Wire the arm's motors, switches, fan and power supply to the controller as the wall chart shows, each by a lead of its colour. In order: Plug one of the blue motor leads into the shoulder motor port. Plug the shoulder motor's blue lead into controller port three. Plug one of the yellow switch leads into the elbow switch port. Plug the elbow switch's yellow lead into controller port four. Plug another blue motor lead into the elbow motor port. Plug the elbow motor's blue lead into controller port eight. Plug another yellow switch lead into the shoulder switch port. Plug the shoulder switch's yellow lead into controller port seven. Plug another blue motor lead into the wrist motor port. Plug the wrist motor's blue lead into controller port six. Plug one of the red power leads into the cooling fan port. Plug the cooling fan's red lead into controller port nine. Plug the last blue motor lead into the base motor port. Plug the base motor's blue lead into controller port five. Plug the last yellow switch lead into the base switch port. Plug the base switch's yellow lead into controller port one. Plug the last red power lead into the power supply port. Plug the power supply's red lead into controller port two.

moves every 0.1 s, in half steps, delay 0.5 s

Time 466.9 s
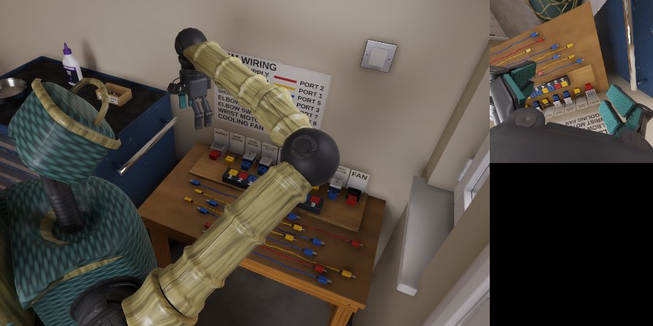C542 R471665484501600500453500588112e537620386

hold
R500498500
R500492500e500492500
R500486500e500484500
R498478500e500478500
R498472500e500472500
R500466500e500466500
R500460500e500462500
R500454500e498458500
R498450500e498456498
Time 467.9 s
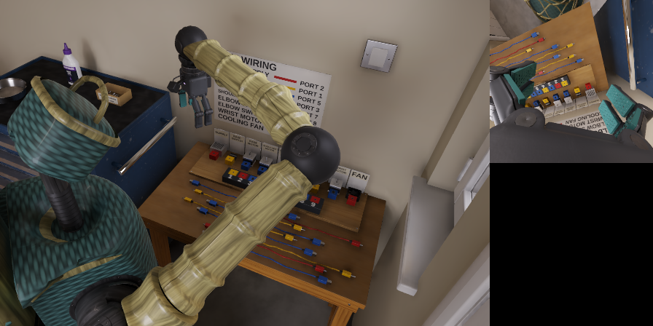C542 R471663484501600500453500588112e537617386

R498454498e498458500
R500460500e500460500
R500462500e500460500
R500462500e500462500
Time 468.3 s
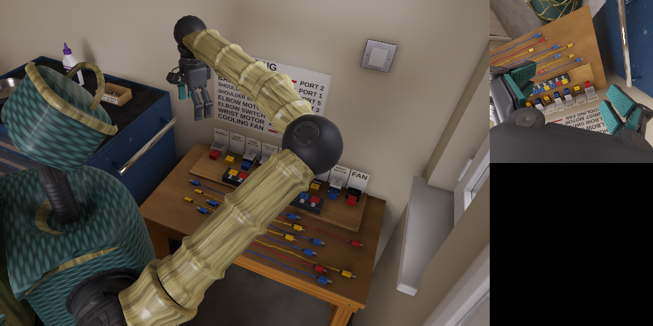C542 R471655484501600500453500588112e537608386

R500462500e500462500
R500462500e500462500
R500462500e500462500
R500462500e500462500
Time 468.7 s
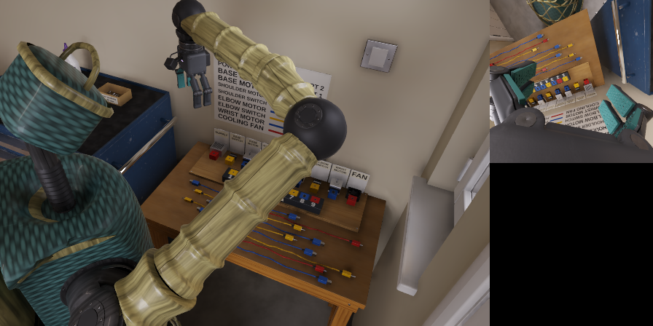C542 R471645484501600500453500588112e536599386

R500464500e500462500
R500464500e500462500
R498462500e500462500
R498462500e500462502
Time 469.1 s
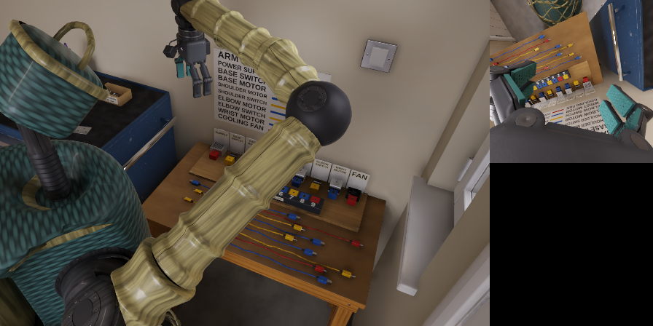C542 R471636484501600500453500588112e536590386

R500458500e500460500
R500458500e500460500
R500460500e500460500
R500462500e500460500
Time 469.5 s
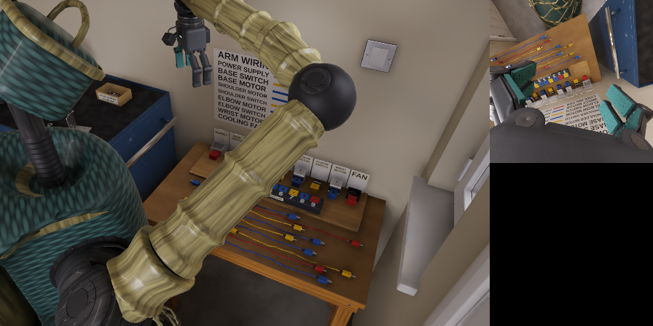C542 R471628484501600500453500588112e536582386

R500458500e500460500
R498458500e500460500
R498462500e500460500
R500460500e500460500
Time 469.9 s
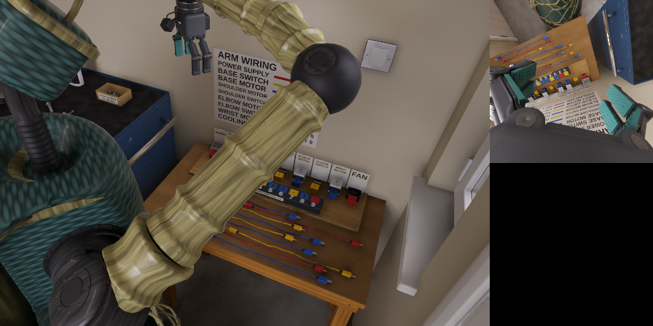C542 R471619484501600500453500588112e536573386

R500460500e502460500
R500460500e502460500
R500460500e500458500
R500456500e500458500
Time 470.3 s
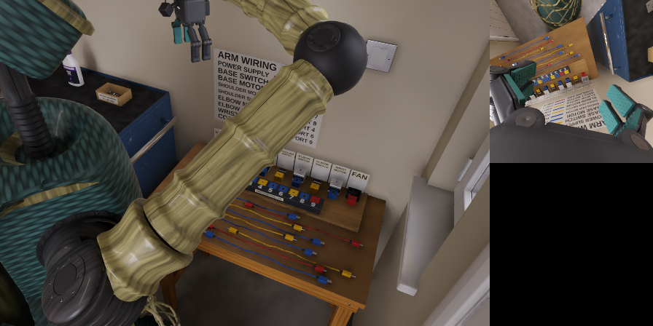C542 R470610484501600500453500588112e536564386

R498456500e500458500
R498458500e500458500
R500460500e500458500
R500458500e500458498
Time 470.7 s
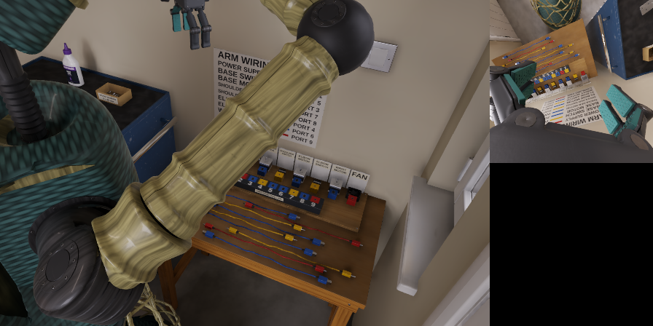C542 R471601484501600500453500588112e537555386

R500460498e500460500
R500460498e500460500
R500460500e500460500
R500462500e500462500
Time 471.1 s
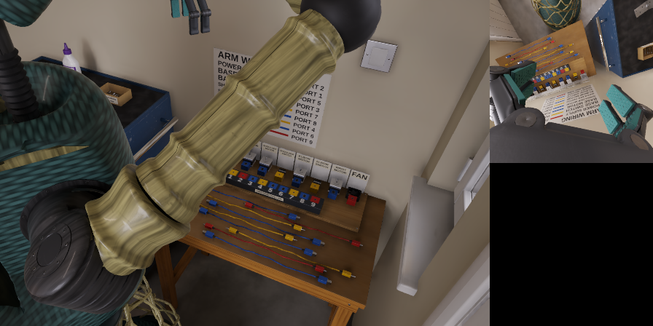C542 R470592484501600500453500588112e537546386

R498468500e502464502
R498476500e502468502
R500482500e502478502
R500490500e500490500
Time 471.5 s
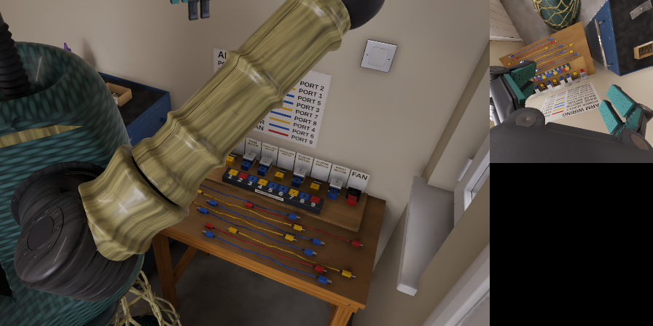C542 R471583484501600500453500588112e537537385

hold
R500498500
hold
hold
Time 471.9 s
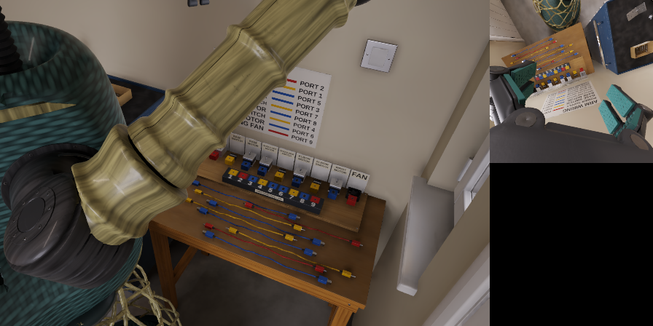C542 R470577484501600500453500588112e537530386

hold
R500498500 B495500505
B485500516
B472499529
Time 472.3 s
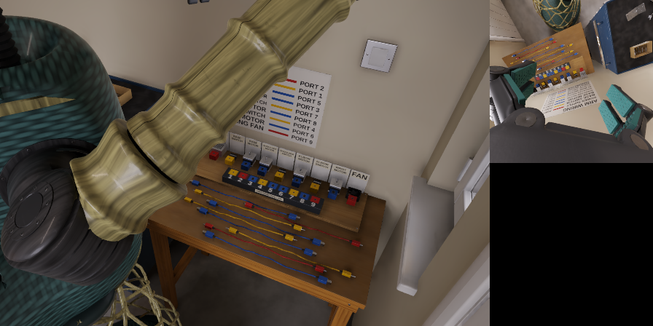C542 R471576484501600500453500588112e537530386

R486496499 B460498542
B451498551
B444497557
B440497562
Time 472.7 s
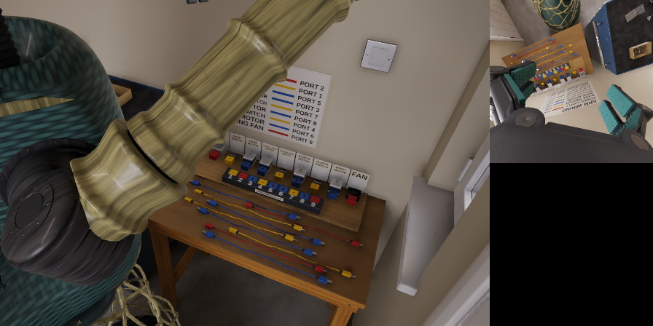C542 R467576484500600500451500587112e534530387

B440497560
B444497557
B451498550
B460498539
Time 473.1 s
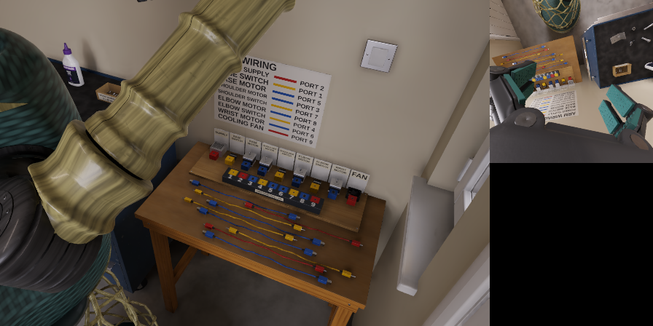C542 R429576481501600500439500579112e511530396

B472499527
B486500512
R508502503
hold
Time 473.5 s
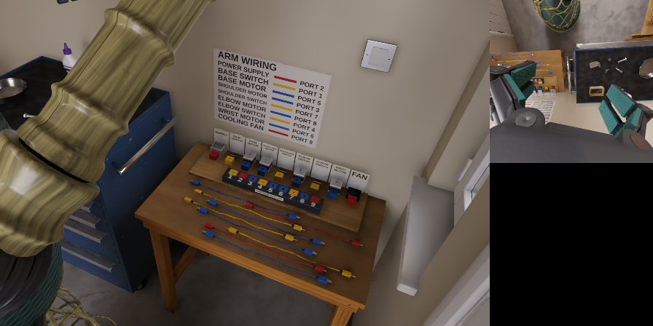C542 R388575470501600501426500567112e484530400

hold
hold
R512502501498504502460
R539508511496508504460
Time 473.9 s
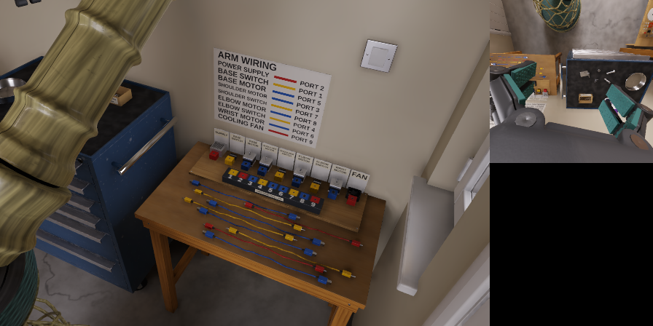C542 R377575465501600501423500563112e476530400

R572518522491512509460
R592530527487518511460
R596546526487522513460
R592560527485526515471
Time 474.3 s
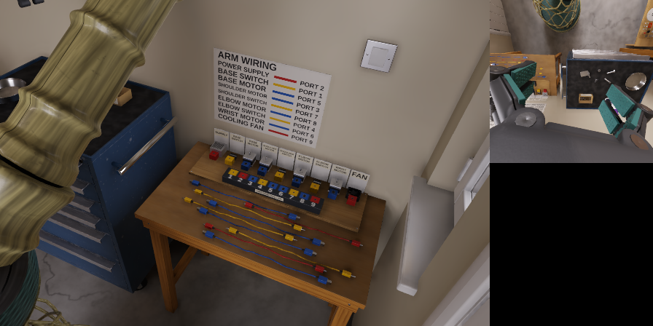C542 R378576465500600500423500564110e478530400

R588574525485526517500
R582584525487526517500
R576590522488526519500
R568594521490526519500
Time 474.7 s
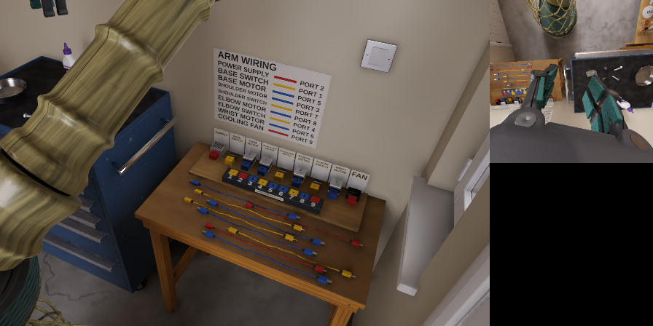C542 R396583471491599493432500573032e491540397

R564598519490526519500
R560602517490526519500
R558604517492528521500
R554604518494526521500
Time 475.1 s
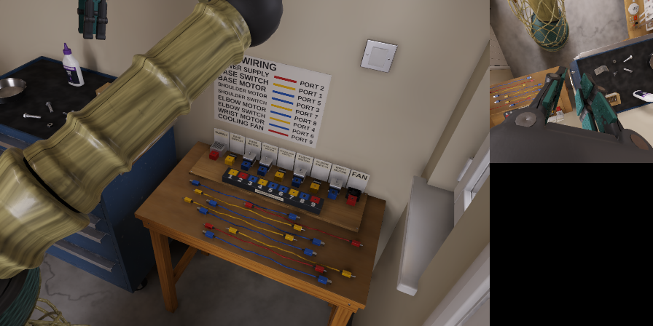C542 R415601476475596485448500586028e506557393

R551606516496526520500
R549608516496526522500
R549606516496526522500
R549608514498528522500
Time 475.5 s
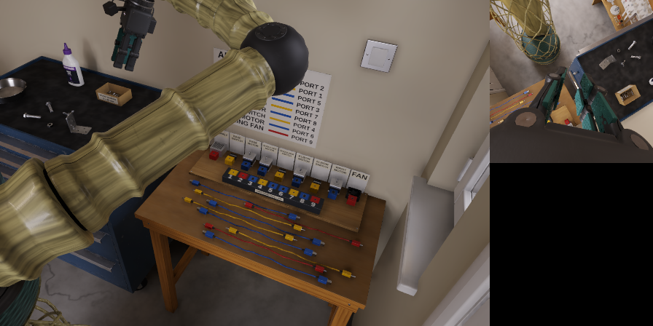C542 R428623480458589485467500594028e517576388

R547610514500528522500
R547610514500526522500
R545610514502526522500
R545612514504528522500
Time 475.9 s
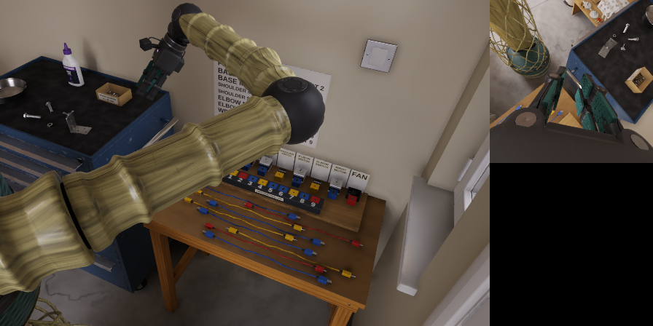C542 R440647483441580491486500599028e525596381

R545610512504528522500
R545610512506528522500
R543610513506528522500
R541610513508526521500
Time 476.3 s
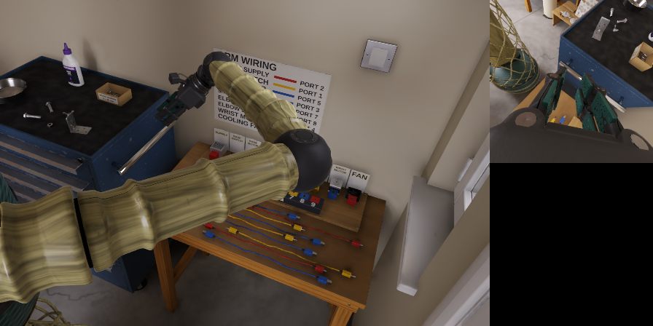C542 R450671487427569504506500600028e530617372

R539608513510526521500e481596461
R537606511508526519500
R529592508507522515500
R519574506507518513500
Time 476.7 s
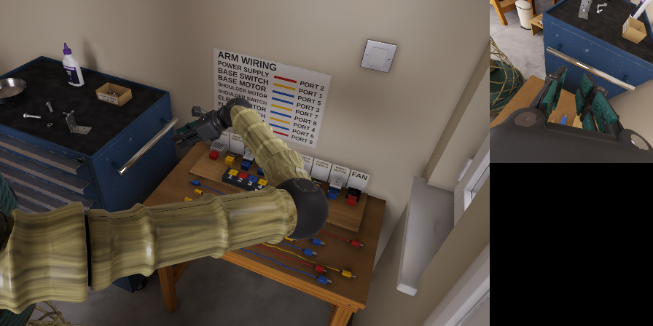C542 R460696489420555522527500596028e530639362

R509554507507514509500
R502542506504508506500
R498532506502506504500
R496528504502506502500
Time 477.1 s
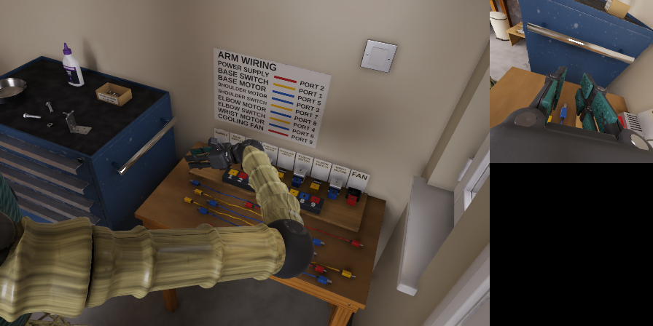C542 R468719491418542539543500590028e524659355

R498522502
R500512502502502502500
R500506502
hold
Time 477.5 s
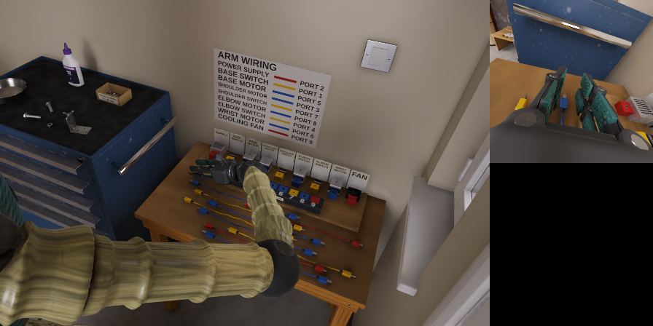C542 R470729493419535546549500587028e520668354

hold
hold
hold
hold
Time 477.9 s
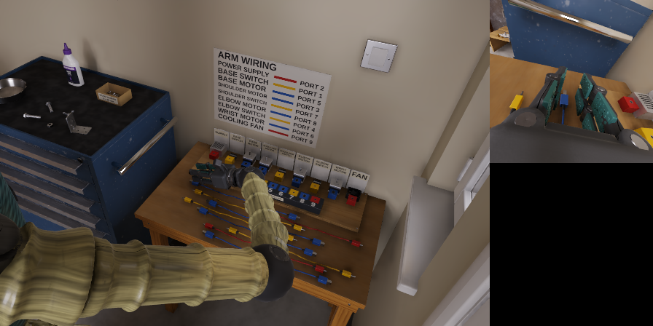C542 R470733493419534548551500586028e518671353

R498498498
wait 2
R500500500
hold
R500500500500500500497
R498504500
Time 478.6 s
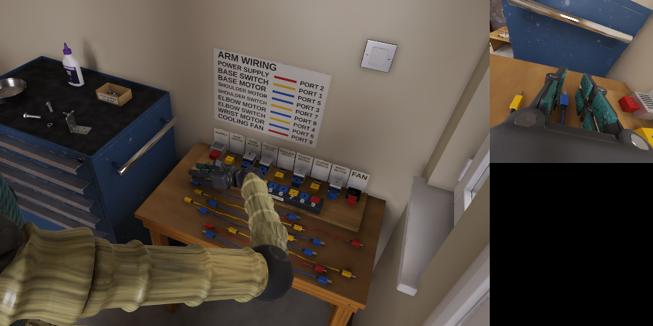C542 R469733493419534548551500586028e518671353

R496508502
R496512502500498500500
R496510502
R496510502500498498500
R496510502498498498500
R498510502498498500500
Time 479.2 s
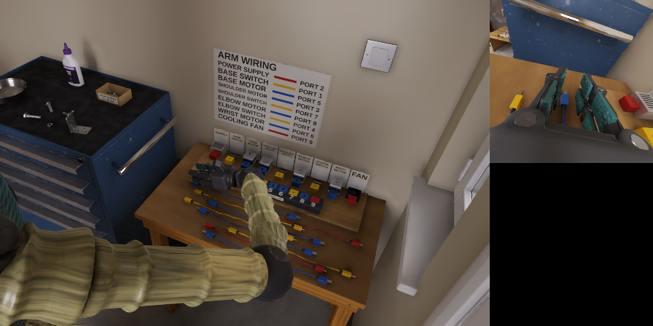C542 R469734493419534548551500586028e517672354

R498510502500498500500
R498510502500498500500
R496510502500498500500
R496510502500498500500
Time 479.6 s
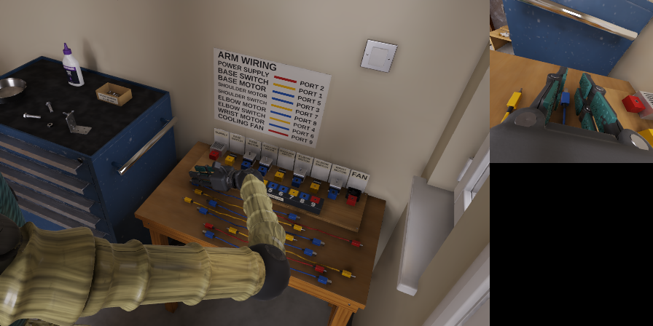C542 R469736493418535546549500587025e516673355

R496510504500498500500
R496510504500498500500
R498510502
R498508500500498498500
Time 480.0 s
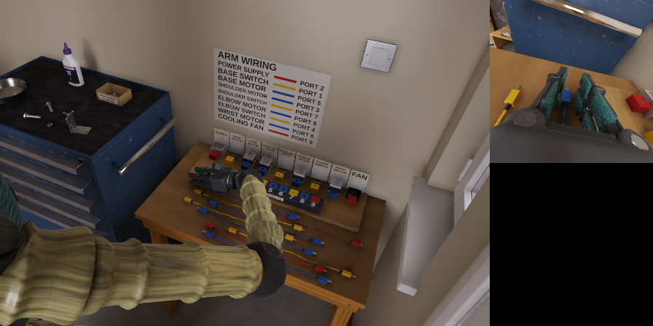C542 R468739494418534545548500588025e514674357

hold
R498500500500500500500
R500498500500500500475
hold
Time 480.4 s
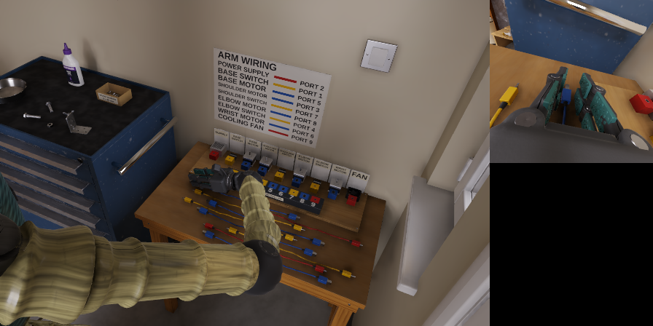C542 R468741495417534544547500588025e513675359

hold
hold
hold
hold
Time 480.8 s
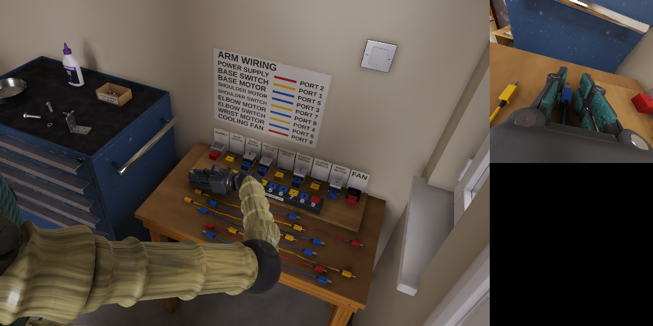C542 R468741495417535543546500589021e513675359

R498484498498498494500
R494466495493494487500
R480446482488488475500e551416508
R465440465485480463500e560386517
R450448448482474453500
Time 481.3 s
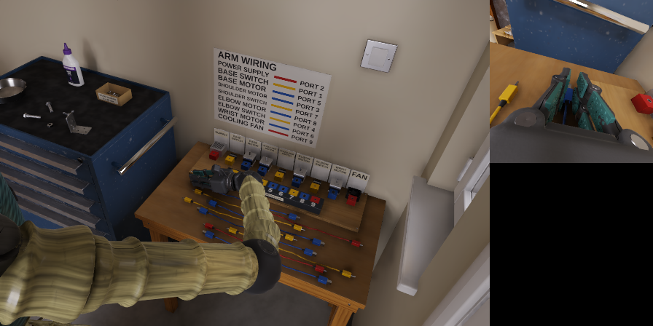C542 R468741495417535543546500589015e513675359

R440464433482470449500
R443474420484466447500
R459480413488464447500
R495484416492462447500
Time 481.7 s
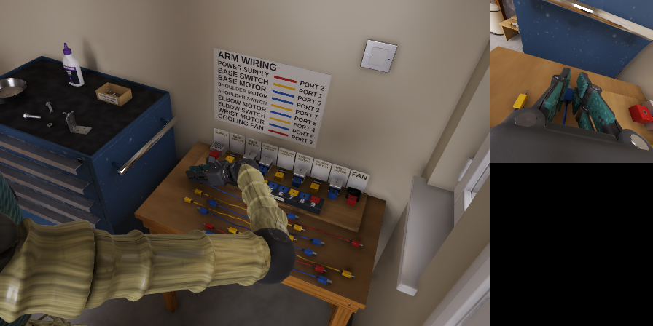C542 R463731490422552533539499592015e522658360

R532486427496458448500
R568488450498456450500
R594490472502456454500
R607492487506452455500
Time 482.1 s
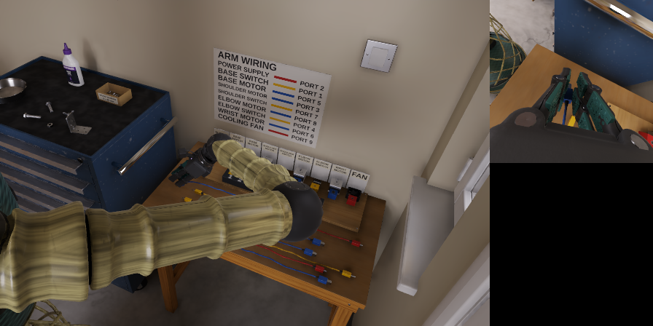C542 R452725474443581511516498599015e530631368

R612494497511450459500
R613494507515450463500
R612496515517448464500
R610498521519446468500
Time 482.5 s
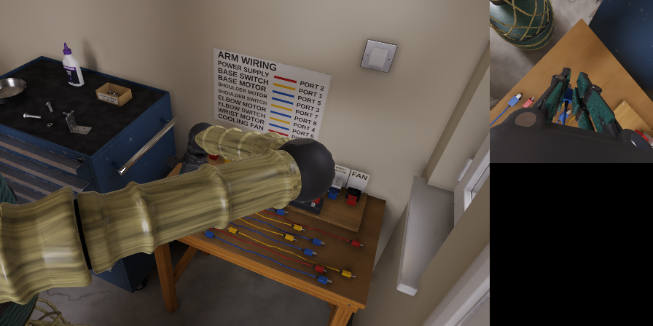C542 R465723462475597498483497599015e531610371

R605500530520446474500
R596504544520444478500
R583508561521446482500
R569512579517456487500e497524508
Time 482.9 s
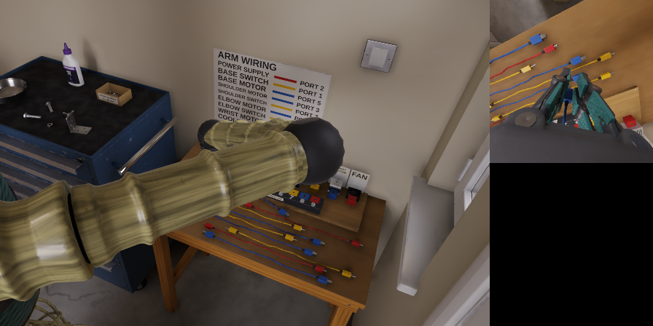C542 R489722462503600505447497585015e532600369

R558514590513466491500
R546516591510480495500
R537514581506492498500
R525514562
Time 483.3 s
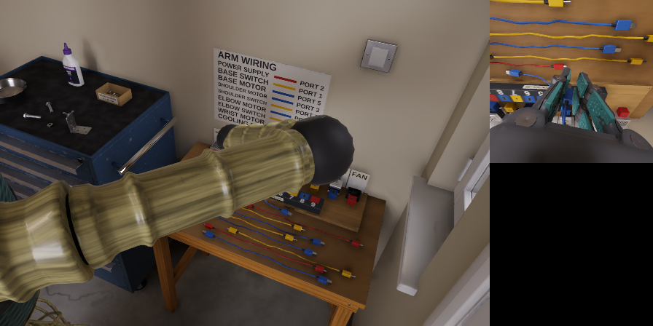C542 R510723472513596523417497556015e534598366

R518512545
R513514535
R511512533
R510512529
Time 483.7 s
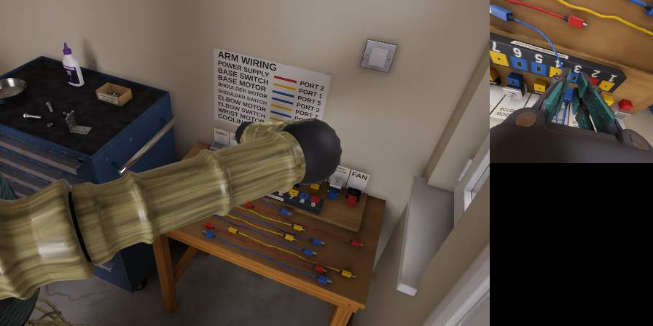C542 R521726490511594531409498541015e530605374

R508510525
R506508520
R507504511
hold
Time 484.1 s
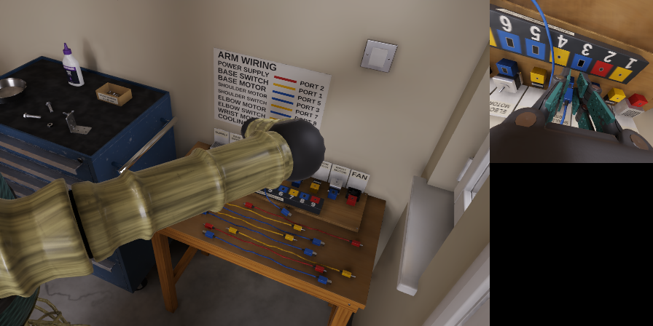C542 R524729499512594531409498541015e526610380

R500500502
hold
hold
R498500498
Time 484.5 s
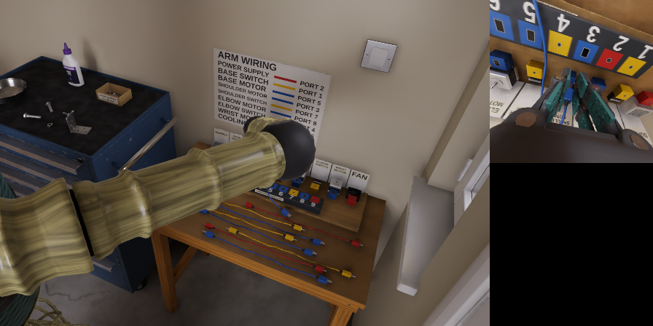C542 R526731503512594532409498541015e523613383

R498502496
R499504492502500500500
R499504492502500498500
R502502496
R500504500
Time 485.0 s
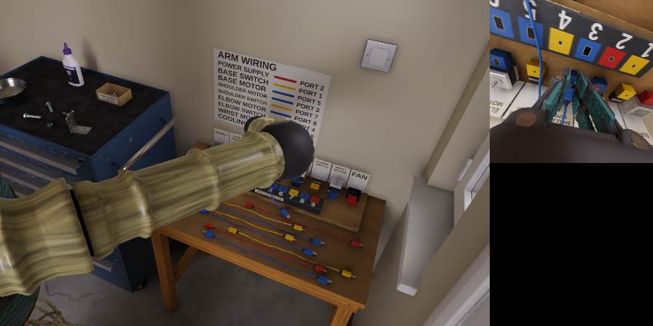C542 R526731503512594532409498541015e523613384

R500508502
R500510502
R500510500
R498510498
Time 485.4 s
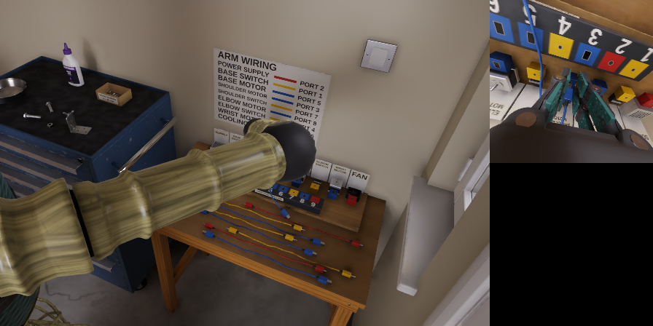C542 R526732502513594533409498541015e524613383

R496512500
R498516500
R498518500
R498516500
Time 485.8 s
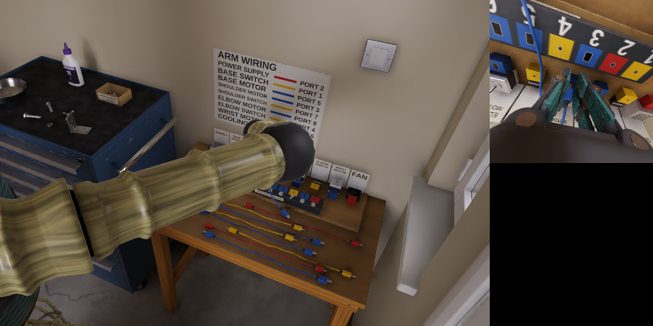C542 R527734502513594532409499541015e523615383

R498520500
R498524500
R498526500
R500502502500500500500
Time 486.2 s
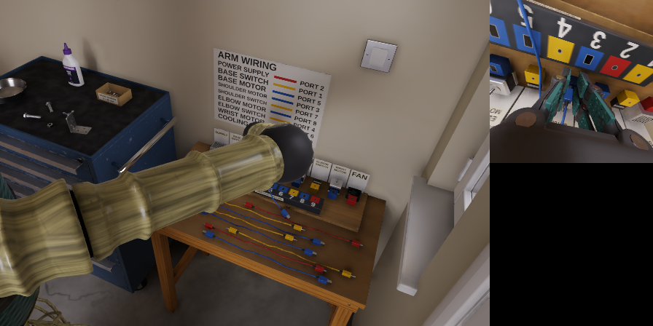C542 R527735502514593533409499541015e523616384

R500502500498500502500
hold
R498502500
hold
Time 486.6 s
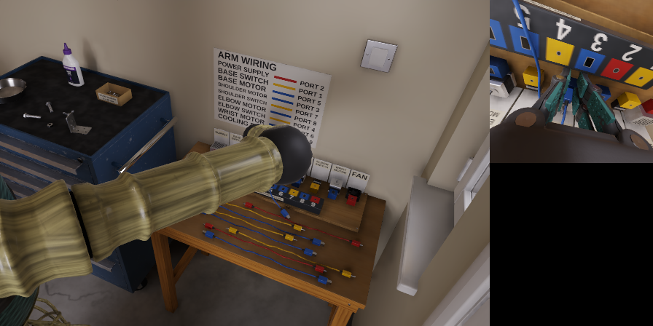C542 R526736502514593534409499541015e523616384

hold
R498500498
R498498498
hold
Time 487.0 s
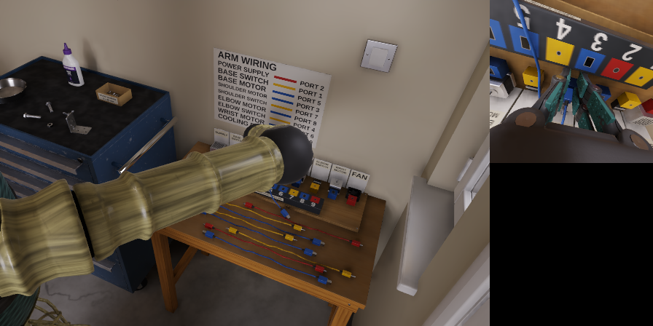C542 R527736502513593533409498541015e523616384

hold
R498498498498500500513
hold
hold
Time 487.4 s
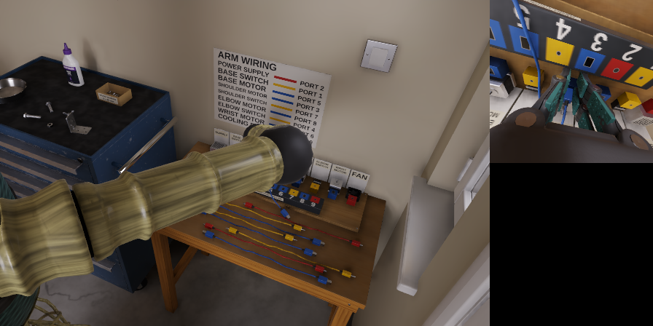C542 R527736502513593533409498541015e523616384

hold
R498490498
R495472492
R490448481
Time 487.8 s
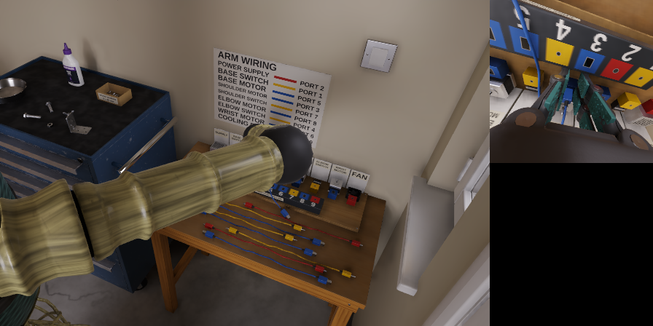C542 R526736502513594533409499541028e523616384

R485426463
R481418445498506502500
R476428432496516502500
R480448427494530502500
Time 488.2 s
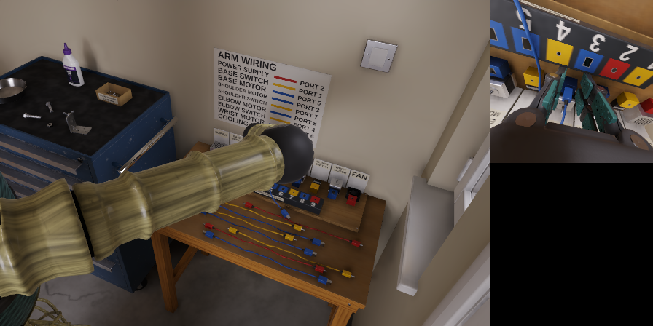C542 R526734501513594533409498541028e524614383

R492468430490546505500e515468469
R509486437489558509500
R525496442489562509500
R538502449489564509500
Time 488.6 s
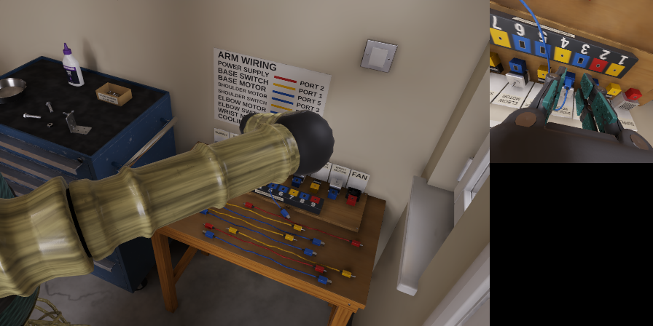C542 R522717490514594531411498546028e530599373

R544506454491566511500
R547512460493566513500
R549516464493566513500
R550520468495566512500
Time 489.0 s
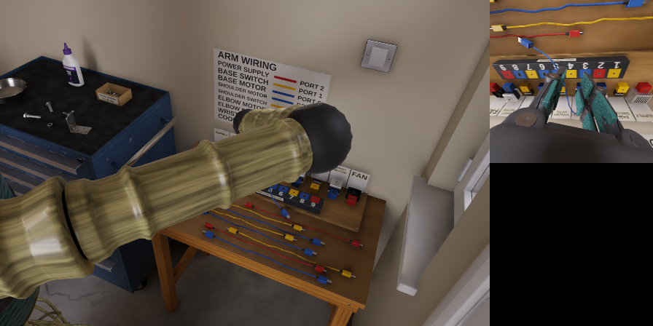C542 R523713476520596518436498577028e533593367

R548526470499564512500
R542534474499564512500
R534542479501564512500
R523550484503562510500
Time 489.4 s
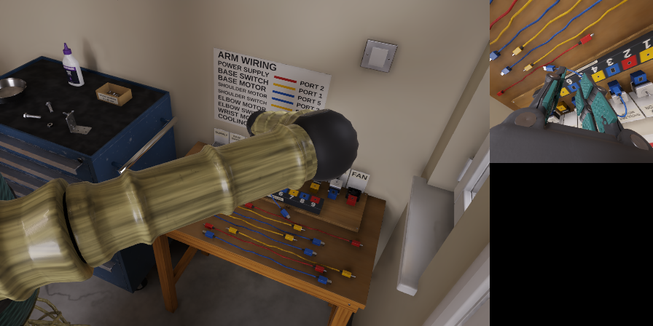C542 R533715467516599504482499598028e535595364

R515552491505554508500
R508548495505542508500
R504542498502528506500
R500530498502518502500
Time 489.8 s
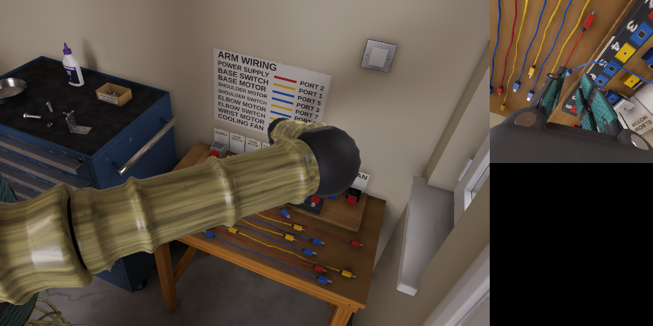C542 R543723461506600497531501595028e536603361

R498520500
R500508500502502500500
R500502500500502500500
hold
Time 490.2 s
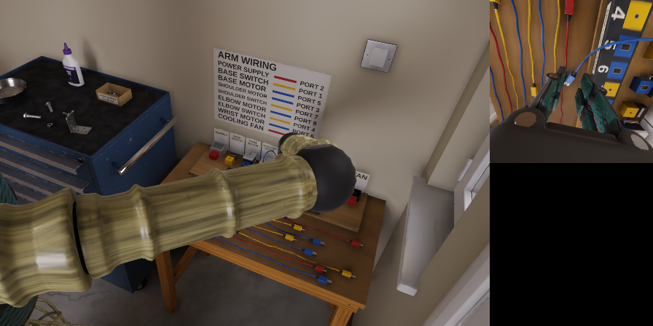C542 R545733459500600498560502580028e536611361

hold
hold
R498498500
R498498502
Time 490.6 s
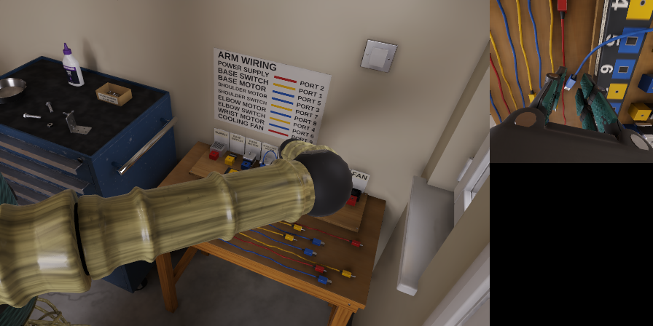C542 R545736459499600499564501577028e536612361

hold
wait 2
R496508498502498500500
R494518498
R496522498502498498500
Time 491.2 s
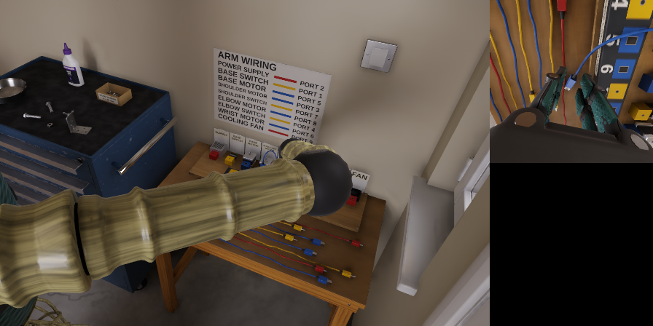C542 R545736459500600499564501577028e536612361

R496522498
R496522498500498500500
R498518500
R500512502
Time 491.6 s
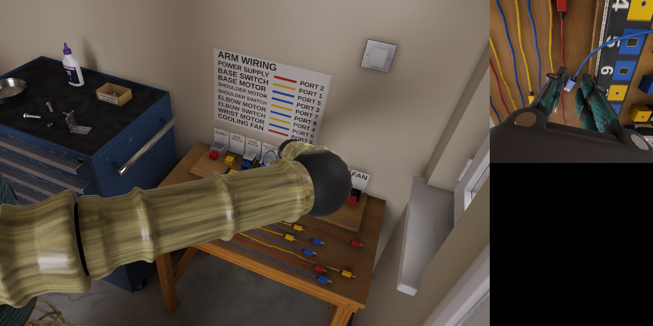C542 R544738459500600500563500577028e536613361

R500508500500500500472
R500506500
R498502500
R498500500
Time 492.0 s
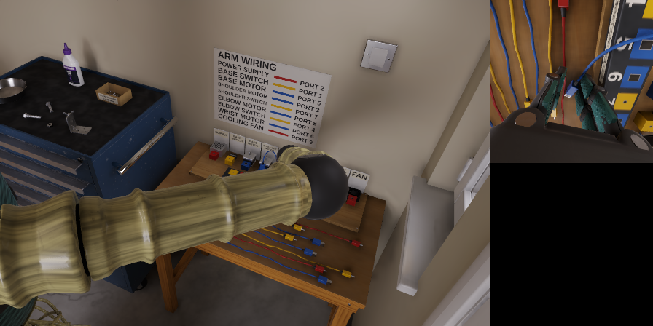C542 R544743459500600500562500578028e535616362

hold
hold
R500490500502506502500
R498478500504514504500
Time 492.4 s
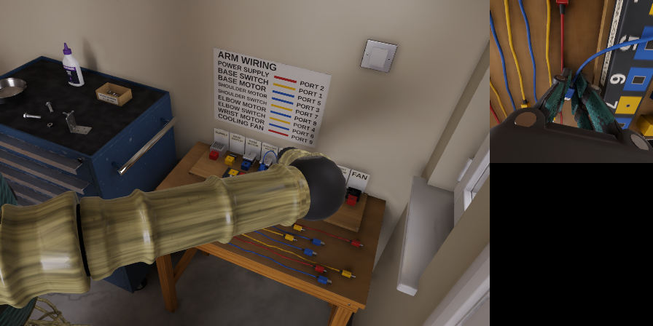C542 R544744459500600500562500578012e535617363

R496462498509528507500
R492452497513542511500e522482448
R487446493519552514500e527478436
R481452488521560514500e526474428
R475468486523562512500
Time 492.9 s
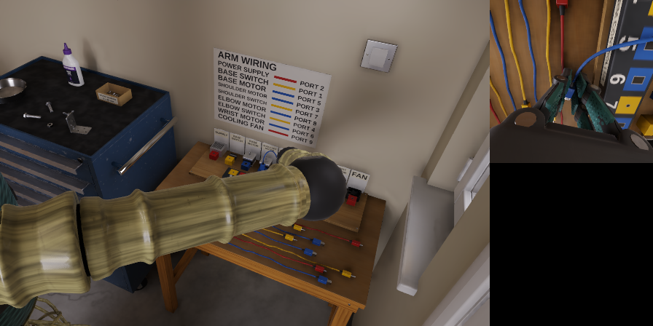C542 R544743459499600501565500576012e535616361

R473486486525562510500
R479512490525558506500
R487530493522554502500e507530461
R494540497520544500500e504542472
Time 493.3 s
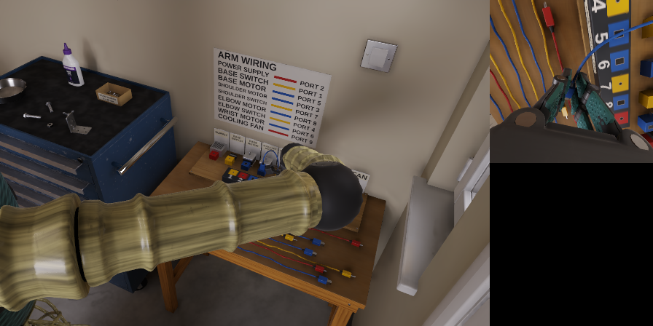C542 R542733458494599514587499550012e541610348

R498542498516532501500e499534492
R498532500508520499500
R498520500
R500510500
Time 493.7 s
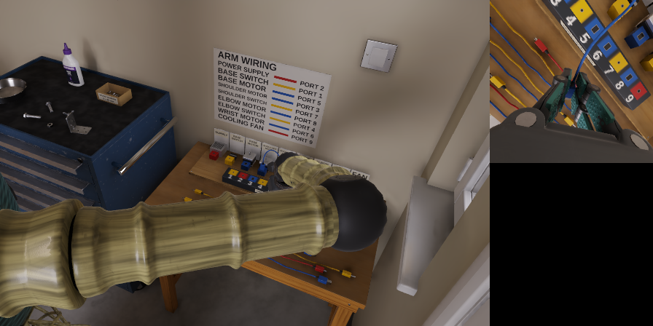C542 R537732456499594534600499506012e543610338

R500504500502500500500
hold
R500500500500500500500
hold
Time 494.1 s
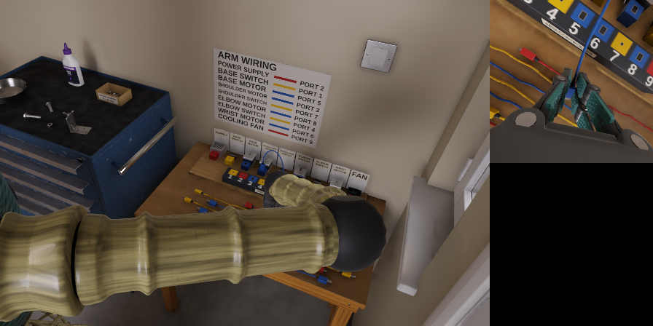C542 R536740455507591541599500485012e543616337

R498498500500500500516
hold
hold
hold
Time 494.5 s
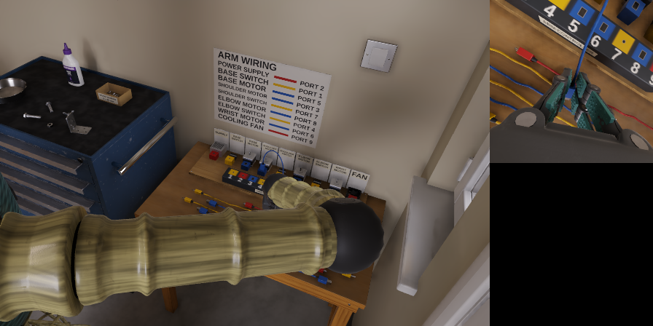C542 R536741455507590542599500484012e543616337

hold
R498492496498500500500
R498484494496500500500
R500482496490500501500
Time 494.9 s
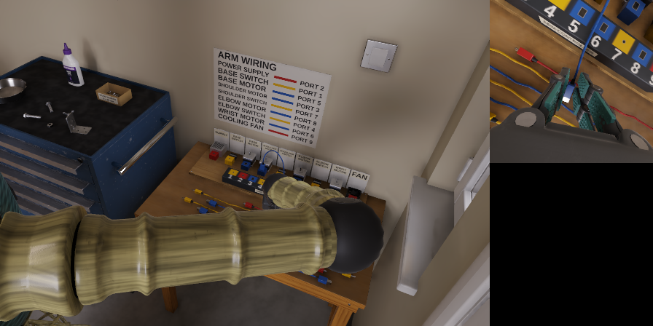C542 R536740455507590542599500484028e543616337

R500486498480500502500
R500490504472500504500
R499496508466500505500
R499498508464500505500
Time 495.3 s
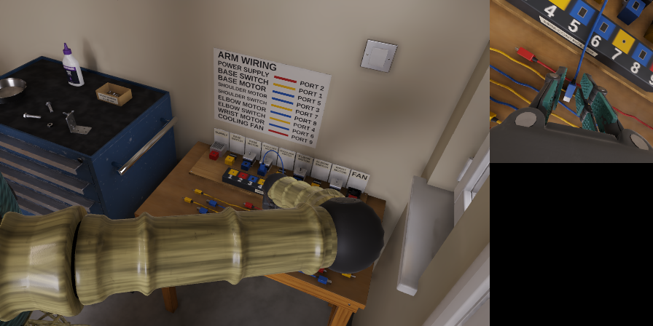C542 R536739455507591541599500484028e543615336

R499496508464500505500
R498496506470500504500
R498498506478500504500
R498500504486500503500
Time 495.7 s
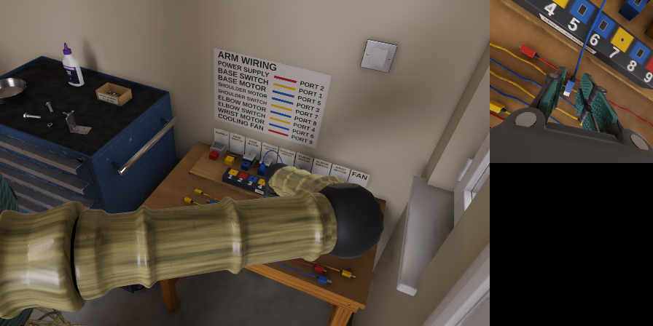C542 R536737455505596526599500484028e541611345

hold
hold
R502500506492502501500
R503500514480504502500
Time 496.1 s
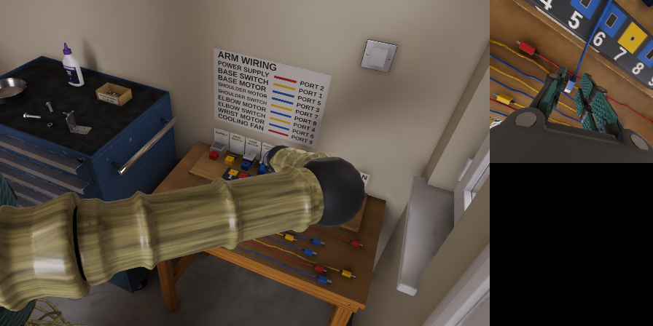C542 R537737456501600503599500484028e537611357

R504504524470506504500
R506506526466508505500
R503508518474506504500
R501510508484502501500
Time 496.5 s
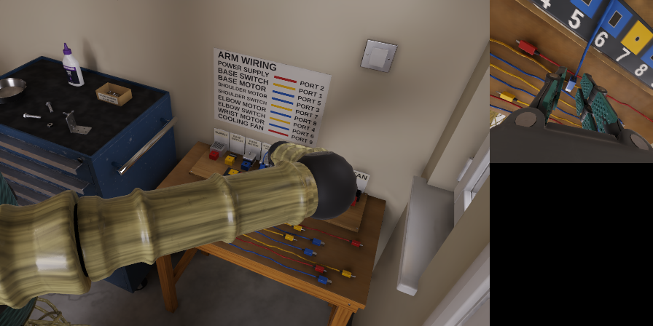C542 R537737456500600498599500484028e536612360

R500514498
R498518496
R500514496
R500508498500500500472
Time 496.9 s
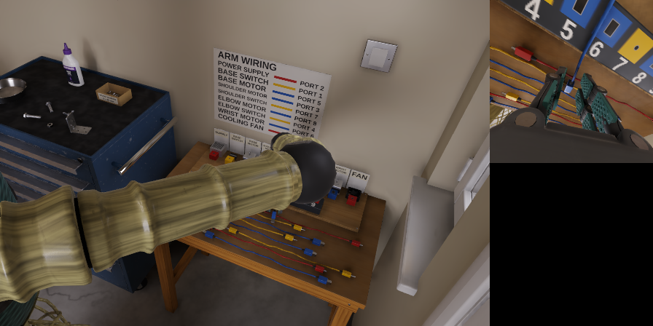C542 R538738461496597477598500479028e528617375

hold
R498502500
hold
hold
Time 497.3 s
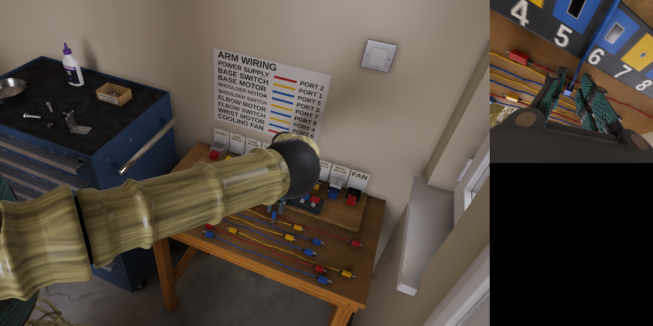C542 R538741461495596473598499479028e526620378

hold
hold
hold
R502500498
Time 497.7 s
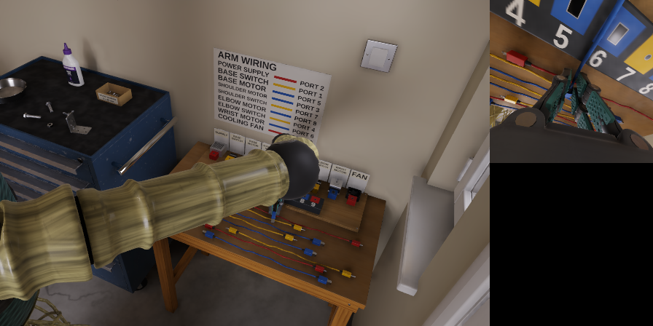C542 R538742461495596473598499479012e526621378

hold
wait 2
R498490500504508500500
R498476502510516497500
R496460502518526495500
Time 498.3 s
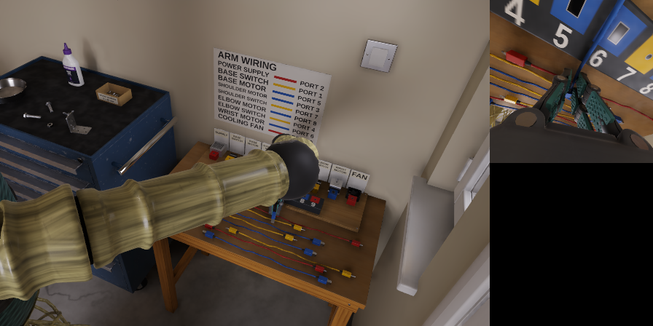C542 R539742460495596473598499479012e526621378

R492452503523538490500
R486452505529548488500
R479454510531552483500
R473460510529550482500
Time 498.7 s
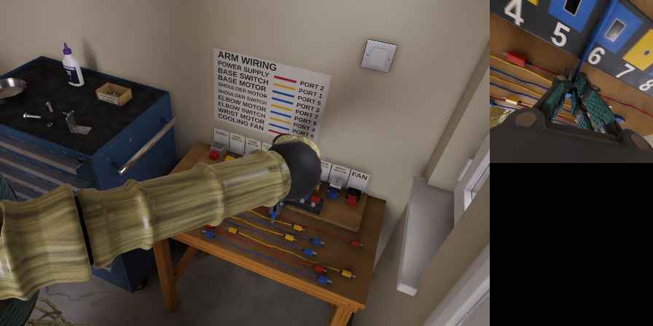C542 R538740461495597476596499473012e528618375

R467468511524548480500
R465474511520548478500e500466500
R465476511518546476500e497478506
R463478511518544474500e490480521
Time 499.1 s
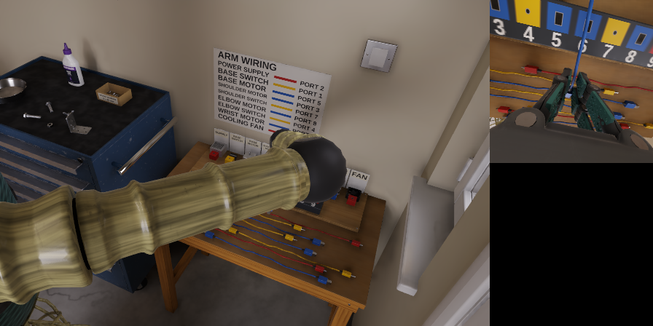C542 R535730462501600498582498442012e535606364

R461478511516546473500e481486540
R459480513512550471500
R457482518509552467500
R457482520507554465500
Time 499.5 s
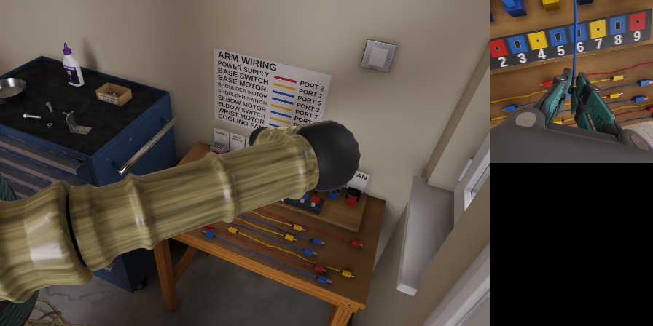C542 R528724464519597512556499417012e535597363

R460484523503554464500
R466488527499554464500
R477496536495556464500
R492502547493552466500
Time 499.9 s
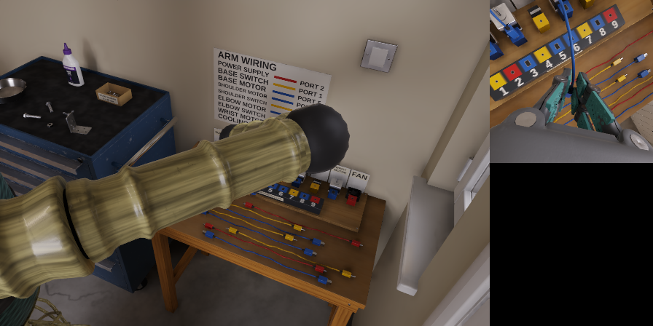C542 R519719467544589510522500402012e530595374

R505512556492540473500
R515516559492528481500
R521520556497516490500
R520520549500506496500
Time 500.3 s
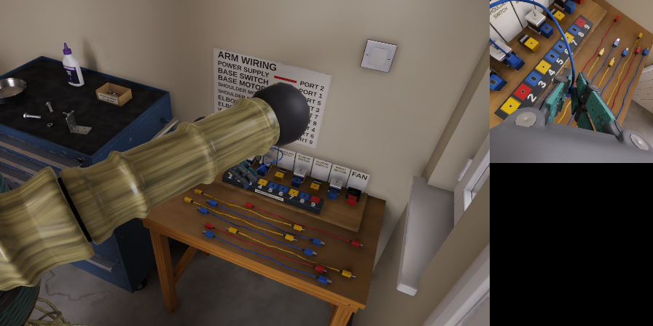C542 R513716474566574488481501402012e515600396

R517520537
R512516527
R507512517
R505506510
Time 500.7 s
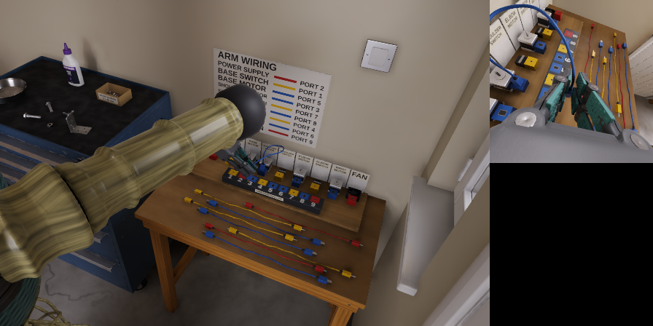C542 R516719486571563469459501409012e499612411

hold
hold
hold
R498502498
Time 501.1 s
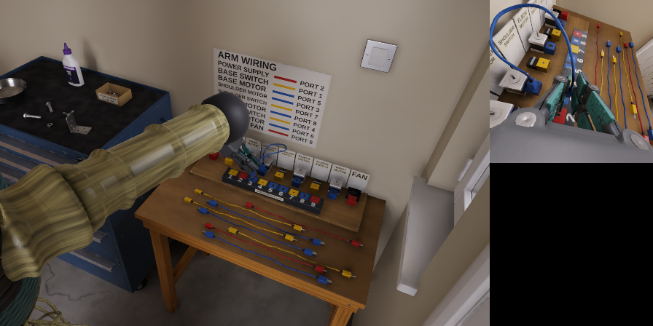C542 R519723493571562468459501409012e493618415

R498506498498498498500
R498510498
R498510500
R498510500
R500510500
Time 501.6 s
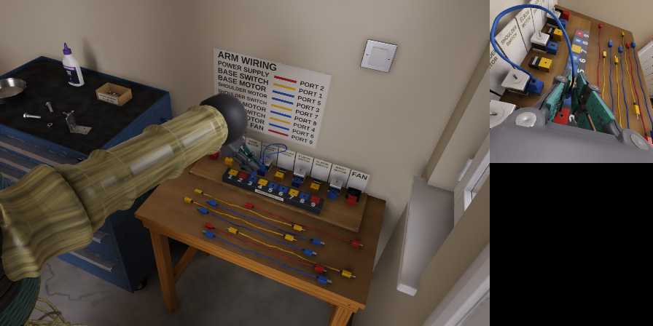C542 R519723493571563469459501409012e493619415

R500512500
R500514500
R500516498
R500514498
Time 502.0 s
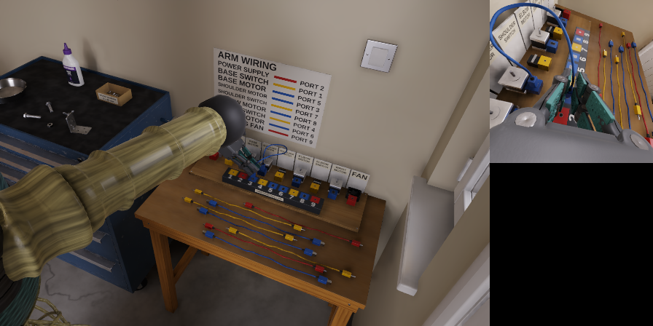C542 R519726493572562469460501408012e491620415

R500518498
R502522498
R502524498
R502524498
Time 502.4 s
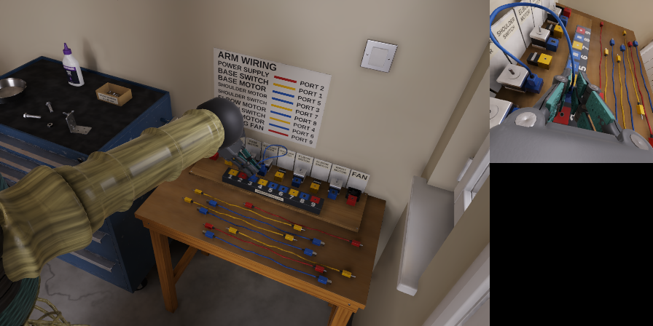C542 R519727493572561469460501409012e490622416

R500502502500500500500
R502502500500500502500
hold
hold
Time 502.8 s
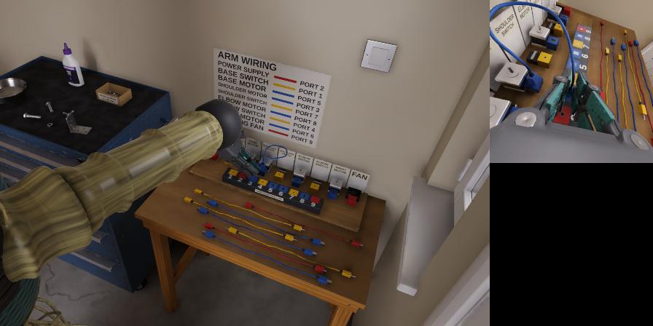C542 R519729494573561468460501409012e490624416

hold
hold
R500500498500500502500
hold
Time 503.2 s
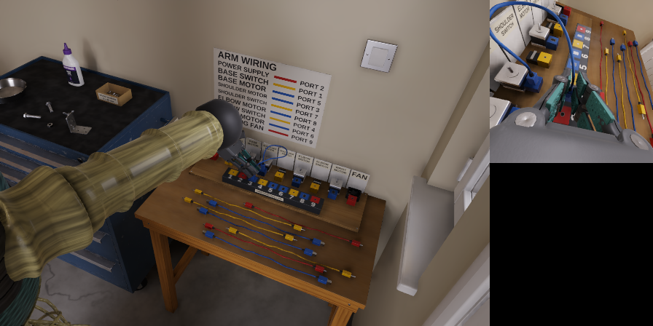C542 R519729494572561468459500409012e490623416

hold
R500500498500500500516
hold
hold
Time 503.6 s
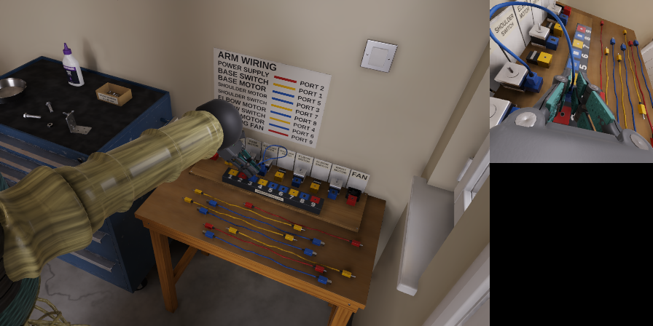C542 R519729494572562469460501408012e490623416

R500498500
R498496500
R486488503
R474474502
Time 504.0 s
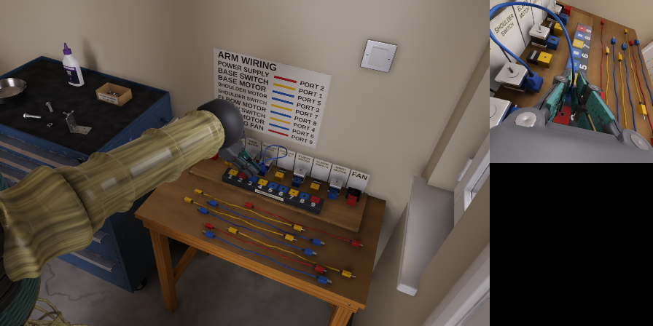C542 R519729493572562469460501408024e491623415

R455454494
R442440477
R438444455500496502500
R445456440501492508500
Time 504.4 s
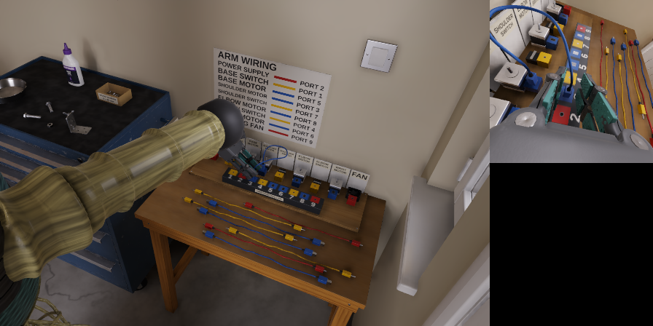C542 R518728493572562469460501408028e491622415

R457472445501480516500
R469486460504466526500
R480496476505456534500
R485500487503448536500
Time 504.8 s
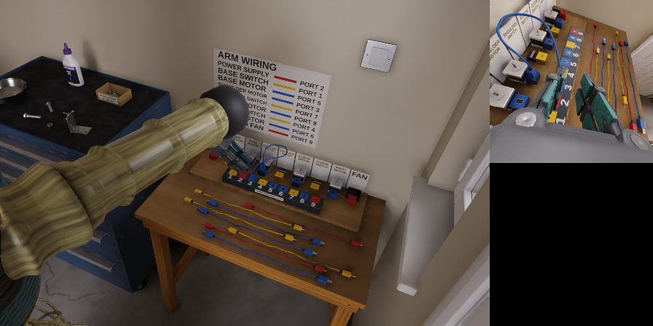C542 R506716488572562471462501408028e495610414

R487502493499444538500
R488502495497444538500
R488502495495444535500
R485504493491442533500
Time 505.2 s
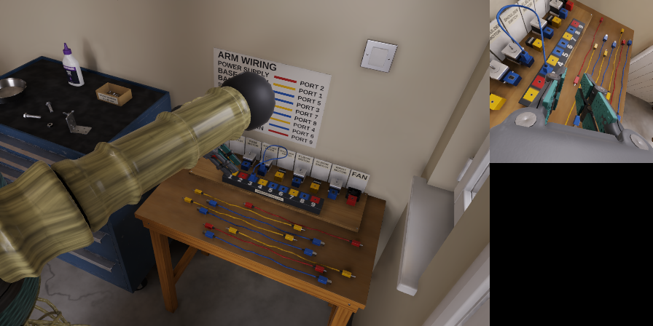C542 R498712479565575490485500401028e509599402

R484504495487440531500
R484504497486440527500
R484506499484440523500
R482506499484438519500
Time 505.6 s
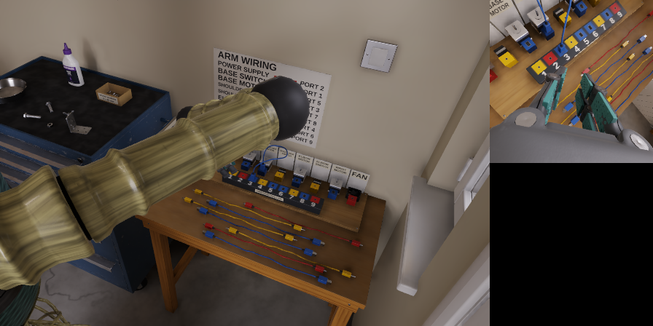C542 R495713478543590511527499404028e521594387

R482506499483436517500
R482508499485436513500
R482508499489436507500
R480510500490434505500
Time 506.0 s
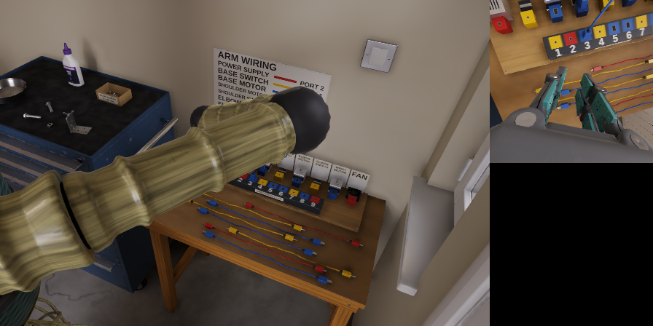C542 R491714477518597514567499426028e527594379

R480510504496434502500
R480510504502434502500
R480512504508434501500e507522489
R480516504514436503500
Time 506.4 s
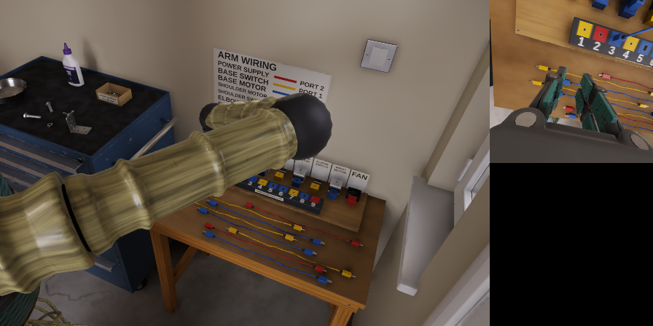C542 R487715477503600508594500467028e527596379

R482518505523440508500
R485516507527444514500
R486518505532448519500
R486518503534452525500
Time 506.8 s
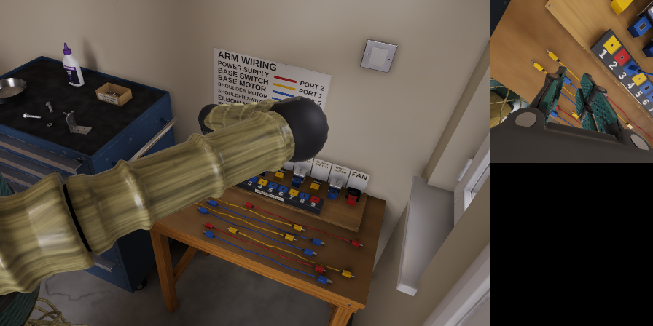C542 R483718478498600508599501517028e527600379

R490520501535458529500
R492518503533466533500
R494516502531472536500
R496516500529474538500
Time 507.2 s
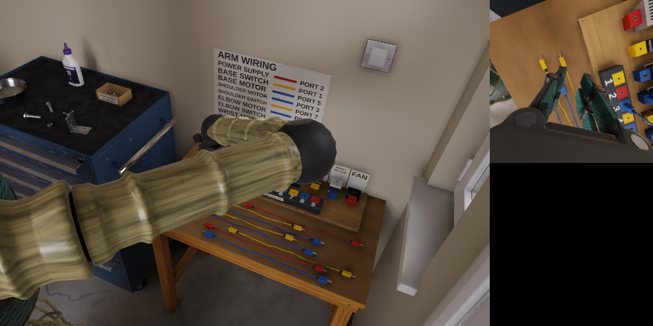C542 R479721479482596523582501557028e532609370

R496514500527478540500e483620443
R494514500528480542500e472614456
R494516500528482542500
R494520502523486540500
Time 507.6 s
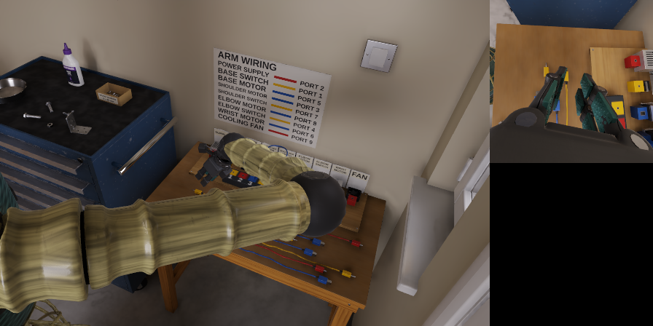C542 R477725480453581536562502578028e535630355

R492522503519488535500
R490520503512492527500
R492516503507496515500
R494508500505498508500
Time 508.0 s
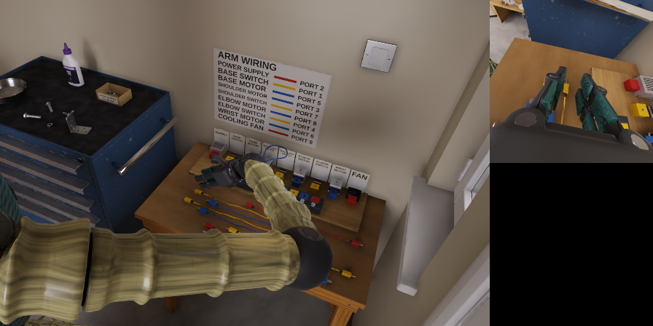C542 R476728480426555539547501588028e530654346

R498502500
hold
hold
hold
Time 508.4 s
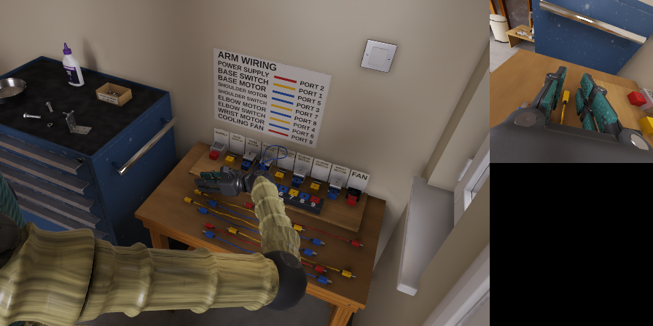C542 R475732480415536538541500591028e522668347

hold
R498500500
R498500502
hold
hold
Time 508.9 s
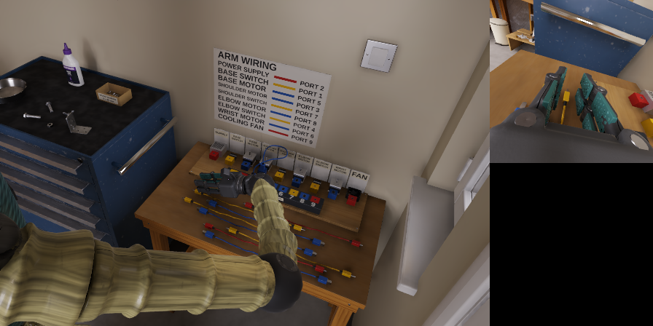C542 R475733480414534538541500591028e521669347

R498500500
R494508502
R489518507
R487524509
R489524507
R490522505
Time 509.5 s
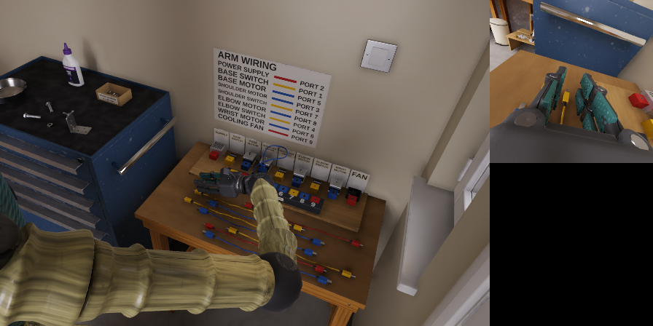C542 R474733481414534538541500591028e521670347

R490518503
R492514503
R496510502498500500472
R498506500
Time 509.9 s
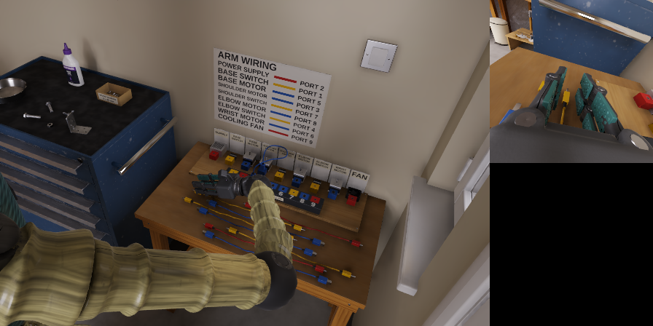C542 R472737482414534538541500591028e518672350

hold
hold
hold
hold
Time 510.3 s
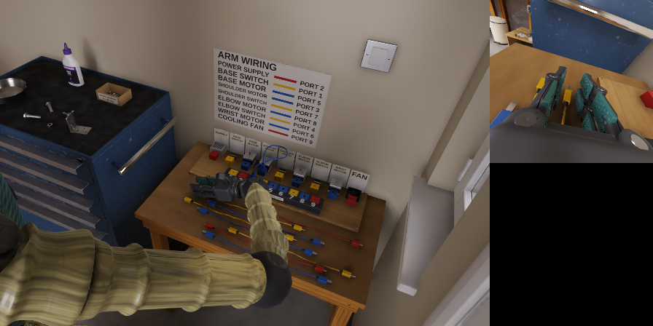C542 R471741483414534538541501591027e517674351

R500488500497496490500
R500474500492490479500
R502458500487482465500
R504450498484474451500
R508450497483470443500
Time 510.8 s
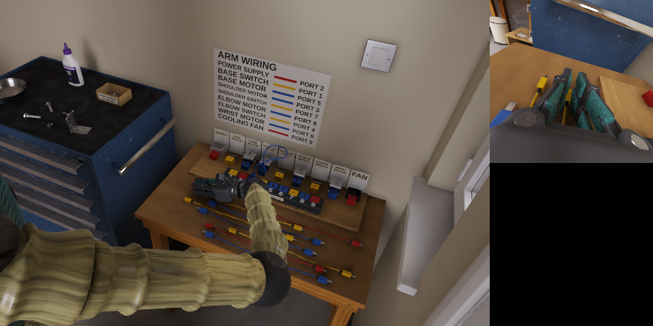C542 R471741483414534538541501591011e517674351

R510456495485470441500
R515458493489468439500
R521458490493468436500
R531458489497466436500
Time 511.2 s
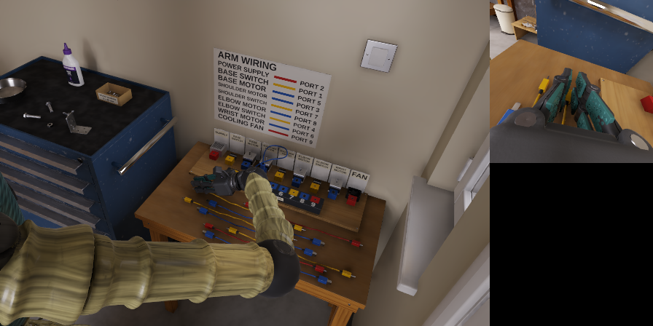C542 R471735482420553527532500595011e524657357

R539462485499466440500
R549468480503464440500
R556478475507462441500
R568484472512460445500
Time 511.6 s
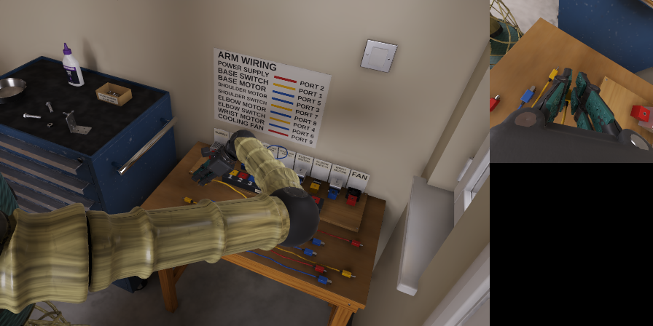C542 R474726481447585506510499600011e528631370

R578488468514458449500
R589494459516454457500
R597498454515450467500
R606500449512450479500e543478408
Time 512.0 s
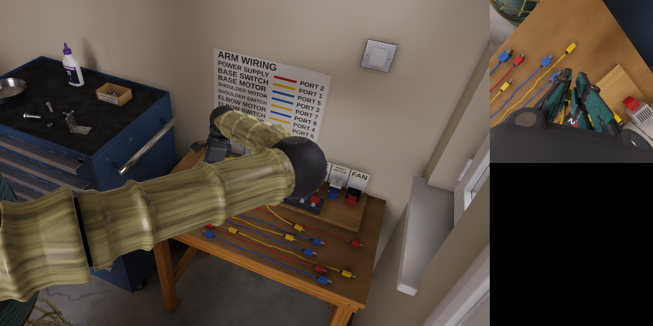C542 R483719477490599500483498598011e529610376

R612502445507450487500e544488396
R616506444503454494500e536486401
R616506446502460498500e529486407
R614506452500466500500e523494416
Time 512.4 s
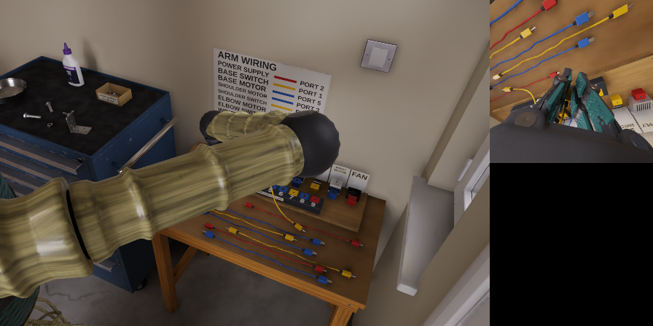C542 R501717469522596514451499587011e533598367

R615506458500470500500e517500434
R614514475500476500500e509502461
R610516497500480500500e503514488
R597516536500486500500e496526524
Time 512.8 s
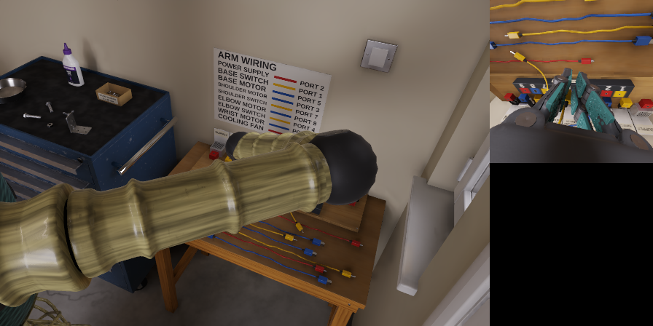C542 R525718457523594527423500564011e541595346

R578518568500492500500e489540557
R557518588500496498500
R541518587
R528512574
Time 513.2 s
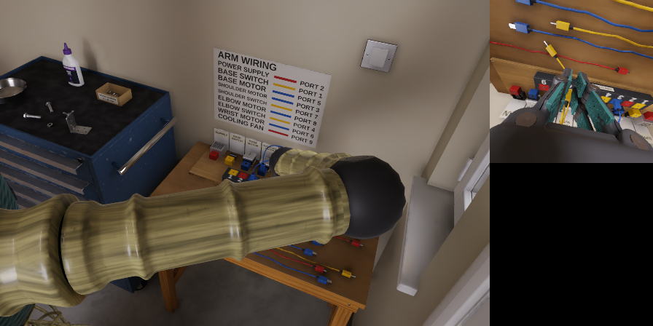C542 R551720450516594531411500546011e544596336

R518512553
R513512539
R509510535
R509512531
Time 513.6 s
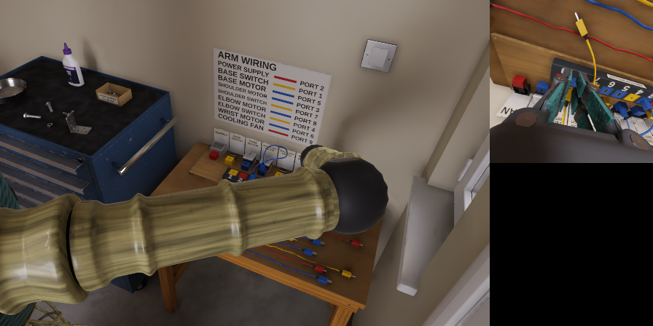C542 R568725464513594532408499540011e540605350

R508510529
R508508521
R503506512
R500502506
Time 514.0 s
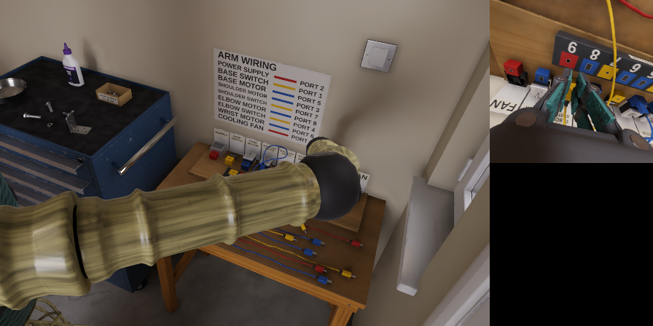C542 R573727475514594532409500541011e536612360

R500498502
hold
hold
hold
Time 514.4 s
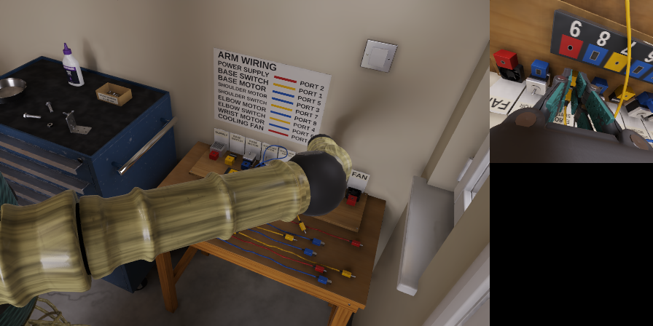C542 R575730481514594532409500540011e534616364

hold
hold
hold
hold
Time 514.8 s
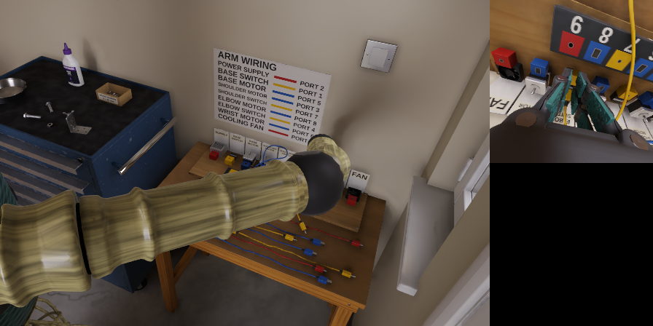C542 R575730481514594532409500541011e534616365

hold
R498502498
R496506496502500500500
R496508494
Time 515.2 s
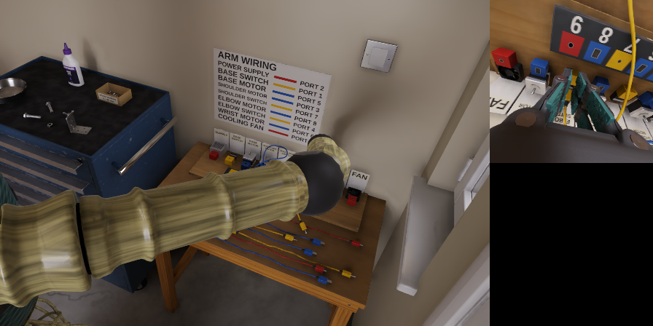C542 R575730481514594532409500541011e534616365

R496508494
R496510498
R498512500
R498512500
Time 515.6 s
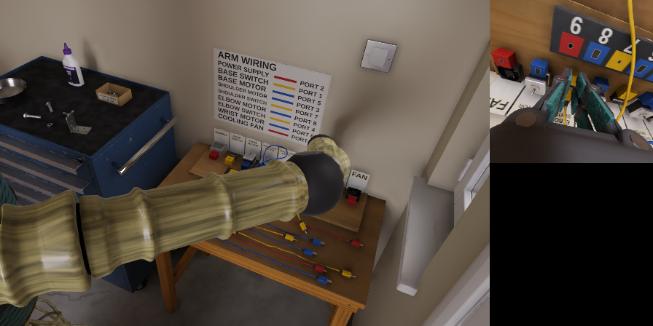C542 R574731481514594532409500541011e534616364

R498510500
R498510500
R498514500
R498516500
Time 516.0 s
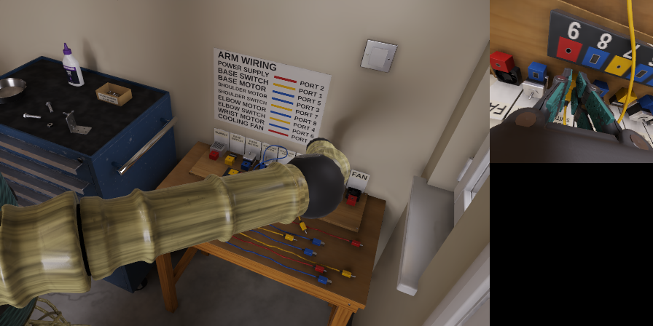C542 R574733480514593533409500540011e534617364

R498516500
R498518500
R498522500
R498526500
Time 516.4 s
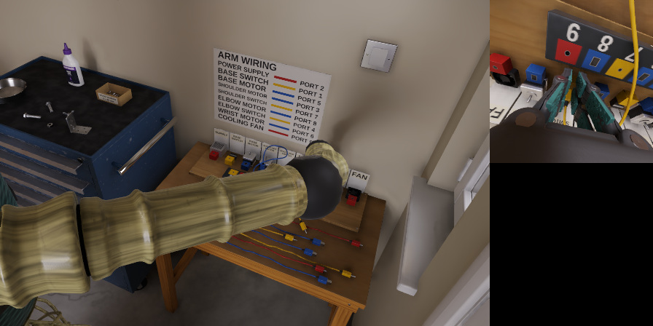C542 R574735480515593533409500541011e534619364

R498526500
R500502502498500500500
R500502500498500502500
hold
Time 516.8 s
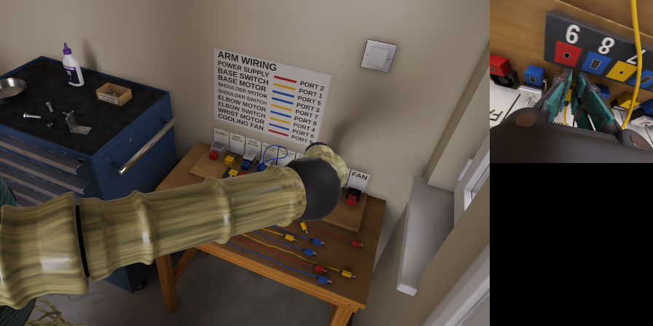C542 R574736480515593534409500541011e533620364

hold
hold
hold
R498500500498500500500
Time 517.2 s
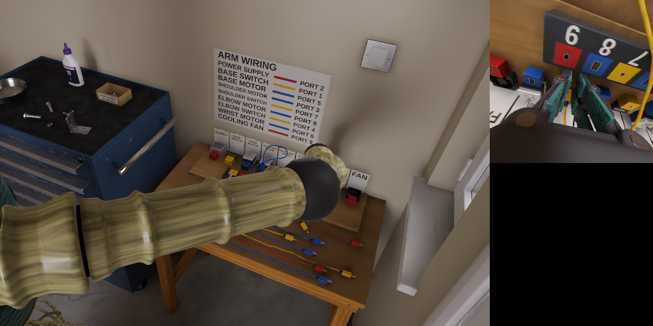C542 R574737480514593534409499540011e533620364

R498498500
hold
R498498500
hold
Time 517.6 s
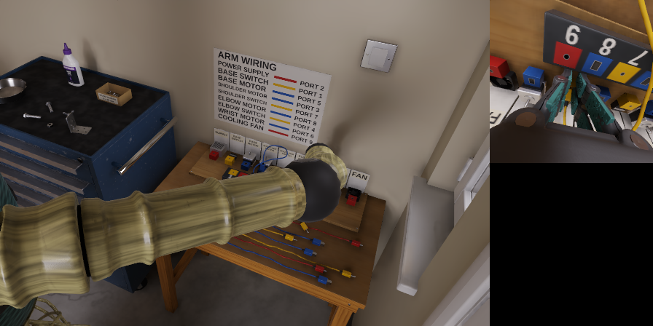C542 R574737480514593534409499541011e533620364

hold
R498498500500500500517
hold
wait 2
R498490498
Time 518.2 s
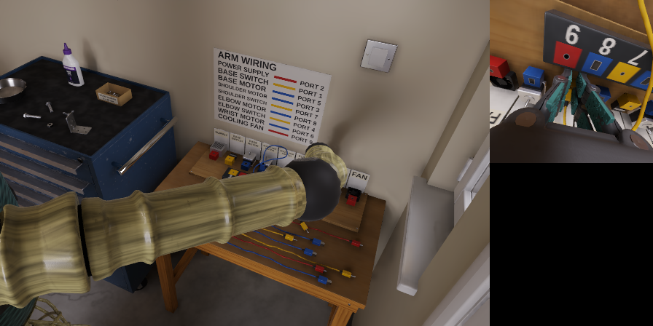C542 R574737480514593533409500541011e533620365

R498476494
R493452483
R485430467
R480420453500504500500
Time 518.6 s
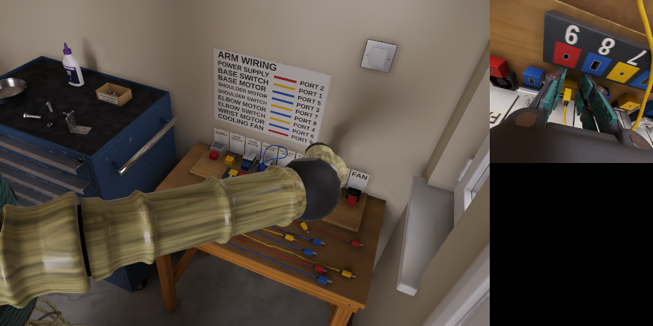C542 R574736480514593533409499541028e533620365

R475428442502514500500
R475446442504526498500
R480466451506538496500e513456457
R485482461506548496500e508478469
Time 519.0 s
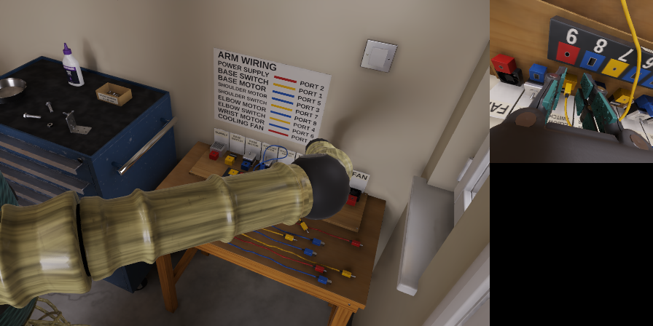C542 R572727476515593533409500541028e537611358

R487492467506554496500e501484492
R490492471503560494500e498488502
R487496469502562496500
R487502469500564498500
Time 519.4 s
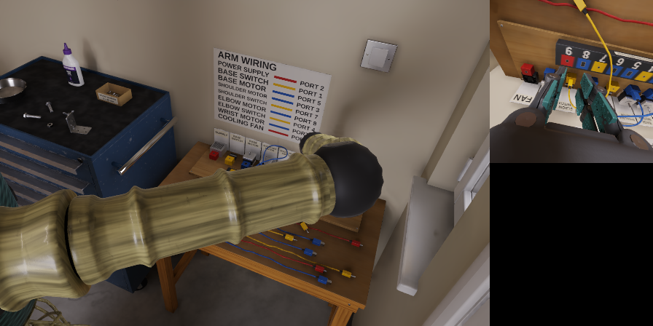C542 R567714465523591533418500557028e541596346

R489512469498564500500
R492516473498564504500
R492522477499564508500e492528531
R493526483499564510500e492536529
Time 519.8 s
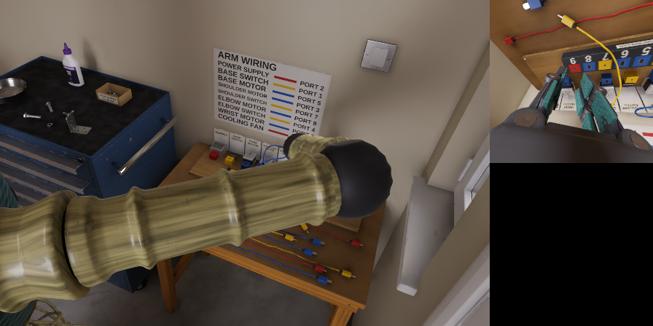C542 R565713457539589523450499587028e541594345

R493530489499564514500
R493532493501562516500
R495534492505560518500
R496530496510558519500
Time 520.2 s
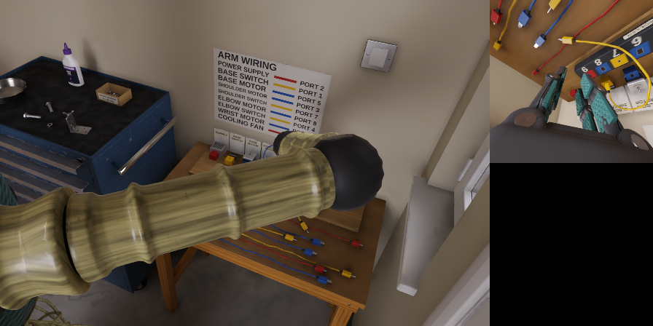C542 R563716451542591502497499600028e540597351

R498530496514558521500
R496530498518556521500
R498530500520552518500
R498530500519546516500
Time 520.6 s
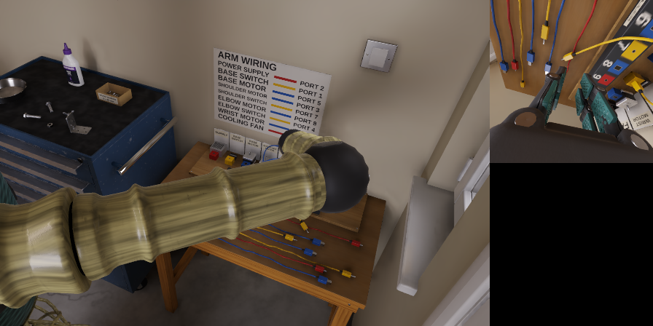C542 R562723449528595487543500590028e538605355

R498530500515534513500
R498526502511522507500
R498522500508512503500
R500512500504506502500
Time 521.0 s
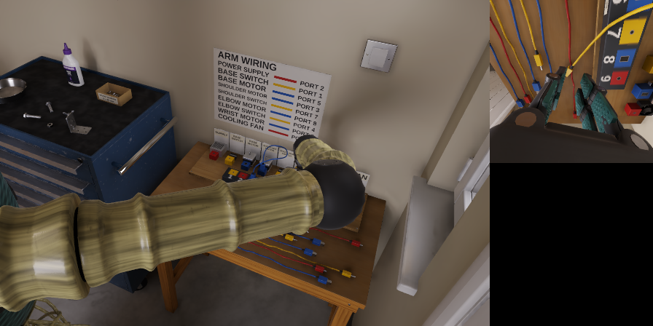C542 R561730449508599491577500564028e539613352

hold
hold
R498502500
R496508498502498498500
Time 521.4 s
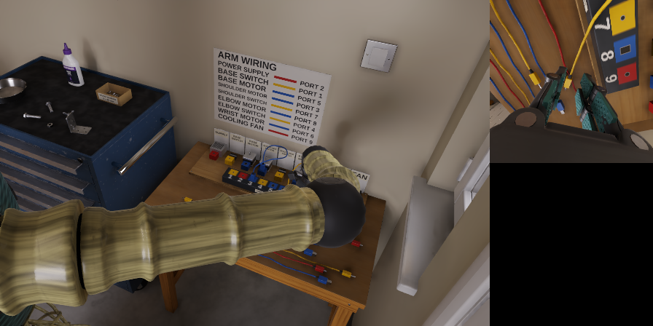C542 R561736449500600499588501548028e540618349

R494516498
R496520498
R496522500
R498518500
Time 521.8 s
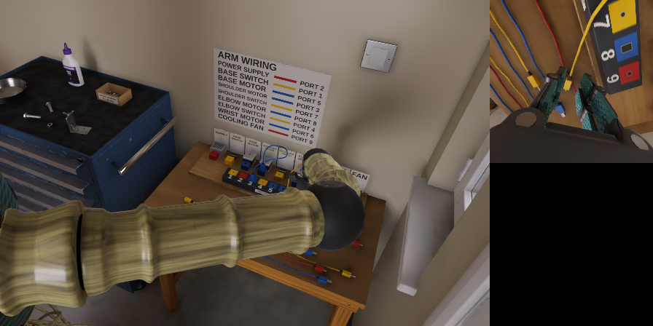C542 R561737449500600499589501547028e540619348

R498516500
R498512500
R498510500500498500472
hold
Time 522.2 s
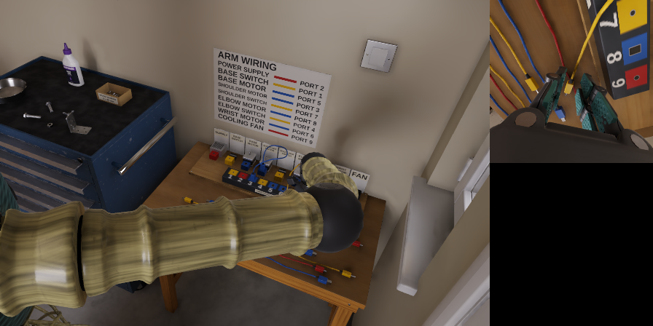C542 R561741448500600500588500547028e539621349

hold
hold
hold
hold
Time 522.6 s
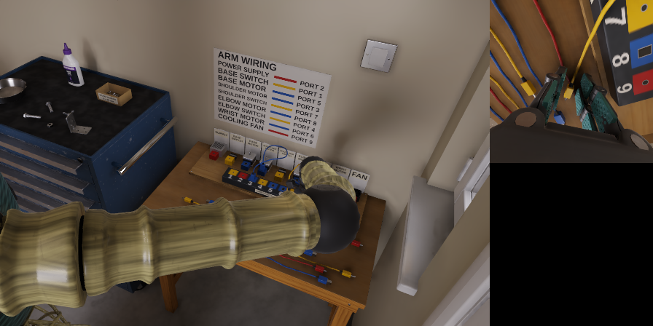C542 R560744448500600500588500548025e538623350

R498484502504504502500
R492466505508508503500
R477444512517518507500
R462432523529528512500
R445438537539534513500e518490430
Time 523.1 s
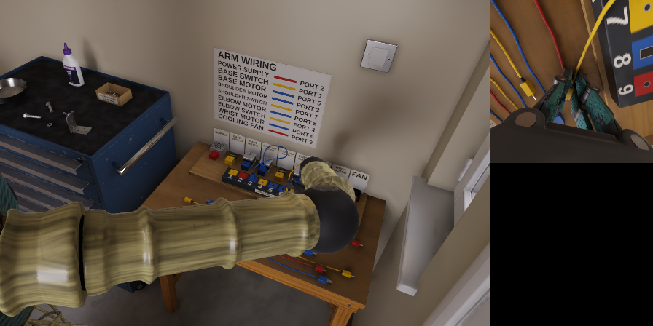C542 R560744448500600500588500548011e538623350

R434456546547538514500
R437472545551536512500
R445480541551532508500
R453486534545528504500
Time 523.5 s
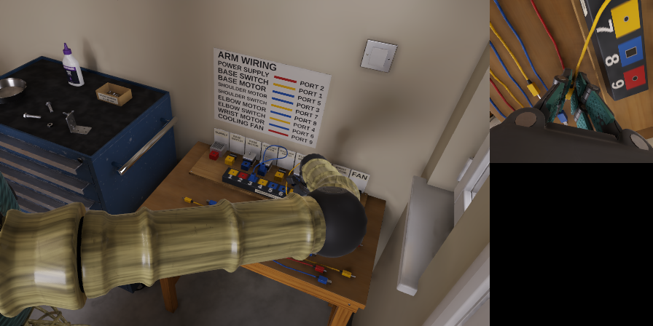C542 R557735451497599510592498538011e542617341

R462490527538522503500e501534460
R470494523534518501500e495562460
R472496520532518499500
R476494520532518497500e482590457
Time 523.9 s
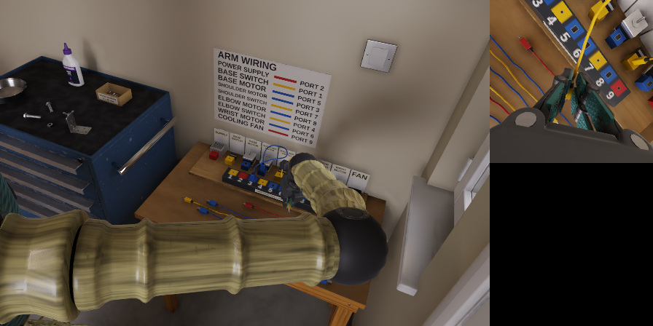C542 R544727460497590544599498512011e544618329

R478496522532520495500e477596462
R482496522532520495500e471600466
R480498522532518493500e465602471
R482498524533520491500e458606479
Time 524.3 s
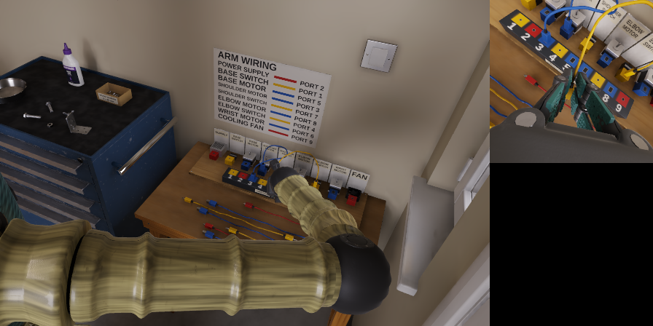C542 R536724466505575567600499495011e543629321

R484498527535522489500e451608490
R485500531537522489500e448604500
R487504537533520489500e443600515
R492510545529518490500e438598527
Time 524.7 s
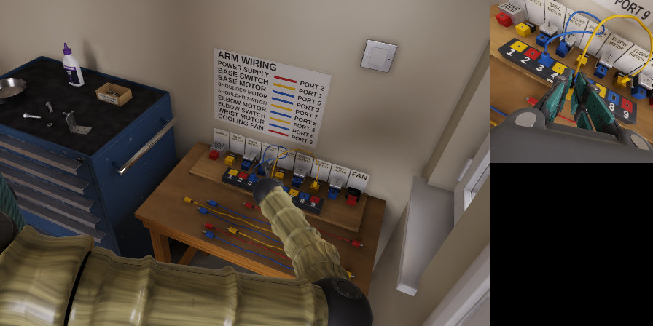C542 R531723471516558580598499481011e538649314

R497516542519512492500e446576531
R503520534510508495500e466546529
R504516524e482522524
R501512516
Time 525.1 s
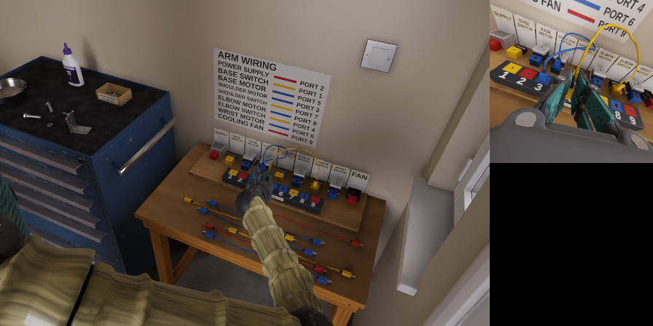C542 R528722477532535588594499466011e527669315

R503506508
hold
hold
hold
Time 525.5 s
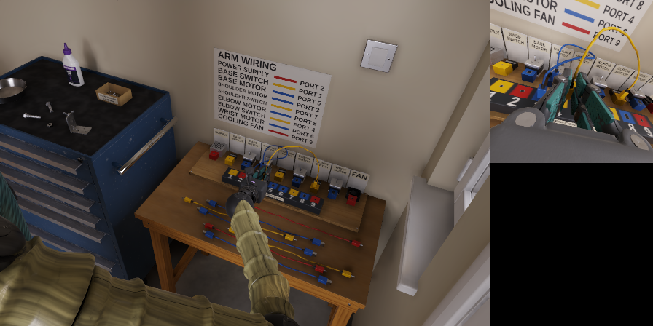C542 R528725486540523589591500459011e520680321

R496500500
R492502501502498498500
R488504499
R492506499
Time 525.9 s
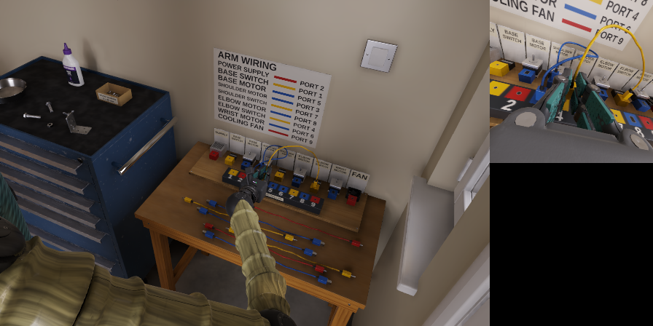C542 R529726487540523589591500459011e519681322

R496508500
R500510500
R500512500
R500514500
R500516500
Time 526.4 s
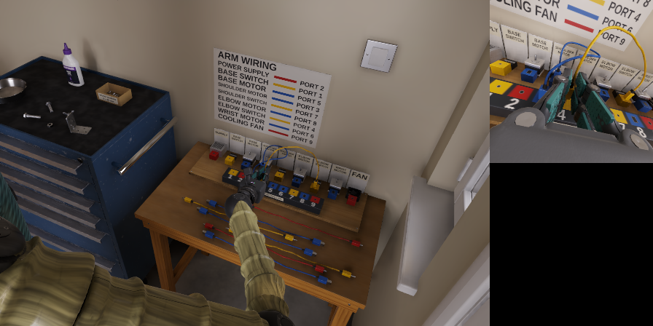C542 R527727487540522589591499460011e518682322

R500516500
R500520500
R500524502
R500526502
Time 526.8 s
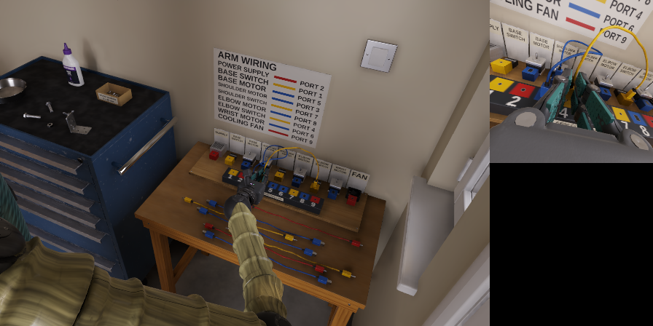C542 R527729487540521589591499460011e517683322

R500502502500500500500
R500502502498500500500
hold
hold
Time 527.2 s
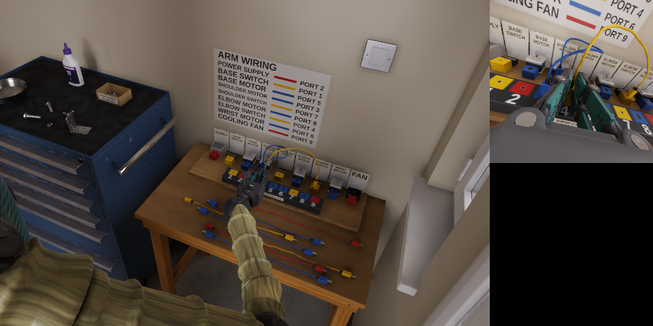C542 R527730487540521589591499460011e516684322

hold
hold
hold
R500500500500498500500
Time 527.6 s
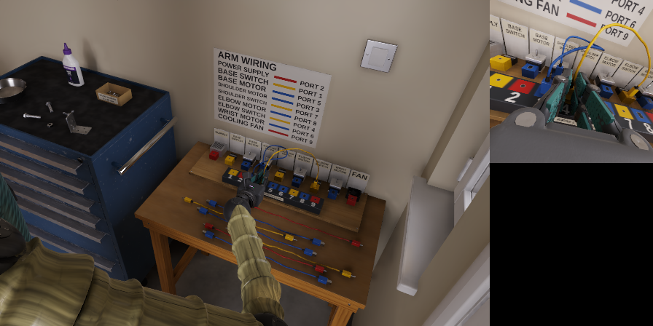C542 R527731487540521589591499459011e517684322

hold
hold
R500500500498500500517
hold
hold
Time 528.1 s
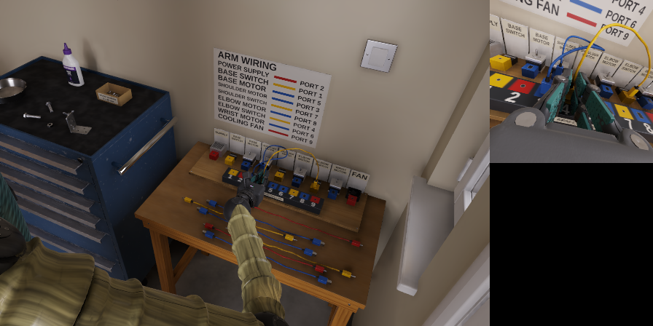C542 R527731487540521589591499460011e517684322

hold
R498496498
R493494487
R486492473498500500500
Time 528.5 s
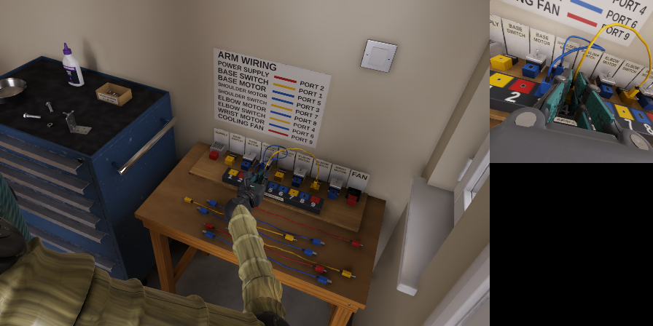C542 R527731487539522589592499460016e517683322

R479486460486496505500
R476482456475494510500
R479482466469490513500
R482488475463488513500
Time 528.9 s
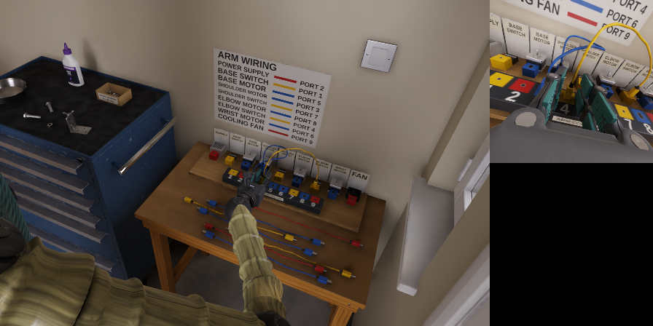C542 R527730487539522589592499460028e518683321

R486488481461486513500e552400522
R485486483459484513500e542410521
R479484484459480513500e532422525
R475482484459478511500e531416532
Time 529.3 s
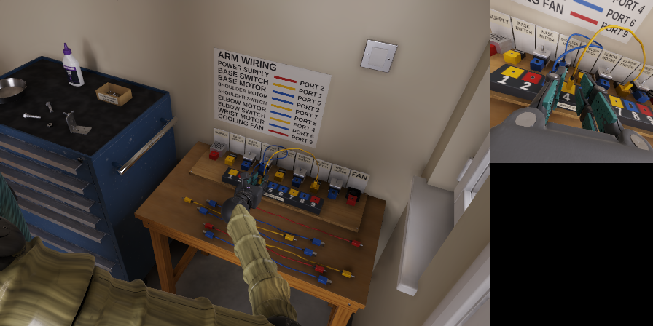C542 R522728478535535587593499463028e527670317

R469482485458470507500e530402544
R461478485460462505500e526396550
R453480486466454505500e518410549
R443484489478444502500
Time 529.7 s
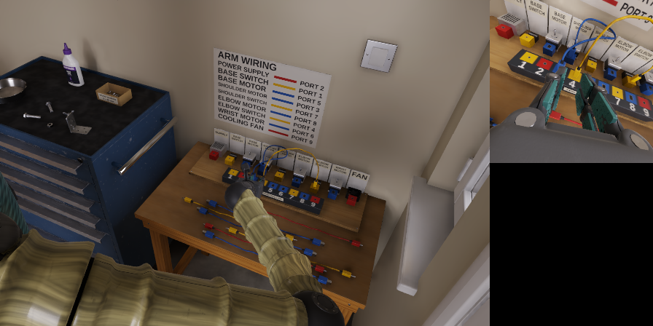C542 R519725473522561576596498473028e536651320

R443490493492440503500
R452498496504444506500
R458502497511450507500e500506496
R466506497517456511500
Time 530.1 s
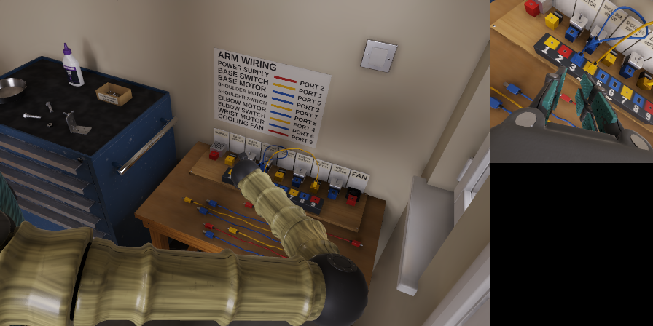C542 R512722470503581559600498498028e541632329

R472510498519460514500
R476512498521462516500
R478514500522464518500
R484516497522466520500
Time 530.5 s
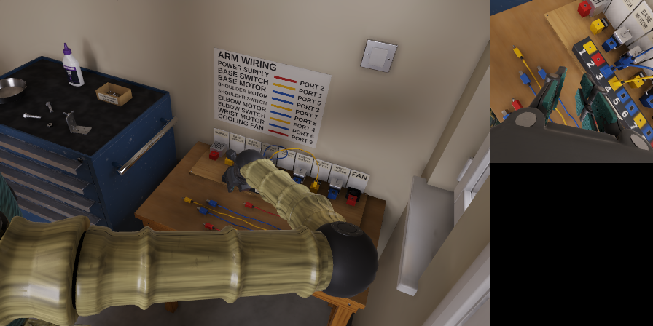C542 R500721468478582552592500539028e542627332

R486518499522468524500
R488522499522466528500
R488526499525462534500
R488528501523466532500
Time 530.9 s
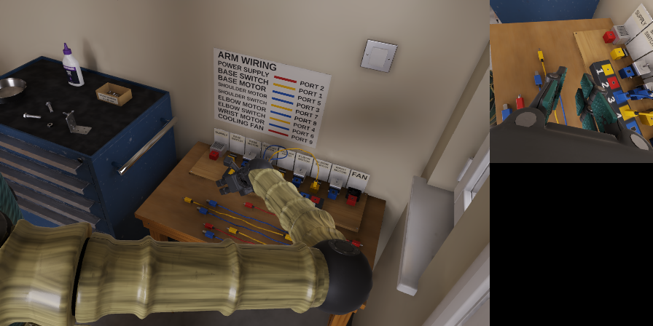C542 R494723467454571553576501565028e540640327

R488528503516476525500
R490522503509486515500
R492516501
R496508500500498502500
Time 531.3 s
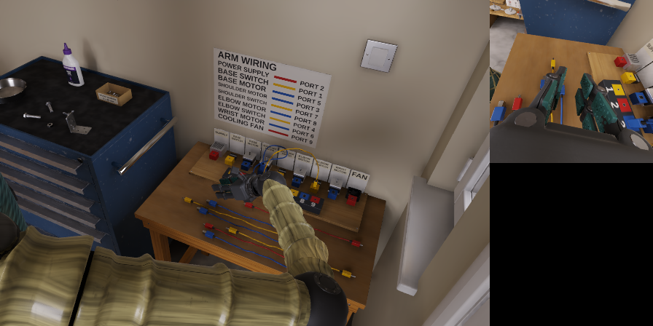C542 R491727467429552547556502583028e531660327

hold
hold
hold
R492508503
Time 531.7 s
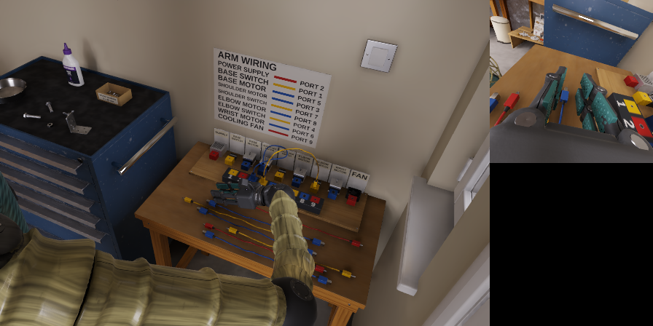C542 R490732467415535540542500591028e525670333

R487518507500500498500
R485524509
R485526507
R486524505
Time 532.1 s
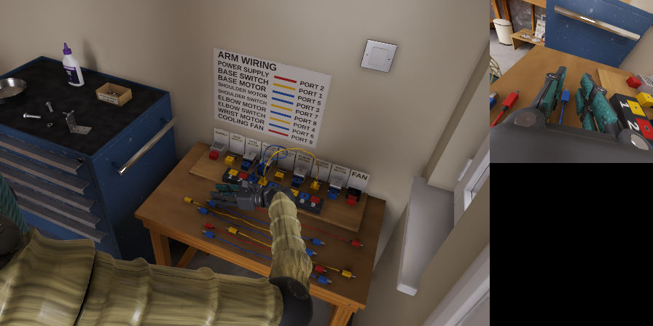C542 R489733467414534539542501591028e525670334

R490518503
R494512502
R496508502502500500472
R498504502
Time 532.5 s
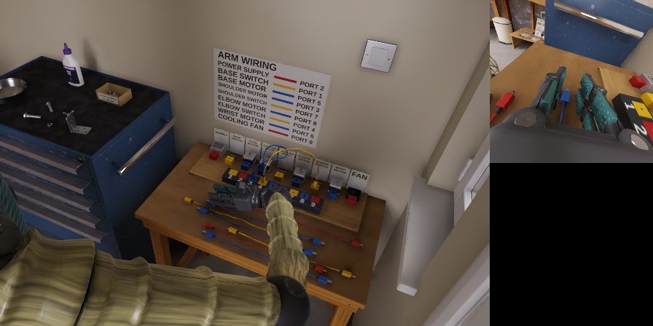C542 R487737468415535539542501591028e523673336

R498502500
hold
hold
hold
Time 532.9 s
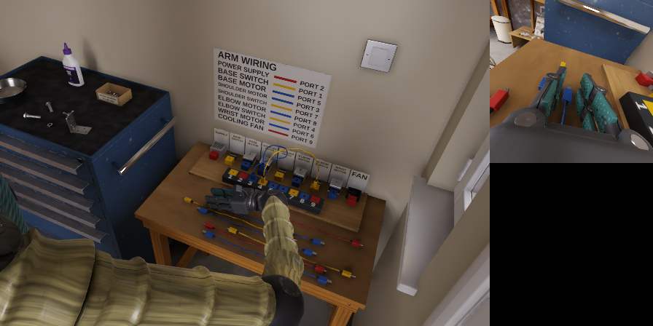C542 R485741469415535539542500591028e521674337

R498484498498494494500
R494464498495488488500
R484442499492478481500
R469434492490466471500
R472438482491458461500
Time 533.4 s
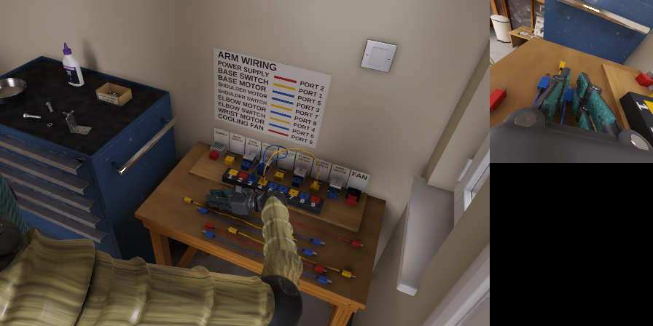C542 R485741469415534539542499591015e521675337

R488452473492454454500
R525466466494452452500
R561480463498452454500
R584488467502452454500
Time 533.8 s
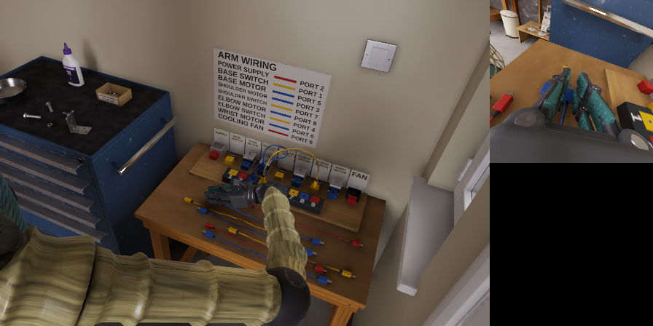C542 R482732468415545527530499595015e527663342

R594492470506452453500
R598492474510452453500
R599494478514452455500
R601494480518452456500
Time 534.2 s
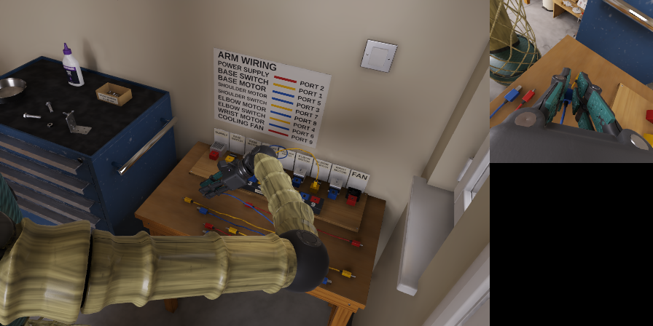C542 R484723462431572499497499600015e533645349

R603496484523452458500e519462466
R601498488527454460500e520470452
R600498494531454461500e519476444
R597500508533454465500e516484447
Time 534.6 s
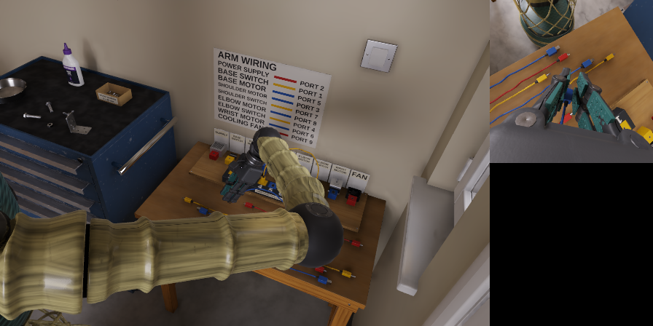C542 R504722455462591485462500592015e536631351

R592504527536454469500e512492451
R579510552534458475500e504506476
R566512573531466481500e496516504
R556514590521478486500e485524539
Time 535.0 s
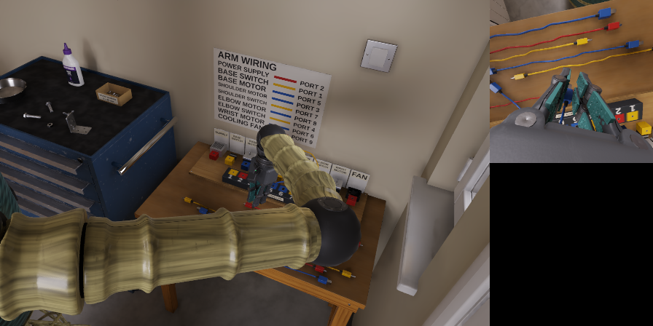C542 R526722452496600495432501573015e541624341

R544516593513488493500
R533516580508494495500
R525514562
R518512545
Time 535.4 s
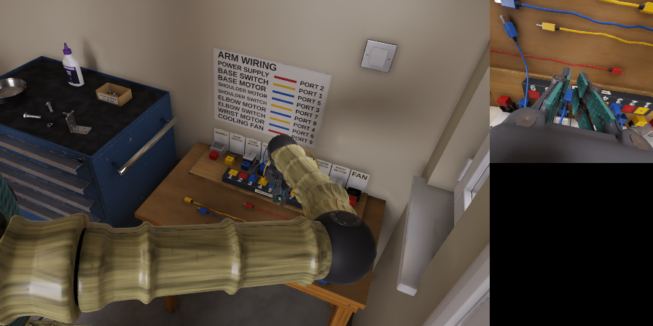C542 R545723460513597521412502548015e541625338

R515512535
R512512529
R508512527
R508508519
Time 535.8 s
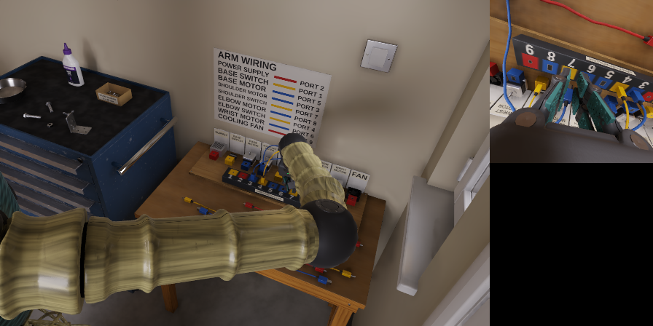C542 R554727478515594530408502540015e537630351

R505504512
R502502506
hold
hold
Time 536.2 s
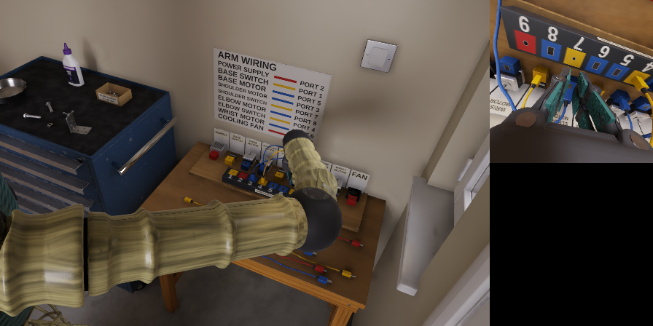C542 R558730485516594530409502540015e533632359

R498498500
hold
R498502500
R498506500
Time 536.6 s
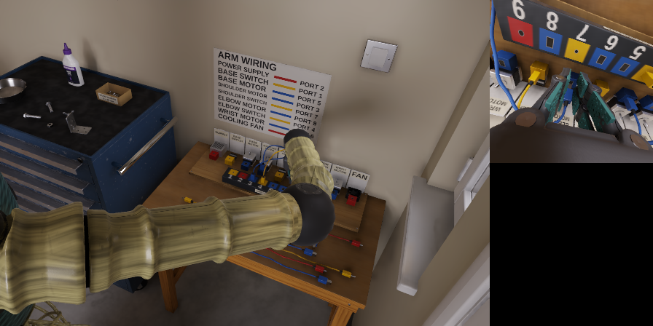C542 R559731488516594531409502540015e532633360

R498508500
R498508500
R498510500
R498510500
R498510500
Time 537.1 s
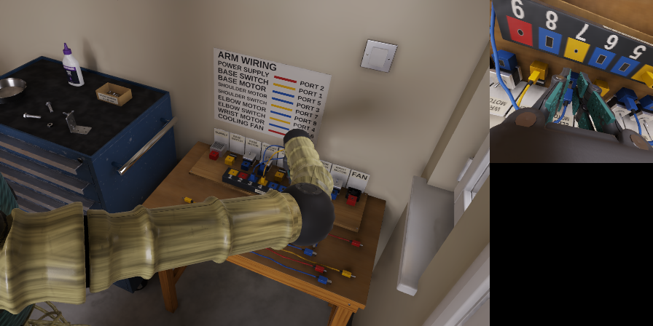C542 R558731488516594531409502540015e532633361

R498512498
R498516498
R498518500
R498518500
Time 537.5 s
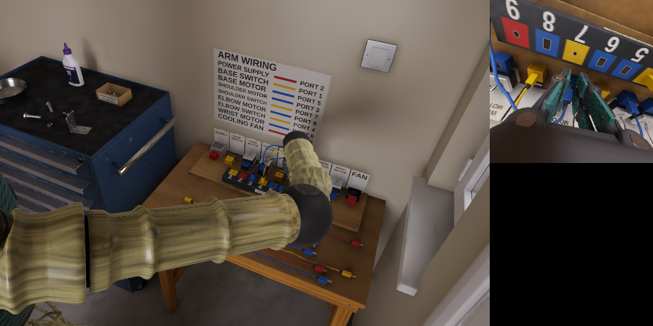C542 R558733488516594531409502540015e532634361

R498522500e494516502
R498526498e494518502
R500530498e492518505
R498526500
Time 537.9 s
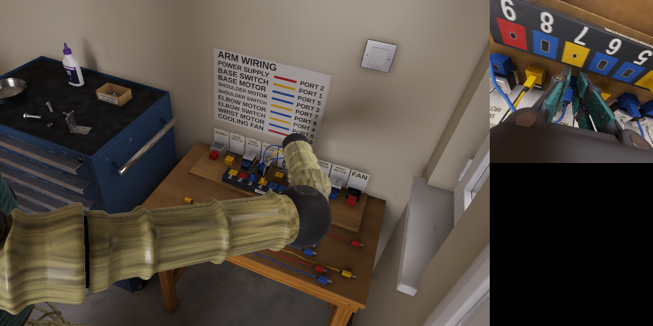C542 R558735488516593531409502541015e531635361

R498530500
R502504502500500500500
R500504500498500502500
hold
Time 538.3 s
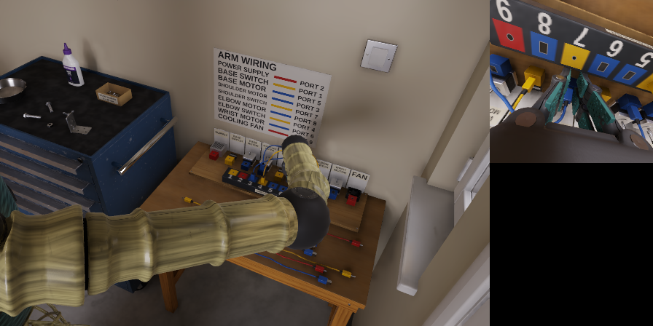C542 R558736488517593532409502541015e531637361

hold
hold
hold
R498502500498498500500
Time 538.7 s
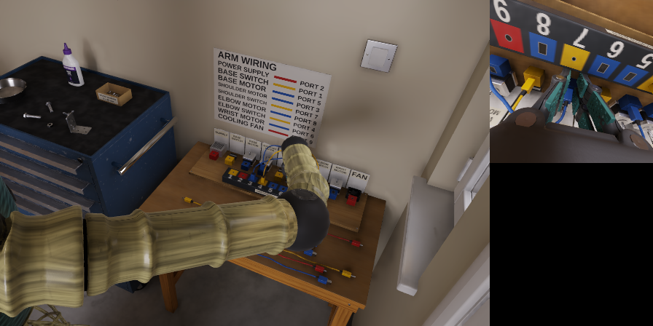C542 R558736488517593533409502541015e532636360

R498500500
R498500500498500500500
hold
hold
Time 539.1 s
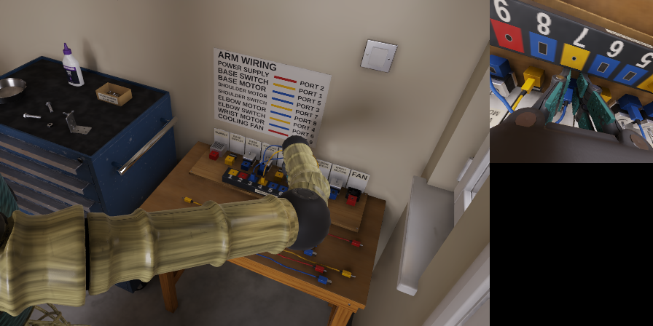C542 R558736488516593532409502541015e531636361

R498500500500500500513
hold
hold
hold
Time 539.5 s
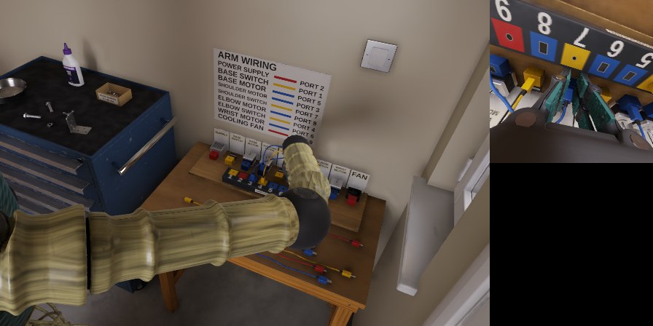C542 R558736488516594531409502541015e531636361

R498490496
R497472492
R492448479
R483424461
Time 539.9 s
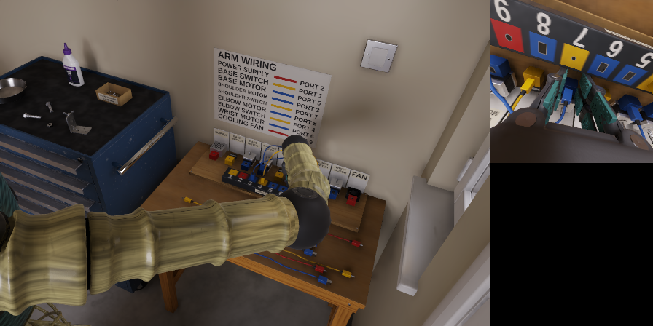C542 R558736488516594531409502541028e531636361

R479416444498510502500e535452435
R476428432496524504500e531458433
R478452432494538504500e522468446
R487470441492554505500e511480467
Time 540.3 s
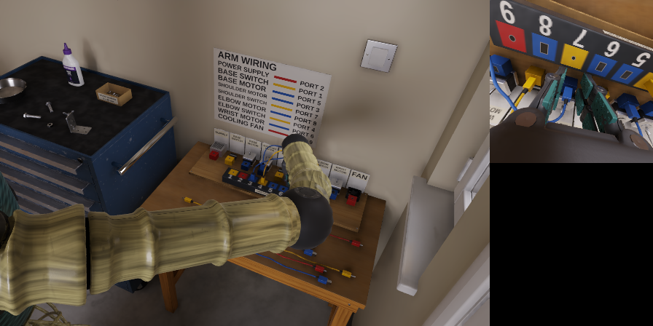C542 R558732487516594531409502541028e534632357

R496486448493564507500e505492486
R502494454493568507500e502498494
R510498455495570506500e500502500
R515500459495568508500e500502498
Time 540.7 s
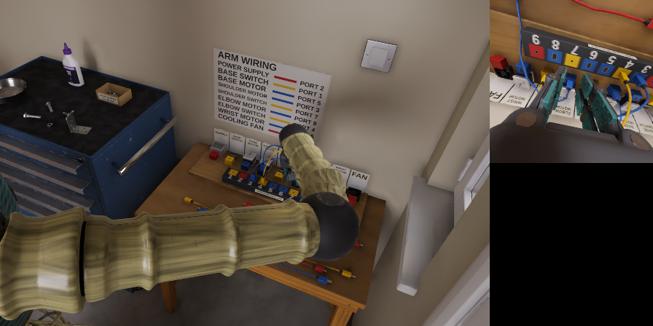C542 R553716474519594528414502552028e541623343

R517502458495568508500e500504496
R519504460497568508500e500508496
R523504462498568506500e500512496
R523506464499568508500
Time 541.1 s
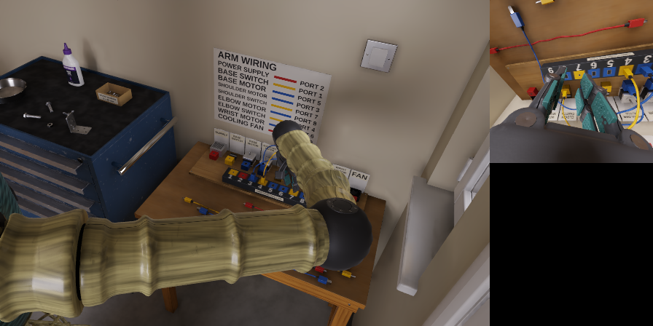C542 R552713462525596514448501585028e541622340

R523508464501568508500
R523508466502568506500
R525510466502566506500
R525512466502566506500e500518480
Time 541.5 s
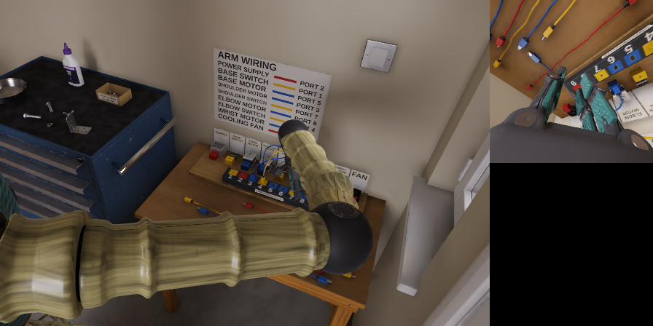C542 R557714453522598500497501600028e541623339

R523514468504566506500
R524518472506566505500
R522522474506568503500
R520526476506568502500
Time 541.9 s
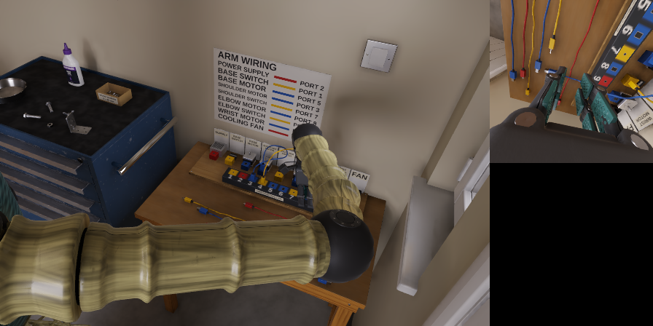C542 R562715446514599491548501588028e542625336

R518530478508566501500e500522476
R513536483508566501500e496530474
R507538489508564499500
R505540494506560498500
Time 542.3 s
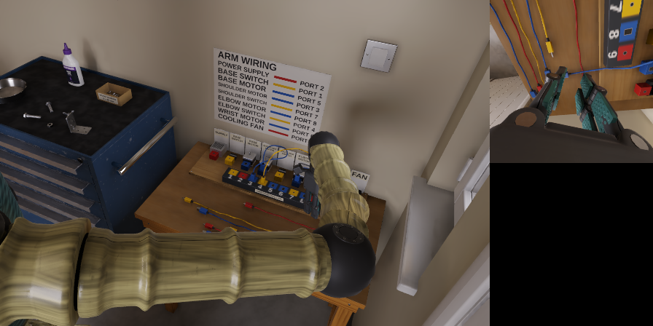C542 R568719438504599490585501553028e542629331

R502538496506548498500
R500534498504534500500
R500528498502522500500
R500520500502512498500
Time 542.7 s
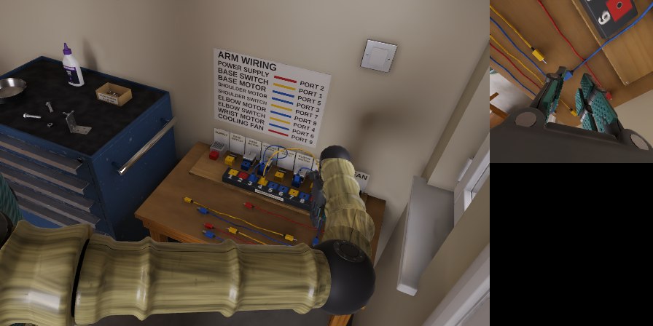C542 R571726434499600495600501504028e541634327

R500510500
R498502500
R498498500500500500500
hold
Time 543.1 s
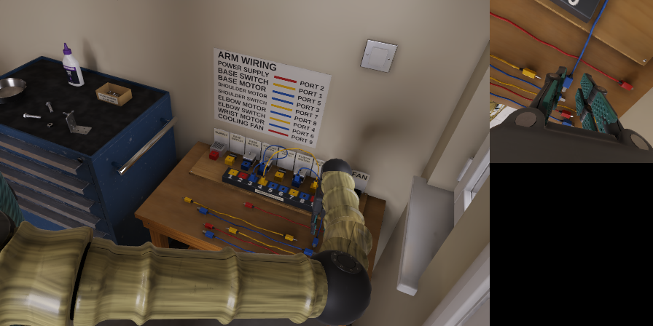C542 R572735434499600499596501471028e540638326

hold
hold
R498508500500506500500
R498516500500510500500
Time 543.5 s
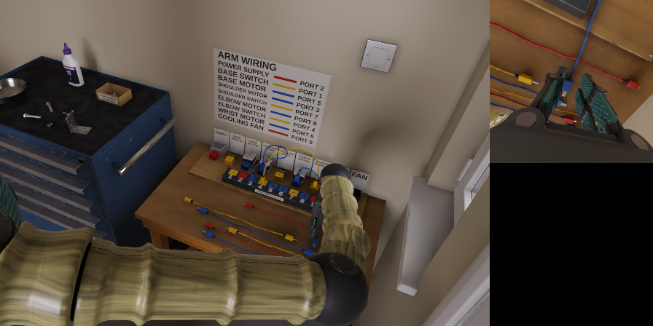C542 R572737433500600500595500468028e540638326

R498520502500508498500
R498518502502506498500
R496518500
R498516498500500500500
R498512500
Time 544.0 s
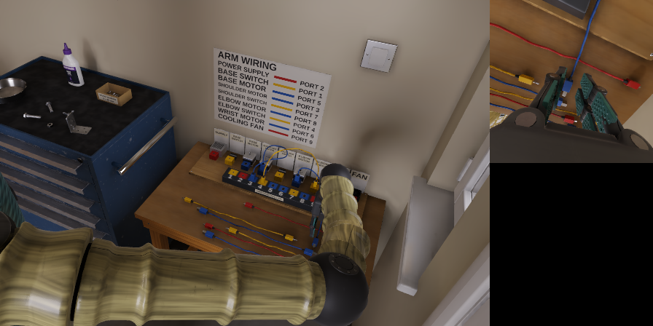C542 R572738433499600499594500465028e540639327

R498508500500500500472
R498504500
hold
hold
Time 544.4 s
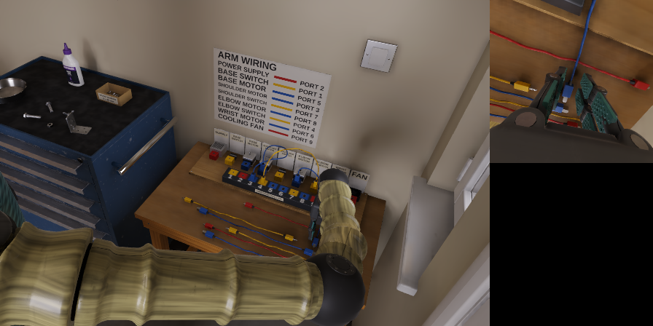C542 R572742434500600500592500462028e539641327

hold
hold
R500490500502506500500
R500478502504516498500
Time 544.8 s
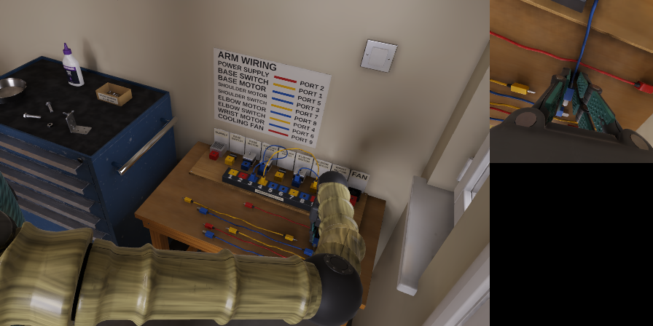C542 R572744434500600500592500462015e539641328

R498466502507528493500e506492471
R494456504513540491500
R495452510521546484500
R490454519526546478500
R482460528532538469500e505494457
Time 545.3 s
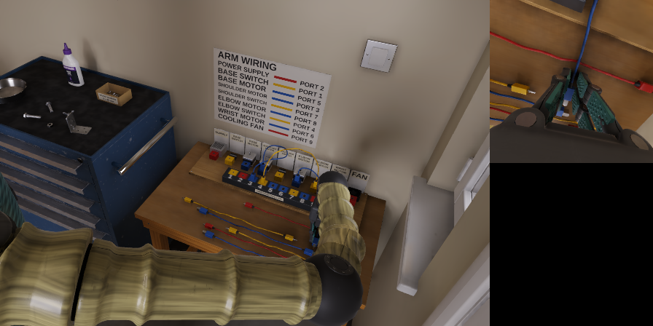C542 R572743434500600501591500458015e540640326

R479464534535528463500e499508466
R477472538537514459500e496518474
R479476540536504455500e492526479
R479482540538494455500e488538479
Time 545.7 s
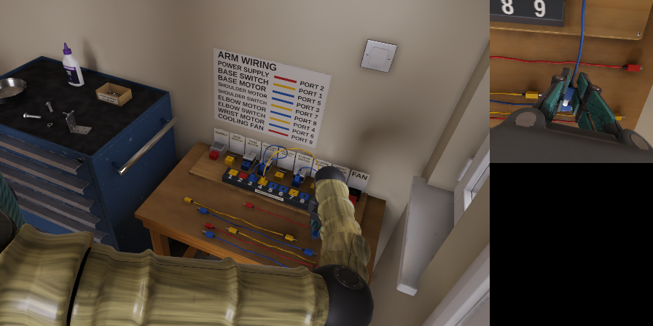C542 R571733435512599512574499433015e541637317

R481484540538486455500
R485488535539480457500
R487490533539476461500
R489494531537474465500
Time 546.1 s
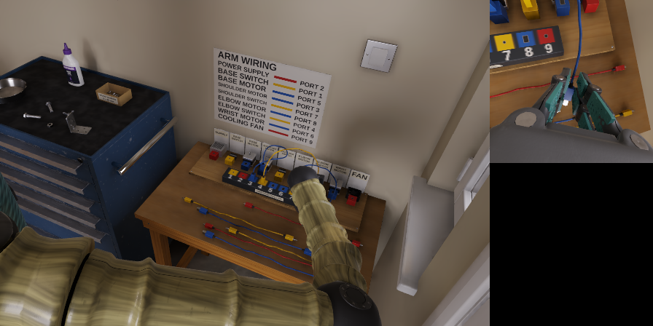C542 R566726443542585532561500421015e541640311

R492496527536474469500
R494496525534474473500
R496498522530476477500e470560480
R498502520527478482500
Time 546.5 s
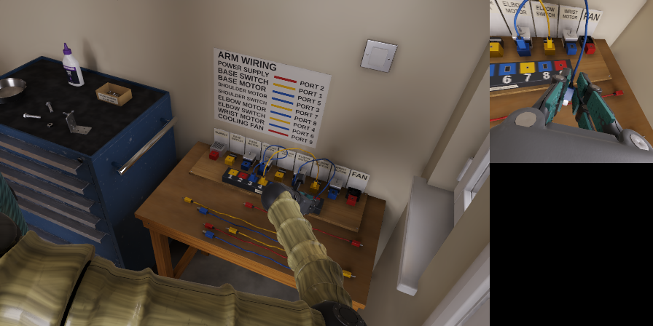C542 R563722451559556558569501428015e537649306

R499502518525480482500
R504506526523482484500
R507512534519484488500
R509516535511490493500
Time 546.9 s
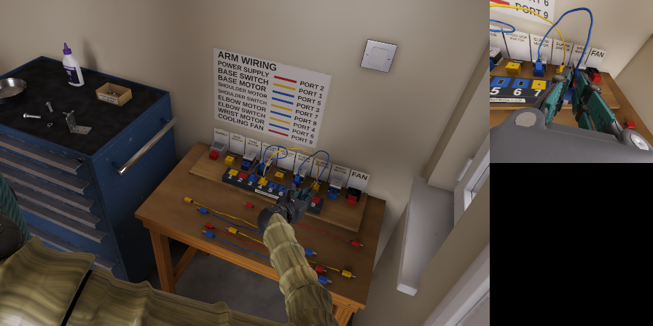C542 R561721458555525580582502443015e532661302

R509518531506496498500
R506514524e490516525
R505510514e493510517
Re497504506
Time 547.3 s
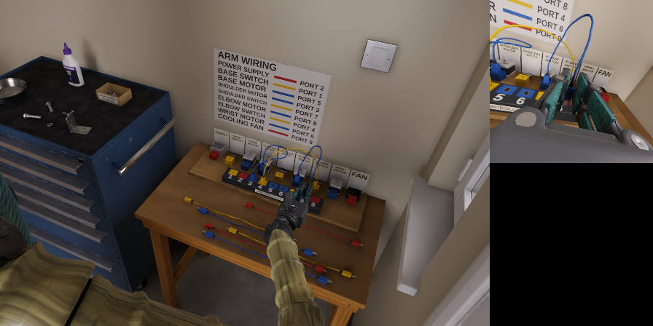C542 R561721463544505590590501456015e527671304

R500500502
hold
hold
hold
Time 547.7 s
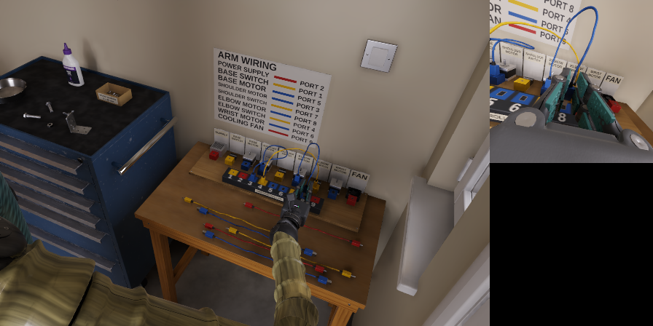C542 R563725469541500591591501459015e525674309

R498502500500500498500
R498508498500498496500
R498510498500498496500
R498510500
R498510500
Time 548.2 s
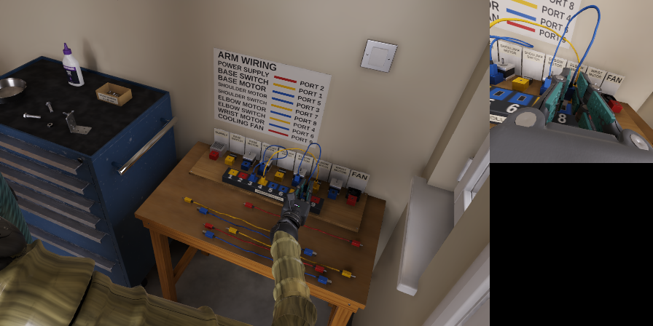C542 R563725470541500591591501459015e524674310

R500510500
R500510500
R500514500
R500516500
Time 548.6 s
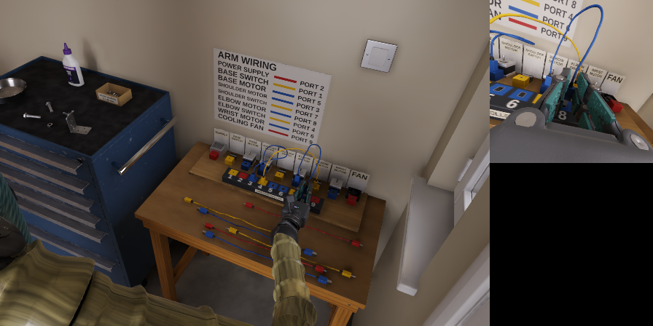C542 R563727469540499592592499460015e524675310

R500516500
R500518500
R500522500
R500524500
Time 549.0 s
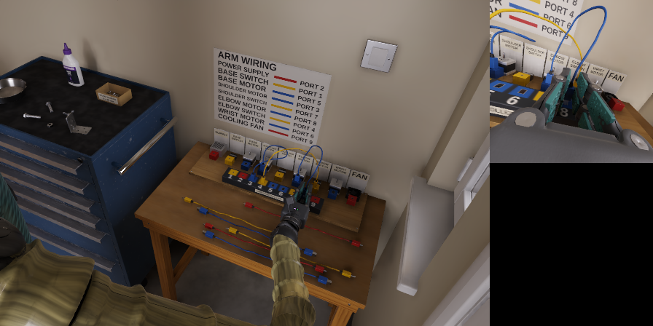C542 R563729469540499592592499460015e524675311

R500524500
R500502502498500500500
hold
hold
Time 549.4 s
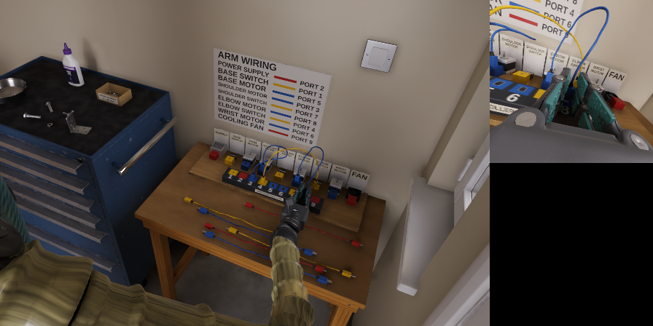C542 R563731469540498592592499460015e523676312

R500502500
hold
hold
hold
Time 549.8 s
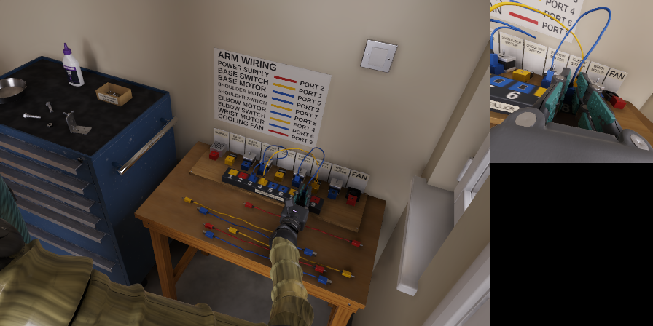C542 R563731469540499592592499460015e524676312

R500500500
hold
hold
R500500500498500500513
hold
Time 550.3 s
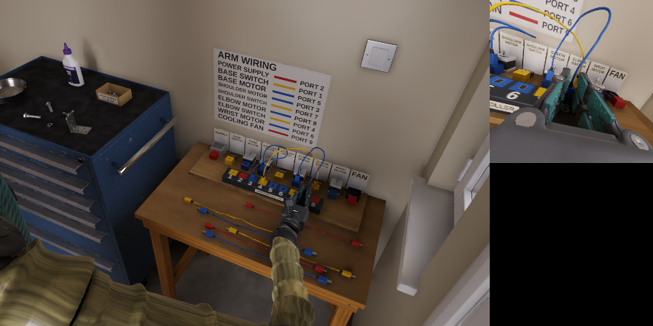C542 R563731469540498592592499460015e524676312

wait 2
R495496492
R488492479498500500500
R481488463488494505500
R474482450475486508500
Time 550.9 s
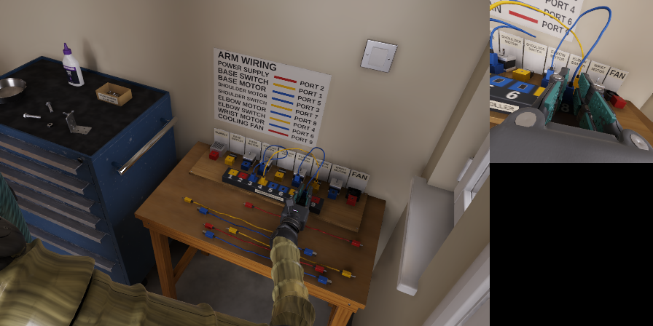C542 R563731469540499592592499460028e524675312

R472480452469482511500
R475484470471482510500
R483486483473482508500e533432481
R485488487472482506500e534426493
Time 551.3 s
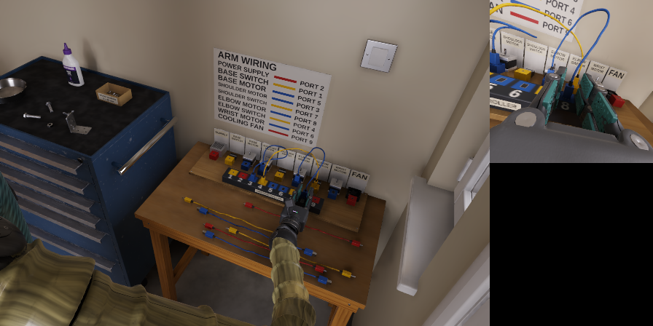C542 R561730466539501592592499461028e525673306

R485488487472482506500e535420505
R483488489476484506500e533418515
R487490493480486504500e530418522
R488492495480486502500e529416530
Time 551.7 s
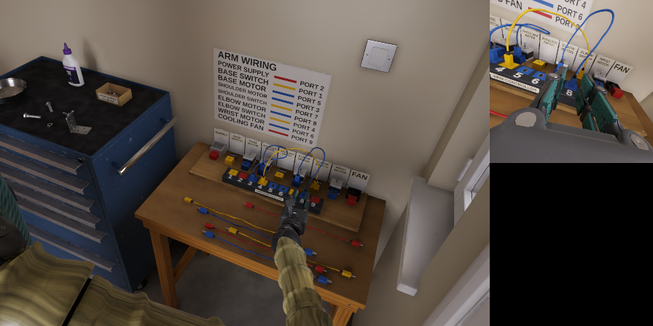C542 R556727457528524593596498472028e533658297

R487492493480486504500e527412534
R487492491480486504500e523410536
R485490491480486502500e519408541
R481490492480484500500e516404551
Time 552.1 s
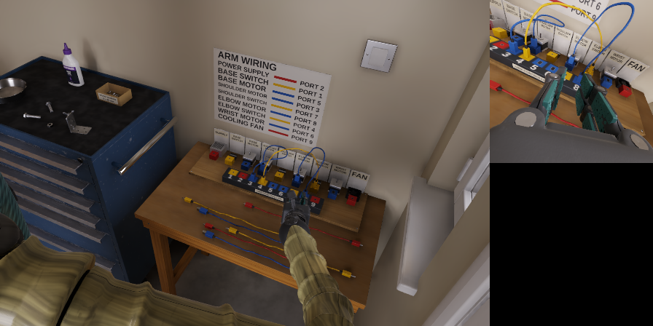C542 R552725454516541590599498484028e540641299

R479492492478482500500e513400561
R479490492478480500500
R479490492480480500500
R469488487478472496500
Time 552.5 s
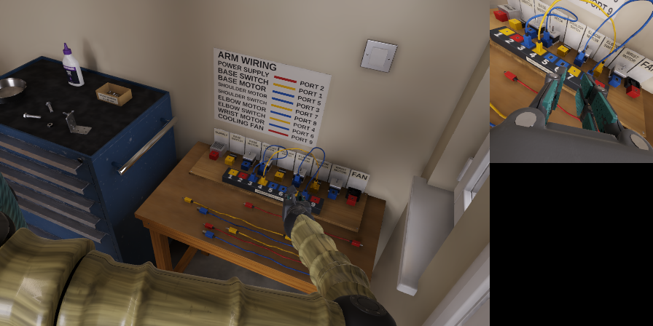C542 R549723452506553585600499494028e544624306

R450490480471460494500
R436488477473450494500e483402584
R426492476484442497500e489454543
R421500470496438502500
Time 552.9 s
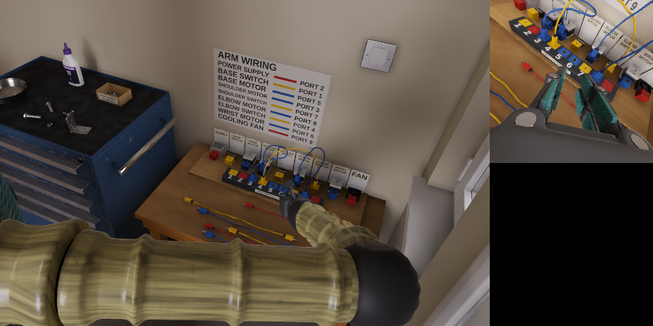C542 R544722450495565576600499508028e546605317

R423506472509438511500
R428514474518442521500
R438520479527448530500e505594484
R451526484529454536500e497592512
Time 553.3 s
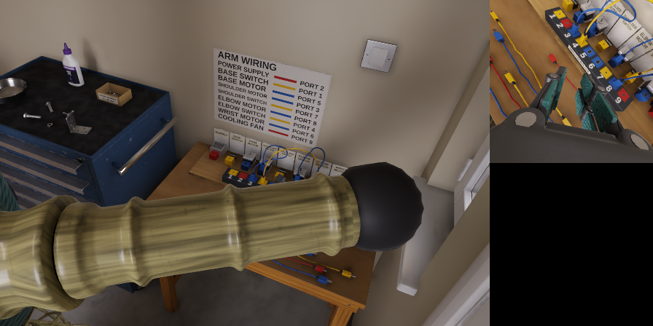C542 R532720445476576560592499539028e544588330

R461532491527462538500e492606521
R473536494521470534500
R484536497514480527500
R488526501509488517500
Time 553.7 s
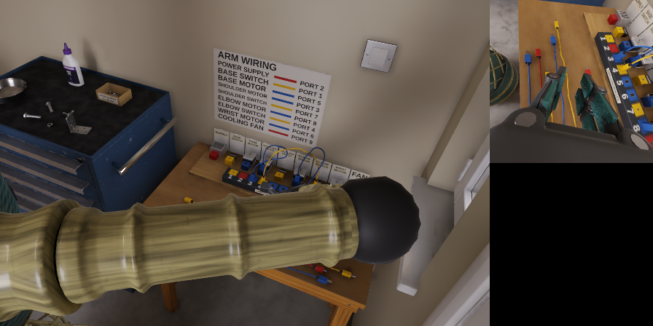C542 R516722439444567549567502574028e545602326

R490520501505494508500
R494510502502498504500
R496504502
R498502500
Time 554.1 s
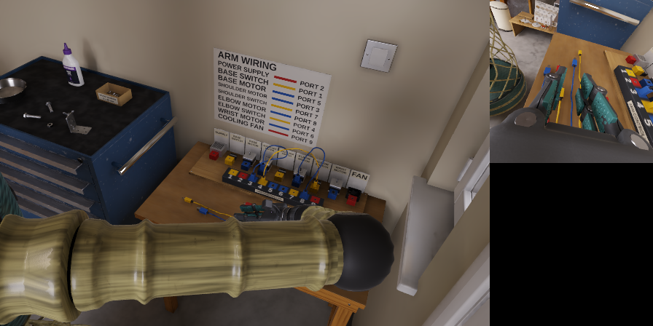C542 R509729437418541540545501589028e543622332

hold
hold
R490508501
R482516503
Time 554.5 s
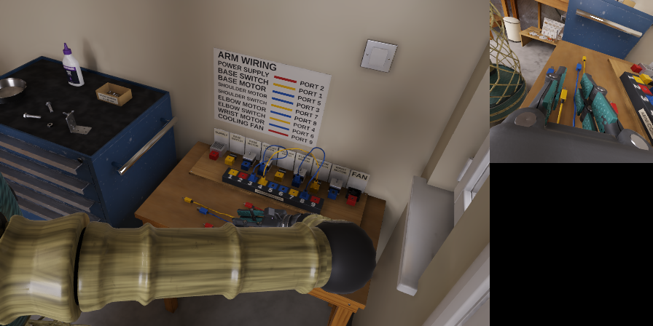C542 R508733437414535538541501591028e542627334

R480522504502498500500
R482524503
R484524503
R488520503
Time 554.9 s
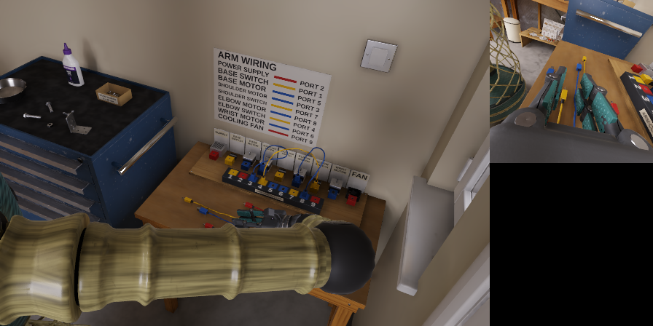C542 R507734437414535538541501591028e542627334

R492514503
R496508502500500498472
R498504502
R498502500
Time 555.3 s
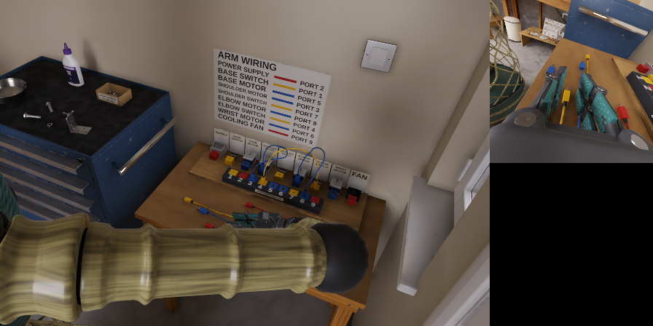C542 R503739438414534538540500592028e540631337

hold
hold
hold
R498488498500492500500
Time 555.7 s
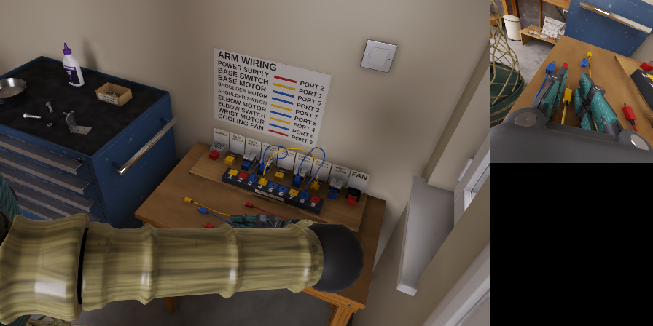C542 R503741439414535538540500592011e540632338

R498474498500482498500
R500460502498466496500e494470547
R500452502498450494500
R504452506499438488500
R509456507499434484500
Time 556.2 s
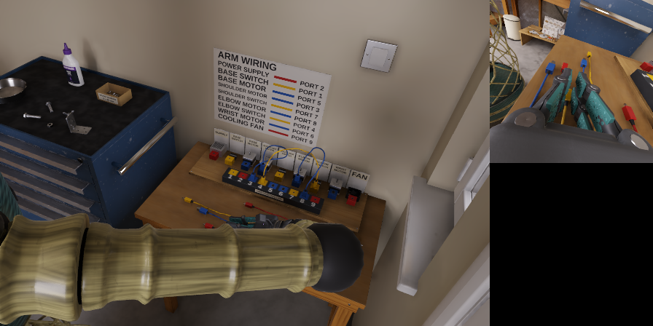C542 R502740438413535536538500592011e540632338

R515460513500434480500
R524464518504434478500e460460598
R532472523510438471500
R537478529513440467500
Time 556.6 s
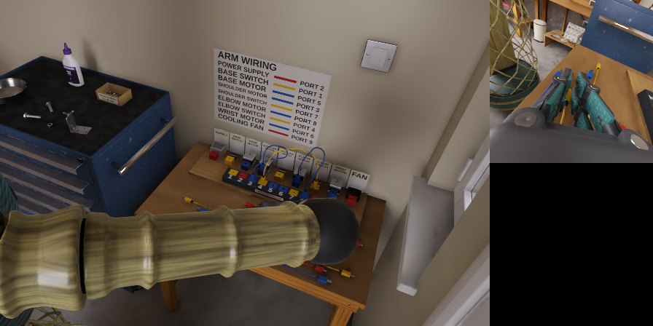C542 R503731438408540505505499600011e537624352

R539482533519444464500
R539486535527448464500
R541490537535454461500e490430521
R541494539541460461500e500426498
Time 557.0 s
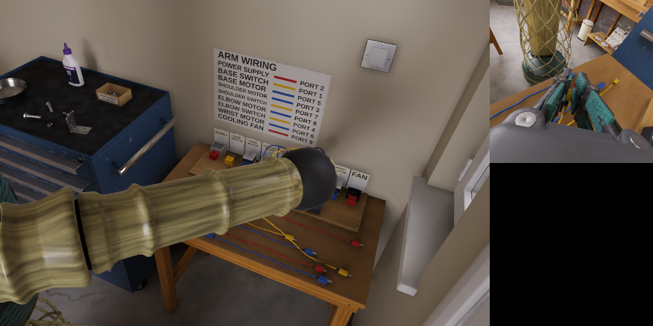C542 R509724442423555467459499591011e530615373

R537496541545466460500e505426488
R536498545549470462500e508426475
R532500546555476463500e512434471
R528500546557480465500e510436469
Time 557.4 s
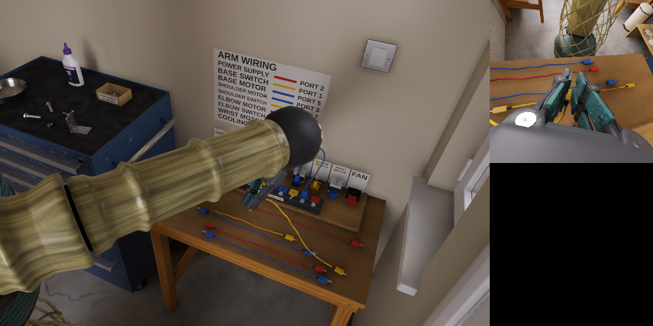C542 R518722449457579456427499569011e525601383

R524502546560484469500
R524504548560488471500
R525506560550492478500e478464524
R526506574537494483500e473494540
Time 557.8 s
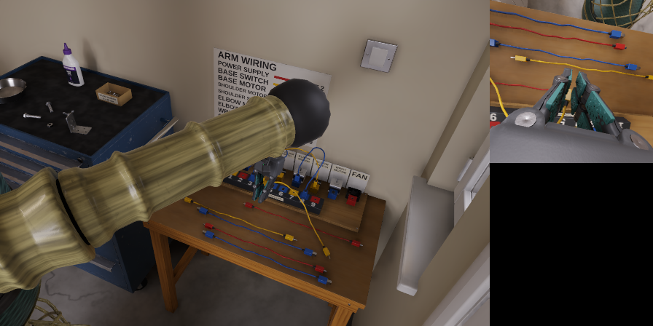C542 R526722458490598482414500550011e526587379

R533512586521498490500
R535516589510500495500
R532518576506500498500
R525516558
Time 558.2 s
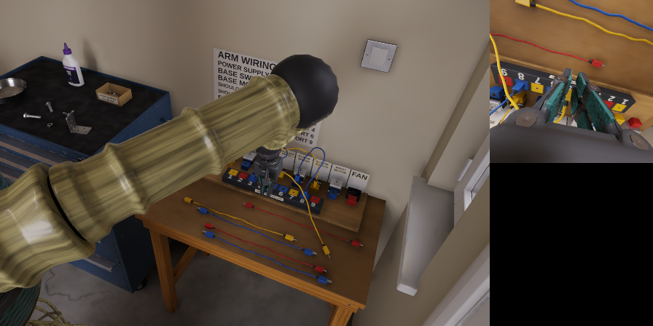C542 R532723469511597523409500542011e524577379

R518514543
R511512531
R508510521
R505506512
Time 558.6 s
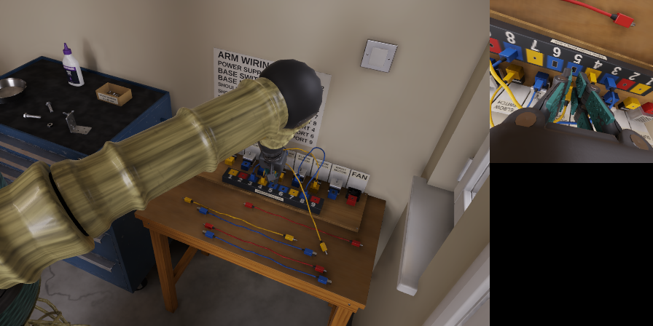C542 R539727487515594532409500541011e521587386

R502502506
hold
hold
hold
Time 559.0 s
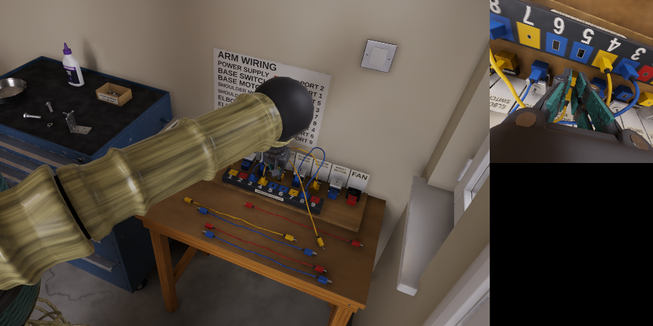C542 R542730494515593533409500541011e520595389

R498500500
R498504498
R496508496e505510494
R496510496e505510492
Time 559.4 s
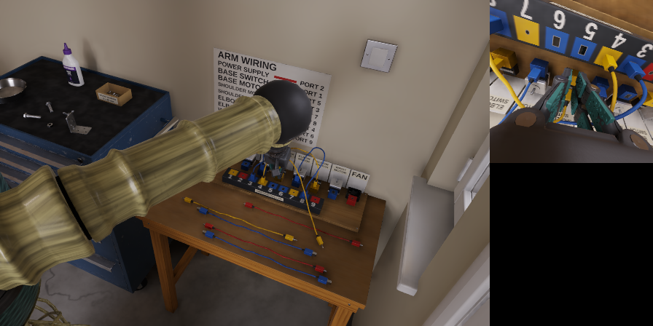C542 R543730495515593533409501541011e520596389

R500512496e500508500
R500512498e500512502
R500508500e500508500
R498510500e498508502
R498512500e498512504
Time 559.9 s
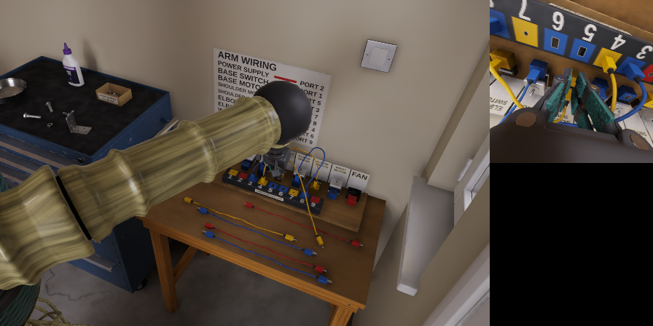C542 R542731494515593533409500541011e520597388

R498514502e498514504
R498516500e500514506
R498514500e498512504
R498518502e497518506
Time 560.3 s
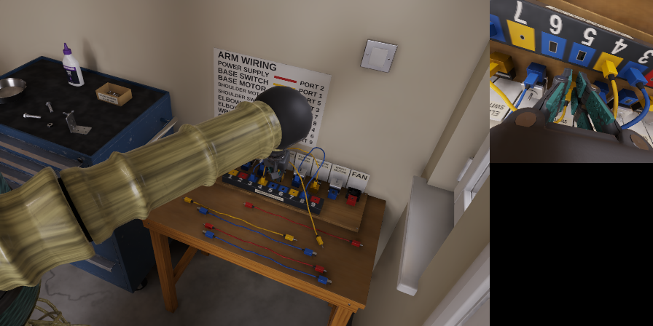C542 R542734494516593533409501541011e520599389

R498522502e498520504
R498526502e498520504
R498524502e498520504
R500502502e502504496
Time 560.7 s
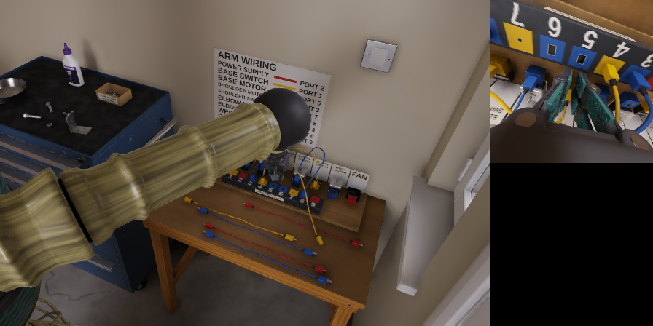C542 R542735494516593534409501541011e520600389

Re504502498
hold
hold
hold
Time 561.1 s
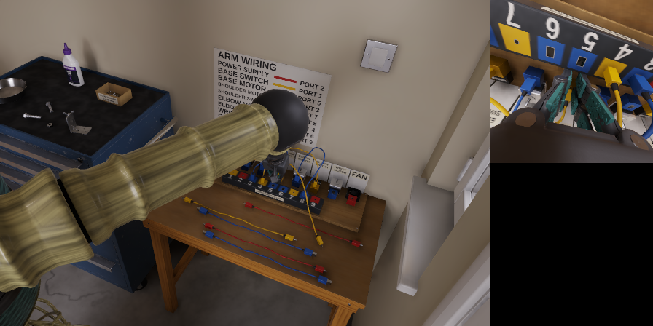C542 R542737494516592534409501541011e519601390

hold
R498500500
R498498500
hold
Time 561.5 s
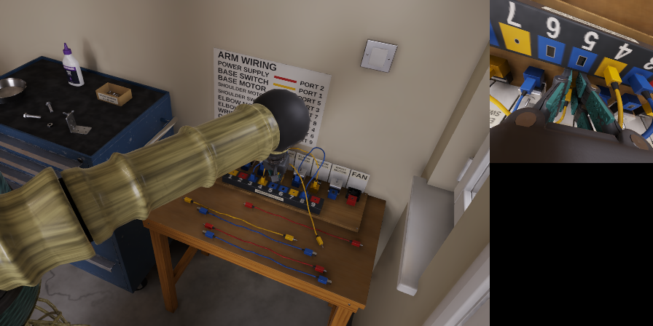C542 R542737494516593533409500541011e520601390

hold
R498498500498498502517
hold
R498498500500500500500
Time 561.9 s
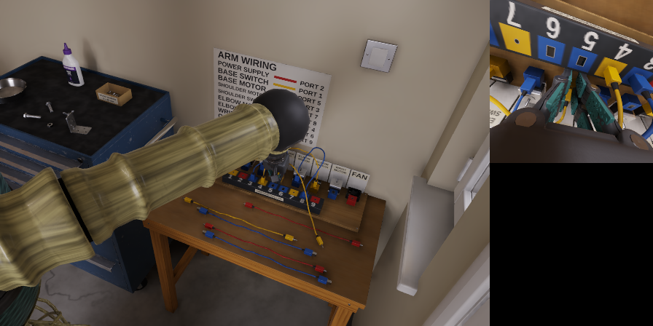C542 R542737494516593533409501541011e520600390

hold
R498490498
R495474492
R492450481e510444479
R485426465e515418467
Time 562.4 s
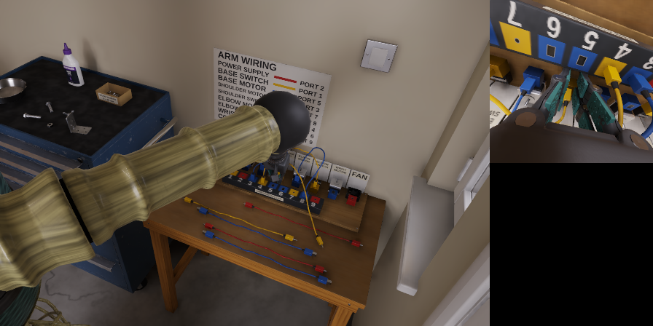C542 R542737494514593532409500541028e520601389

R480420447498504502500e511402465
R479428436494512502500e505406467
R480448431487524507500
R491468435481538512500
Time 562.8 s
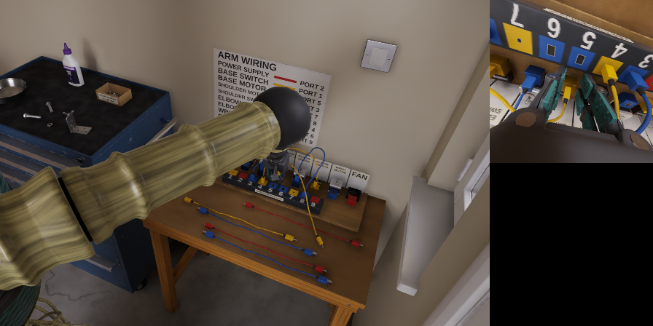C542 R542733493515593533409500541028e521594388

R505484437477550516500
R515492443478556520500e514502479
R524496446480560522500e520514474
R532500449484560521500e522520474
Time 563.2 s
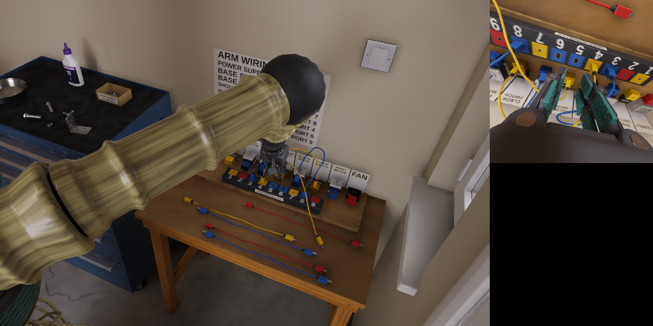C542 R537717481516594530411500547028e522575381

R538502451488562519500e523520468
R540502455491562517500
R543504456493562517500
R545506458497564516500
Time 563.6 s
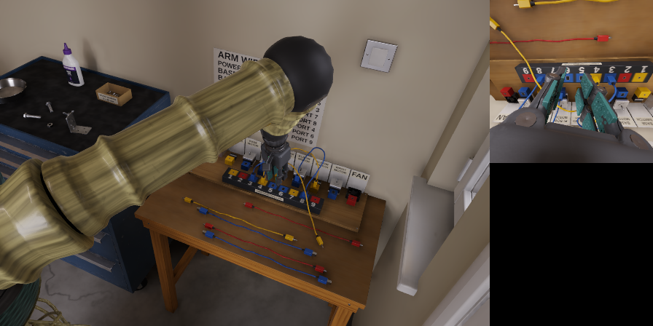C542 R538713468511599510435500576028e524572377

R547508458499564512500e523516462
R549510460501562508500e521512462
R549510460500564506500e515506469
R547512462500564504500e512504475
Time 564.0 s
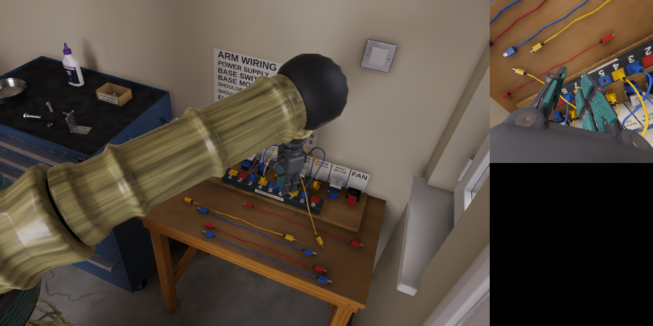C542 R547714457499600500477500597028e529576370

R547516464500564500500e507500485
R547522466500564498500e502498496
R542530468498562496500e497502508
R534540473494562495500e492510523
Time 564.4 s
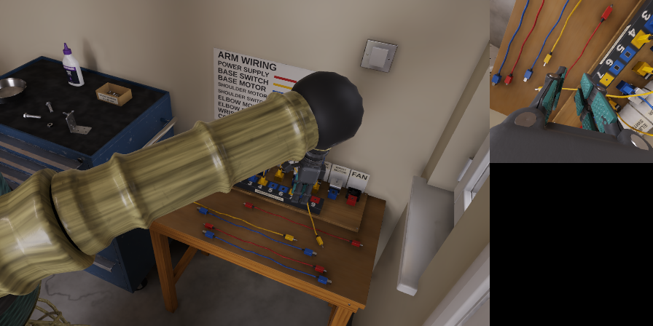C542 R557716448491600502526501597028e533579362

R524544480491558493500
R515546489491550493500
R507544493494538495500
R502538496496524496500
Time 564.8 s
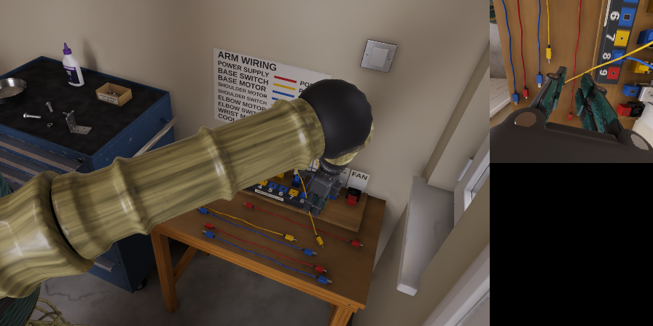C542 R568720440492600506569501572028e534579361

R502528498496514498500
R500520498498508498500
R498510500500504498500
hold
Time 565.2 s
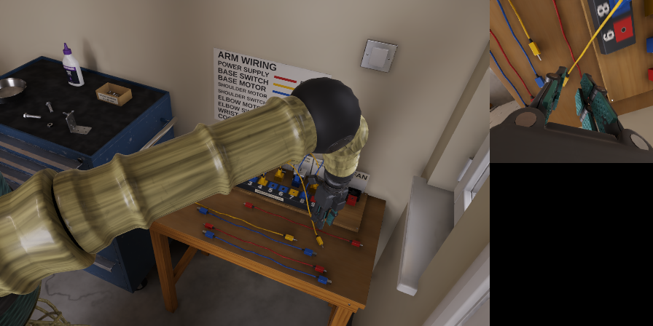C542 R573731436498600502592501538028e531583369

R498498500500500500500
hold
hold
R494506498500502500500
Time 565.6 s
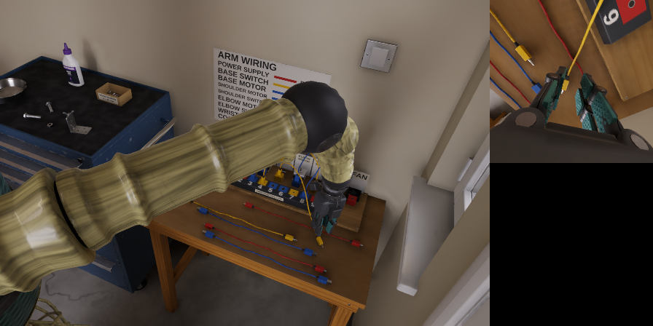C542 R574736435499600500596501528028e530587373

R490512497
R490518497500502498500e500510502
R494520497
R496520496
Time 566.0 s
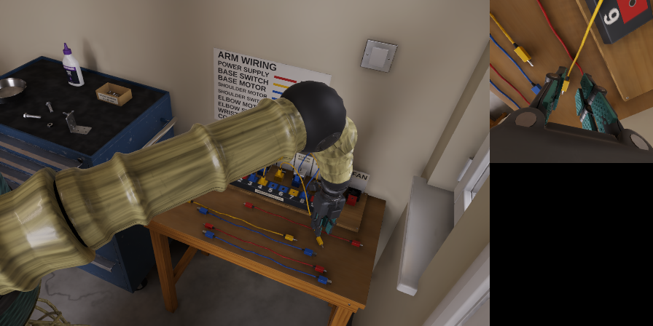C542 R573737435499600500596501528028e530587373

R498516500
R498512502
R500508500500500500472
R500504500
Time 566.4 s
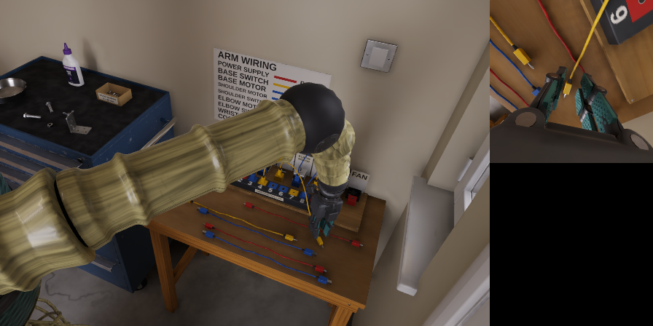C542 R572740434500600500597500526028e529589373

hold
hold
hold
hold
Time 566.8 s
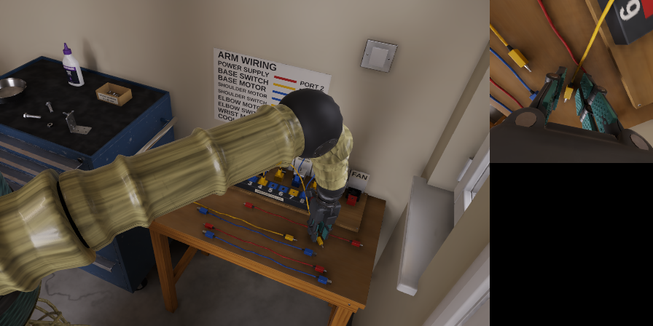C542 R572743434500600499597500526028e529591374

R498490500506506502500
R498480500514514503500
R500468502526524504500
R498462504537532505500
R496462504545536504500
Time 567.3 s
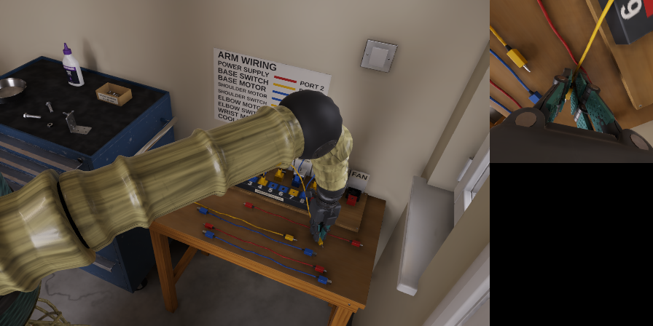C542 R572744434500600499597500526011e529591374

R495464508550538500500
R489466515552538496500
R486468519550538494500
R480470524551536490500
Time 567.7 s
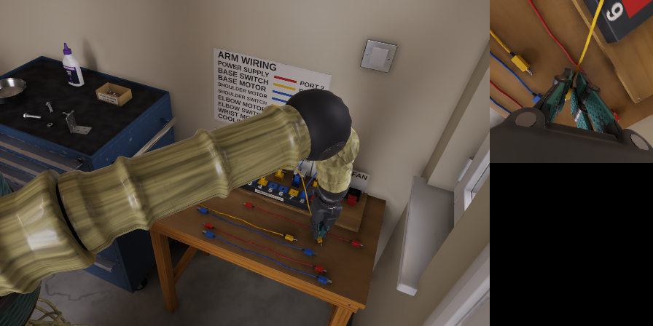C542 R571739435499599514599499513011e534585363

R474472528553534486500e513520465
R469476533553532482500e510538481
R465478539552530478500e511562487
R458480548554522475500e508580499
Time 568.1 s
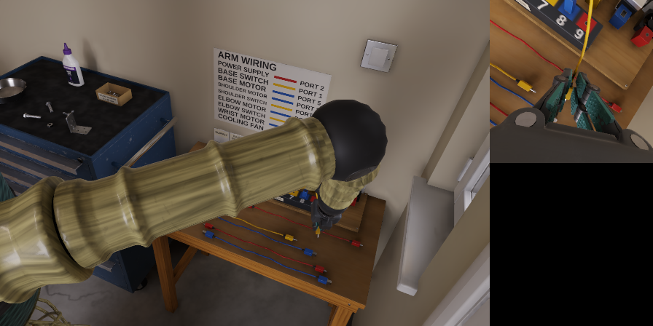C542 R570731438509588547599499483011e539581347

R453478558554514473500
R454482572552502474500
R458488580544490476500
R472498577533484483500
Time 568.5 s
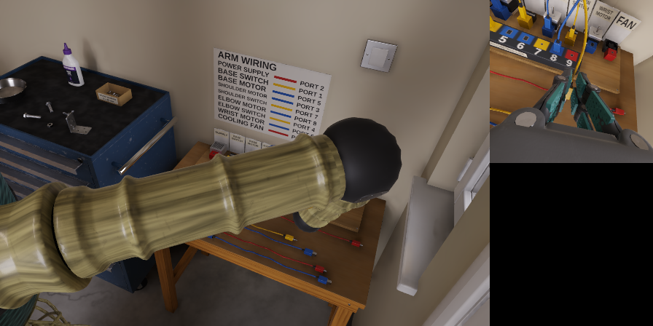C542 R564726445533562571591499458011e542589343

R487508567519486490500
R498514550510490495500
R501516534
R504512522
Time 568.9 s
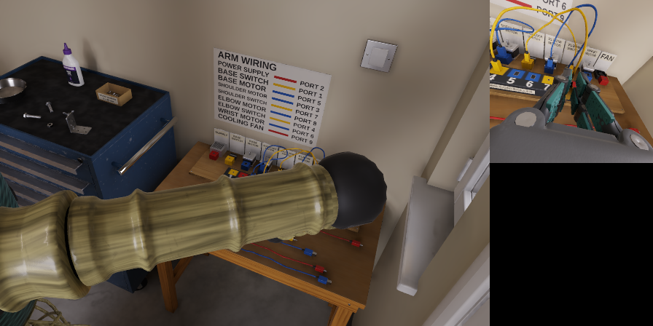C542 R555721458547525585588500452011e541608348

R503508514
hold
hold
hold
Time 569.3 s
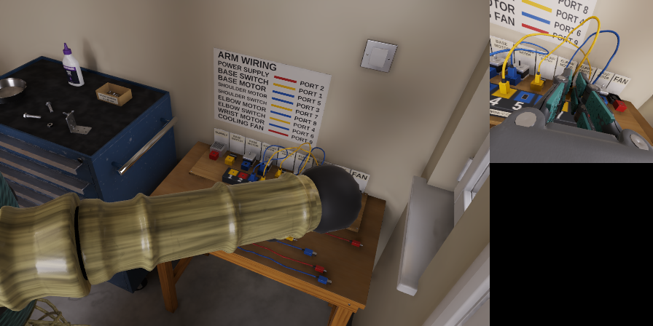C542 R554723471541510591591500459011e537617356

hold
hold
R500498500
hold
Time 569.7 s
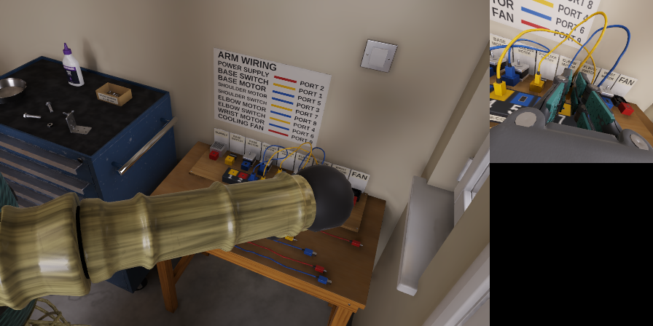C542 R554725474540511591591500459011e537618357

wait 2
R498502498502500498500
R498504494504500498500
R497506492508500497500
R495508492508500495500
R493508493508500495500
R496506494508500497500
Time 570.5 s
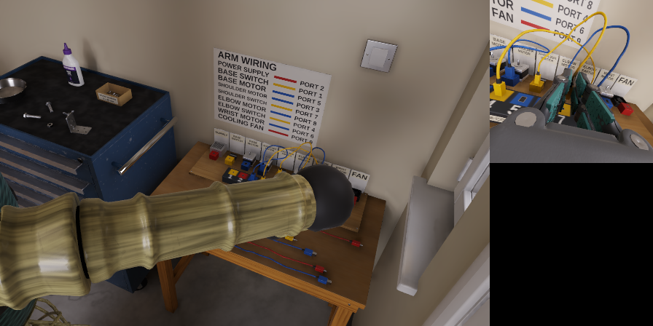C542 R554724474540510591591500459011e537618357

R498508496
R500512498
R500512500
R500510500
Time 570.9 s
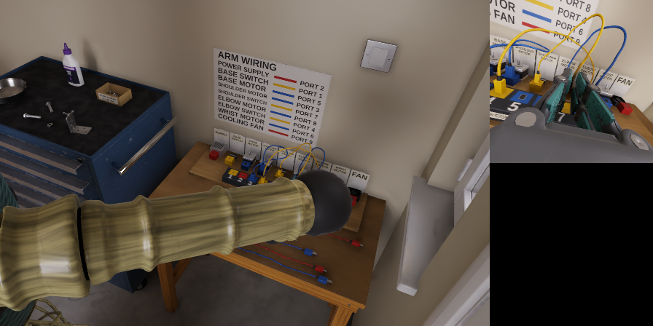C542 R554726472541505591591499459011e536622357

R500512500
R500514500
R500516500498502500500
R500516500
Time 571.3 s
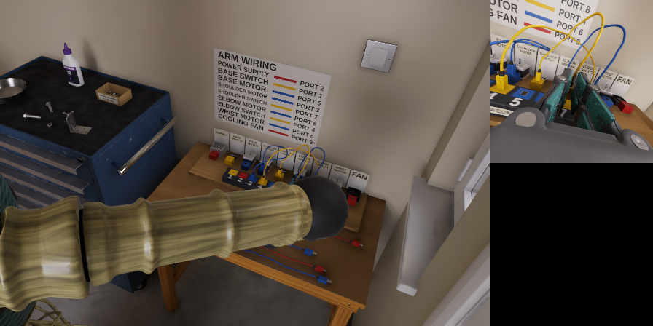C542 R553728471540502591591500460011e536625357

R500518500498500500500
R500522500
R500524500
R500502502500500500500
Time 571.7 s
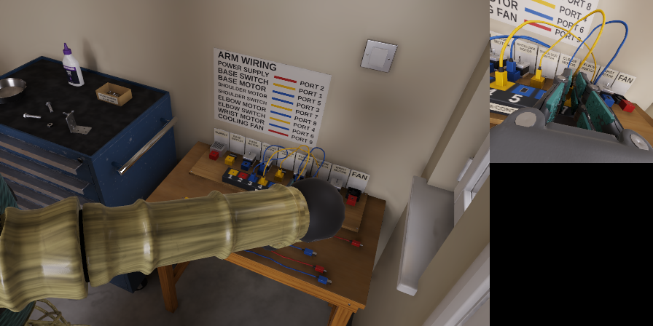C542 R553730472541501591591500459011e535627358

R500502500498500500500
hold
hold
hold
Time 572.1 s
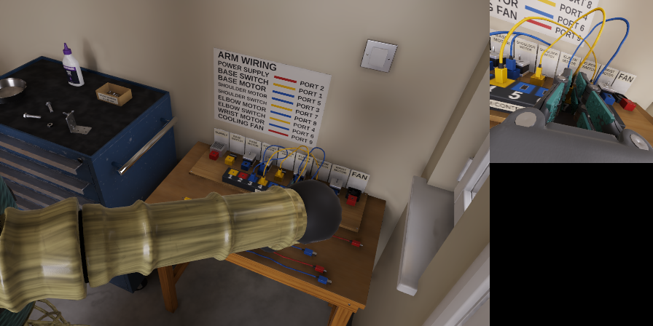C542 R553731471541500591591499459011e534629358

hold
R500500500496500500500
hold
hold
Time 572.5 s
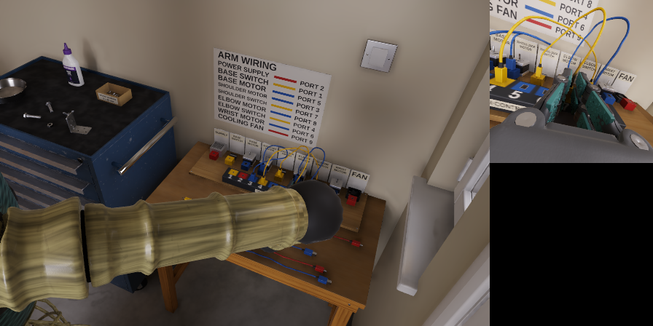C542 R553731472541500591591499459011e535628358

hold
R500500498500502500517
hold
hold
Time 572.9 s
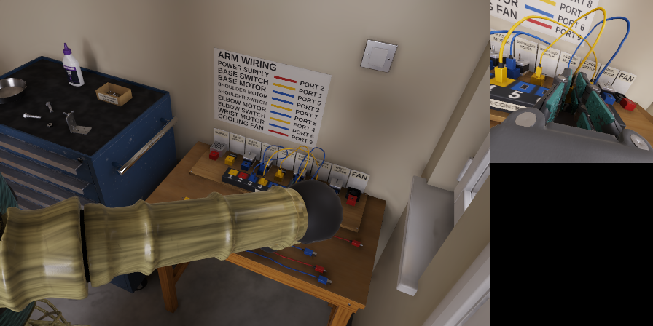C542 R553731472541502591591499459011e535627358

hold
R496496494498498500500
R488494479
R479488464490498505500
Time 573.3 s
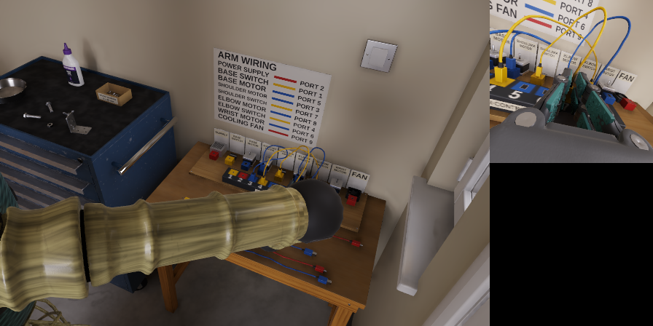C542 R554731471541502591591499459021e535628358

R470482450477496510500
R464474453463490515500
R459476461451486518500
R454474474445482519500
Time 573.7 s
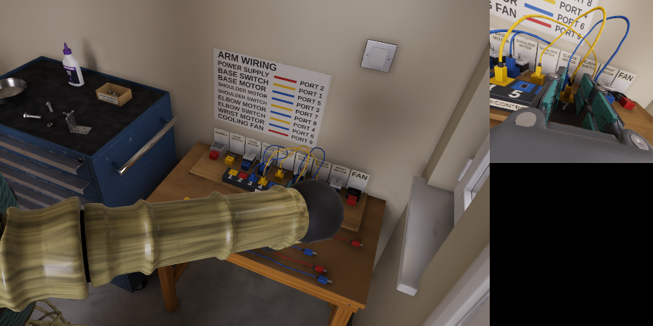C542 R553731470541502591591499459028e536626356

R446476482441478519500e486358527
R437480489443472515500e469364557
R427482494445468511500e456376570
R417484497450462506500e453402568
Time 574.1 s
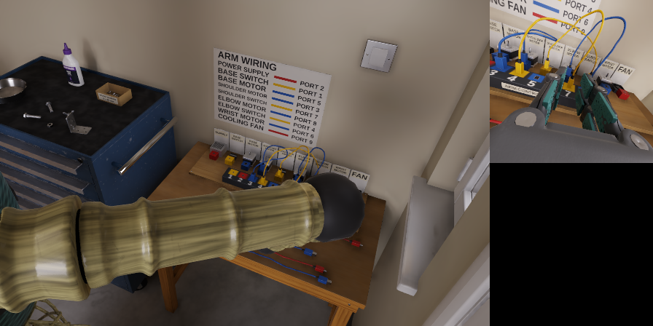C542 R546727460535525590593499464028e541607349

R410486499458454503500
R404492502470446500500
R404496504484442501500
R412500505498442504500
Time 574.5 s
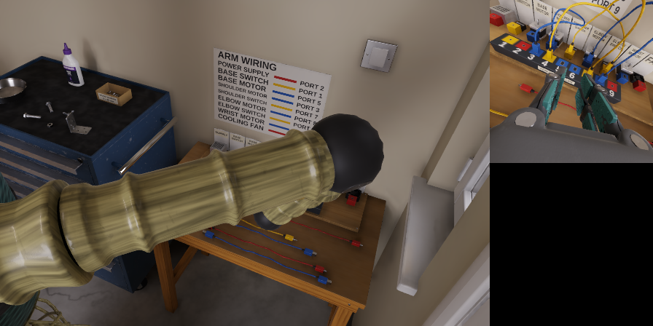C542 R533723456515563577598499482028e535579358

R426502504510448505500
R438504503517454509500e555636387
R450504504517460513500e543646390
R460504503517466515500e528640401
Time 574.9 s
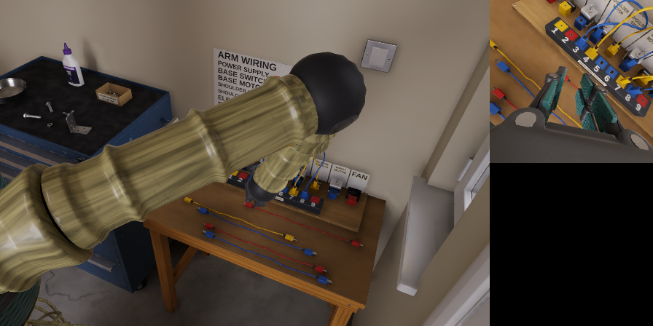C542 R513721456490581558598499518028e532572361

R466504501519470514500e512628427
R464510501520470518500e501620444
R468512503520468520500e493612462
R468518501522468522500e487604483
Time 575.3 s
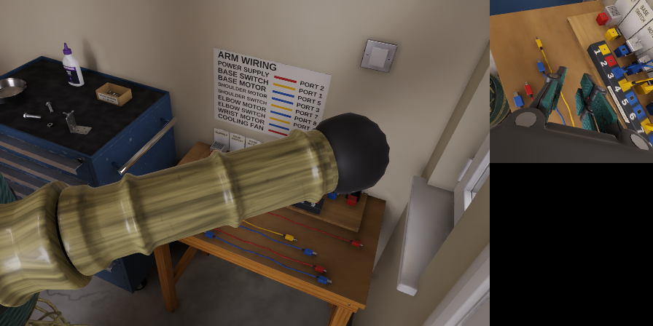C542 R497721457465576555585501553028e543597342

R470522502522468526500e482590503
R474528504520468528500
R478530504518474525500
R484530503512482519500
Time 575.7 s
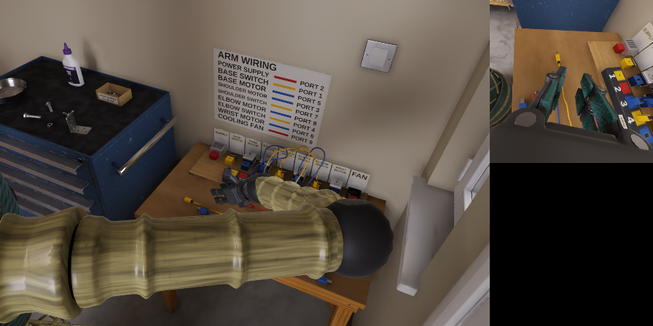C542 R489723457444563553570501572028e543621330

R488524503507488513500
R492518503505494508500
R494510502
hold
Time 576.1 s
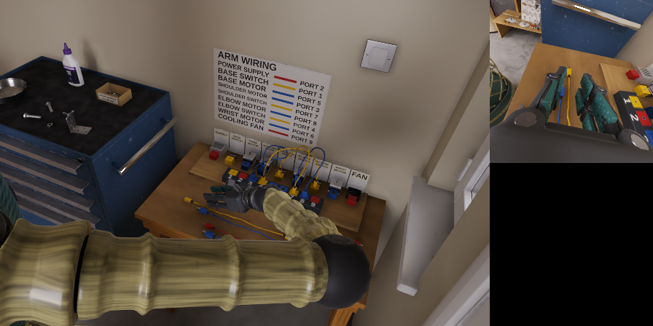C542 R484728457422543545550501587028e539640333

R500500500
hold
hold
R498502500500498500500
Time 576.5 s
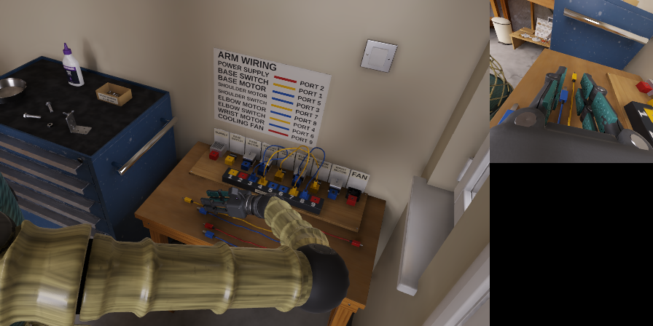C542 R482733458415534540543500590028e536647336

R496506502
R494508502
R492508503
R492508503
R492510501
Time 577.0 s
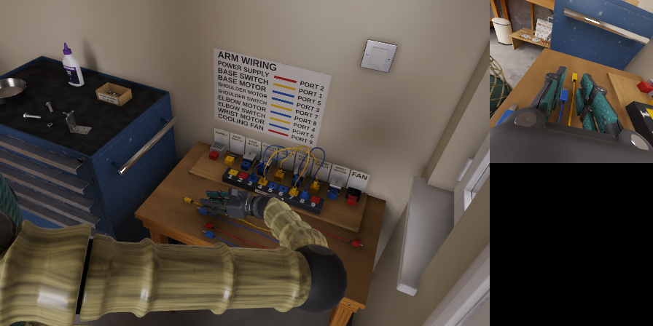C542 R481733458415534540543500590028e536647336

R492510501
R494510502
R494508502
R494510500
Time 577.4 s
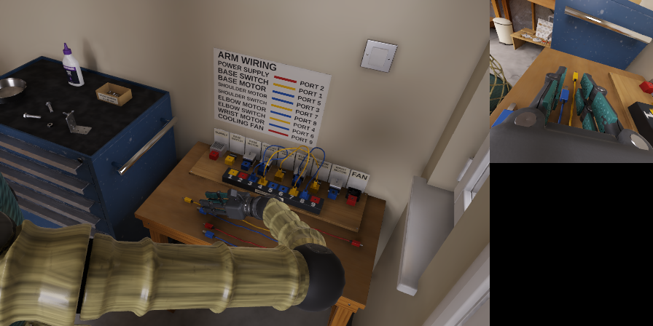C542 R480735458415534540542500591028e535648337

R494510500
R494510502
R494508502
R492508503500498500500
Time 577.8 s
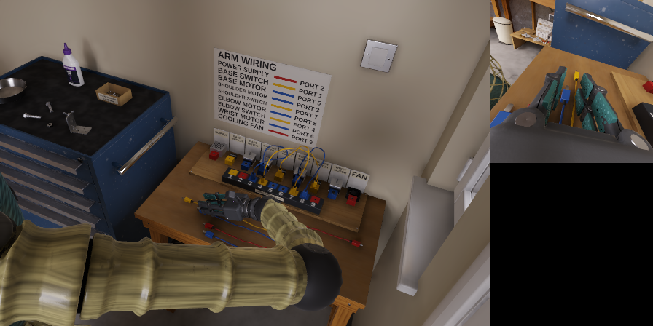C542 R479737459415534540542500591028e534649338

R492510503
R494508500
R496504500
hold
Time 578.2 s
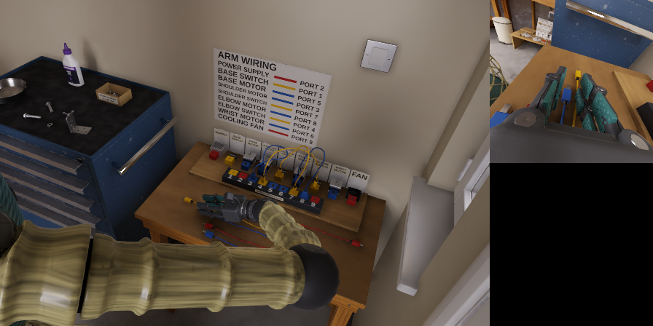C542 R478739459415534540542500591028e534651339

R498500500500500498472
hold
R500500500500500500500
hold
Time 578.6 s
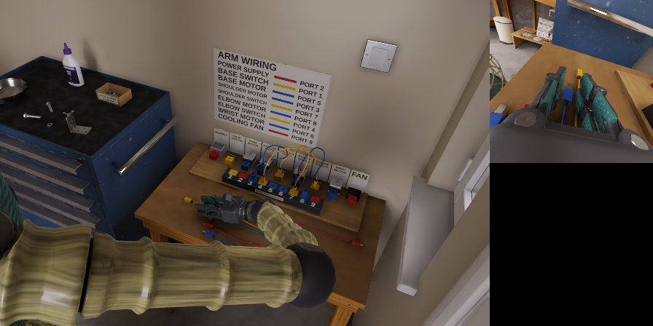C542 R477741459414534539541500591028e533652340

hold
hold
Re497510492
Re493526483
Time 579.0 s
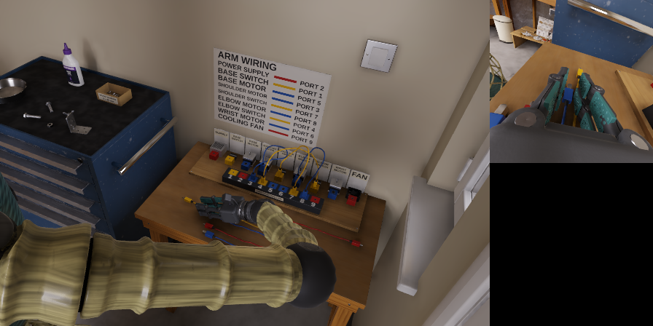C542 R477741459415535539542500591015e533652340

Re490536475
Re488540473
Re486540473
R498500500e484540475
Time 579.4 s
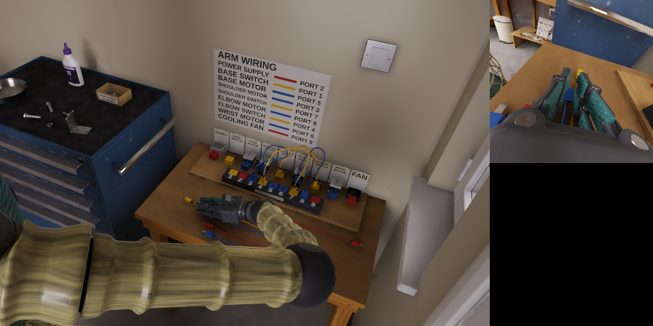C542 R477741459415534539541500591015e533652340

Re482540475
Re480542478
Re478542478
Re480540480
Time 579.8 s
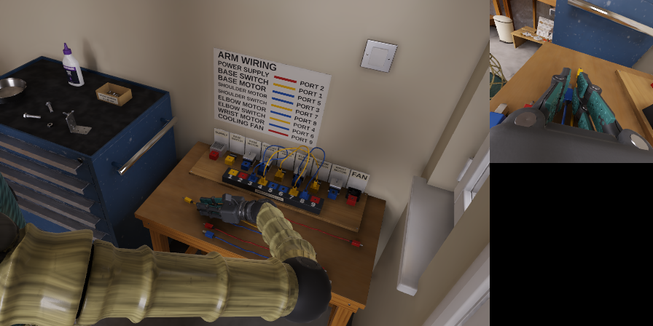C542 R477741459415535539541500591015e530661334

hold
hold
R498500500
hold
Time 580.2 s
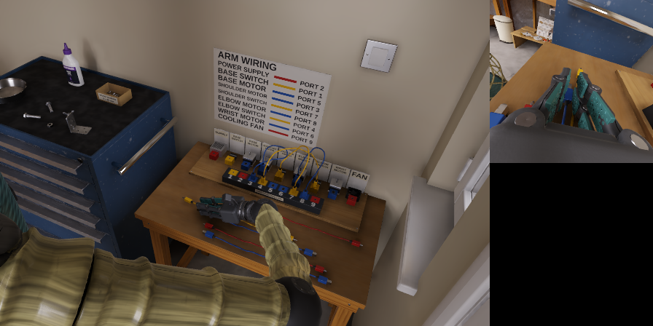C542 R477741459415535539541500591015e526669329

hold
R500490500495500492500
R502478500490500481500
R504468498485498467500e536436501
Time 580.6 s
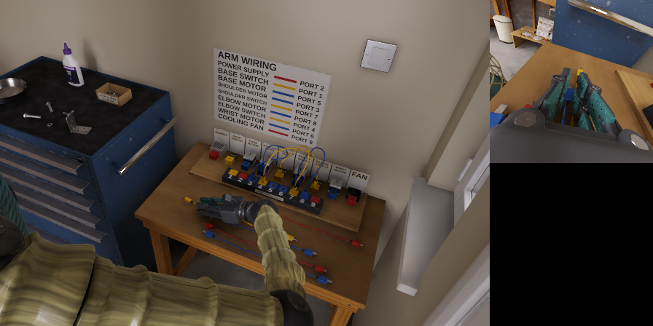C542 R477741459415535539541500591015e525672328

R504462498480498455500e541416513
R504464500478498452500e543396531
R506468500476496450500e538388547
R506470498476496448500e529390558
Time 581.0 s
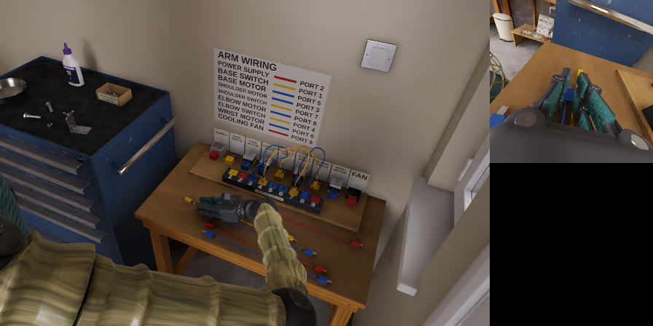C542 R477739459417542538542500591015e528667328

R510466495475496444500e520392567
R515464493475496442500e510394573
R521462490473494440500e500398578
R529462488473492438500e491404583
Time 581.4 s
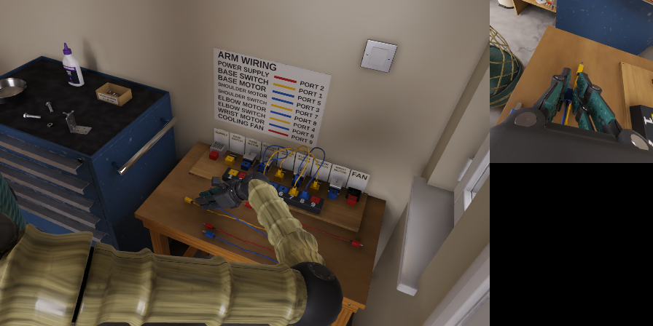C542 R478732459437572528540500591015e536647334

R541466485475490438500e484412580
R558470479477488438500e482422570
R580476473479484444500e486436547
R598484470484478453500e494450521
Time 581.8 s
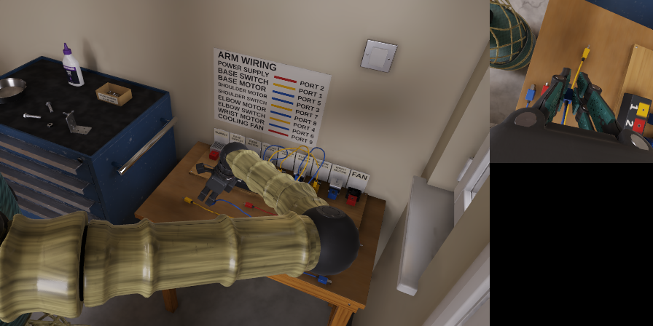C542 R481725457473596512538499593015e539624348

R610492469489472467500e508466481
R618498466494466480500e520474452
R620504466499462492500e526482430
R620506468500458498500e526488422
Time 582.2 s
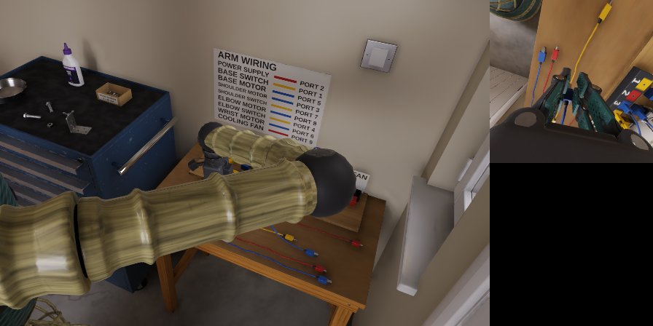C542 R495718452517598496529499596015e536608361

R622504474500452500500e524484420
R620506474500448500500e520490422
R618506476502442498500e518496420
R617508482502440498500e513498433
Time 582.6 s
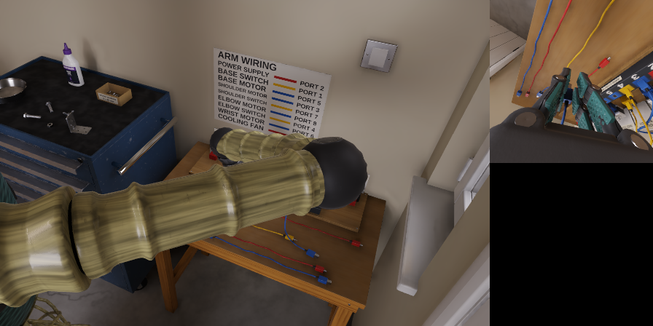C542 R520718445534594499504500600015e540602352

R613510489502438500500
R602510500500438500500e503480482
R584508515500446500500e496466520
R566508527502454498500e491470543
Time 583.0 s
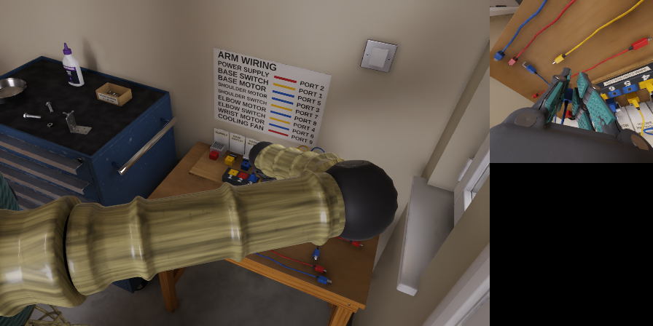C542 R546719440532594512465500594015e544599335

R555512540502456498500
R558510566500460500500
R553516582500466500500
R543518585502480498500e485568563
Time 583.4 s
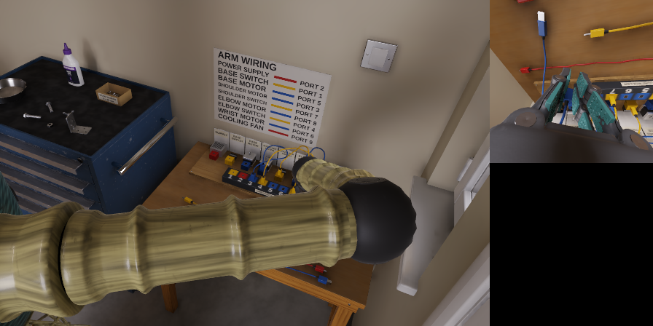C542 R569722439522594525427499569015e545595331

R530516578502492498500
R519514557
R513510541
R511512533
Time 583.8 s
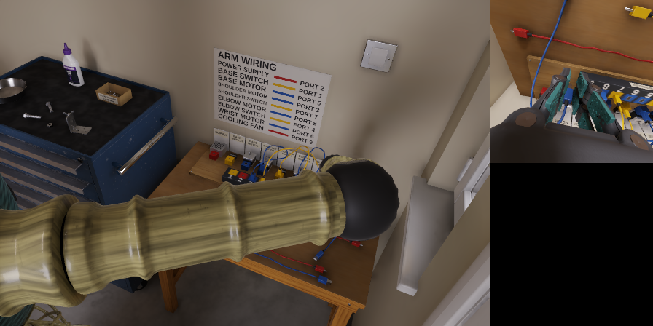C542 R582725452514594530410499544015e543602342

R510514529
R508512529
R508510525
R506506520
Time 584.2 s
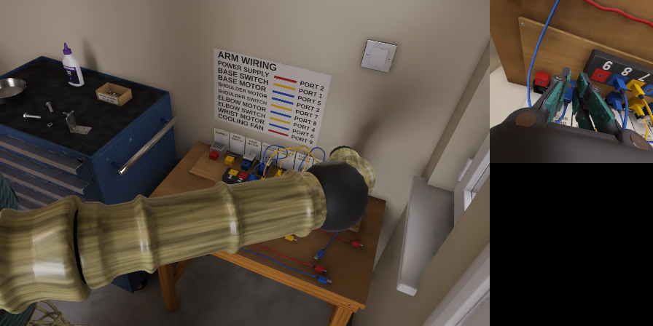C542 R588728465513594531409499541015e539612354

R503502512
hold
hold
hold
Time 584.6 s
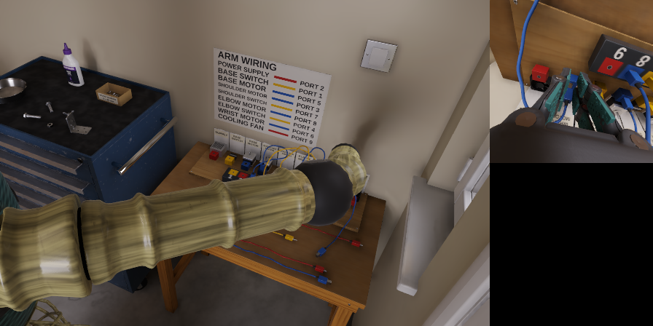C542 R590731472513594531409499541015e535617361

R498500500
R496502500
R494502500500500498500
R496502500
R498502500
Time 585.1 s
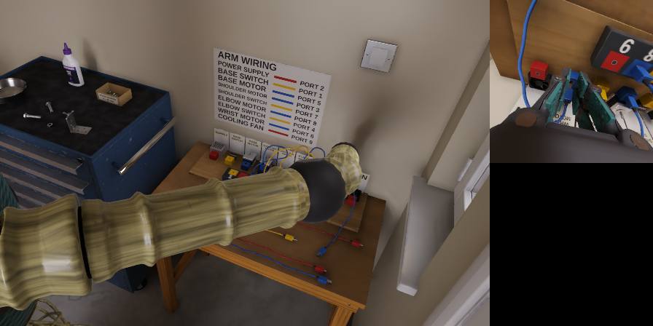C542 R591731473514594531409500541015e535618362

R498506500
R498510500
R498512500
R500510500
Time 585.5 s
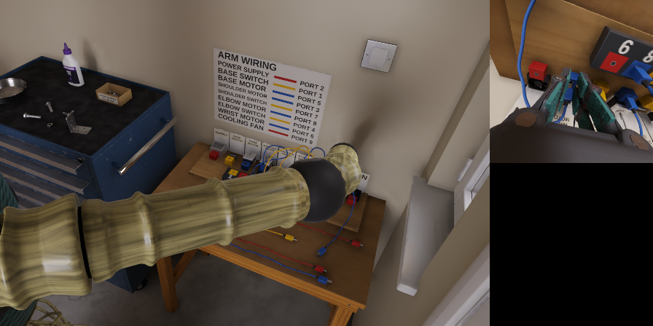C542 R590732473514594531409500541015e535618363

R500510500
R500514500
R500516500
R500516498
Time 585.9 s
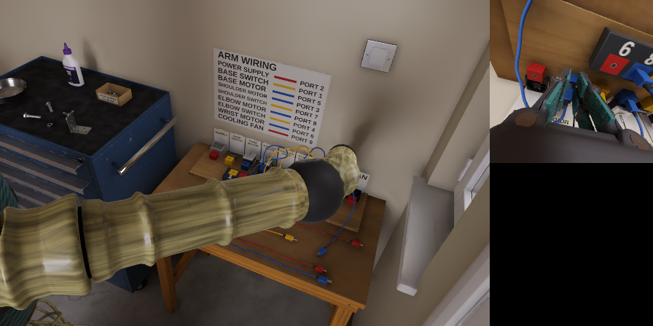C542 R590734473514594531409500541015e534619363

R500520498
R500524500
R500528500
R500526500
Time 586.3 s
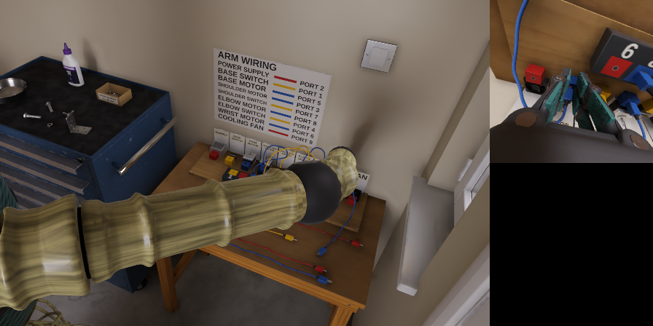C542 R590735473515594532409500541015e534621363

R500502500498500500500
hold
hold
hold
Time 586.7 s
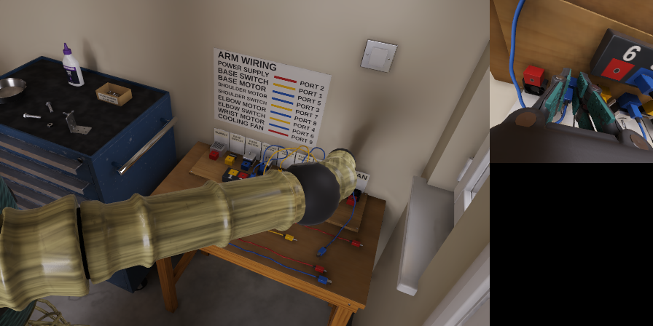C542 R590737473515593533409500541015e533622364

hold
hold
R500500500498500500500
R500498500
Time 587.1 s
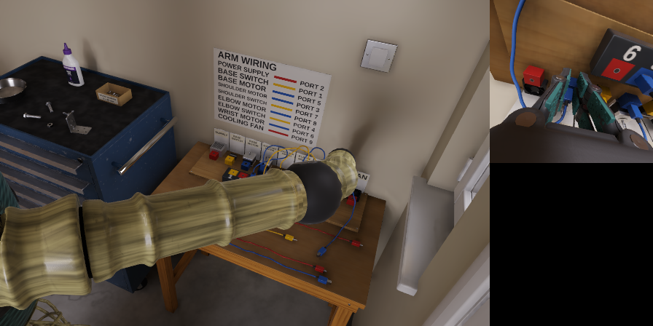C542 R590737473515593532409500541015e534621364

hold
hold
R498498500498500500513
hold
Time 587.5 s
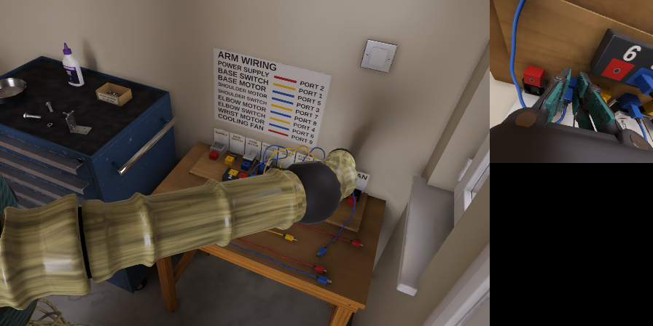C542 R590737473515594532409500541015e533621364

hold
R500498500
hold
hold
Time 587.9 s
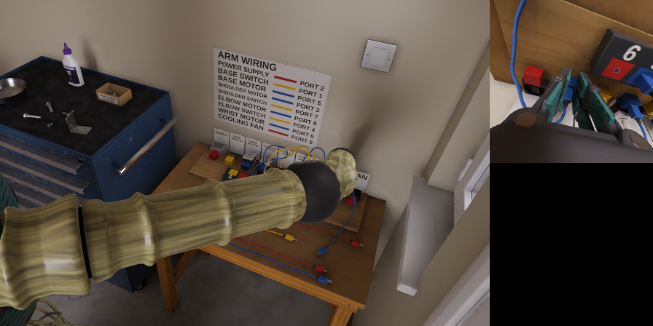C542 R590737473514594531409500541019e533621364

R498500500
Re497486508
Re494476519
R498496502e492472525
R498498502e488470527
Re488474529
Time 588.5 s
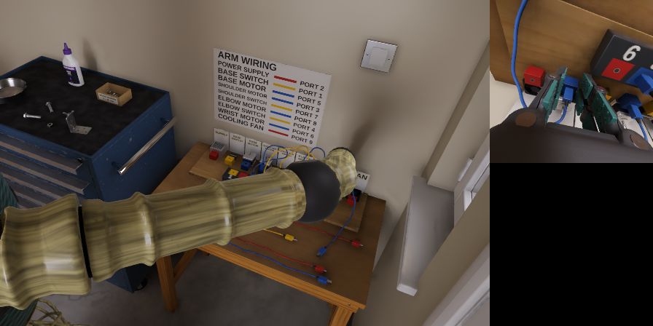C542 R590737473514594531409501541028e533621364

R498498500500500500500e488474527
Re488476527
R498498500e486478527
Re490484519
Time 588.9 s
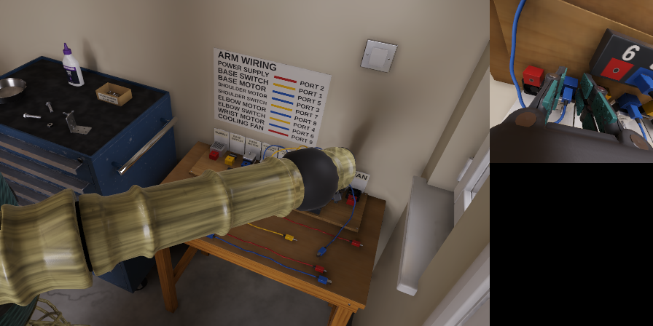C542 R590737473514594531409500541028e532615370

hold
R500500500
hold
hold
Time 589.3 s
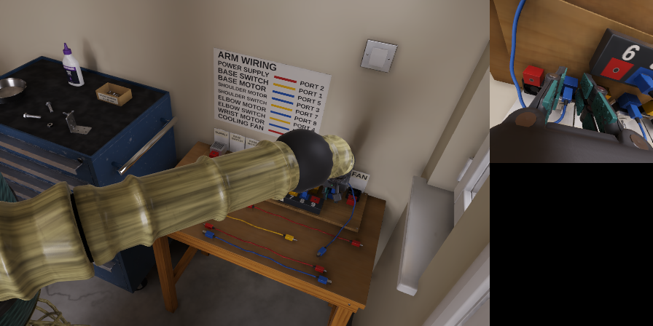C542 R590737473514594531409500541028e529610375

hold
R496482496
R493460489
R488432473502500500500
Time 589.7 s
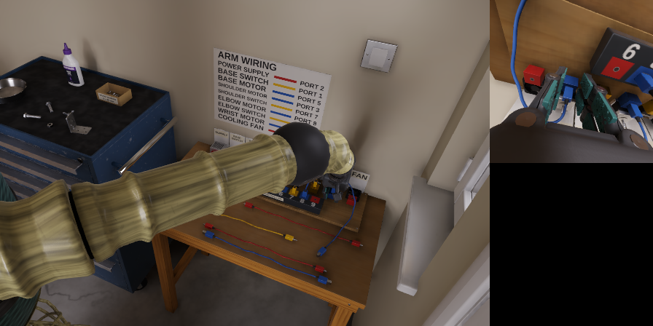C542 R590737473514594531409500541028e528610376

R478418456500502500500
R475422444500512500500
R473440440498524502500
R476462448494540504500
R483478459492554505500
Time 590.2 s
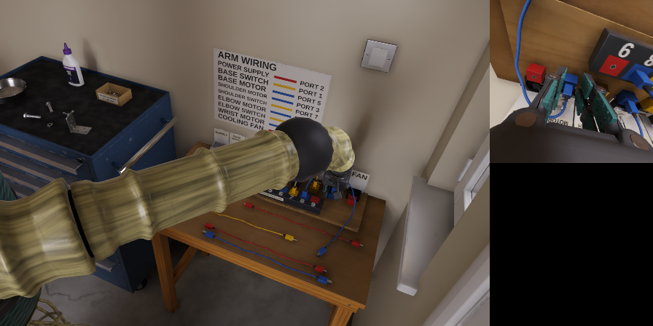C542 R589731471515594531409500541028e530599373

R487488467492562505500
R489492469495566506500
R489496469495568506500
R491498469495566506500
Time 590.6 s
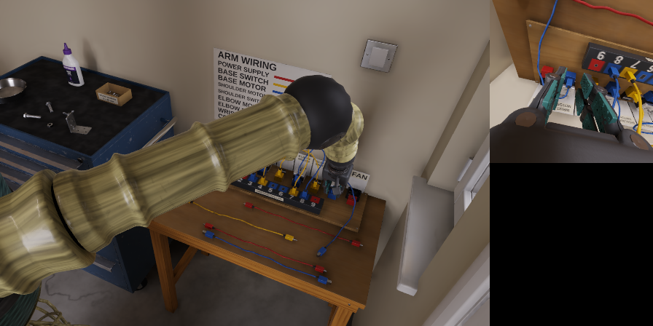C542 R584716459518594530415500553028e527574372

R492500471497566506500e462494545
R492502471499568508500
R491502469499568508500
R493504468499566508500
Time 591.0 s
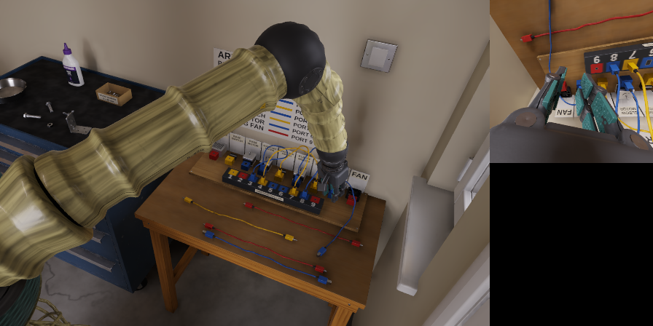C542 R581714451525596516449499586028e515565387

R496504470500566506500
R496506470500566506500
R496506470503566508500
R496508470504566506500
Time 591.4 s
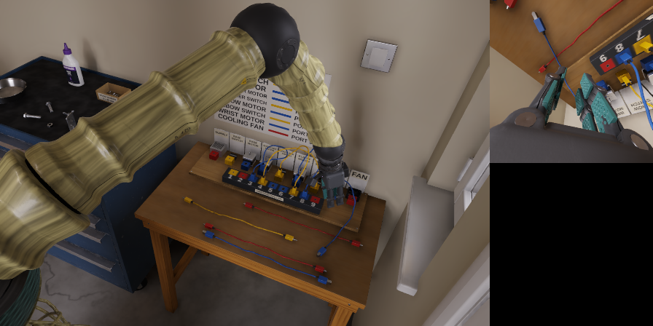C542 R580713444524597501498499600028e508564394

R498510470504564506500
R498512472504564506500
R498516474504566506500e508514495
R498518474506566503500e513514493
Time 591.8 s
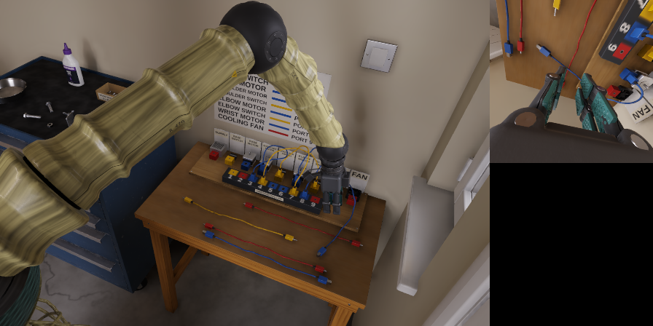C542 R579715437517598491547500588028e505566398

R498520478506566502500
R498522480506564502500
R497528484508564501500
R497528488508566501500
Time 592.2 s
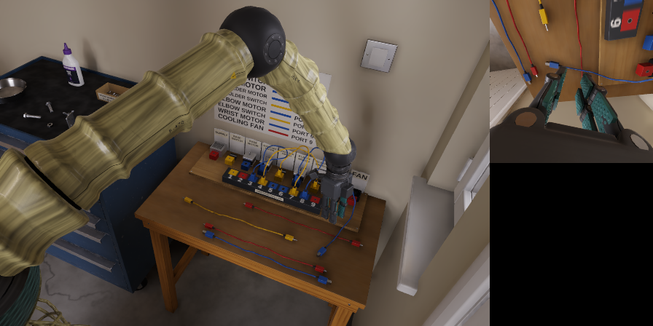C542 R578717430508599489584500554028e506569398

R499528492508566499500
R500530494508564497500
R498532496506560498500
R500530498506554498500
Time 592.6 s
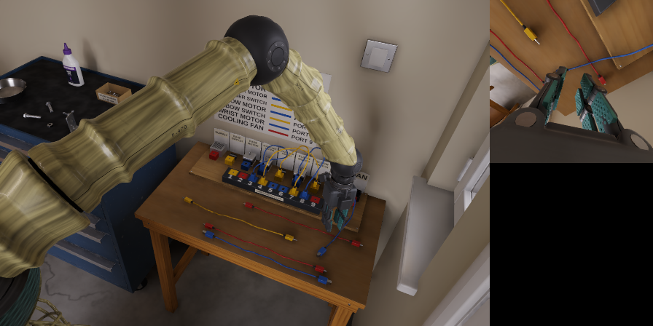C542 R578722426501600491600500506028e508573398

R500530500504542498500
R498530500502530498500
R500522500502518498500
R500514500502508500500
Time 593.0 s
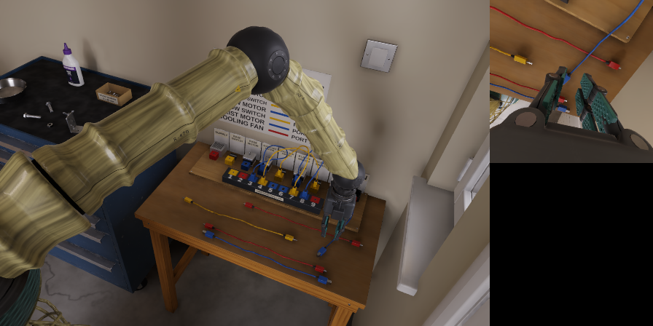C542 R578729424499600497590500457028e508578400

hold
R498500500500502500500
hold
hold
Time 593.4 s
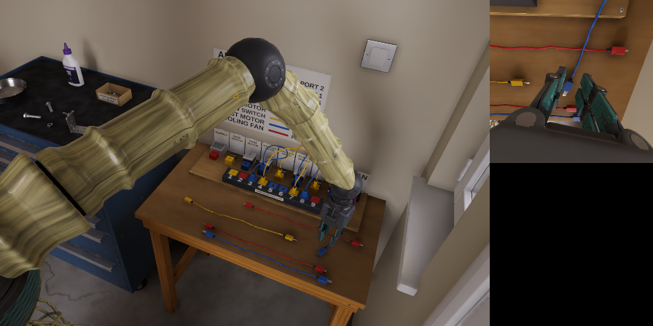C542 R578736424500600499573500432028e507583402

R498506494
R495514488500502500500
R495520488500504500500
R498522494
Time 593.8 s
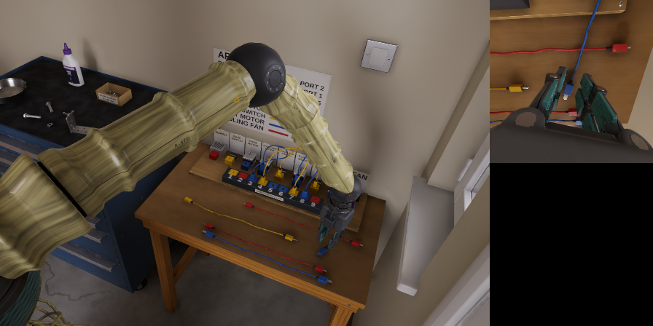C542 R578737424500600500572500430028e507584402

R498520498
R498518498
R498512500
R498508500500500498472
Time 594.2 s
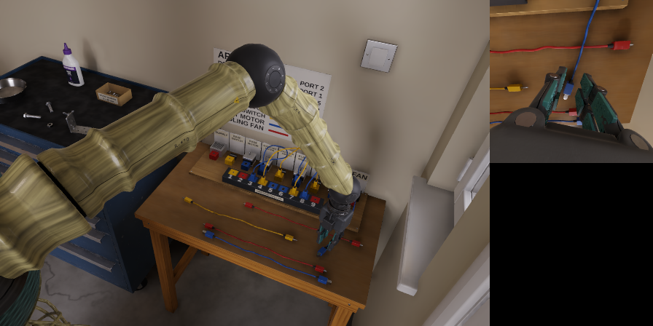C542 R577739422500600500571500429028e508586401

R500504500
R498502500
hold
hold
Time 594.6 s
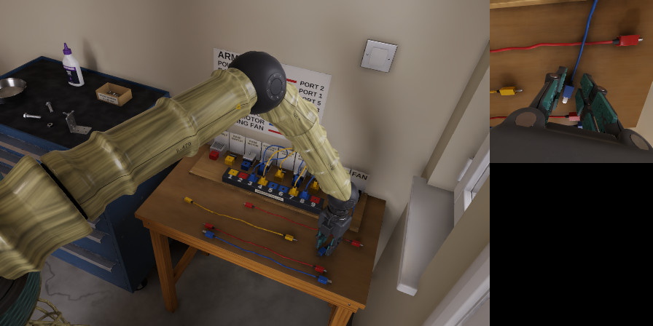C542 R577743422500600500570500429028e509589401

hold
R498484502502498500500
R496468504506494496500
R485446517513488489500
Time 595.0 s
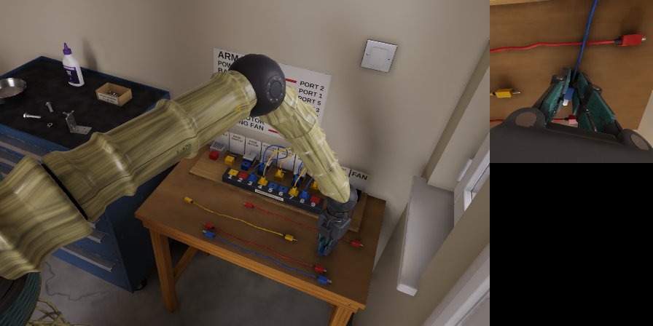C542 R577744422501600500570499429015e508590402

R470436531519482484500
R459442541526482480500
R452460550530482477500
R454472550532484477500
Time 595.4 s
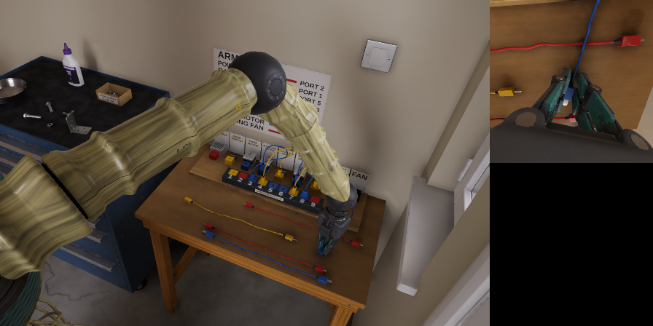C542 R577741422502600502572500430015e509585401

R459482543533488481500
R463486541533490483500e586526369
R465488541533490481500e571544386
R464490545537490481500e572572380
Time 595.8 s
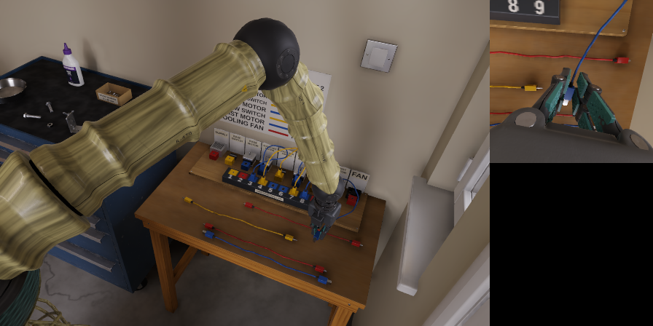C542 R568730431516596521581500441015e514567388

R464490545540492479500e572596372
R465492543544492478500e561620383
R466492545550492476500e547634392
R466494547554492475500e533644415
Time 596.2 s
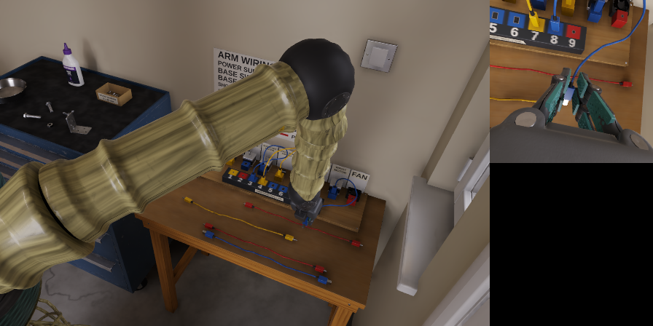C542 R559726441527586544586500448015e530570364

R468494547554492475500
R472496546554494475500
R476502548554494475500
R480506552552496476500
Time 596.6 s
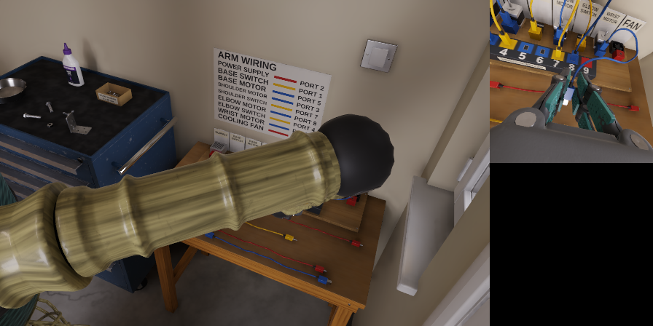C542 R551724452537562569588500453015e542592342

R486512549539496483500
R492518545525498490500
R499518534
R502518526504500498500
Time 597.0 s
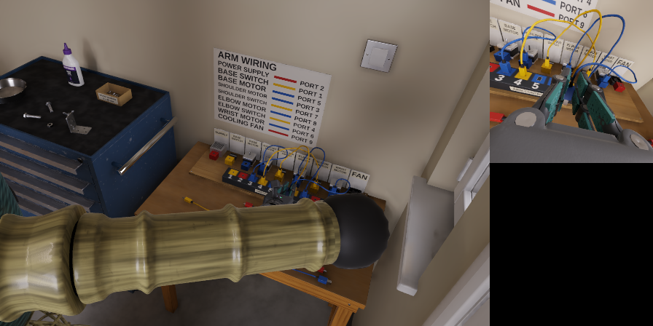C542 R545721464541523588590501457015e543619337

R503516518
R503512512
R500504506
hold
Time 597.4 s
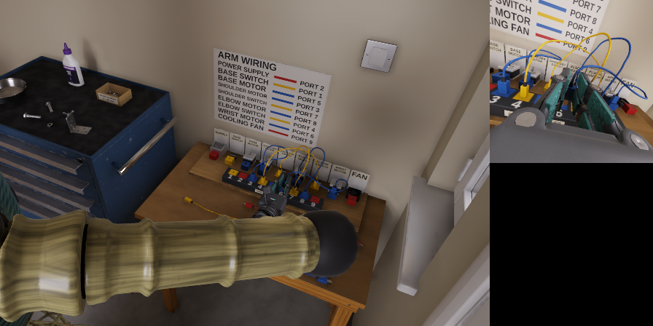C542 R544724474541501591591501459015e538633345

R500500500
hold
hold
hold
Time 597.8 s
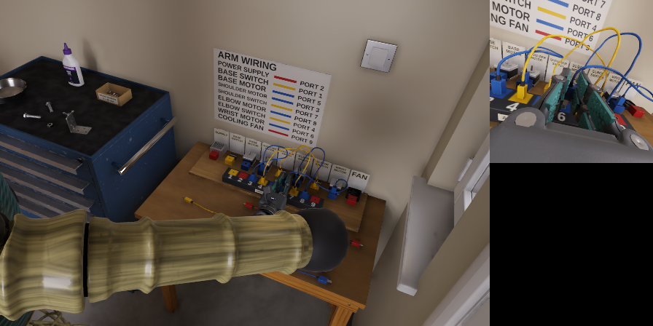C542 R545726477541500591591501459015e537635348

R498502500
R496506500
R496508502500500498500
R498510502
R498510500
R498510500
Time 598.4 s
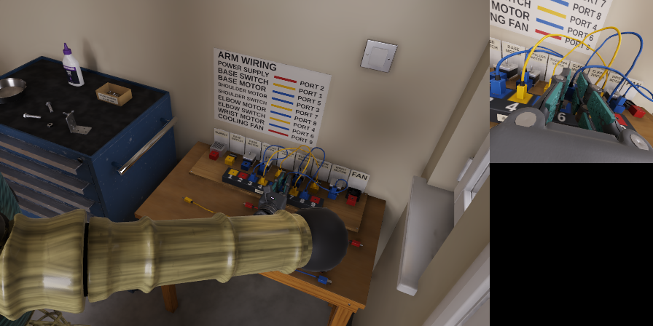C542 R545726477541500591591501459015e536635349

R500510500
R500512500
R498516500
R498516500
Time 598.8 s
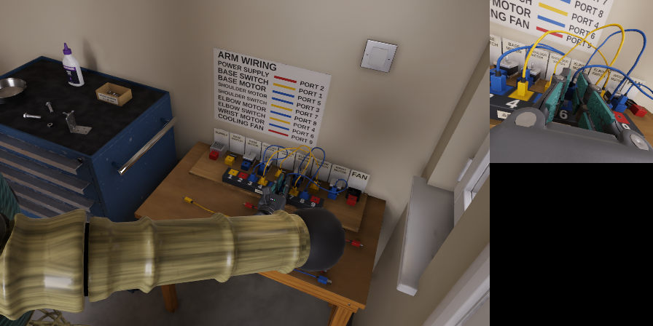C542 R545729477541500591591500459015e536637350

R498518500
R500522500
R500524500
R500502502500500500500
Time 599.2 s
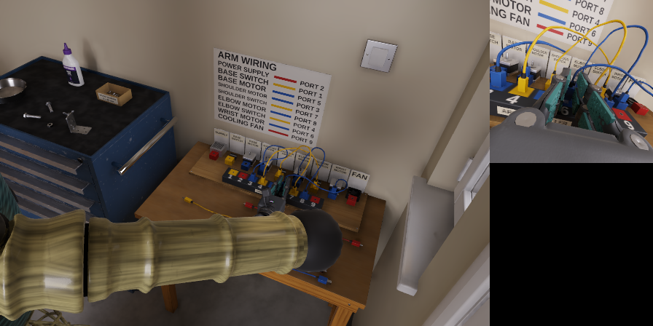C542 R545730477541499591591500459015e535638350

R500502502498500502500
hold
R500502500498500500500
hold
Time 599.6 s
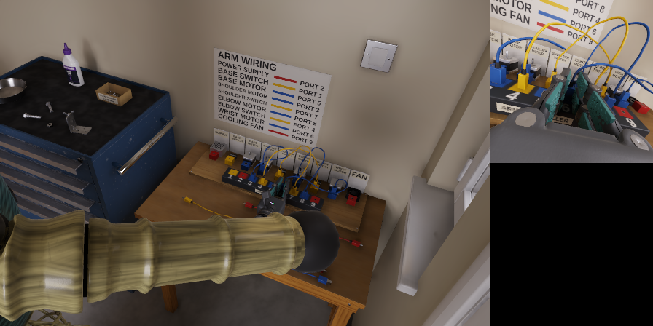C542 R545732477541498591591500459015e534640351

hold
R498500500498498500500
hold
hold
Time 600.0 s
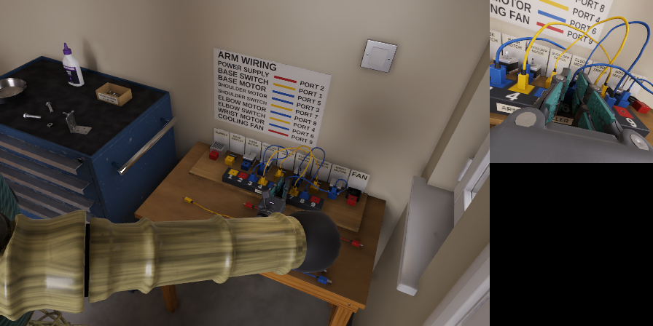C542 R545732477541499591591500459015e535639351

hold
R498500500498500502513
hold
R500498500500500500500
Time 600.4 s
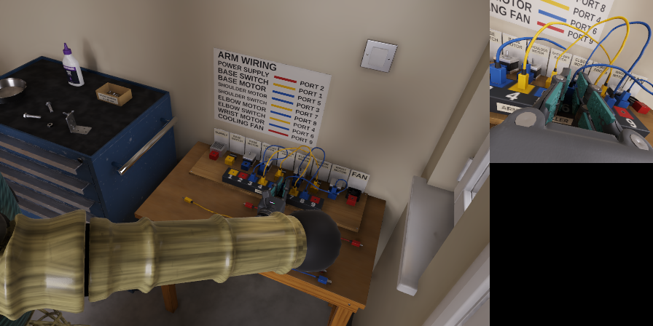C542 R545732477541500591591500459015e535639351

hold
R498498498
R491496487498500500500
R486490471494498502500
R478484454483490507500
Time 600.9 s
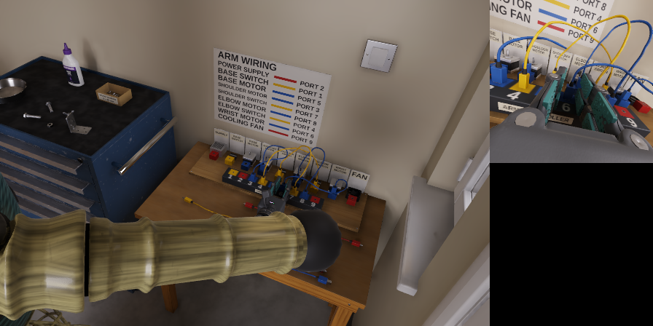C542 R545732477541500591591501459028e535639350

R471480446469482511500
R468478452457474514500
R467478463449468514500
R463478469445464511500
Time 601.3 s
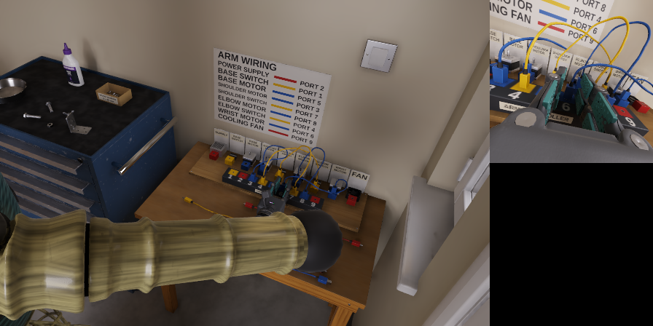C542 R543731475540502591591500460028e536636348

R457478469445462509500
R451478470446458504500
R445480468450452500500
R437484467456448498500
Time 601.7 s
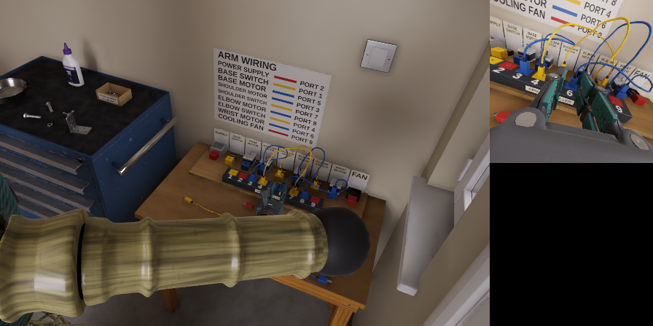C542 R537727464525528593596500474028e543615337

R429488466465444495500
R419492467480440496500
R417496467492438501500
R427502468505444508500e521612412
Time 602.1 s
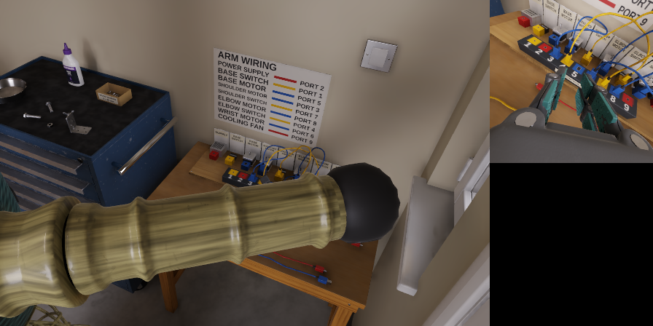C542 R527723457498563578600499503028e543591339

R440504473513450513500e512616421
R444508477518456519500e503606440
R452512480522462524500e496600456
R456518482522464528500e492594475
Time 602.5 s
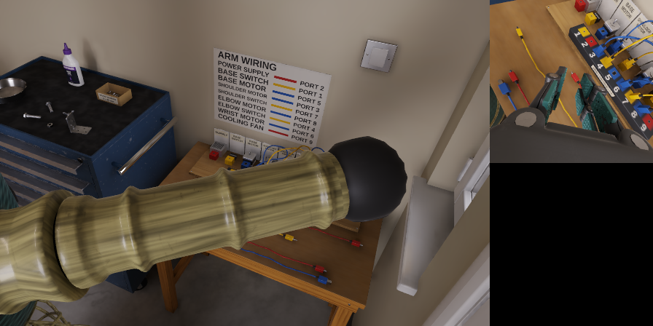C542 R510721450472577557590500545028e544594332

R465526485523466530500e488588495
R469532490525468534500e483590511
R475536494521474532500
R482534499514484523500
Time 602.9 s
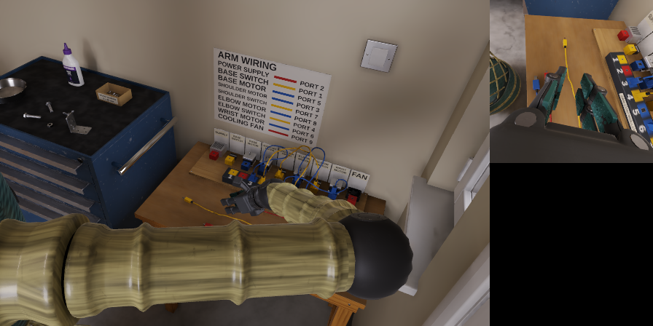C542 R497722444445568549568502574028e545616319

R488526501507492513500
R492518501505496508500
R494508500502498504500
R498504500
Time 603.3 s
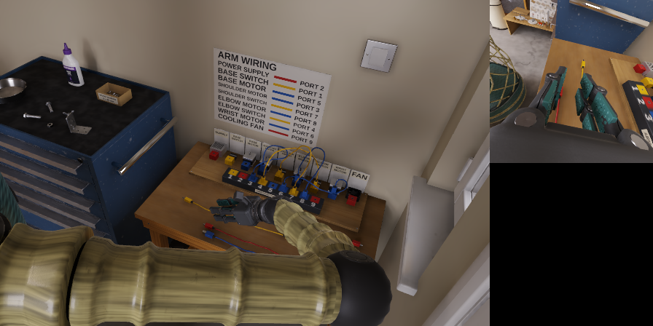C542 R490727441421544542547501588028e542634321

hold
hold
R498500500500500500472
R496502500
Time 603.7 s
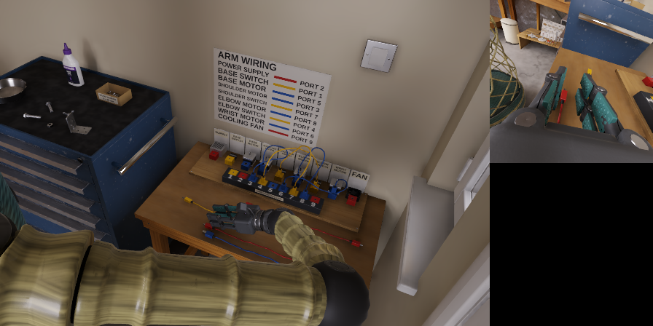C542 R488732441414534539541501591028e540641324

R494504502
R492506503
R490506503
R490506503
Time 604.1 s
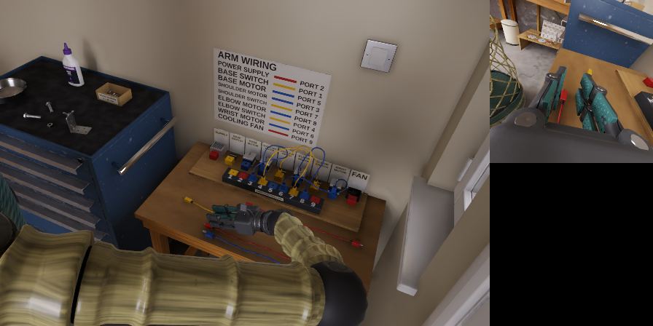C542 R487733441414534539541501591028e540641324

R492506503500498500500
R492506503
R490506503
R490506503
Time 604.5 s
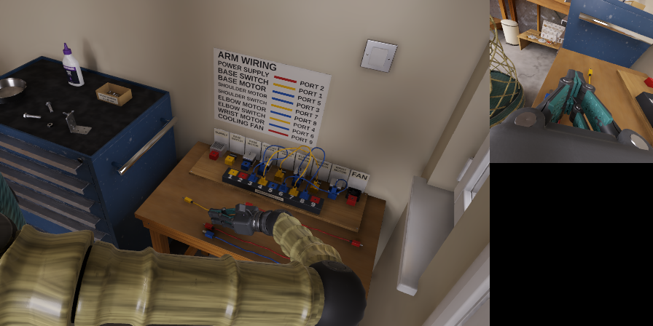C542 R486734442414534538541501591000e540642325

R490506503
R490506503500500498500
R492506503
R492506503
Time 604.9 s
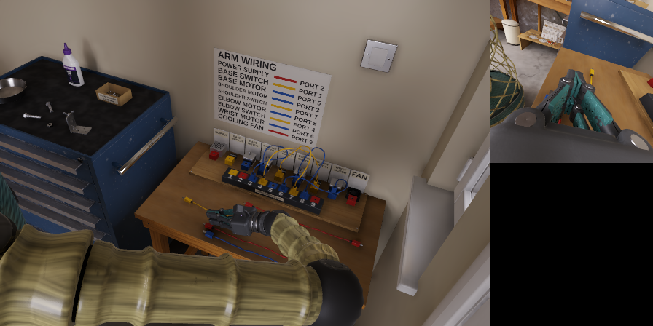C542 R485735442414534538540501592000e539643326

R490506501
R494506500
R498506500
R498506500
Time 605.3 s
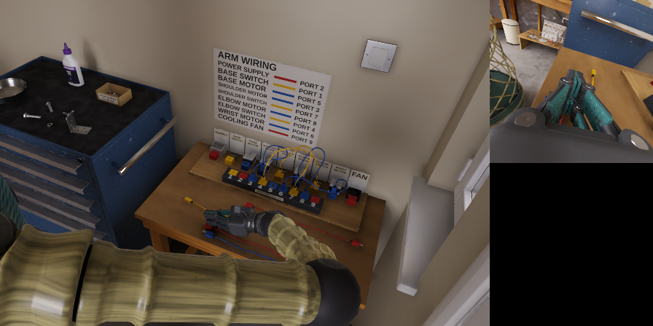C542 R483737443414534538540501592000e539644327

R498506500
R500506500
R500504500
R500506500
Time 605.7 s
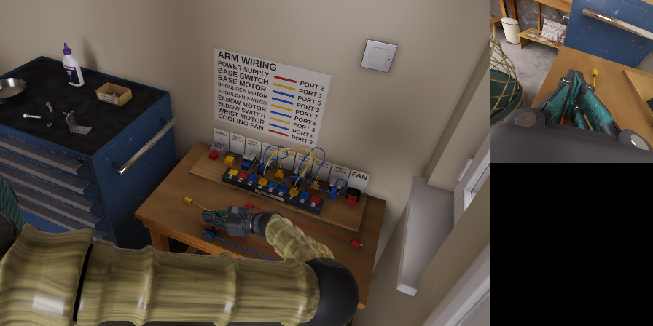C542 R481738443414535538540501592000e538645328

R500500500
hold
hold
hold
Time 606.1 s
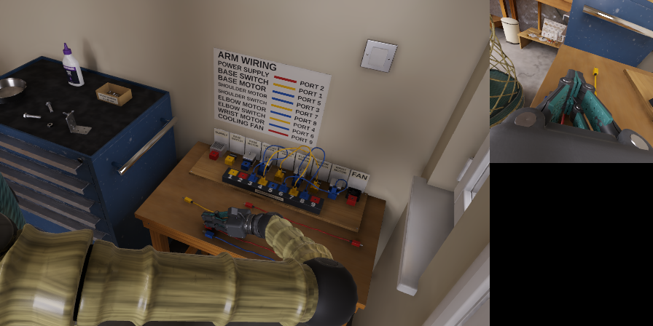C542 R481739443414534538540501592000e538645328

hold
hold
R500500506
R503500512
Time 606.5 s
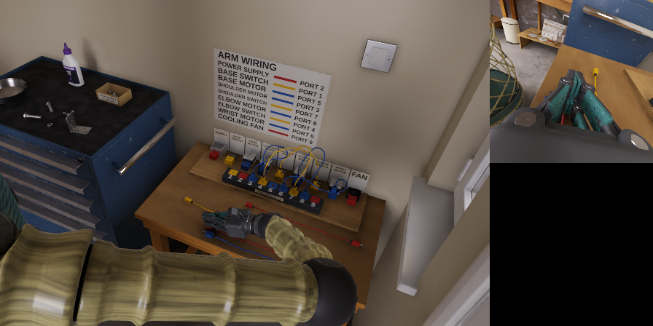C542 R481739443414534538540501592000e538645328

R507500517
R508500523
R508500527
R510500525
R506500520
R505498514502500500500
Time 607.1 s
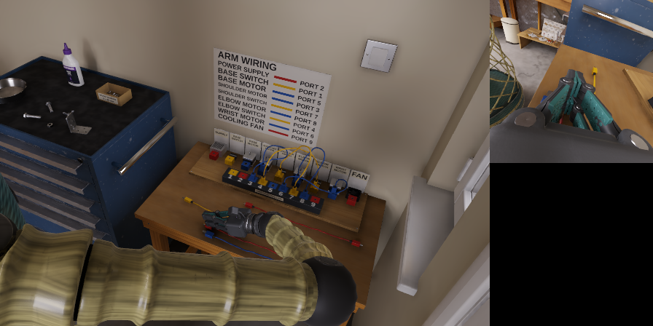C542 R482739445414535538540501592000e538645330

R502490506
R502482502500500500528
R510478497
R517478493
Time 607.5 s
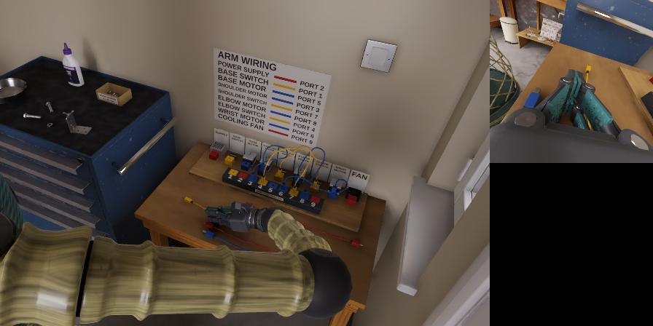C542 R484739450414535537540501592000e537646335

R517482491
R513486493
R510490497
Re500502494
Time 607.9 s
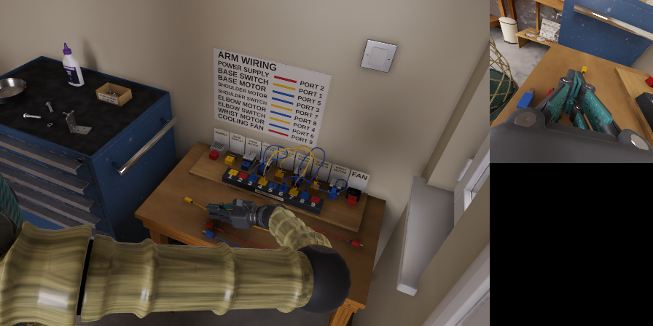C542 R485737451414534538540500592012e538644334

hold
hold
R498500494
R495502486500502500500
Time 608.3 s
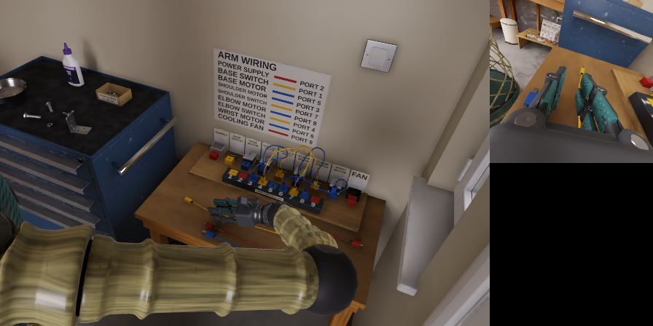C542 R489733449414534538540500592028e539641332

R494502476
R494500472500504500500
R496500476
R495500482500502500500
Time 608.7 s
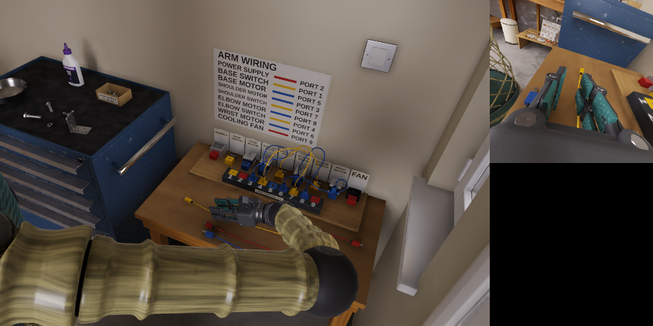C542 R489733449414534538540500592028e539642331

hold
hold
hold
R506508496500498500485
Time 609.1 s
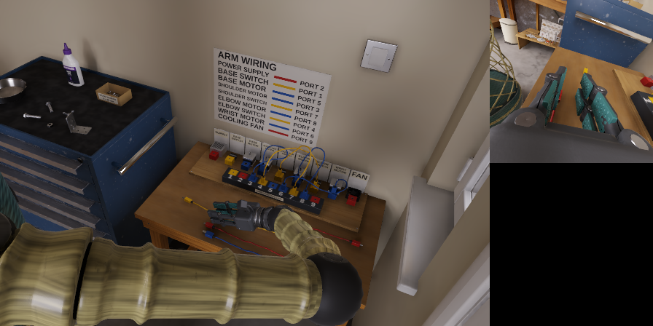C542 R488733444415534540542500591028e540641326

R509516491
R505522492
R500524496
R494522500
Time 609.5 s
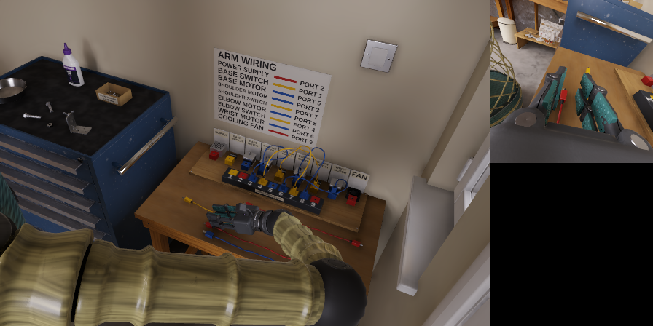C542 R488733443415534540543500590028e540641325

R492518505e494516504
R492514505e494516504
R494510502
R498504500
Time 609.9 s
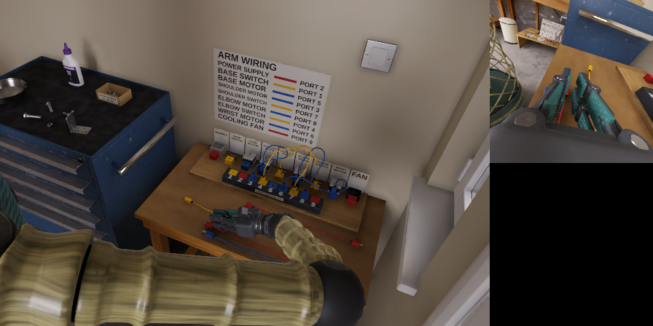C542 R489737441415534539542500591013e539643325

hold
R498500500500500500487
hold
hold
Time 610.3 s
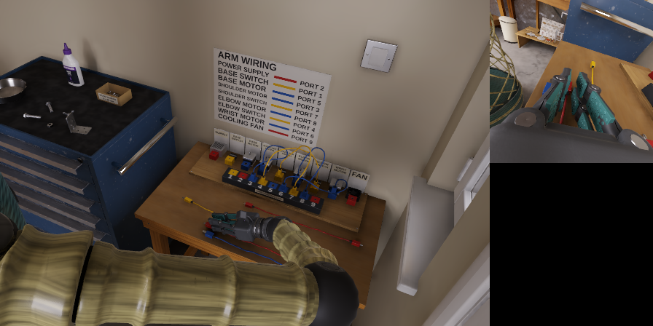C542 R488741442415534539542500591013e538646326

hold
R500498500
R504496506
R509496509
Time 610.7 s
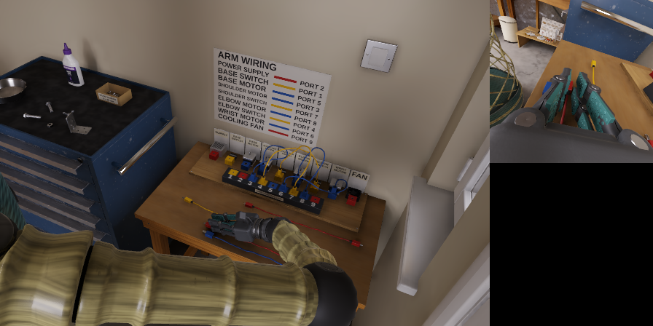C542 R487741442415534539542500591006e538646326

R511498513
R511500511500500498522
R507502507
R502500502500500500500
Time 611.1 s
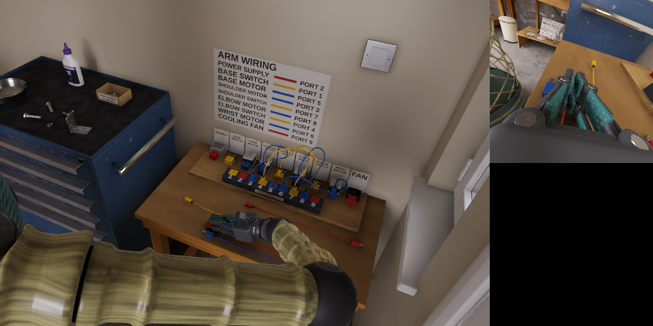C542 R488741442415534539542500591004e538646327

R498500500
R500498500
R502492498
R504482498
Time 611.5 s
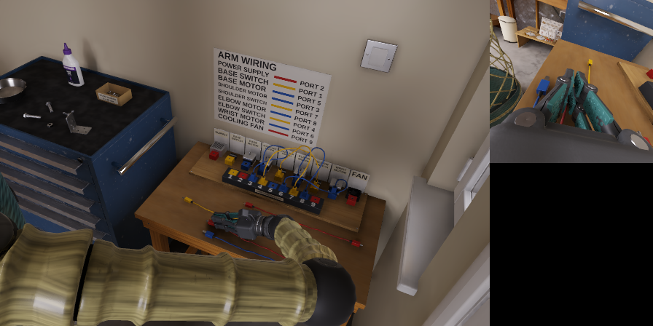C542 R490741444415535539542500591013e538646329

R500472500
R494468502
R490472505
R488480505
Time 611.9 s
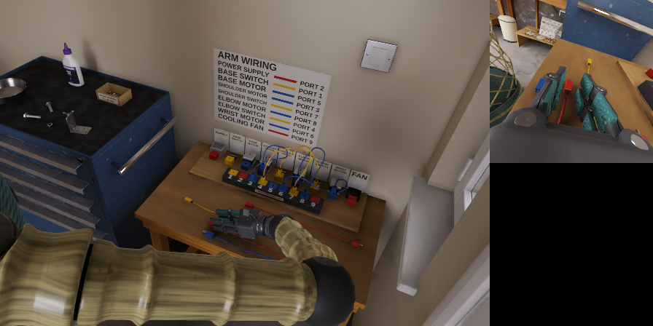C542 R490741444415534539542500591028e538645329

R492490505
R496496502
hold
hold
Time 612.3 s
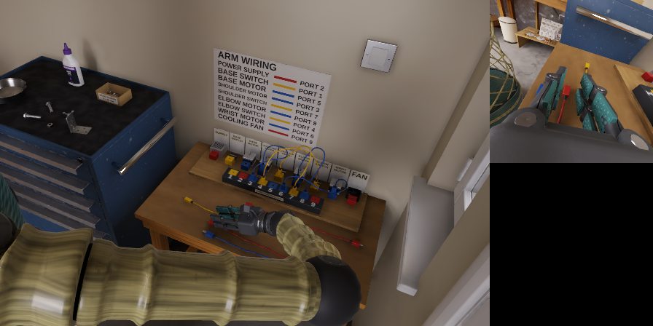C542 R490735444415535539542500591028e539641327

R498502500
R496506502e498510498
R494508502
R494510500500502500500
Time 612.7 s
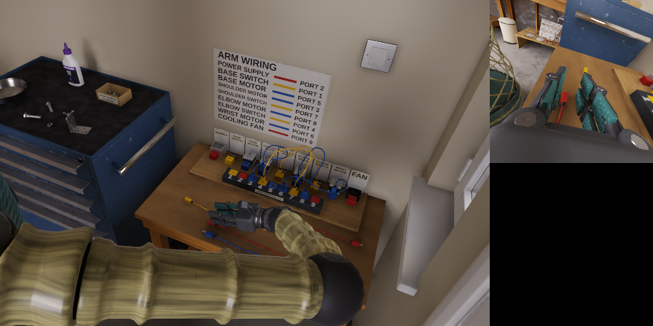C542 R489733445415534539542500591028e540641327

R494510500
R494510500
R494510502
R494510502500502500500
R494510502
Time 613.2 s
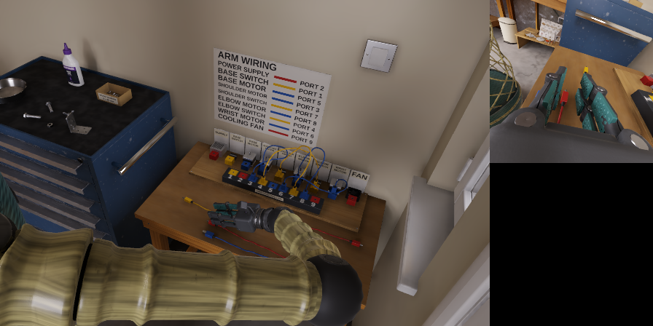C542 R488734445415534539542500591028e539643327

R496508502
R496508502
R494510500
R494512500500502500500
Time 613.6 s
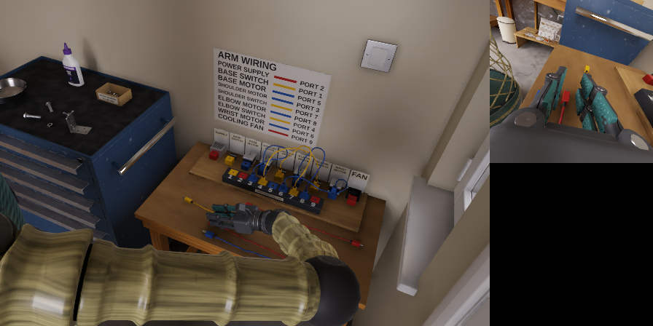C542 R487737446415534540543500590028e539644328

R494510502
R494508502
hold
R498502500
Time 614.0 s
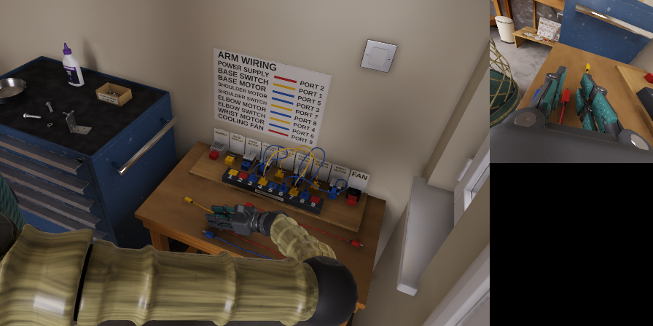C542 R486739446415534541543500590028e538645329

R498500500500500500472
hold
hold
hold
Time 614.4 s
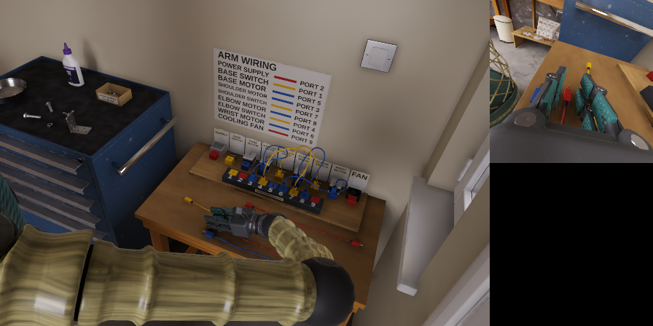C542 R485741446416534541544500590028e537647329

hold
hold
R500486500495500490500
R502472500490500479500e518444499
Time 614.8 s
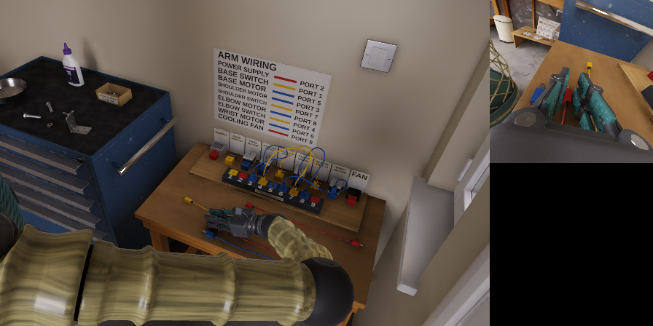C542 R485741446416534541544500590012e537647329

R504458498481498465500e524418500
R504452496476496454500e525396510
R508450497473496446500e520380526
R512454497473496444500e511378541
R517456493473494442500e502376554
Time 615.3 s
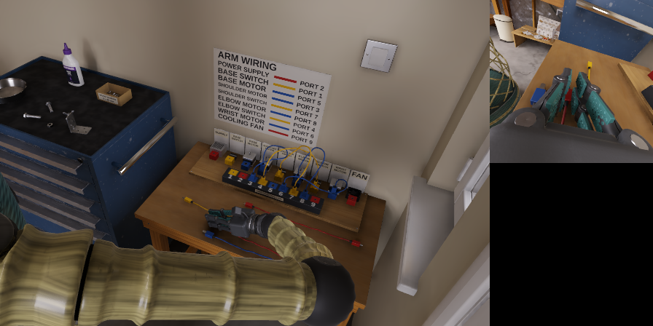C542 R485739446417539541544500590012e539641329

R523454488471492440500e493386565
R535458485471492438500e482382576
R549464484473492436500e471380587
R563472481475488436500e463392587
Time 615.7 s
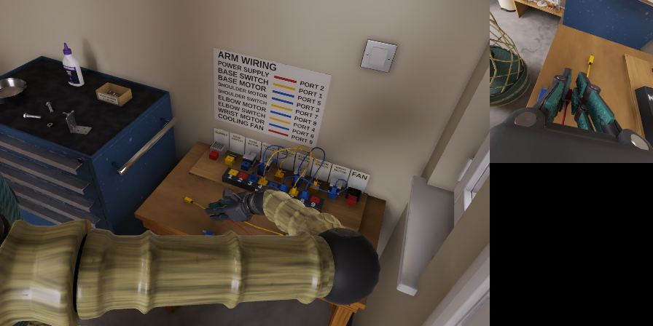C542 R486730445436571530543500590012e544618333

R576480478477484438500e457406586
R594486476479480442500e463428565
R608490477484476447500e470450549
R616498476489472459500e487468515
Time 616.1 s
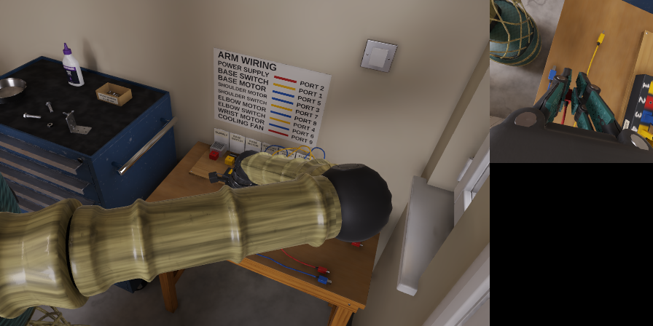C542 R493721442473596511538500592012e541592347

R623502478494466472500e501484488
R625504480497460484500e513492463
R625504482499456492500e520498446
R625506482500452496500e523504438
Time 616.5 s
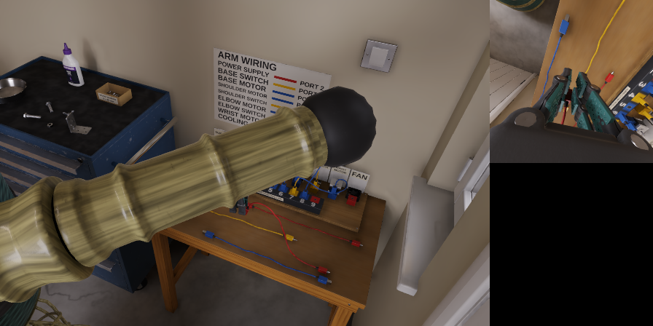C542 R511717437516599496525500597012e534577360

R623506484500448498500e521508440
R619506488500446498500e518508446
R614508493500444498500e516516453
R602508498500448498500e510512473
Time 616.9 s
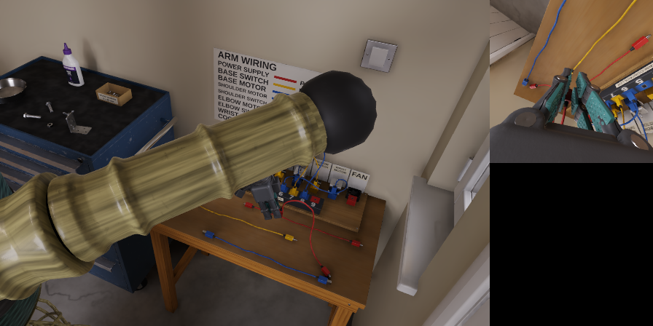C542 R538718433533594500498501600012e536574353

R584508501500454500500e500502500
R573506508500458500500e500508504
R566506517500458498500e509534489
R560508527502458498500e516560479
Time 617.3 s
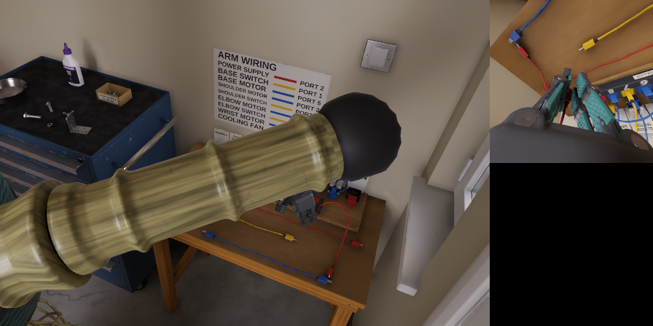C542 R563719430531594513460501592012e540577342

R557512533502458500500e516574473
R554514550502462500500e510582495
R552516572502466498500e500590526
R543516585500476498500
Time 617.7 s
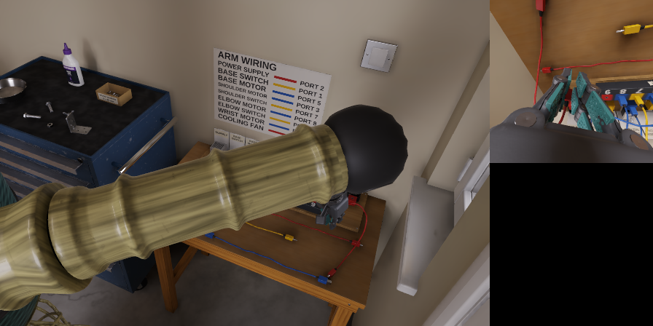C542 R582721431524594522431501572012e541581340

R535516579
R525514564502498498500
R518512545
R513510535
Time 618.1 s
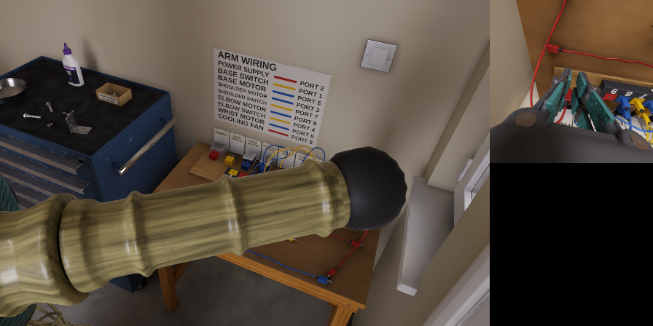C542 R594724440516594529412500548012e543599340

R511512531
R509512531
R510510527
R508508523
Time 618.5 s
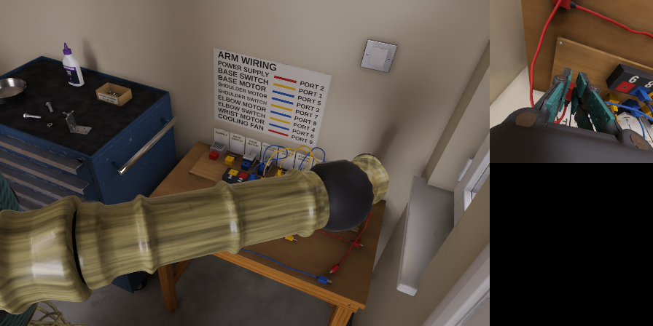C542 R602727456514594531409500540012e539611353

R505506516
R503504510
hold
hold
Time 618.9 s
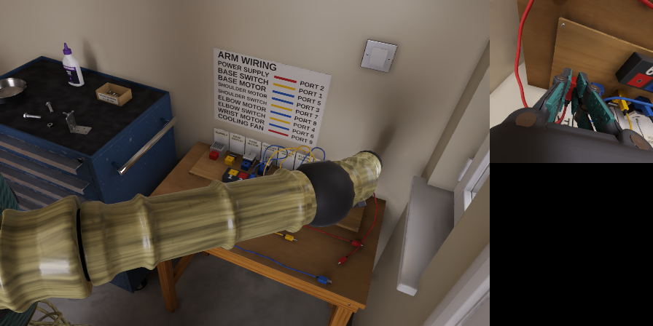C542 R605730463514594531409500541012e535618361

hold
hold
hold
R498498502
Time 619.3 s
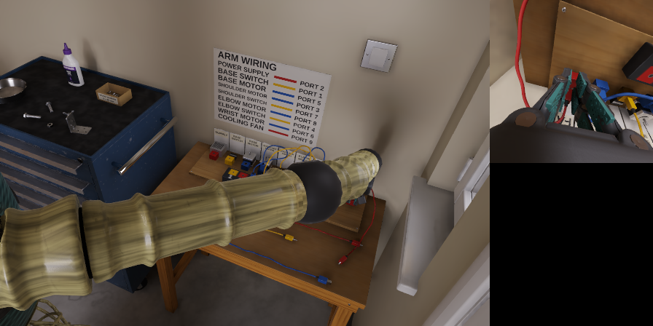C542 R607732466514594531409501541012e534621364

hold
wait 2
R498500500
R498504498
R496508498502500502500
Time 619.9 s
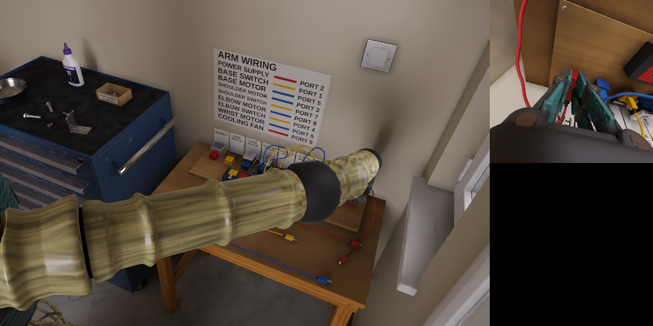C542 R606731466515594531409501541012e533621364

R496510498
R498510500
R498510500
R498510500
R498510500
R498514500
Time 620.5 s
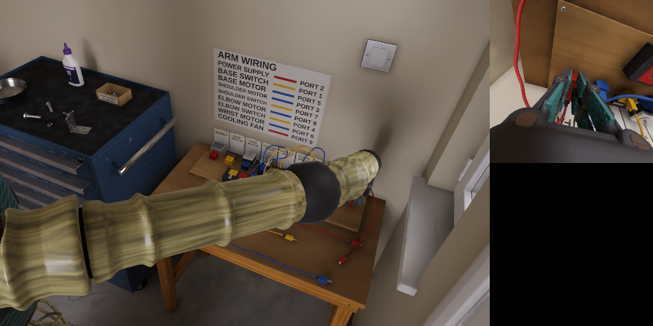C542 R606733466514594531409500541012e533622364

R498516500
R498518500
R498522500
R498524500
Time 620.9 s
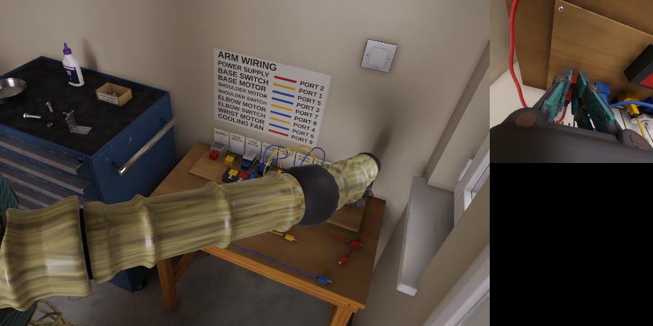C542 R606735466514594532409500541012e533624364

R498528500
R500502502500500500500
R500502500498500500500
hold
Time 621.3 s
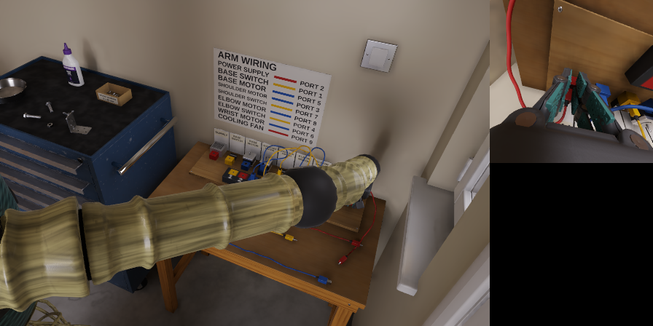C542 R606736466514593533409500541012e533625364

hold
hold
hold
hold
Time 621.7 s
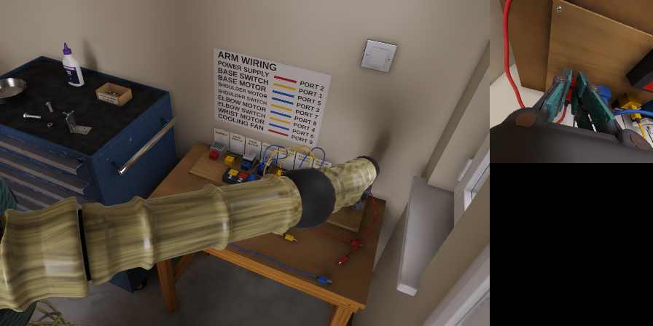C542 R606737466514593533409500541012e533625365

R498500500498500500500
R498498500
hold
hold
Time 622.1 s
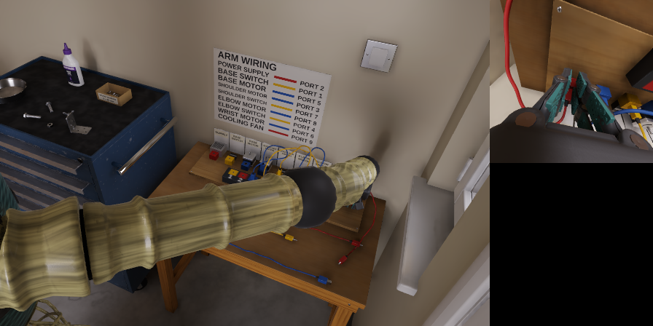C542 R606737466514593533409500541012e533625365

hold
hold
R498498500500500502516
hold
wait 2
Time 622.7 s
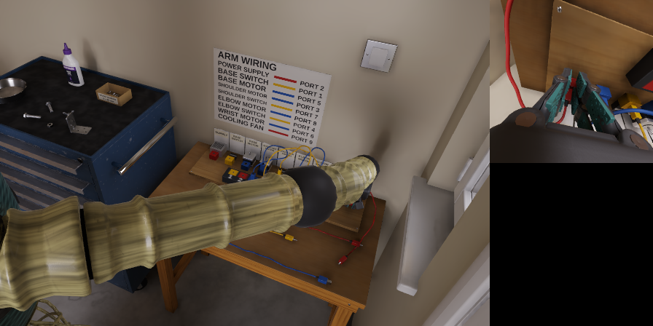C542 R606737466514594532409500541012e532625365

hold
hold
hold
Re497488514
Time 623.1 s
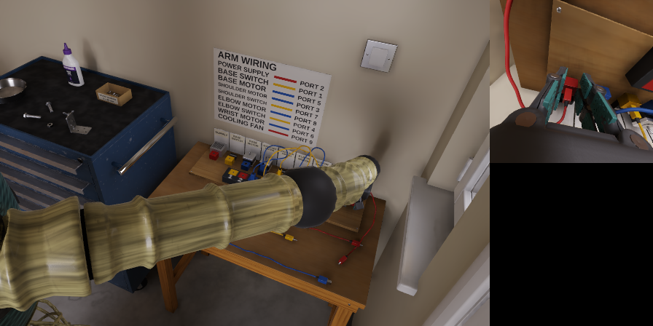C542 R606737466513594532409499541028e532625365

R498498502e492476523
Re492476525
Re492480523
Re490480525
R500498500e488480525
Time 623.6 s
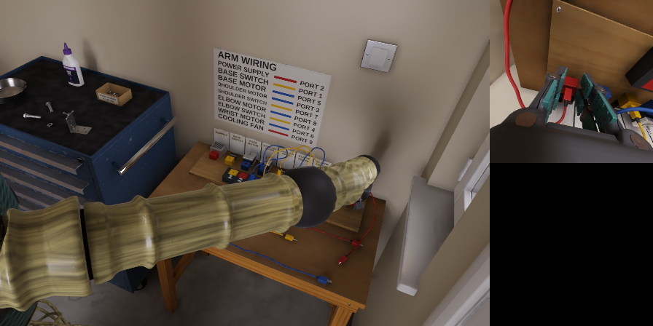C542 R606737466513594532409499541028e532624366

Re488484527
R498498502e486484523
R498498502500500498500e486482523
Re486484523
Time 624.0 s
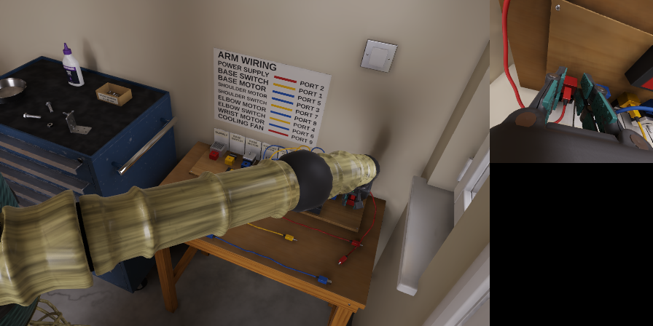C542 R606737466513594532409499541028e530619371

Re486488523
Re484492527
hold
R498496502
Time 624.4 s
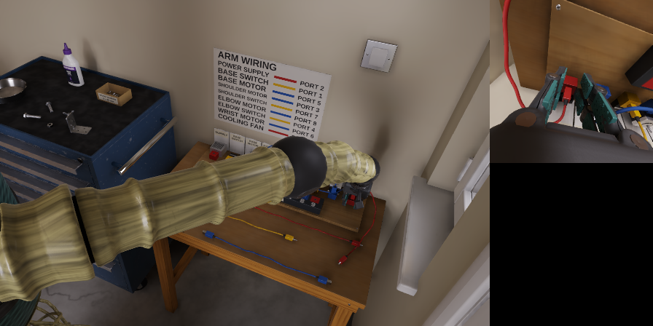C542 R606737466514594532409499541028e528616377

hold
R500498500
hold
hold
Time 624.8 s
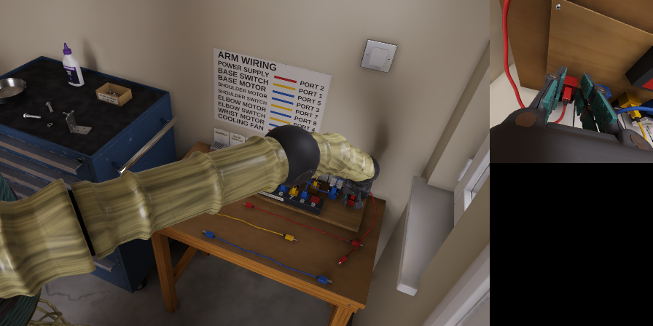C542 R606737466514594532409499541028e525614381

R498486496
R495468490
R490444477
R483424461498500498500
R478418448496506500500
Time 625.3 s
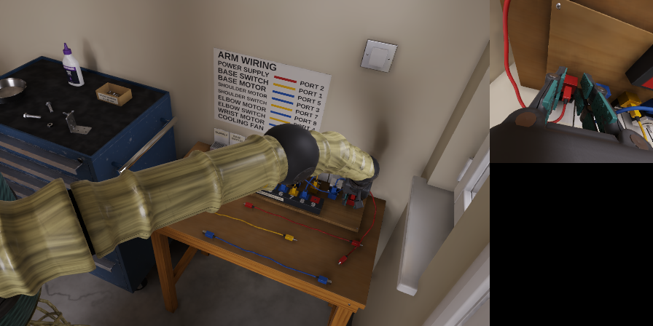C542 R606737466514594532409499541028e525614381

R473430438492518505500
R475454444489534509500
R480474457485548511500
R485488467483556513500
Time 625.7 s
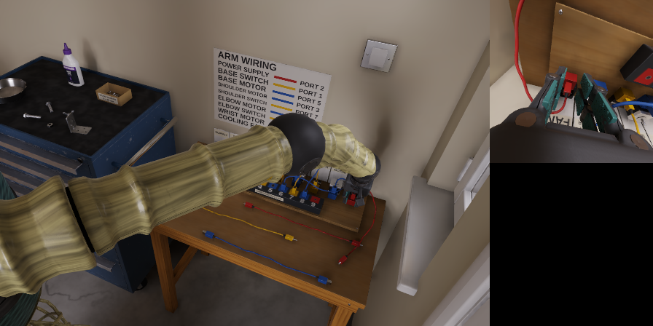C542 R604728462514594532409500541028e528597378

R488494471485560515500
R490496473487562517500
R492496473489562517500e468510545
R492498473491562517500e475512534
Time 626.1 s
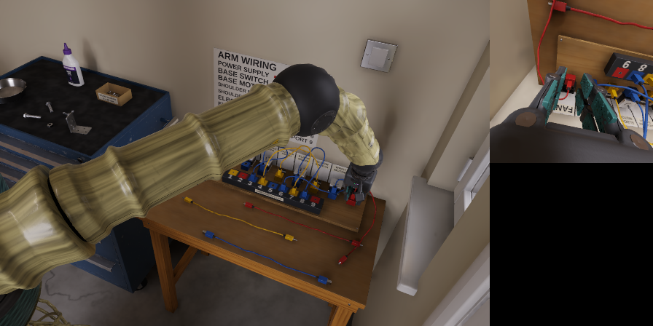C542 R599715450516596524418499558028e523577380

R490500473493564517500e488514521
R492500473495564514500e493510511
R494500470497564514500
R494502470501564512500
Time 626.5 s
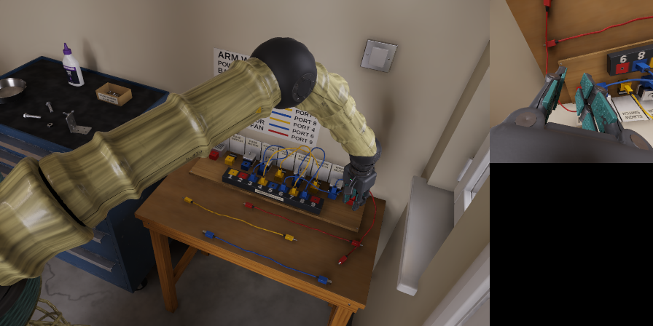C542 R597714443512599508453499588028e516576390

R496502470503562512500
R496504472503562510500
R498504470503564508500
R498506472505564508500
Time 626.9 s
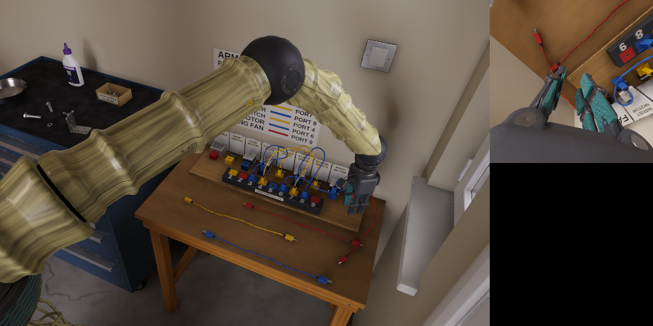C542 R595714436502600500500500600028e514578392

R498508472504564506500
R498510472502564504500
R498510474502564502500
R498514476502564502500
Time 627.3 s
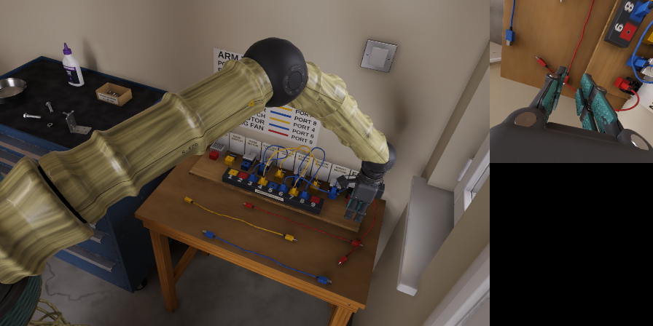C542 R594715430495600503547500588028e515577391

R498516476502566500500
R498520478500564500500
R498522480498564500500
R499526484496564500500
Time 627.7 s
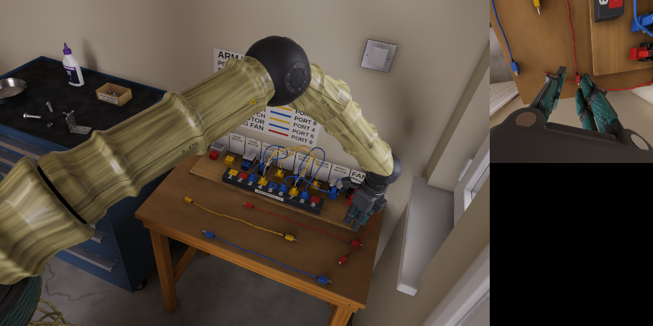C542 R594717424494599508584500554028e515575390

R499526488496564500500
R499526492494564500500
R498528494494564502500
R498530496494560502500
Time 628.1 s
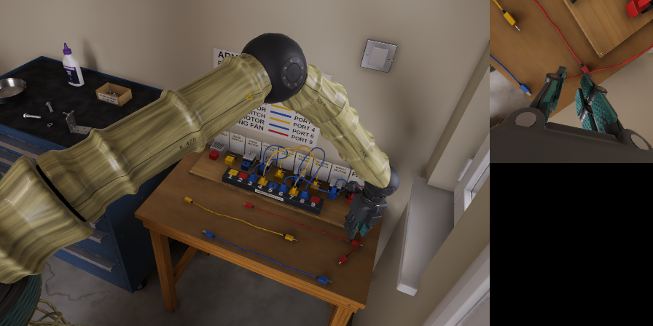C542 R594721418499599511600500507028e513577393

R498532496492556505500
R498532498494546504500
R498530500496532502500
R498524500498520502500
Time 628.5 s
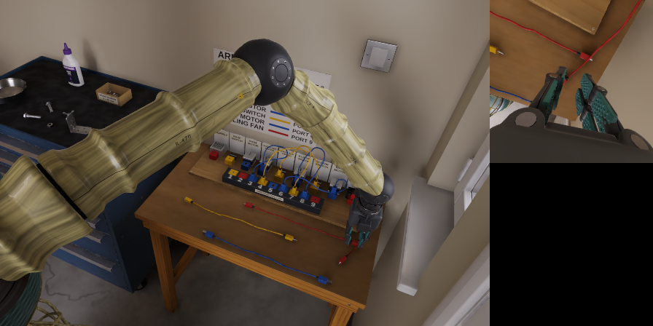C542 R594726416503600506591500458028e508584400

R498516498498512502500
R498508500e496514504
Re493508507
hold
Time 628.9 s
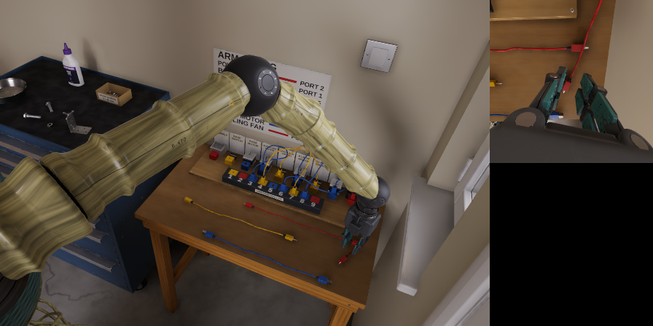C542 R594734415501600501568500427028e506595405

hold
hold
hold
hold
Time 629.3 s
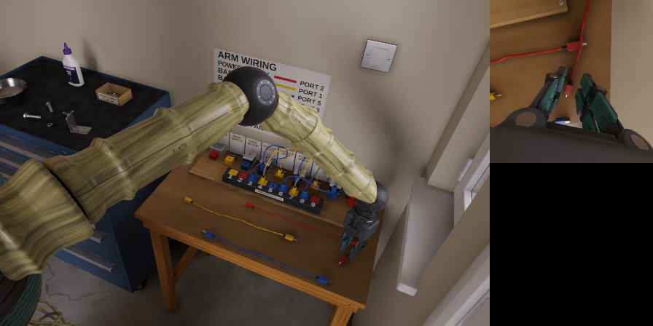C542 R594737415500600500562500422028e505598406

R500500498
hold
hold
R496506496
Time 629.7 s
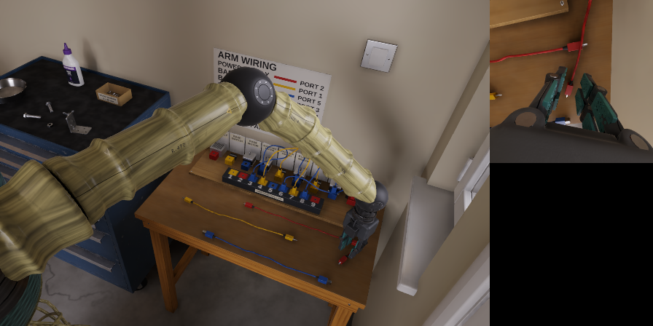C542 R594737415500600500562500422028e505598406

R493514491500498498500
R491520491
R494522495
R496522496
R498518498
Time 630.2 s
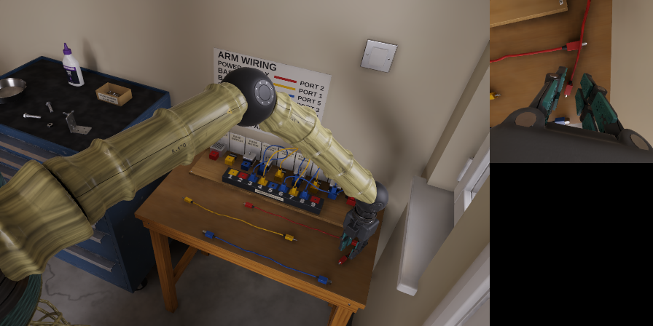C542 R594737415500600500562500422028e505599406

R500512500
R500508500500500500472
R498504500
R498502500
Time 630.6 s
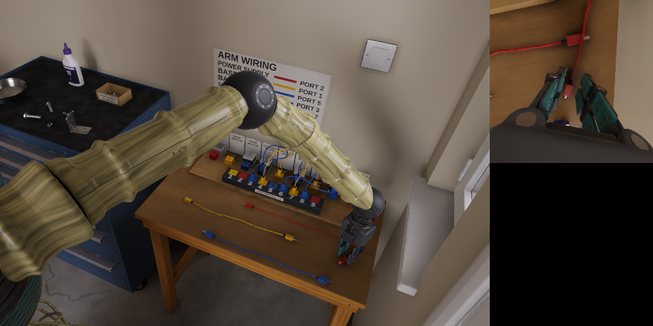C542 R592742413500600499563499422028e505601405

hold
hold
hold
R500488500504502496500
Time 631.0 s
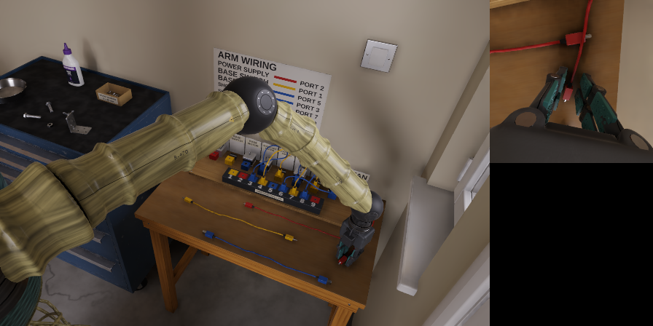C542 R593744413500600499563499422012e506603405

R498474502509504489500
R497452510518506476500
R493442515524508470500
R491456513520508474500
R491480511511504485500
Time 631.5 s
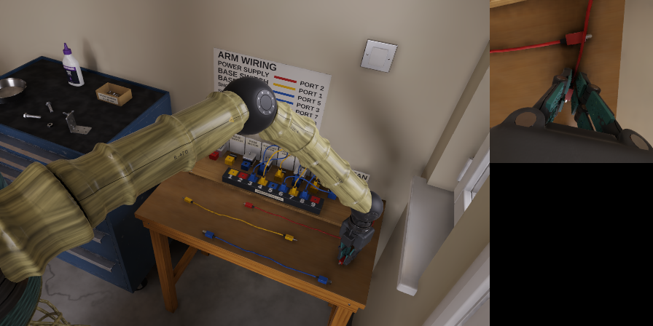C542 R592744413502600500563499422012e506601405

R495492510507500491500
R497492510507500491500e529472460
R495488508507500489500e536472449
R490494503507502489500
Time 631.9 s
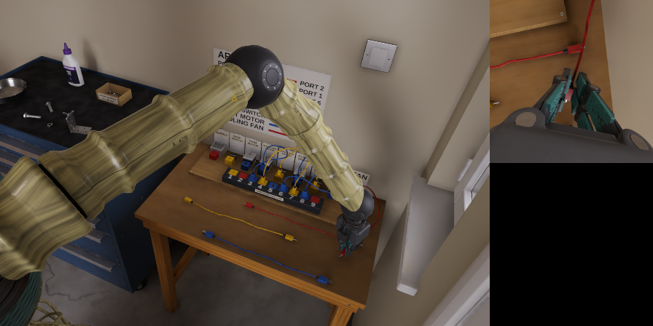C542 R591734416521597514558499419012e509581399

R492492505507502491500
R493492507507500493500
R491494507507500493500
R493486513509500489500
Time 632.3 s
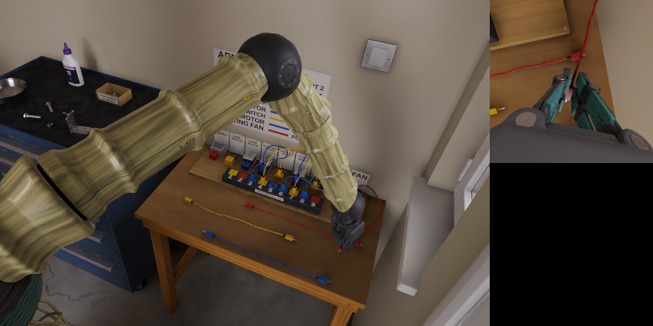C542 R590733418528594519558499419012e514575391

R494482519513498483500
R486486525516496479500
R484488527520496478500
R482490528520496478500
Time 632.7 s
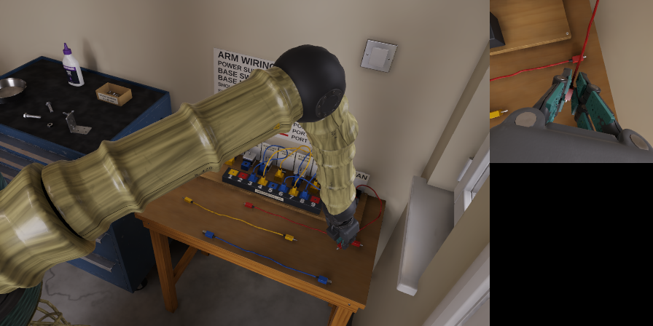C542 R587732420534591523557499418012e530573365

R477490534522492474500
R469490543527488468500
R468490547531484465500
R466492551535478465500
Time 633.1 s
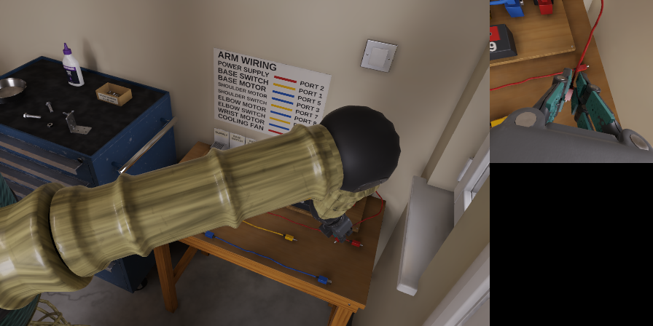C542 R585728425546582533559499419012e541583339

R464494555537474463500
R463496557539470465500e497590490
R465498557540466469500
R471502557538464473500e490588501
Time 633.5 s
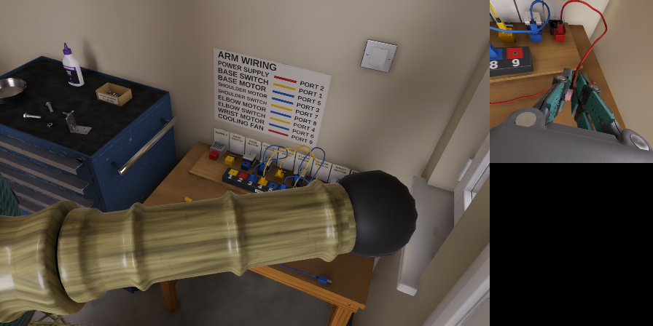C542 R580725434560562550565500424012e545599326

R477508558536462477500e487588511
R482512556529468484500
R488518551519478490500
R494520545512486495500
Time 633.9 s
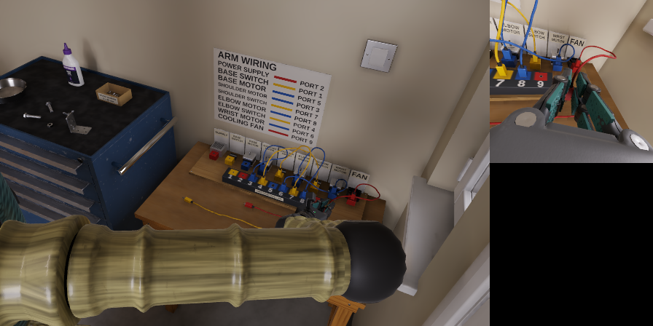C542 R574722447559529575579500438012e545617323

R499520534
R504514522
R501512514
R501508508
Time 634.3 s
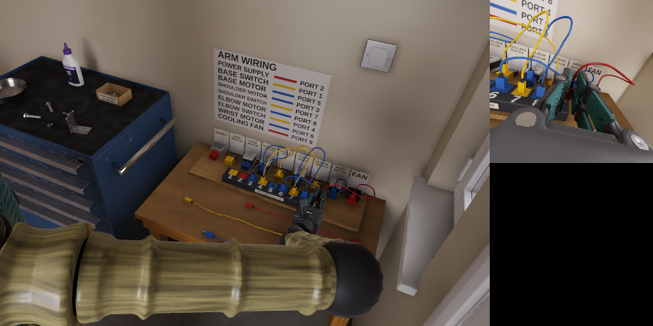C542 R572723459543503590590500457012e542631329

hold
hold
R498498500500500498500
hold
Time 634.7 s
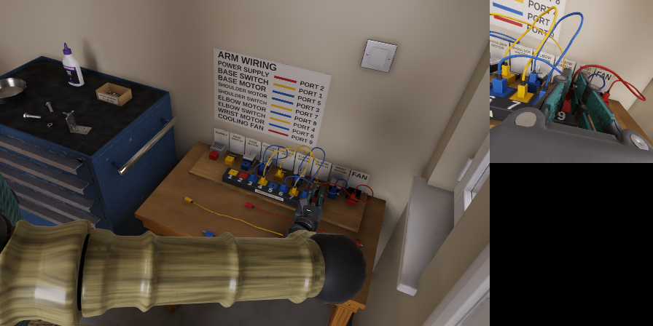C542 R572727464540501591591501460012e540635335

R498500500
hold
R498502500498500500500
R498506502496500500500
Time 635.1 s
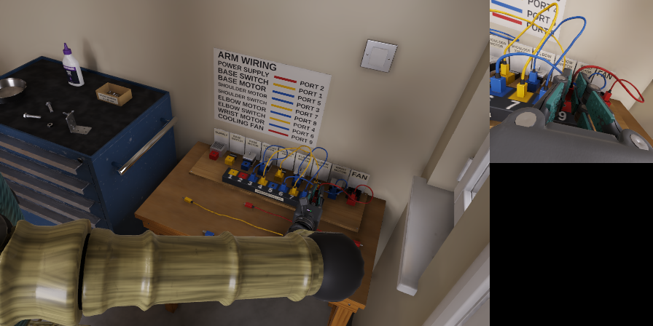C542 R572727465541501591591500459012e540635335

R498508504496502500500
R498510502
R498510500
R498510500
R500514502
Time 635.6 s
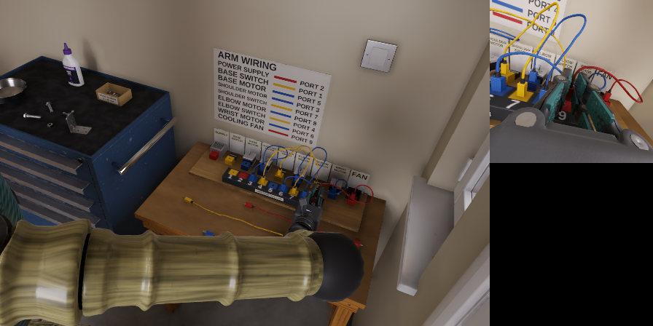C542 R572728465541502591591499459012e540635335

R500516502
R500518502
R500520500
R500524502
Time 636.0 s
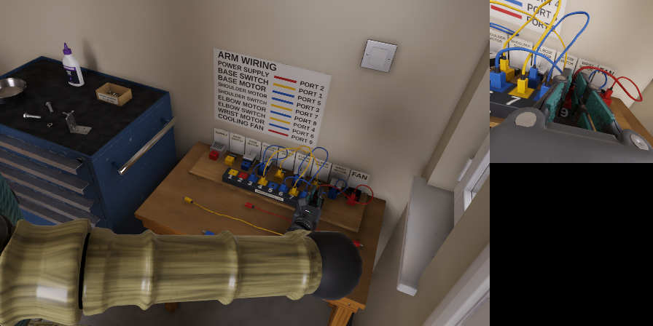C542 R572730465541503591591499459012e540637336

R500526502
R500502502498500500500
hold
hold
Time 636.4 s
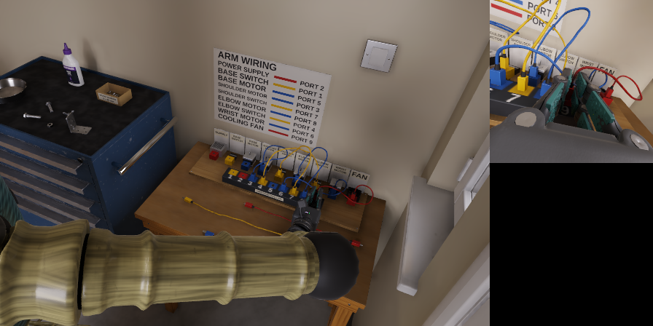C542 R572731465541502591591499459012e539638337

hold
hold
hold
R500502502498500502500
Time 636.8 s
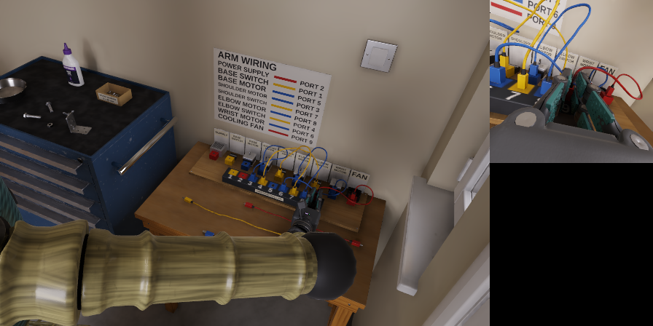C542 R572732465541503591591499459012e539638337

R500500502
hold
R498500500
hold
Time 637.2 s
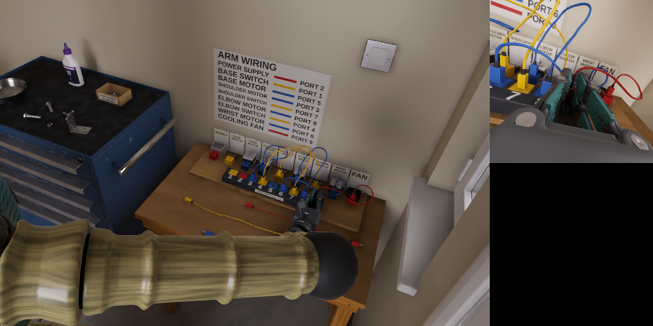C542 R572732465541503591591499459012e539638337

hold
R498500500500498500516
hold
R498500500500500500500
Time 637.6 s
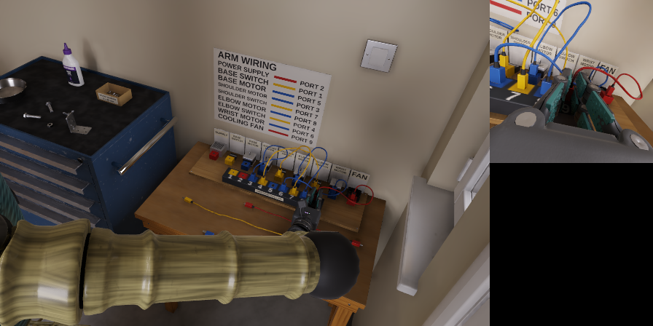C542 R572732465542504591591499458012e539637337

hold
R498496494
R490494481496500500500
R485490465486496505500
R482486453475492510500
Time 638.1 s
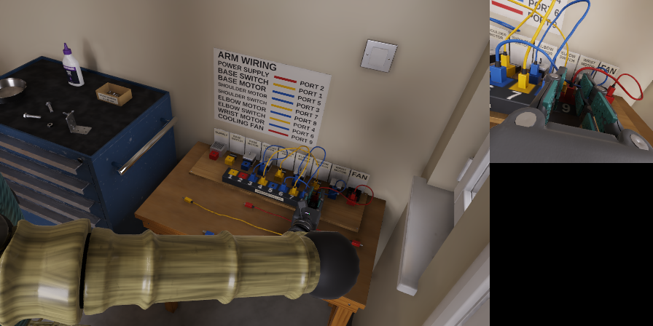C542 R572732465541504591591499459028e539637337

R482486453461488515500
R485488463447484518500
R490488473441482519500e514402473
R490490479441478517500e507410491
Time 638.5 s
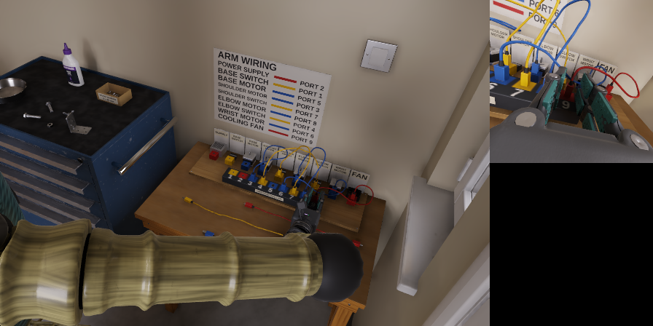C542 R570731461540509591592499460028e541633333

R488490479443476515500
R490490481443476513500e488382575
R493486483443474509500
R490486477440468507500
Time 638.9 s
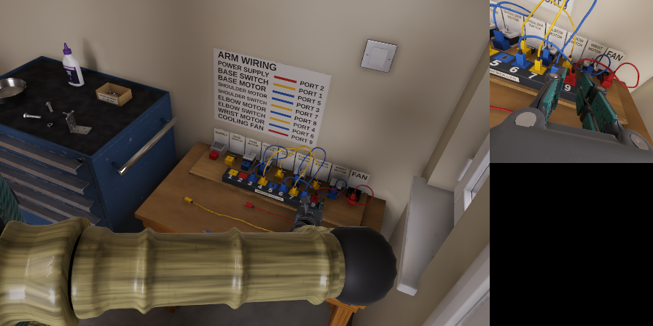C542 R567729452528544585595498470028e545614324

R496480474442464501500e450398627
R498484472444462497500e447426615
R499488468445458492500e447446609
R499488468449454490500e450460594
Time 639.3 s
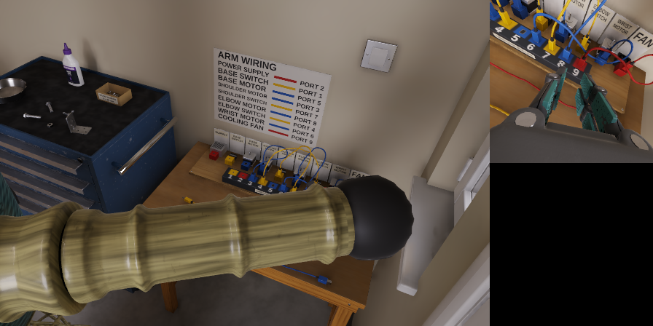C542 R564728447508577563599499489028e543591336

R497488468455450486500e454470580
R497490468462446483500e457474568
R499492466468444483500e461476557
R501492466475440484500e467476543
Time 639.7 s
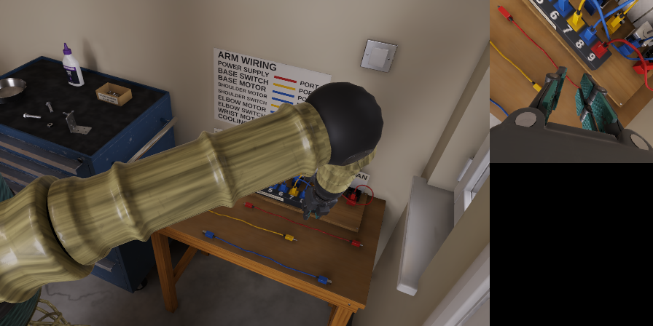C542 R564724440496596528598498519028e533574359

R501492468481438486500e474476528
R499494468487436487500e485478511
R500496470491434491500e494478497
R502496472496434494500e506480477
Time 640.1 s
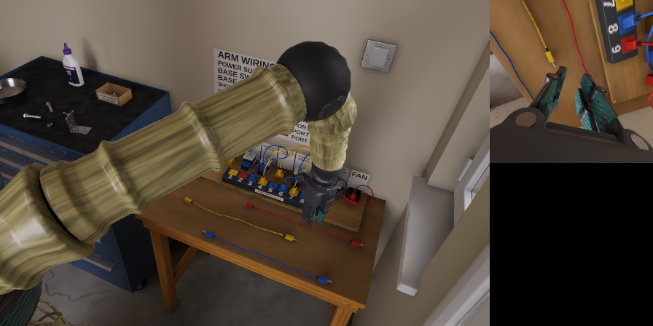C542 R564723432502600500582498557028e525568373

R502498470498436498500e521490458
R500498470498436502500e533498439
R500498472498434506500e542506420
R500498474499436510500
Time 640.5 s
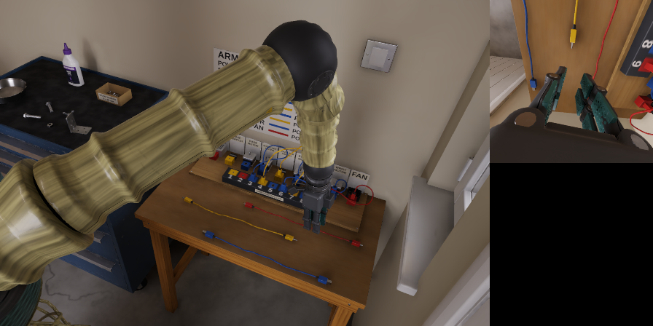C542 R564721425513599494546499589028e522563375

R500500474497436514500
R498500474493438517500
R498502474491438517500
R498502476489438517500e529546441
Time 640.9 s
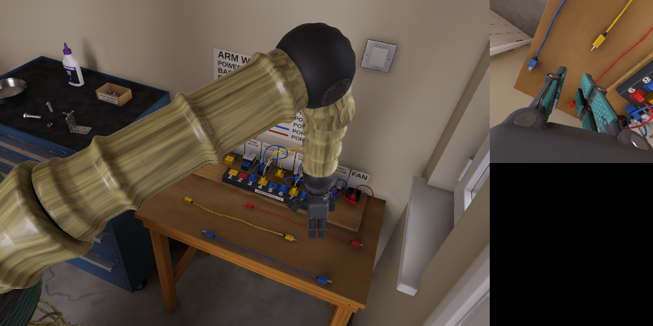C542 R564721419513599500497501600028e528562362

R496502476486438519500e523548460
R498500478481440518500e513540487
R496504478479440516500
R496504480477440514500
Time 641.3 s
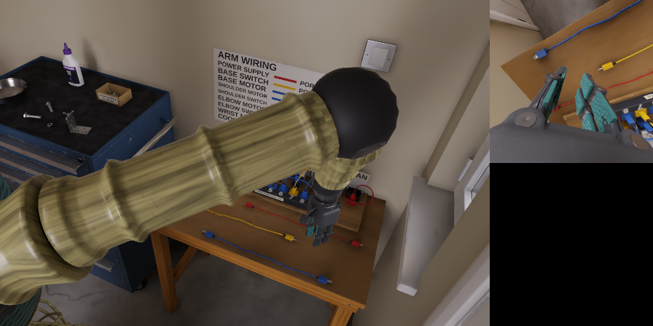C542 R564721414501600499450501587028e537570344

R496502480473440512500
R496504480471440508500e488516555
R497506482468442505500e483512564
R497506484468444501500e478506570
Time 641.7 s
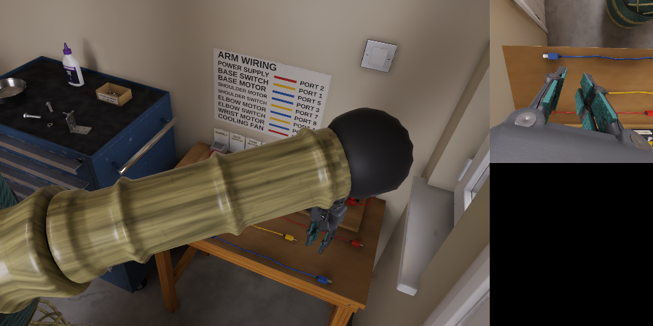C542 R563722408491598485416501554028e541578339

R499506484466444499500e472502575
R499506484465442495500e468500579
R499508488465442489500e463500583
R499510490465444485500e459502584
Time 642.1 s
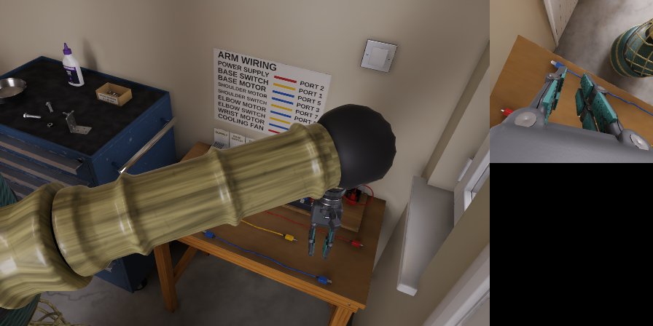C542 R563723403496592461401501512028e538581350

R501510492466444483500
R502510494470444478500
R502512494472446474500
R502514496474446472500e443526587
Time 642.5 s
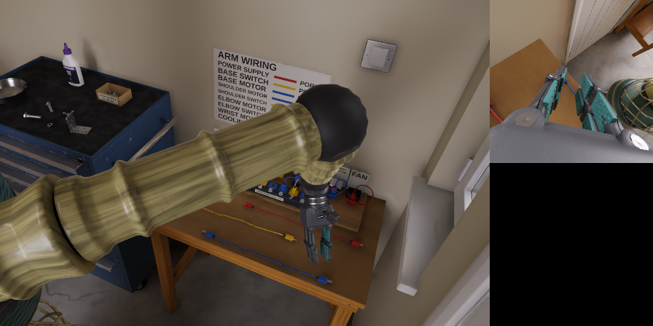C542 R563724400520579442405501468028e532582366

R502518500476450474500e446534577
R504522498480456476500e451540566
R506522498486462477500
R504518498493474483500
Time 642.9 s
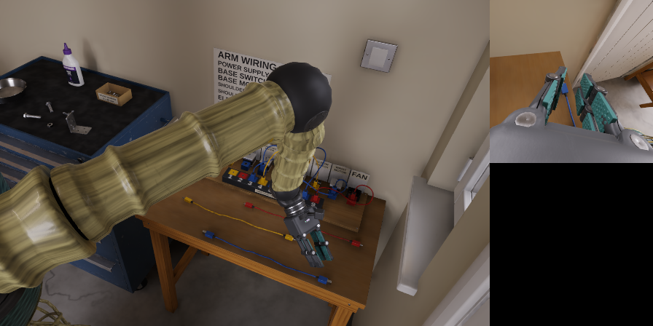C542 R564727398555559441426501432028e521583385

R502512500495484490500
R500506500498492496500
R500500500500498498500
hold
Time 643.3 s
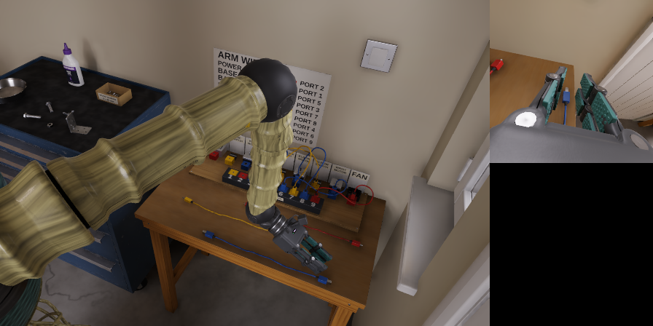C542 R565731397581539457453500412028e511591399

R500500500
R500502498
R502510494
R505518490500502500500
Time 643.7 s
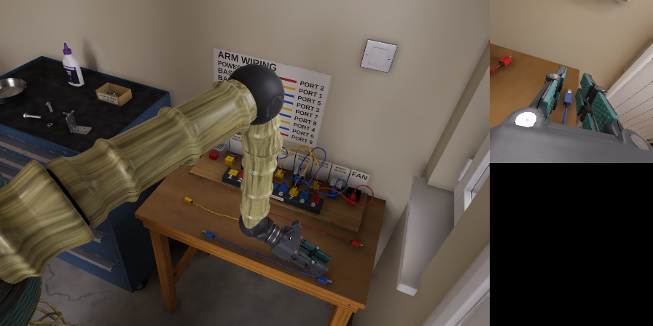C542 R566733397586534462460500409028e508595402

R507524487
R507524487
R505522492
R506518496
R504512498
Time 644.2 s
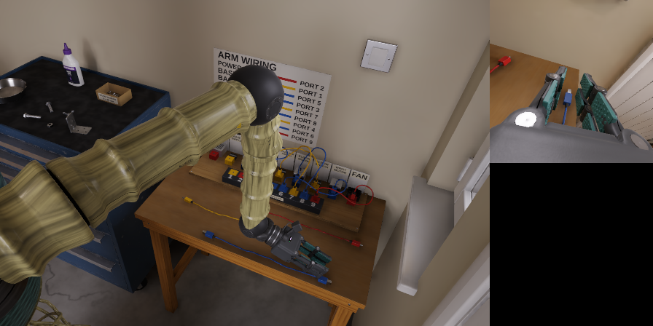C542 R566734396586534462459500409028e509597402

R504508500500500500472
hold
hold
hold
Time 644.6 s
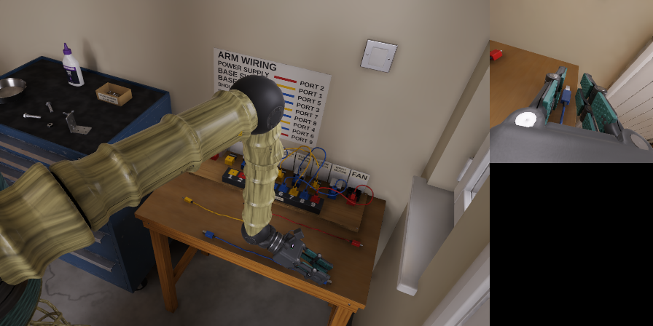C542 R568740394586534461459500409028e509602402

hold
hold
R498488500505504508500
R498474500510510519500
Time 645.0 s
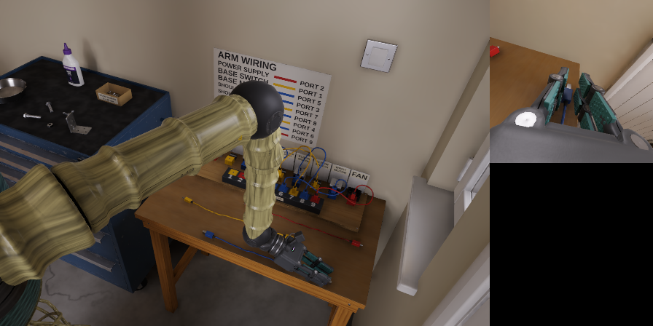C542 R569741394586534461458500409015e509603402

R498458500517516535500
R496450498526522544500e564384402
R492450501532526550500e574390374
R490456503534528553500e573408358
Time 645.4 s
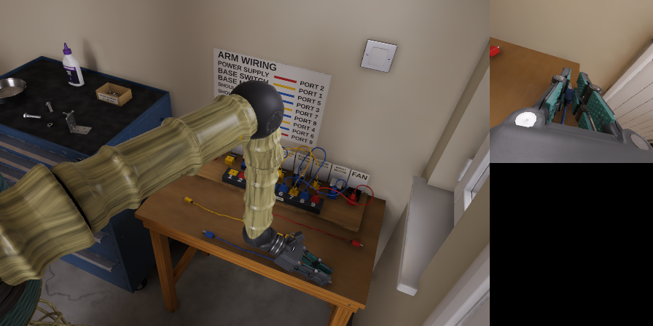C542 R568741394584536461458500409015e510601401

R487456507538528551500e570430346
R479456512542528549500e563450338
R471460514544530547500e555472339
R464464521546532542500e549494339
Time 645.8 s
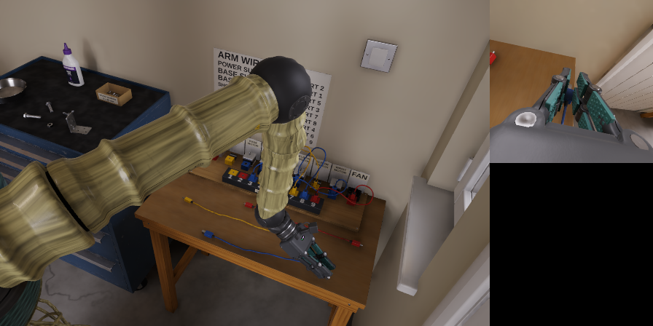C542 R567731394563566458444501417015e522579382

R454472530547534538500
R447480538549536536500
R440486551551538530500
R433492560548542524500e516530422
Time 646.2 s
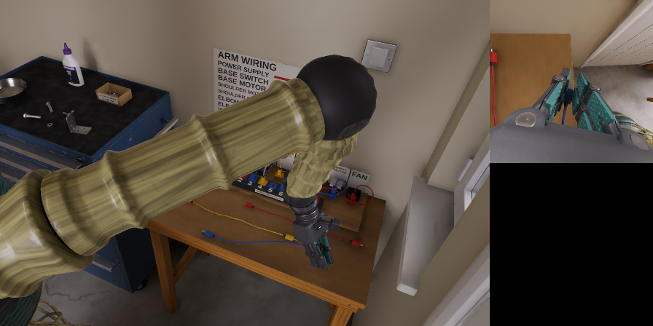C542 R562722397526593473427501432015e535567349

R429496566540542517500e506514473
R429498568533542511500e494488527
R433500568523538508500e482466574
R439502559512532505500e474458596
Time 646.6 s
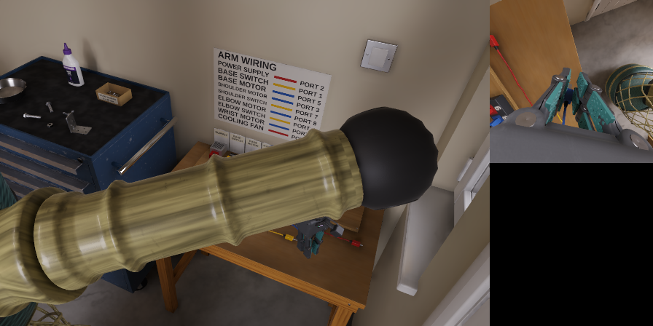C542 R551718406498600506411501454015e541571323

R446502553506526502500e480482578
R446502553504526500500e499520534
R439504563502530500500e508546523
R430506578502534502500e503554542
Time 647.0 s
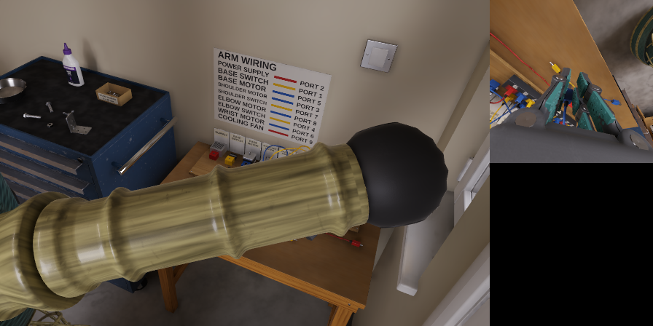C542 R536717420495595531401500484015e540569328

R423508591500532500500e495550565
R418508597500530500500e485546584
R420508601502528500500e474540596
R426510600502524500500e468538597
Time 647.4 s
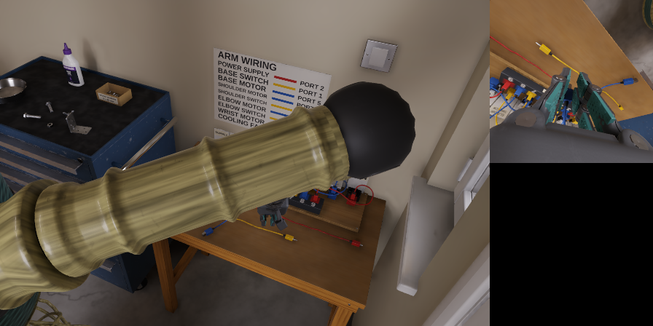C542 R524718432502594534400500505015e539571340

R442512605502518500500
R461516612502514500500
R487516615500510500500
R515516615500506500500e460536572
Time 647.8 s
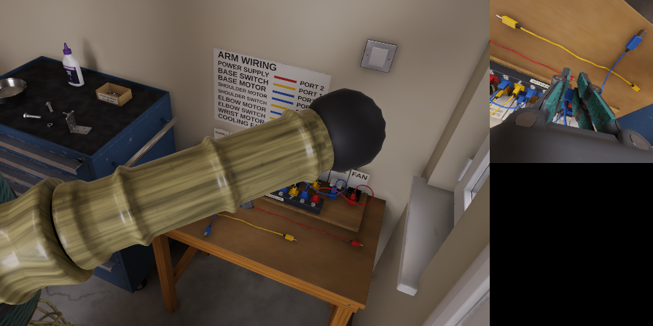C542 R507720454510594533404500528015e535580358

R530516600502504500500e470540551
R535516583e475540540
R529512562502500500500
R522510544
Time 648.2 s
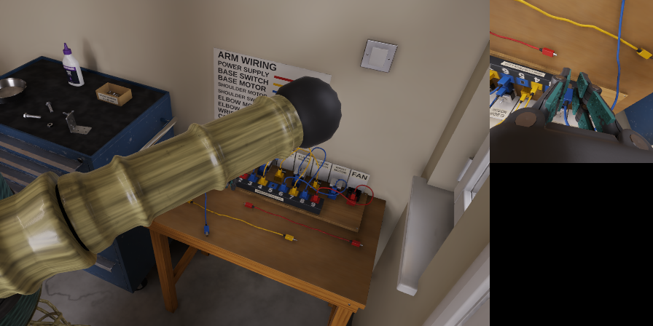C542 R499723478514594531408500539015e525587380

R517510535
R514512529
R514512529
R512510529
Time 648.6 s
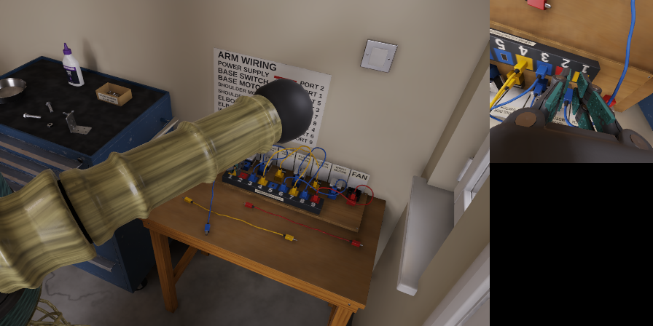C542 R505727497514594531409500541015e519596390

R510508521e495522508
R507504513
R505502508
hold
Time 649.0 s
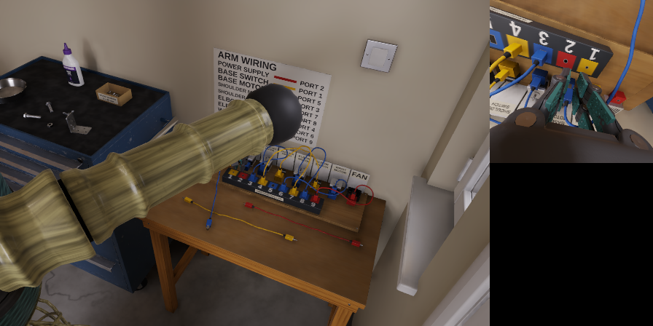C542 R509729504514594531409500541015e516601394

hold
hold
hold
hold
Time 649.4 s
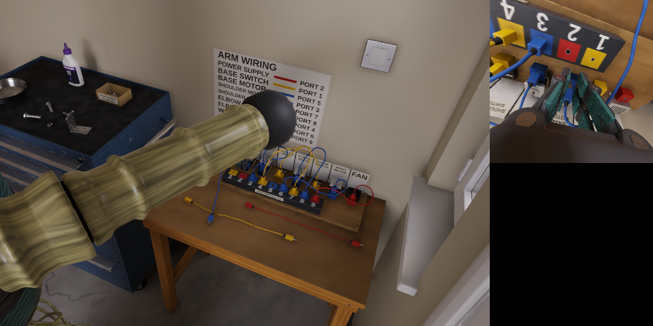C542 R511731508514594531409500541015e515605396

hold
hold
R500500500
R500504504500500498500
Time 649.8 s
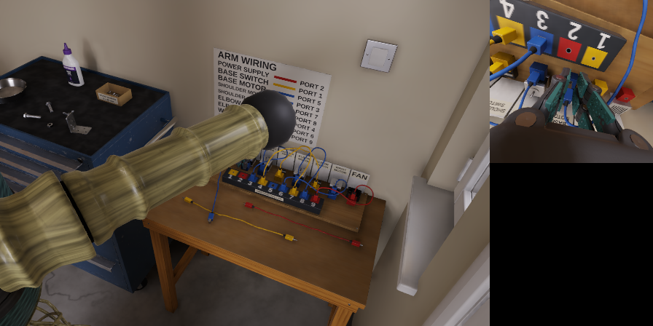C542 R511731508514594531409500541015e515605396

R500508506
hold
R500504502
R500506500
R498510500
R498510500
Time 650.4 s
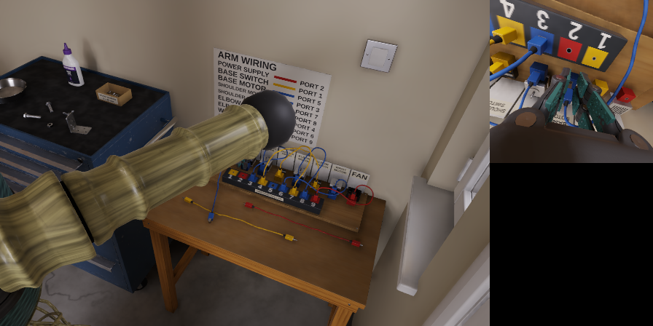C542 R511732509515594531409501541015e514605397

R500510500
R500512500
R500514500500500500500
R500516500
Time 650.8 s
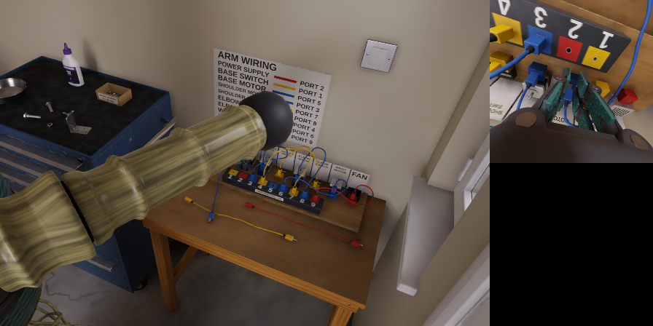C542 R511733509515594531409501541015e514607397

R500516498
R500520498
R500524500
R500526500
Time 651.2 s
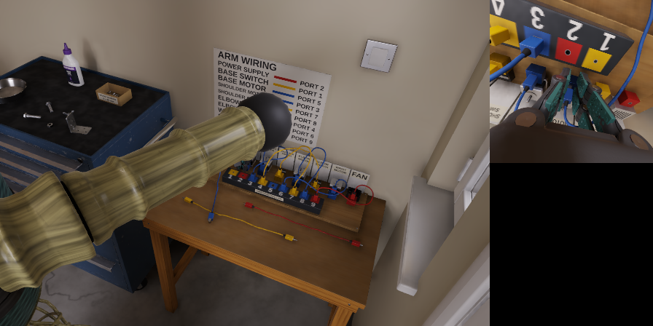C542 R511735509515594532409501541015e513608398

R500502502500500500500
R500502500498500500500
hold
hold
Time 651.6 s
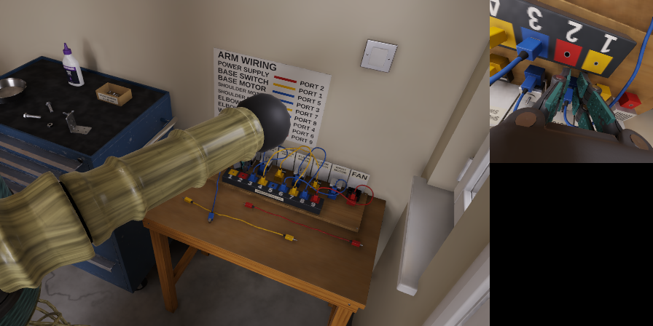C542 R511737509516593533409501541015e513609398

hold
hold
R500500498
R500498498
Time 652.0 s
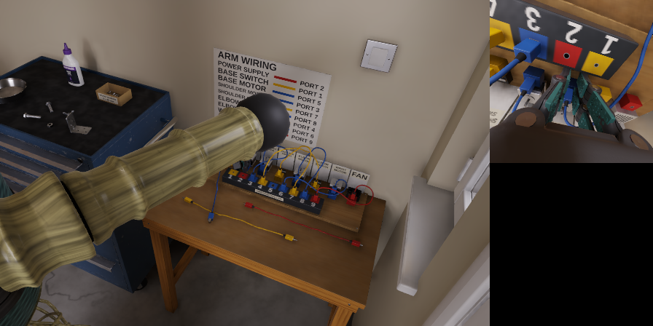C542 R511737509516593532409501541015e512608398

hold
hold
R500498500498500500513
hold
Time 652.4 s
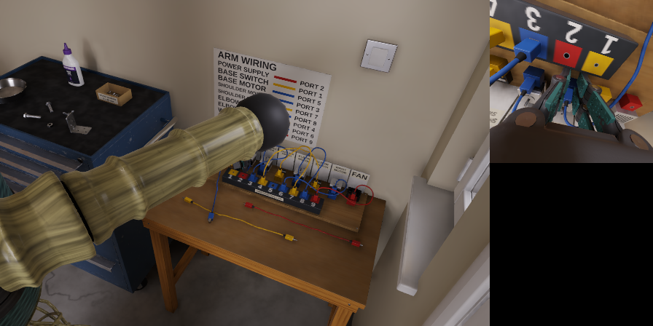C542 R511737509516593532409501541015e512608398

hold
hold
R498490496
R495472492
R490448479e518452478
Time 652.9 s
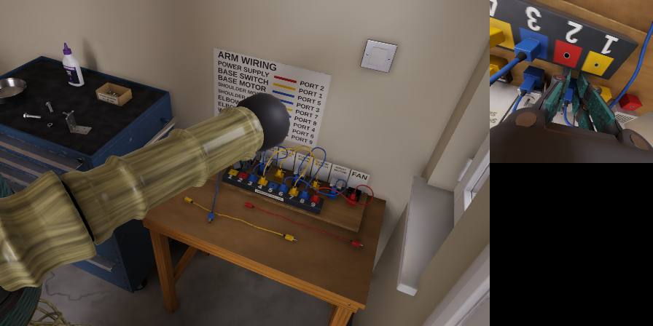C542 R511737509515594531409501541025e512608398

R485424461498502502500e527432466
R478418448492508505500e525424464
R471432436483516509500e519438468
R471452440473526518500
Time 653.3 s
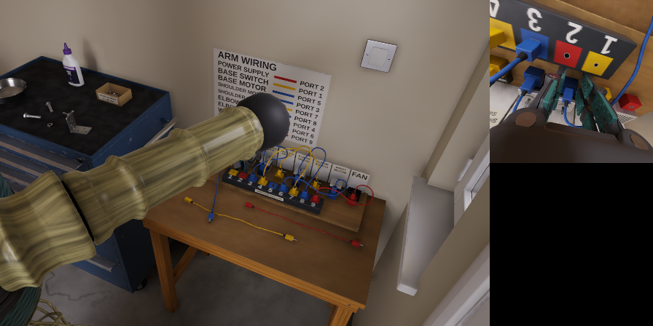C542 R511735508515594531409501541028e513605398

R478474452464538525500
R479488462460544529500
R479494468461546533500e500538504
R479496470465550537500e508548495
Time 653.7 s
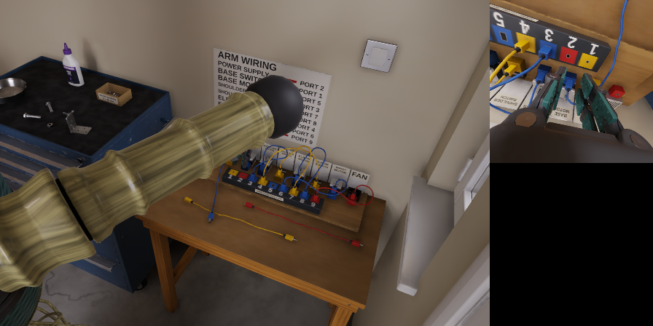C542 R507720499515595528411501545028e518590390

R481496469471552537500e515548485
R481498467477554536500
R479500468483556536500
R477500470489558533500
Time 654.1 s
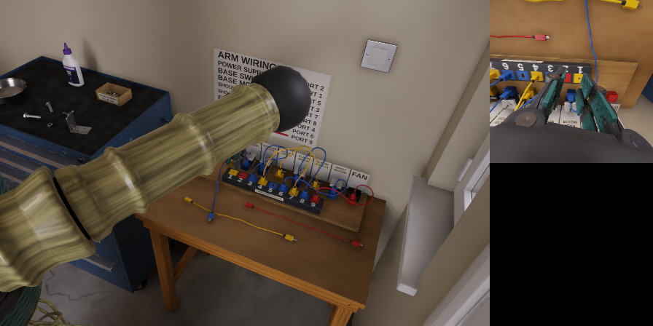C542 R502714489500600501427500569028e519592390

R479502468492562531500e545528432
R479504466496564528500e550526420
R479504468500564524500e547514416
R479506468501566518500e541500418
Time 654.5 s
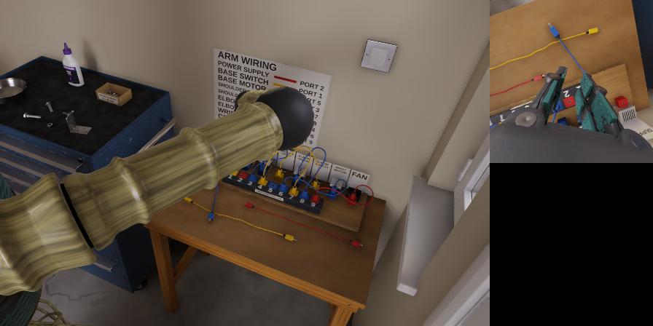C542 R498713482471595487460500592028e523600384

R479508468501568510500
R479510468500568504500e522460446
R479514468498568496500e504430480
R482516473495560492500e482406524
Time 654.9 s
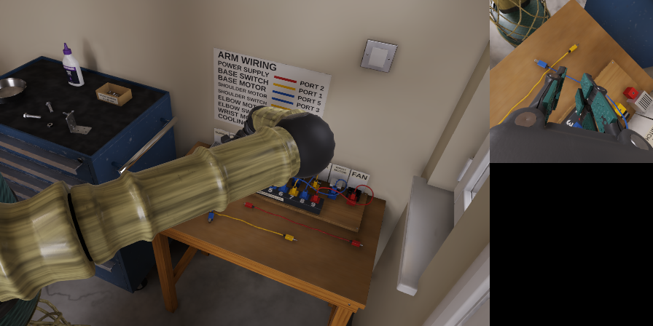C542 R493714475449586502505500600028e533604368

R486514481493548493500e459396562
R489516485491540493500e442398581
R491514487489538491500e422400601
R493516487485536491500e403406614
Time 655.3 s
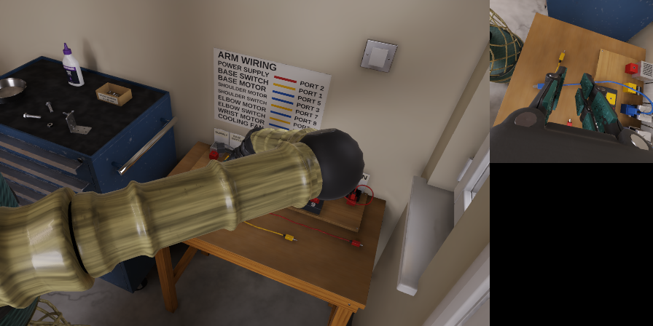C542 R488716467453583529554501584028e537594358

R495516488485532491500e389420617
R495516492483532491500
R493520493479536492500
R495524492475540490500
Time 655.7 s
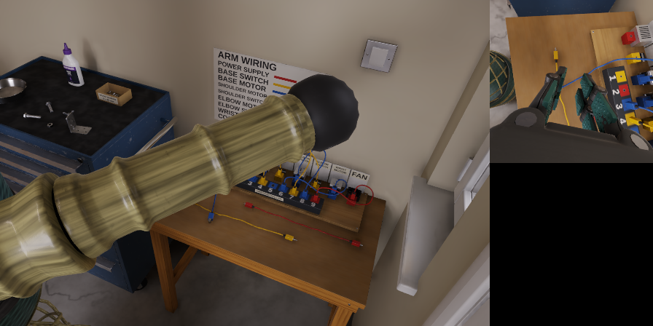C542 R485719463470587539581501559028e525573374

R495530492469542490500
R494532497465544493500e371502595
R494534497465542495500e373518589
R494538497468538497500e386530578
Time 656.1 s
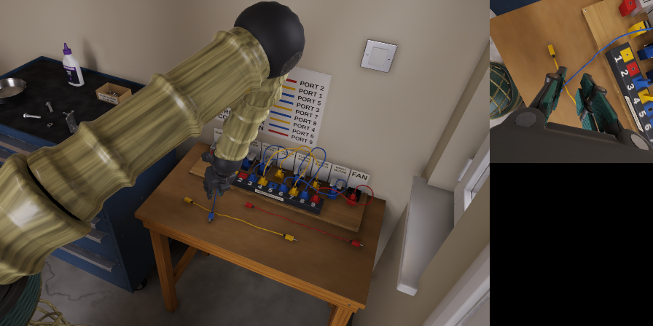C542 R485723460484593534593502536028e502559397

R490536501474528500500e416536557
R492526501484516501500
R496516498492506501500
hold
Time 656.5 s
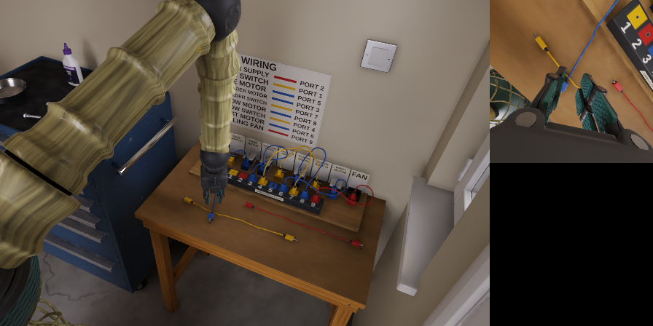C542 R485729458498599516600501506028e478558416

hold
R498500500
hold
R500502500
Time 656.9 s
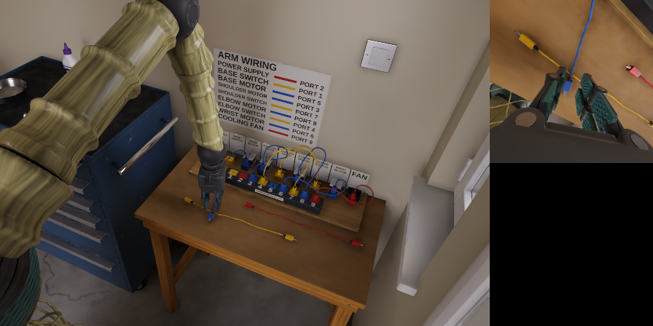C542 R484736458499600500599501487028e466565424

R500510498
R498518496500500498500
R498524496
R498524498
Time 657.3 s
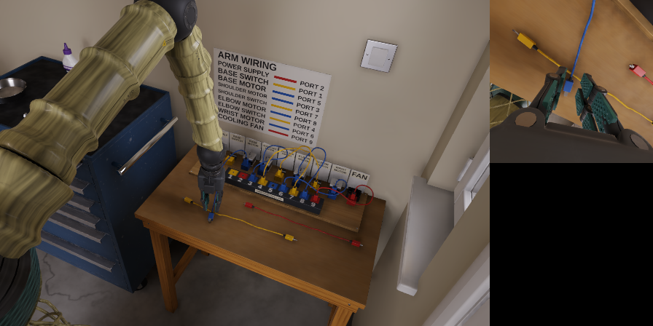C542 R484736458499600499599501487028e466565425

R500520498
R500518498
R498514500
R498510502500500500472
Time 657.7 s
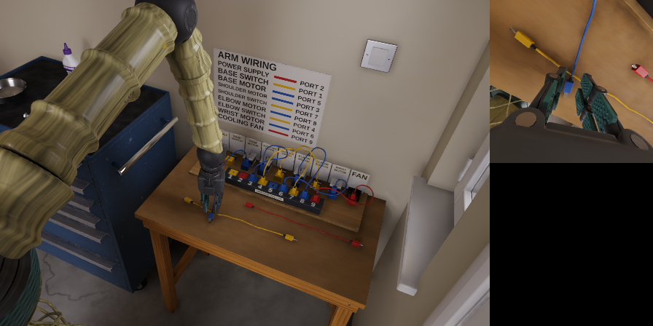C542 R484739458500600499599500487028e465568426

hold
hold
R502500498
hold
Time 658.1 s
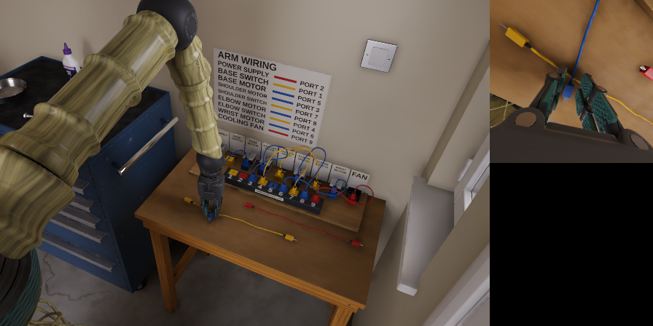C542 R484743457500600499599500487028e466572427

hold
hold
R500490500506496500500
R502476502512488499500
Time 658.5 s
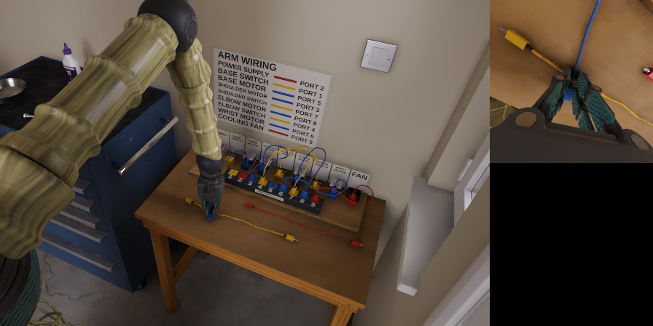C542 R484744458500600499599500487015e466572427

R508460503522478498500
R514450503532472499500
R520456504536472503500
R529466506535476505500
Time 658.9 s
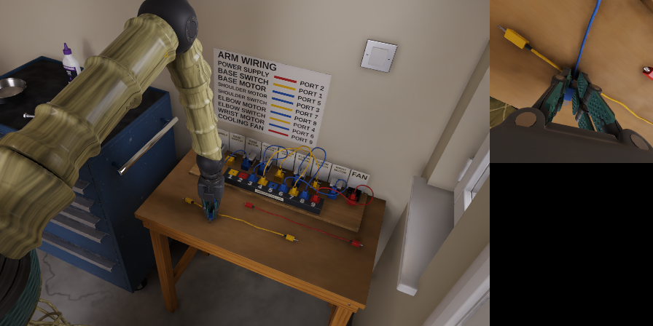C542 R484744457500600501599500488015e467571426

R533472507535478505500
R533476507535484505500e633526391
R535482507533488507500e620536392
R535486507531490508500
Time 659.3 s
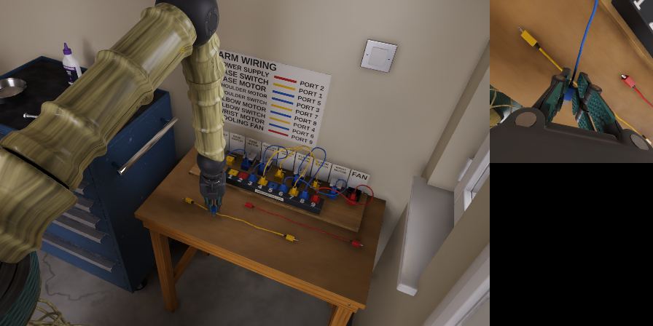C542 R486734458499598522600500507015e484563414

R537488507531492508500
R539490507533498507500
R541490507535502509500
R543488509535502509500
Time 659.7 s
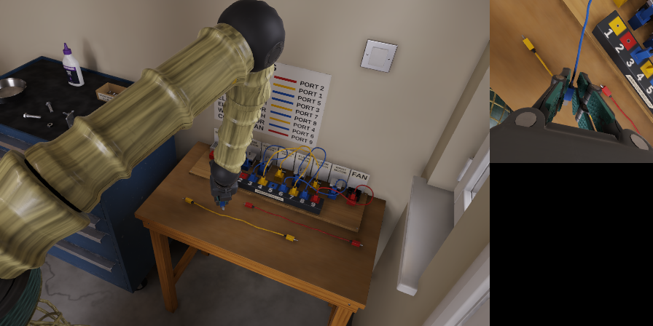C542 R493729460491589545598500520015e510566392

R547490510537506509500
R551490510539514509500e553630363
R553492510543520509500
R555490514547526506500
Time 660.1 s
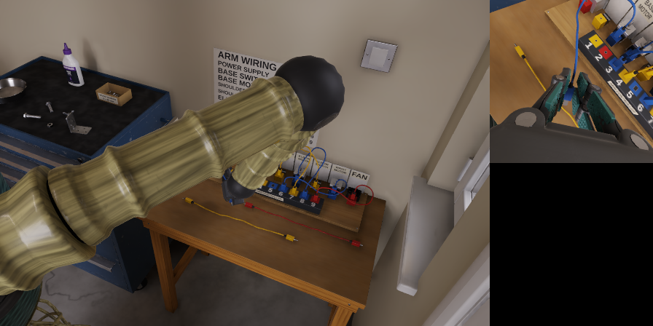C542 R501726463486575564597500522015e532582366

R559490515550534504500e503610438
R558494519548542500500e492590479
R552498522546546496500
R546502524542546495500
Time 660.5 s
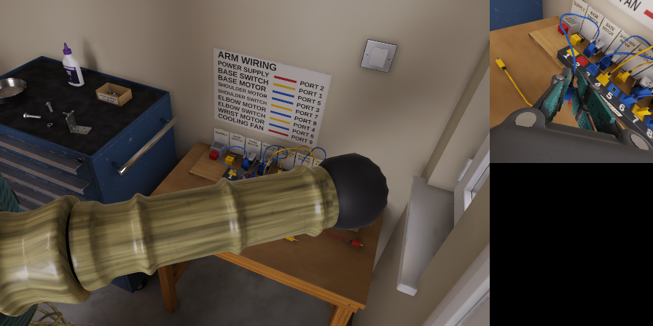C542 R511724466488554584599500514015e543607338

R542504527536544493500
R537510529526534494500
R529514532516524495500
R521516530508514497500
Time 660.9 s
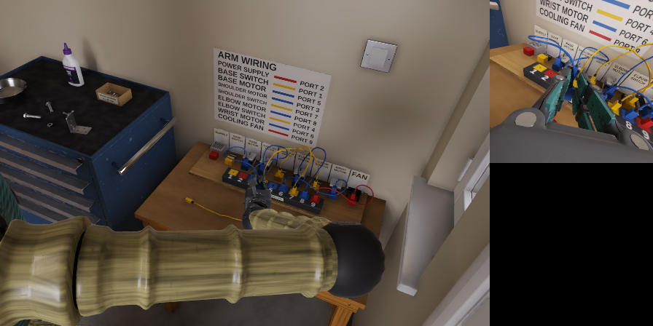C542 R524721470514522597599500485015e542628331

R512518527
R509514517
R505508512
hold
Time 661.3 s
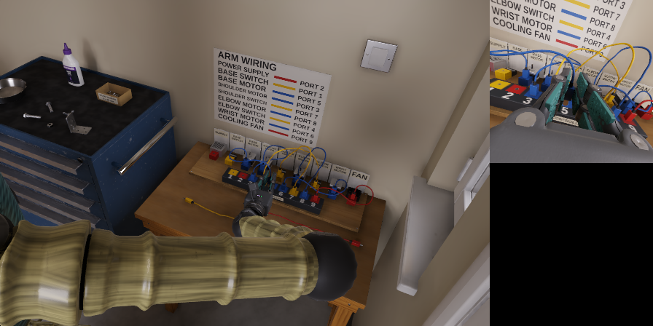C542 R533723476539501592592501461015e537641340

R498502502
hold
hold
R500500500
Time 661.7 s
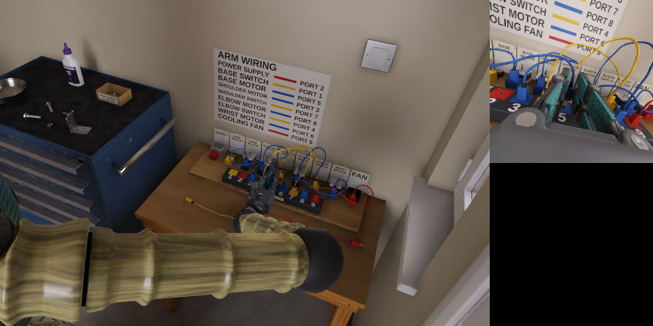C542 R536725481541500591591501459015e535644344

R500504500
R500508500500500498500
R500510502
R500512502
R498512500
R498510500
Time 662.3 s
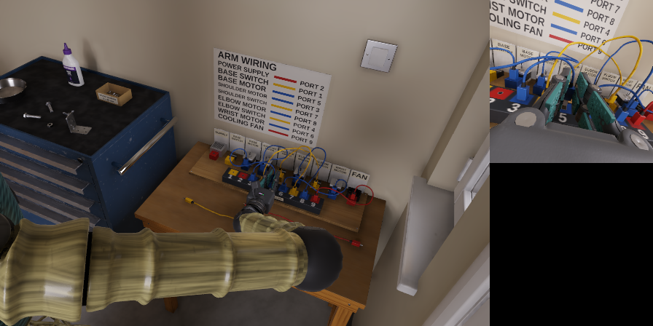C542 R536726481541500591591501459015e535644345

R500510500
R500512500
R500516500
R500516500
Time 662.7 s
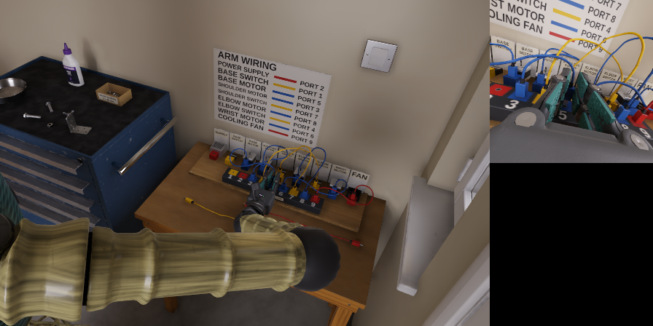C542 R536728481541500591591500459015e534646346

R500518500
R500522500
R500524500
R500502502500500500500
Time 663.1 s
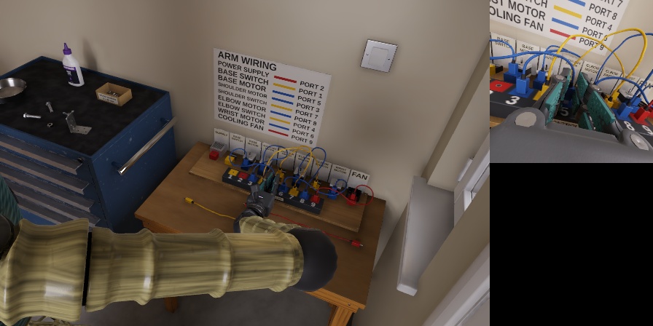C542 R536730481541499591591500459015e534647346

R500502502498500500500
hold
hold
hold
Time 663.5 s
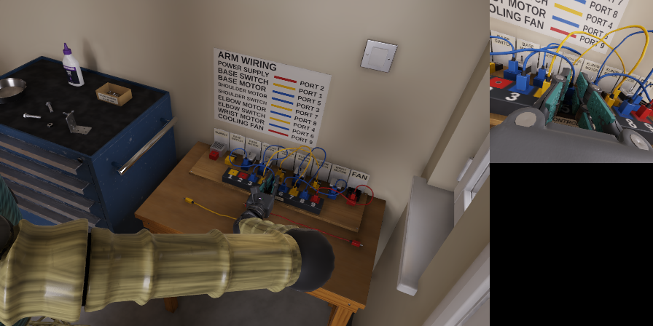C542 R536731481541498591591500459015e533649347

hold
R500500500498500502500
hold
hold
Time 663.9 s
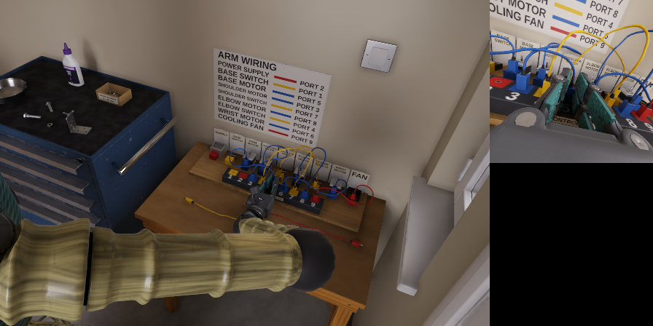C542 R536731481541499591591500459015e533648347

R500500500500500500513
hold
hold
R498498500
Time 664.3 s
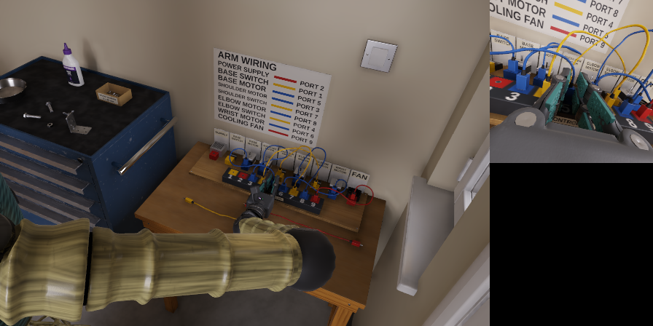C542 R536731481541500591591500459015e533648347

R498496498
R493494485498500500500
R483490469494498502500
R472482454483494507500
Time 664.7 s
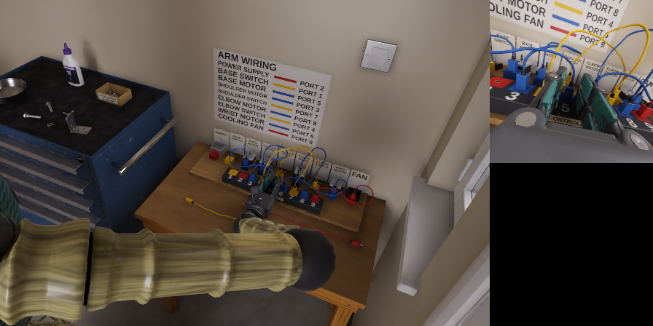C542 R536732481541500591591500459028e533648347

R462476447471490510500
R450472456459484515500
R443472469449478516500e530396469
R434474481447472514500e521398486
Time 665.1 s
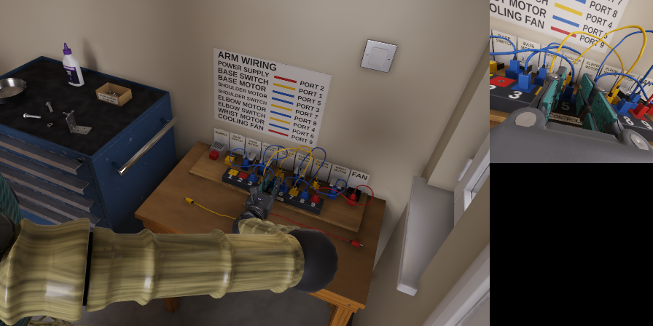C542 R534730478541502591591500459028e535646343

R425478490449466512500e512404505
R414480499454458508500
R406484504460452505500
R404488508470446500500
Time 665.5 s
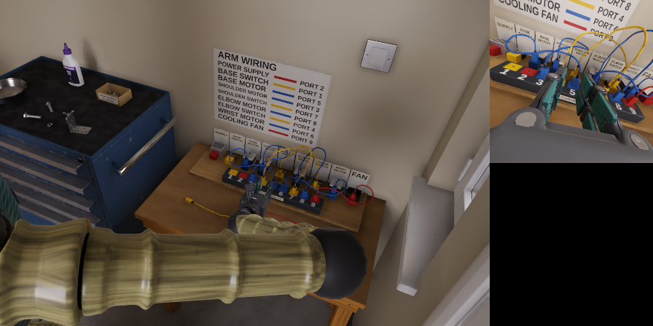C542 R524725468529532590595499469028e542627334

R404492510480440500500
R406498510492438501500
R412502509502438504500
R420506509511438509500
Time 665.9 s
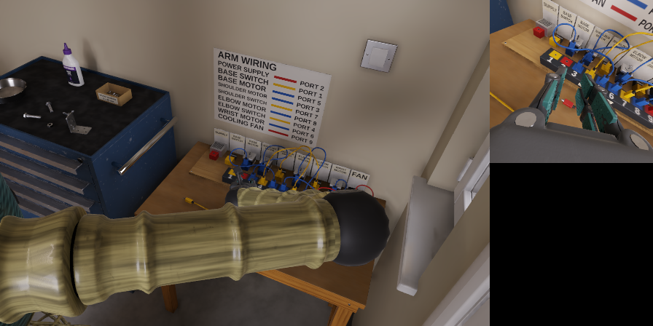C542 R505721466501561579600499499028e543605342

R428508508517440513500e507618461
R438516505520444518500e498626470
R444522505522444522500e485628489
R456530504520450524500
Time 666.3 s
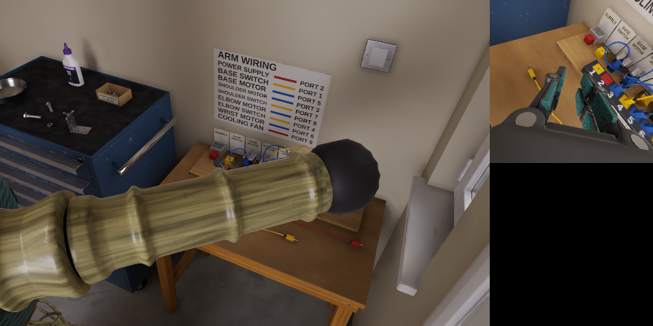C542 R485720468468566568590500543028e540601350

R468534503518458525500
R476534502514470521500
R484532501509480513500
R488524503505488508500
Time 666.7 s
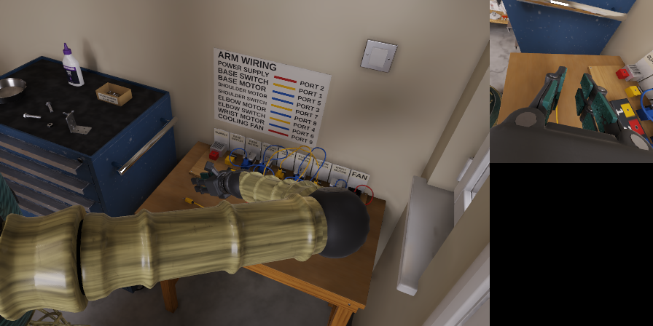C542 R471724470434552554564501577028e540626345

R494516504502494504500
R496510502
R498502500
hold
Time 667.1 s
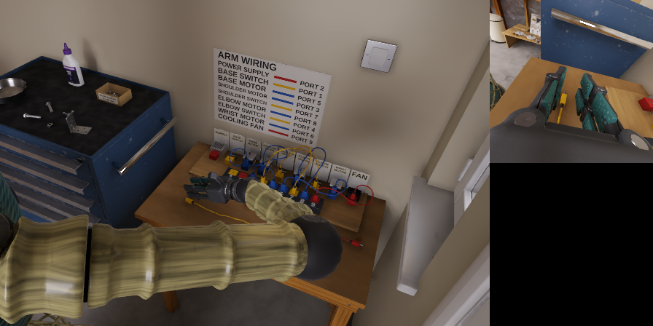C542 R466731470416537540543500590028e534644349

hold
R498510500500504500500
R496520500500510502500
R492524501500510502500
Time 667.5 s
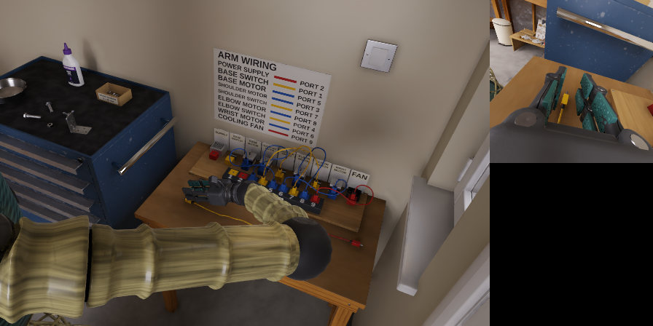C542 R465733470414535538540500592028e532646351

R492524503500508500500
R492520505
R492518505
R492514503
R496510502500500500472
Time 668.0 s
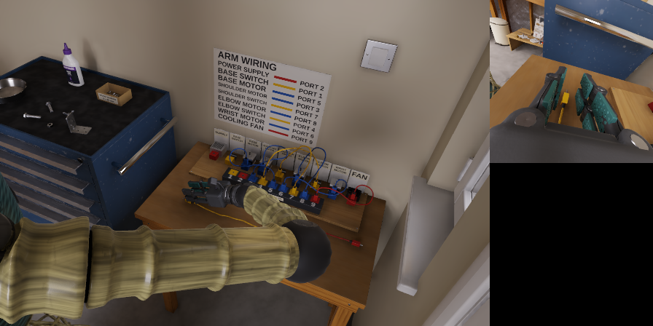C542 R465736470416534541544500590028e532649350

hold
R498500500
hold
hold
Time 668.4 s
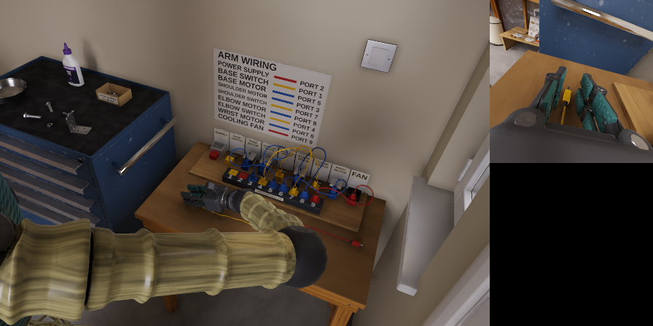C542 R463740471417534543546500589028e530652351

hold
R498488500498496496500
R498474500495488488500
R498464500492476479500
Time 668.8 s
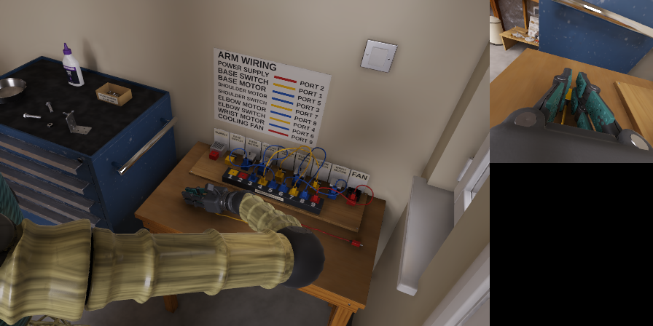C542 R463741471417534543546500589011e530653351

R500456500489466469500
R502456500489458459500
R506460500488452455500e478368600
R512462503492450450500e466374599
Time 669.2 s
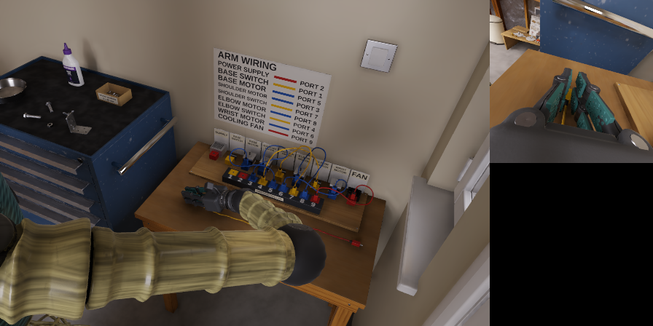C542 R463739471416538540543500590011e531648353

R518466505496450450500
R525470508500450450500
R531474511506450451500
R533480515510452451500e447412565
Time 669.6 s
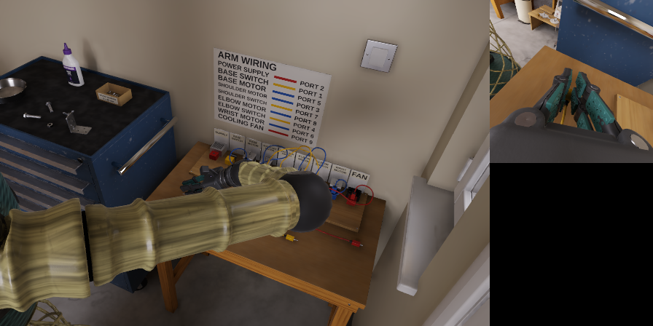C542 R463730471422562513515499599011e530623371

R534486521514452453500e446422557
R534492525520452454500
R531496530523452458500
R527498534527450460500
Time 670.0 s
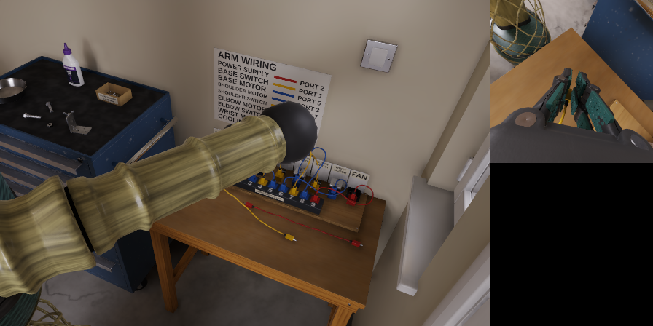C542 R469724472449586489477499597011e520599389

R525502536531452461500e441438541
R523504540535452465500e443446537
R522504544536452469500e435448539
R525506556534458475500e437468541
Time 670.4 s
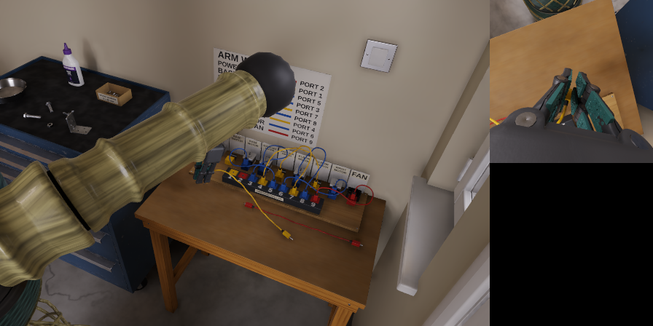C542 R476722478484598491444499583011e509583399

R528508572529466482500e449492536
R533514584519478488500e478530526
R540516591511488493500e503558514
R539518579
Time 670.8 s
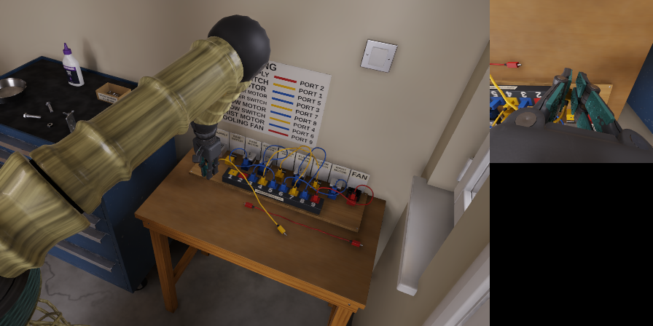C542 R482723486509599514418500557011e497571408

R529518564
R518516547
R511516533
R508512523502500500500
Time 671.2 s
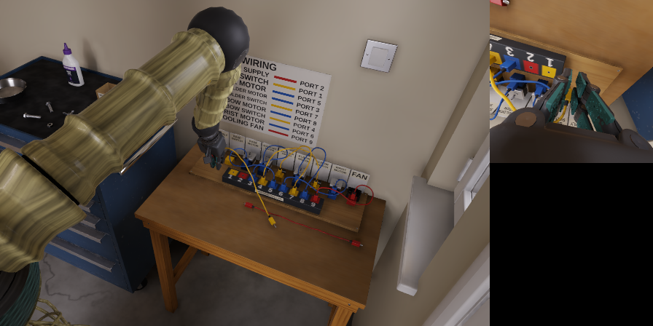C542 R489725504515594530409501541011e492577413

R507508513
hold
hold
hold
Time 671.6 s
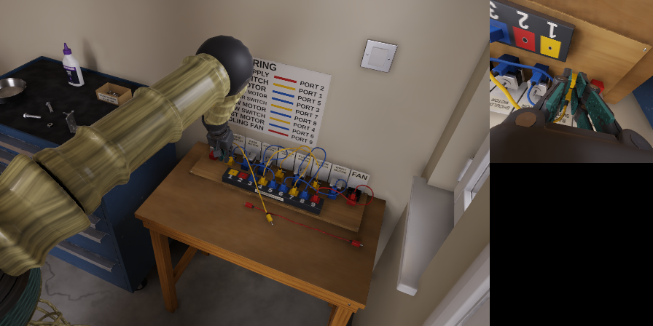C542 R494729514515594531409501541011e493589414

hold
hold
R500500500
hold
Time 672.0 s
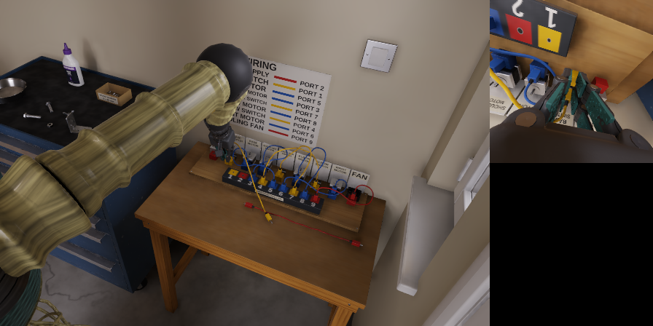C542 R495730516515594532409500541011e493591415

hold
hold
R500504500
R498508498
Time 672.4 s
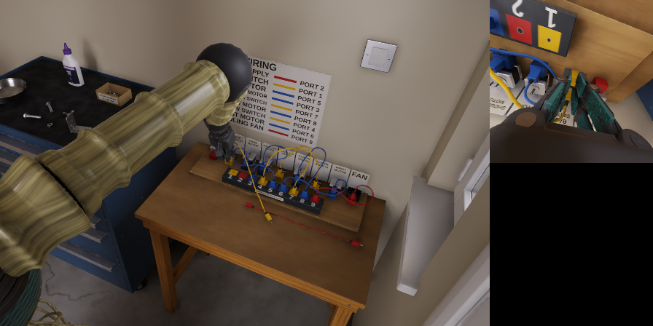C542 R495730516515594532409500541011e493591415

R498512498
R500510498
R500510500
R500510500
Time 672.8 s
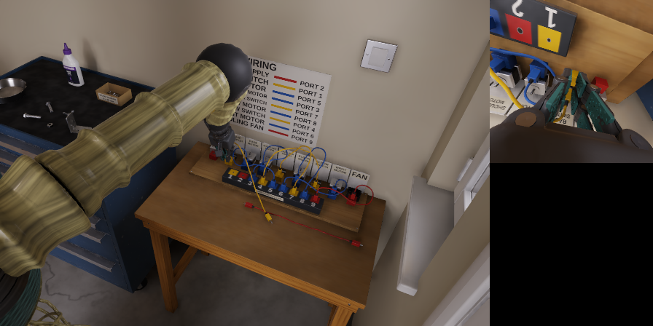C542 R495731516515594532409500541011e493591415

R500510500
R500512500
R500514500e502516502
R498518500e504520500
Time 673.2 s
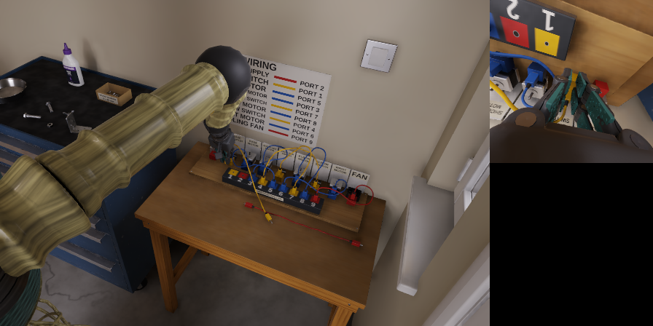C542 R495733516515594532409500541011e493593415

R500516500
R500520500
R500524500
R500526500
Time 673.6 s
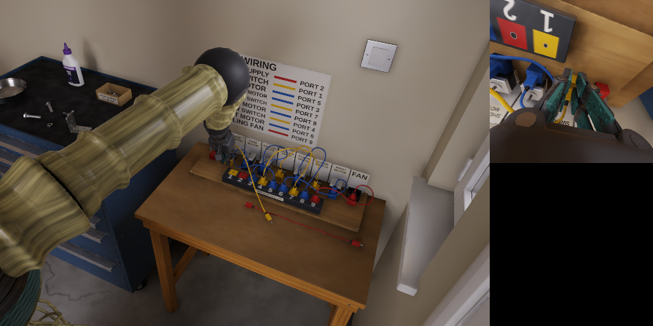C542 R495735516515594532409501541011e493594416

R500502502500500500500
R500502500498500500500
hold
hold
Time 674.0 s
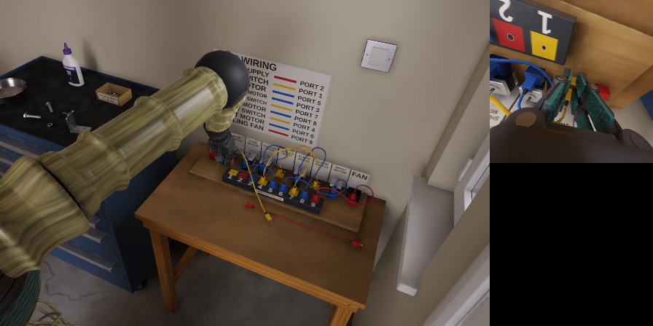C542 R495737516515593533409500541011e492596416

hold
hold
hold
R500500500
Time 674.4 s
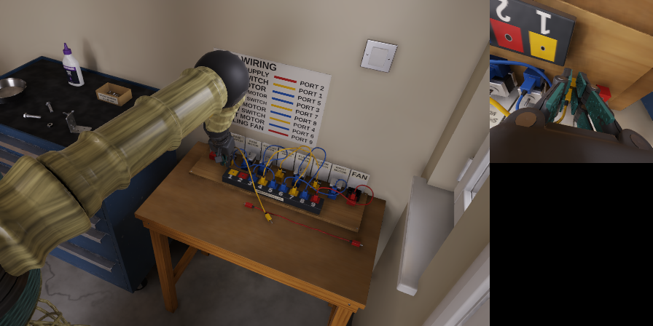C542 R495737516515593532409501541011e492595416

R500498500
hold
hold
R500498500500500500517
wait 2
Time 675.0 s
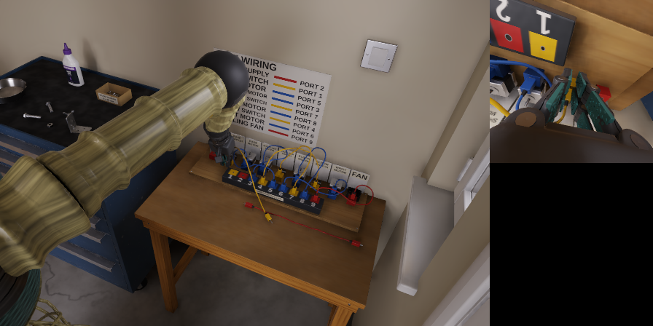C542 R495737516515593532409501541011e492595416

hold
R498490496
R495472492
R490448479
R485426461e508416481
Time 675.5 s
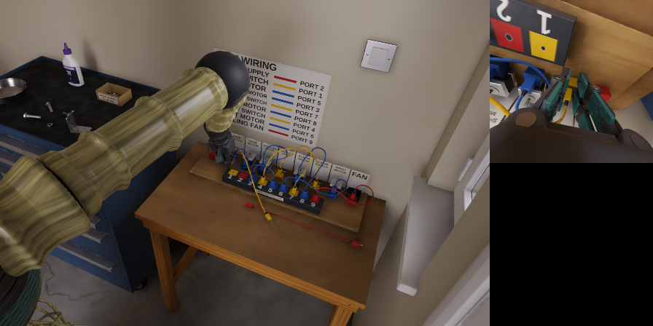C542 R495736516515594532409501541028e492595416

R479420445496504502500e508406475
R478430432490514505500e504410474
R484450427485526509500e512436471
R496470430479540514500e525468468
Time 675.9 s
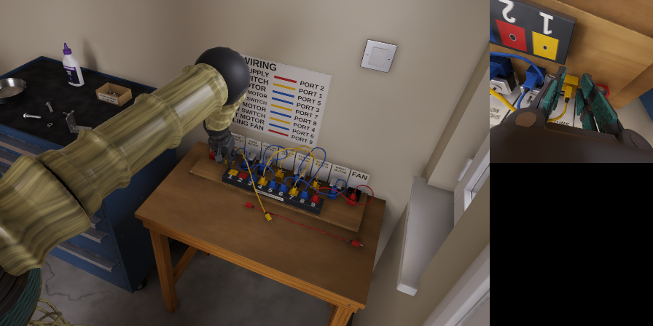C542 R494732515515593532409500541028e492588415

R511484435477552518500e539496467
R525492440478558520500e547510464
R537500443480560522500e551520462
R544502446484562521500e553524460
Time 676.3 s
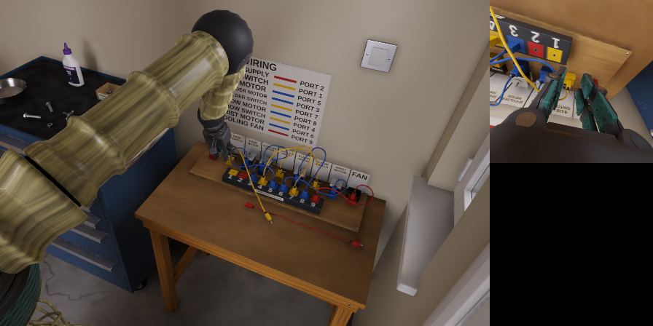C542 R490716502515595528412500548028e493568410

R550504450488564521500
R554506453492564519500
R555508455495564516500
R557508457497564512500e541510457
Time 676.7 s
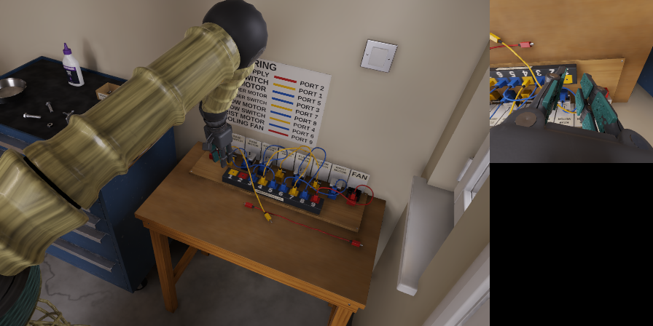C542 R494713488509599508437499578028e502569402

R559510459499566510500
R559514459501566508500
R559518461500564502500
R557522463500564498500e507492487
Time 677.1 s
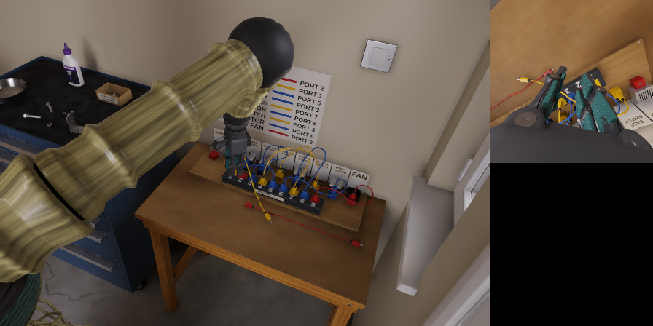C542 R505714477496600499481500598028e512571392

R551530466498566496500e498498502
R546540470496566494500e486504521
R536546477493560493500
R525550484491550493500
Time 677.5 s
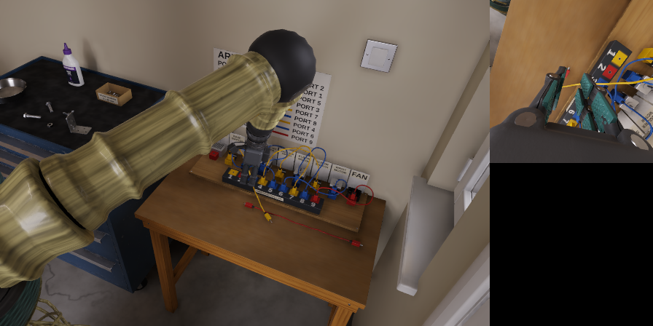C542 R518717468489599503531501595028e518571385

R511548491493538493500
R504540496496526494500
R502528498496514496500
R500520498498506498500
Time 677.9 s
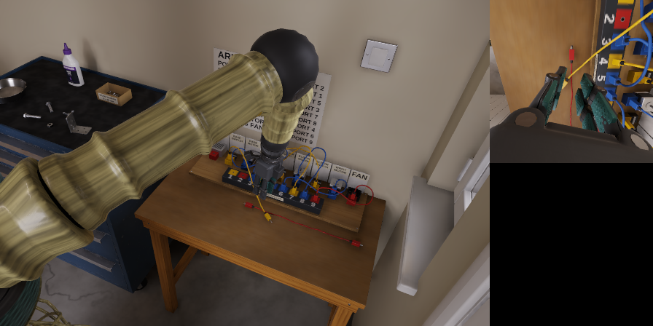C542 R528725460494600504573501568028e516572388

R500510500500504500500
hold
hold
hold
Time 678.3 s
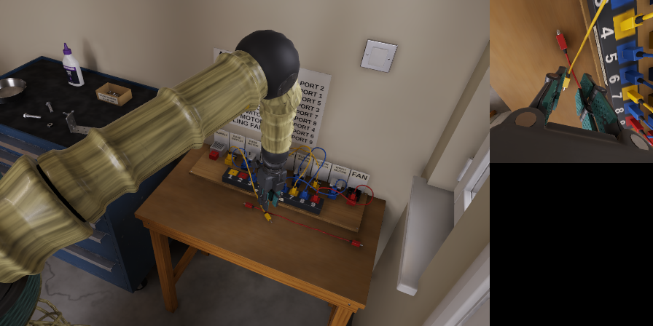C542 R531734458499600500589501546028e511577396

hold
R496508498500496498500
R492518497500494498500
R490524499500494498500
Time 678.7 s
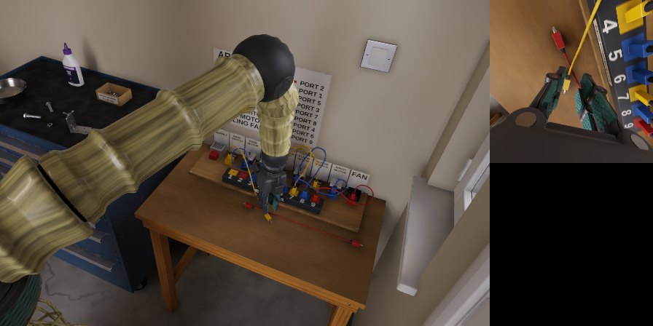C542 R531736458499600500590501544028e511578397

R494524498e500518504
R498522498500498500500
R500518498500498500500
R498512500
R498508500500500500472
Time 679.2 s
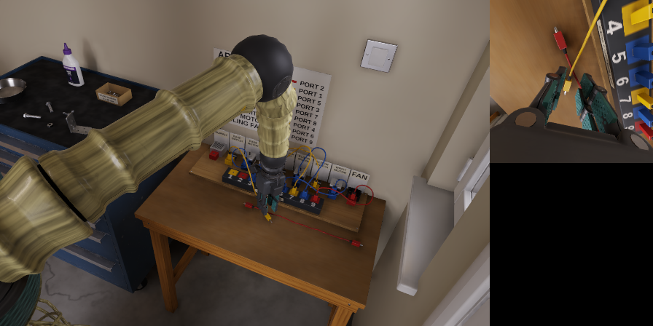C542 R530739458500600500588500547028e509580398

R498504500
R500502500
hold
hold
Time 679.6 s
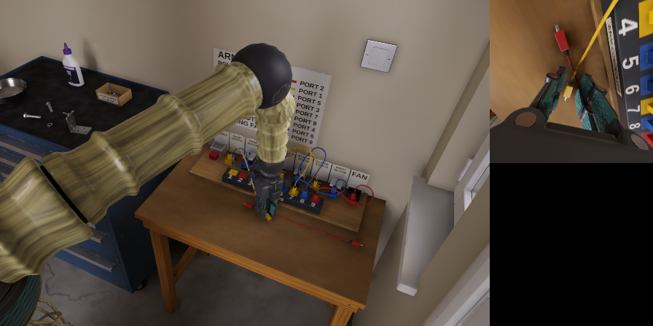C542 R530744458500600500588500548028e510584399

hold
R500488500504496502500
R498474500511492507500
R490460505521486514500
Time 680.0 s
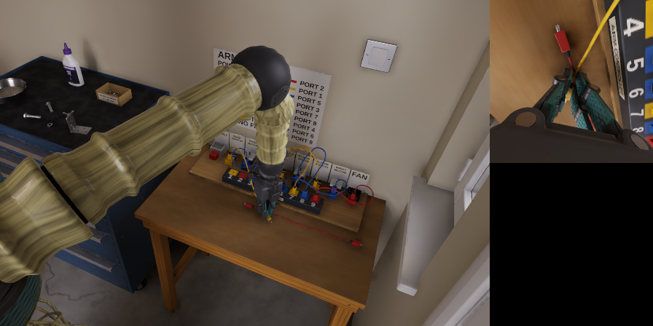C542 R530744458500600500588500548011e510585399

R485450509532482521500
R475450516538486527500
R466458523540490529500
R458466530543496531500
R451470536547504534500
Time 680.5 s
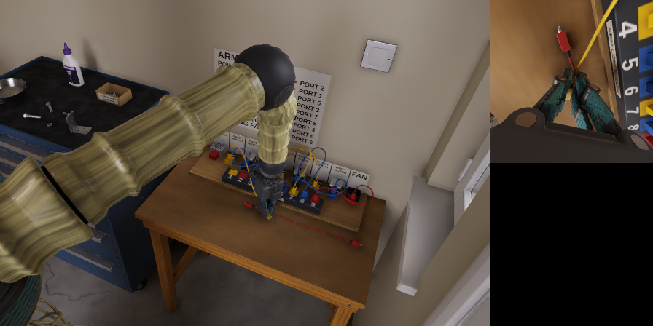C542 R529741458497600505585500552011e516581391

R449474536549514534500
R454480532544522528500
R460484529540524523500
R464488527536526519500
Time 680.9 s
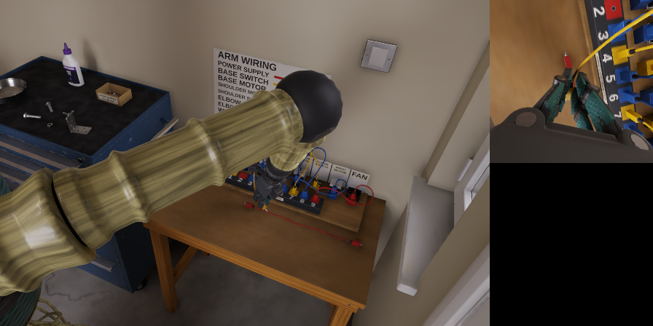C542 R522731463477592531580499560011e534589365

R472490524531528513500
R476492522529528512500
R476494520529530510500
R476494522531534508500e477620446
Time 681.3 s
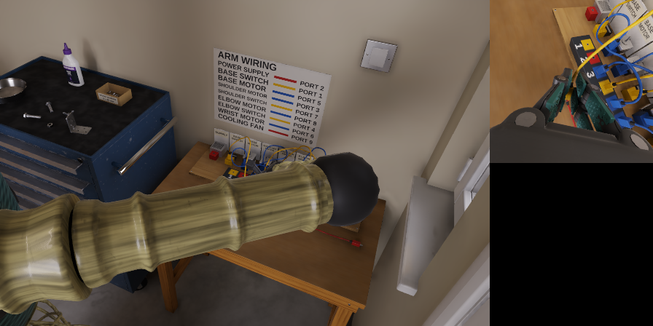C542 R512726471465571561586499550011e542612342

R476494524531538508500e471614462
R474494526535544505500e467602489
R474494530536550501500e461598511
R473496534536554497500
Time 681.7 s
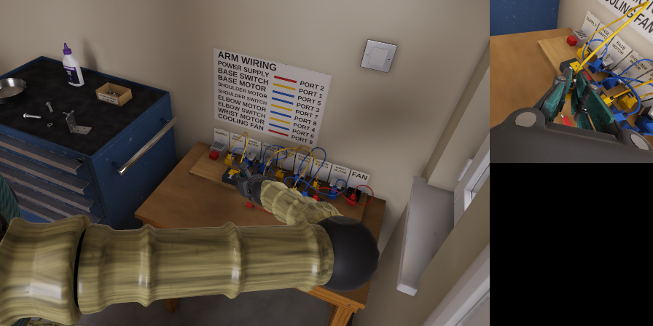C542 R506724476473552581595499532011e541633329

R481500538534554495500
R487504539528548494500
R493510541520536494500
R499514540512524497500
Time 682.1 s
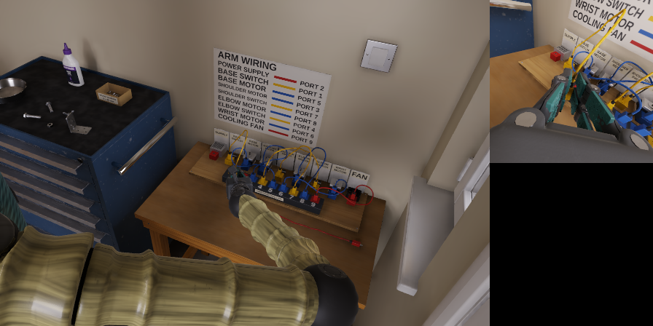C542 R501722482498531595600499502011e535654327

R503516534
R504514524502504500500
R503510516
R501506508
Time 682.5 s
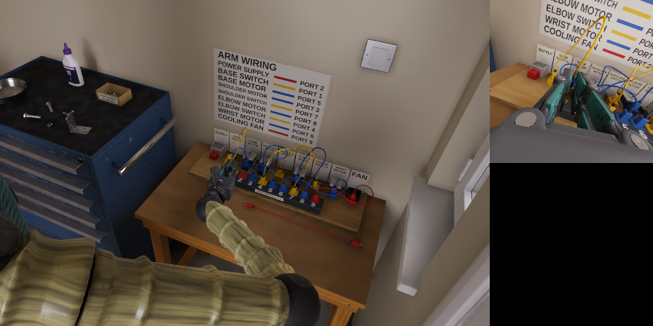C542 R498722491533509594594499467011e523672338

hold
hold
hold
R500502502
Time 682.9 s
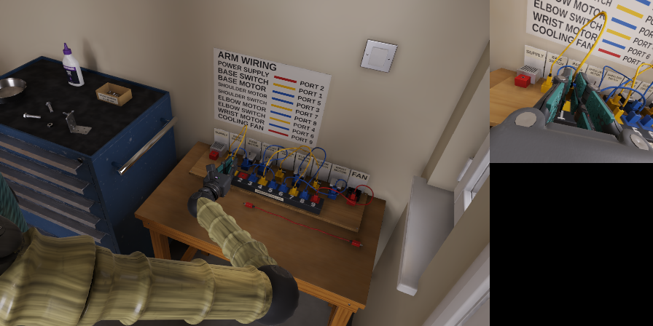C542 R499725497540505591591499459011e519675344

R502504504502500498500
R502506502
R500508500
R498510500502500500500
R498512500
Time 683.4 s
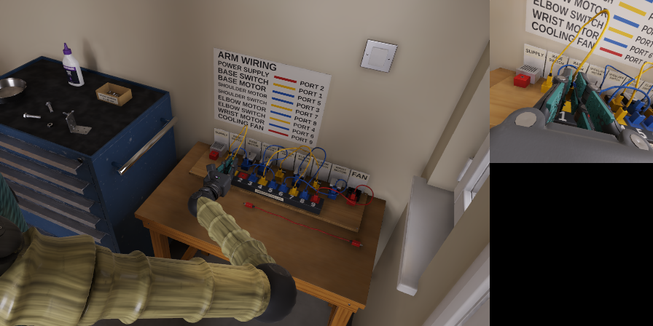C542 R499726498540505591591499460011e519676345

R500514500
R500518502
R502522502
R500502502500500500500
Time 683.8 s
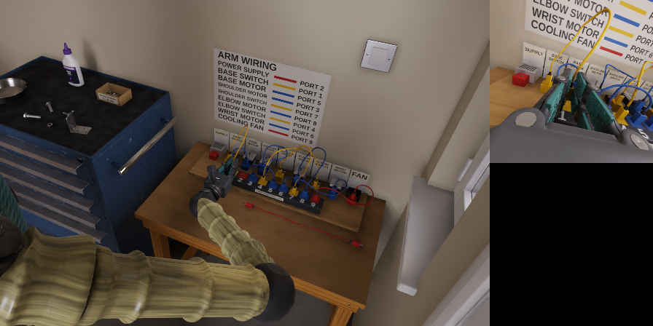C542 R500727498540504591591499460011e518677345

R500502502496500502500
R502500504
hold
R500500502502500498500
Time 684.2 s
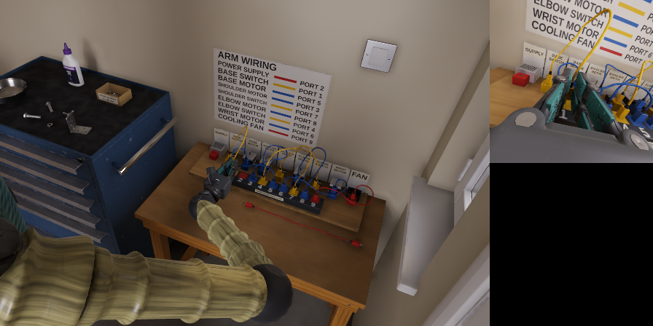C542 R499728498541501591591499459011e517677346

hold
hold
R502500504498500502500
R502498504
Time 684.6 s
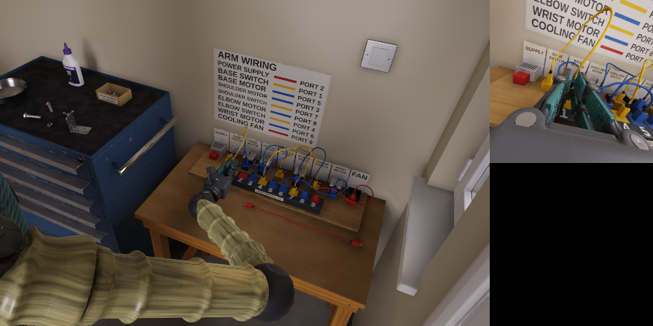C542 R499728498541503591591499459011e518677345

hold
R500498502
hold
hold
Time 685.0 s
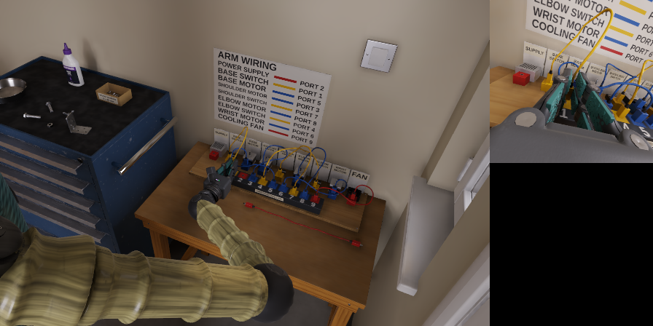C542 R499728498541503591591499459011e518677345

R500496502
R500494502
R500494500
R500494500
hold
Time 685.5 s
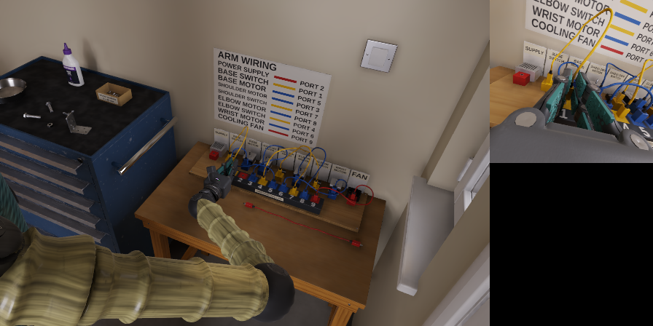C542 R499728498541504591591499459011e518676345

hold
hold
hold
R498502498502500498500
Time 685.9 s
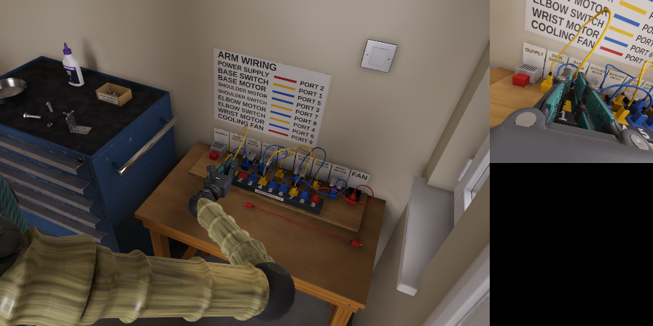C542 R500727498541504591591499459011e519676345

R498506498
R500510498
R500510500
R500512500
R500516500
R502518502
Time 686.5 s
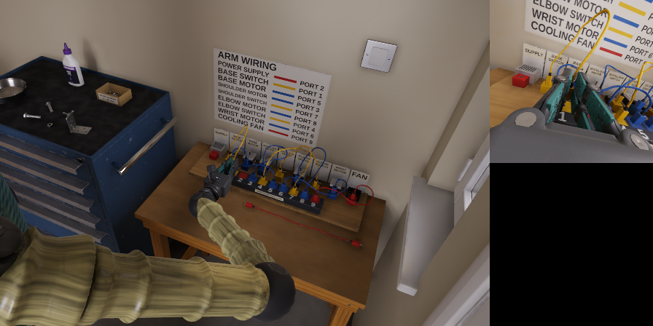C542 R499727498541503591591499459011e518676345

R502518502
R502518502
R502522502
R502524502
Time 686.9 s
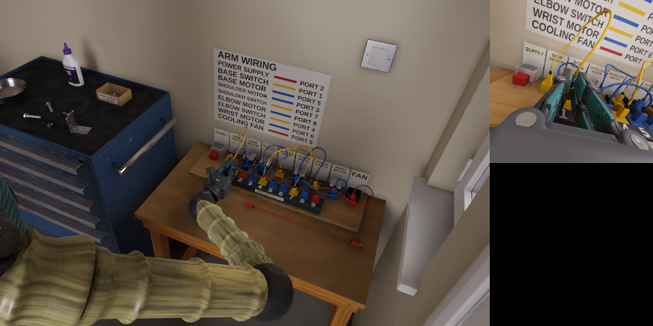C542 R499728498541502591591499459011e517677346

R502522502
R502502502
hold
hold
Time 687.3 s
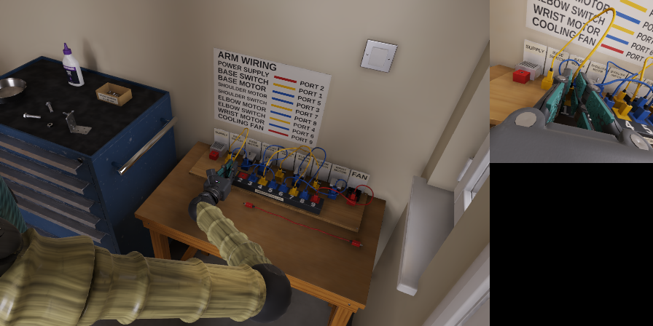C542 R499730498541502591591499459011e517678346

hold
hold
hold
hold
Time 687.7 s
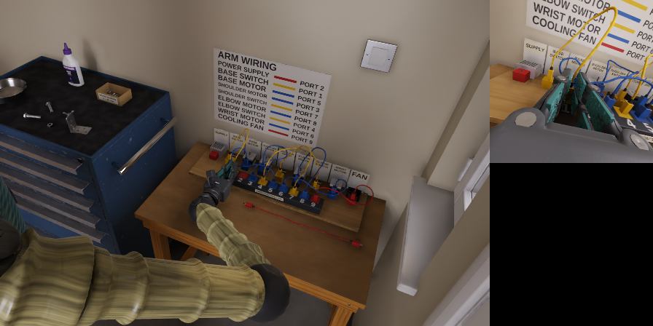C542 R499731498541503591591499459011e517678346

R502500500
hold
hold
R500500502500500500517
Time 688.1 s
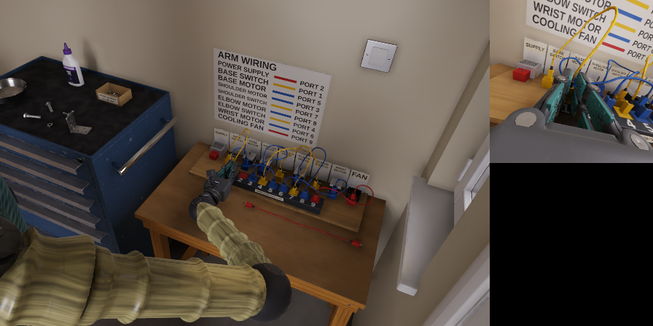C542 R499731498541503591591499459011e517678346

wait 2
R500498500
R497496490
R490494479498500500500
R485492465488498505500
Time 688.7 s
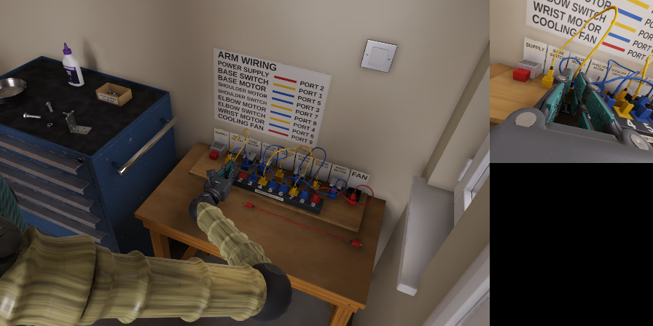C542 R499731498540503591591499460017e517678346

R482486453477496510500
R484482455467492513500
R489484467457490516500
R494488476451490518500
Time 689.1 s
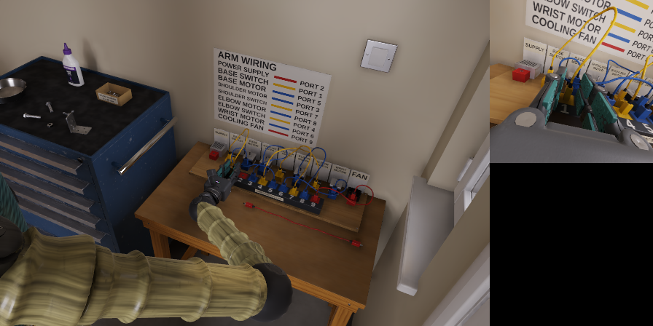C542 R499730497540503591591499460028e518677344

R496488480451488518500
R500486480451486516500
R506484479453484514500
R508484481453482514500
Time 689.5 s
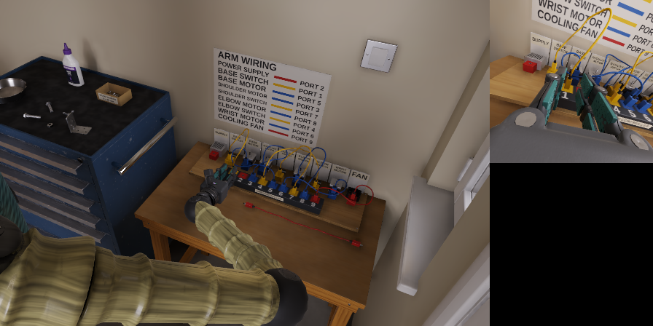C542 R496728487536524590593498463028e527665338

R513486483455482512500
R517484483456480508500
R522486480460476505500
R526486480462476505500e494380547
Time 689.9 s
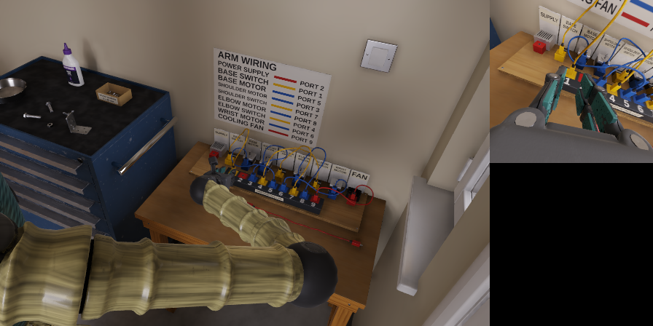C542 R495725482523558578596498473028e536641343

R528488480468472503500
R533490481476466500500e485408537
R539492483480464500500
R539494483490462501500
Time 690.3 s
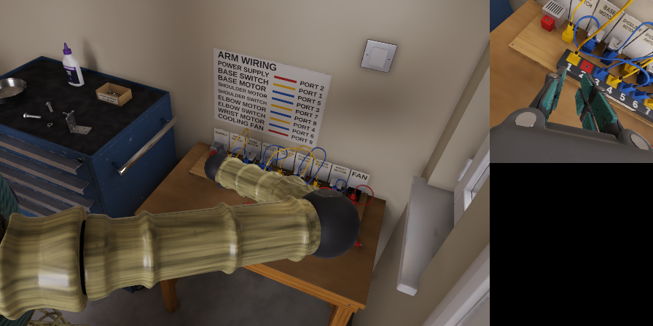C542 R498723478509581559599498487028e539614352

R535500483500458502500
R537502483506458503500e523550440
R535504485513460507500
R529508486517462511500
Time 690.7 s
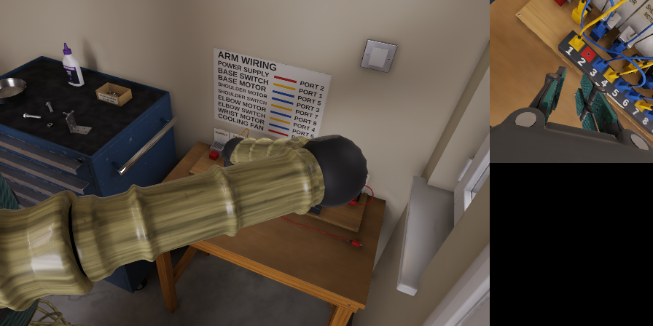C542 R505721473497591542599499511028e537595359

R525508488521464514500
R521510490524464518500
R521512490526466520500
R519514490528466524500
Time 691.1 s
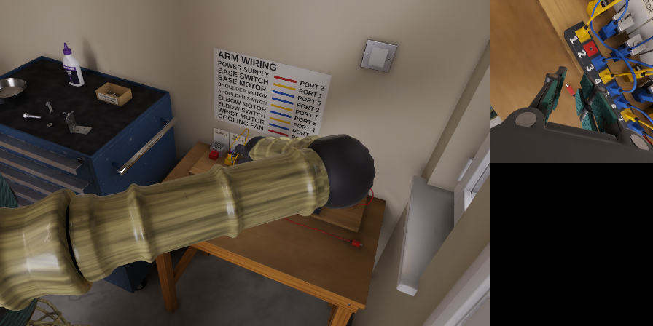C542 R513721469483590539592500540028e541604347

R513518493529466530500
R509520493529466534500
R504522496529466536500
R500526498527468538500
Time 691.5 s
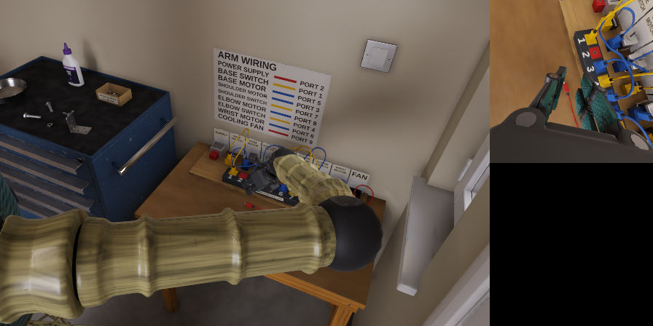C542 R518723467461580545577502564028e543625333

R494528500521474532500e452584556
R490528501514480523500e456568550
R488524501507488513500e467548537
R490518503503494508500
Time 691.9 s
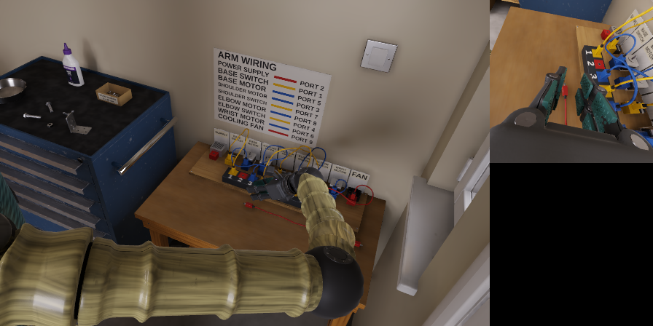C542 R522726465433559546557501582028e537647332

hold
hold
hold
hold
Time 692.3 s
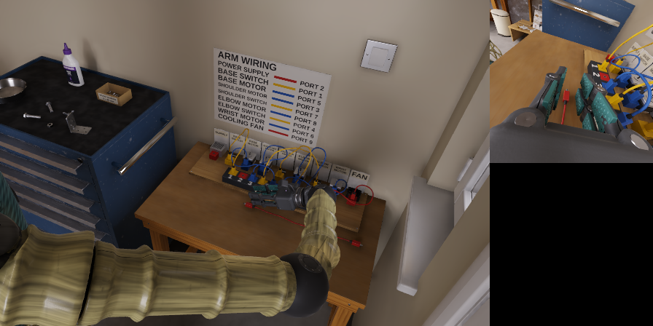C542 R522732464415536539541500591028e528662342

hold
hold
R494508504500498500500
R491516511
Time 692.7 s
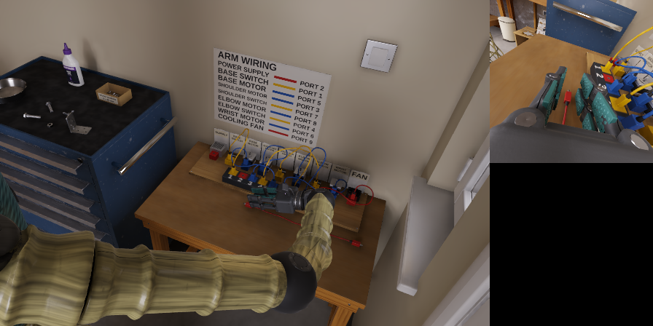C542 R521733465414534538540500592028e527663344

R487522513498498500500
R489524511
R489522507500498500500
R492518503
R492514503
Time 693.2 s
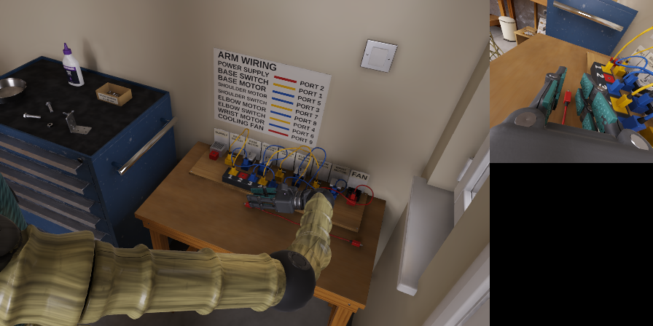C542 R520735466413534537539500592028e525664346

R494510502500500498472
hold
R500502500e496508496
hold
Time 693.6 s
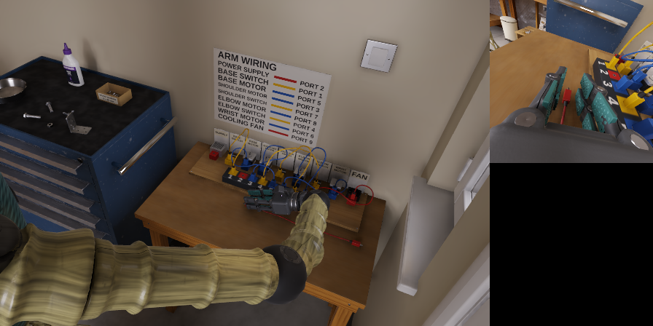C542 R518740468413534536538500593028e523667350

hold
hold
R492484501498496496500
R482468499497490490500
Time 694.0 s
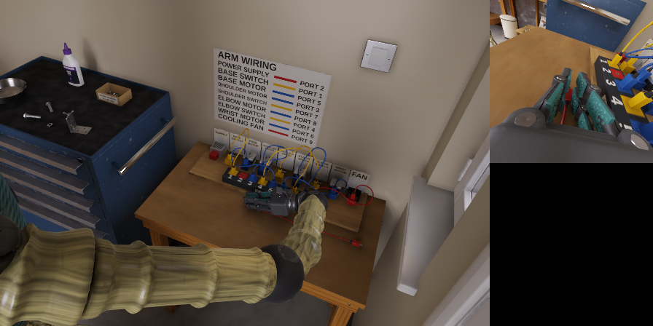C542 R517741468413535535538500593012e522668350

R462450499495482482500
R436442499492474475500
R412452501491466467500
R394468501493460462500
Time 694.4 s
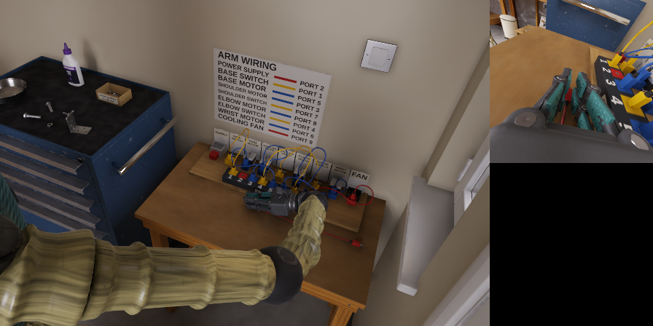C542 R517740468413536534537500593012e522667350

R386480499495460460500
R382484500499460460500
R382488502503460460500
R384490502505460459500
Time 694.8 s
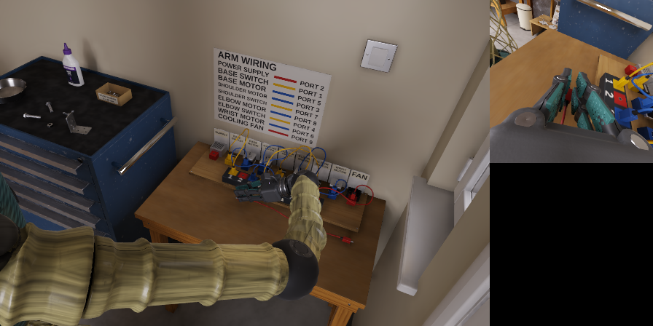C542 R504730468417553517519500598012e529656349

R382492504507460461500
R382492504509460461500
R384492506513460461500e463458587
R391490511517460462500
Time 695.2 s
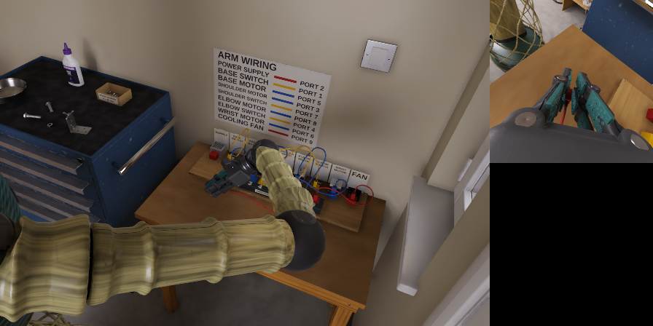C542 R478727468435576494489499599012e530644359

R411490521519460464500
R446488532521462466500
R501490542526462470500
R554490550528460470500
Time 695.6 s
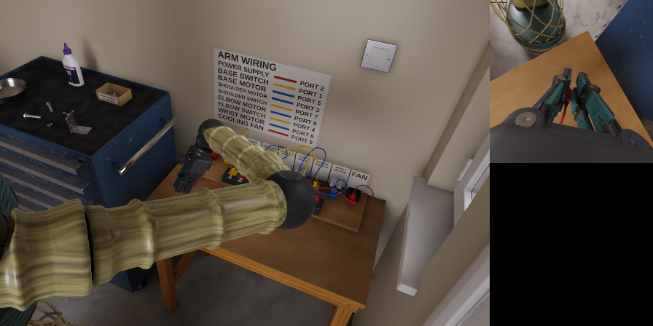C542 R453725469464592484460500591012e524634377

R589496553530460471500e511466493
R599500560532462475500e519476482
R594506573532464479500e513488487
R581510586531468481500e502500498
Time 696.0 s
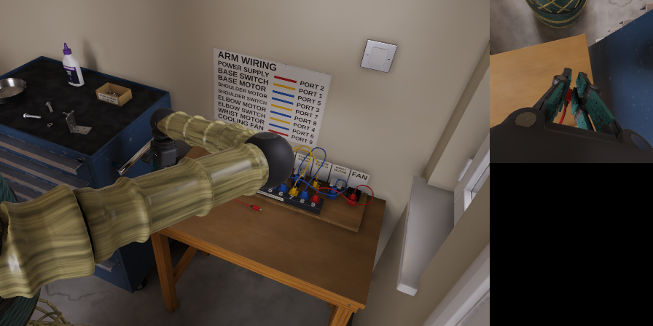C542 R441723476493600494434500575012e516623392

R564514593523476486500e489510511
R550518592515486493500e478518524
R539516579508494497500e476520524
R529514562504498500500
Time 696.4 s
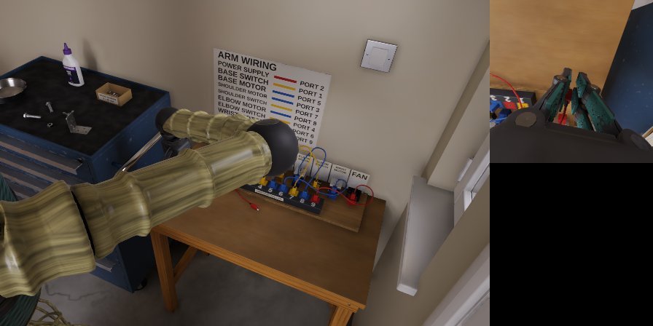C542 R461723489511598518415500552012e518618391

R522512544
R517512533
R514512529
R512512529
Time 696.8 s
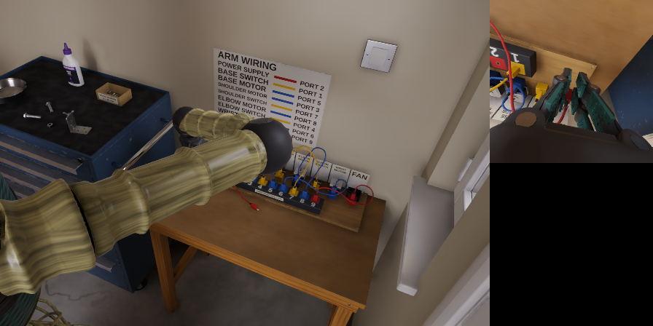C542 R473727509514594530409500541012e513621395

R510510527
R510508525
R510506519
R505506512
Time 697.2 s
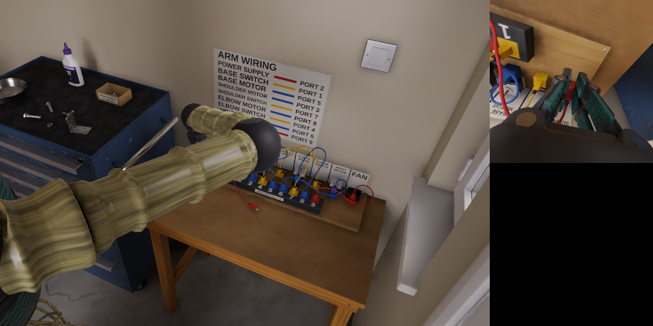C542 R477730517514594531409500541012e509624399

hold
R500500502
hold
hold
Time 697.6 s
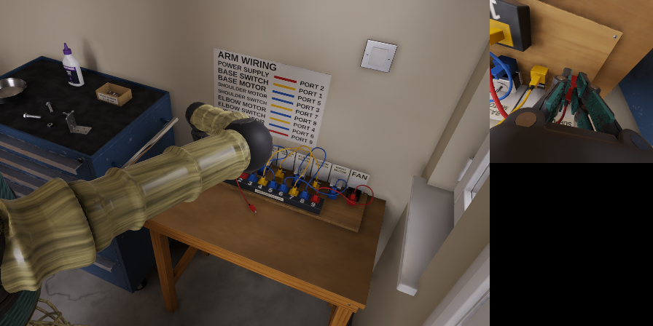C542 R479732523514594531409500541012e506626402

hold
R496502500
R494506500502498498500
R494510500
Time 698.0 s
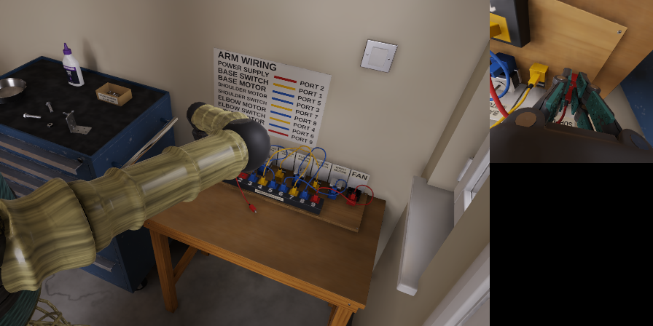C542 R480732523514594531409500541012e505627403

R498510500
R500510500
R500510500
R498514498
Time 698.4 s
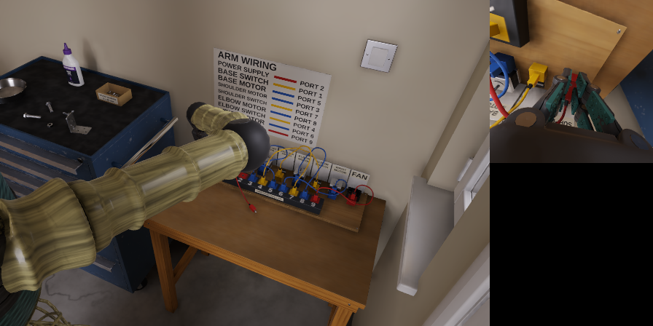C542 R479733524514594532409500540012e505627403

R500516498
R500518500
R500520500
R500524500
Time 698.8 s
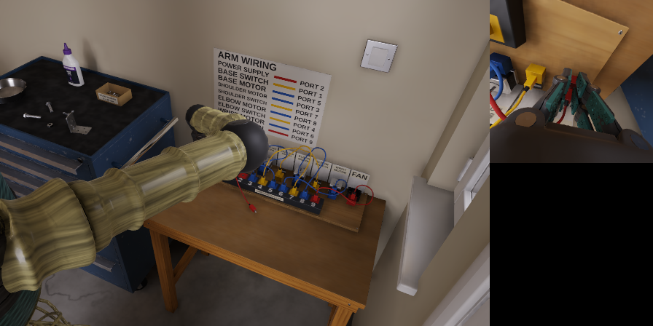C542 R479735524515593532408500540012e504628404

R500528500
R500502502500500500500
R500502500498500502500
hold
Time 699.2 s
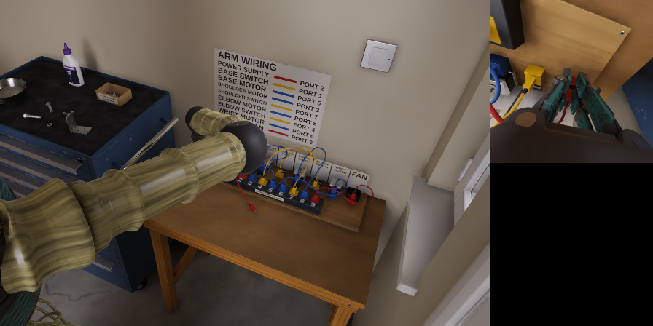C542 R479736524515593533408500540012e504629404

hold
hold
hold
hold
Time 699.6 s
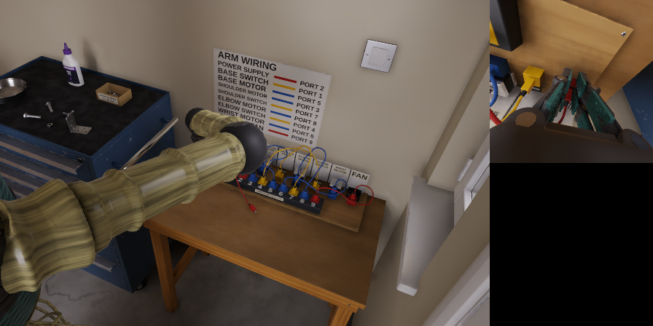C542 R479737524515593533408500540012e504629404

R498500498498500500500
R498498498
hold
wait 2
R500498500500500500500
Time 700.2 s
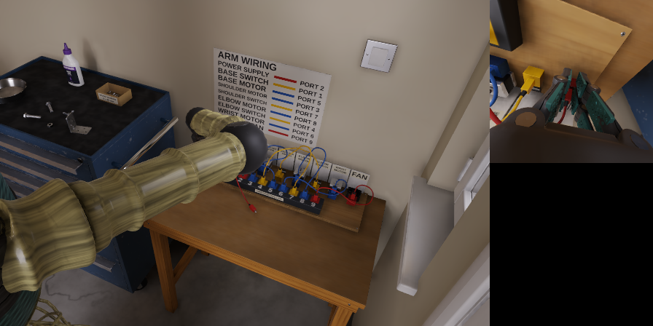C542 R479737524515593533408500540012e504629404

hold
hold
hold
R500498500500500500516
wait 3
R498496498
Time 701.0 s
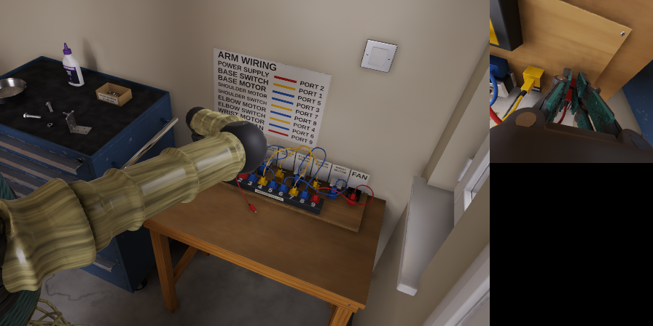C542 R479736524515594532409500540012e503629404

R495480492
R493458485
R487434467
R480420449498502500500
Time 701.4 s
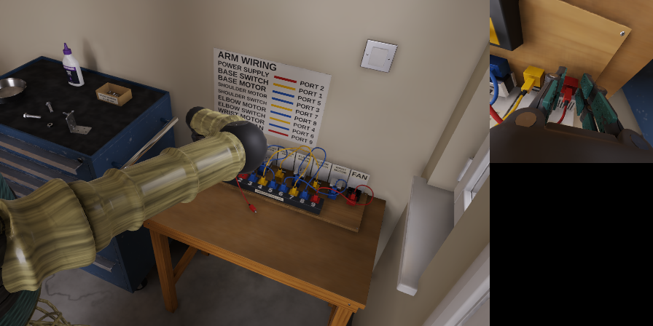C542 R479736524514594532409500540028e503629404

R478424434496512502500e545446460
R482440423494524504500
R500462422492542505500
R518480426490556505500
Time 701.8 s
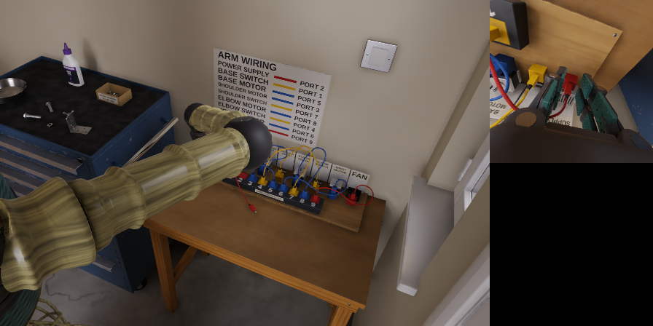C542 R477728520515593533409500540028e508622401

R535494433491562507500e524502470
R547500440491566509500
R558504443491568511500
R560506449493568511500
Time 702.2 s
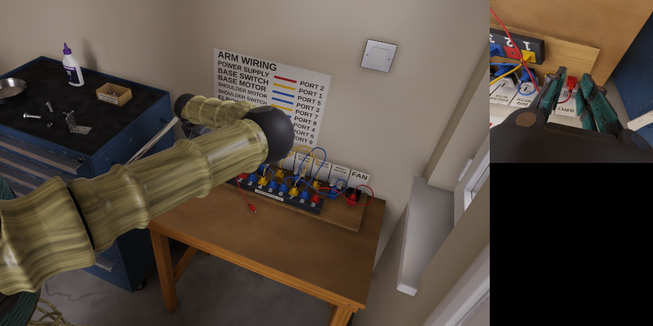C542 R474714504518594527418500557028e517611393

R562508453495568510500
R564510455497568512500
R566514454497566512500e528526450
R565518457499566512500
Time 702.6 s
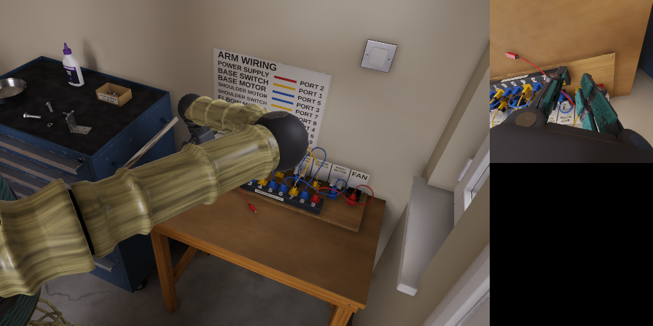C542 R484713490521597512454500589028e522612386

R563522459501566510500
R559526463503566510500
R555536465505566510500
R550544472505564510500
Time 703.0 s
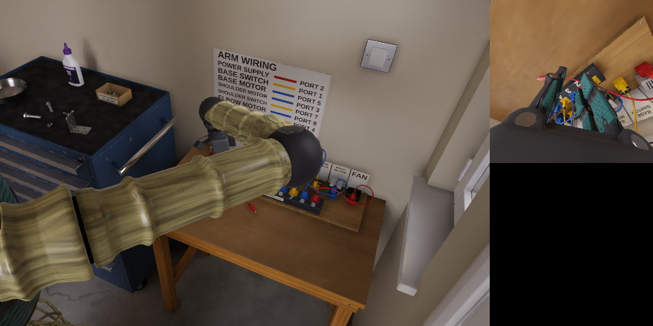C542 R498715480515599500504500600028e528615376

R532552479505556508500
R521554488504546504500e502540478
R507548493504532502500
R504536498504518502500
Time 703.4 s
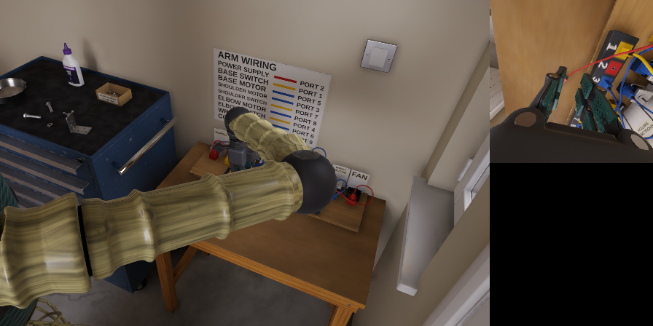C542 R512721471506600496553500585028e533620365

R500522500502510502500
R500514500
hold
hold
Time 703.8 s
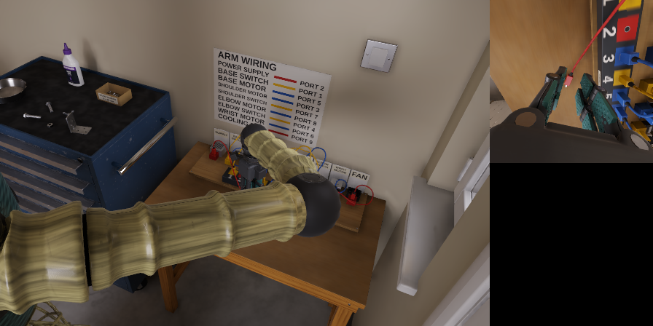C542 R517733468500600498579501561028e534629361

hold
hold
R498508500502500498500
R496518500
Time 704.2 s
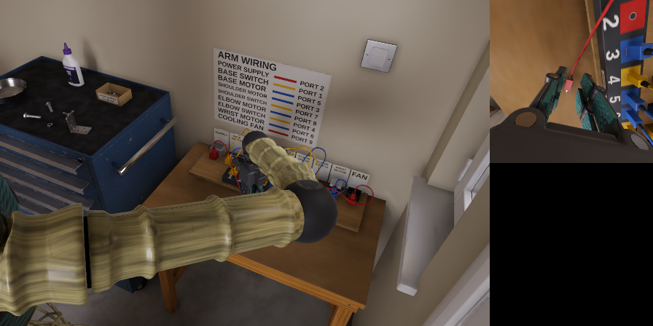C542 R517737468499600499582501557028e533631361

R496522498
R498522500
R498520500
R498518500
R498512500
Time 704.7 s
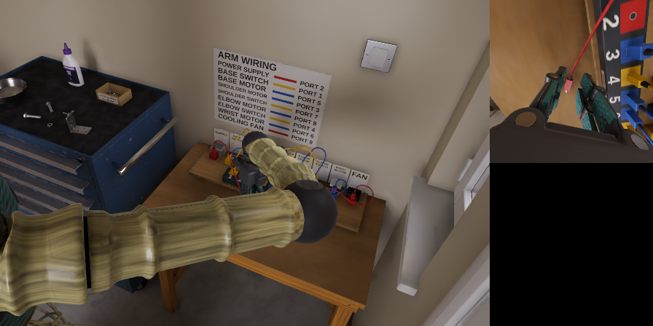C542 R517738468500600500582500557028e533631361

R500508500500500498472
R500504500
hold
hold
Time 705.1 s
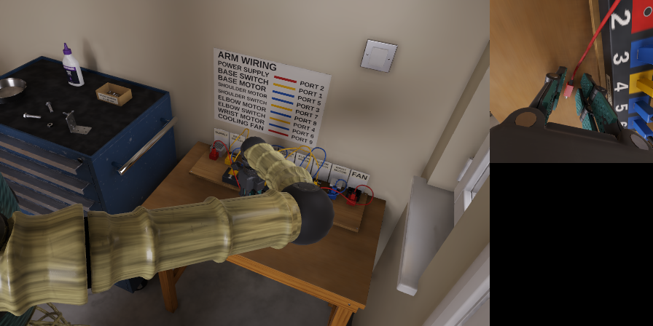C542 R517743468500600500582500557028e532634362

R500500500
hold
hold
R500492500504506504500
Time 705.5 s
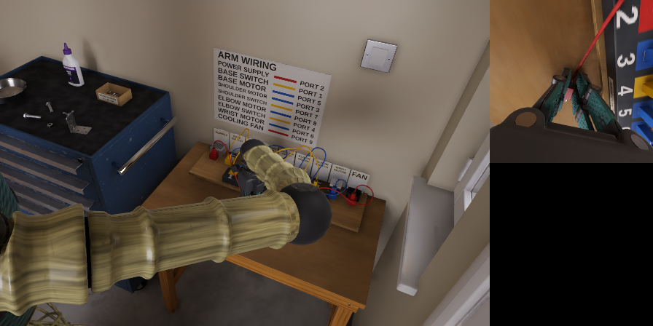C542 R517744468501600500582499557012e532634362

R500482500510514505500
R498474500519526510500
R496470502527536514500
R498468502535544515500e525512418
R498470504541548515500e523518410
R494470504545546510500e519518412
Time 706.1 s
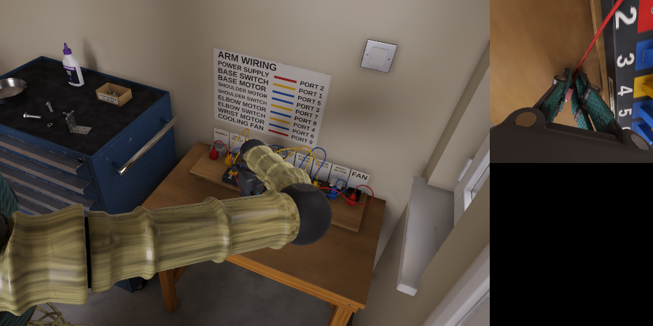C542 R517743468500600502584499554012e533634359

R490470505547544506500e511530417
R486472505547540504500
R484476505544536500500
R480480506544532496500
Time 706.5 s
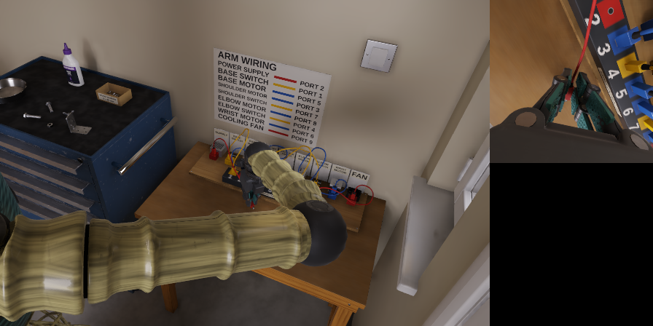C542 R516737469494597525596499528012e538635343

R479482508544528494500e471592440
R479484508542526493500e461604445
R481484508543524490500e452610450
R479486510545520486500e442612457
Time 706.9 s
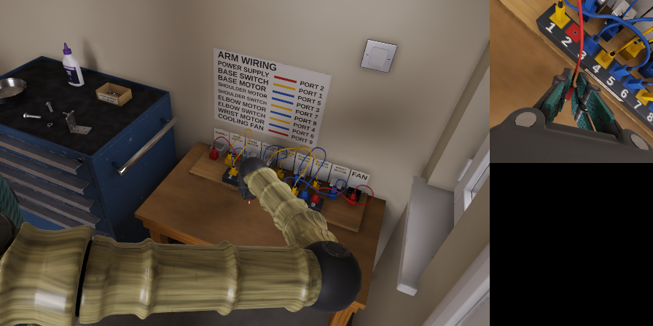C542 R514730470503583556600499496012e539643327

R477486510545518484500e431614464
R477488516545516484500
R480492520545514482500
R482494526545512482500
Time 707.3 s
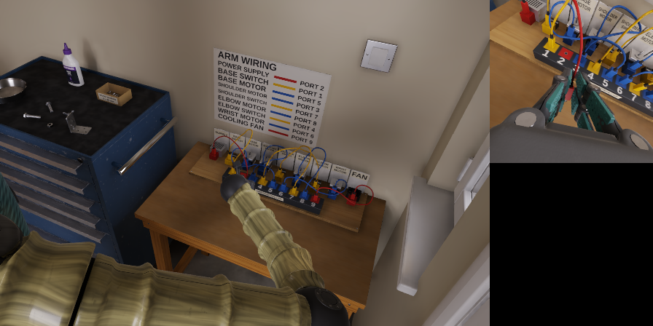C542 R510726471519562576597500475012e532663316

R491500535541508485500
R497510542531504487500
R501518542517502491500
R505518534508502495500
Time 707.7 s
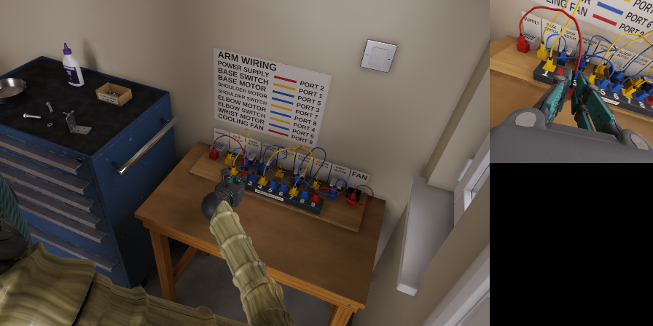C542 R505723475534533588593500464012e517686311

R506514522
R503508512
hold
hold
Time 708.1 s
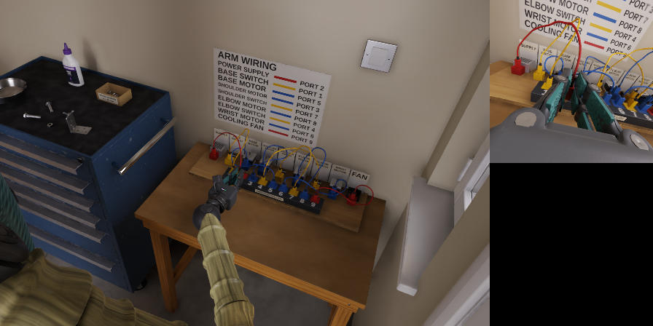C542 R504724483540506591592500460012e502701315

R500504504e492506503
R503506510
R505506518
R508502523
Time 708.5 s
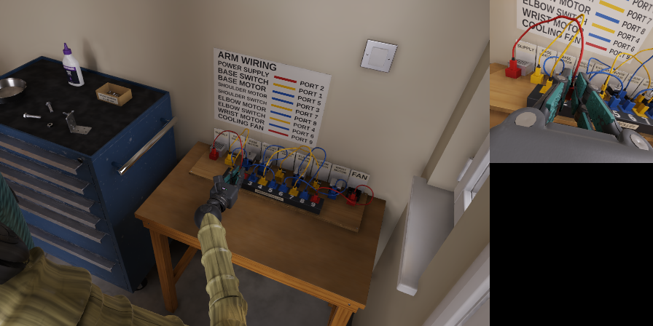C542 R505726487541503591591500459012e500702318

R510502523
R510500521
R507500517
R503500514
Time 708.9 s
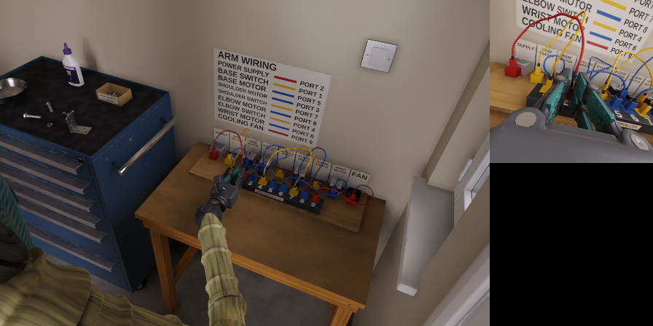C542 R506727488541503591591500459012e499703320

R501500508
hold
hold
hold
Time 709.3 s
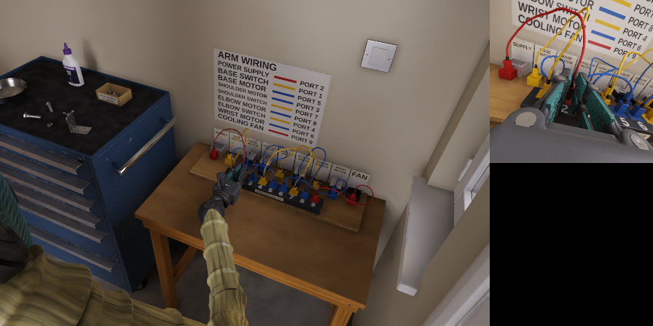C542 R508728493541503591591500459012e499703325

R500500498502500498500
R500502498504498496500
R500506500
R500508500
R500512500
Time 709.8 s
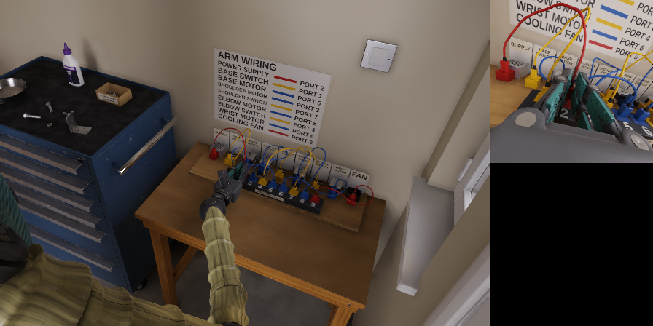C542 R508728495541503591591500459012e499703325

R500514500
R500516500e490510501
R502520500
R502522500
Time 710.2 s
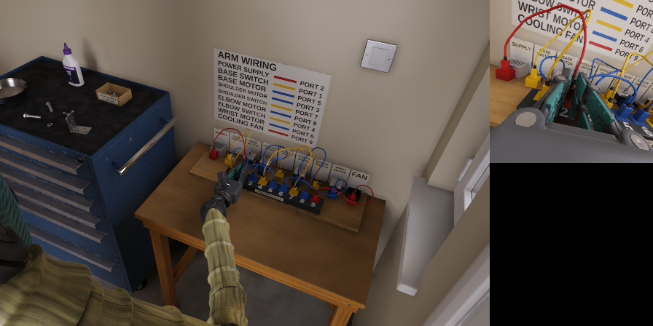C542 R508728494540501592592499460012e498703325

R502526502
R500524502
R500502502500500500500
R500502502498500500500
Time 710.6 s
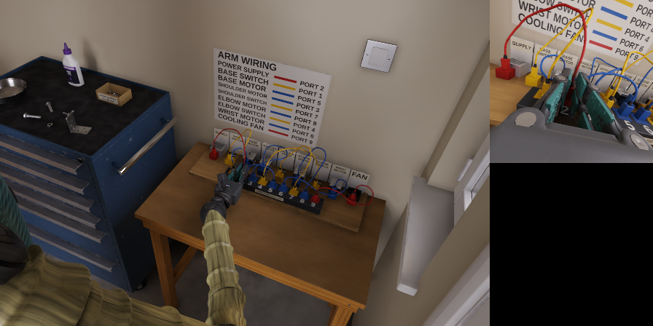C542 R508729494540500592592499460012e497705325

hold
hold
hold
hold
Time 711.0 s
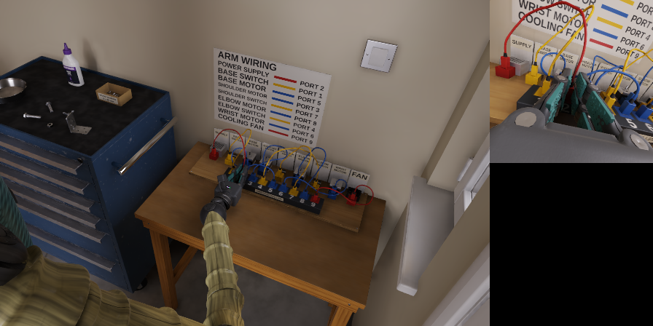C542 R508731494540499592592499460012e496705325

R500500500
hold
hold
R500500500498500500516
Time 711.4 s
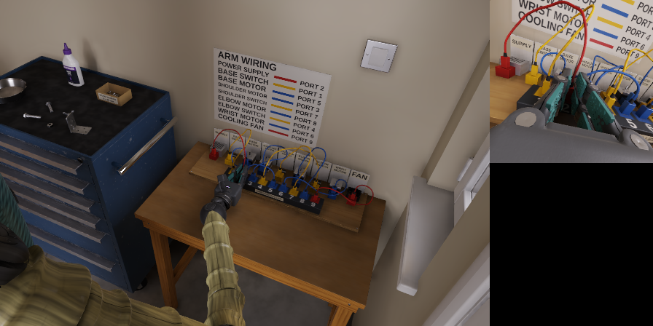C542 R508730494540500592592499460012e497705325

hold
hold
R500498502
R500498498
R495498490
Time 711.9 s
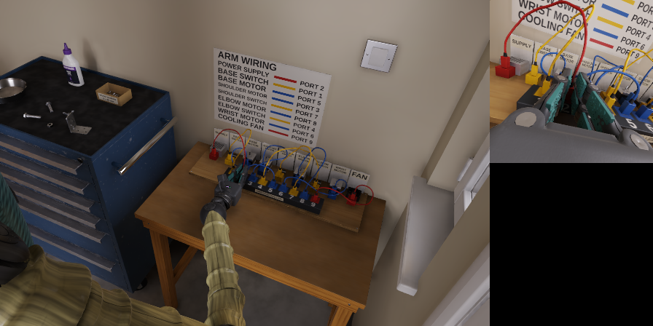C542 R508730494540500592592499460012e497704325

R490498477
R483494465
R478488456e503502458
R476476448498500502500
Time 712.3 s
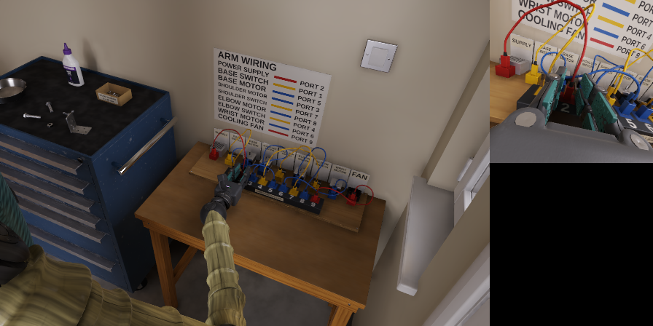C542 R508730494540501592592499460028e497704325

R477462444494502504500
R479450442488500505500
R485444439484500505540
R497444436481500508540
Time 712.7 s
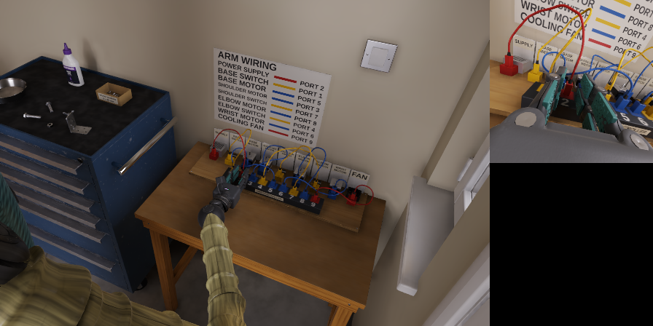C542 R506729488540501592592499460028e498704318

R511446433479500512540
R520446428475500512524
R524452430473500512500
R523458436473500512500e555416459
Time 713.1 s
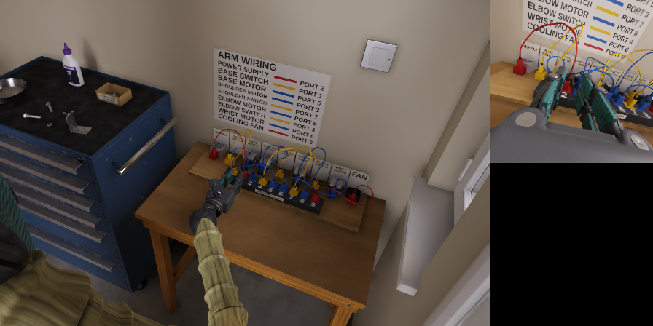C542 R501721475540508591591499460029e507697306

R520464450477500510500e540432469
R513476467485500507500
R508486481490500505500
hold
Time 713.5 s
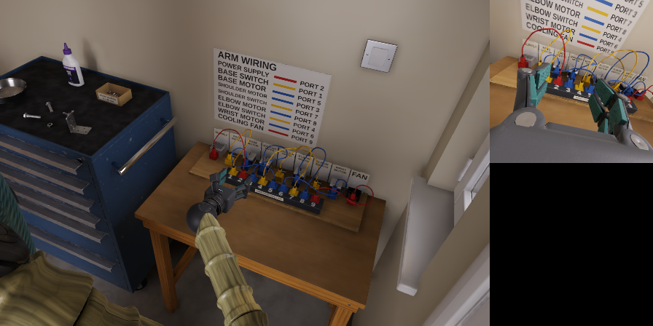C542 R503709460539527588591500459080e521679296

hold
hold
R500500500
hold
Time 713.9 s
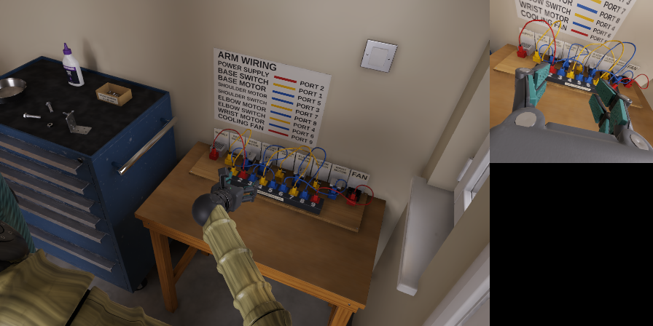C542 R507703450537542583591500459080e527668290

hold
hold
hold
hold
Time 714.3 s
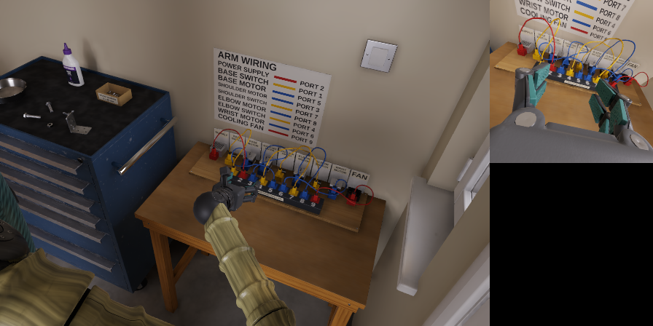C542 R507702449537543582591500459080e528667290

hold
hold
hold
hold
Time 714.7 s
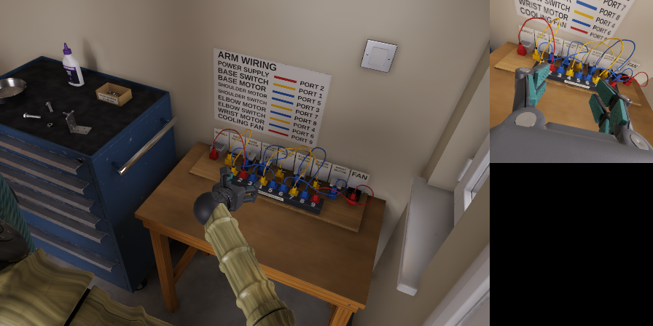C542 R507702449537543582591500459080e528667290

hold
hold
hold
hold
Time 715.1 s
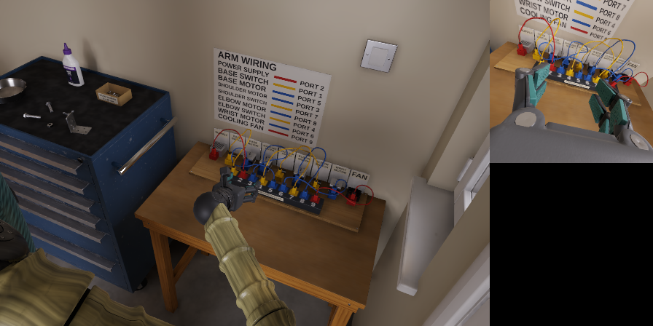C542 R507702449537543582591500459080e528667290

done
